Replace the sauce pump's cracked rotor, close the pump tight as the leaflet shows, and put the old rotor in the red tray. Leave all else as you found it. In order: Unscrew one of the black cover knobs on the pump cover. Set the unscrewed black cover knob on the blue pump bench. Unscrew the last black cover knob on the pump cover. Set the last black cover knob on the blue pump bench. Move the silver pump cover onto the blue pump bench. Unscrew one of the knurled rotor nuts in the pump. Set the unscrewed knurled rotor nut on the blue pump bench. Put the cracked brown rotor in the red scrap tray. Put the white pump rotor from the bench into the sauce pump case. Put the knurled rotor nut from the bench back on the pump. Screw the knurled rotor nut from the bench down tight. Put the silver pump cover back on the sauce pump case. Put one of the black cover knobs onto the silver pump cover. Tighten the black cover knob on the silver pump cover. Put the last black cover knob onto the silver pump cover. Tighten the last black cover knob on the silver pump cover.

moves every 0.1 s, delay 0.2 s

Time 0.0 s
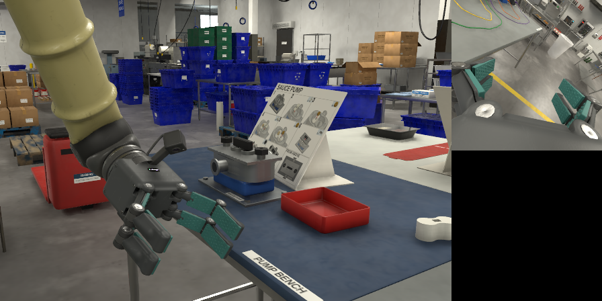C513 R494557365564541435439476425112e441434334

hold
B500500504
B500500514
B500500527
R500500502 B500500540
B500500552
R499500501 B500500561
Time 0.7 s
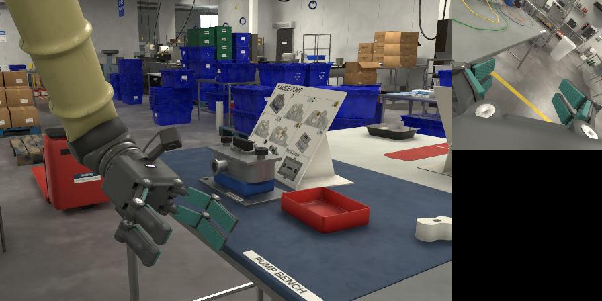C513 R492557372568541439443476421112e441434337

B500500569
B500500574
B500500575
B500500574
B500500571
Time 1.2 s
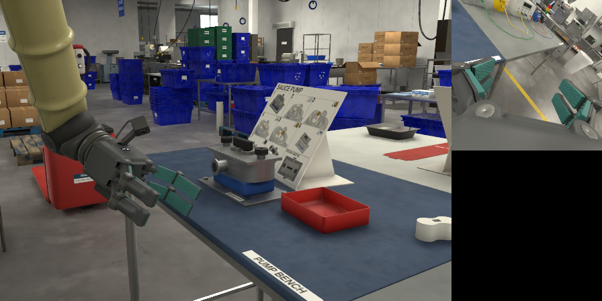C513 R480557403581541457464476410112e439434355

B500500565
B500500557
B500500546
B500500534
B500500521
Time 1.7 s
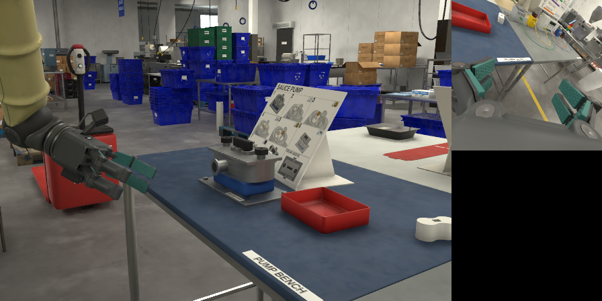C513 R461557429588541478487476404112e433434374

R501500499 B502500508
B511500500
B525500499
B539500499
B550500499
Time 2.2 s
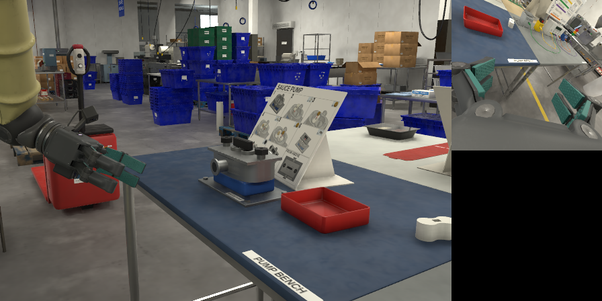C513 R458556436590541483492477403112e432434380

B555500499
B553500499
B548500500
B537500500
B522500500
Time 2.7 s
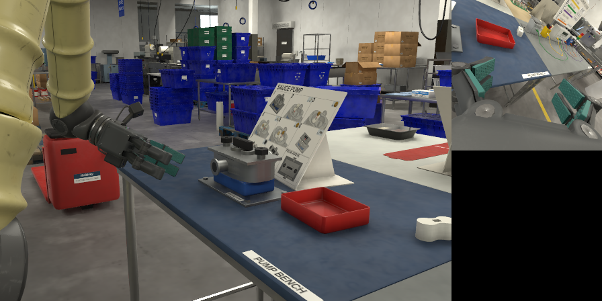C513 R476557458589541482492476403112e448434400

hold
hold
R499499499
hold
hold
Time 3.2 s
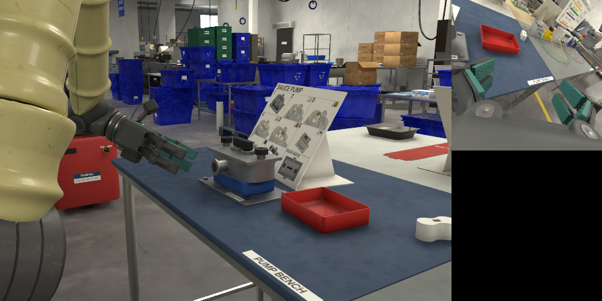C513 R480556463589541483492477403112e454434408

hold
hold
hold
hold
hold
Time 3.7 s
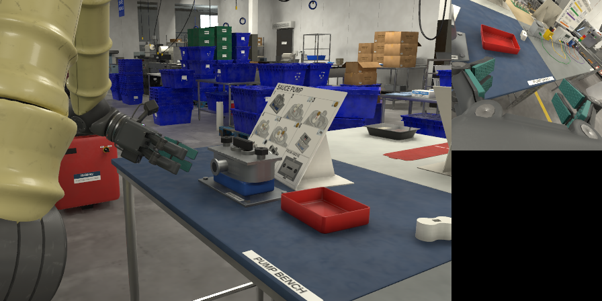C513 R480557464589541483492476403112e454434408

R499500502502501500500
R499500505504502500500
R498501508506503501500e506502502
R497501510508504501500e510503503
R498501512510505501500e509503504
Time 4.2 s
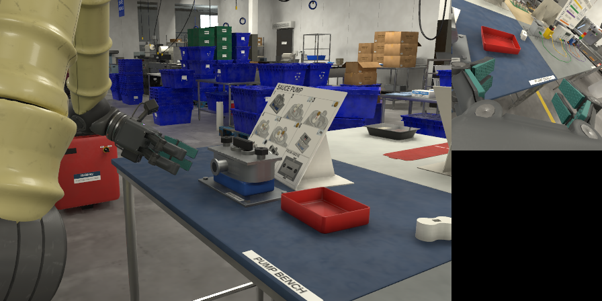C513 R480557465589542482490480402112e454434408

R497501514512506502500e509503505
R495502517513507502500e510504505
R495502519515508502500e511505506
R496501521517509502500e513506506
R496501523519511503500e515506507
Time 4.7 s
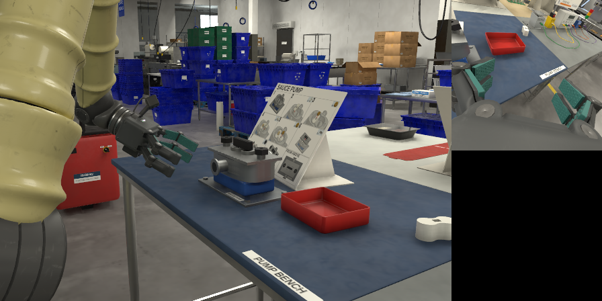C513 R478558473585549482479501402112e458436411

R495501524520512503500e515507507
R495501526520514503500e516508508
R495500527521516504500e517509508
R496499529522517504500e519510508
R497499530523518504500e519511509
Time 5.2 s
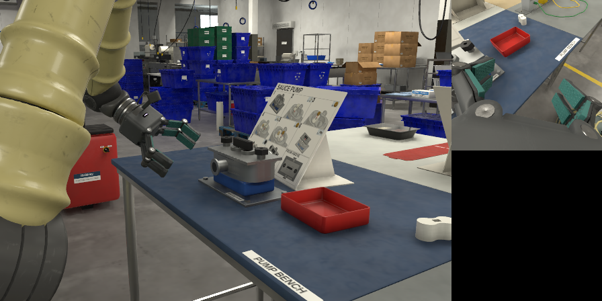C513 R475558486578560482456533416112e466440415

R497499530523520504500e520512509
R498498531523522504500e520512509
R499498531523523504500e520513509
R500497531523524505500e521514509
R502497531522525505500e521514508
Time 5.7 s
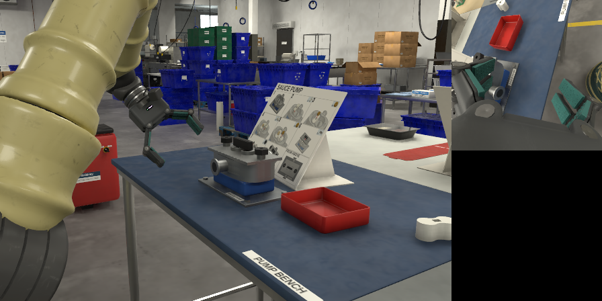C513 R473557502566573483427556459112e476446420

R504496531521527505500e520515509
R505496531520528505500e521516508
R506496530520528505500e521516507
R508496529519529506500e520517507
R509496528517530506500e520517507
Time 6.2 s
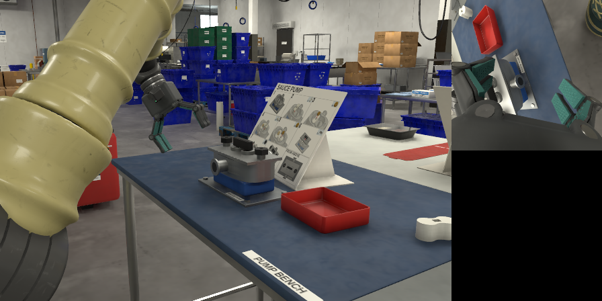C513 R474555519550586485418552523112e487455426

R511495527516530506500e519517507
R513496526515530506500e519517506
R514497524514530506500e518517506
R515497523512529505500e517517505
R516497521511528505500e516517505
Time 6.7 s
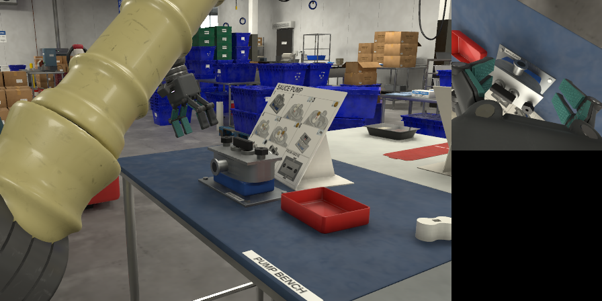C513 R480553535531594489443528577112e497464430

R517497520510528506500e516516504
R517497518509527506500e514515504
R516498516507525505500e513515504
R516499515506523505500e512515503
R516499513506522505500e512513502
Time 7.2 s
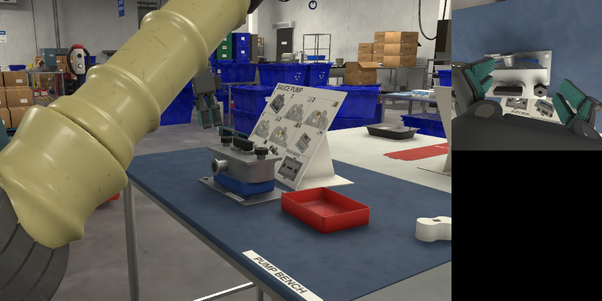C513 R489551546516599493490508599112e505473433

R516500511505520504500e511512502
R514500510504518504500e509511502
R513500509503516504500e508510502
R511500507503514503500e508509501
R510500506502512503500
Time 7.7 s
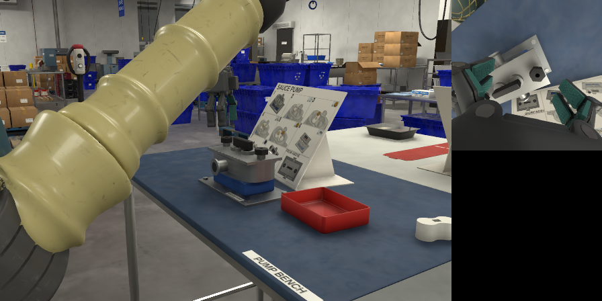C513 R497551552505600497528501596112e511480435

R508499505502510502500
R506500504501507502500
R504500502501504501500
R502500501501502500500
R500500500500501500500
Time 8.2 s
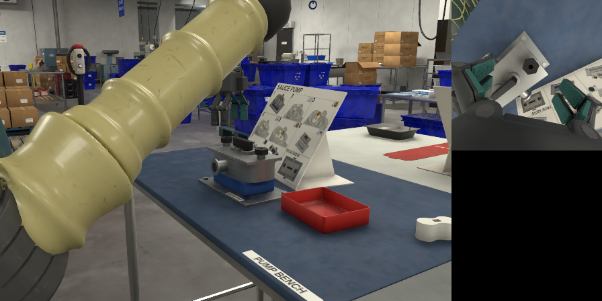C513 R501551555500600500546500589112e513483435

Re503504500
hold
hold
R497505502500500500460
R493510504500501500460
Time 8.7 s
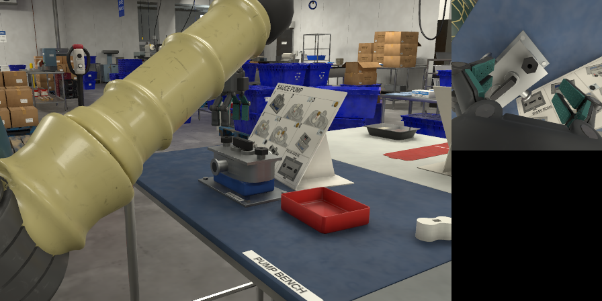C513 R502551555500600500547500588112e514484435

R492514505500502500460
R493515505500502500460
R495514503500501500479
R498512501
R499509500
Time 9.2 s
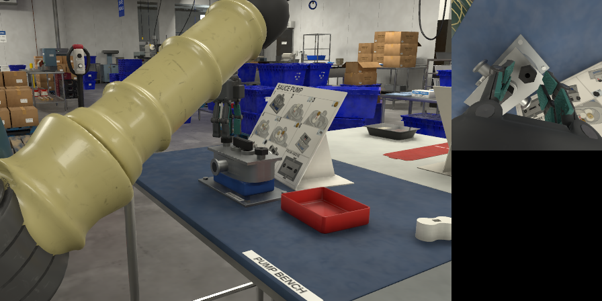C513 R499557557500600500549500587050e513486438

R500506500
hold
R500501500
R500500500500500500472
hold
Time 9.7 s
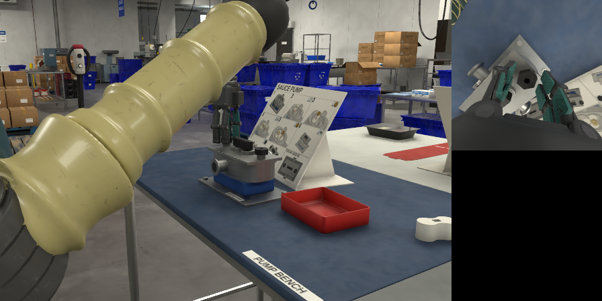C513 R499561558500600500549500587050e513487439

hold
hold
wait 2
R499500500500478500500e507507499
R499500500500456500500
R499500500500447500500e512514499
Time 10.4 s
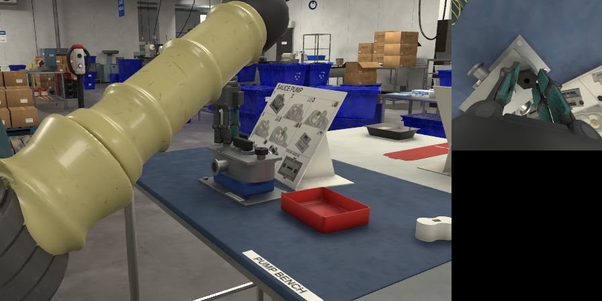C513 R499561558500600500549501587034e513488439

R499500500500446500500
R499500500500447501500e511515499
R499500499500447501500
R499500499499447500500e509515501
R499500499499447500500
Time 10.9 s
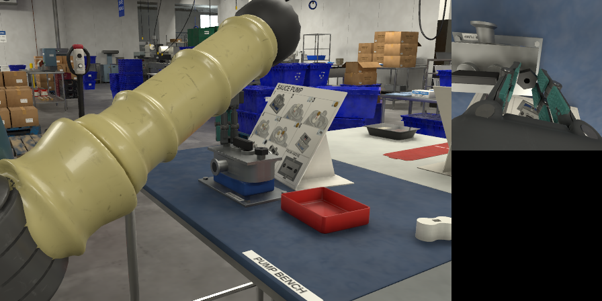C513 R499561558500600500461500592034e518494439

R499500499499447501500e507513501
R499500499499447500500e507514502
R499500499499447500500
R499500499499447500500e504511503
R500500499499447500500
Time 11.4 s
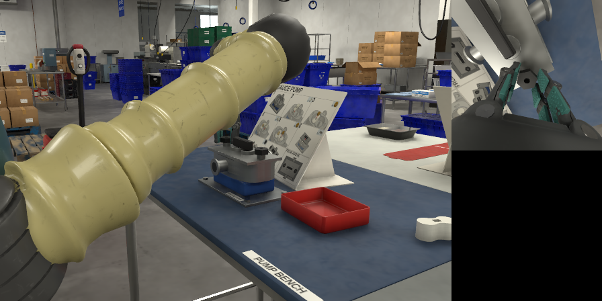C513 R499561558500600501401500517034e523501439

R500500499499447500500e504512502
R500500499499447500500
R500500499499447500500e504511502
R500500499499448500500
R500500499499448500500e503510502
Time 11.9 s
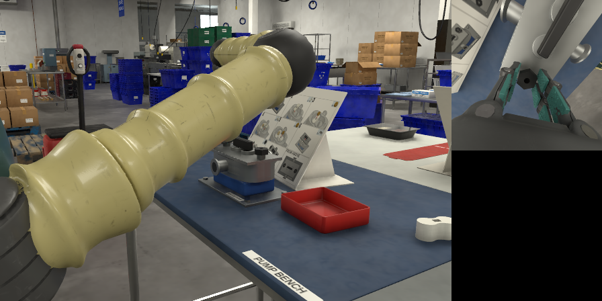C513 R498561558500600501432500426034e525507439

R500500499499447500500
R500500499499447500500e502510503
R500500500499447499500
R500500500499448499500e501509502
R500500500499449499500
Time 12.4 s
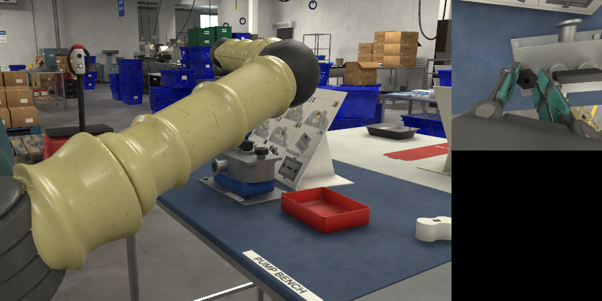C513 R498560558499600501525501403034e527512440

R500500500499450499500e500508503
R500500500499450499500
R500500500499463499500
R500500500499483499500
hold
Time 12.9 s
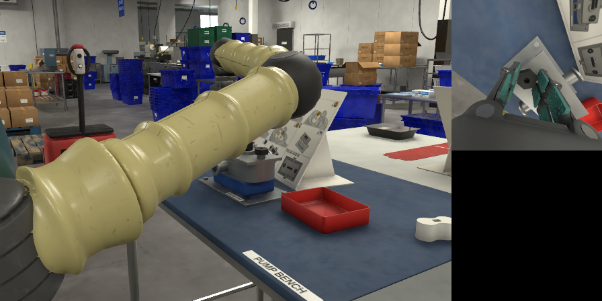C513 R498560558499600501594501465034e528516440

hold
R500500500499500499514
R500500500499500499512
hold
hold
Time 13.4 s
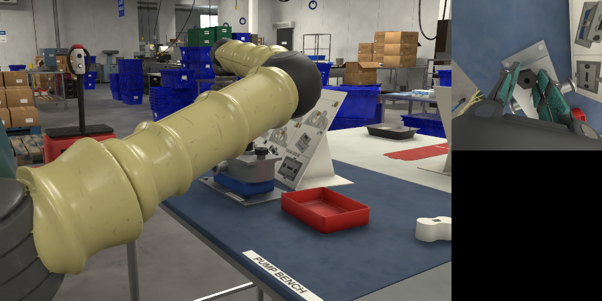C513 R498560558499600501598501479035e528516440

R499500500500506500500
R499500500500526500500e492472496
R500500500500545500500e482448494
R500497499501552499500
R500498499501553499500
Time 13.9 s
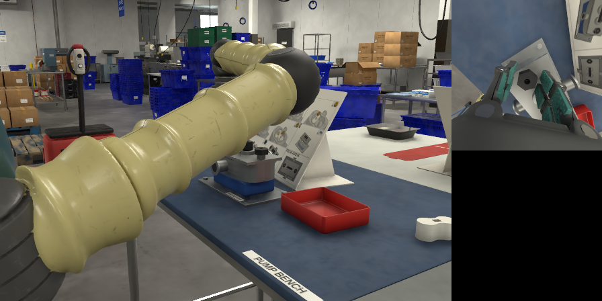C513 R498561558499600500593500463046e526511440

R502500500500553500500
R501500501500553500500
R498498500501553500500e493489499
R499499500501552500500
R501500499500552500500
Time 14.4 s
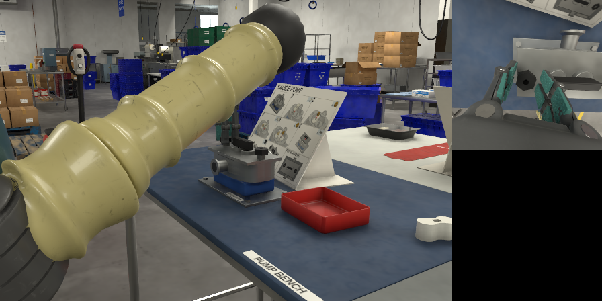C513 R499561558500600500520499402046e519496439

R500500500500553500500e491487500
R498498500500553500500
R500500500500554500500e489487500
R501500500501555499500
R500499500500555499500e487487499
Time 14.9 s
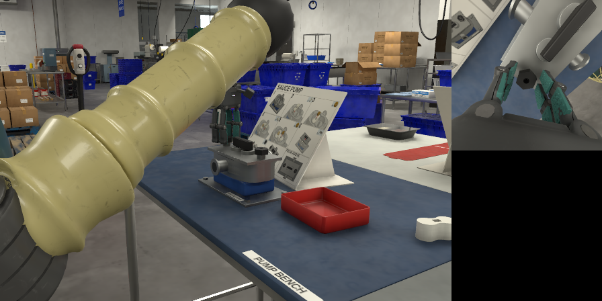C513 R498561558500600500429500430046e514489439

R499498500500555500500
R500500500500554500500
R500500500501555500500e483485501
R499499499501555500500
R500499499500555500500e482487502
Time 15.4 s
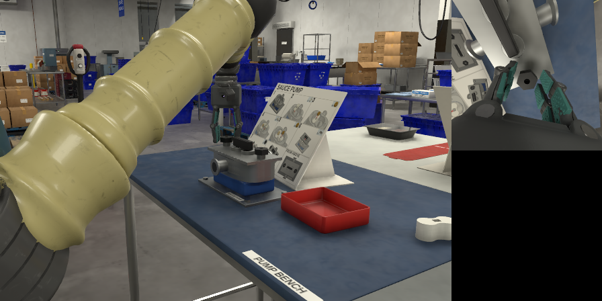C513 R499561558500600500403500525046e506481439

R500499500500556500500
R500499501500557500500e479488504
R499499500500558500500
R500499500500558499500e476489504
R499500500500558499500
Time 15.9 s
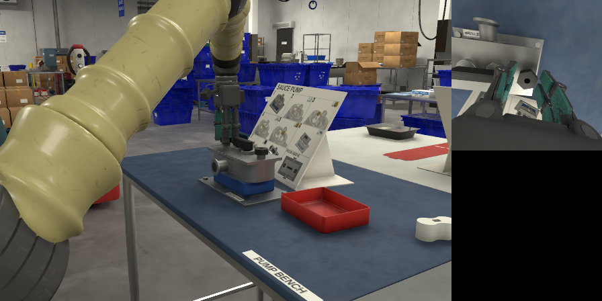C513 R499561558500600500474500597046e496474440

R499500500500556500476
R500499500500538500500
R500499500500515500500
hold
R500499499500498500500
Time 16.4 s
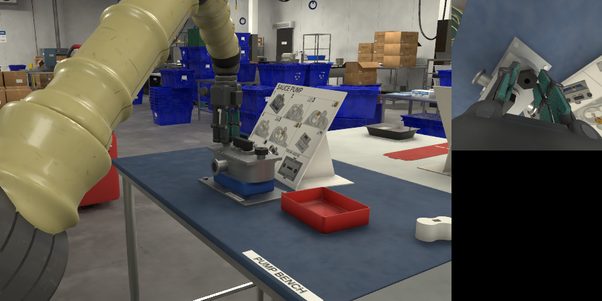C513 R499561558500600500566500575034e483469443

R500500499500480500500e512502496
R500500499500457500500
R500500499500445500500e526509494
R500500499500442500500
R500500499500441500500e527512494
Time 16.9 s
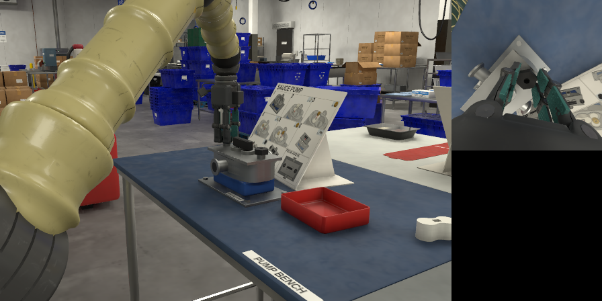C513 R498561558500600500542500591033e487470442

R500500499500441501500
R500500499499442501500
R500500499499443500500e522514497
R499500499499444500500
R500500499499445500500
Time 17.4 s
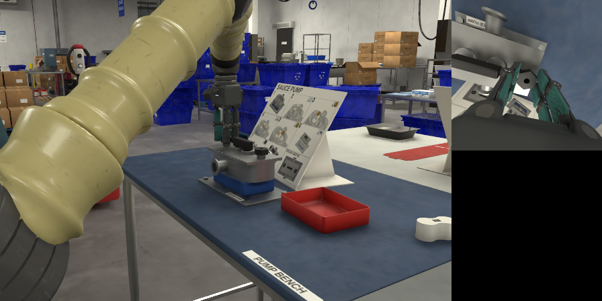C513 R498560558500600501439500579033e500476439

R500500499499445500500e518516499
R500500499499445500500
R500500499499445500500e515517501
R500500499499445500500
R500500499499445500500e513516501
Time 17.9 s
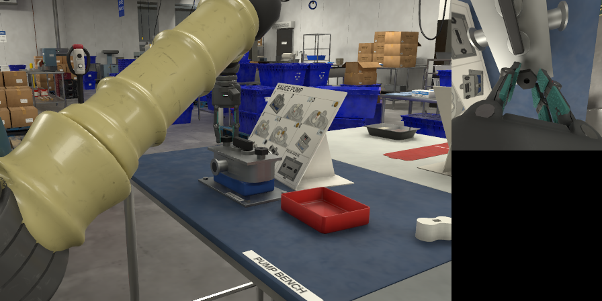C513 R498560558500600501401500488033e510484438

R500500499499446500500
R500500499499447499500e511515501
R499500499499448499500
R500500499499447500500
R500500499499447500500e508514501
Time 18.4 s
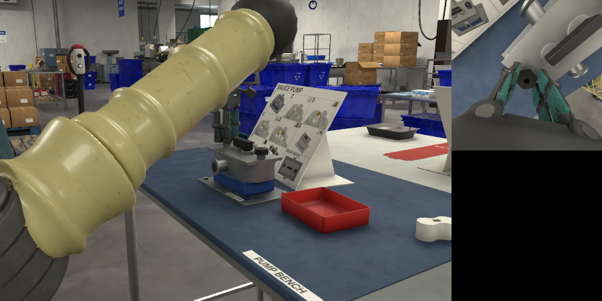C513 R498560558500600501459501409033e517492438

R500500499499448500500
R500501499499448500500e508515502
R499501499499447500500e510520503
R499501499499447500500
R499501499499447499500e505514503
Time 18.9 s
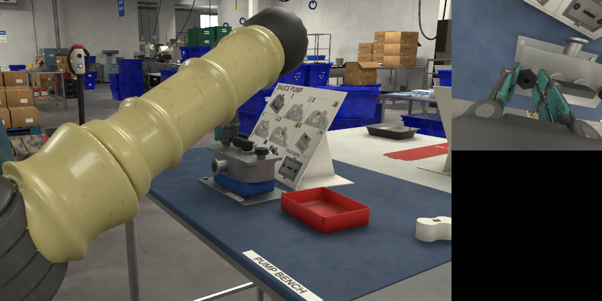C513 R498560558500600501553501415033e522499438

R499501499499457499500
R499501499499478499500
hold
hold
R500500500500500500500
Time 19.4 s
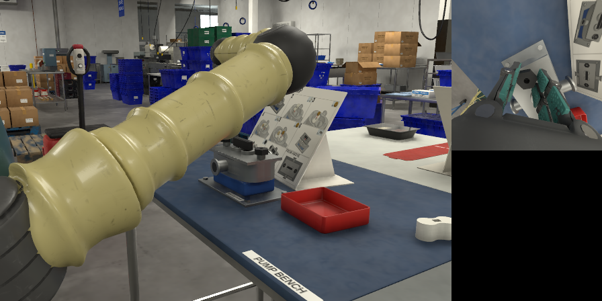C513 R498560558499600501598501478033e525505439

hold
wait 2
R500500500500500500515
R500500500500500500513
hold
hold
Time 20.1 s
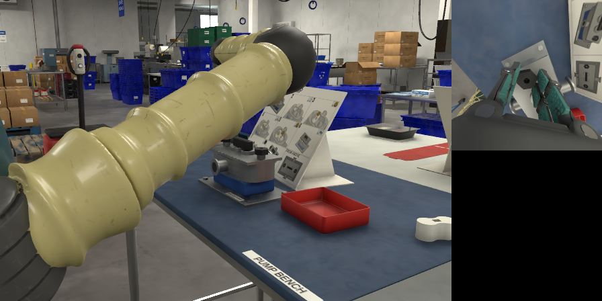C513 R499560558499600501598501479034e525505439

R499499500500501500500
R499500500499516499500
R499500499499537499500
R499500499500550500500
R500500500500553500500
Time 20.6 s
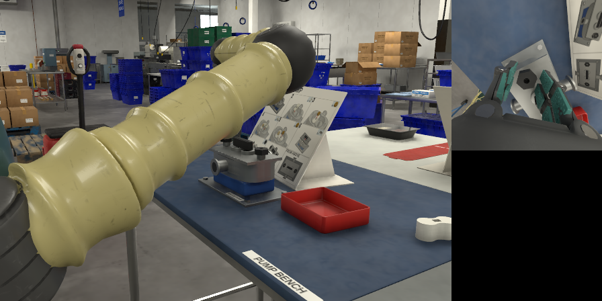C513 R499560558500600500595500470046e524504439

R500500500500552500500
R499500500500552500500e493487499
R500498500501553500500
R501499500501553499500e492488499
R500499500500552500500
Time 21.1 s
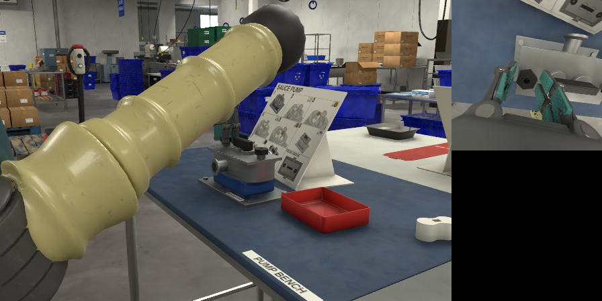C513 R498560558500600500530500405046e520496439

R499500500500552500500e491489500
R500499500500553500500
R500500499500553500500
R500499500500554500500e488486500
R499499500500555499500
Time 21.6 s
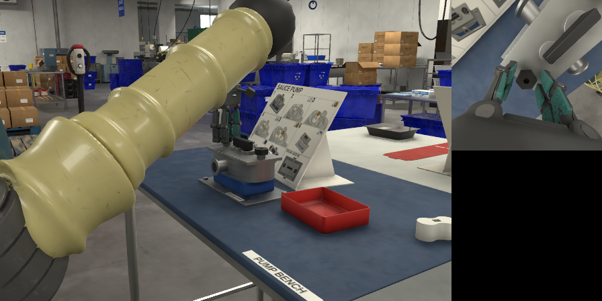C513 R498560558500600500436500423046e515489438

R499500500500555499500e485486501
R500499500501555500500
R500499500501555500500e485487501
R500499500500555500500
R499500500500555500500
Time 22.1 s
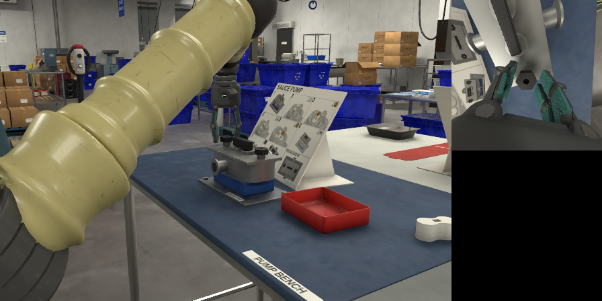C513 R498560558500600500401500515046e507481439

R499499500500556500500e481487503
R500499500500557500500
R501499500500557500500
R500500500500558499500e477489504
R499499500500558499500
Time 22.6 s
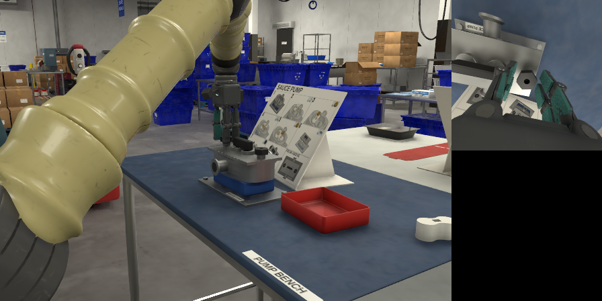C513 R498560558500600500464500593046e497474440

R500500500500557500500
R500499500500548500476
R499499500500526499500e489496502
R500499500501508499500
hold
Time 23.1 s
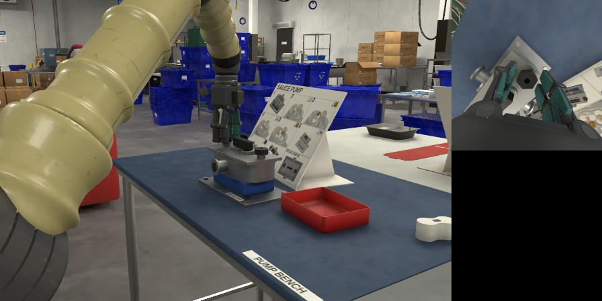C513 R498560558499600500562501579045e483469443

R500500499500491500500
R500500499500468500500
R500500499500449500500
R500500499499443500500e526511495
R500500500499442500500
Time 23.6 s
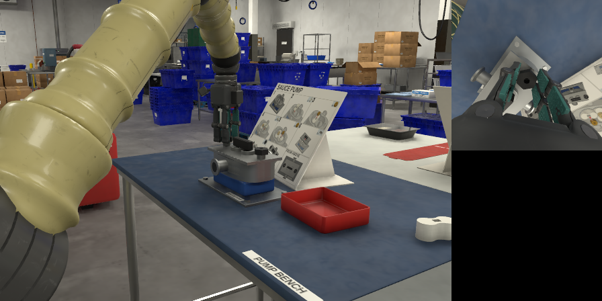C513 R498560558500600500551500586034e485470442

R500500500499441501500
R500500500499442501500e525514496
R500500500499443500500
R500500500499444500500e521515498
R500500500499445500500
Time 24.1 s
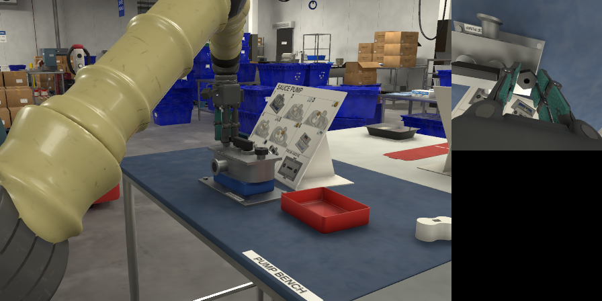C513 R498560558500600500448500585034e498475440

R500500500499445500500e518516499
R500500500499444500500
R500500500499445500500
R500500500500445500500e515515499
R500500500500445500500
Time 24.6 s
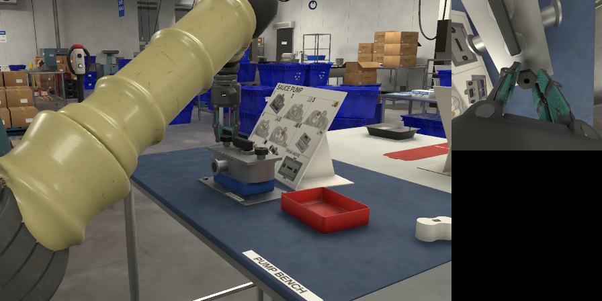C513 R498560558500600500400500498034e509483439

R500501500500446500500e513516500
R500501500500447500500
R500501500499447500500e510514501
R500501500499447500500
R500501500499447500500e509514501
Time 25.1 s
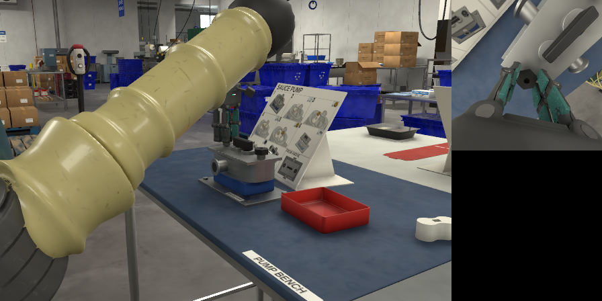C513 R498560558500600500450500413034e516491438

R500501500499448500500
R500501500499448500500e508515502
R500501500499447500500e510519502
R500501500499447500500e508519503
R500501500499447500500
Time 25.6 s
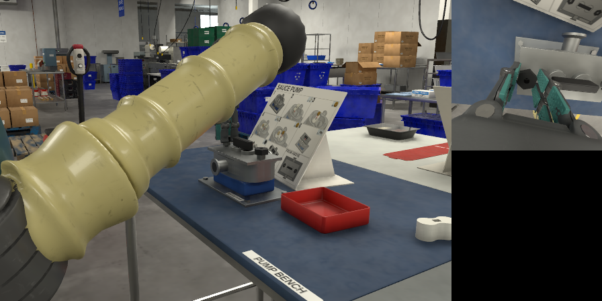C513 R498560558500600501545501411034e521498438

R500501500499450499500e504512503
R500501500499467499500
hold
hold
hold
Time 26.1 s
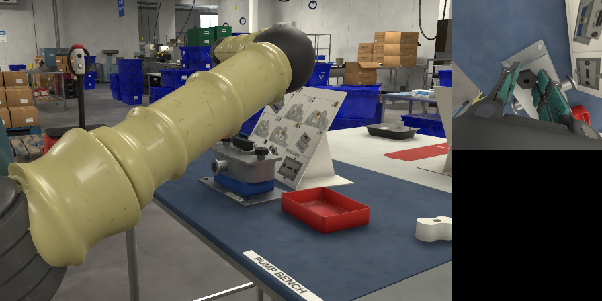C513 R498560558499600501597501477034e524505439

R500501500499500499514
R500501500499500499513
hold
hold
R499499500500510500500e495489499
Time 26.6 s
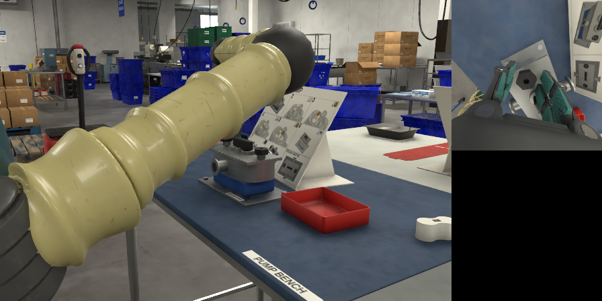C513 R499560558500600500598500479047e524505439

R499500500500531500500e486472497
R499499499500547500500e482467497
R499498499501552500500
R501499500501553500500
R501500500500553500500e491488500
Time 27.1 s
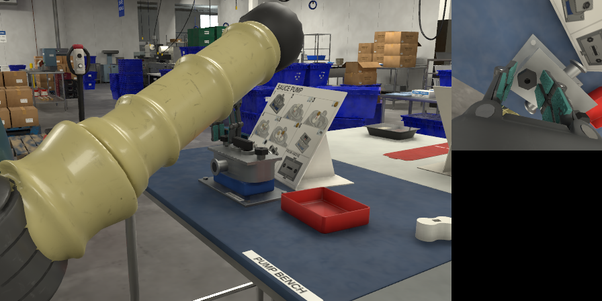C513 R498560558500600500576500435047e519496439

R499499500500553500500
R499499500500553499500
R500499500500553499500e488487501
R500499500500554500500
R500500500500555500500
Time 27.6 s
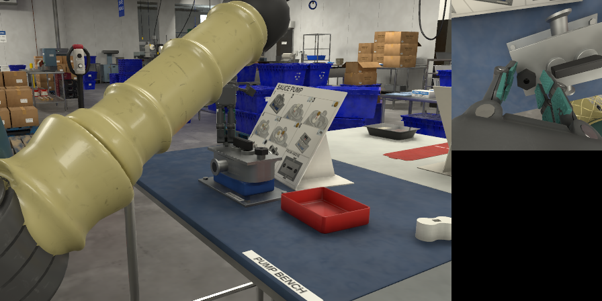C513 R499560558500600500486500401047e513487438

R500499500501556500500e485486501
R499499500501555500500
R500499500500555500500
R500500500500555500500e482487503
R499499500500556499500
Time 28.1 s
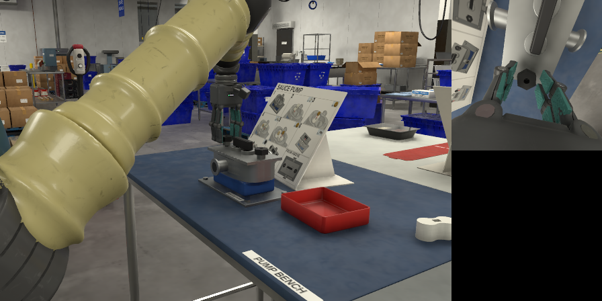C513 R499560558500600500408500462047e505480439

R500499499500556499500e480488503
R500499500500555500500
R500500500500555500500
R500499500500555500500
R499499500500552500475e479491504
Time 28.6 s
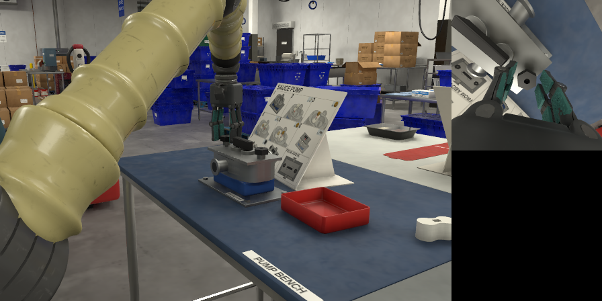C513 R499560558500600500421500561047e495474440

R500499500500532500500
R500501500500511500500
hold
R500501499500496500500
R500501499500476500500
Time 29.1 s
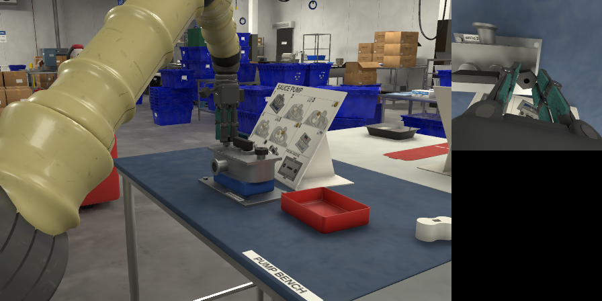C513 R498560558500600500470500595034e486470442

R500501500500455500500
R500501500500444500500e525511495
R500501500500442500500
R500501500500442500500
R500501500500442500500e524514496
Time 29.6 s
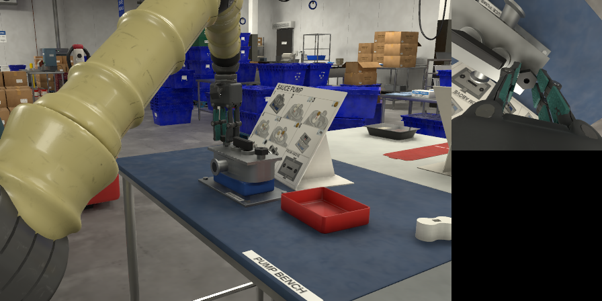C513 R498560558500600500418500557033e492472441

R500501500500442500500
R500501500500443500500
R500501500499443500500e520516498
R500501500499444500500
R500501500500445500500
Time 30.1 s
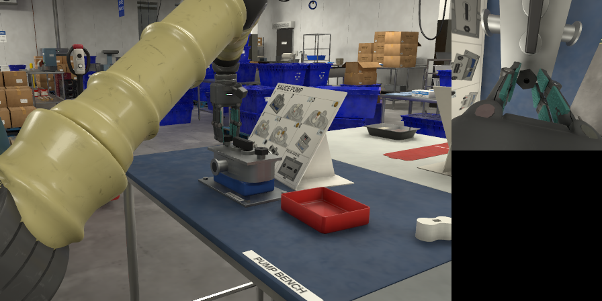C513 R498560558500600500410500456033e504479439

R500501500500445501500e516515499
R500501500499444501500
R500501500499445500500e515517500
R499501500499445500500
R500501500499445501500
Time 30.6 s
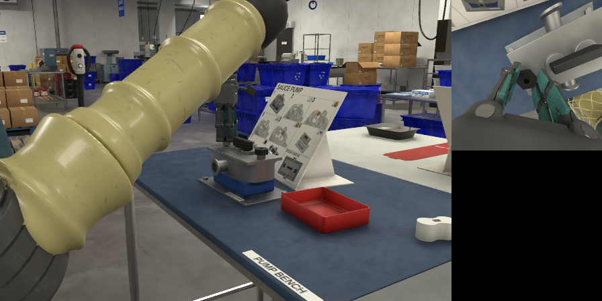C513 R499559558500600500492501400033e512486438

R500501500499445501500e511517501
R500500500499445500500
R500499500499445500500e508515502
R499498500499446500500
R500498500500456500500e510516501
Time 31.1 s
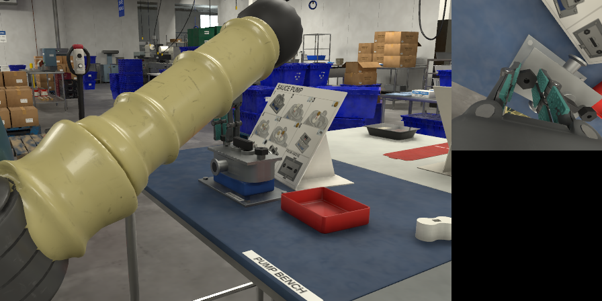C513 R499559558500600500580500441033e518494438

R500498499500477500500
R500500500500493500500
hold
hold
R500495500
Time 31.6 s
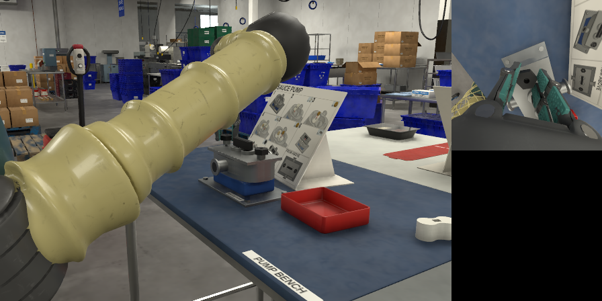C513 R499559558500600500599500488033e522500439

R500491500
R499485499
R498483499500502500500
R489486499500512500500e494493501
R478494499500524500500e490489502
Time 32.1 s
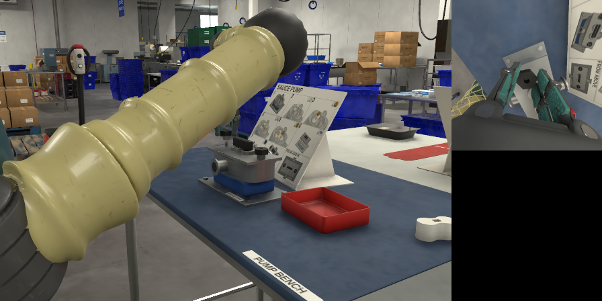C513 R498554558500600500599500487033e521498439

R470503498500535500500e486482501
R468507498500542500500e484481502
R467514497500545500500e485485503
R468519498500547500500e484487504
R469522498500547500500e484489505
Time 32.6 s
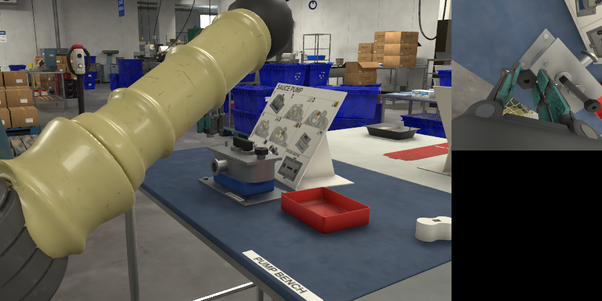C513 R485554557500600500576500435033e515491439

R470523498501547500500e483489505
R473525497501548500500e482489506
R477527498500549500500e481491507
R481527499500550500500e480491507
R484527499501551500500e479491507
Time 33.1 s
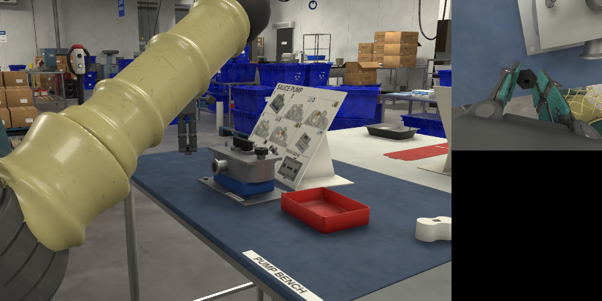C513 R469567555500600500497500400033e505484442

R488524499501552500500
R492521499501552500500
R495519499500549500500
R498517500500540500500e483495505
R499515500501529500500e490499504
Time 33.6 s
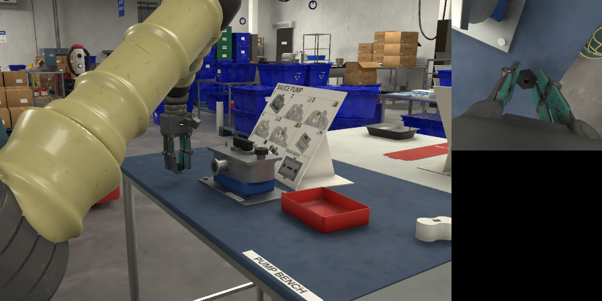C513 R463581555500600500416500446033e493479446

R500512500501515500500e494501503
R500507499
hold
hold
R500501500499500500517
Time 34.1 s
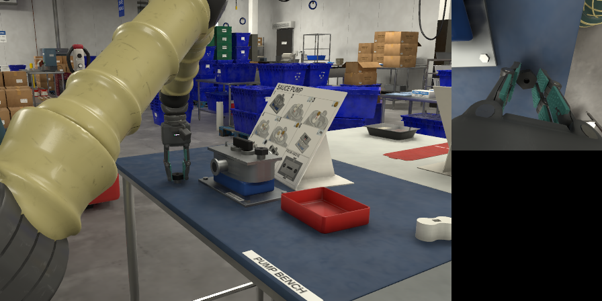C513 R462587555500600501402500478033e487478448

R500500500
hold
hold
hold
hold
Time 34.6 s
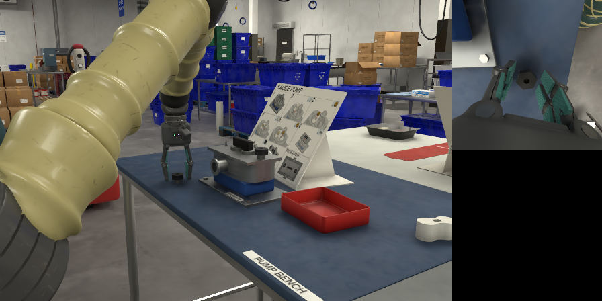C513 R462587554500600500402500479051e487478448

R500495500
R500490500500502500500
R500486500501511500500
R500483499500523500500
R503477497500535500500
R508470495500545500500e481476489
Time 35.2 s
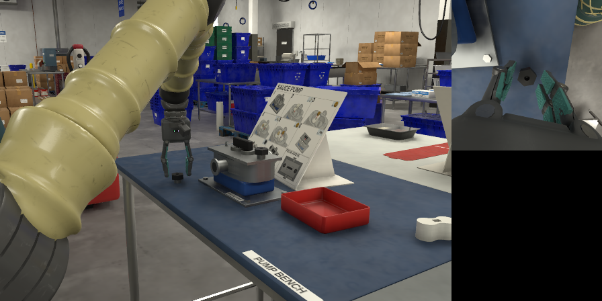C513 R462584555500600500401500486051e486476447

R515464490500549500500e482472484
R521461486500549500500e482470480
R526462483500549500500e483471478
R530465481500550500500e484474478
R534471479500549500500e485477480
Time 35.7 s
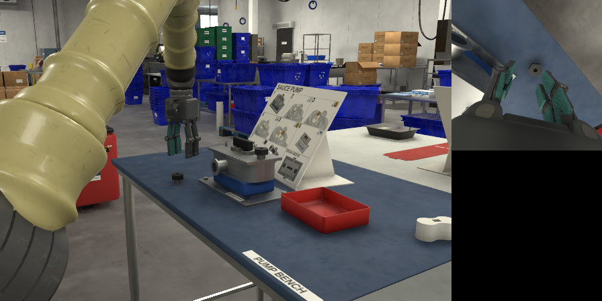C513 R469567551500600500421500562051e476462439

R536475477500549500500e486479482
R538479476500549500500
R539484475499549500500
R541488475499549500500
R541491474500549500500
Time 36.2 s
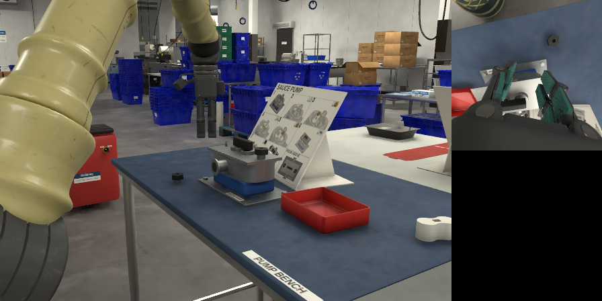C513 R487552539500600501503499600051e468450428

R540495475500550500500e488494495
R538498476499549500500e492498498
R533502480499548500500e499499498
R527504484499546499500e497500501
R521505486499539499500e501500500
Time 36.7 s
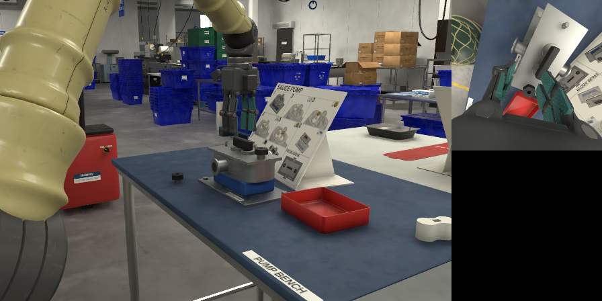C513 R510548526499600501582500557051e462446424

R516507490500530499500e504501500
R510510494500517500500e503502501
R504511498500506500500e501503504
R499508500e500502503
R499505500e500501502
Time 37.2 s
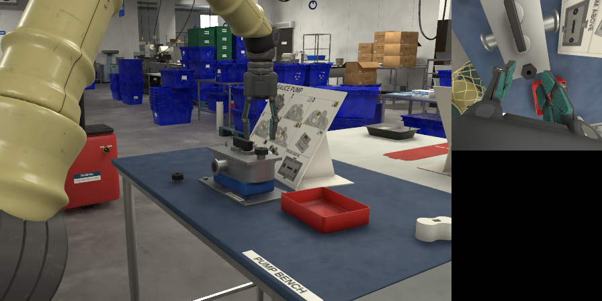C513 R521551520500600501600500497051e464446424

Re500501501
R500501500
hold
hold
R501505501500498500500
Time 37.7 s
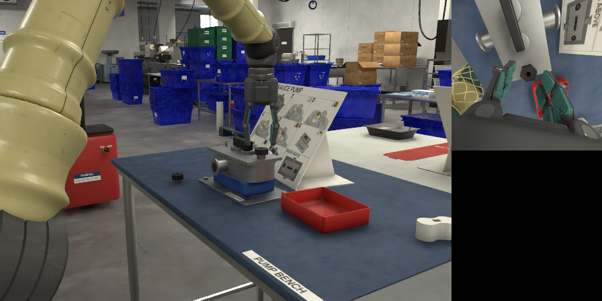C513 R521554520500600500600500496051e464447425

R502510501500496500500
R502513501500496500500
R501512500
R500509500500499500500
R500506500
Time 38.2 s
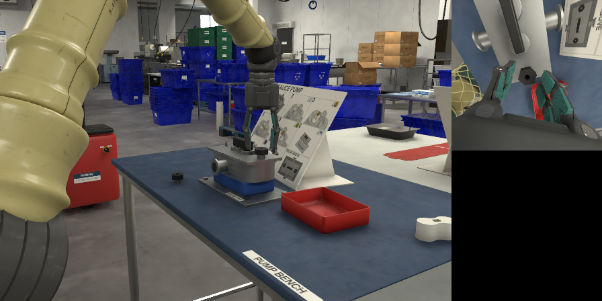C513 R521558520500600500600500501051e465448426

hold
R500501500
R500500500500500500472
hold
hold
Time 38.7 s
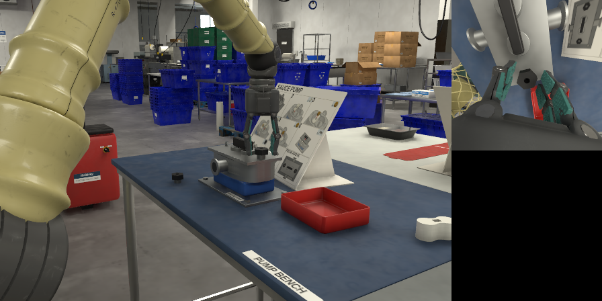C513 R521561520500600500600500501051e466449427

hold
hold
hold
R499499500500476500500e518497491
R499499500500452500500
R500500500500443500500e540499480
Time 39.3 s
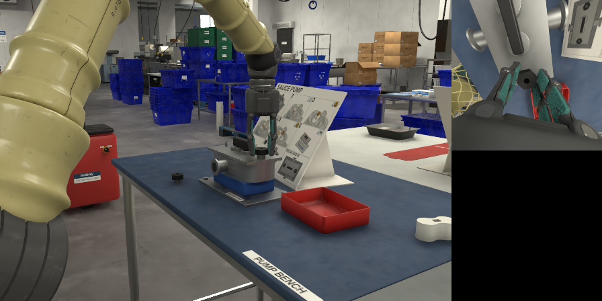C513 R521561520500600500600500501034e466449427

R500500500500443500500
R500500500500443500500
R500500500500443501500e543506480
R500500500500443501500
R500500500500443501500
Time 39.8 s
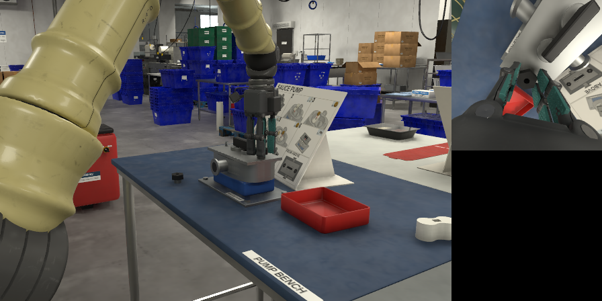C513 R521561520501600500553500585034e485449419

R500500500500443501500e542515484
R500500500499443501500
R500500500499443501500
R500500500499443501500e536520489
R500500500499443500500
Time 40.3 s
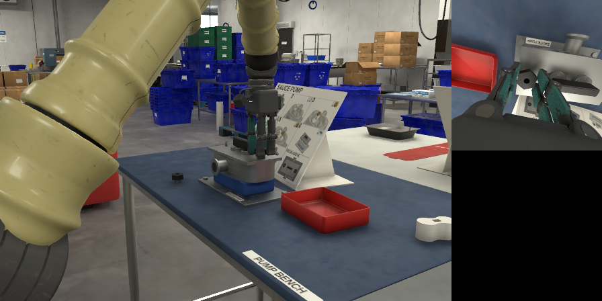C513 R521561520501600501451500587034e506455410

R500501500499444500500e531522492
R500501500499444500500
R500501500499443500500
R500501500500443500500e525523495
R500501500500443500500
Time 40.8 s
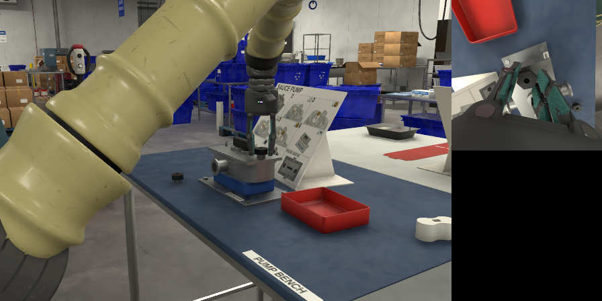C513 R521560520500600500400500499034e524465405

R500501500500444500500e522523497
R500501500499445500500
R500501500499446500500e517521498
R500501500499446500500
R500501500499446500500e514520500
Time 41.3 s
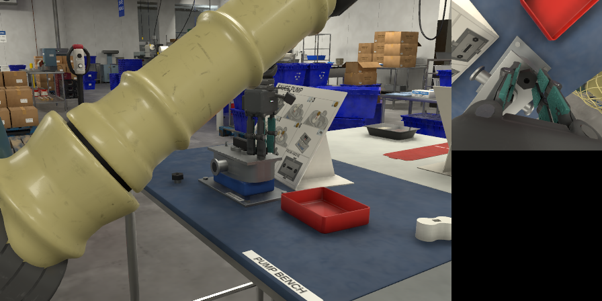C513 R521560520500600500452501412034e535477402

R500501501499446500500
R500501501499446500500e512519501
R500501501499446500500
R500501501499446500500e509518502
R500501501499447500500
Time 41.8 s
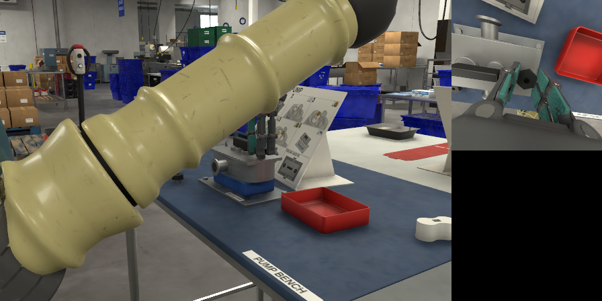C513 R521560520500600501550501413034e543487401

R500501501499458499500
R500501501499478499500e503507502
hold
hold
hold
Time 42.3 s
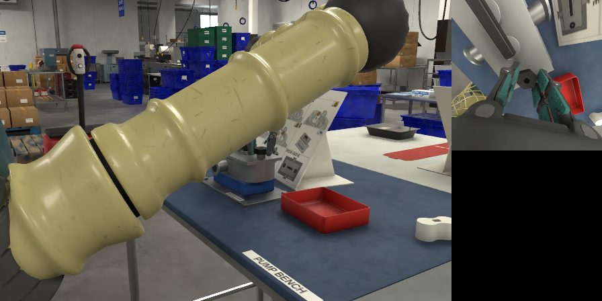C513 R521560520499600501597501475034e547495402

R500500500500500500500
hold
hold
hold
R500500500500501500514
R500500500500501500513
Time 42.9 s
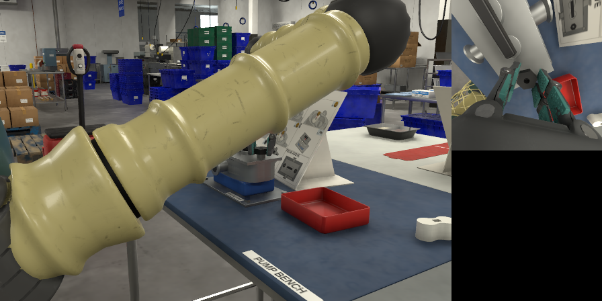C513 R521560520499600501597501476034e547495402

hold
R498500501
R498500501500506499500
R499501500500524499500
R500501500500539500500e494490501
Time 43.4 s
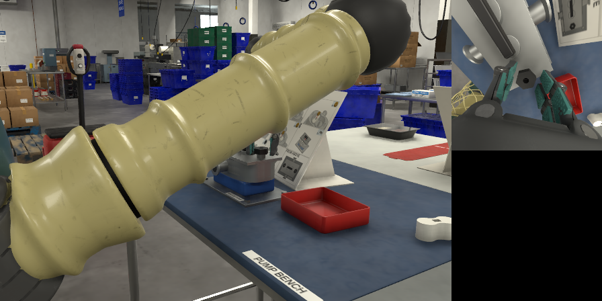C513 R521560520499600501597501475047e547495402

R500499500500547500500
R500500500500551500500e491485500
R499499500500552500500
R499499500500552500500e490484501
R499499500500553500500
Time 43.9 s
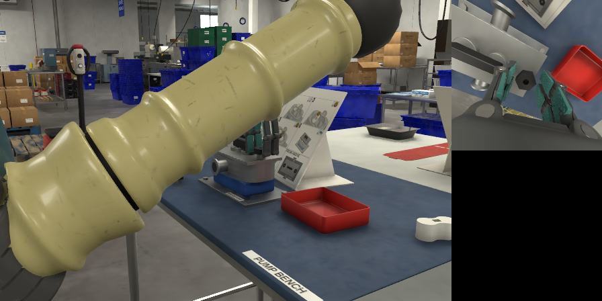C513 R522561520500600500558500418047e544489402

R500500500501554500500e487482501
R500500500501555500500
R499499500500555500500e485481502
R499498500500555500500
R499500500500555500500e481480504
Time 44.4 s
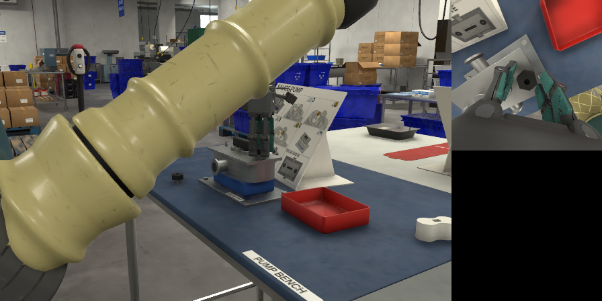C513 R521561520500600500462500408047e537479402

R500500500500555500500
R500499500500556500500e478479505
R500499500500557500500
R499499500500558500500e474479507
R499499500500558499500
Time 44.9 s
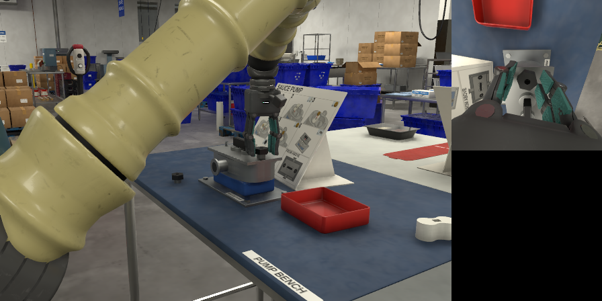C513 R522561520500600500401500487047e526468404

R500499500500558499500e469480509
R499499500500558500500
R500499500500557500500
R500499500500557500500e465484512
R499499500500558500500
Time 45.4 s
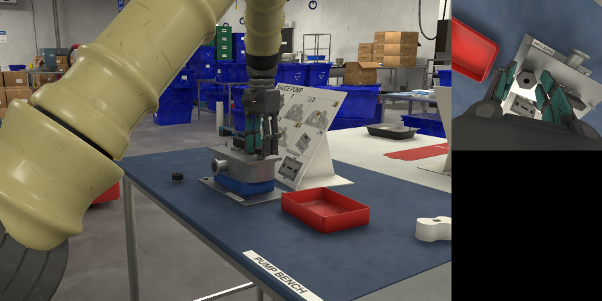C513 R521561520500600500443500582047e510457409

R500500500500558500500e463488514
R499500500500557500500
R499499500500554500475
R500499500500534499500e477496510
hold
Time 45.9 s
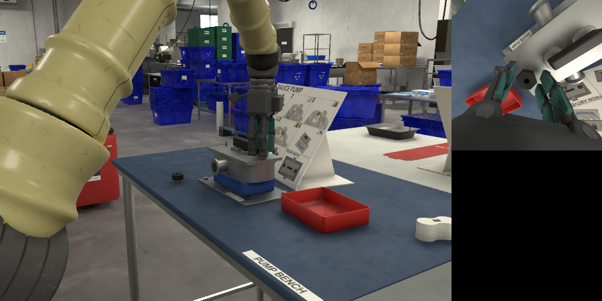C513 R521561520500600500546500589047e490449416

R501500499500501500500
R500500499500496500500
R500500499500475500500
R500500499500453500500
R500501499500443500500e540509484
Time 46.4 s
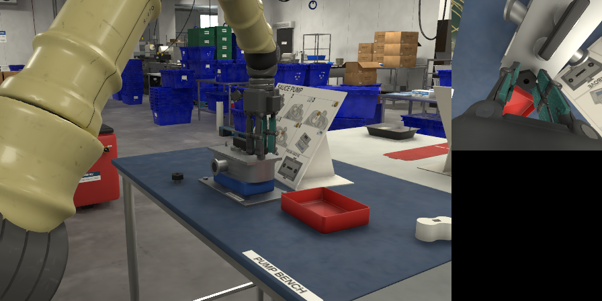C513 R521560520500600500569500572035e484448419

R501501499500442500500
R501501499500441501500
R501501500499441501500e541518486
R501501500499441500500
R501501500499441500500e537521489
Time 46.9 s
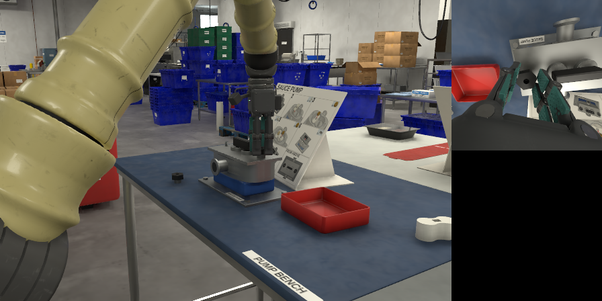C513 R521560520500600501478500598035e502453411

R500501500500442500500
R500501500500441501500
R500501500500441501500e531525492
R500501501500442500500
R500501501500443500500e526525495
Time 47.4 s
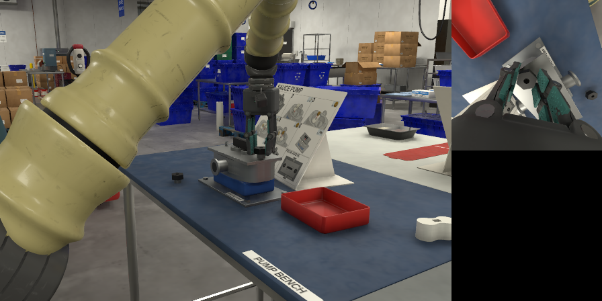C513 R521560520501600500403500525034e521463406

R500501501499444500500
R500501501499444500500e522523497
R500501500500444501500
R500501500500444501500
R499501500499444501500e516522499
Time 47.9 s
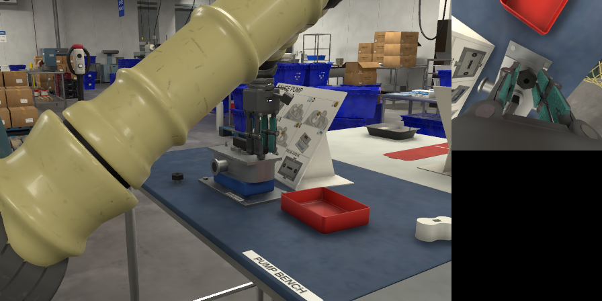C513 R521560520501600500431501428034e533475403

R499501500499445500500
R499501500499446500500e514522500
R499501500499446500500
R499501500499447501500
R499501500499447500500e510518503
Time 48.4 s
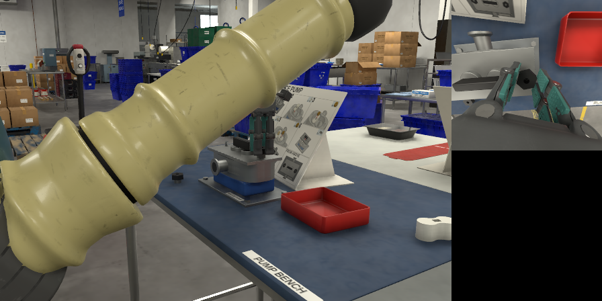C513 R521560520501600501526501403034e542485401

R499501500499447500500
R499501500499451500500e508516503
R499502500499470500500
hold
hold
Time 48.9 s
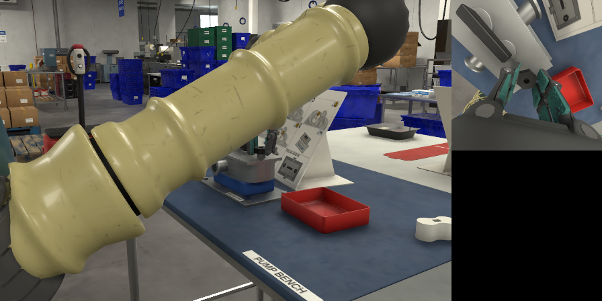C513 R521560520500600501594501466034e547494401

R500500500500500500500
hold
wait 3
R499500500500500500515
R500500500500500500513
hold
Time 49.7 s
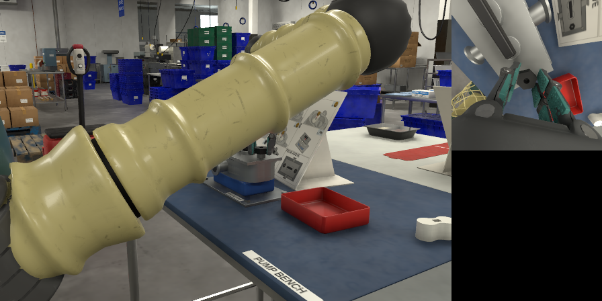C513 R521560520499600501597501474034e548495401

hold
R499500500499510499500
R499501500499530499500
R499501500500546500500e493487501
R499499500500552500500
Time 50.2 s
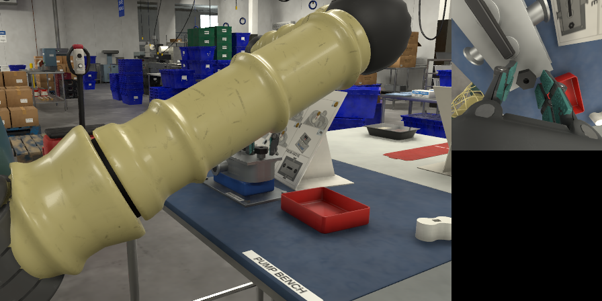C513 R521560520500600501595500469047e547494402

R500500500500553500500e491485500
R499499500500553500500
R499500500501554500500e489483500
R500499500501555500500
R500499500500555500500e487482501
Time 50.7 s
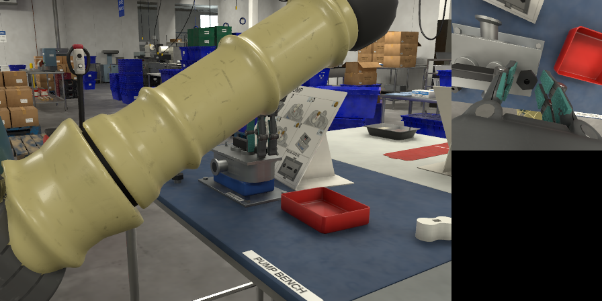C513 R521560520500600500531500405047e542486402

R500498500500555500500
R499500500500555500500
R499499500500555500500e482480503
R500499500500555500500
R501500500500556500500e479480504
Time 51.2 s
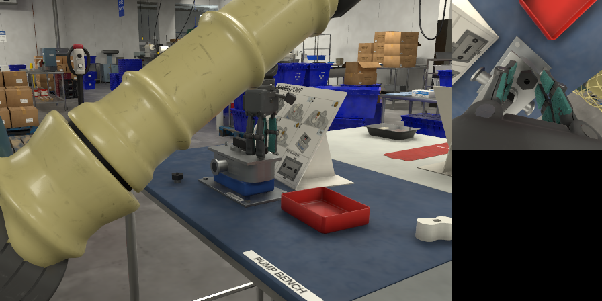C513 R521560520500600500434500425047e534475403

R500499500500556499500
R499499500500555500500e476480506
R499499500500555500500
R500500500500556500500e473481508
R499499500500556500500
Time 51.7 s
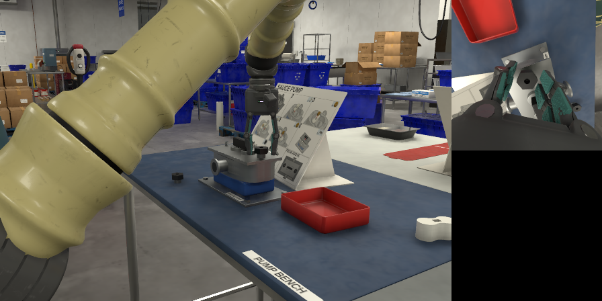C513 R521560520500600500402500519047e522464405

R499499500500555500500e469482510
R500499500500550499475
R500499500500530499500
hold
R500500500
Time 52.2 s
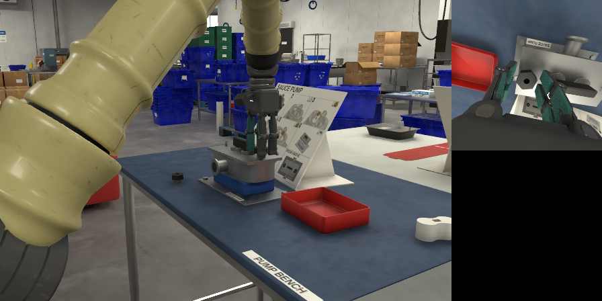C513 R521560520500600500465500594047e506454410

R500500500500494500500
R500500500500474500500e520509493
R500500500500454500500
R500500500500446501500
R500500500500445500500e533521490
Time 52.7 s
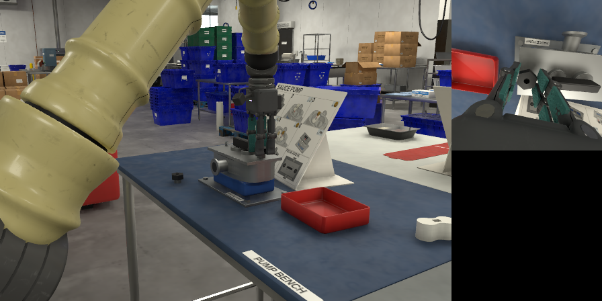C513 R521560520501600500458500591034e507455410

R500500501500444500500
R500500501499444500500
R500500501500444500500e527523494
R500501501500444500500
R500501500500444500500e524523495
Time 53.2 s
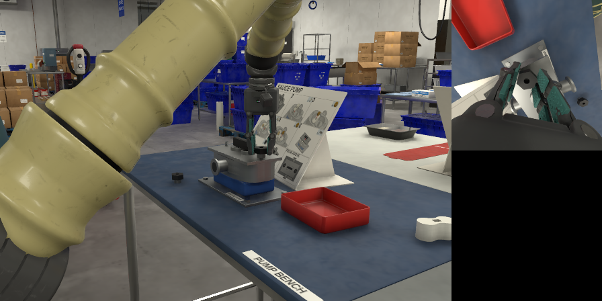C513 R521560520500600500401500511034e523465405

R500501501500444500500
R500501501500444500500e520522497
R500501501500444500500
R500501500499445500500e517521498
R500501500499445500500
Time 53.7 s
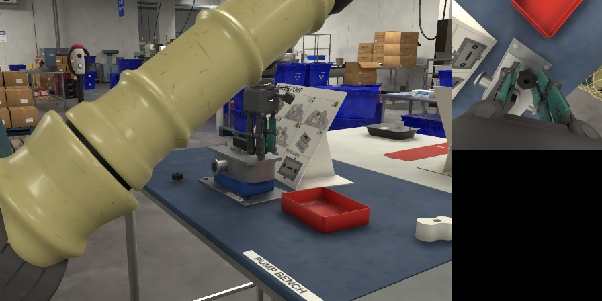C513 R521560520500600500442501419034e535476402

R500501500499446500500e514521500
R500501501499446500500
R500501501499447500500
R500501500499447500500e510518502
R500501500499447500500
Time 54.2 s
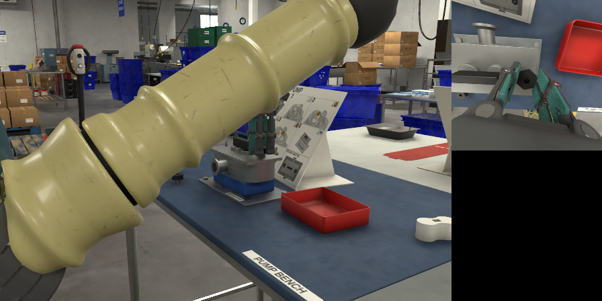C513 R521560520500600501539501408034e543487401

R500501500499448499500e507516503
R500501500499465499500
R500501501499486499500
hold
hold
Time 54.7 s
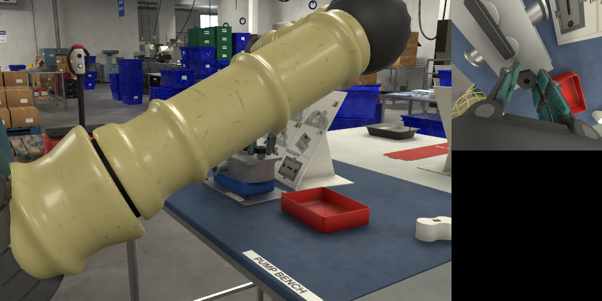C513 R521560520499600501596501473034e548495401

R500501500499500499514
R500501500499501499512
hold
hold
R499499500500501500500
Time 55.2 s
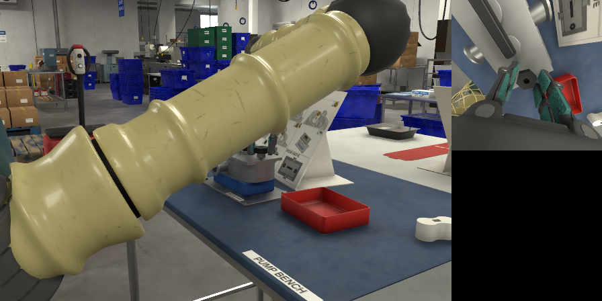C513 R521560520500600500597500475046e547495402

R500500500500518500500
R500500500500539500500e495490500
R499499500500550500500
R499499500501552500500e492485499
R500500500501553499500
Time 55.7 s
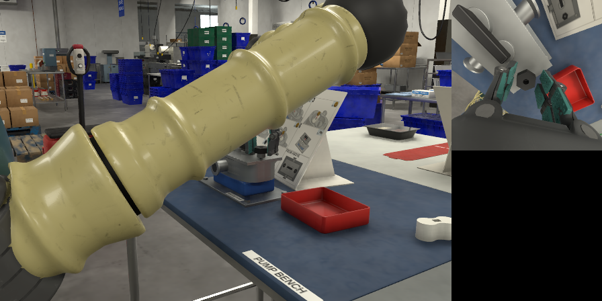C513 R521560520500600500586500449046e546493402

R500500500500553500500e489483501
R499499500500553500500
R500499500500553500500e488483501
R500499500500553500500
R500500500500554500500e486482502
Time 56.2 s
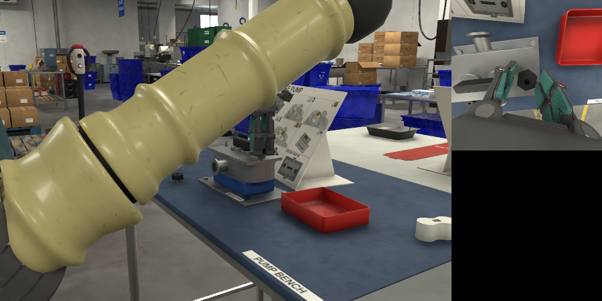C513 R521560520500600500503500400046e540483402

R499499500500555500500
R499499500500556500500e482480503
R499499500500556499500
R500500500500555499500e479480504
R499499500501555500500
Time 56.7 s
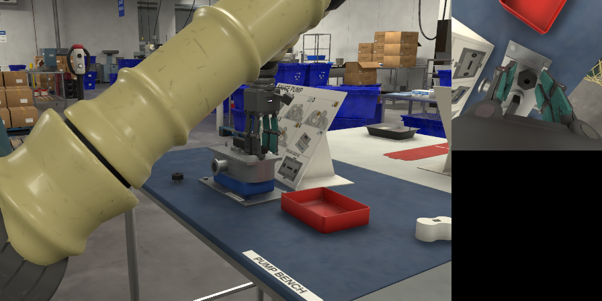C513 R521560520500600500416500445046e532473403

R500499500501555500500
R500499500500555500500e475480507
R499499500500555500500
R500500500500556500500e471482509
R499499499500556500500
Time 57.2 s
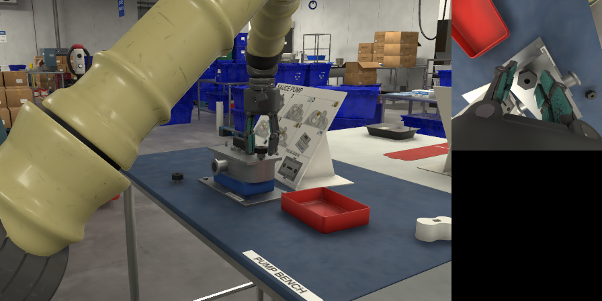C513 R521560520500600500411500545046e519462406

R499499500500545500476
R500499500500523500500
hold
hold
R501500500500488500500
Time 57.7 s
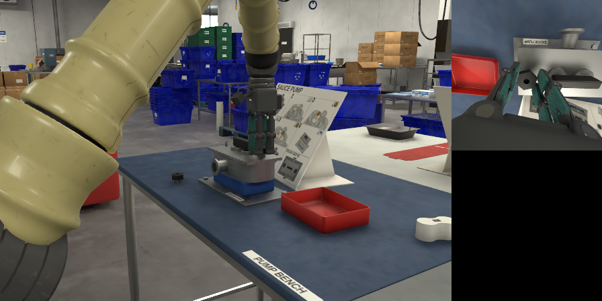C513 R521560520500600500473500596034e505454410

R501500500500466500500e523511492
R501500500500449500500
R501500501500443500500e534520490
R500501501500442500500
R500501501500442500500e530523492
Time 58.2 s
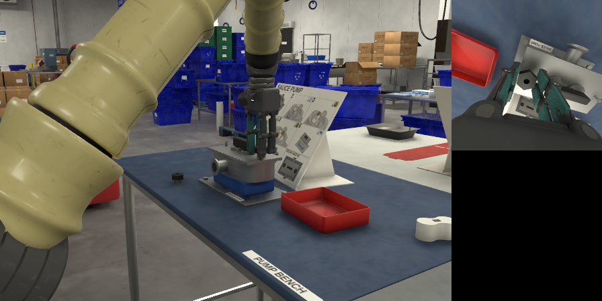C513 R521560520500600500436500577034e513458408

R500501501500442500500
R500501501500441500500e527524494
R500501501500442500500
R500501501500443500500e522523496
R500501501500444500500
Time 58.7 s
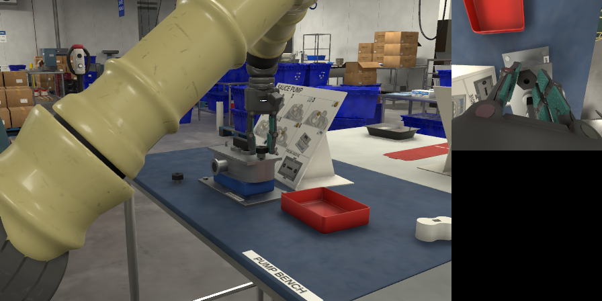C513 R521560520500600500402500480034e528469404

R500501501500445500500e519522497
R500501501500445501500
R499501501500444501500e517522498
R499501501500444500500
R499501501500444500500e514521499
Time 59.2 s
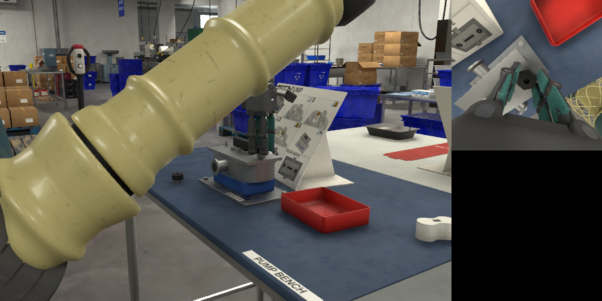C513 R521560520500600500468500405034e538480402

R499501500499445501500
R500500500499446501500
R499500500499446500500e510518501
R499499500499447500500
R500498500500448500500e508516501
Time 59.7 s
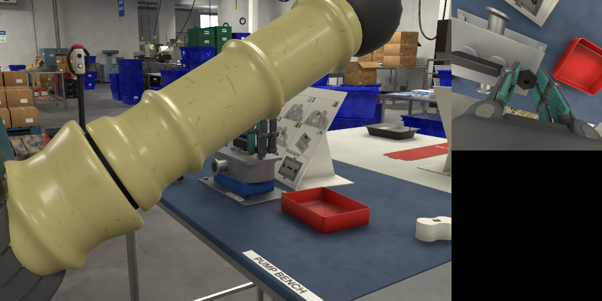C513 R521559520500600501564500423034e544489402

R500497500500461500500
R500499500500482500500
hold
hold
hold
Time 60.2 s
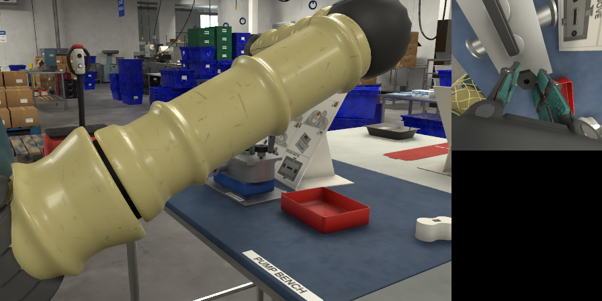C513 R521559520500600500599500488034e548496402

R499495500
R499490500
R500485500
R500484498500502500500
R498489491500512500500e501493491
R496497482500524500500e503492484
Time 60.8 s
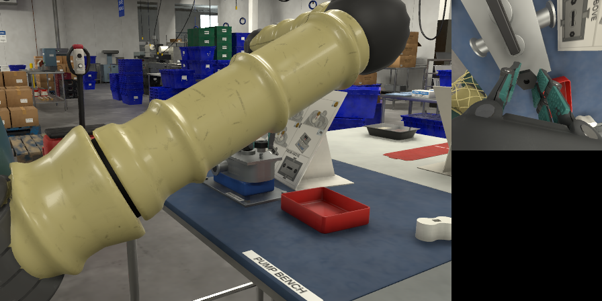C513 R521555520500600500599500488033e547494402

R495505474500536500500e504489477
R495511471500544500500e504488474
R495516470500548500500e503488475
R495520471500548501500e502489476
R495522472500548501500e501490479
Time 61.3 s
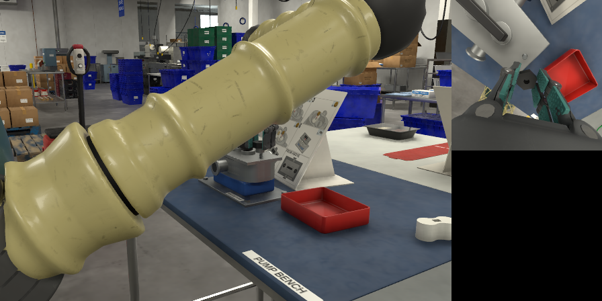C513 R520555510500600501581500441034e548489392

R495524473500550500500e500490481
R495526476500551500500e498489485
R495526479500550500500e496488489
R496525483500550501500e494488493
R497523486500552500500e492487497
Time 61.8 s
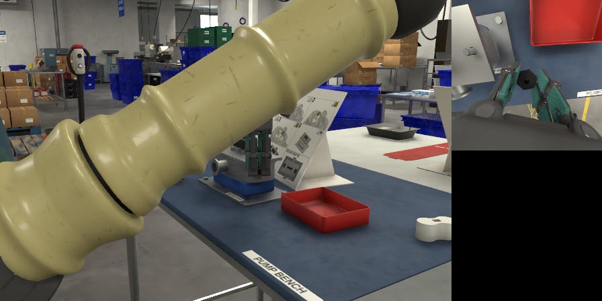C513 R517568495500600501500501400033e549483381

R498522490500553500500e490486502
R498519493500553500500e488484505
R499517496500548500500e487485508
R500516498500539500500e488489509
R500515500500526500500e492494509
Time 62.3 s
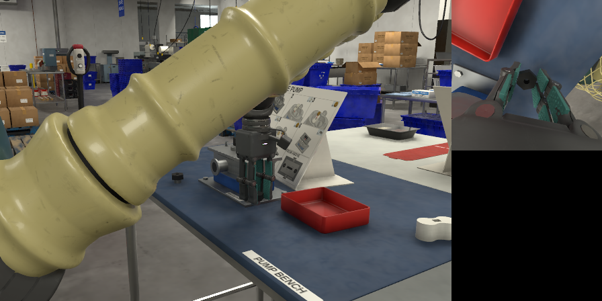C513 R516581488500600500417500444033e544476380

R500511500500512500500e497498506
R499506500e500500503
hold
R499502500500500500500
hold
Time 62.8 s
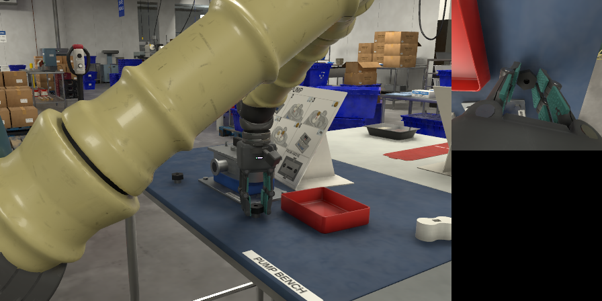C513 R516587488500600500402500482034e541473384

hold
R500501500500500500516
R500500500
hold
R499499500
hold
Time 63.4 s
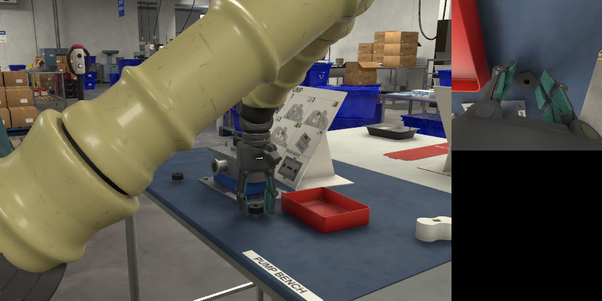C513 R516588488500600500402500482050e541473384

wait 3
R500495500
R500490500
R499485500
R499482501500502500493
R499478503503512502500e497493489
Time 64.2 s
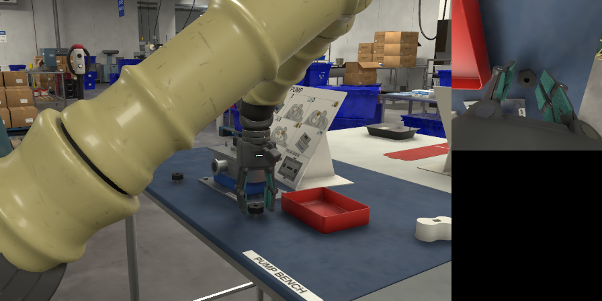C513 R516585488500600500402500482050e540472383

R499472507506524504500e496490485
R499464512507537508500e492485483
R497459518508547511500e487480484
R497459523508551514500e485480488
R497460527507551516500e484481493
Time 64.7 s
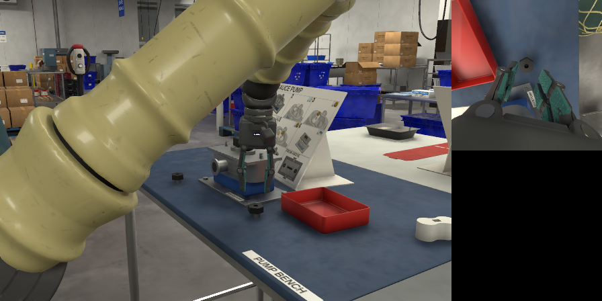C513 R516571491495600508401494516043e537466377

R497464533506550519500e485485501
R496469538505549521500e485487508
R495475541503548523500e486491515
R495480543502547525500e487494519
R496487543501546528500e490498521
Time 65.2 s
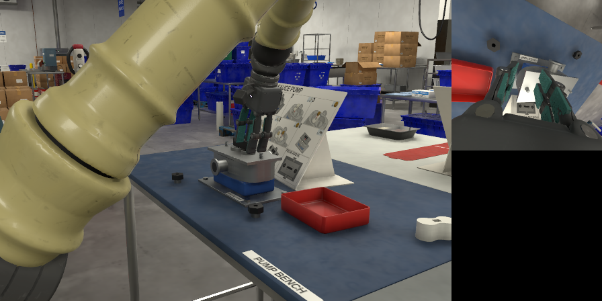C513 R514551507482593530461465585043e529456375

R496493542500545530500e494502521
R497499537498544532500e498506519
R497503531498541533500
R497506524498533529500
R498508517498524522500
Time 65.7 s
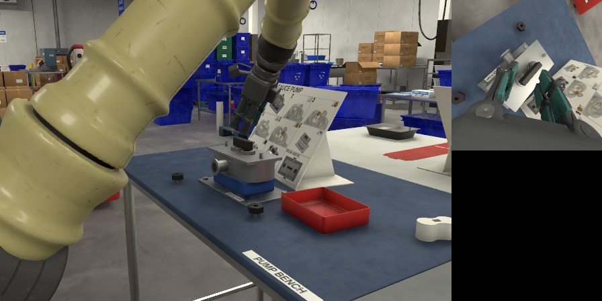C513 R511545529470581550557473578043e523455387

R499510510499513512500
R499510503
R499508499
R499506499
hold
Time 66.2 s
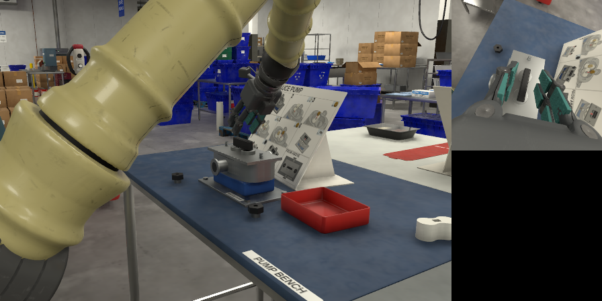C513 R511549537465572560586500551043e525459391

hold
R500500500
hold
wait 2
R499504501
R499510502
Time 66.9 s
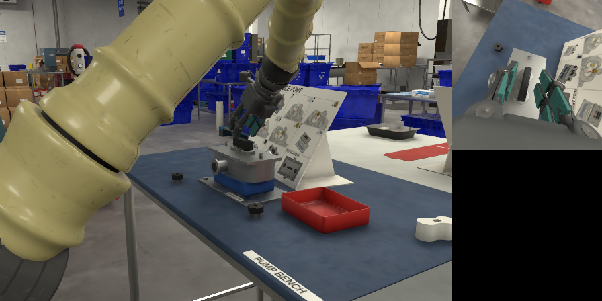C513 R511550537465572560586500551043e525460392

R500513503
R500513504
R499512503
R498511503
R499508502
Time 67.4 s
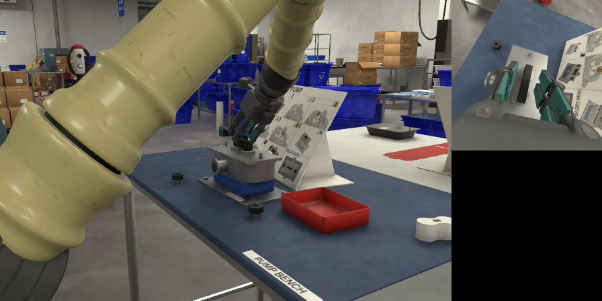C513 R511555538465572560586500551043e527462394

R499505501
R499503500
hold
hold
R500500500500500500460
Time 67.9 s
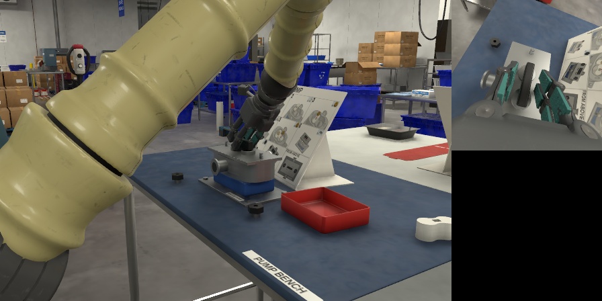C513 R510559539465572560586500551043e527464396

R500500500500500500460
R500500500500500500460
R500500500500500500476
hold
hold
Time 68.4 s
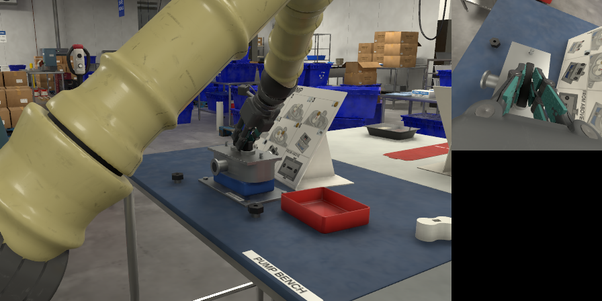C513 R510559539465572560586500551015e528464396

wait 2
R500497500
R500492500e501498497
R500486500e499496495
R499479499e495492494
R498475499
R499470500
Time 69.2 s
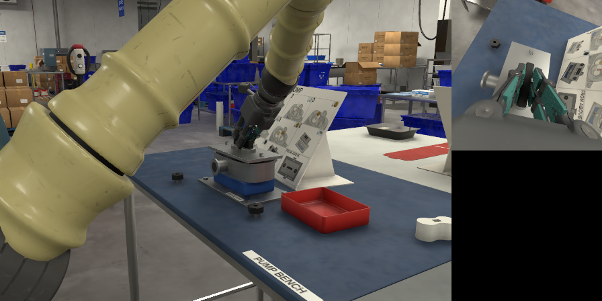C513 R510557539465572559586500551016e527463396

R495467508
R489466518
R481469529
R477475536
R475484539
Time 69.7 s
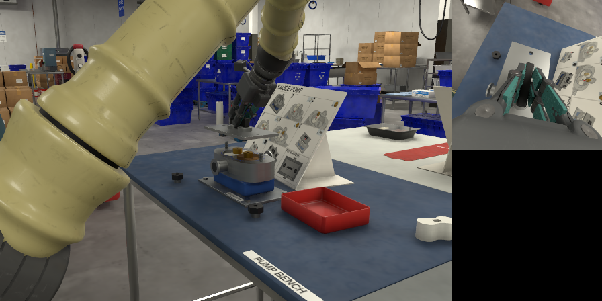C513 R507543544465572559586500551016e521458396

R475491540e482507536
R474499541e484512537
R475505540
R476512539
R477517537501501500500
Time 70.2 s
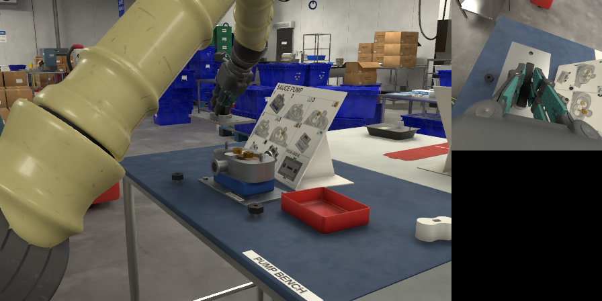C513 R493539567465573559586500551016e509460415

R479524533
R481528530
R484532527
R486535523
R489538518e499528524
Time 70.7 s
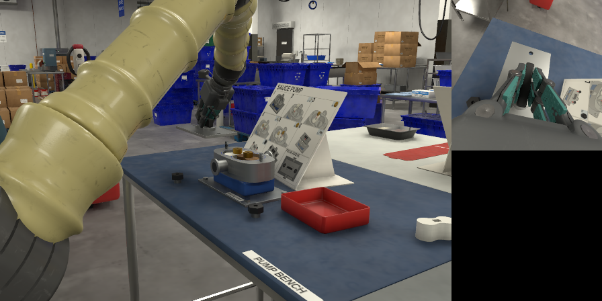C513 R480553586465572560586500551016e500471435

R492538513e503528520
R495534508
R497528504
R500520501
R501515498
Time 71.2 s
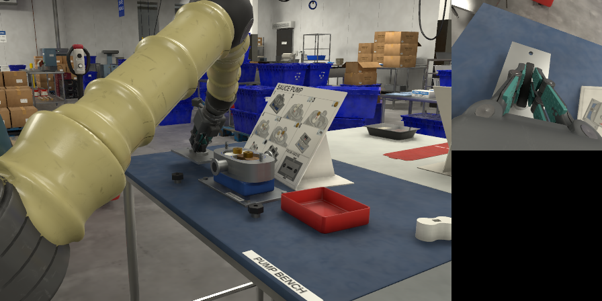C513 R475575595465572560586500551016e498486448

R501511498
R500508497
R501503498
R501500498
hold
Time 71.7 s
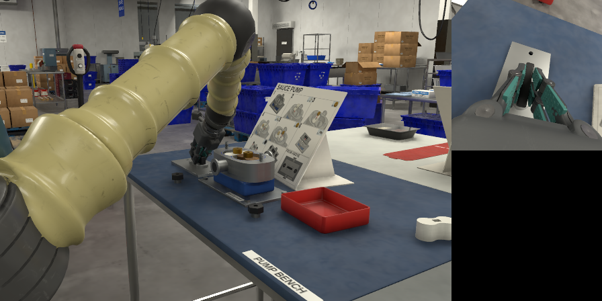C513 R475584595465572560586500550016e499492450

hold
R499501500500500500527
R499500500
hold
R500499499
hold
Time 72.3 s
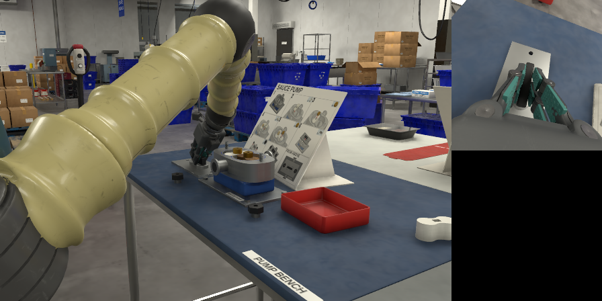C513 R475584595465572560586500550016e499492451

hold
hold
hold
hold
hold
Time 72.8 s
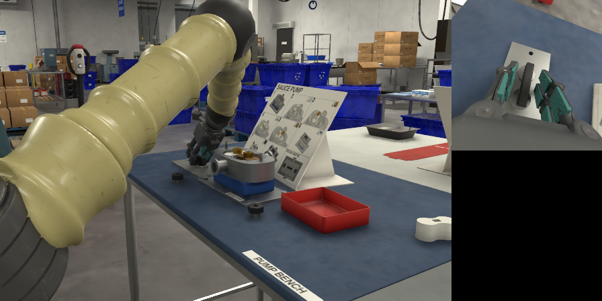C513 R475584595465572560586500550043e500492450

R499494500
R499488500
R500480500
R501476497499500500519
R508471485496501499500
R517468471491503497500
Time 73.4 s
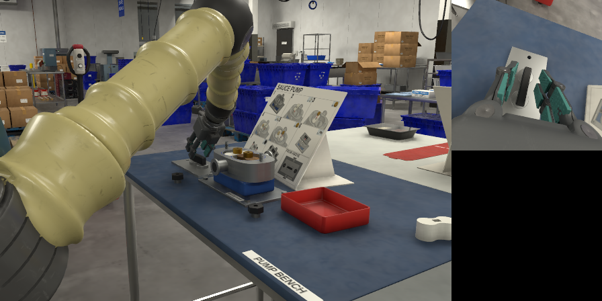C513 R475578595465572560586500550043e499489450

R524467458485505496500e482456478
R528471451481506495500
R531477448480507494500
R532480446480507493500
R532483444479507492500e474472484
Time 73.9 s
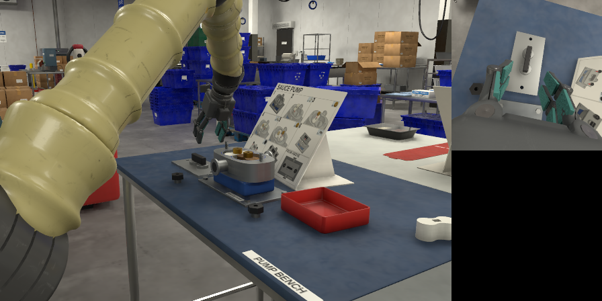C513 R487562576474586544590505543062e491470440

R532486445479508492500e476478488
R530491450480508492500
R525494456481508491500
R520499464484507492500
R515503473487505494500
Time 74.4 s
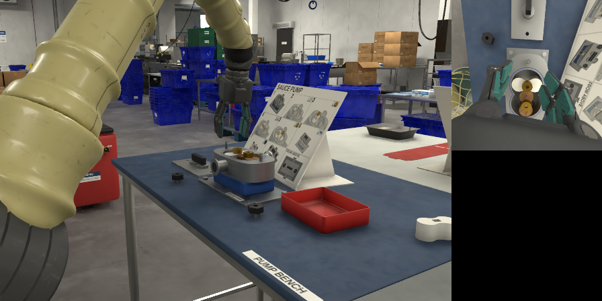C513 R504555548492599515596504528062e479455431

R510508485492502496500
R504511495
R500509499
R499506500
R500503500
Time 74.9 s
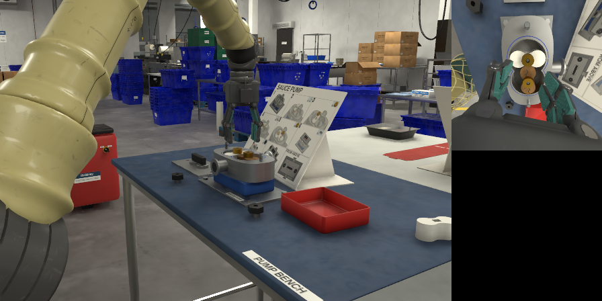C513 R509558539500600500598500522062e471454433

hold
hold
hold
R501501498500500500472
R503503495e506499496
R505505492
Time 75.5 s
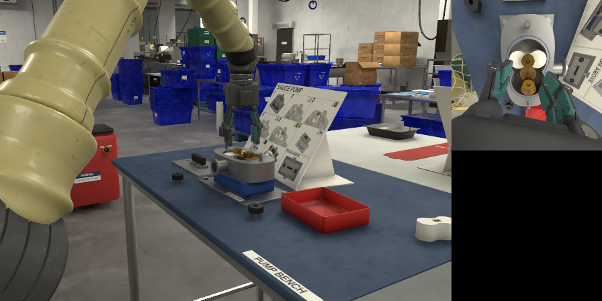C513 R509559538500600500598500522062e471455433

R507506490
R507507491
R506508492
R504508495
R501506498
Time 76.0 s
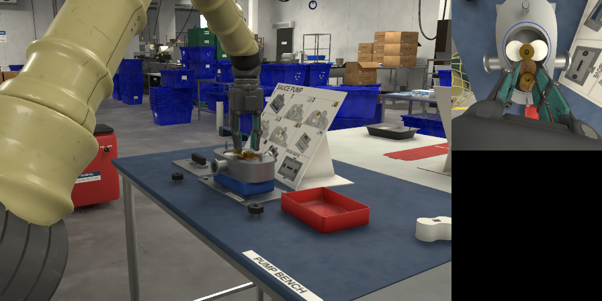C513 R513562534500600500598500522034e474454431

R499505499
R499504500
hold
R500501500
R500500500500500500477
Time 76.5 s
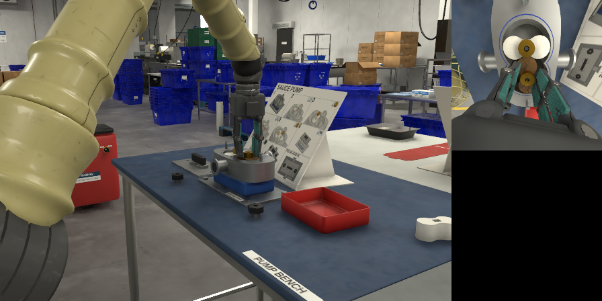C513 R513565533500600500598500522034e475454432

hold
hold
hold
hold
hold
R499500500500475500500
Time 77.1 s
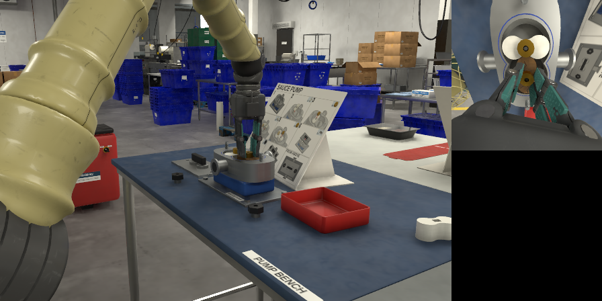C513 R513565533500600500598500522023e475455432

R499500500500450500500e534502487
R500500500500441501500
R500500500500440501500
R499500500499440501500e542511486
R499501500499440501500
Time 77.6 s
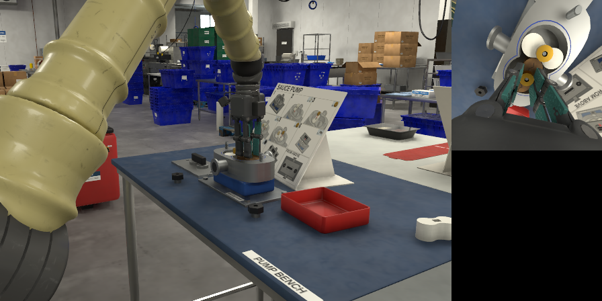C513 R513565533501600500561499579022e485455428

R499501500499440502500
R499501500499440501500e538518489
R499501501499441501500
R500501501499441501500
R499501501499442501500e532521493
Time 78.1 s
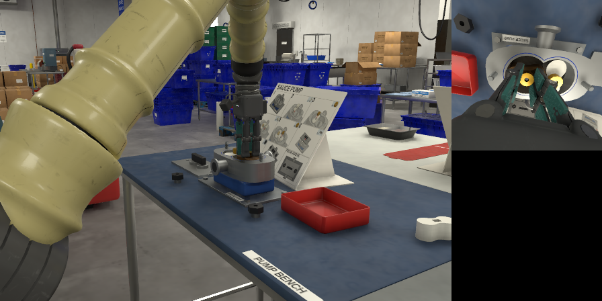C513 R513565533501600500455500589022e505462421

R499501501500443501500
R500501501500443501500
R500501501500443501500e525523495
R499501501499444501500
R499501501500445501500e521522497
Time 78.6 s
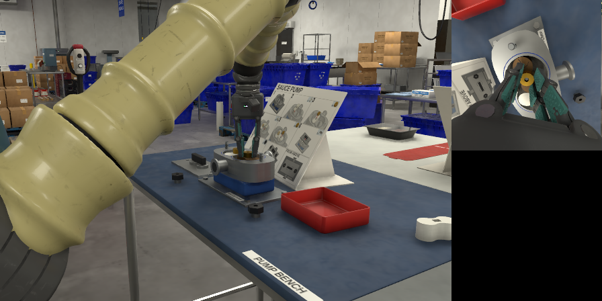C513 R513565533501600500400501501022e520471418

R499501501500446501500
R500501501500446501500e518521498
R500501501500445501500
R499501501499445500500e515521499
R499501501499446500500
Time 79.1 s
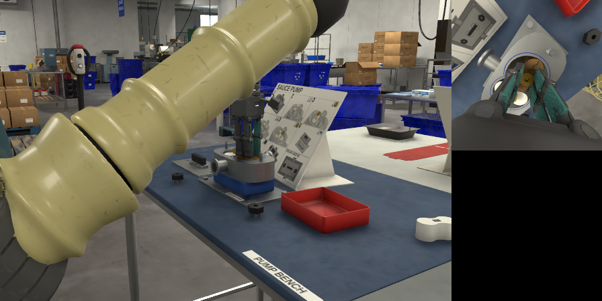C513 R513565533500600500447500415022e531482416

R499501501499446501500
R500501501500446501500e512519500
R500501501500447501500
R500501501499448500500e510518501
R499501501499448500500
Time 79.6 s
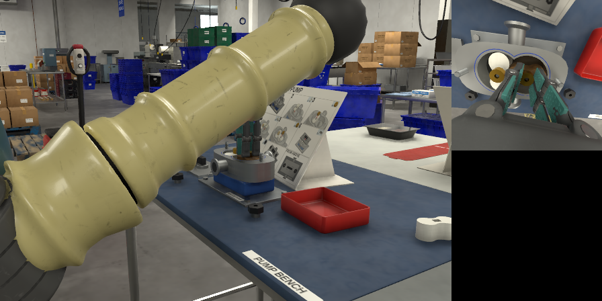C513 R513565533501600500545500411022e538492415

R499501501499448501500e508517501
R499501501500458500500
R500501501500479500500
R500501501500494500500
hold
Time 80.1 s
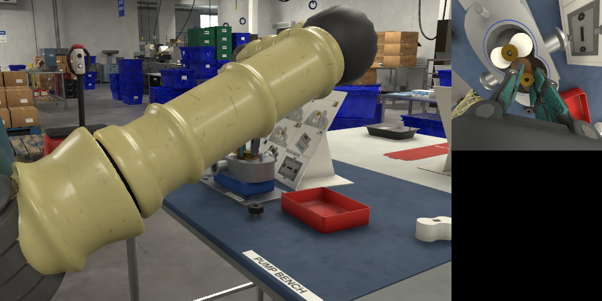C513 R513564533500600500597500476022e542500416

hold
R500500500
hold
R500500500500500500500
hold
R500500500500500500515
R500500500500500500511
hold
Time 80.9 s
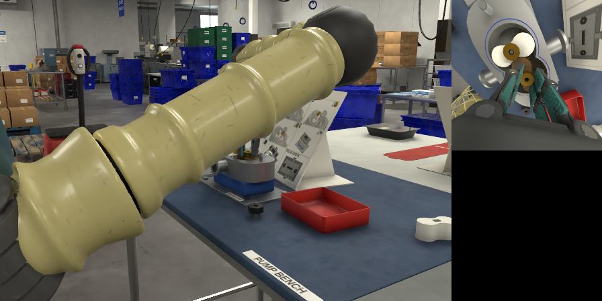C513 R513564533500600500598500478023e542500416

hold
R499500500500507500500
R499500501500526500500
R499499501500543500500e494489501
R499499500500550500500
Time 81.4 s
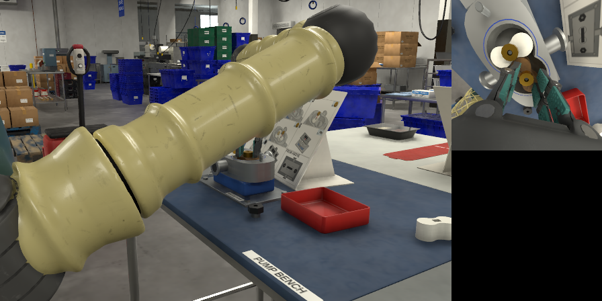C513 R513565533500600500595500469034e542500416

R500499500501552500500e493486499
R499499500501552500500
R499499500500553500500e491485500
R499499500500553500500
R500500500500553500500e489484500
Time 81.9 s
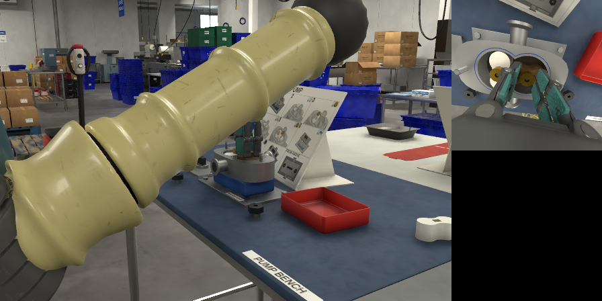C513 R513564533500600500530500405034e538492415

R500499500500553500500
R500499500500553500500e487483501
R500499500501554499500
R500500500500555499500e485482502
R499499500500555500500
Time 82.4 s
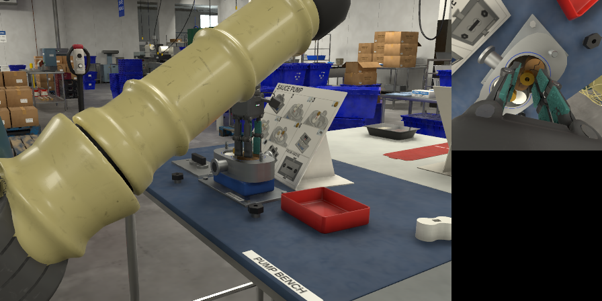C513 R513564533500600500436500423034e531483416

R499500500500555500500
R499499499500556500500e480481503
R499498500501557500500
R500499500501557500500e477481504
R500500500500557500500
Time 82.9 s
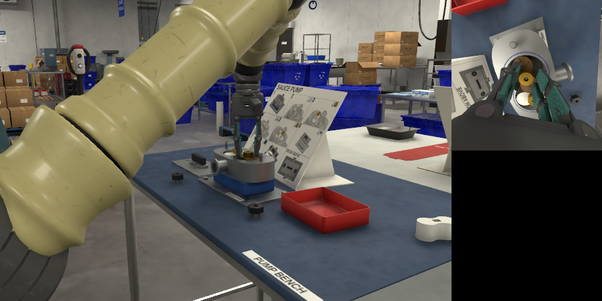C513 R513564533500600500402500517034e522473418

R500501500500557500500e472483508
R500500500500558499500
R500500499500558500500e470484509
R499499500500558500500
R500500500500558500500e467487511
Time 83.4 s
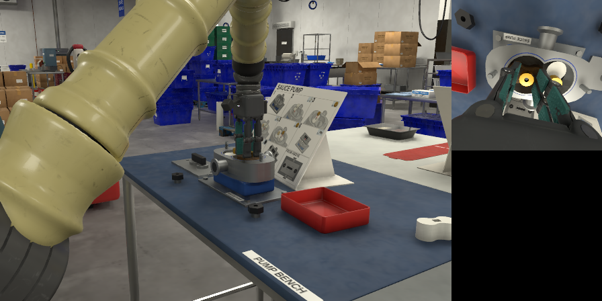C513 R513565533500600500469500595034e507463421

R499500500500558499500
R499499500500554499477e467491511
R500499500500533500500
R501500500500511500500
hold
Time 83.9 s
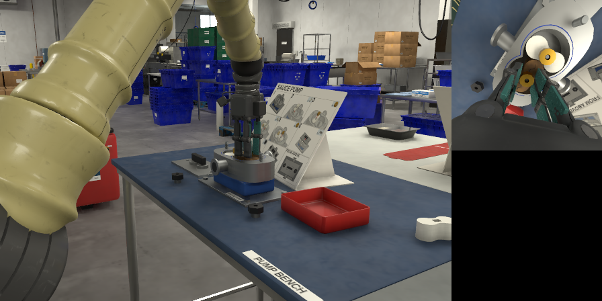C513 R513565533500600500566500575024e489456427

R500500500500496500500
R500500500500476500500
R500500500500454500500
R500500500500444500500e536511487
R500500500500442501500
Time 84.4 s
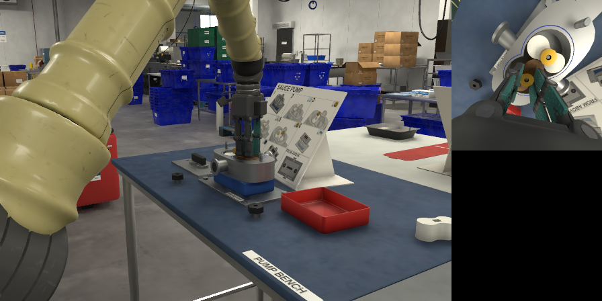C513 R513565533501600500549500587023e490456426

R500500500500441501500
R500500500500442501500e535517490
R499500500500442501500
R499500500500442501500e532520492
R499500501499442500500
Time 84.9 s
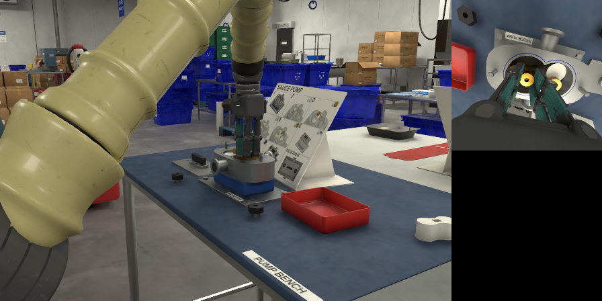C513 R513565533501600500445500584023e508463420

R499501501499442501500e528522495
R499501501500444501500
R499501500500445501500e523521495
R499501500500444501500
R499501500500445501500e520521497
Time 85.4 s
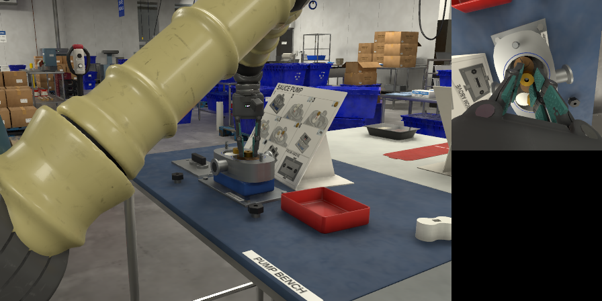C513 R513564533501600500400501491022e522473417

R499501500500445501500
R499501500499445501500e517521499
R499501500499445500500
R499501500499446501500e514520499
R499501500499447501500
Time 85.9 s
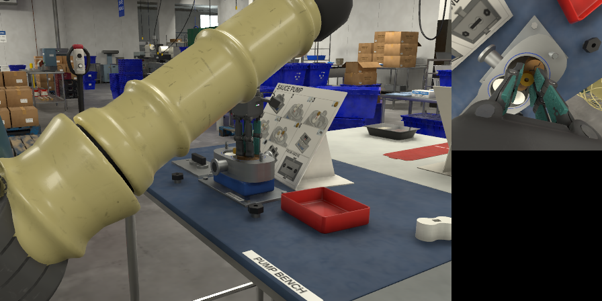C513 R513564533501600500457500410022e532484416

R499501500499448501500e511519500
R499501500499448500500
R499501500499447500500e509517502
R499501500499447501500
R499501500499447501500e508516501
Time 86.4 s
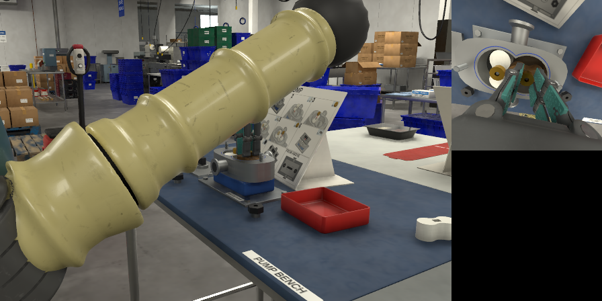C513 R513564533501600500552500415022e538493415

R499501500499450500500
R499501500500468500500e505511501
R499501500500488500500
hold
hold
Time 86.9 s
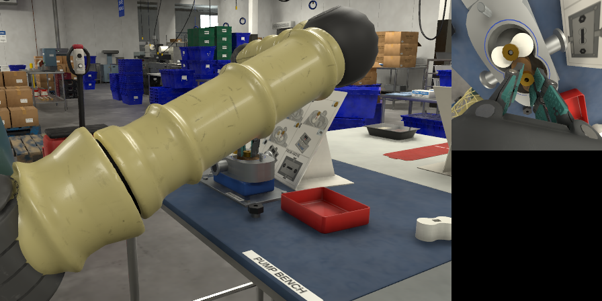C513 R513564533500600501597500477022e542500415

R499501500500500500515
R499501500500500500511
hold
hold
R500499500500503500500
R500499500500520500500
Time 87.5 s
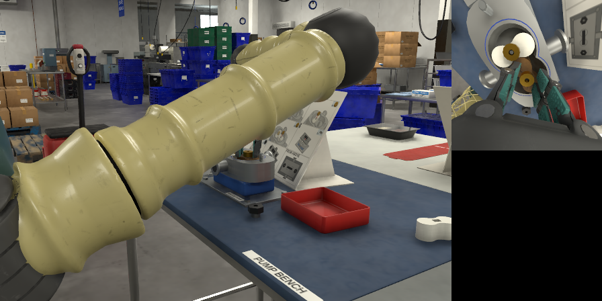C513 R513565533500600500597500477034e542501416

R499499500500540500500e494488500
R499498500500550500500
R500499500500552500500e492486500
R500498500500553500500
R499499500500553500500e491485500
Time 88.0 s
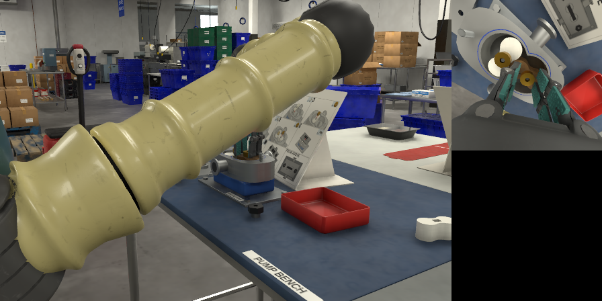C513 R513564533500600500575500434034e540496416

R499499500501553499500
R500500500501552499500e491485500
R500499500500553500500
R500500500500554501500
R499499500501554500500e486482501
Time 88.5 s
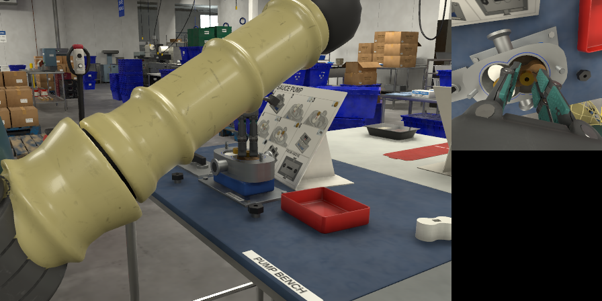C513 R513564533501600500485500401034e535488415

R499499499500555499500
R500500500500555500500e484482503
R500499501500555500500
R500499500500555500500e481482503
R500499500501556499500
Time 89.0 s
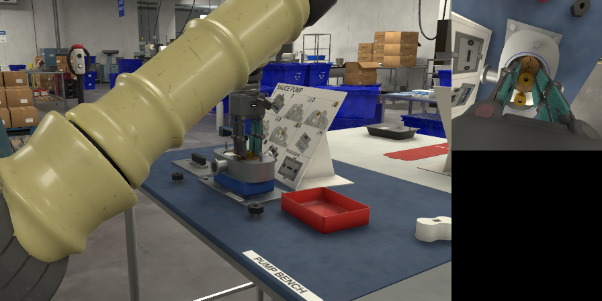C513 R513564533500600500408500462034e527478416

R500499500500557500500e477481504
R499499500500557500500
R499500500500558500500e474482507
R499501500500558500500
R500501500500558499500e471484508
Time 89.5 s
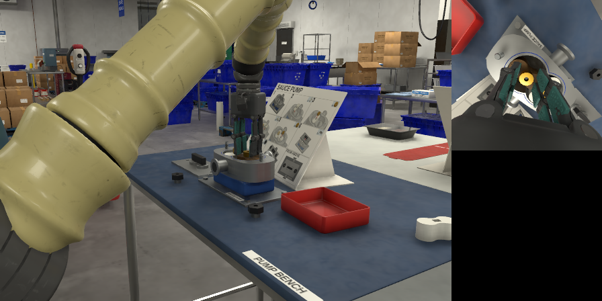C513 R513564533500600500422500562034e514467419

R500500500500557499500
R500500500500557500500
R500499500501558500500e465487510
R499499500500556499477
R500499500500538500500
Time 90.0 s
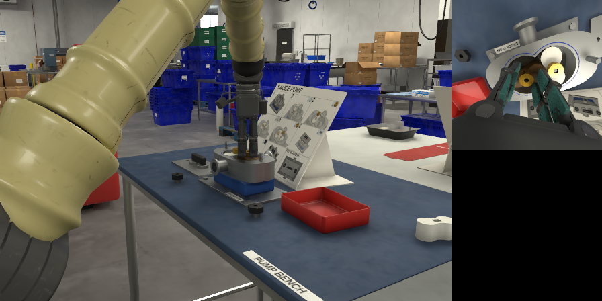C513 R513565533500600500519500598034e498459424

R500499500500515500500
hold
R500500500500498499500
R499500500500480499500e515503495
R499500500500457500500
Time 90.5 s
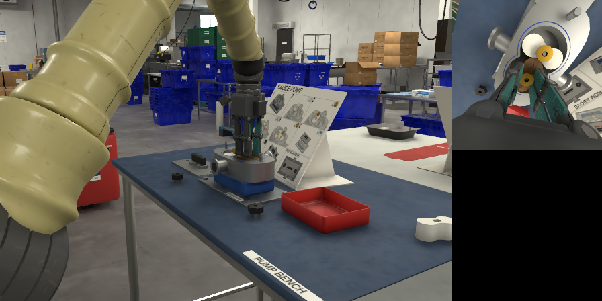C513 R513565533500600500569500573023e487456427

R500500500500444501500
R500500500500442501500e538514488
R499500500500442501500
R499500500500442501500e536518490
R499500500499441501500
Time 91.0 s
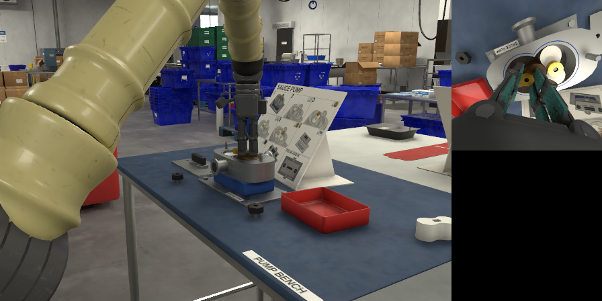C513 R513565533501600500501500600023e501460423

R499500500499441501500e532521493
R499500500499442501500
R499500500500443501500e527521495
R499500500500443501500
R499500500500444500500e523522496
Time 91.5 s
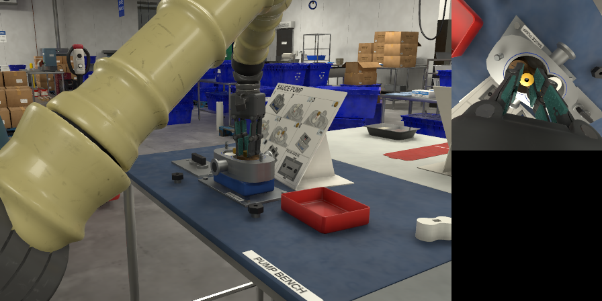C513 R513564533501600500412501547023e517469418

R499500500500445500500
R499501500499445501500e520522498
R499501500499444500500
R499501500500445501500e517520498
R499501500500445501500
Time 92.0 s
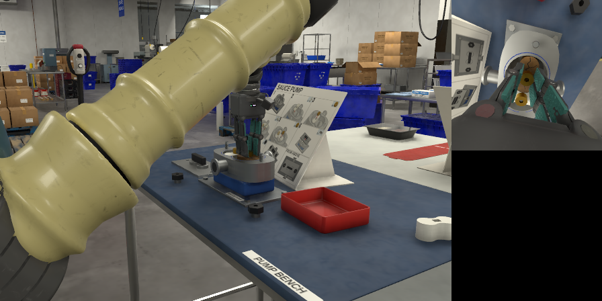C513 R513564533501600500416501446023e529480416

R499501500499446501500e514520500
R499501500499447500500
R499501500499448500500e511518500
R499501500499448501500
R499501500499447501500e510518500
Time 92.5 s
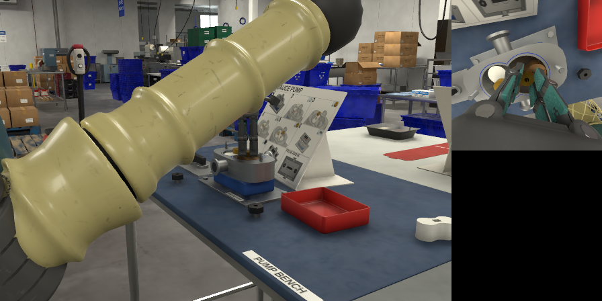C513 R513564533501600500502500400022e536489415

R499501500499447500500
R499501500499447500500e508517501
R499501500499448500500
R499501500499463500500
R499501500499484500500
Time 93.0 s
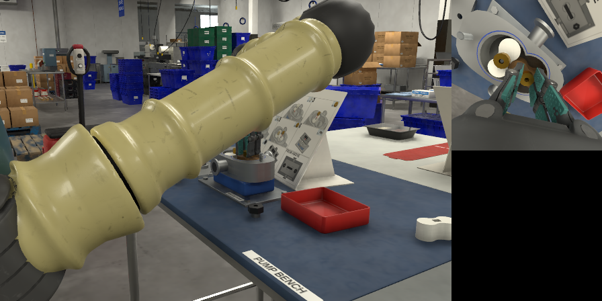C513 R513564533501600500584500447022e541498415

hold
hold
R499501500500501500514
R499501500500501500511
hold
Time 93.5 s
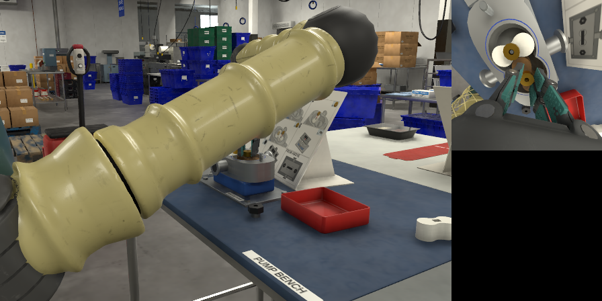C513 R513564533500600500597500478022e542500416

hold
hold
R500499500500516500500e499498500
R500498500500537500500
R500498500500549500500e494487499
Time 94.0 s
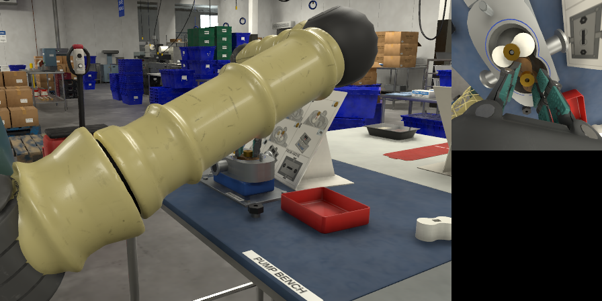C513 R513564533500600500597500477034e542500416

R499498500501552500500
R499499500501553500500e493486499
R499499500500553500500
R500500500500553500500e490485501
R500499500500553500500
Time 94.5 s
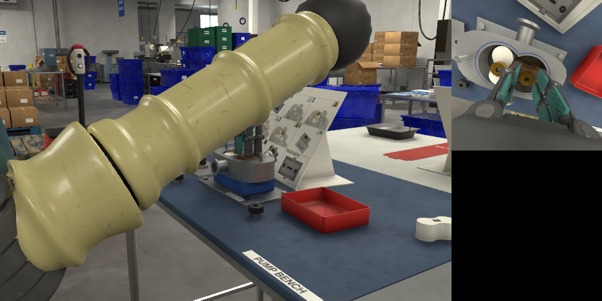C513 R513564533500600500546500411034e539494415

R500499499500553500500e489484500
R499499500501553500500
R499500501500553499500e487483501
R500499500500554500500
R500500500500555500500e484481502
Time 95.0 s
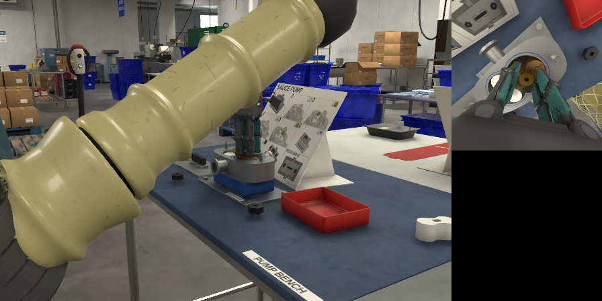C513 R513564533500600500451500413034e533485415

R499500500500555500500
R499500500500556500500e482482503
R499500500500556499500
R500501500500555499500e479482504
R500499500501555500500
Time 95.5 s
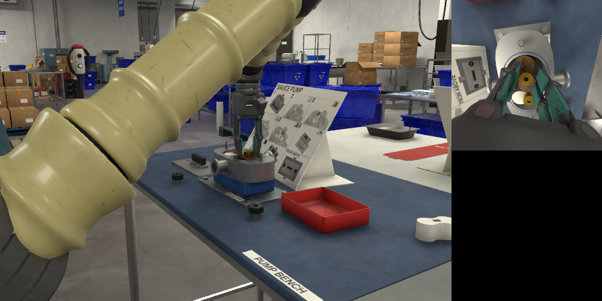C513 R513564533500600500400500498034e524475417

R500499500501556500500
R500499500500555500500e473482507
R499499500500548500477
R500500500500528500500
hold
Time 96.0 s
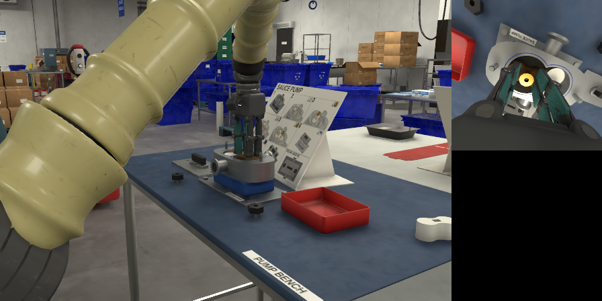C513 R513564533500600500449500586034e510464420

hold
R499500500500492500500e506504498
R499500500500471500500
R499500500500452500500e526516494
R499500500500443500500
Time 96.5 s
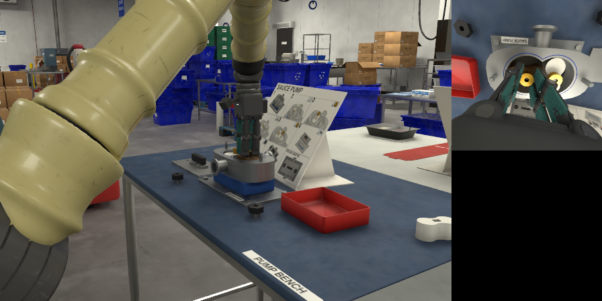C513 R513564533500600500467500595023e507463420

R499500500500442500500e528521494
R499500500499442500500
R499500501499442500500e525522496
R499500501500443501500
R499500500500444501500
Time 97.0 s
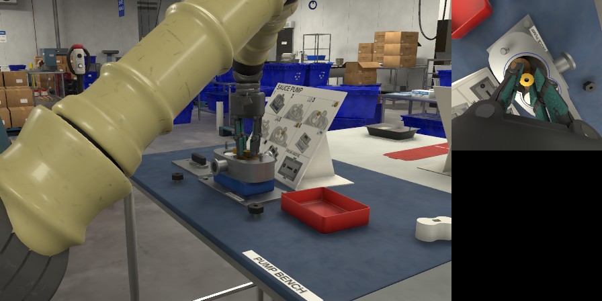C513 R513564533501600500403501525023e521472417

R499500500500445501500e519521497
R499500500499445501500
R499500500499444501500e517522499
R498500500500444501500
R498500500500445501500e514520499
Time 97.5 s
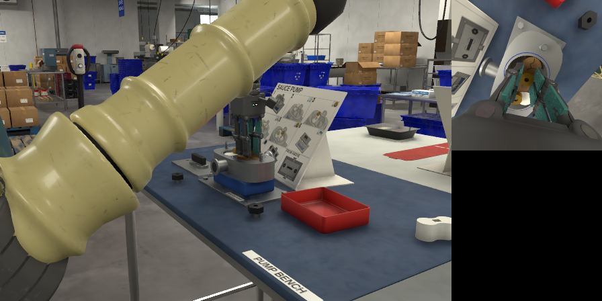C513 R513564533501600500430500429023e531482416

R498499500499445500500
R499498500499446500500e511518500
R499497500499447501500
R499498500500461501500
R499499500500483500500
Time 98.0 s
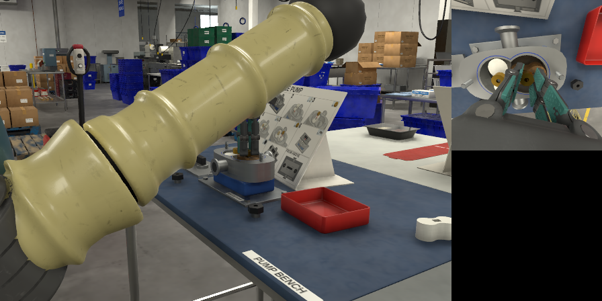C513 R513564533501600500524500403023e538492415

R499499500500496500500
hold
hold
R499497500
R499492500
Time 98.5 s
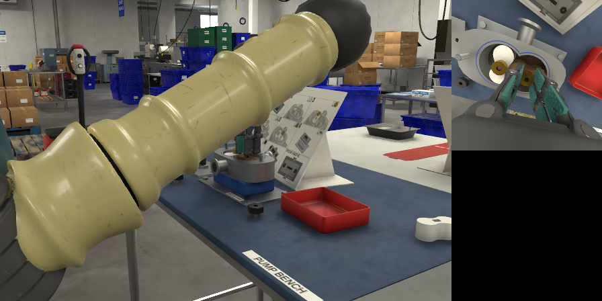C513 R513563533500600500557500418023e539494415

R499487500e499497499
R499483500e499497498
R494482490500507500500
R485482476500517500500
R476491464500528500500
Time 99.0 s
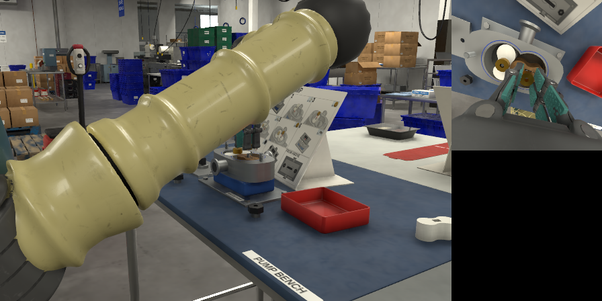C513 R513558533500600500557500418023e539493415

R472506458500536500500e504479470
R472521458500540500500e504483473
R475531460499542501500e501485478
R476538464499543501500e498487484
R480543470500545501500e496489492
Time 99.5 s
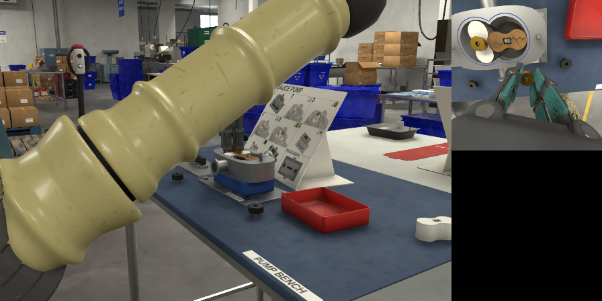C513 R501558515501600501506501400023e540482401

R485544478500547501500e493489499
R490539485500547501500e489489505
R494532491500545500500e487489508
R497524496500537500500e488491510
R500518499500528500500e490494509
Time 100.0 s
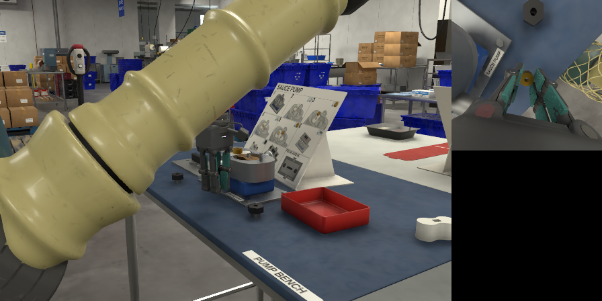C513 R492580500500600500429500430023e537475398

R500512500500515500500e495498506
R500508500
hold
hold
R500501500500500500522
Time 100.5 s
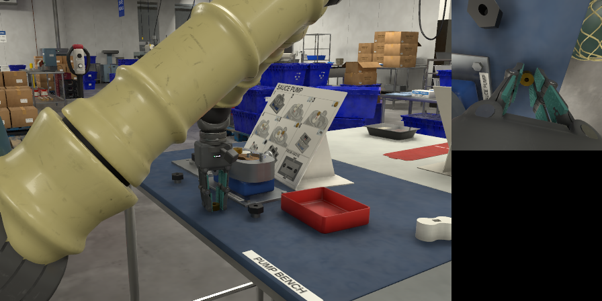C513 R492589499500600500406500465023e533473402

R500500500
R500499500
hold
hold
hold
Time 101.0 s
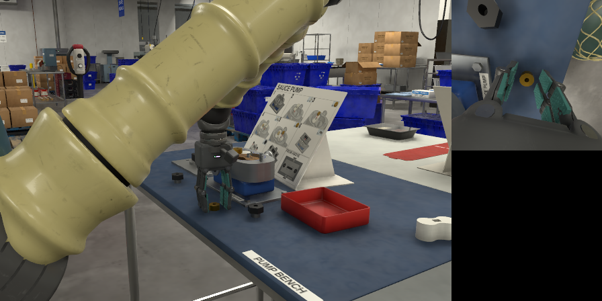C513 R492589499500600500406500466045e533473402

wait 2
R499496500
R499491500
R500485500
R501481500500499500493
R503472505500498500500e499495492
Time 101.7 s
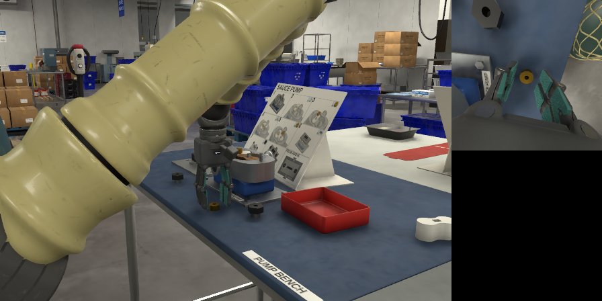C513 R492587499500600500406500465045e532472401

R507463511500498500500e499495493
R513457521500496500500e498496498
R519456530500495500500e497500506
R525463539499494500500e496506516
R529473544499494500500e495511525
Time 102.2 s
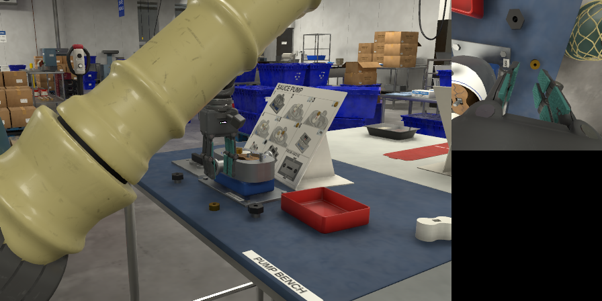C513 R496568506500600501408500461038e532469397

R528486544500494499500e496515529
R526496540500495499500e497518529
R521505533501496499500
R516511525501497500500
R508515514
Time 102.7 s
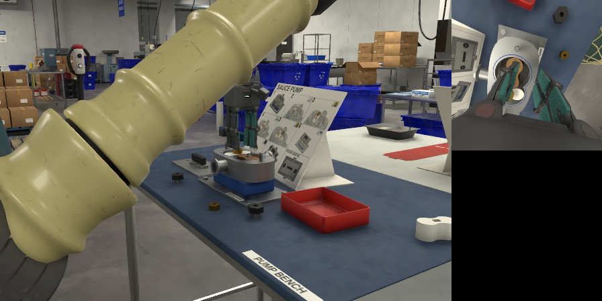C513 R510558528500600499413499451038e530475410

R502515505501499499500
R500511500
R500506500
R500503500
hold
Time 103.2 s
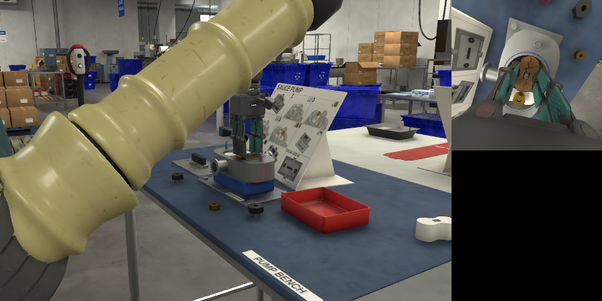C513 R513564533500600500414500449038e529480416

hold
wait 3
R500502500
R500504500
R500506501500499500500
R500505501
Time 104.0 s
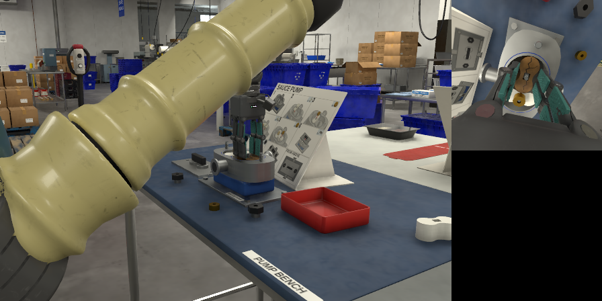C513 R513565533500600501414501449038e529480416

R500505500
R499505499
R499506500
R500505500e503505502
R500503500
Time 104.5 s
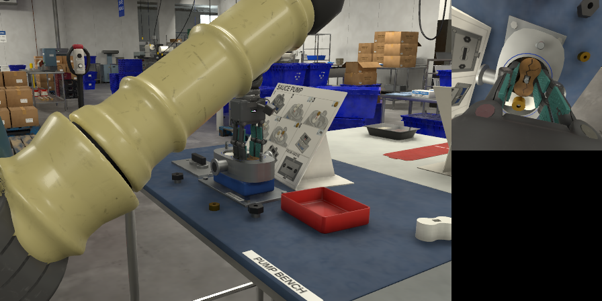C513 R513568533500600501414501448038e530481417

hold
hold
hold
R500500500499500500479
hold
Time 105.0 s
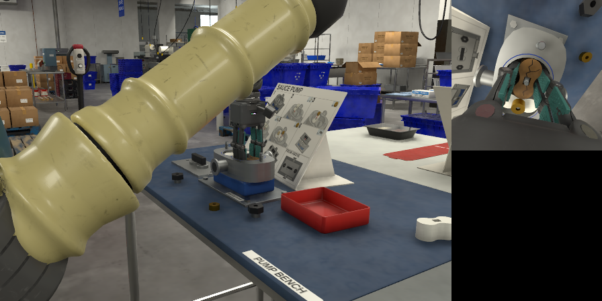C513 R513570533500600501414500448038e530482417

R499500500500500500500
hold
R500500500
hold
hold
R500497500
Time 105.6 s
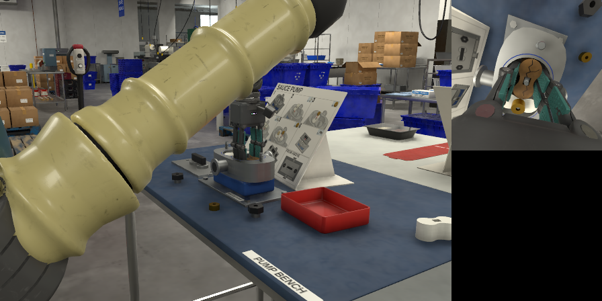C513 R513570533500600500414500448037e530482417

R500494500
R499488500
R499484500
R499480500
R500477500
R500475500e498494496
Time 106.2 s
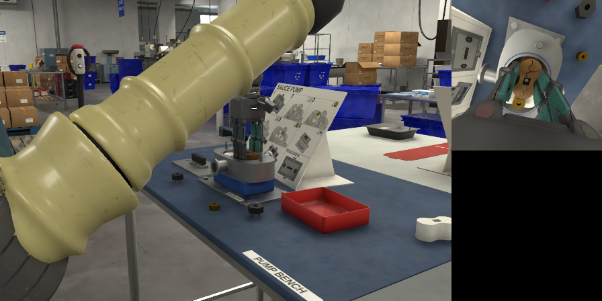C513 R513565533500600500414500448037e529481416

R501474498
R510472488
R520470476
R530475464e517491462
R537484457e522496456
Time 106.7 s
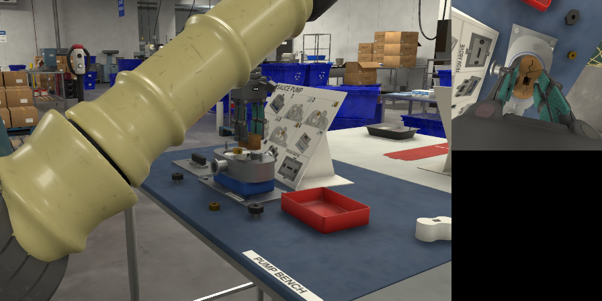C513 R515552531500600500414500448037e529476412

R539497454e523500454
R539506454e523504455
R538516455e523508457
R536524457e522512460
R532532463
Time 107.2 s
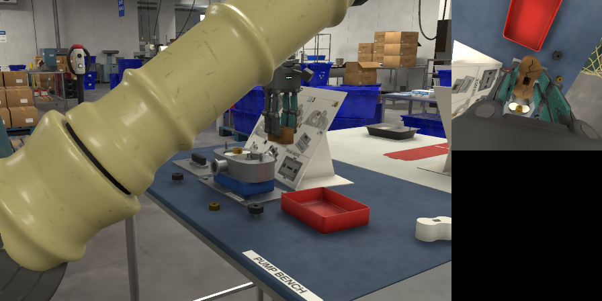C513 R534546509500600501414501448037e540474389

R526535470
R518535479
R512532486e511515490
R507527491
R504520495
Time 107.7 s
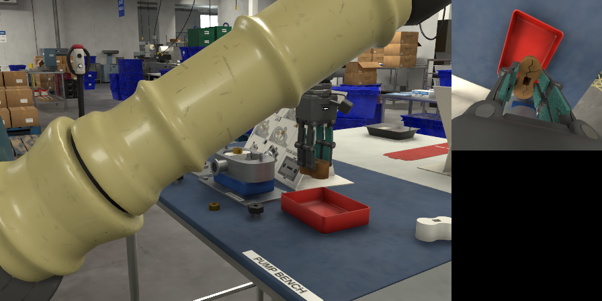C513 R551563491500600500414500448037e550481372

R501509498
hold
R499499500
hold
R499501500
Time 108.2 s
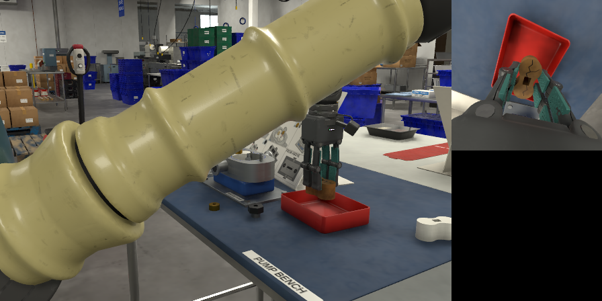C513 R553572488500600500414500448037e552485371

R499506500
R499512500
R500517500
R500520500
R500518500e505509503
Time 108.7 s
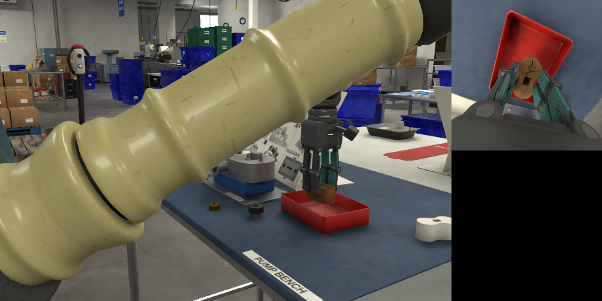C513 R553576488500600500414500448037e553486371

R500514500
R500510500
R499507500
R499503501
hold
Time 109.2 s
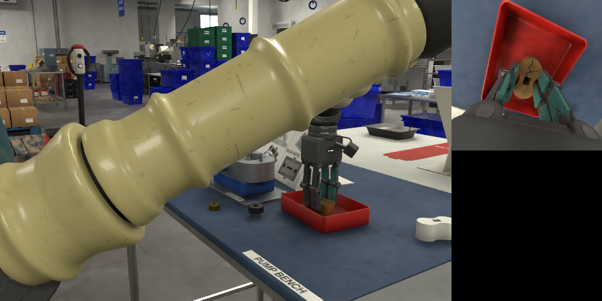C513 R553584488500600500414500449037e555489373

hold
R500501500500500500519
R500499500
hold
R499498500
hold
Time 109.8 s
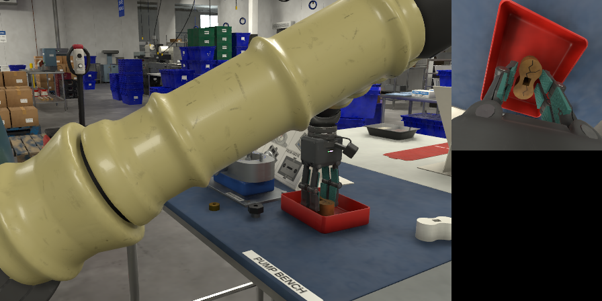C513 R553584488500600500414500449054e554489373

hold
hold
hold
R499495500
R499489500
R500484500
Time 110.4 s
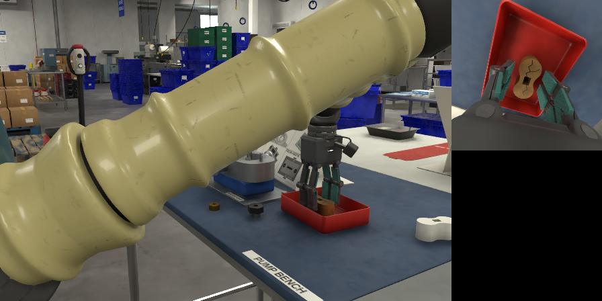C513 R553584488500600500414500448056e554489373

R503481499500499500507
R519483489500491500500e505504484
R537488477500482500500e511513472
R551493468500472501500e514519467
R557494466499465500500e514522466
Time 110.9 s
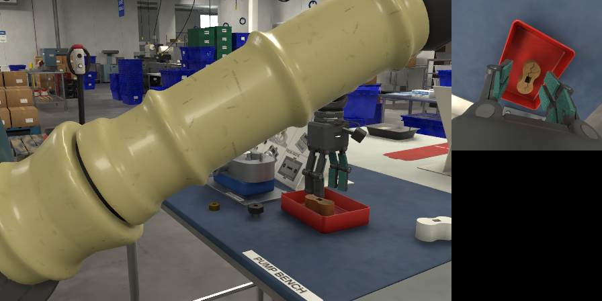C513 R559575485501600500419501441063e554487369

R557496466499462500500e513523468
R557498466500461500500e511522471
R553500468500462500500e509521476
R547502471500463499500
R536504478499468499500
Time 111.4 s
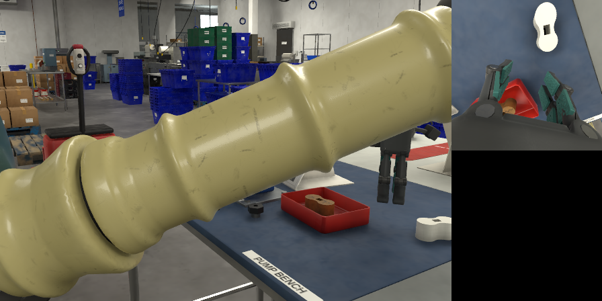C513 R590573468499600501474500404063e562499352

R526506484499476499500
R514508492500487499500
R505509497
R499508500
R498505501
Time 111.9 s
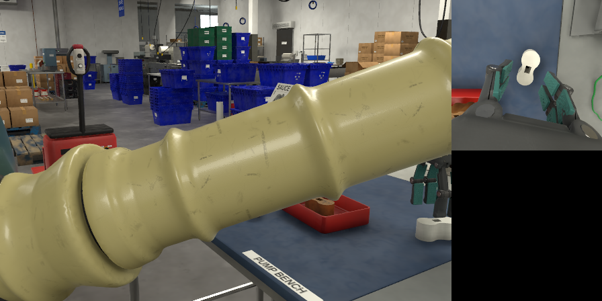C513 R605576458500600501517501401063e564506345

R499502501
hold
hold
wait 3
R499499500
hold
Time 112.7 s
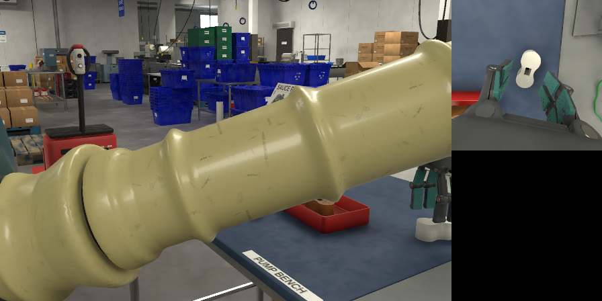C513 R605578459500600500517500401063e564506345

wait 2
R500501501
R502502501
R504503502
R504505502
R502506501
R500506500e502505501
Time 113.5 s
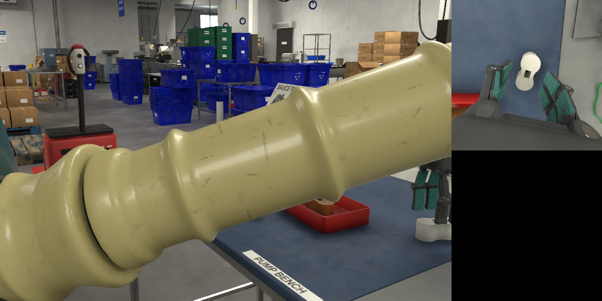C513 R606579459500600500517500401063e565507346

R500504500e502505500
R500503500
R499501501
hold
R499500500500500500460
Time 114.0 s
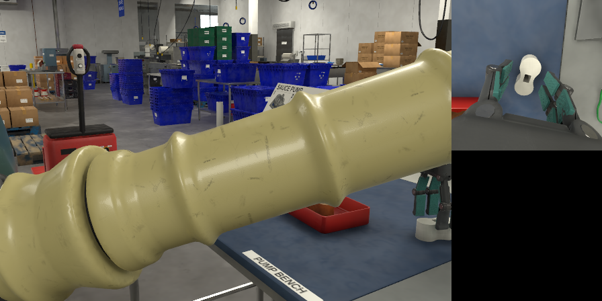C513 R607582459500600500517500401063e565508346

R500500500500500500460
R500500500500500500460
R499499500
hold
hold
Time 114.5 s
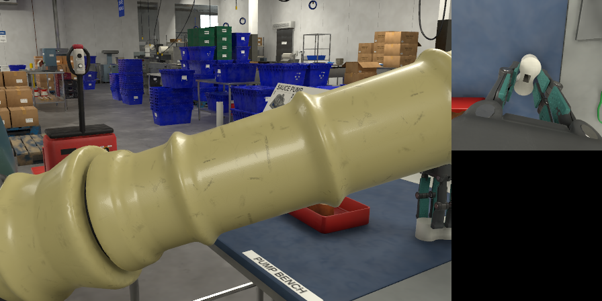C513 R607582459500600501517501401037e565509346

R499495500
R499491500
R499485501
R497481502
R487476510500504500500
R475473520499508500500e495486513
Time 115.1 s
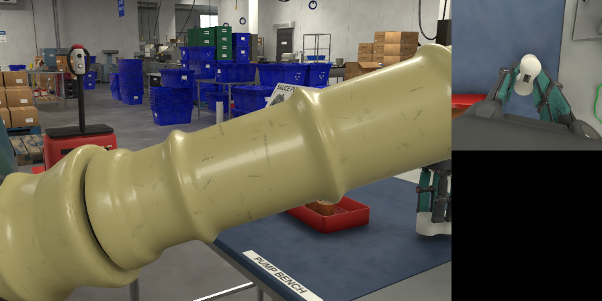C513 R607578459500600501517501401037e565507346

R464471530499513500500e493482520
R457472536500516500500e491479524
R453475538500517500500e489477527
R452478538500517500500e488478530
R452480539500517500500e487479531
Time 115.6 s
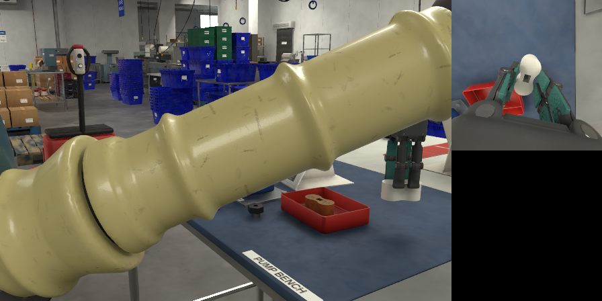C513 R590564473500600500495500400037e561499354

R452482539500517500500e486480533
R452483540500517500500e484480535
R451485540501517500500e482481536
R451486540501517500500e480481536
R451487540501517500500e479482538
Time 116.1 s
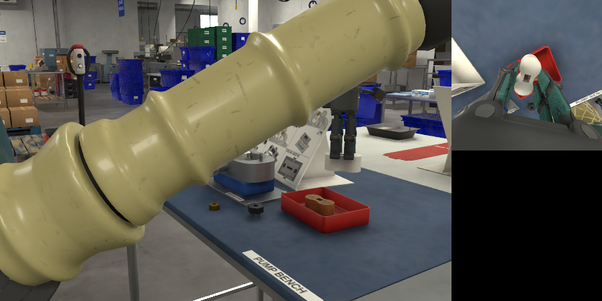C513 R563555494501600499464500407037e554487372

R450488540500517500500e477484539
R450490540500517500500e475486540
R451491540501517500500e473487540
R452492540501517500500e472488539
R456495535501517500500e473491536
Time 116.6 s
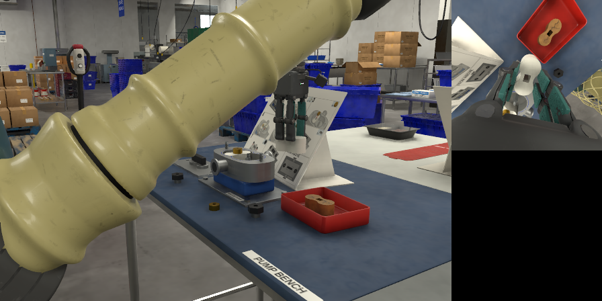C513 R536549515500600499436500423037e541478393

R462497531500517500500e475493531
R470500524500514500500
R477502518501510500500
R487506510501505500500
R496508503
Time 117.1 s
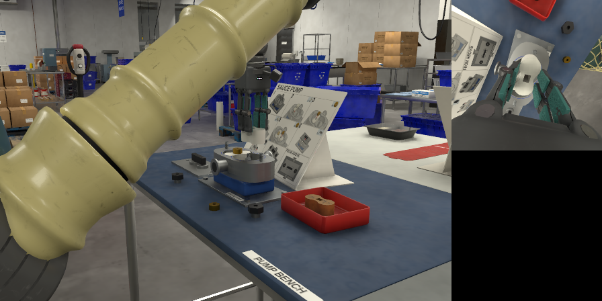C513 R515547531501600499416500445037e526473412

R500509500500500501500
R501506500
hold
hold
hold
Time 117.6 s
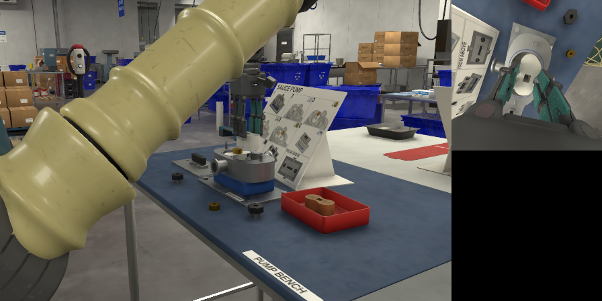C513 R513551533500600500415500448037e525474415

hold
hold
R500499499
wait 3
R500500500
R500501500
R500502500500501500500
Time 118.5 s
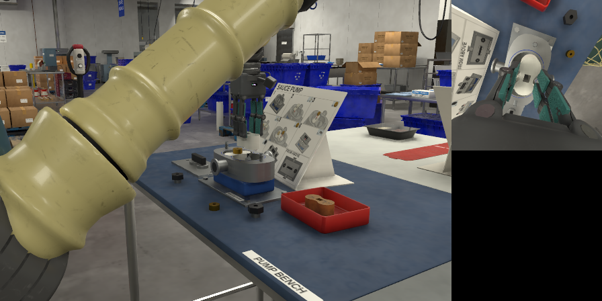C513 R513551533500600500415500448037e525473414

R500503500
R500504500
R500505500
R500505500
R499505500
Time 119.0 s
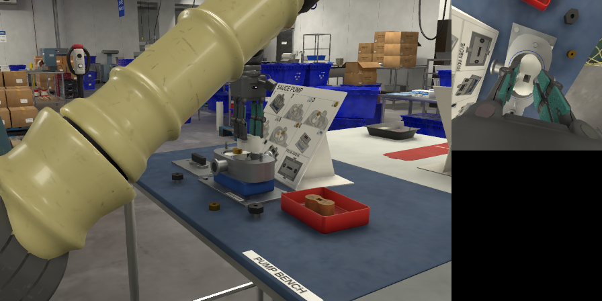C513 R513553533500600500414500449037e525474414

R499505500
R499505500
R500505500
R500505500
R499505501
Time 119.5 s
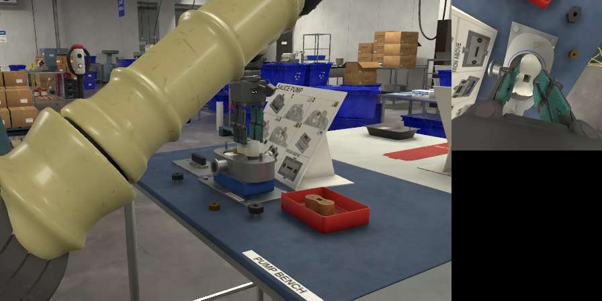C513 R513556533500600500414500449037e525475415

R499505501
R499505500
R500505500e503504500
R500505500e503504500
R500505500e502503500
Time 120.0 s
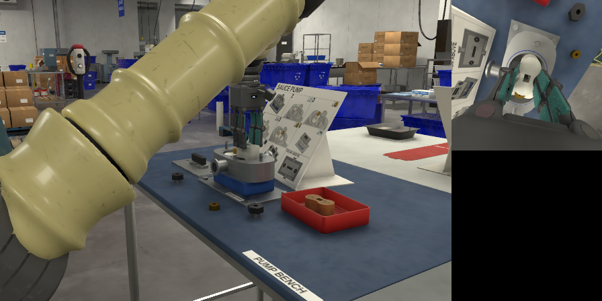C513 R513559533500600500414500449037e526476416

R499504500
R499504500
R500504500
R500505500
R500505500
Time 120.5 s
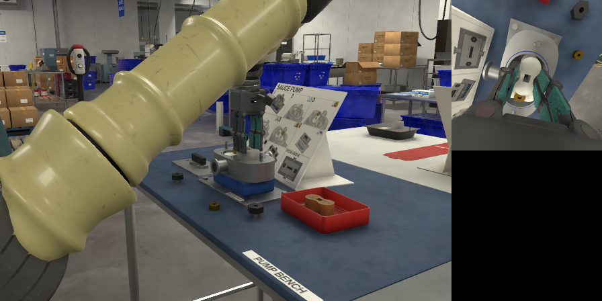C513 R513562533500600500414500449037e527477416

R500505500
R500505500
R499505500
R499505500
R499505500
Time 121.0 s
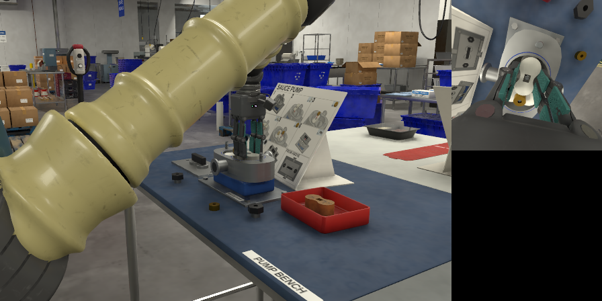C513 R513565533500600500414500449037e527478417

R500504499
R500502499
hold
hold
R499500500500500500515
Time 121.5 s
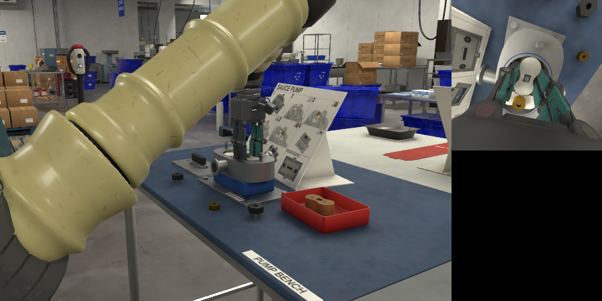C513 R513567533500600500414500449037e527479417

hold
hold
R500499500500500500490
hold
hold
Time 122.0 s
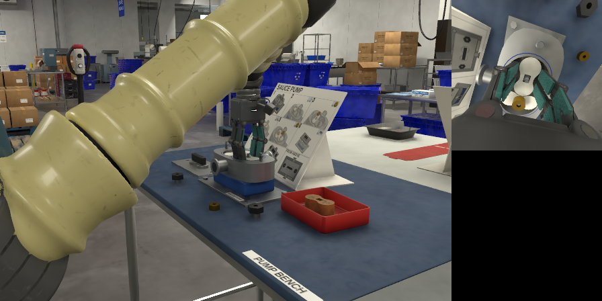C513 R513568533500600500414500449048e527479417

R500501500500500500497
hold
hold
R499496500
R499493500
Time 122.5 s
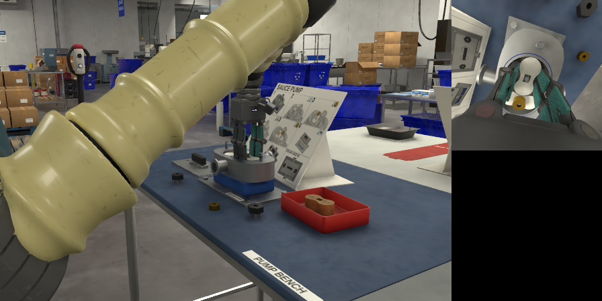C513 R513567533500600500414500449037e527479417

R499489500
R500486500500500500505
R500484500e499497498
R498482498500500500509e499495496
R490481486500502500500e499486486
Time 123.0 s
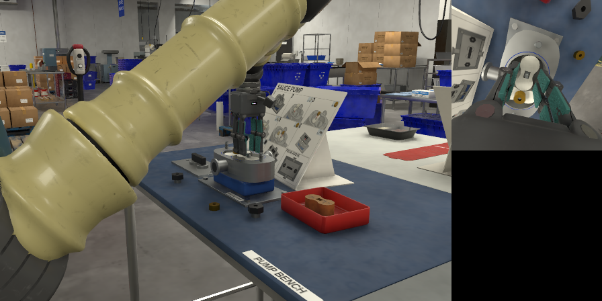C513 R513562533500600500414500449042e526477416

R481482471500504500500e500479475
R473494458500505499500e501477468
R468509452500507500500e502479467
R469525453499508501500e502485472
R472534457499508501500e502490480
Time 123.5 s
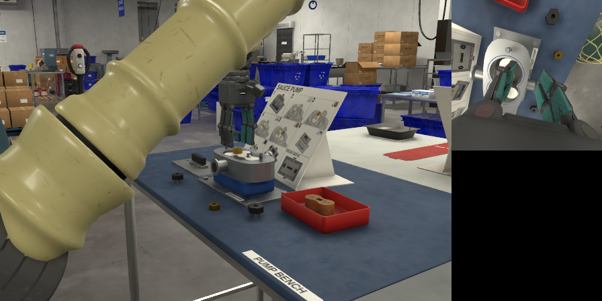C513 R504556519501600501411501454047e526469406

R478538467499508500500e502496490
R484538476500508500500
R490534486500506501500
R494527491499505501500
R497520496
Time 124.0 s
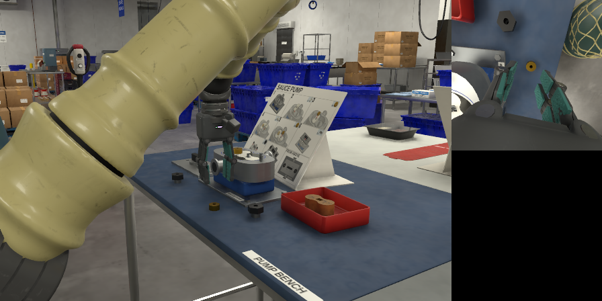C513 R493575501501600501405501468047e527464397

R499514499
R500508500
R500505500
hold
hold
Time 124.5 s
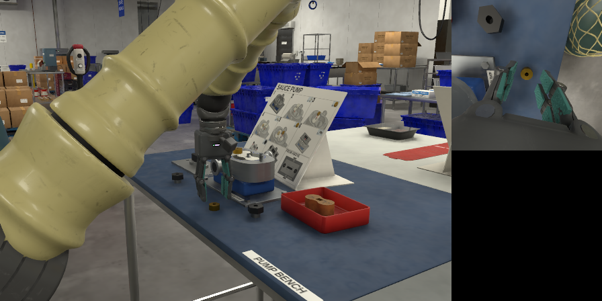C513 R492583499500600500404500471047e527465400

hold
R500505500e503504501
R500509500e503505503
R500511501e501504505
R499509501e500503504
R499507500e501503503
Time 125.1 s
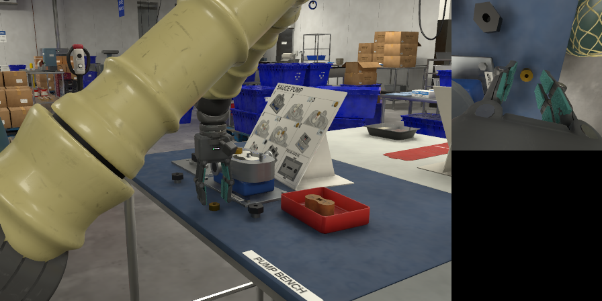C513 R492586499500600500404500471047e527467401

R500505500
R500503500
hold
hold
R500500500500500500464
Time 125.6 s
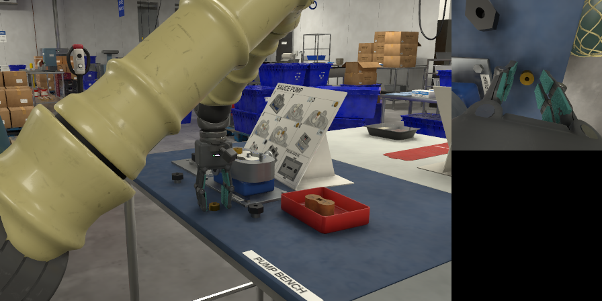C513 R492589500500600500404500471047e528468403

hold
hold
hold
hold
hold
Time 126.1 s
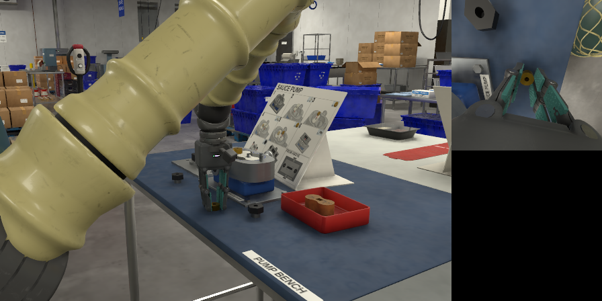C513 R492589500500600500404500471023e528468403

R500496500
R500491500500498500500
R499486500500489500500
R500482500500478500500
R502475503500465500500e516510488
R505468507500456500500e519515489
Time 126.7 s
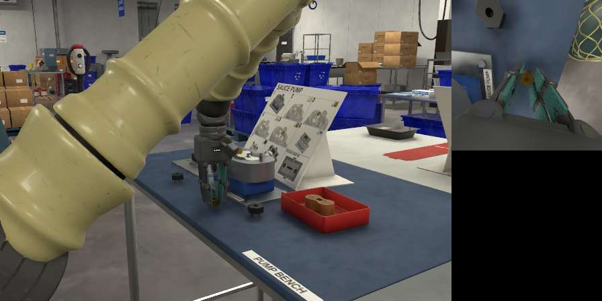C513 R491585500500600500408500460023e528468402

R509461514500452500500e517515492
R513456520500451500500e513515498
R517459526499452500500e510516506
R520466531499453500500e507518514
R522475535500454500500e505521520
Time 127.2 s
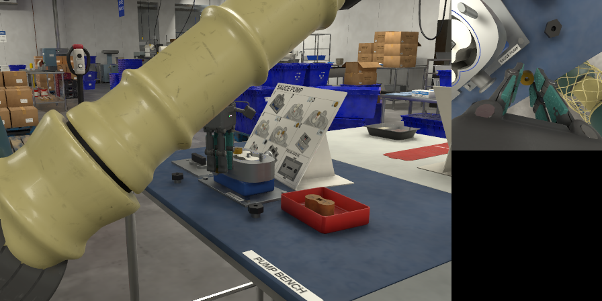C513 R496565507500600500469500405023e537474397

R523483536500456499500e503522523
R522490535500456499500e501523525
R521497533500454500500e501523524
R518504528500453500500e502524521
R514509522501452500500e503524518
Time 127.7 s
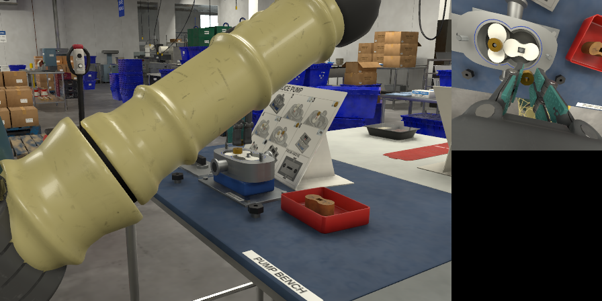C513 R508554525500600499551500414023e539486407

R508513514501457499500e504520511
R503514506500466499500e505516506
R500511501500478500500
R499508500
R499504500500498500500
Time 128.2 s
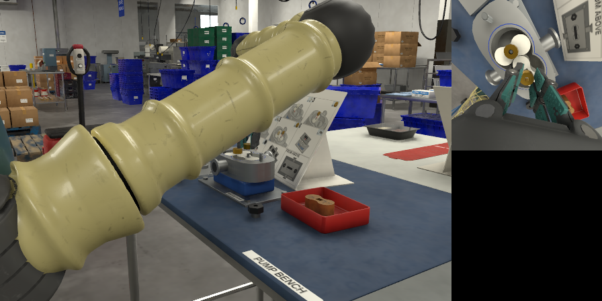C513 R513560533500600500596500473023e541497415

hold
R500500500
hold
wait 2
R499501499
R500503499
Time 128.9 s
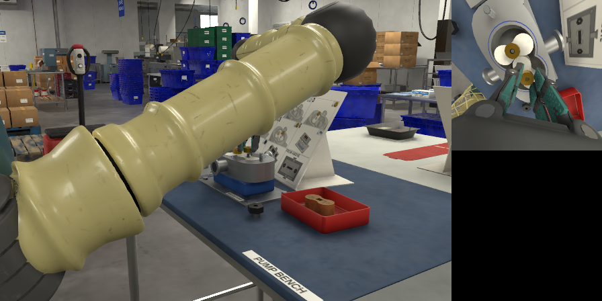C513 R513561533500600500597500477023e541498416

R500503500
R500504500
R499504500
R500504500
R500503500
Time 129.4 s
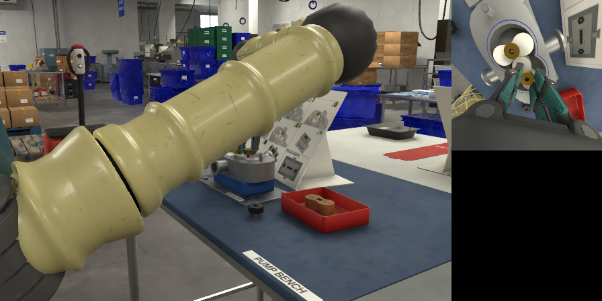C513 R513563533500600500597500477023e542499416

R500502500
hold
hold
R500502500500522500500e499497499
R500502500501544500500
R500502500501553499500e493487499
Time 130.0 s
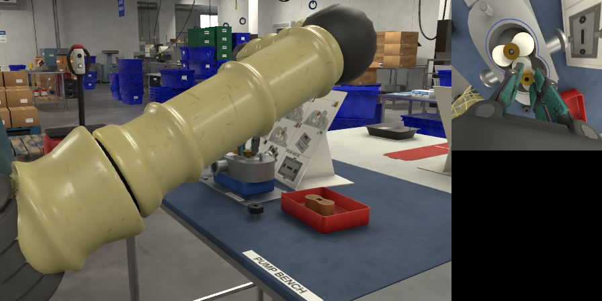C513 R513564533500600500596500473023e542499416

R500502500500553499500
R500502500500553500500
R500502500500554500500e491484501
R500502500500554500500
R501502499500554500500e490485501
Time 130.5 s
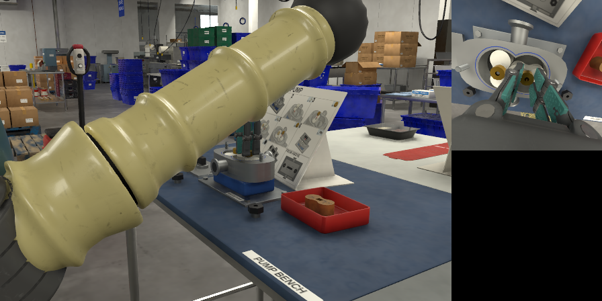C513 R513564533500600500532500405023e538492415

R500502499500554499500
R500502499500555499500e486482502
R500502499500556500500
R500502499500556500500e484481502
R500502499500556499500
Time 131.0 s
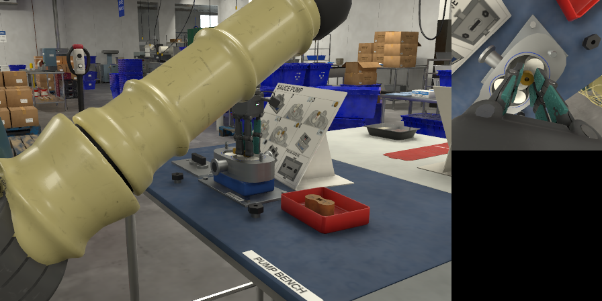C513 R513564533500600500437500423023e532483416

R500501499499556499500e481481504
R500501499499556500500
R500501499500556500500
R500501499500556499500e475481506
R500501499499556499500
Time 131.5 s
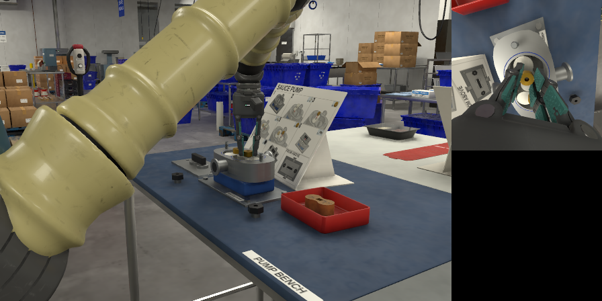C513 R513564533499600501401499516023e522473417

R500501499499556500500
R500501499499556499500e471482509
R500501499500556499500
R500501499500556499500
R500500499499556499500e466487511
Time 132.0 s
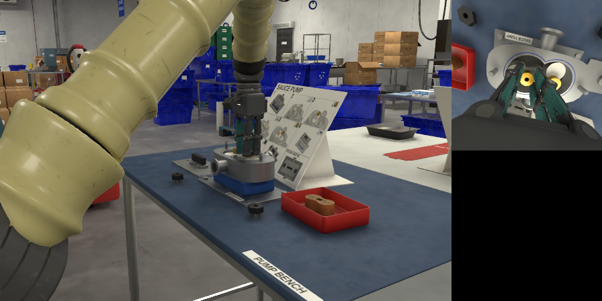C513 R513564533500600500464500593022e508463420

R500500499499556500500
R500500499500556500500
R500500499499556499500e462491514
R500500500499556499500
R500500500499555499500
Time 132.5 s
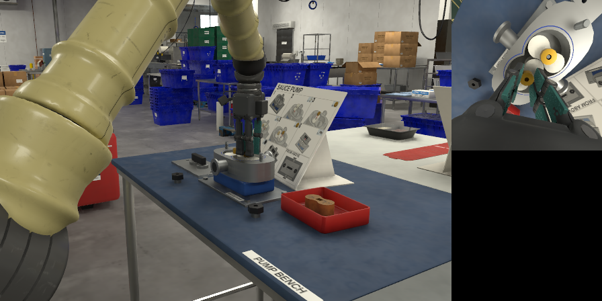C513 R513564533499600501563500577022e491456425

R500499500499541499500e471498512
R500499500499519499500
hold
hold
R500500499500499500514
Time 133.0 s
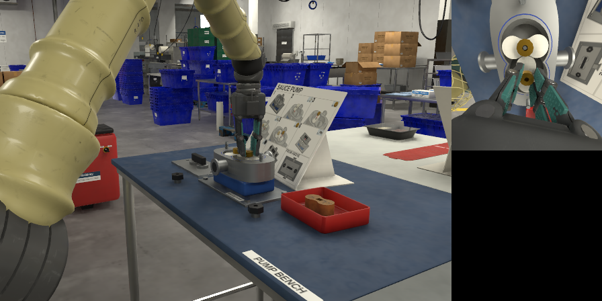C513 R513564533500600500598500519022e476454431

R500500499500500500511
hold
hold
R500499501500494500500
R500499500500473500500
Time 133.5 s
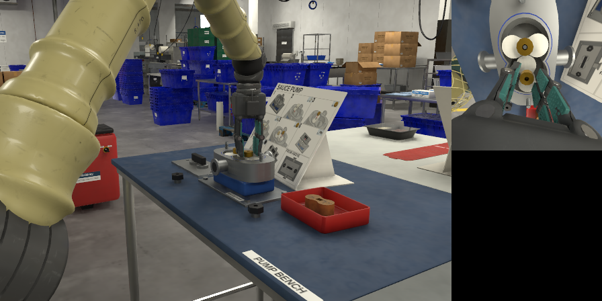C513 R514564533500600500598500519034e476454431

R500499500500452500500e531503487
R500499500500443500500
R500499500500442500500e538507486
R499500500500442500500
R500500500500443500500e537512488
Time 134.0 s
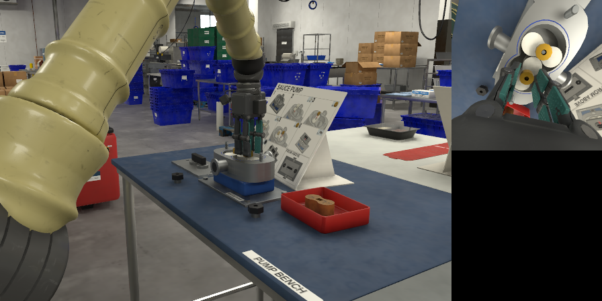C513 R514564533500600500562500579034e486455427

R500500500499443501500
R500500500499442501500
R500500500500442500500e533517490
R499500500500442500500
R500500500500442500500
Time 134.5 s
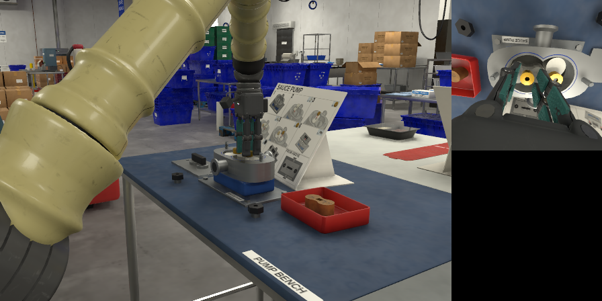C513 R513564533500600500459500591034e505462421

R500500501500443500500e528520494
R499500500499442500500
R500501499499443501500e525521495
R499500500500444501500
R500500500500445500500e520520497
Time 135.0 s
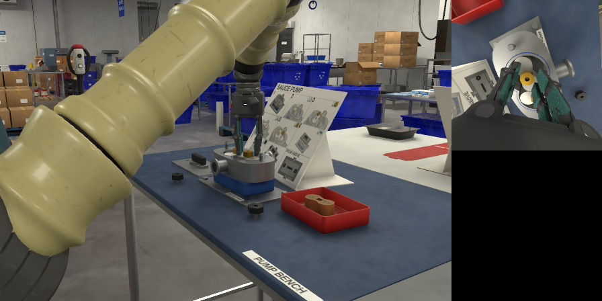C513 R514563533501600500400501506034e521472417

R500501500500445500500
R500501500499445500500e516520499
R500501500499444500500
R499501500500444500500e514519499
R499501500500446500500
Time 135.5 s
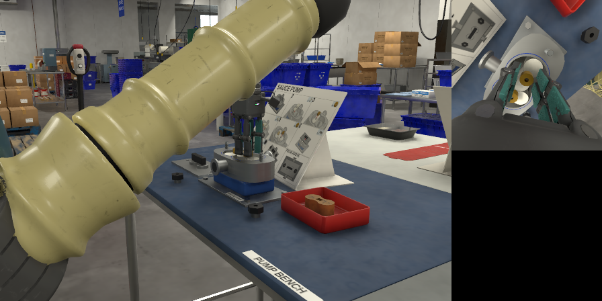C513 R514564533500600500445500417034e531482416

R500501500500447500500e512518500
R499500501500448500500
R500500500499448500500e510517500
R500500499499457500477
R500501500500478500500
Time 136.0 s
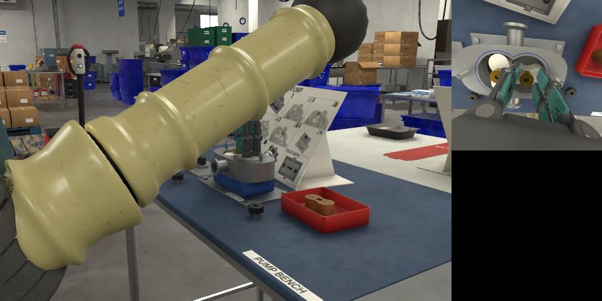C513 R513564533500600500541500409034e538492415

R499500501500494500500
hold
R500499500500510500500
R500500500500531500500e496492499
R500500500500547500500
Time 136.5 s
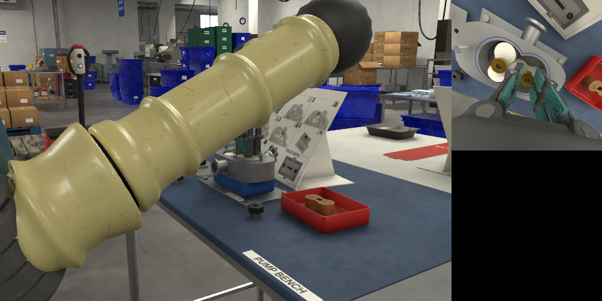C513 R513564533500600500565500424023e540495416

R500500500500553500500e490484500
R500499500500554499500
R500499500500554499500e489484500
R500499500500554499500
R501499500500555499500
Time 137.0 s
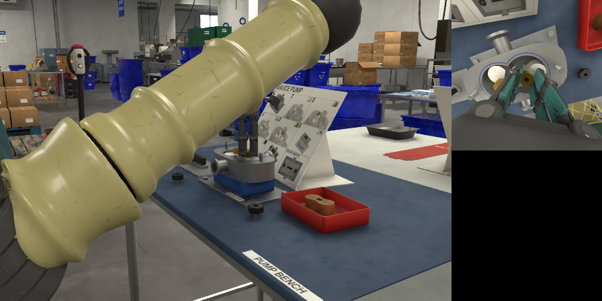C513 R513564533500600500482500402023e535488416

R500499500500555499500e485481501
R500499500500555499500
R501499500500556500500
R501499500500556499500e481481503
R500499500500555499500
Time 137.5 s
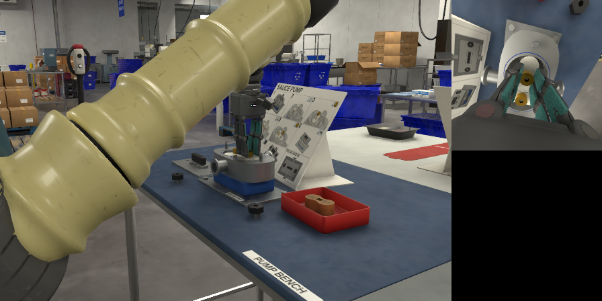C513 R513564533499600500406499465023e528479416

R501499500500556499500
R500499500500557499500e475480506
R500499500500558499500
R501499500500557499500e471481507
R501499500500558499500
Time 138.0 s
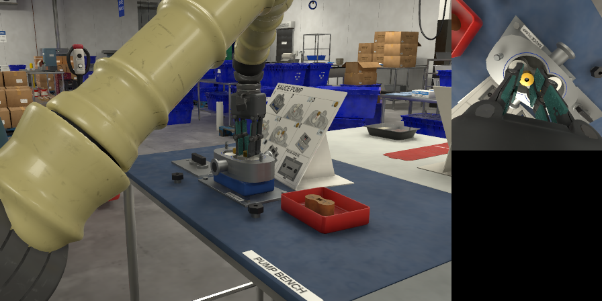C513 R513564533499600500424499565023e517468418

R501499500500558499500e467483509
R500499500500558499500
R501499500500558499500e464486511
R500499500499558499500
R501499500499558499500e462490513
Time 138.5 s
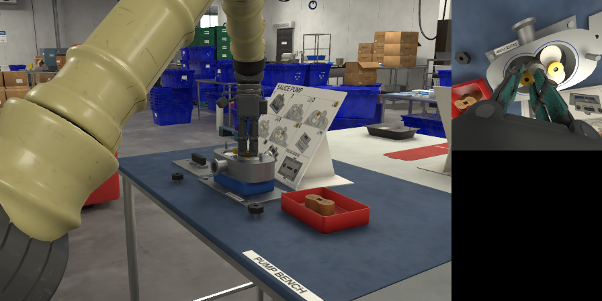C513 R513565533499600500522500598023e500459423

R500499500499558499500
R501498500500558499500e461494515
R501498500500543499500
R501498500499519499500
hold
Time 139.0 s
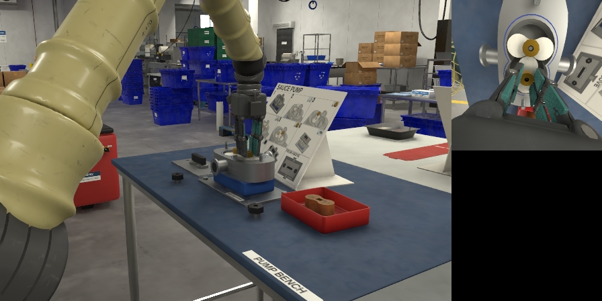C513 R513565533499600501596501528023e480455429

R501498500500500499500
hold
R500500500500500500500
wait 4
R500500500500500500500
hold
hold
hold
R500500500500500500515
R500500500500500500510
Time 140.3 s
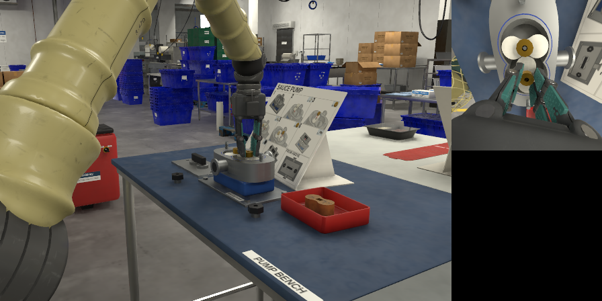C513 R513565533500600500598500519023e477454431

hold
hold
R500499500500492500500
R500498500500470499500
R500497500500451499500e531502487
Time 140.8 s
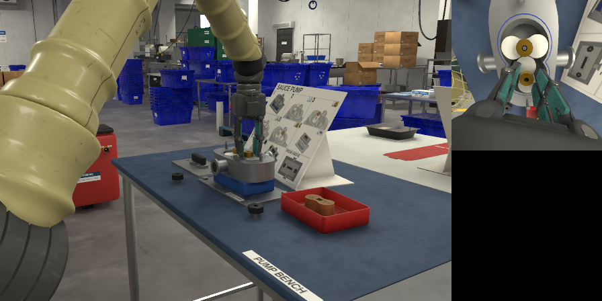C513 R514565533500600500598500520033e477455431

R501498499500443500500
R501499499500442501500
R500500500499442501500e537511488
R499500501500442500500
R500501500500443500500e535514489
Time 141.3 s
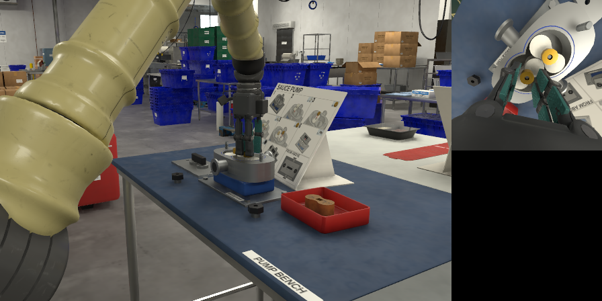C513 R514564533500600500541500591033e492456425

R500500500500443500500
R500500500499442500500e533518491
R499500500499442500500
R500500500500443501500
R500500500500443501500e528521493
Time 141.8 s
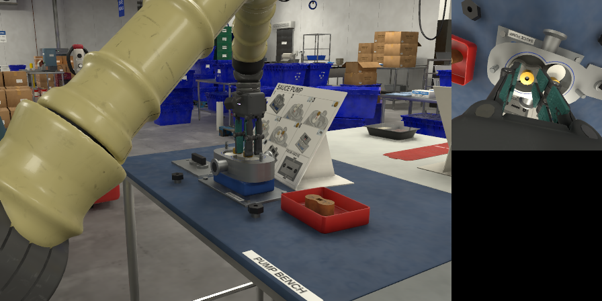C513 R514564533501600500438501579033e510464420

R500500500500442500500
R500501500499442500500e523521496
R499500500499443500500
R499501500500445500500e519520497
R500501500500445500500
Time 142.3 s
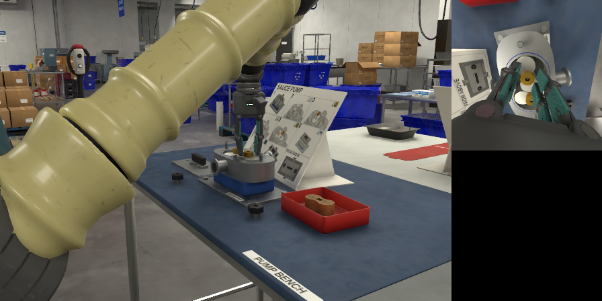C513 R514564533500600500402500482033e524475417

R500501500500445500500e517520498
R499501500499445500500
R499502500499445500500e514520499
R500501500500446500500
R500501499500447501500e512518499
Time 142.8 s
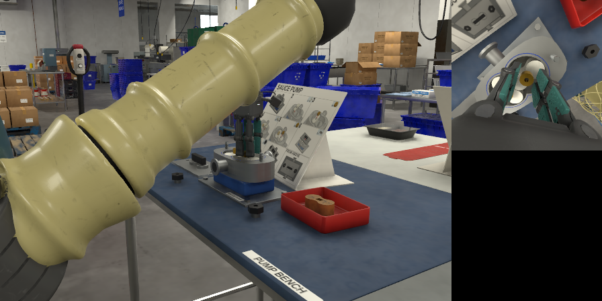C513 R514564533501600500465500406033e533485416

R499499500499447500500
R499500500499447500500e509516501
R499500500500459500478
R500501500500481500500
hold
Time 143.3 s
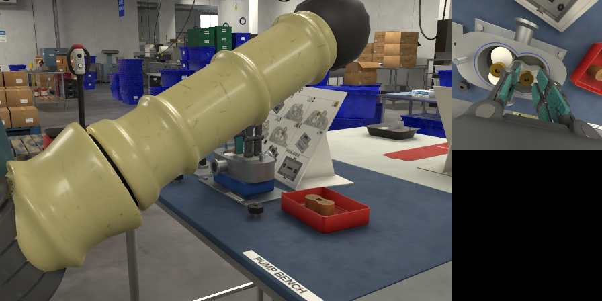C513 R513564533500600500559500419032e539494415

R500500500500500500500
R500500500500512500500
R500500500500533500500e495492500
R500500500500548500500
R501500500500553500500e491485500
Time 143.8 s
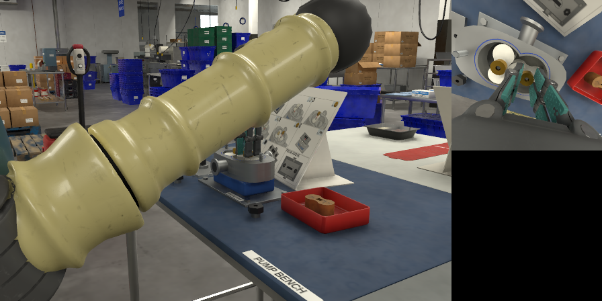C513 R513564533500600500556500417023e539495415

R501500500500553499500
R501500500500554499500e489483500
R500500500500555499500
R500500500500555499500e486482501
R500500500500556499500
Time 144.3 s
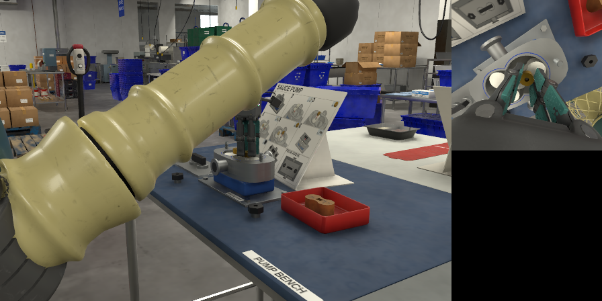C513 R513564533500600500461500408023e535487416

R501499500500555499500e483480502
R501499500500555499500
R501499500500555499500e481480503
R500499500500555499500
R500499500500556499500e477480504
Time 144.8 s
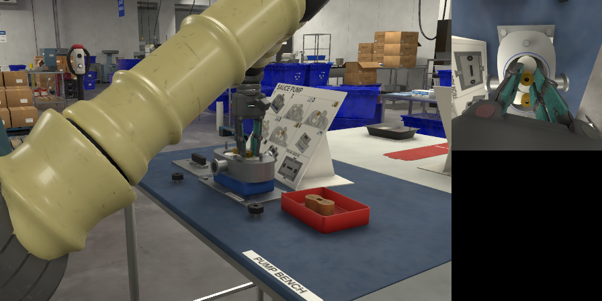C513 R513565533499600500401499487023e526477417

R500499500500557499500
R501499500500558499500e473480506
R500499500500558499500
R500499500500558499500e468482509
R500499500500558499500
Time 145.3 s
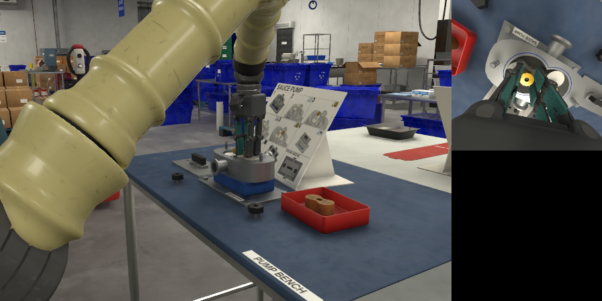C513 R513565533499600500441499581023e514467419

R500499500500558499500e466484511
R500499500499558499500
R500499500499558499500e463488513
R500499500499558499500
R500499500499558499500
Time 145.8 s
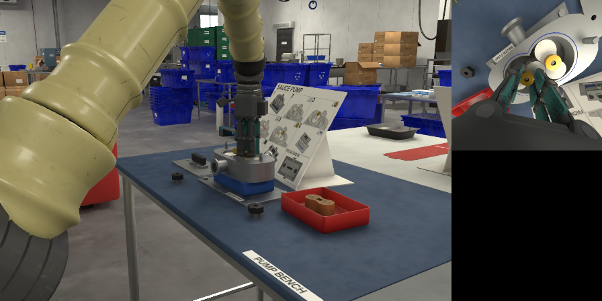C513 R513565533499600500545500590023e497458424

R500499500499557499500e462495515
R500498500499540499500
R501498500500517499500
hold
hold
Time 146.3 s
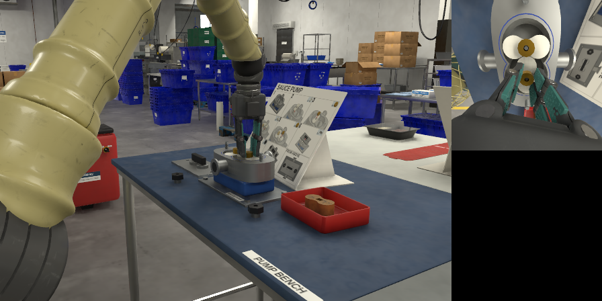C513 R513565533500600500598500520023e478454430

R500498500500499500515
R500498500500499500510
hold
hold
R500500500500493500500
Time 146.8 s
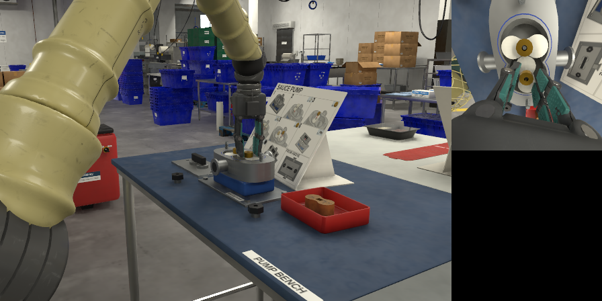C513 R514564533500600500598500519033e478454430

R500500500500472500500
R500499500500453500500e530504488
R500499500500446500500
R500500500500445500500e536508487
R499500500500444500500
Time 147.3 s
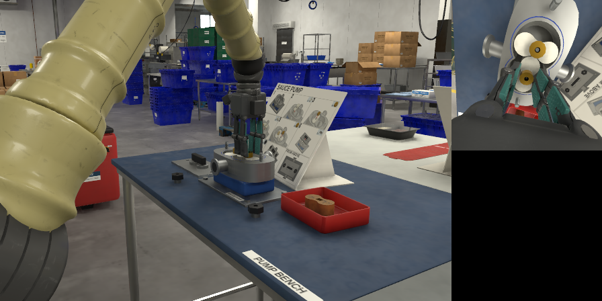C513 R514564533500600500578500563033e484455428

R500500500500444500500e535512488
R500500499499445500500
R500500500499445500500e533515491
R500500500500445501500
R500500500500444501500
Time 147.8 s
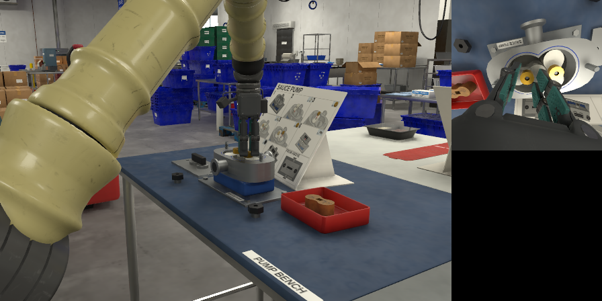C513 R514564533501600500484500599033e503460422

R500501500500444500500e527519493
R499500500500445500500
R500501500499445500500e525520495
R500501500499445500500
R500502500500445500500e522521496
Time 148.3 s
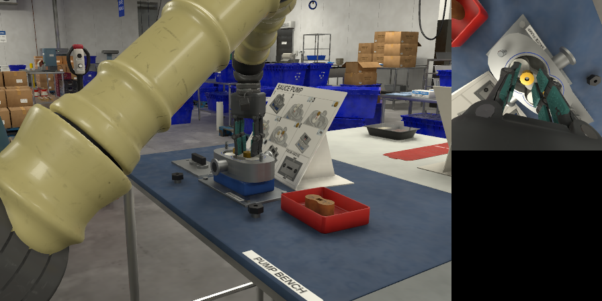C513 R514564533500600500407500536033e518470418

R499501500500445500500
R500501500500444500500e519521497
R499500500499445500500
R500501500499446500500e515519499
R499500500500452500478
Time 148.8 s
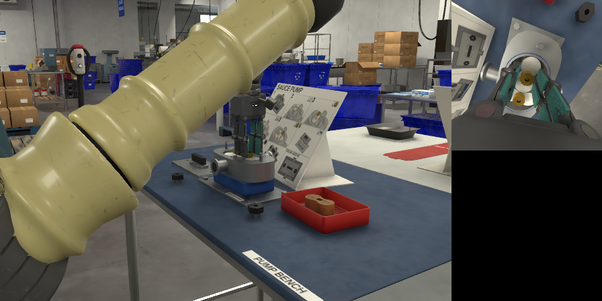C513 R514564533500600500422501437033e530481416

R500500500500471500500
hold
hold
R500500500500505500500
R500500500500525500500e496494500
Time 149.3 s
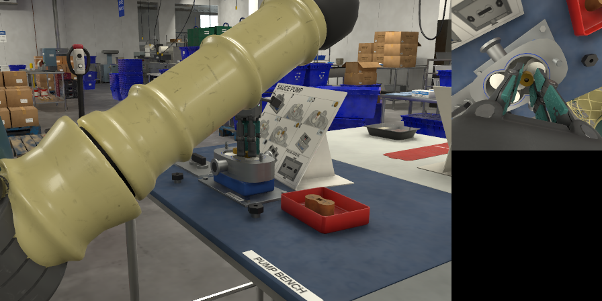C513 R514565533500600500468500405023e534487415

R500500500500545500500
R500500500500554500500e486483502
R500500500500555500500
R500500500500555499500e482481503
R500500500500556499500
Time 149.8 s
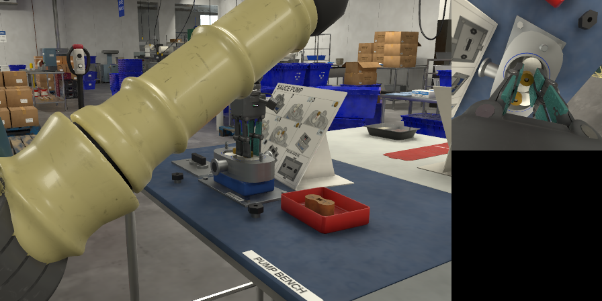C513 R513565533500600500416500445023e531482416

R500500500500556499500e479480504
R500500501500557499500
R501500501500557500500e476481506
R501500500500557499500
R501499500500548499500e477484505
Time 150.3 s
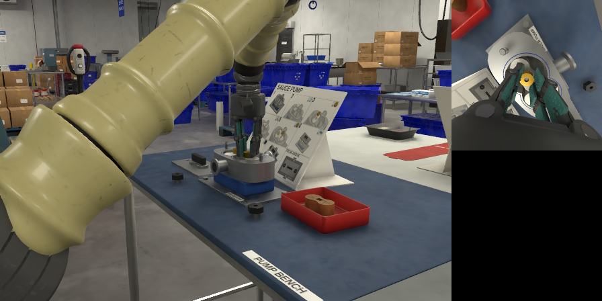C513 R513565533500600500411500546023e520471418

R501499500500536499500
R501499500500529499500
R501499500500528499500
R501499500500528499500e485492504
R501499500500528499500
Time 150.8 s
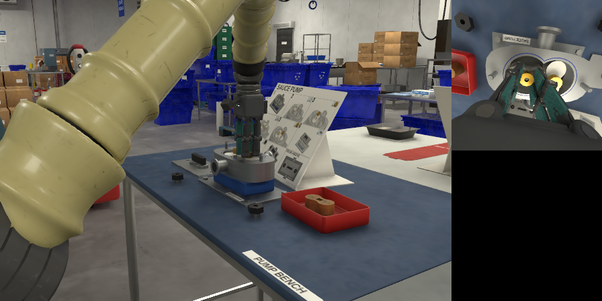C513 R513565533500600500467500594023e509464420

R501499500500528500500
R501499500500528499500
R501499500500522499500
R500499500500515499500
R500499500500511500500e495498502
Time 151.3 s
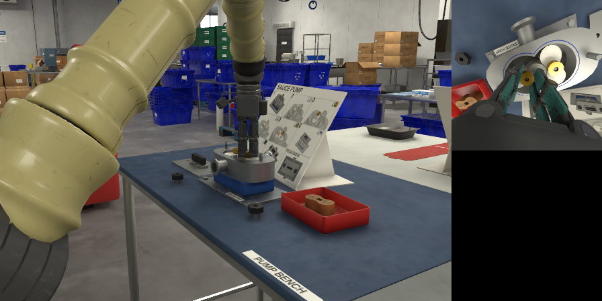C513 R513565533500600500517500599024e501460423

R500499500500510500500
R501499500500510500500
R501499500500510500500
R501499500500510499500
R500500500500499500500
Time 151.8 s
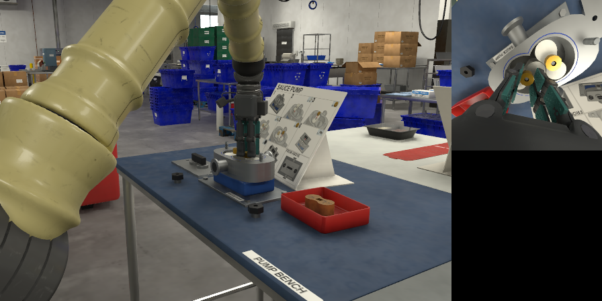C513 R513565533500600500535500594023e497458424

hold
hold
hold
hold
R500500500500499500515
R500500500500499500510
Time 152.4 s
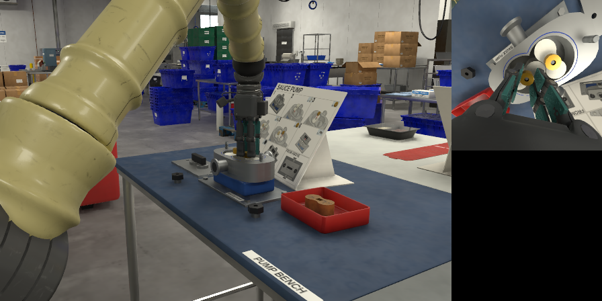C513 R513565533500600500536500593023e496458424

hold
hold
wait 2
R500495500
R500490500
R499485500
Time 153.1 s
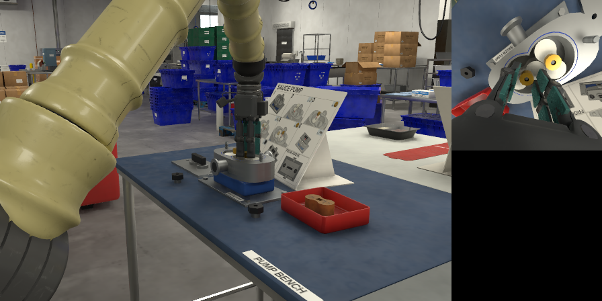C513 R514565533499600500535500594033e497458424

R498483502501500500509
R490485515503503502500e498501502
R481488530506507504500e498506509
R474493543510511507500
R469495550512513509500
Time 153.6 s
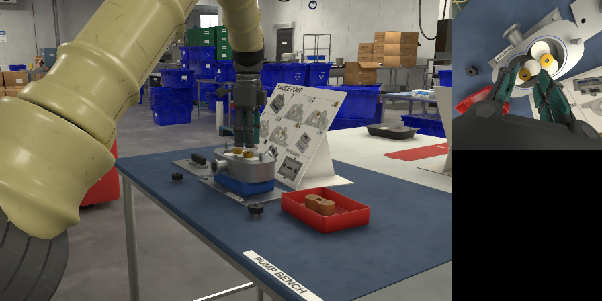C513 R512557536498600502537498593042e495457423

R467498552513514511500
R467502552514514511500e500517518
R468506552514514512500e502520519
R468510552513514513500e502523521
R469514550512513514500
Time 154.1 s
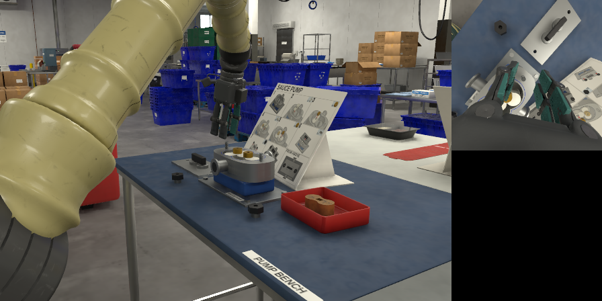C513 R495556561485596524558489580042e493464433

R471519547512513515500
R476522539512513516500
R481523530512512516500
R487522520510510513500
R493521512507507510500
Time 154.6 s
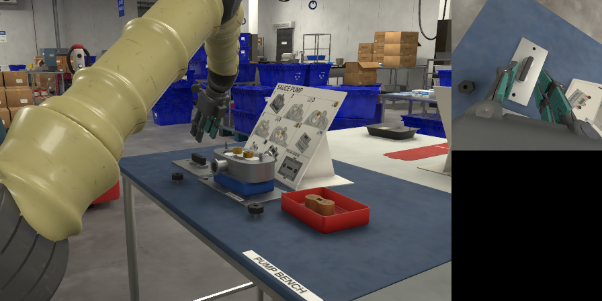C513 R479564586470583548579493561042e494478444

R496516506504504506500
R499512502
R499508500
R499506499
hold
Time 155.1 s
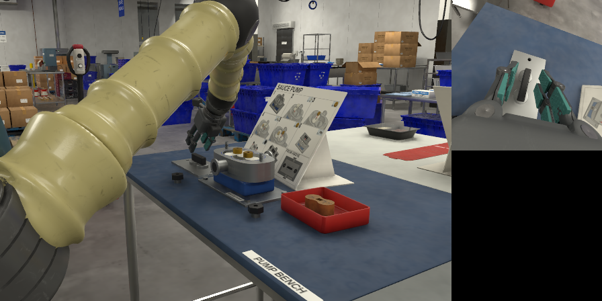C513 R475573593464572559586500552042e501487447

hold
hold
R500505501
R500511503
R500515504
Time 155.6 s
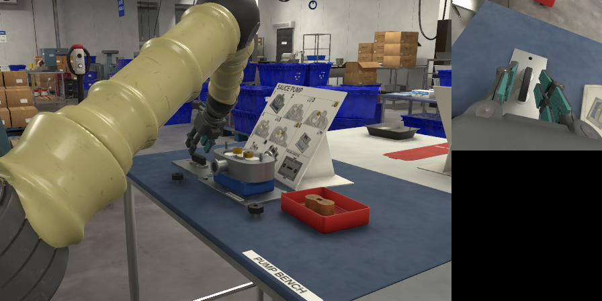C513 R475575593464572559586500552042e501487447

R499515504
R499514503e505512504
R499512502e505510503
R499509502e502506502
R498506501e500504502
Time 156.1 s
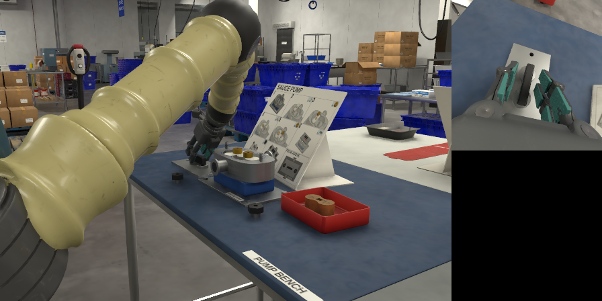C513 R475583595464572559586500552042e502493449

Re500502501
R500501500
R500500500501500500460
R500500500501500500460
R500499500500500500462
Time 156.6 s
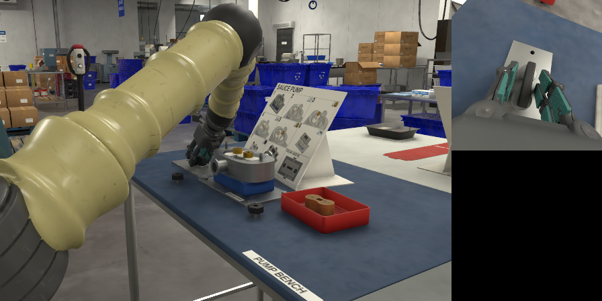C513 R475585595464572559586500552042e503495450

hold
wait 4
R500498499
R500493499
R500487499
R501479499
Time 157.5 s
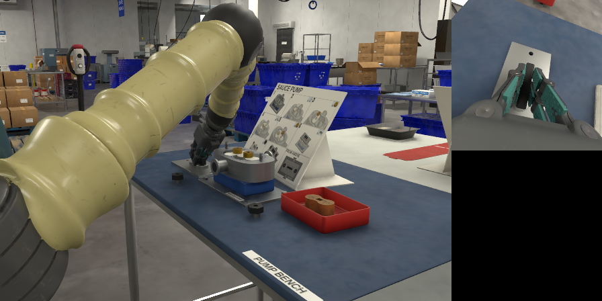C513 R475584595464572560586500552016e503495450

R502467496
R505456490
R509449485
R511448481
R513450478
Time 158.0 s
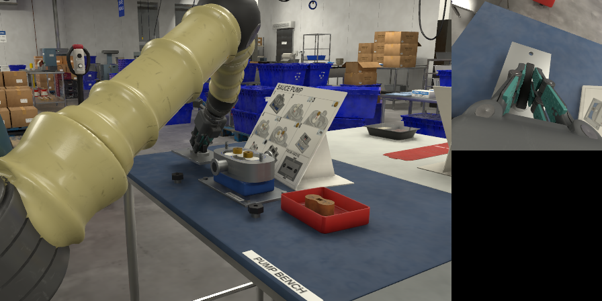C513 R476571593464572559586501552016e501488447

R516453475
R518456471e514475468
R520460467e516476465
R523466463
R524471460
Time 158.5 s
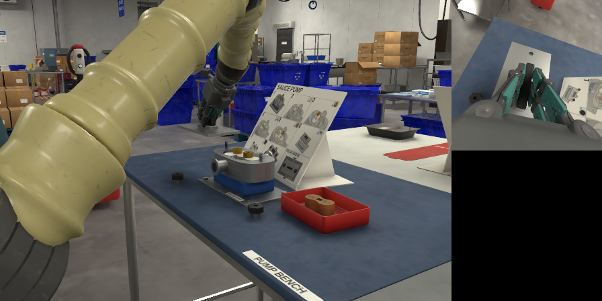C513 R484548580464572559586500552016e505472432

R525477458
R527483456
R528491455e524492459
R527498456e526496460
R525507459e524500465
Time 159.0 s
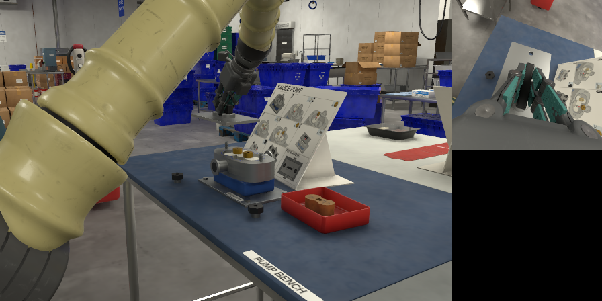C513 R498538559464572559586500552016e514461411

R522513463e521502469
R516517471e518506479
R511518480e514507488
R505517490e510507496
R501513496e506506502
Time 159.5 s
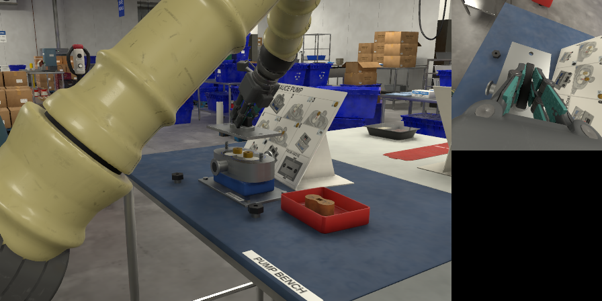C513 R510545541464572560586500552016e526461394

R500506499e503504502
R499502498e501502502
Re501501501
R499497498
hold
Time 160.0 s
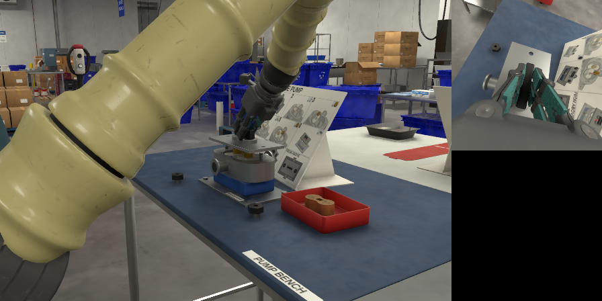C513 R511552540464572559586500552016e529464394

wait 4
R499495498
hold
hold
hold
R499496499
R497497499
R497498499
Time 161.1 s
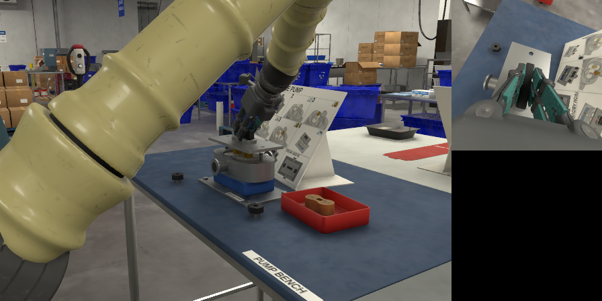C513 R511552540464572559586500552016e529464393

R498500498
R499501498
R500502498
R500501499
R500501499
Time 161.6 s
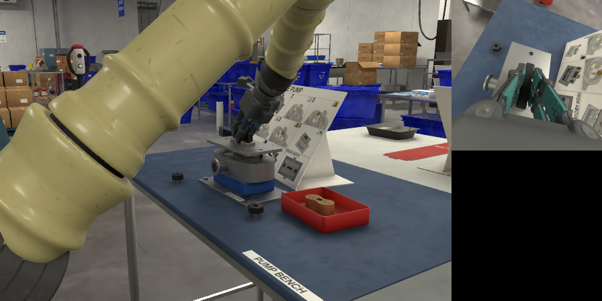C513 R510554540464572559586500552016e529464394

R500501499
R499502498
R499502498
R500501498
R500501499
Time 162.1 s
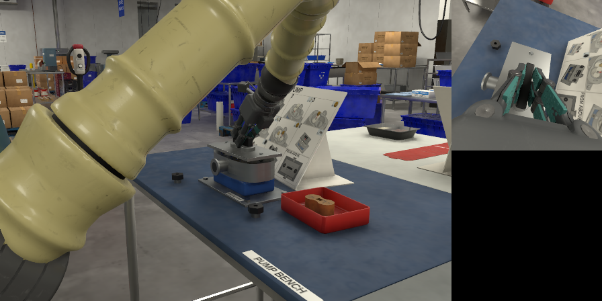C513 R510558540464572559586500552016e530466395

R500501499
R499501498
R499499498
hold
hold
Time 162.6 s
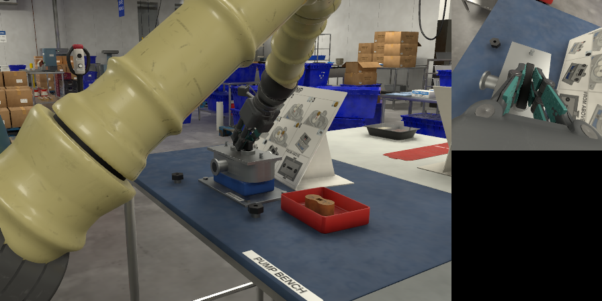C513 R510560540464572559586500552016e531467396

R499501499500500500527
R499500499
hold
R500500500
hold
hold
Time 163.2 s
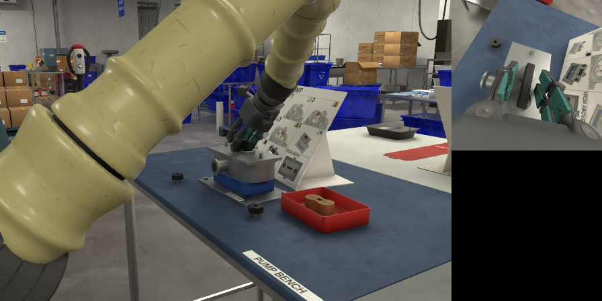C513 R510559539464572560586500552043e531467395

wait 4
R500501500
hold
hold
hold
R500494500
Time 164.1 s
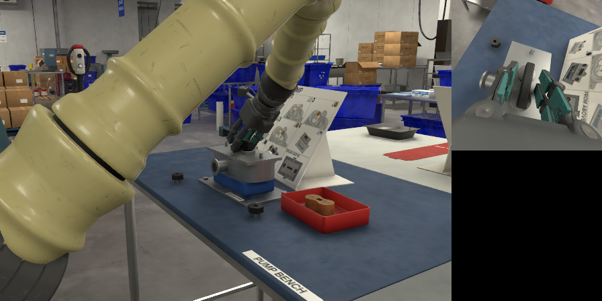C513 R510560539464572560586500552043e531467396

R500487501
R499480500
R500477498500499499515
R502481487501492492500
R503488475503482483500
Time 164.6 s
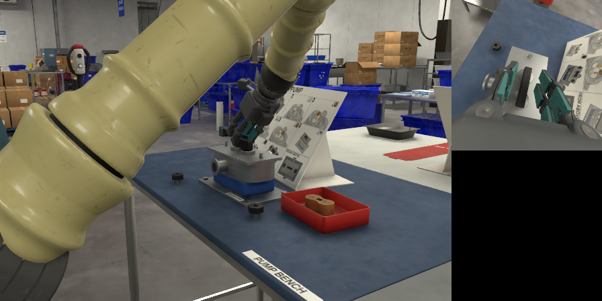C513 R510554539464572559586500552043e529465395

R505495464504471474500e502491475
R505502458503462468500e504494474
R506509456502457467500e506497476
R505513457501455469500e508500478
R505517459500454471500e510504481
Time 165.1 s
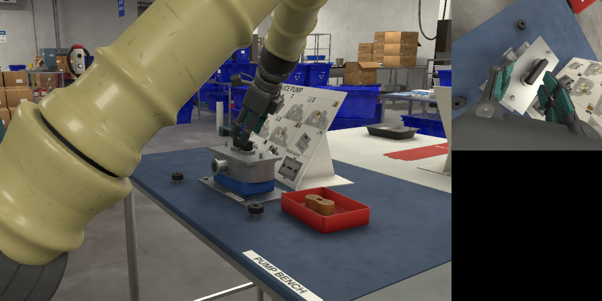C513 R512551523471582549544467583058e529459383

R505520460499453473500e511507485
R505523462497452475500e513510488
R504525465496451477500e514513493
R503527470494449480500e513515500
R503528474493448482500e512516506
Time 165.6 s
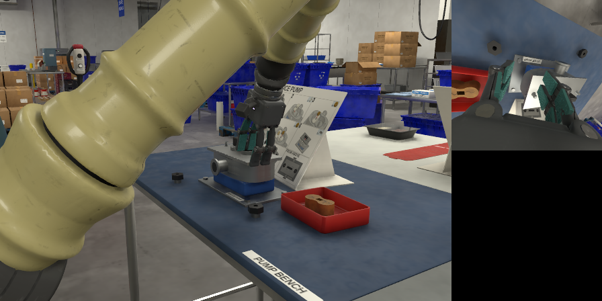C513 R516561501483594528448467579058e535462373

R503525481492448485500e511516511
R502523485491450487500e509516516
R501520490491458490500e506514517
R500518494493468494500
R499514497496482497500
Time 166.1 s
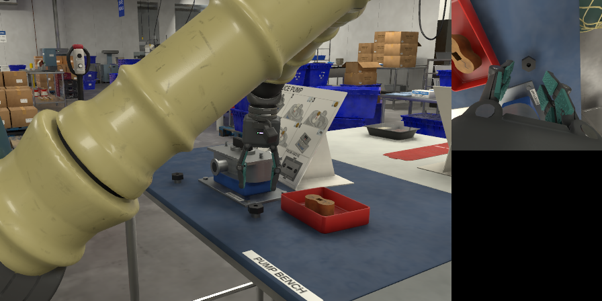C513 R518574489496600506400496503058e542470375

R499512499
R500509500
R500506500
hold
hold
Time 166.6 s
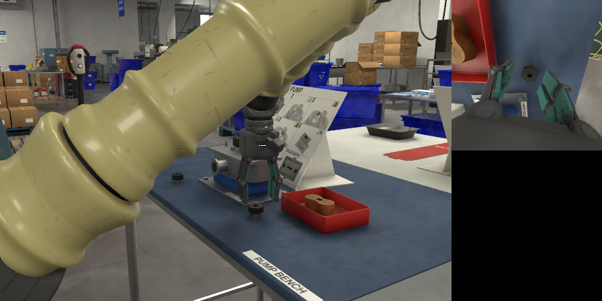C513 R518581488500600500402500480058e543474380

hold
hold
R498502500
R497504500
R496506500
R496508499
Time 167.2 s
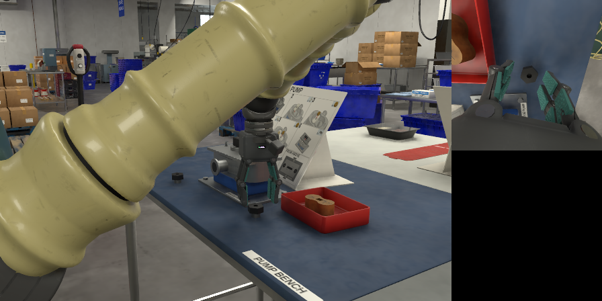C513 R517582488500600500402500481058e543474380

R498509499
R499510500e503505504
R499509500e503505504
R500506500e502503503
R500503500e501502501
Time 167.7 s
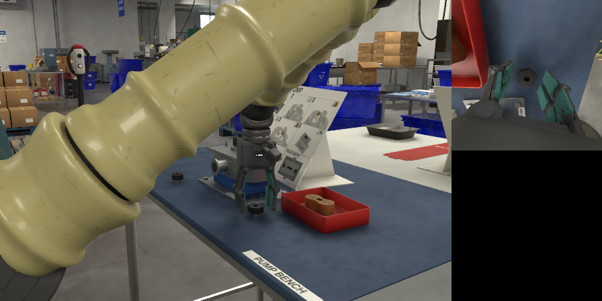C513 R516586488500600500402500481058e543475382

R499501500500501500500
hold
R500499500
R500499500500500500464
hold
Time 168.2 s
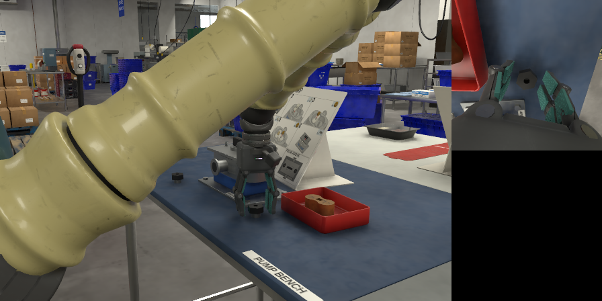C513 R516588488500600500402500481058e544476383

hold
hold
hold
hold
R500496500
R500492500500498500500
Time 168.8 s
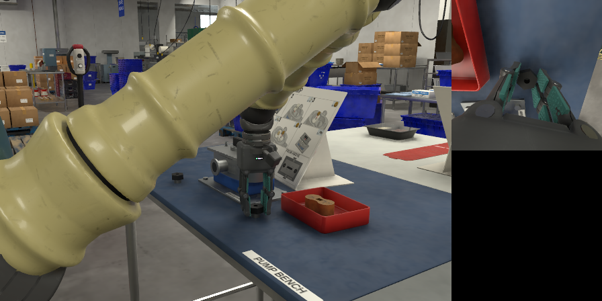C513 R516588488499600500402499481034e544476383

R499486500500488500500
R499482500500476500500e506505492
R501476503500463500500e509509491
R501470506500454500500e509511493
R502462511500451500500e507509496
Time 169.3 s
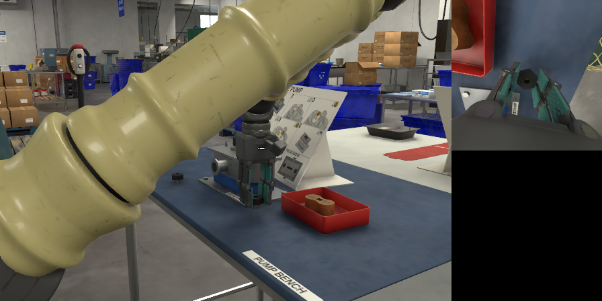C513 R516581488499600500410500457034e545476380

R502457515500451500500e504507502
R503457521500451500500e502507509
R504460526500451499500e500507517
R505467532500451499500e498509525
R505475537500451500500e497512531
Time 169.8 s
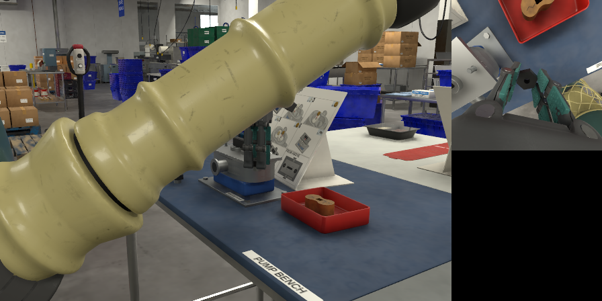C513 R518559496499600500479500402034e548481380

R505485538500452500500e497515533
R506493536500451500500e498517532
R505502530500450500500e500519528
R503508524501450500500e502521522
R501512515501455499500e504520514
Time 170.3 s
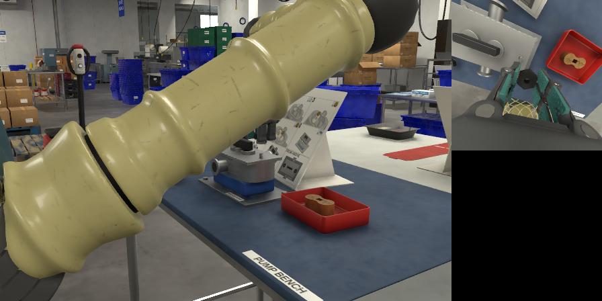C513 R520550515499600499566500425034e546488395

R500514506501464499500
R500511501500478500500
R500508500500491500500
R499504500
hold
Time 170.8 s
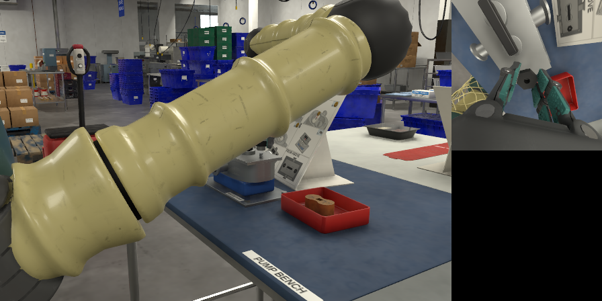C513 R521556520500600500598500479034e548497402

hold
R500500500
hold
R500501500
R500501499
R500503499
R500504500
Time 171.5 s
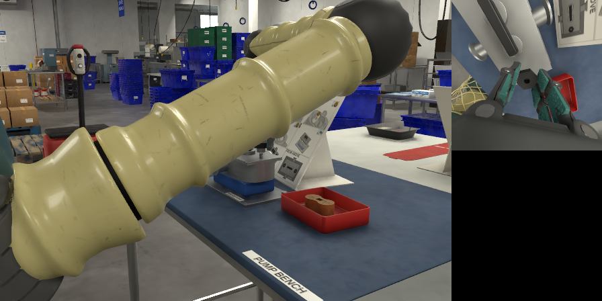C513 R521557520500600500598500479034e548497402

R500505500
R499505500
R499505500
R500505500
R500503500
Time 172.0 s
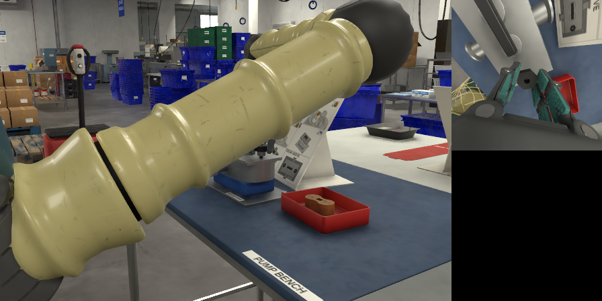C513 R521559520500600500598500479034e549498402

hold
hold
R500503500500522500500e499498500
R500503500500544500500
R500503500500553500500e494487499
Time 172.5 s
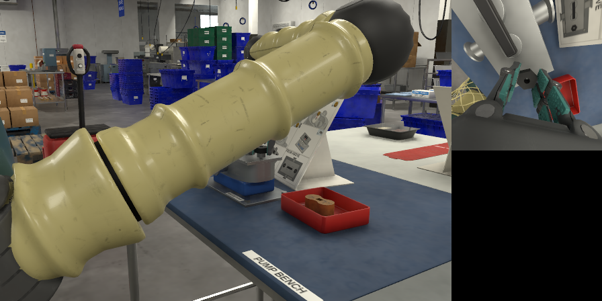C513 R521560520500600500597500475034e549498402

R500503500500554500500
R500503500500554500500e492486499
R500503500500554500500
R500503500500554500500e491485500
R500503499500554499500
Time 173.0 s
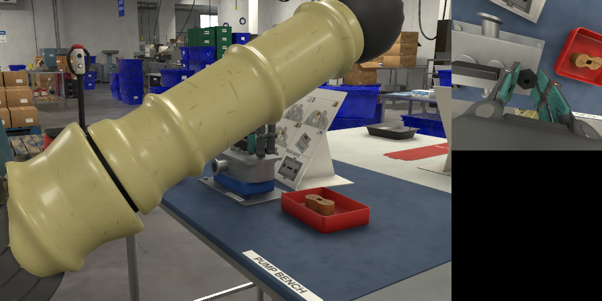C513 R521560520499600500534500406034e545491402

R500503499500555499500e490483500
R500503499500554499500
R500503499500554500500e487482501
R500503499500556500500
R500503498500557499500e483480502
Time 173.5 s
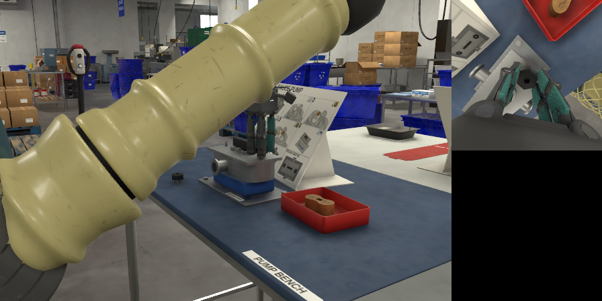C513 R521560520499600500439500421034e539482402

R500502498499557499500
R500502498499557500500e480479504
R499502498499557500500
R499502498499557500500e477479506
R499502498499557500500
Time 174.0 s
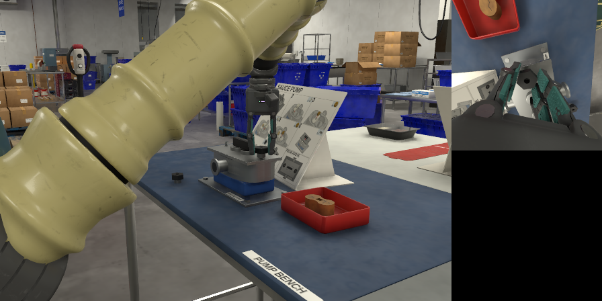C513 R521560520499600501401499514034e530471403

R499502498499557500500e473480508
R498502498499556500500
R498502498499556500500e469481510
R498502498499557500500
R498502498499557500500e466484513
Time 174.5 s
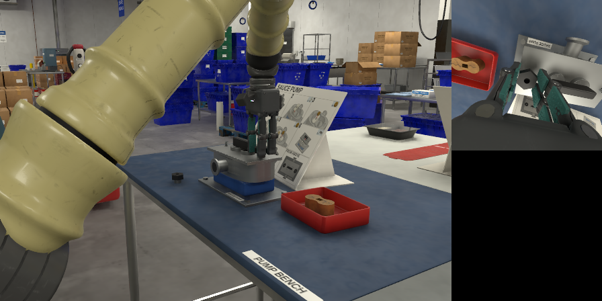C513 R522560520500600501463499593034e516460407

R498502499499557500500
R498502499499557500500
R498502499499557500500e462488516
R498502499499557500500
R498501499499557500500e460493519
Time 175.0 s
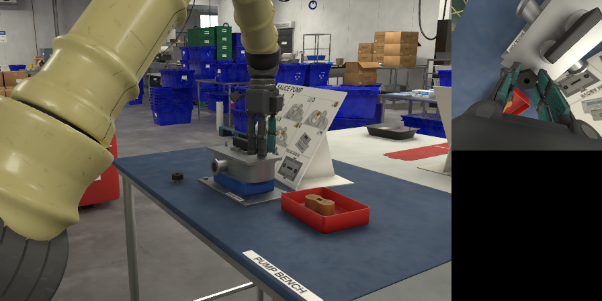C513 R522560520500600501563500578034e497451413

R498501500499544500500
R498501500499522500500
hold
hold
R500500500500500500500
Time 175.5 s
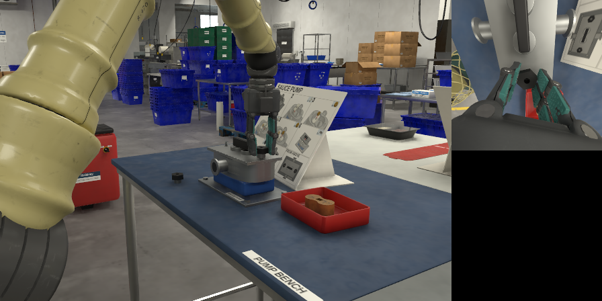C513 R521561520500600501599500517034e481448420

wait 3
R499500500500500500515
R499500500500500500513
hold
hold
R500500500500498500500
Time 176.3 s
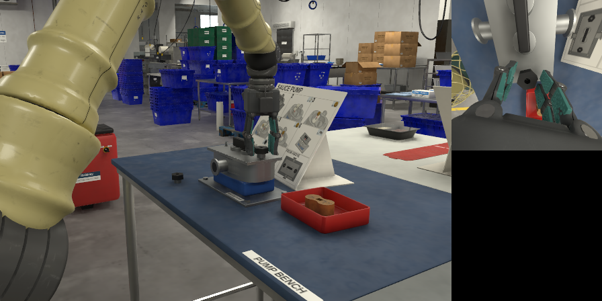C513 R521561520500600501599500517047e481448420

R500500500499480500500
R499501500499458500500e531505488
R500501500500446501500
R501501499500442501500
R500500500500442500500e539512484
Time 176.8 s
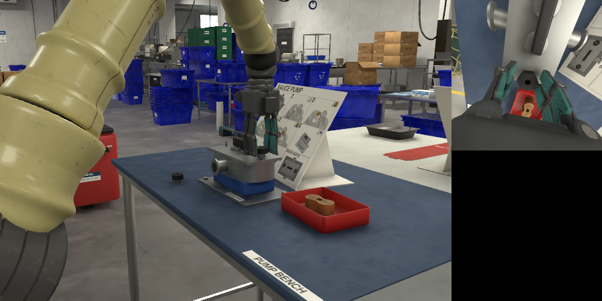C513 R521561520500600500583500555047e487449418

R499500500500442500500
R500500500500442500500e538516486
R500500500500443500500
R499500500500443501500e534520489
R499500500500442501500
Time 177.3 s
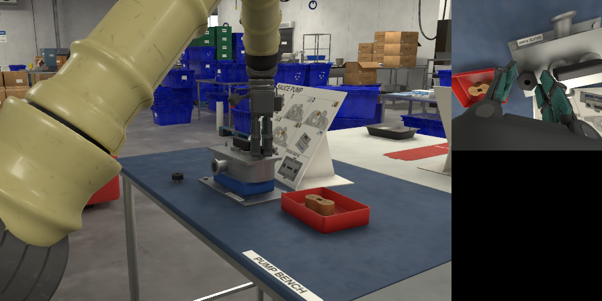C513 R521561520500600500489500599047e508455410

R500501500500442500500e531522491
R500500500500442500500
R500500500500442500500e527523494
R500500500500442500500
R500501500500444500500e522523496
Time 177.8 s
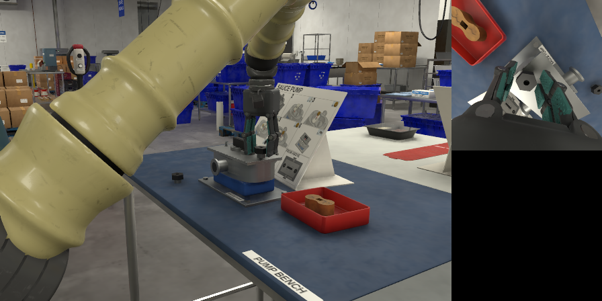C513 R521561520500600500407500536047e525466404

R499500500500445500500
R499500500499445500500e518521498
R499500500499445500500
R500500501500445501500e516521499
R500500500500445501500
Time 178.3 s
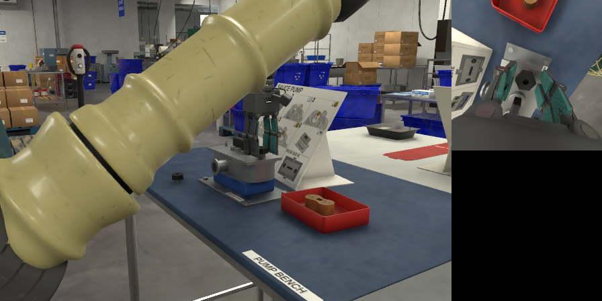C513 R521560520500600500423500436047e536478402

R500500500500446500500e513519499
R499500500500446500500
R499501500500447500500e511518500
R499500500500448500500
R500500500500453500475e508515501
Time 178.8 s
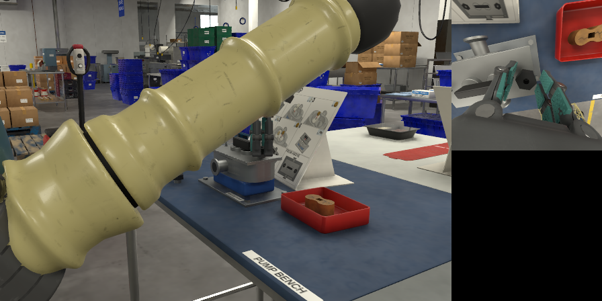C513 R521560520500600500514500401047e544488402

R500500500500472500500
R500500500500490500500
hold
R500500500500506500500
R500500500500525500500
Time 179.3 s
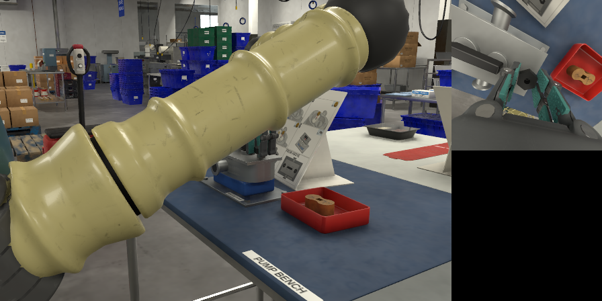C513 R521561520500600500565500424034e547494402

R500500500500544500500e493488500
R500500499500552500500
R500500499500553500500e491484500
R500500499500554500500
R500500499500556500500e488482501
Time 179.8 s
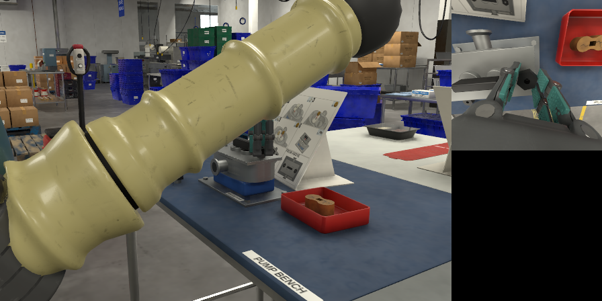C513 R521561520500600500507500400034e544489402

R500500499500556499500
R500500499500556499500e485480501
R500500498500556500500
R500500498500556500500e483479502
R500500498499556499500
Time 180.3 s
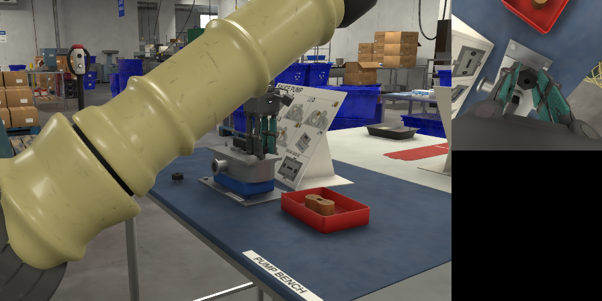C513 R521561520499600500418500443034e538480402

R499500498499556500500e479479505
R499500498499556500500
R499500498499557500500e475478507
R499500498499559500500
R499500498499559500500e471479509
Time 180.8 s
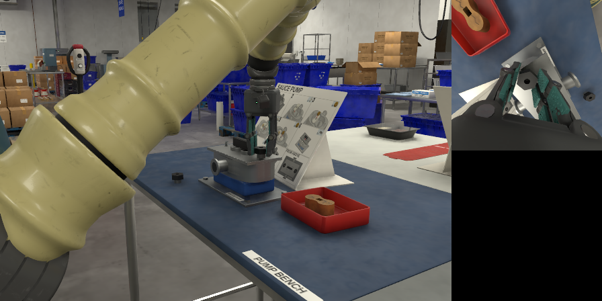C513 R521561520500600501409499542034e527468404

R499500499499559500500
R499500499499559500500e467481512
R498499499499559500500
R499499499499559500500e464483514
R499499499499559500500
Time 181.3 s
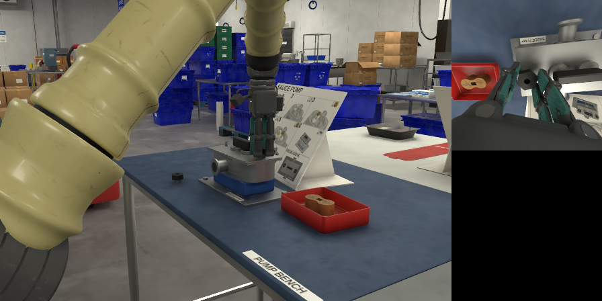C513 R522561520500600501496499600034e512457408

R499499499499559500500
R499499500499558500500e460490518
R499499500499558500500
R499499500499549500500e466495517
R499499500499527500500
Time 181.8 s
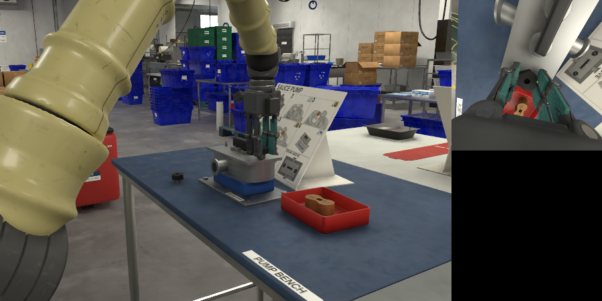C513 R521561520500600501587500550034e491449416

R500499500499508500500
hold
hold
hold
hold
R500498500
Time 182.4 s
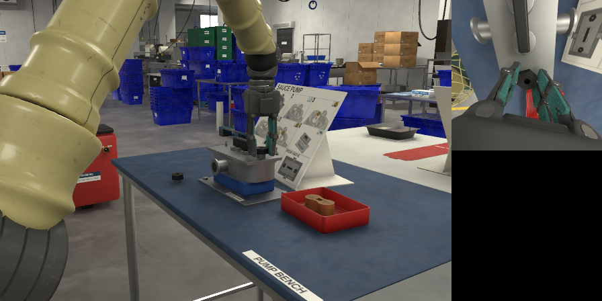C513 R521561520500600500599500517034e482448420

hold
hold
R500498500500500500515
R500498500500500500513
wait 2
R500500500500491500500
R500501500500469500500
R500501499500450500500e536507484
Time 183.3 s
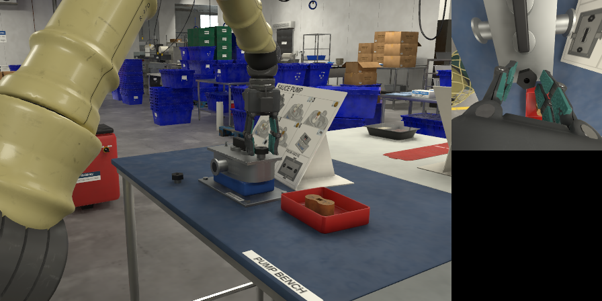C513 R521561520500600500599500517047e482448420

R500500499500443501500
R500500500500442501500e541512484
R499500501500442500500e539514486
R499500500500442500500
R500500500500443500500e536518488
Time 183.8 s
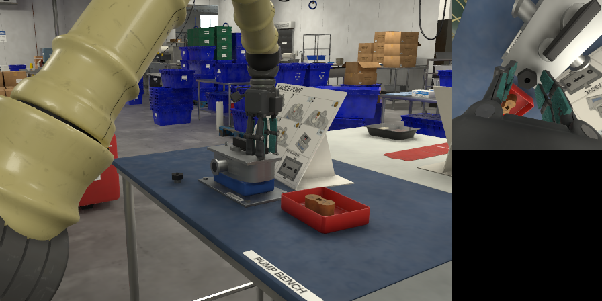C513 R522561520499600500552500586047e499452413

R500500500500443500500
R500501500500442500500e533520490
R499501500500442500500
R499500500500442500500e529522492
R499500500500443500500
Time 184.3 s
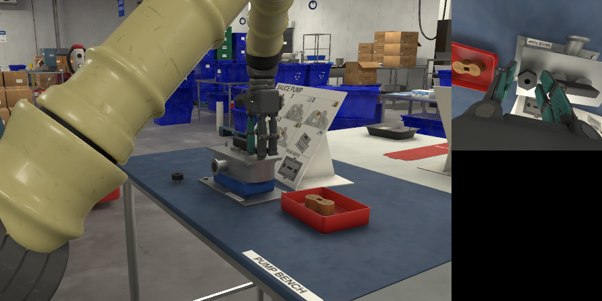C513 R521561520500600500448500585047e518461406

R500500500500444501500e525523495
R500500500499445500500
R500501500500445500500e520522497
R499501500500445500500
R500500500500445500500e518522497
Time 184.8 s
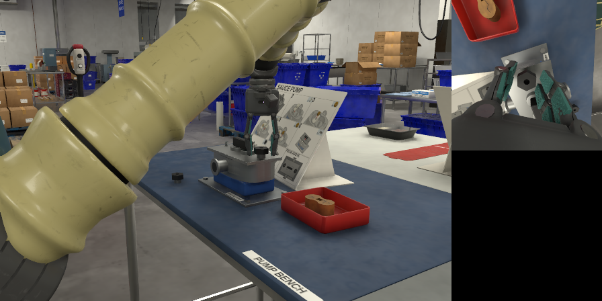C513 R521561520500600500400500495047e531472403

R499499500500445500500
R499500500500445500500e515521499
R500500500500445500500
R500501500499446500500e512519500
R500500500499447500500
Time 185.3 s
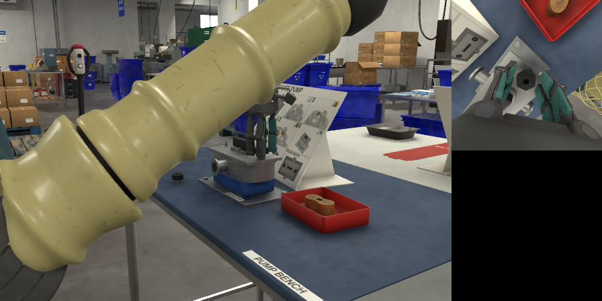C513 R521560520500600500453500412047e541483402

R499500500500448500500e510517500
R499500500500448501500
R500501500500459500475
R500500501500480500500
hold
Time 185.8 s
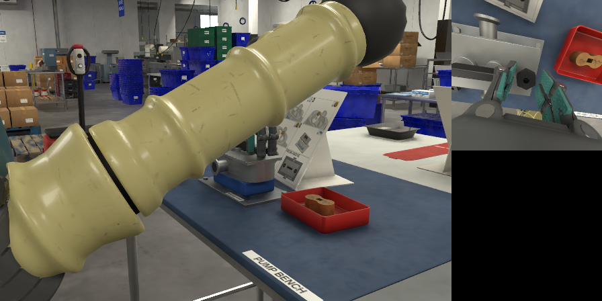C513 R521561520500600500549500413047e546493402

hold
hold
hold
R500499499500512500500e500499500
R500499499500533500500
R500499499500548500500e493487500
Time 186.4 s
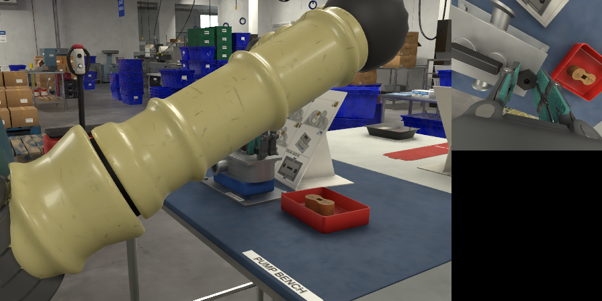C513 R521561520500600500564500423035e547494402

R500499499500553500500
R500499499500553500500e490483500
R500499499500554500500
R500499499500556500500e488482501
R500499499500556499500
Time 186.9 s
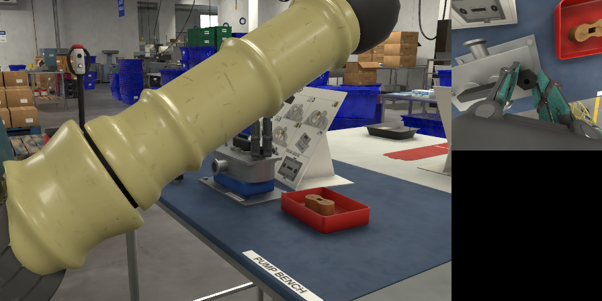C513 R521561520499600500488500401035e543487402

R500499499500556499500e486481502
R500499499500556499500
R500499499500556500500
R500499499499556500500e480478503
R500499499499556500500
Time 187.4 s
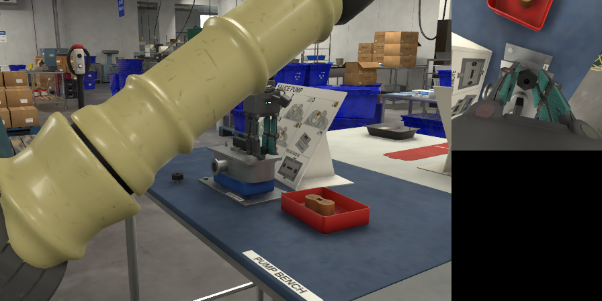C513 R521561520499600500409500459035e536477403

R500499498499557500500e477479505
R500499498499558500500
R500499498499559500500e473478507
R499499499499559500500
R499499499499559500500e470480510
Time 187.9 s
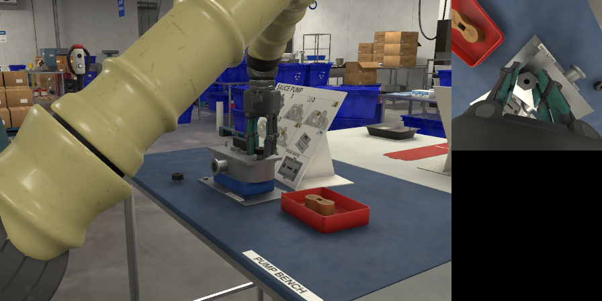C513 R521561520499600501419499559035e524466405

R499499499499559500500
R499498499499559500500e465482512
R499498499499559500500
R499498499499558500500e462485515
R499498499499558499500
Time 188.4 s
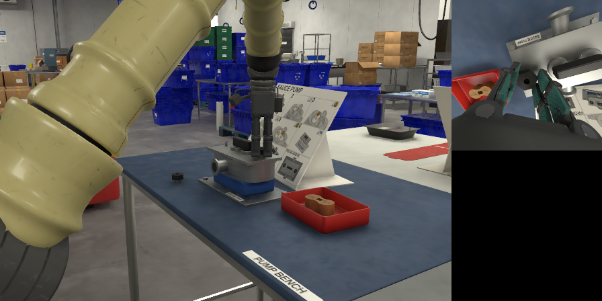C513 R522561520499600501516499599035e508455410

R499498499499559500500e459489518
R499498500498558500500
R499498500498541500500e472496514
R499498500499518500500
hold
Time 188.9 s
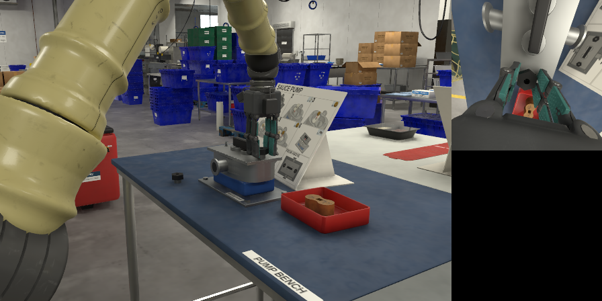C513 R521561520500600501595500532035e486448418

hold
hold
R500498500499499500515
R500498500499499500512
hold
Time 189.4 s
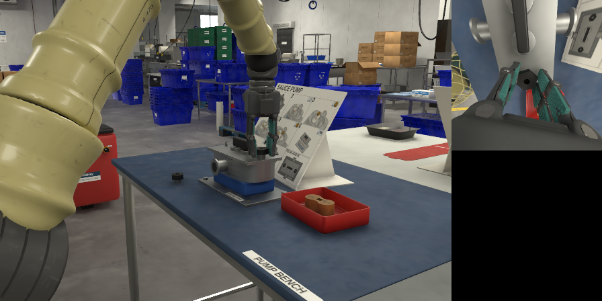C513 R521562520500600500599500517035e483448419

hold
hold
R499500500500484500500
R499500500500461500500
R500500499500448501500e538508483
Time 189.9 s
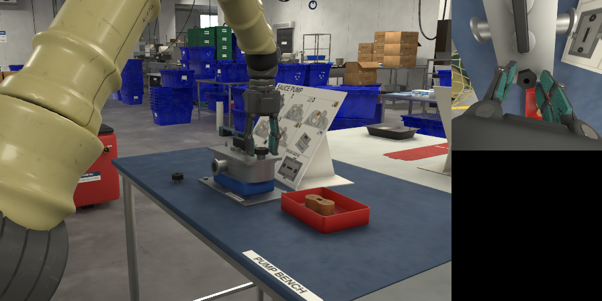C513 R521561520500600500598500520047e483448420

R501501499500445501500
R501501500500444500500e539512484
R499499500500444500500
R499500500500445501500e536516487
R500500500500445501500
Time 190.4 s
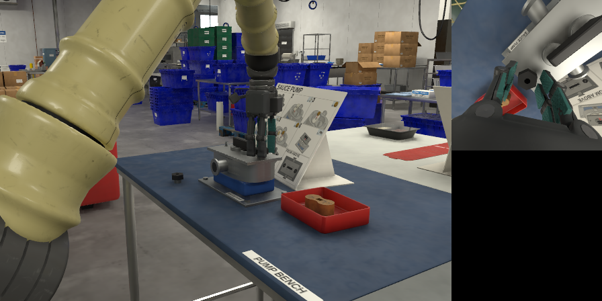C513 R521561520500600500537500593047e501452412

R500501500500445500500e533519489
R499500500500445500500
R500500500500445501500e530521492
R500500500500445501500
R500501500500445500500e525522494
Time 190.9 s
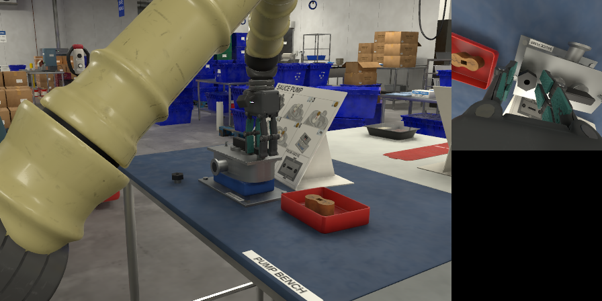C513 R521561520500600500439500579047e519462406

R499500500500444500500
R500500500500444500500e522522495
R500500500500445500500
R499501500500445500500e519522497
R499500501500445500500
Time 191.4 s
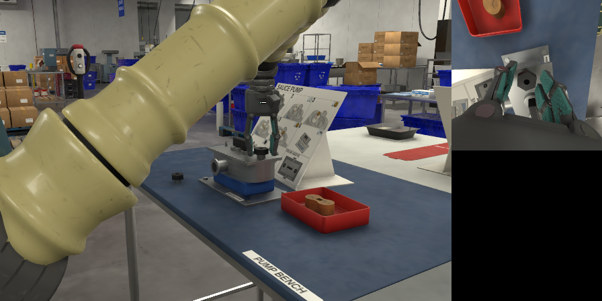C513 R521561520500600500401500486047e532473403

R500500500500445500500e516521499
R499500500500447500475
R499500500499461500500
R499500500499482500500
R499500499
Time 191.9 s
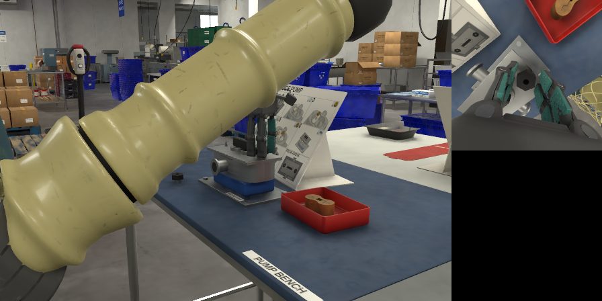C513 R521561520500600500458500409035e541484402

hold
R499500499500515501500e499498500
R499500499500537500500
R499500499500550500500e489484501
R499500500500554500500
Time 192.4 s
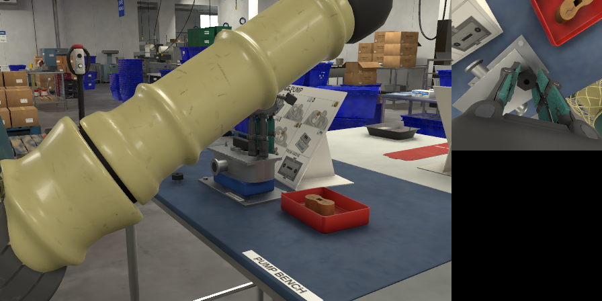C513 R521561520500600500452500412033e541485402

R499500500500556500500e484481502
R499500500500556500500
R500500500500557500500e481479503
R500500500500557500500
R500500500500556500500e478479505
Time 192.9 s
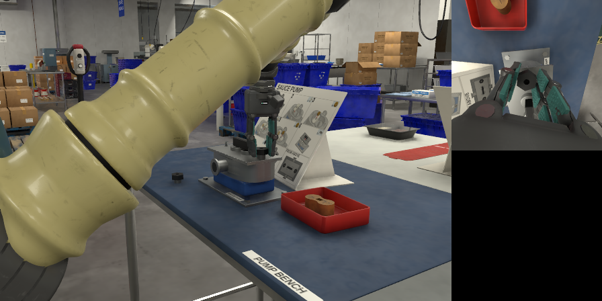C513 R521561520500600500400500495033e533475403

R500500500500556500500
R500500500500551500500e477482506
R500500500499540499500
R500500500499532500500e485489505
R501500499499528500500
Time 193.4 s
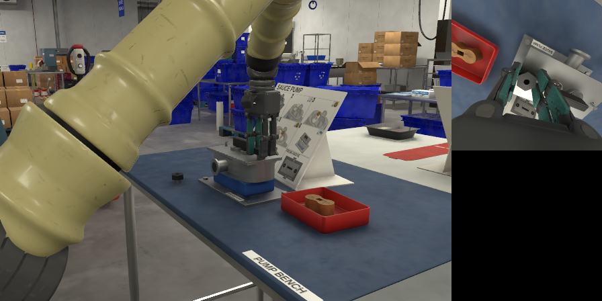C513 R521561520499600500442499581033e521464406

R501500499499527499500
R501500499499527499500e484491505
R501499499499528499500
R501499499499528499500
R501499499499528499500
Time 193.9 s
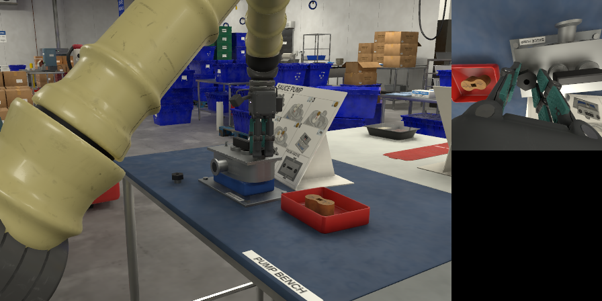C513 R521561520499600501491499600033e513458408

R501499499499528500500e484492506
R501499499499525500500
R500499499500519499500
R500499500500496500500
hold
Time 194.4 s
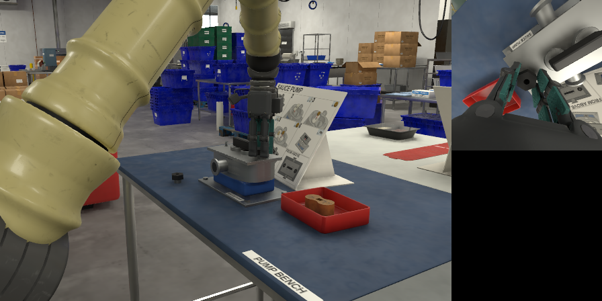C513 R521561520499600500537500593034e505454411

R500499499
hold
hold
R500499500500497500517
hold
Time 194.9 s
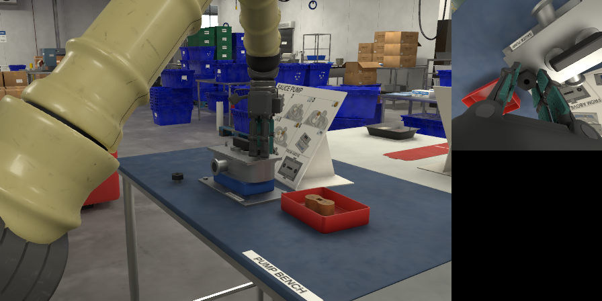C513 R521562520499600500532500595033e505454411

hold
R499499500
hold
hold
hold
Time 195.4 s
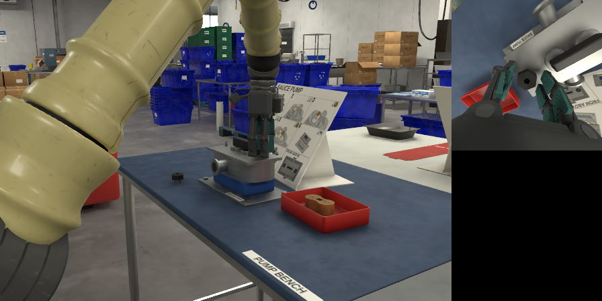C513 R521561520499600500530500595050e505454411

hold
hold
R499501500
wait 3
R500495500
R500490500
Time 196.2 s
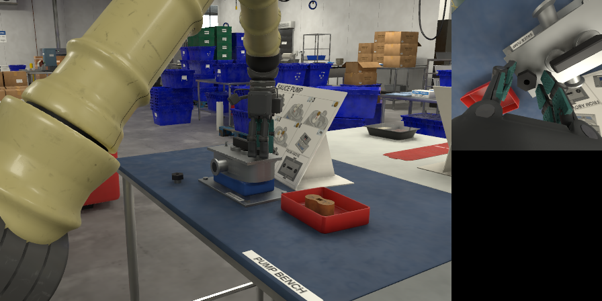C513 R521562520499600500530500595050e505454411

R500485500e500497495
R497482501500499500508e499497495
R486477508500490500500e496497499
R472473516500479500500e494498504
R457477526500468500500e494503512
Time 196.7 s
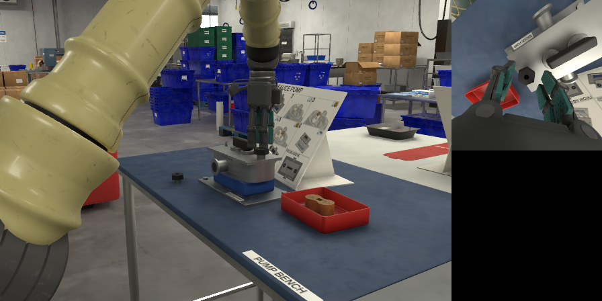C513 R520555521499600500528500596058e505453409

R447486531500459500500e495510520
R443497534500456500500e495515526
R443506534501455500500e495519530
R444516533501455500500e495523533
R446524531501455500500e496527535
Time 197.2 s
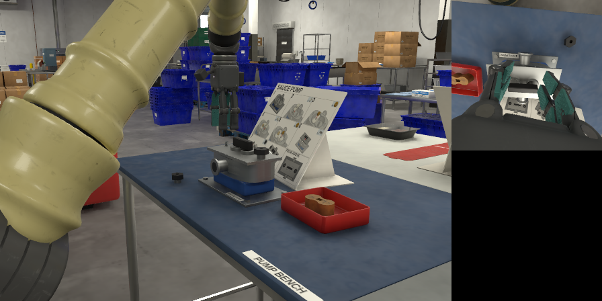C513 R494547535499600500461500592058e502456417

R450533529500455500500e497531536
R456539526501456500500e498533535
R466542520501456501500e502534529
R475542514501457501500e506534524
R484536509501464501500e508528517
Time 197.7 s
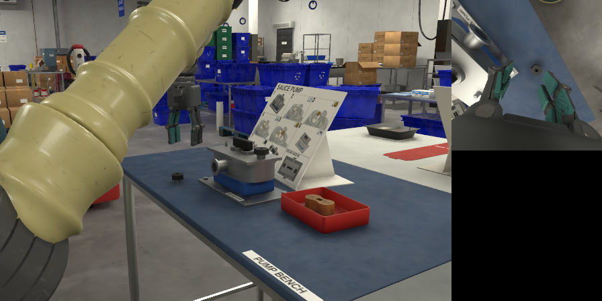C513 R467563550500600500405500531058e499471436

R490529505501473500500e508522512
R495520502501485500500e505514507
R499514500
R501509500
R500505500
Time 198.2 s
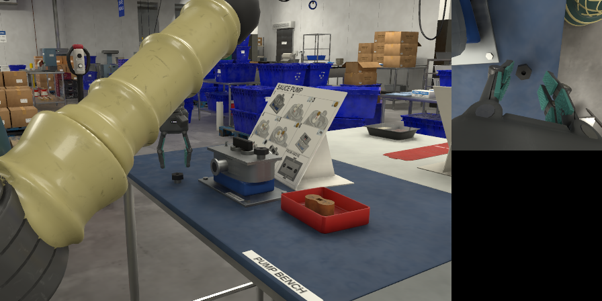C513 R461579554499600500402499481058e501485445

R499502500
hold
R500500500
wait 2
R501502500
R502504501
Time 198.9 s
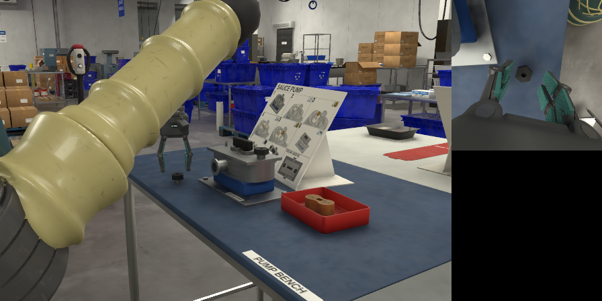C513 R461581554499600500402499481058e501486446

R502506502
R502508503500501500500
R501509502
R501510501
R501509500
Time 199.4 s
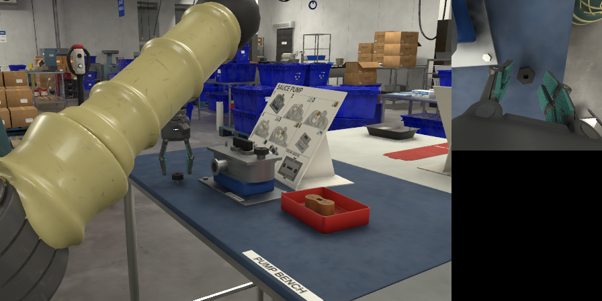C513 R462584555499600500402499482058e501487446

R500507499
hold
R500501500
R500500500500500500464
hold
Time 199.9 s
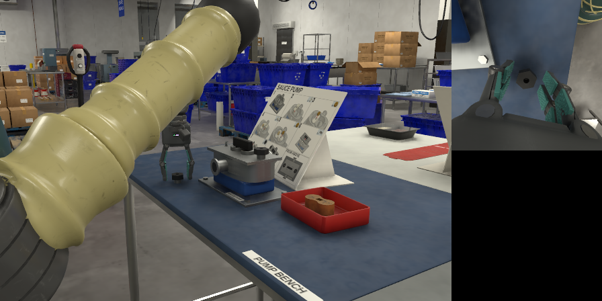C513 R462587555499600500402499482058e501489447

hold
hold
hold
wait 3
R500496500
R500491500500498500500
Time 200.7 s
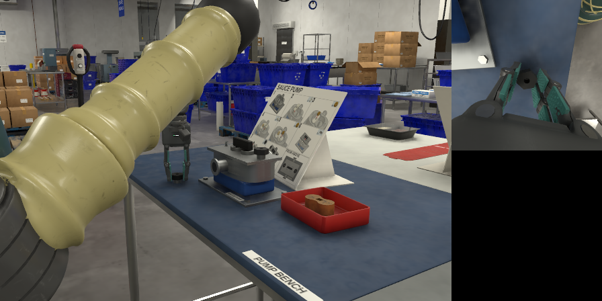C513 R462588555499600500402499482033e501489447

R500486500500488500500e506501497
R501482500500476500500e510504497
R505477501500463500500e513505495
R510472501500454500500e515506494
R518468501500452500500e517507492
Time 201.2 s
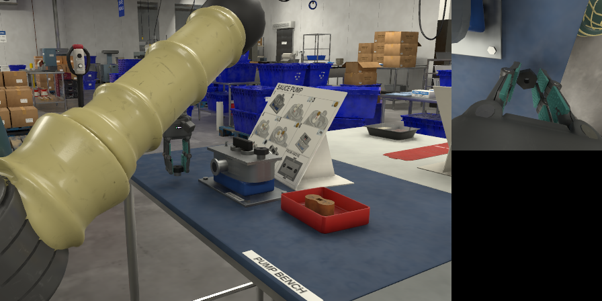C513 R463581555499600500409499458033e504489446

R524466501500453500500e521512492
R529467502500453500500e521513492
R532469502500453499500e516510493
R533473502500454499500e513509494
R533477503500455500500e511509496
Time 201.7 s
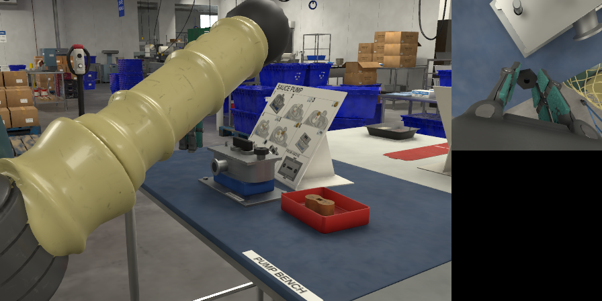C513 R475563556499600500476500403033e514493442

R532481503500455500500e510509497
R530486502500454500500e509510498
R527490502500453499500e508510498
R524495502500453499500e508511499
R519501502500453500500e507513501
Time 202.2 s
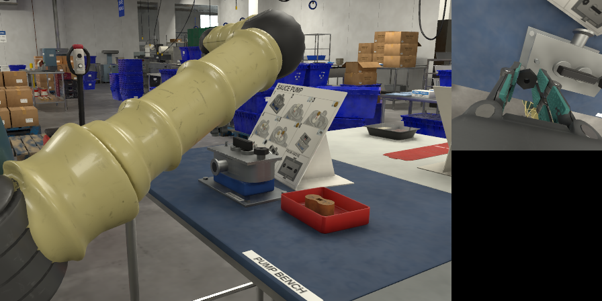C513 R492553557499600500558501419033e520499440

R511507501500460500500e507513499
R503511500500469500500
R499510500500483500500
R499506500
hold
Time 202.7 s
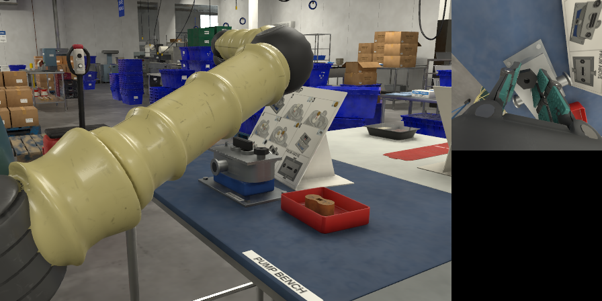C513 R499555558499600500597501477033e524505440

hold
hold
R500500500
R500501499
R500502499
R499503499
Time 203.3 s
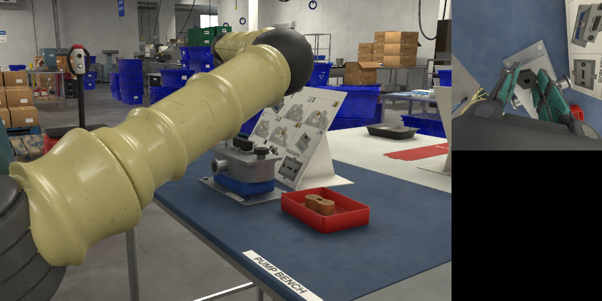C513 R499556558499600500598501478033e524506440

R499504500500499500500
R500505500
R500505500
R500505500
R500505500
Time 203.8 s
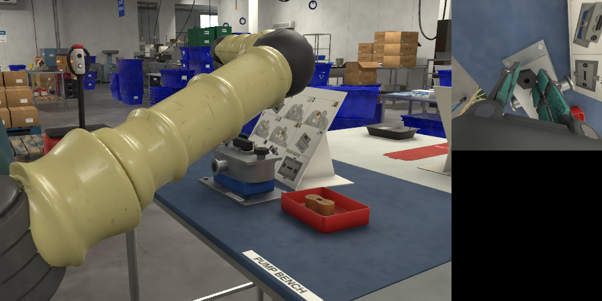C513 R499559558499600500598501479033e525506440

hold
hold
R500502501500522499500
R500502500500544499500
R500502500500552500500
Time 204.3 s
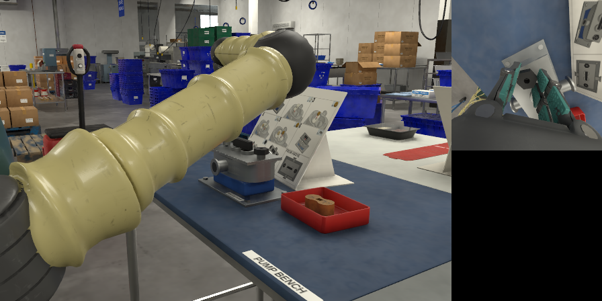C513 R498560558499600500597501475033e525507440

R500502500500552499500
R500502500500552499500e495490500
R500502500500553500500
R500502500500553500500
R500502500499552499500e492489501
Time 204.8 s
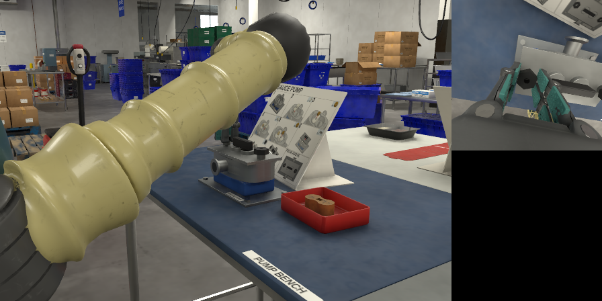C513 R498560558499600500535501406033e522500439

R500502500499552500500
R500502500499554500500
R500502500499555500500e490488501
R500502500499555500500
R500502500499554500500e489488501
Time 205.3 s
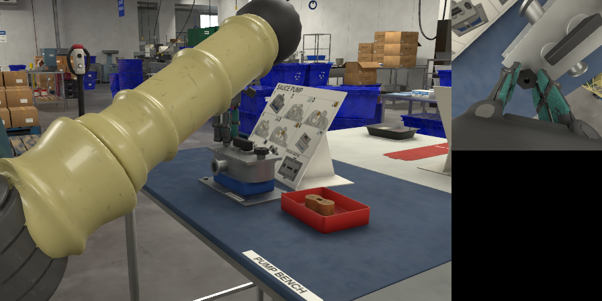C513 R498560558499600501440500420033e518493438

R500502499499554500500
R500502499499554500500e487488502
R500502499499555500500
R500502499499555501500e486488504
R500502499499555501500
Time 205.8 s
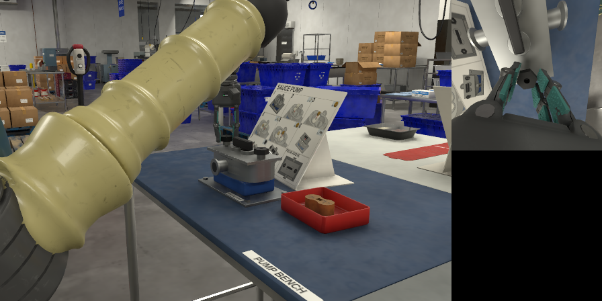C513 R498560558500600501400500509033e512486438

R500502499499555500500e484488503
R500502499499555500500
R499502499500557500500
R499502500499558500500e480488504
R499502500499557500500
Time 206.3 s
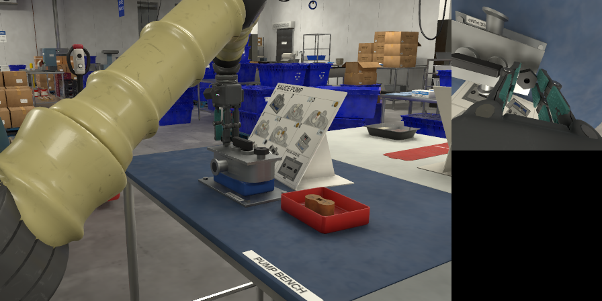C513 R499560558499600500457499590033e503479439

R500502500500557500500
R500502500499557500500e476490505
R499501500499558500500
R500501500499557500500e475492506
R499501500499540500500
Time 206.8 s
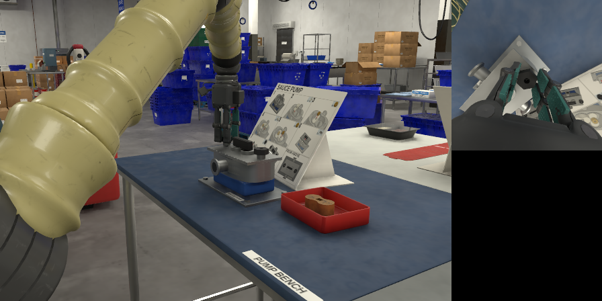C513 R499560558499600501559500581033e492472441

R500501500499517500500
hold
hold
R500500500500500500500
hold
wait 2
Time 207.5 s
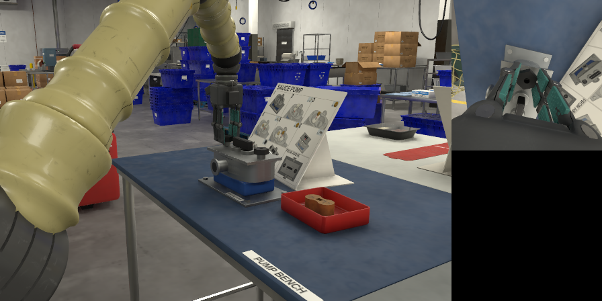C513 R499560558499600501590500544033e484469442

R500500500500500500515
R500500500500500500513
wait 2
R499500500500496500500
R499500500499476500500
R500501500499455500500
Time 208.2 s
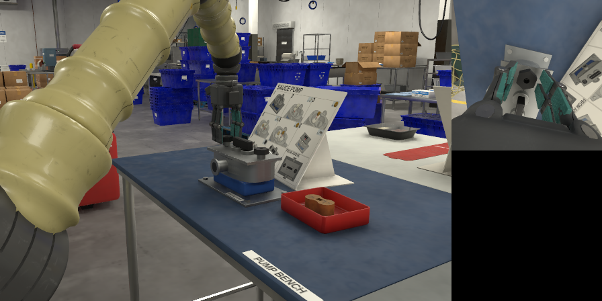C513 R499560558499600501590500544047e484469442

R501501500500445500500e526510495
R500500500501443500500
R500500500500442500500e526512495
R499500500500442500500
R500501500500443501500
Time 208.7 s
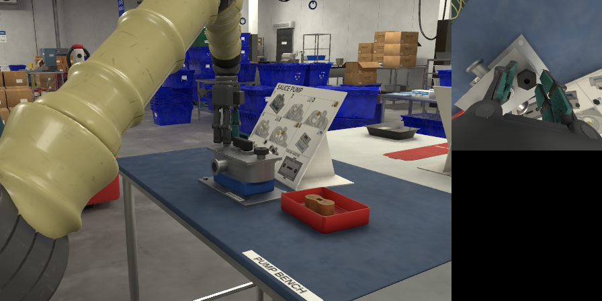C513 R499561558500600500533500594046e493472441

R500500499500445500500e521515497
R499500500500445500500
R500500500500445500500
R500500501500445500500e518515499
R500500500500445500500
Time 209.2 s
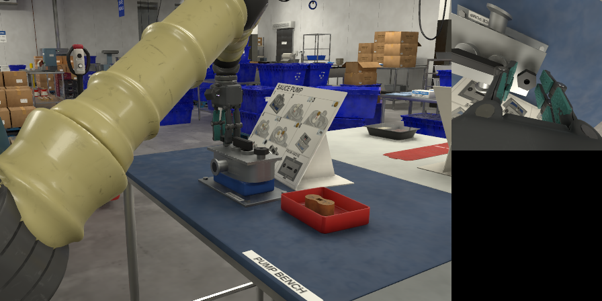C513 R498561558499600500433500574046e505480439

R500501500500445500500
R499500500500445500500e514515499
R499499500500446500500
R500500500500447500500e512515500
R500500500500447500500
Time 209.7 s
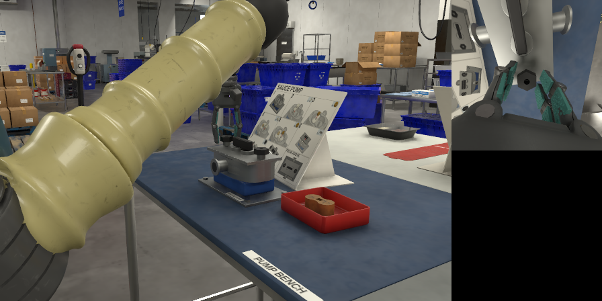C513 R498560558500600500402500480047e513487438

R499500500500447500500e510514501
R499500500500448500500
R500501500500448500500e509514501
R500500500500447500500
R500500500500447500500e509516501
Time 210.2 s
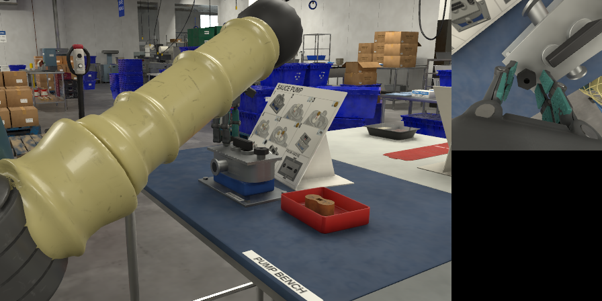C513 R498560558499600500463500407046e519495439

R499500500500447500500e510519502
R500500500500448500500
R500500500500448500500e506513501
R499500499500459500476
R500501500500480500500
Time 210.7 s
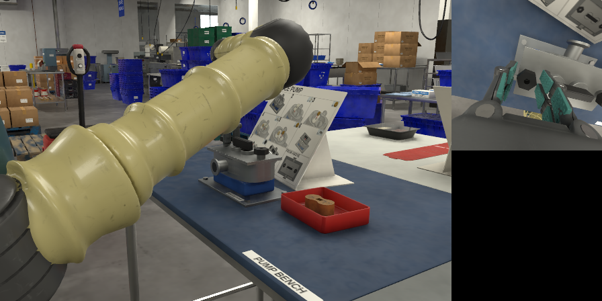C513 R499560558499600500558501419046e523503439

hold
hold
hold
hold
R499499500500512500500e493486499
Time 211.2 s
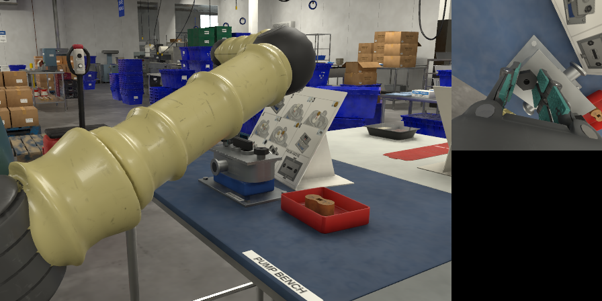C513 R499561558499600500584501445034e525505439

R499499499500533500500e484468498
R499499499500548500500
R499499499499552500500
R499499500499553500500
R499499500499553500500
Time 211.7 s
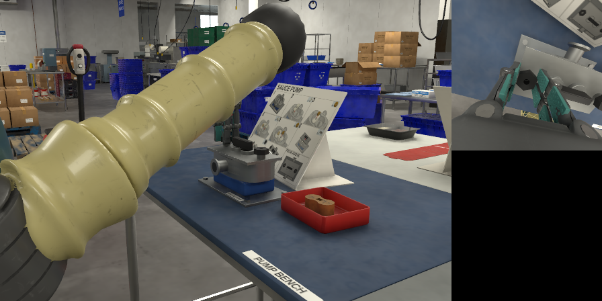C513 R499561558499600501546501411034e520496438

R499499500499553500500e489487501
R499499500499553500500
R500499500499554500500e487487501
R499499500499555500500
R499499500499556500500e485487502
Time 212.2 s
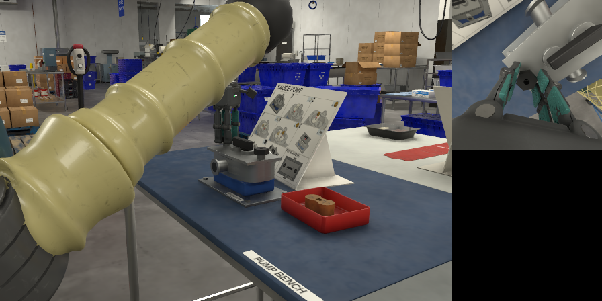C513 R499561558499600501450500413034e514488438

R499499500499556500500
R500498500499555500500
R500498500499555501500e484488503
R500498500499555501500
R500498500499556501500e482489503
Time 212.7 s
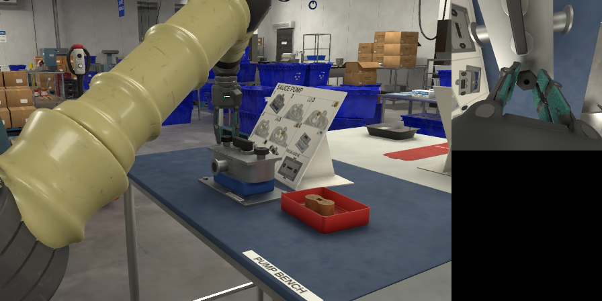C513 R498561558500600501400500500034e505480439

R500498500500557500500
R500498500500554500500
R500498499500549500500e481490503
R500498499500546500500e487493502
R500498499500550500500e486493503
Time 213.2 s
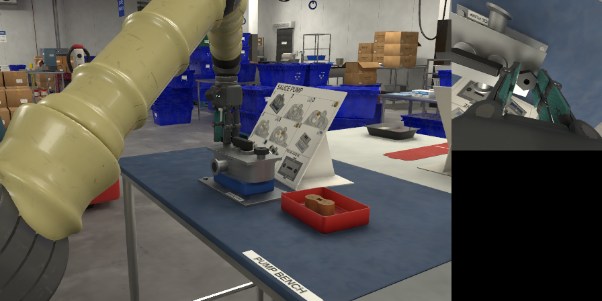C513 R498561558499600500448499586034e495473441

R500498499500555500500
R500498499499558500500e475492505
R499498499499558500500
R500498499499558500500e473494507
R500498499499555500500
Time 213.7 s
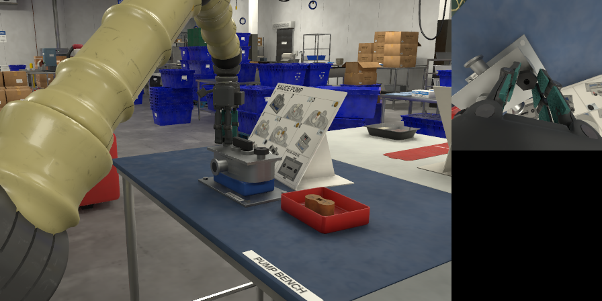C513 R498561558499600501544500590034e485469442

R500498499499536500500
hold
R500497499499502500500
hold
R500497499499500500515
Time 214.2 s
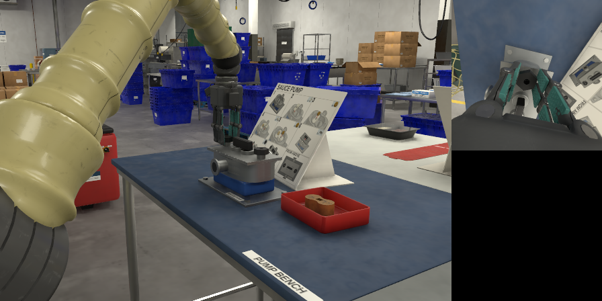C513 R499561558499600501589500545034e474467445

R500497499499500500512
hold
R499501500
R499502500499497500500
R500501500500478500500e513502497
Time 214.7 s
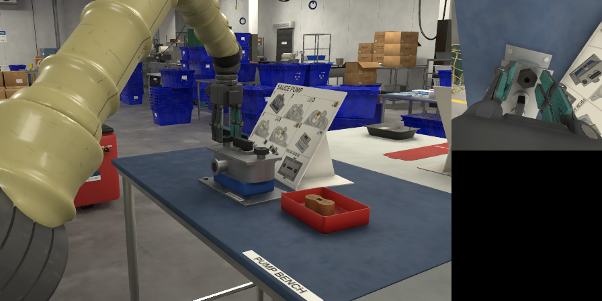C513 R499560558499600500589501545046e474467445

R500500500500456500500
R501500499500445500500
R500500500500442500500e529507492
R499500500500442500500
R500500500500442501500
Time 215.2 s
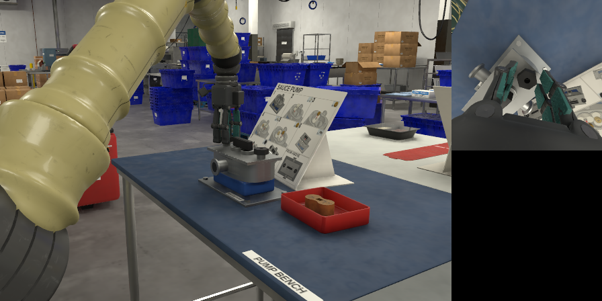C513 R499561558500600500543500590046e481468443

R500500500500442501500e527511495
R499500500500442500500
R500500500501443500500e524512495
R499500500500443501500
R500500500500443501500e522515497
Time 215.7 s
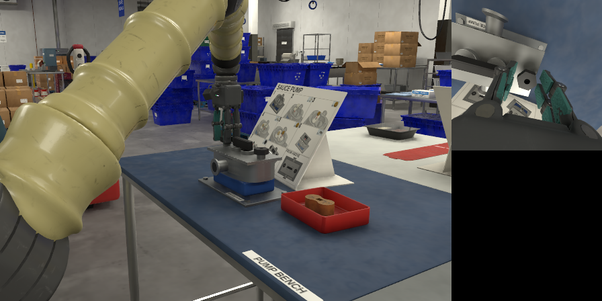C513 R498561558500600500440500580046e495474440

R500501500500444500500
R500500500500445500500e519515498
R499500500500445500500
R500500500500445500500
R499500500500445500500e515515499
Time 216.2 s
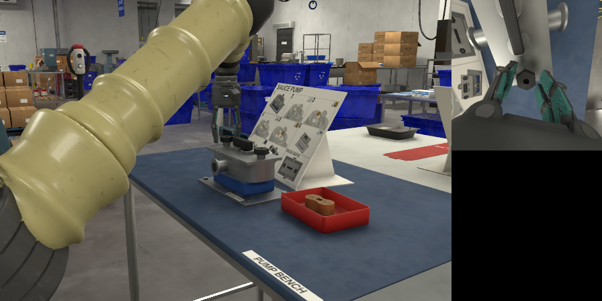C513 R498560558499600500401499486046e507481439

R499500500500445500500
R501501500500445501500
R500500500500446501500e513515499
R499499500500447500500
R500500500500448500500e510514500
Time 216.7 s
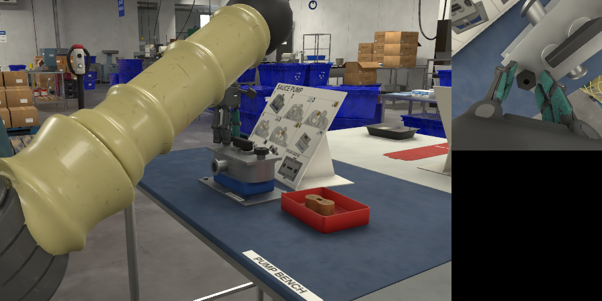C513 R499561558499600500462499408046e514489439

R499500500500448500500
R500501500500447500500e509514500
R500500500500447500500
R500500500500450501476e508513500
R499500500500468501500
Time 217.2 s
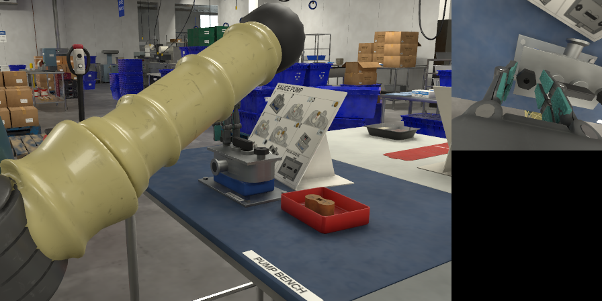C513 R498561558500600500556500417046e520496439

R500500500500488500500
hold
R500500500500502500500
R499500500500520500500e491485499
R500500500500541500500
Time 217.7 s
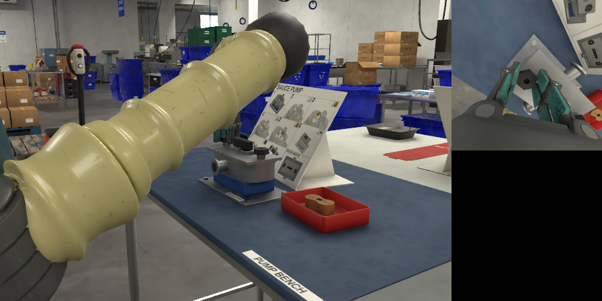C513 R498561558499600500584501445034e522500439

R500500500500551500500
R500500500500553499500
R500500500500553499500e489485500
R500500500500554499500
R500500500500555499500
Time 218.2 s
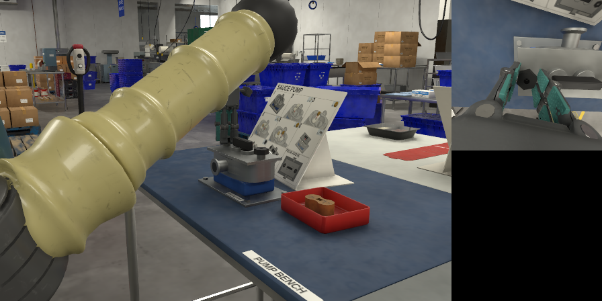C513 R498561558499600500519500402034e516491439

R500500500499555500500e486486501
R500500500499555500500
R500500500499556500500e484487502
R500500500499555500500
R500499500499555500500e482488503
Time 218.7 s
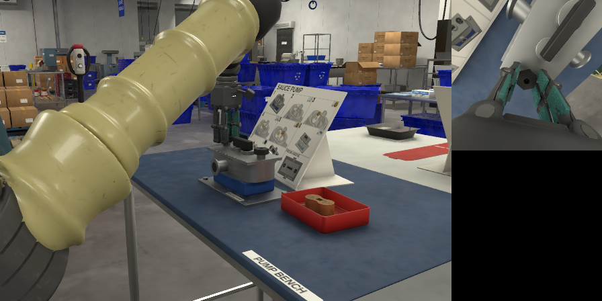C513 R498561558499600501426500433034e509483439

R500499500499555500500
R500499500499557500500
R500499500499557500500e479488505
R500499500499558500500
R500499500499557500500
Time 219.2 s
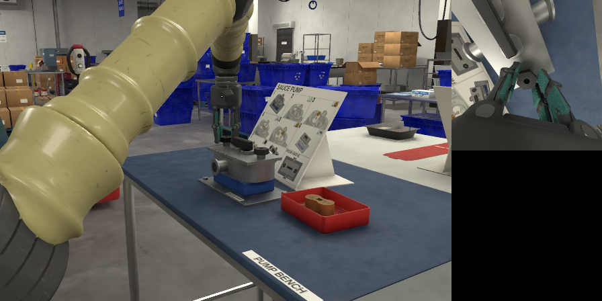C513 R498561558499600501405499532034e499476440

R500499500499552500500e485495504
R500499500499547500500
R500499500499547500500
R499499500499552500500e477493505
R499499500499556500500
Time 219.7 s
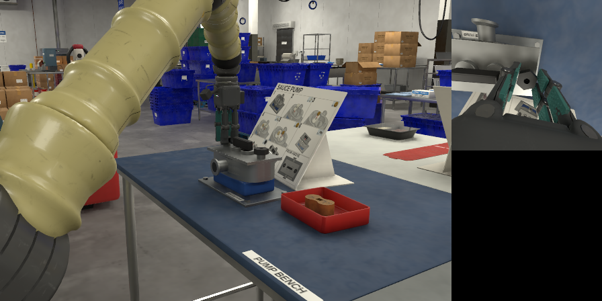C513 R499561558499600500474499597034e489471442

R499499500499558500500
R499499500499558499500e472496508
R499499500499558499500
R500498500499545500500
R500498501499521500500
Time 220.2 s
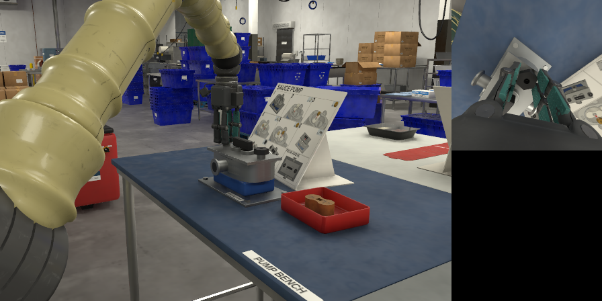C513 R499561558499600501572500569034e476467444

R500498501499505500500
hold
hold
R500500500500500500500
hold
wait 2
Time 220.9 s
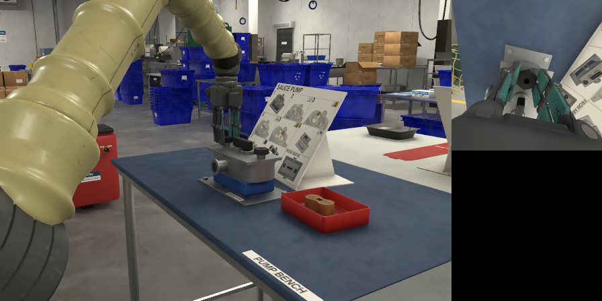C513 R499561558500600500590500544034e469467446

R499500500500499500515
R499500500500499500512
R500500500500500500500
hold
R500500500500491500500
R499499500500469500500e528503493
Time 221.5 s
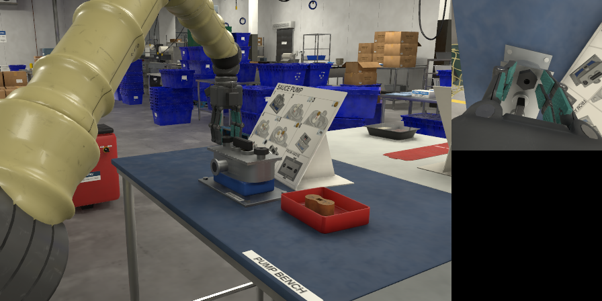C513 R499561558500600500589500545049e469467446

R500499500500452500507
R502499500500446501500e535506492
R500499500500445501500
R499500500500444500500
R500500500500446500500e525509495
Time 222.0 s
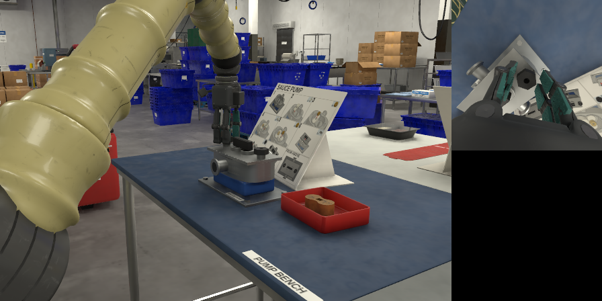C513 R499561558499600500538500593046e481469443

R500500500500451500500e519508496
R500500500500454500500
R499499500500452500500
R499500500500448501500
R501501500500445501500
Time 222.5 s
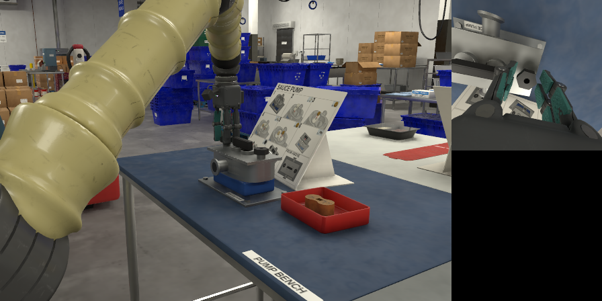C513 R498561558500600500446500584046e493473441

R500500500500444500500e522513496
R499500499500445500500
R499500500500445500500
R500501500500444500500e519516498
R500500500500444500500
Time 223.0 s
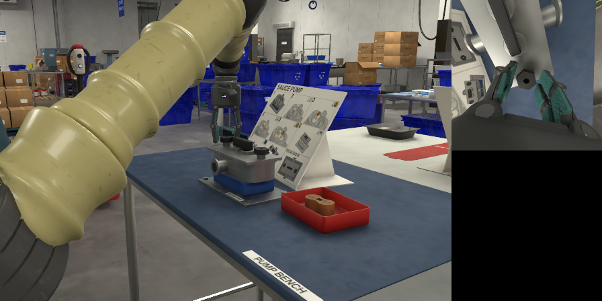C513 R498561558499600500400499497046e504479439

R501500499500445501500
R499500500500445501500e515515499
R499500500500446500500
R500500500501447500476
R500500500500462500500e509511499
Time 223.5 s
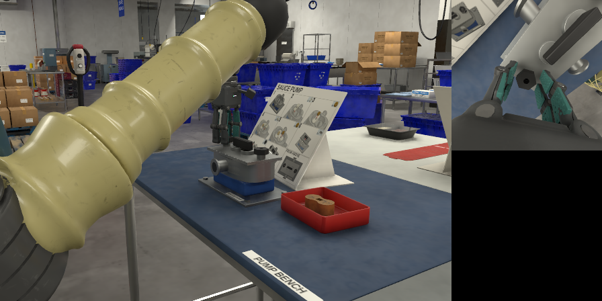C513 R498561558499600500452499412046e512487439

R500500500500484500500
hold
R500500500500501500500
R500500500500517500500
R500500500500538500500
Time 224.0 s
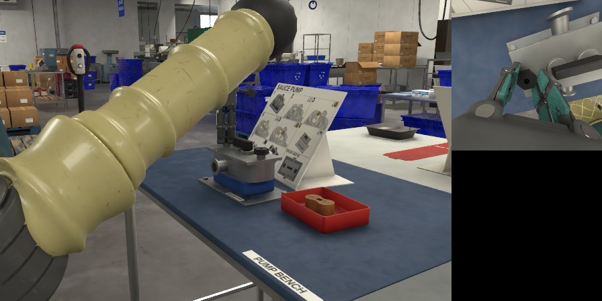C513 R499561558499600500495500400034e516491439

R500500500500551500500e489488501
R500500500500554500500
R500500500500553500500
R500500500499553500500e485487502
R500500500499554500500
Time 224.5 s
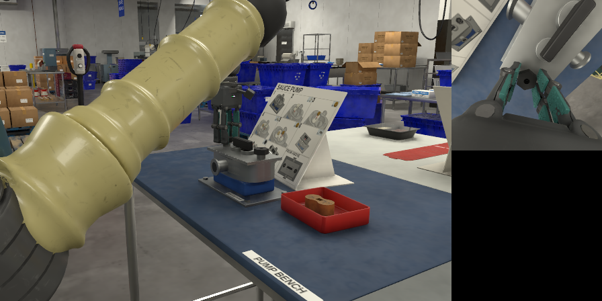C513 R499561558499600501426500432034e512486438

R500500500499554500500e484488503
R500500500499554500500
R500500500499554500500
R500500500499554500500e481489504
R500500500499553500500
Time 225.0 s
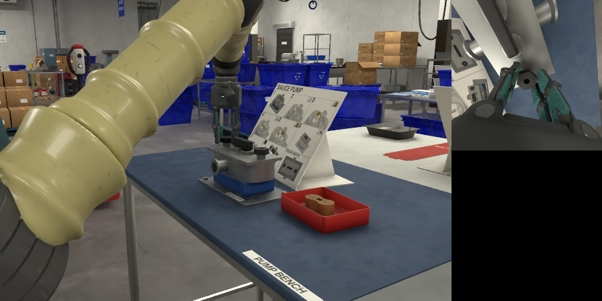C513 R498561558499600500404499527034e503478439

R500500500499546500500
R500500500500537500500
R500500500500531500500e487495502
R500500500499529500500
R500499500499529499500
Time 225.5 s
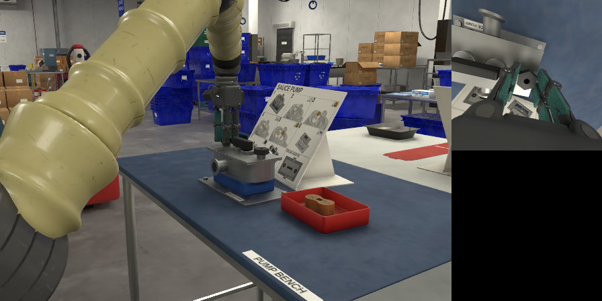C513 R498561558499600500456499590034e493472441

R500499500499529499500
R500499500499529500500e489496503
R500499500499529500500
R500499500499529500500
R500499500499530499500
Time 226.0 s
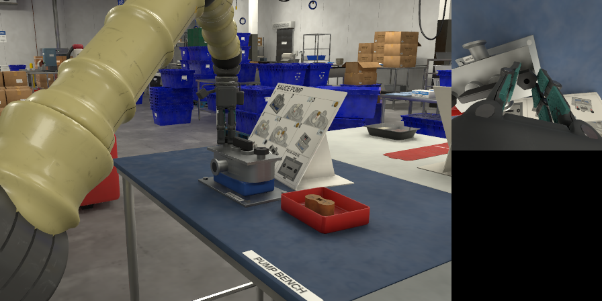C513 R499561558499600501509500600034e486470442

R500499500500525499500
R500499500500517500500
R500499500500513500500
R500500500500498500500
hold
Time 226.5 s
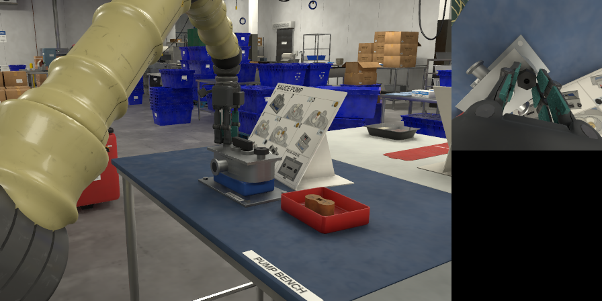C513 R499561558499600500547501588034e480468444

hold
hold
hold
R500500500500500500500
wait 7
R500500500500500500517
hold
R500499500500499500500
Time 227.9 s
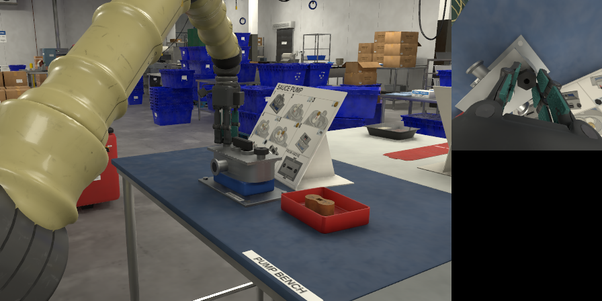C513 R499561558499600500545501589033e479469444

hold
hold
hold
R500496499
R500491499
R500485500
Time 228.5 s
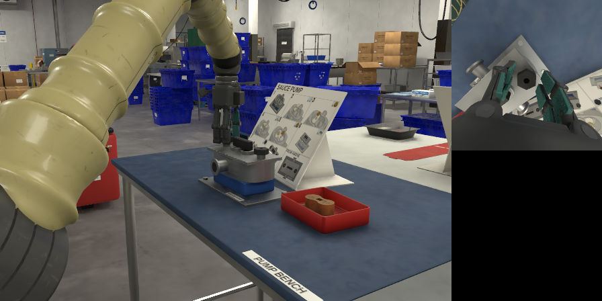C513 R499561558499600500544501590051e480469444

R500482500501500500516
R499481499505499498500
R499479496509498497500
R497475492514497496500
R497473489518496495500
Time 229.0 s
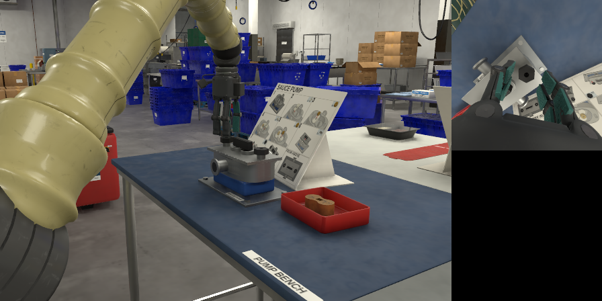C513 R499554558500600503543498590062e478465441

R496474486519496494500e495460453
R495476484519496493500
R495481483519496493500
R495485483519496493500
R495489484519496493500
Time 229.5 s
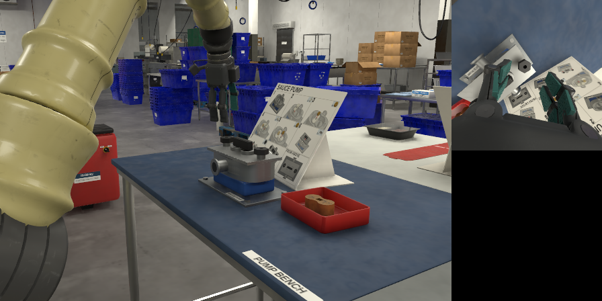C513 R497541552509594534535465587067e475445420

R496492486519496493500
R496494489515497493500
R497495491511498495500
R498497496506499498500
R500499499
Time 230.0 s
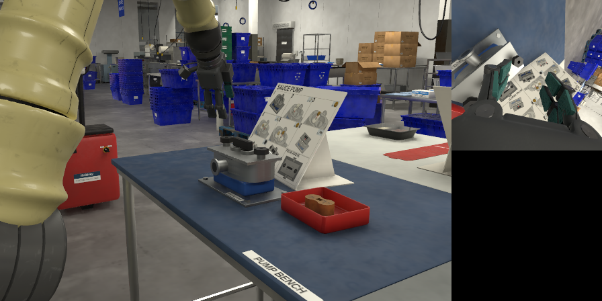C513 R495535544516575564523434571067e466433403

hold
hold
hold
hold
hold
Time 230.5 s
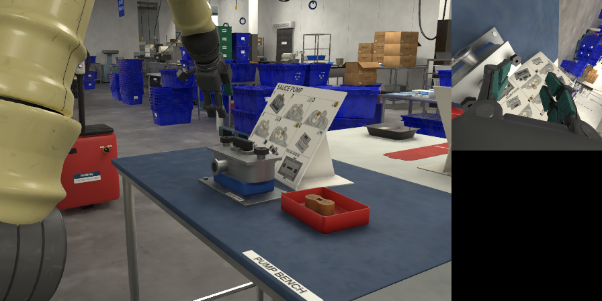C513 R495534542517571568521430568067e465432401

hold
hold
hold
hold
hold
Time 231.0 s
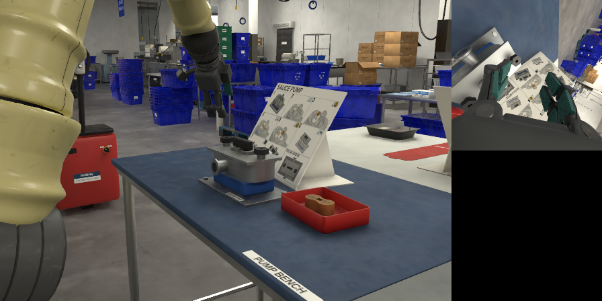C513 R495534542517571568521430568067e465432401

hold
hold
hold
hold
hold
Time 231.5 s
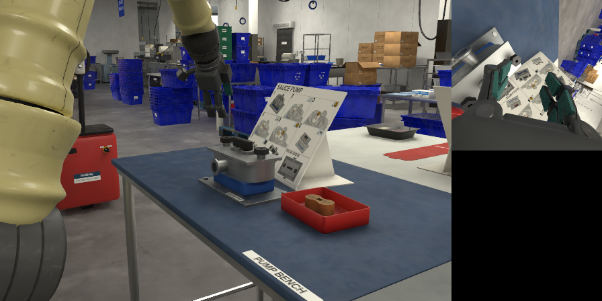C513 R495534542517571568521430568067e465432401

done
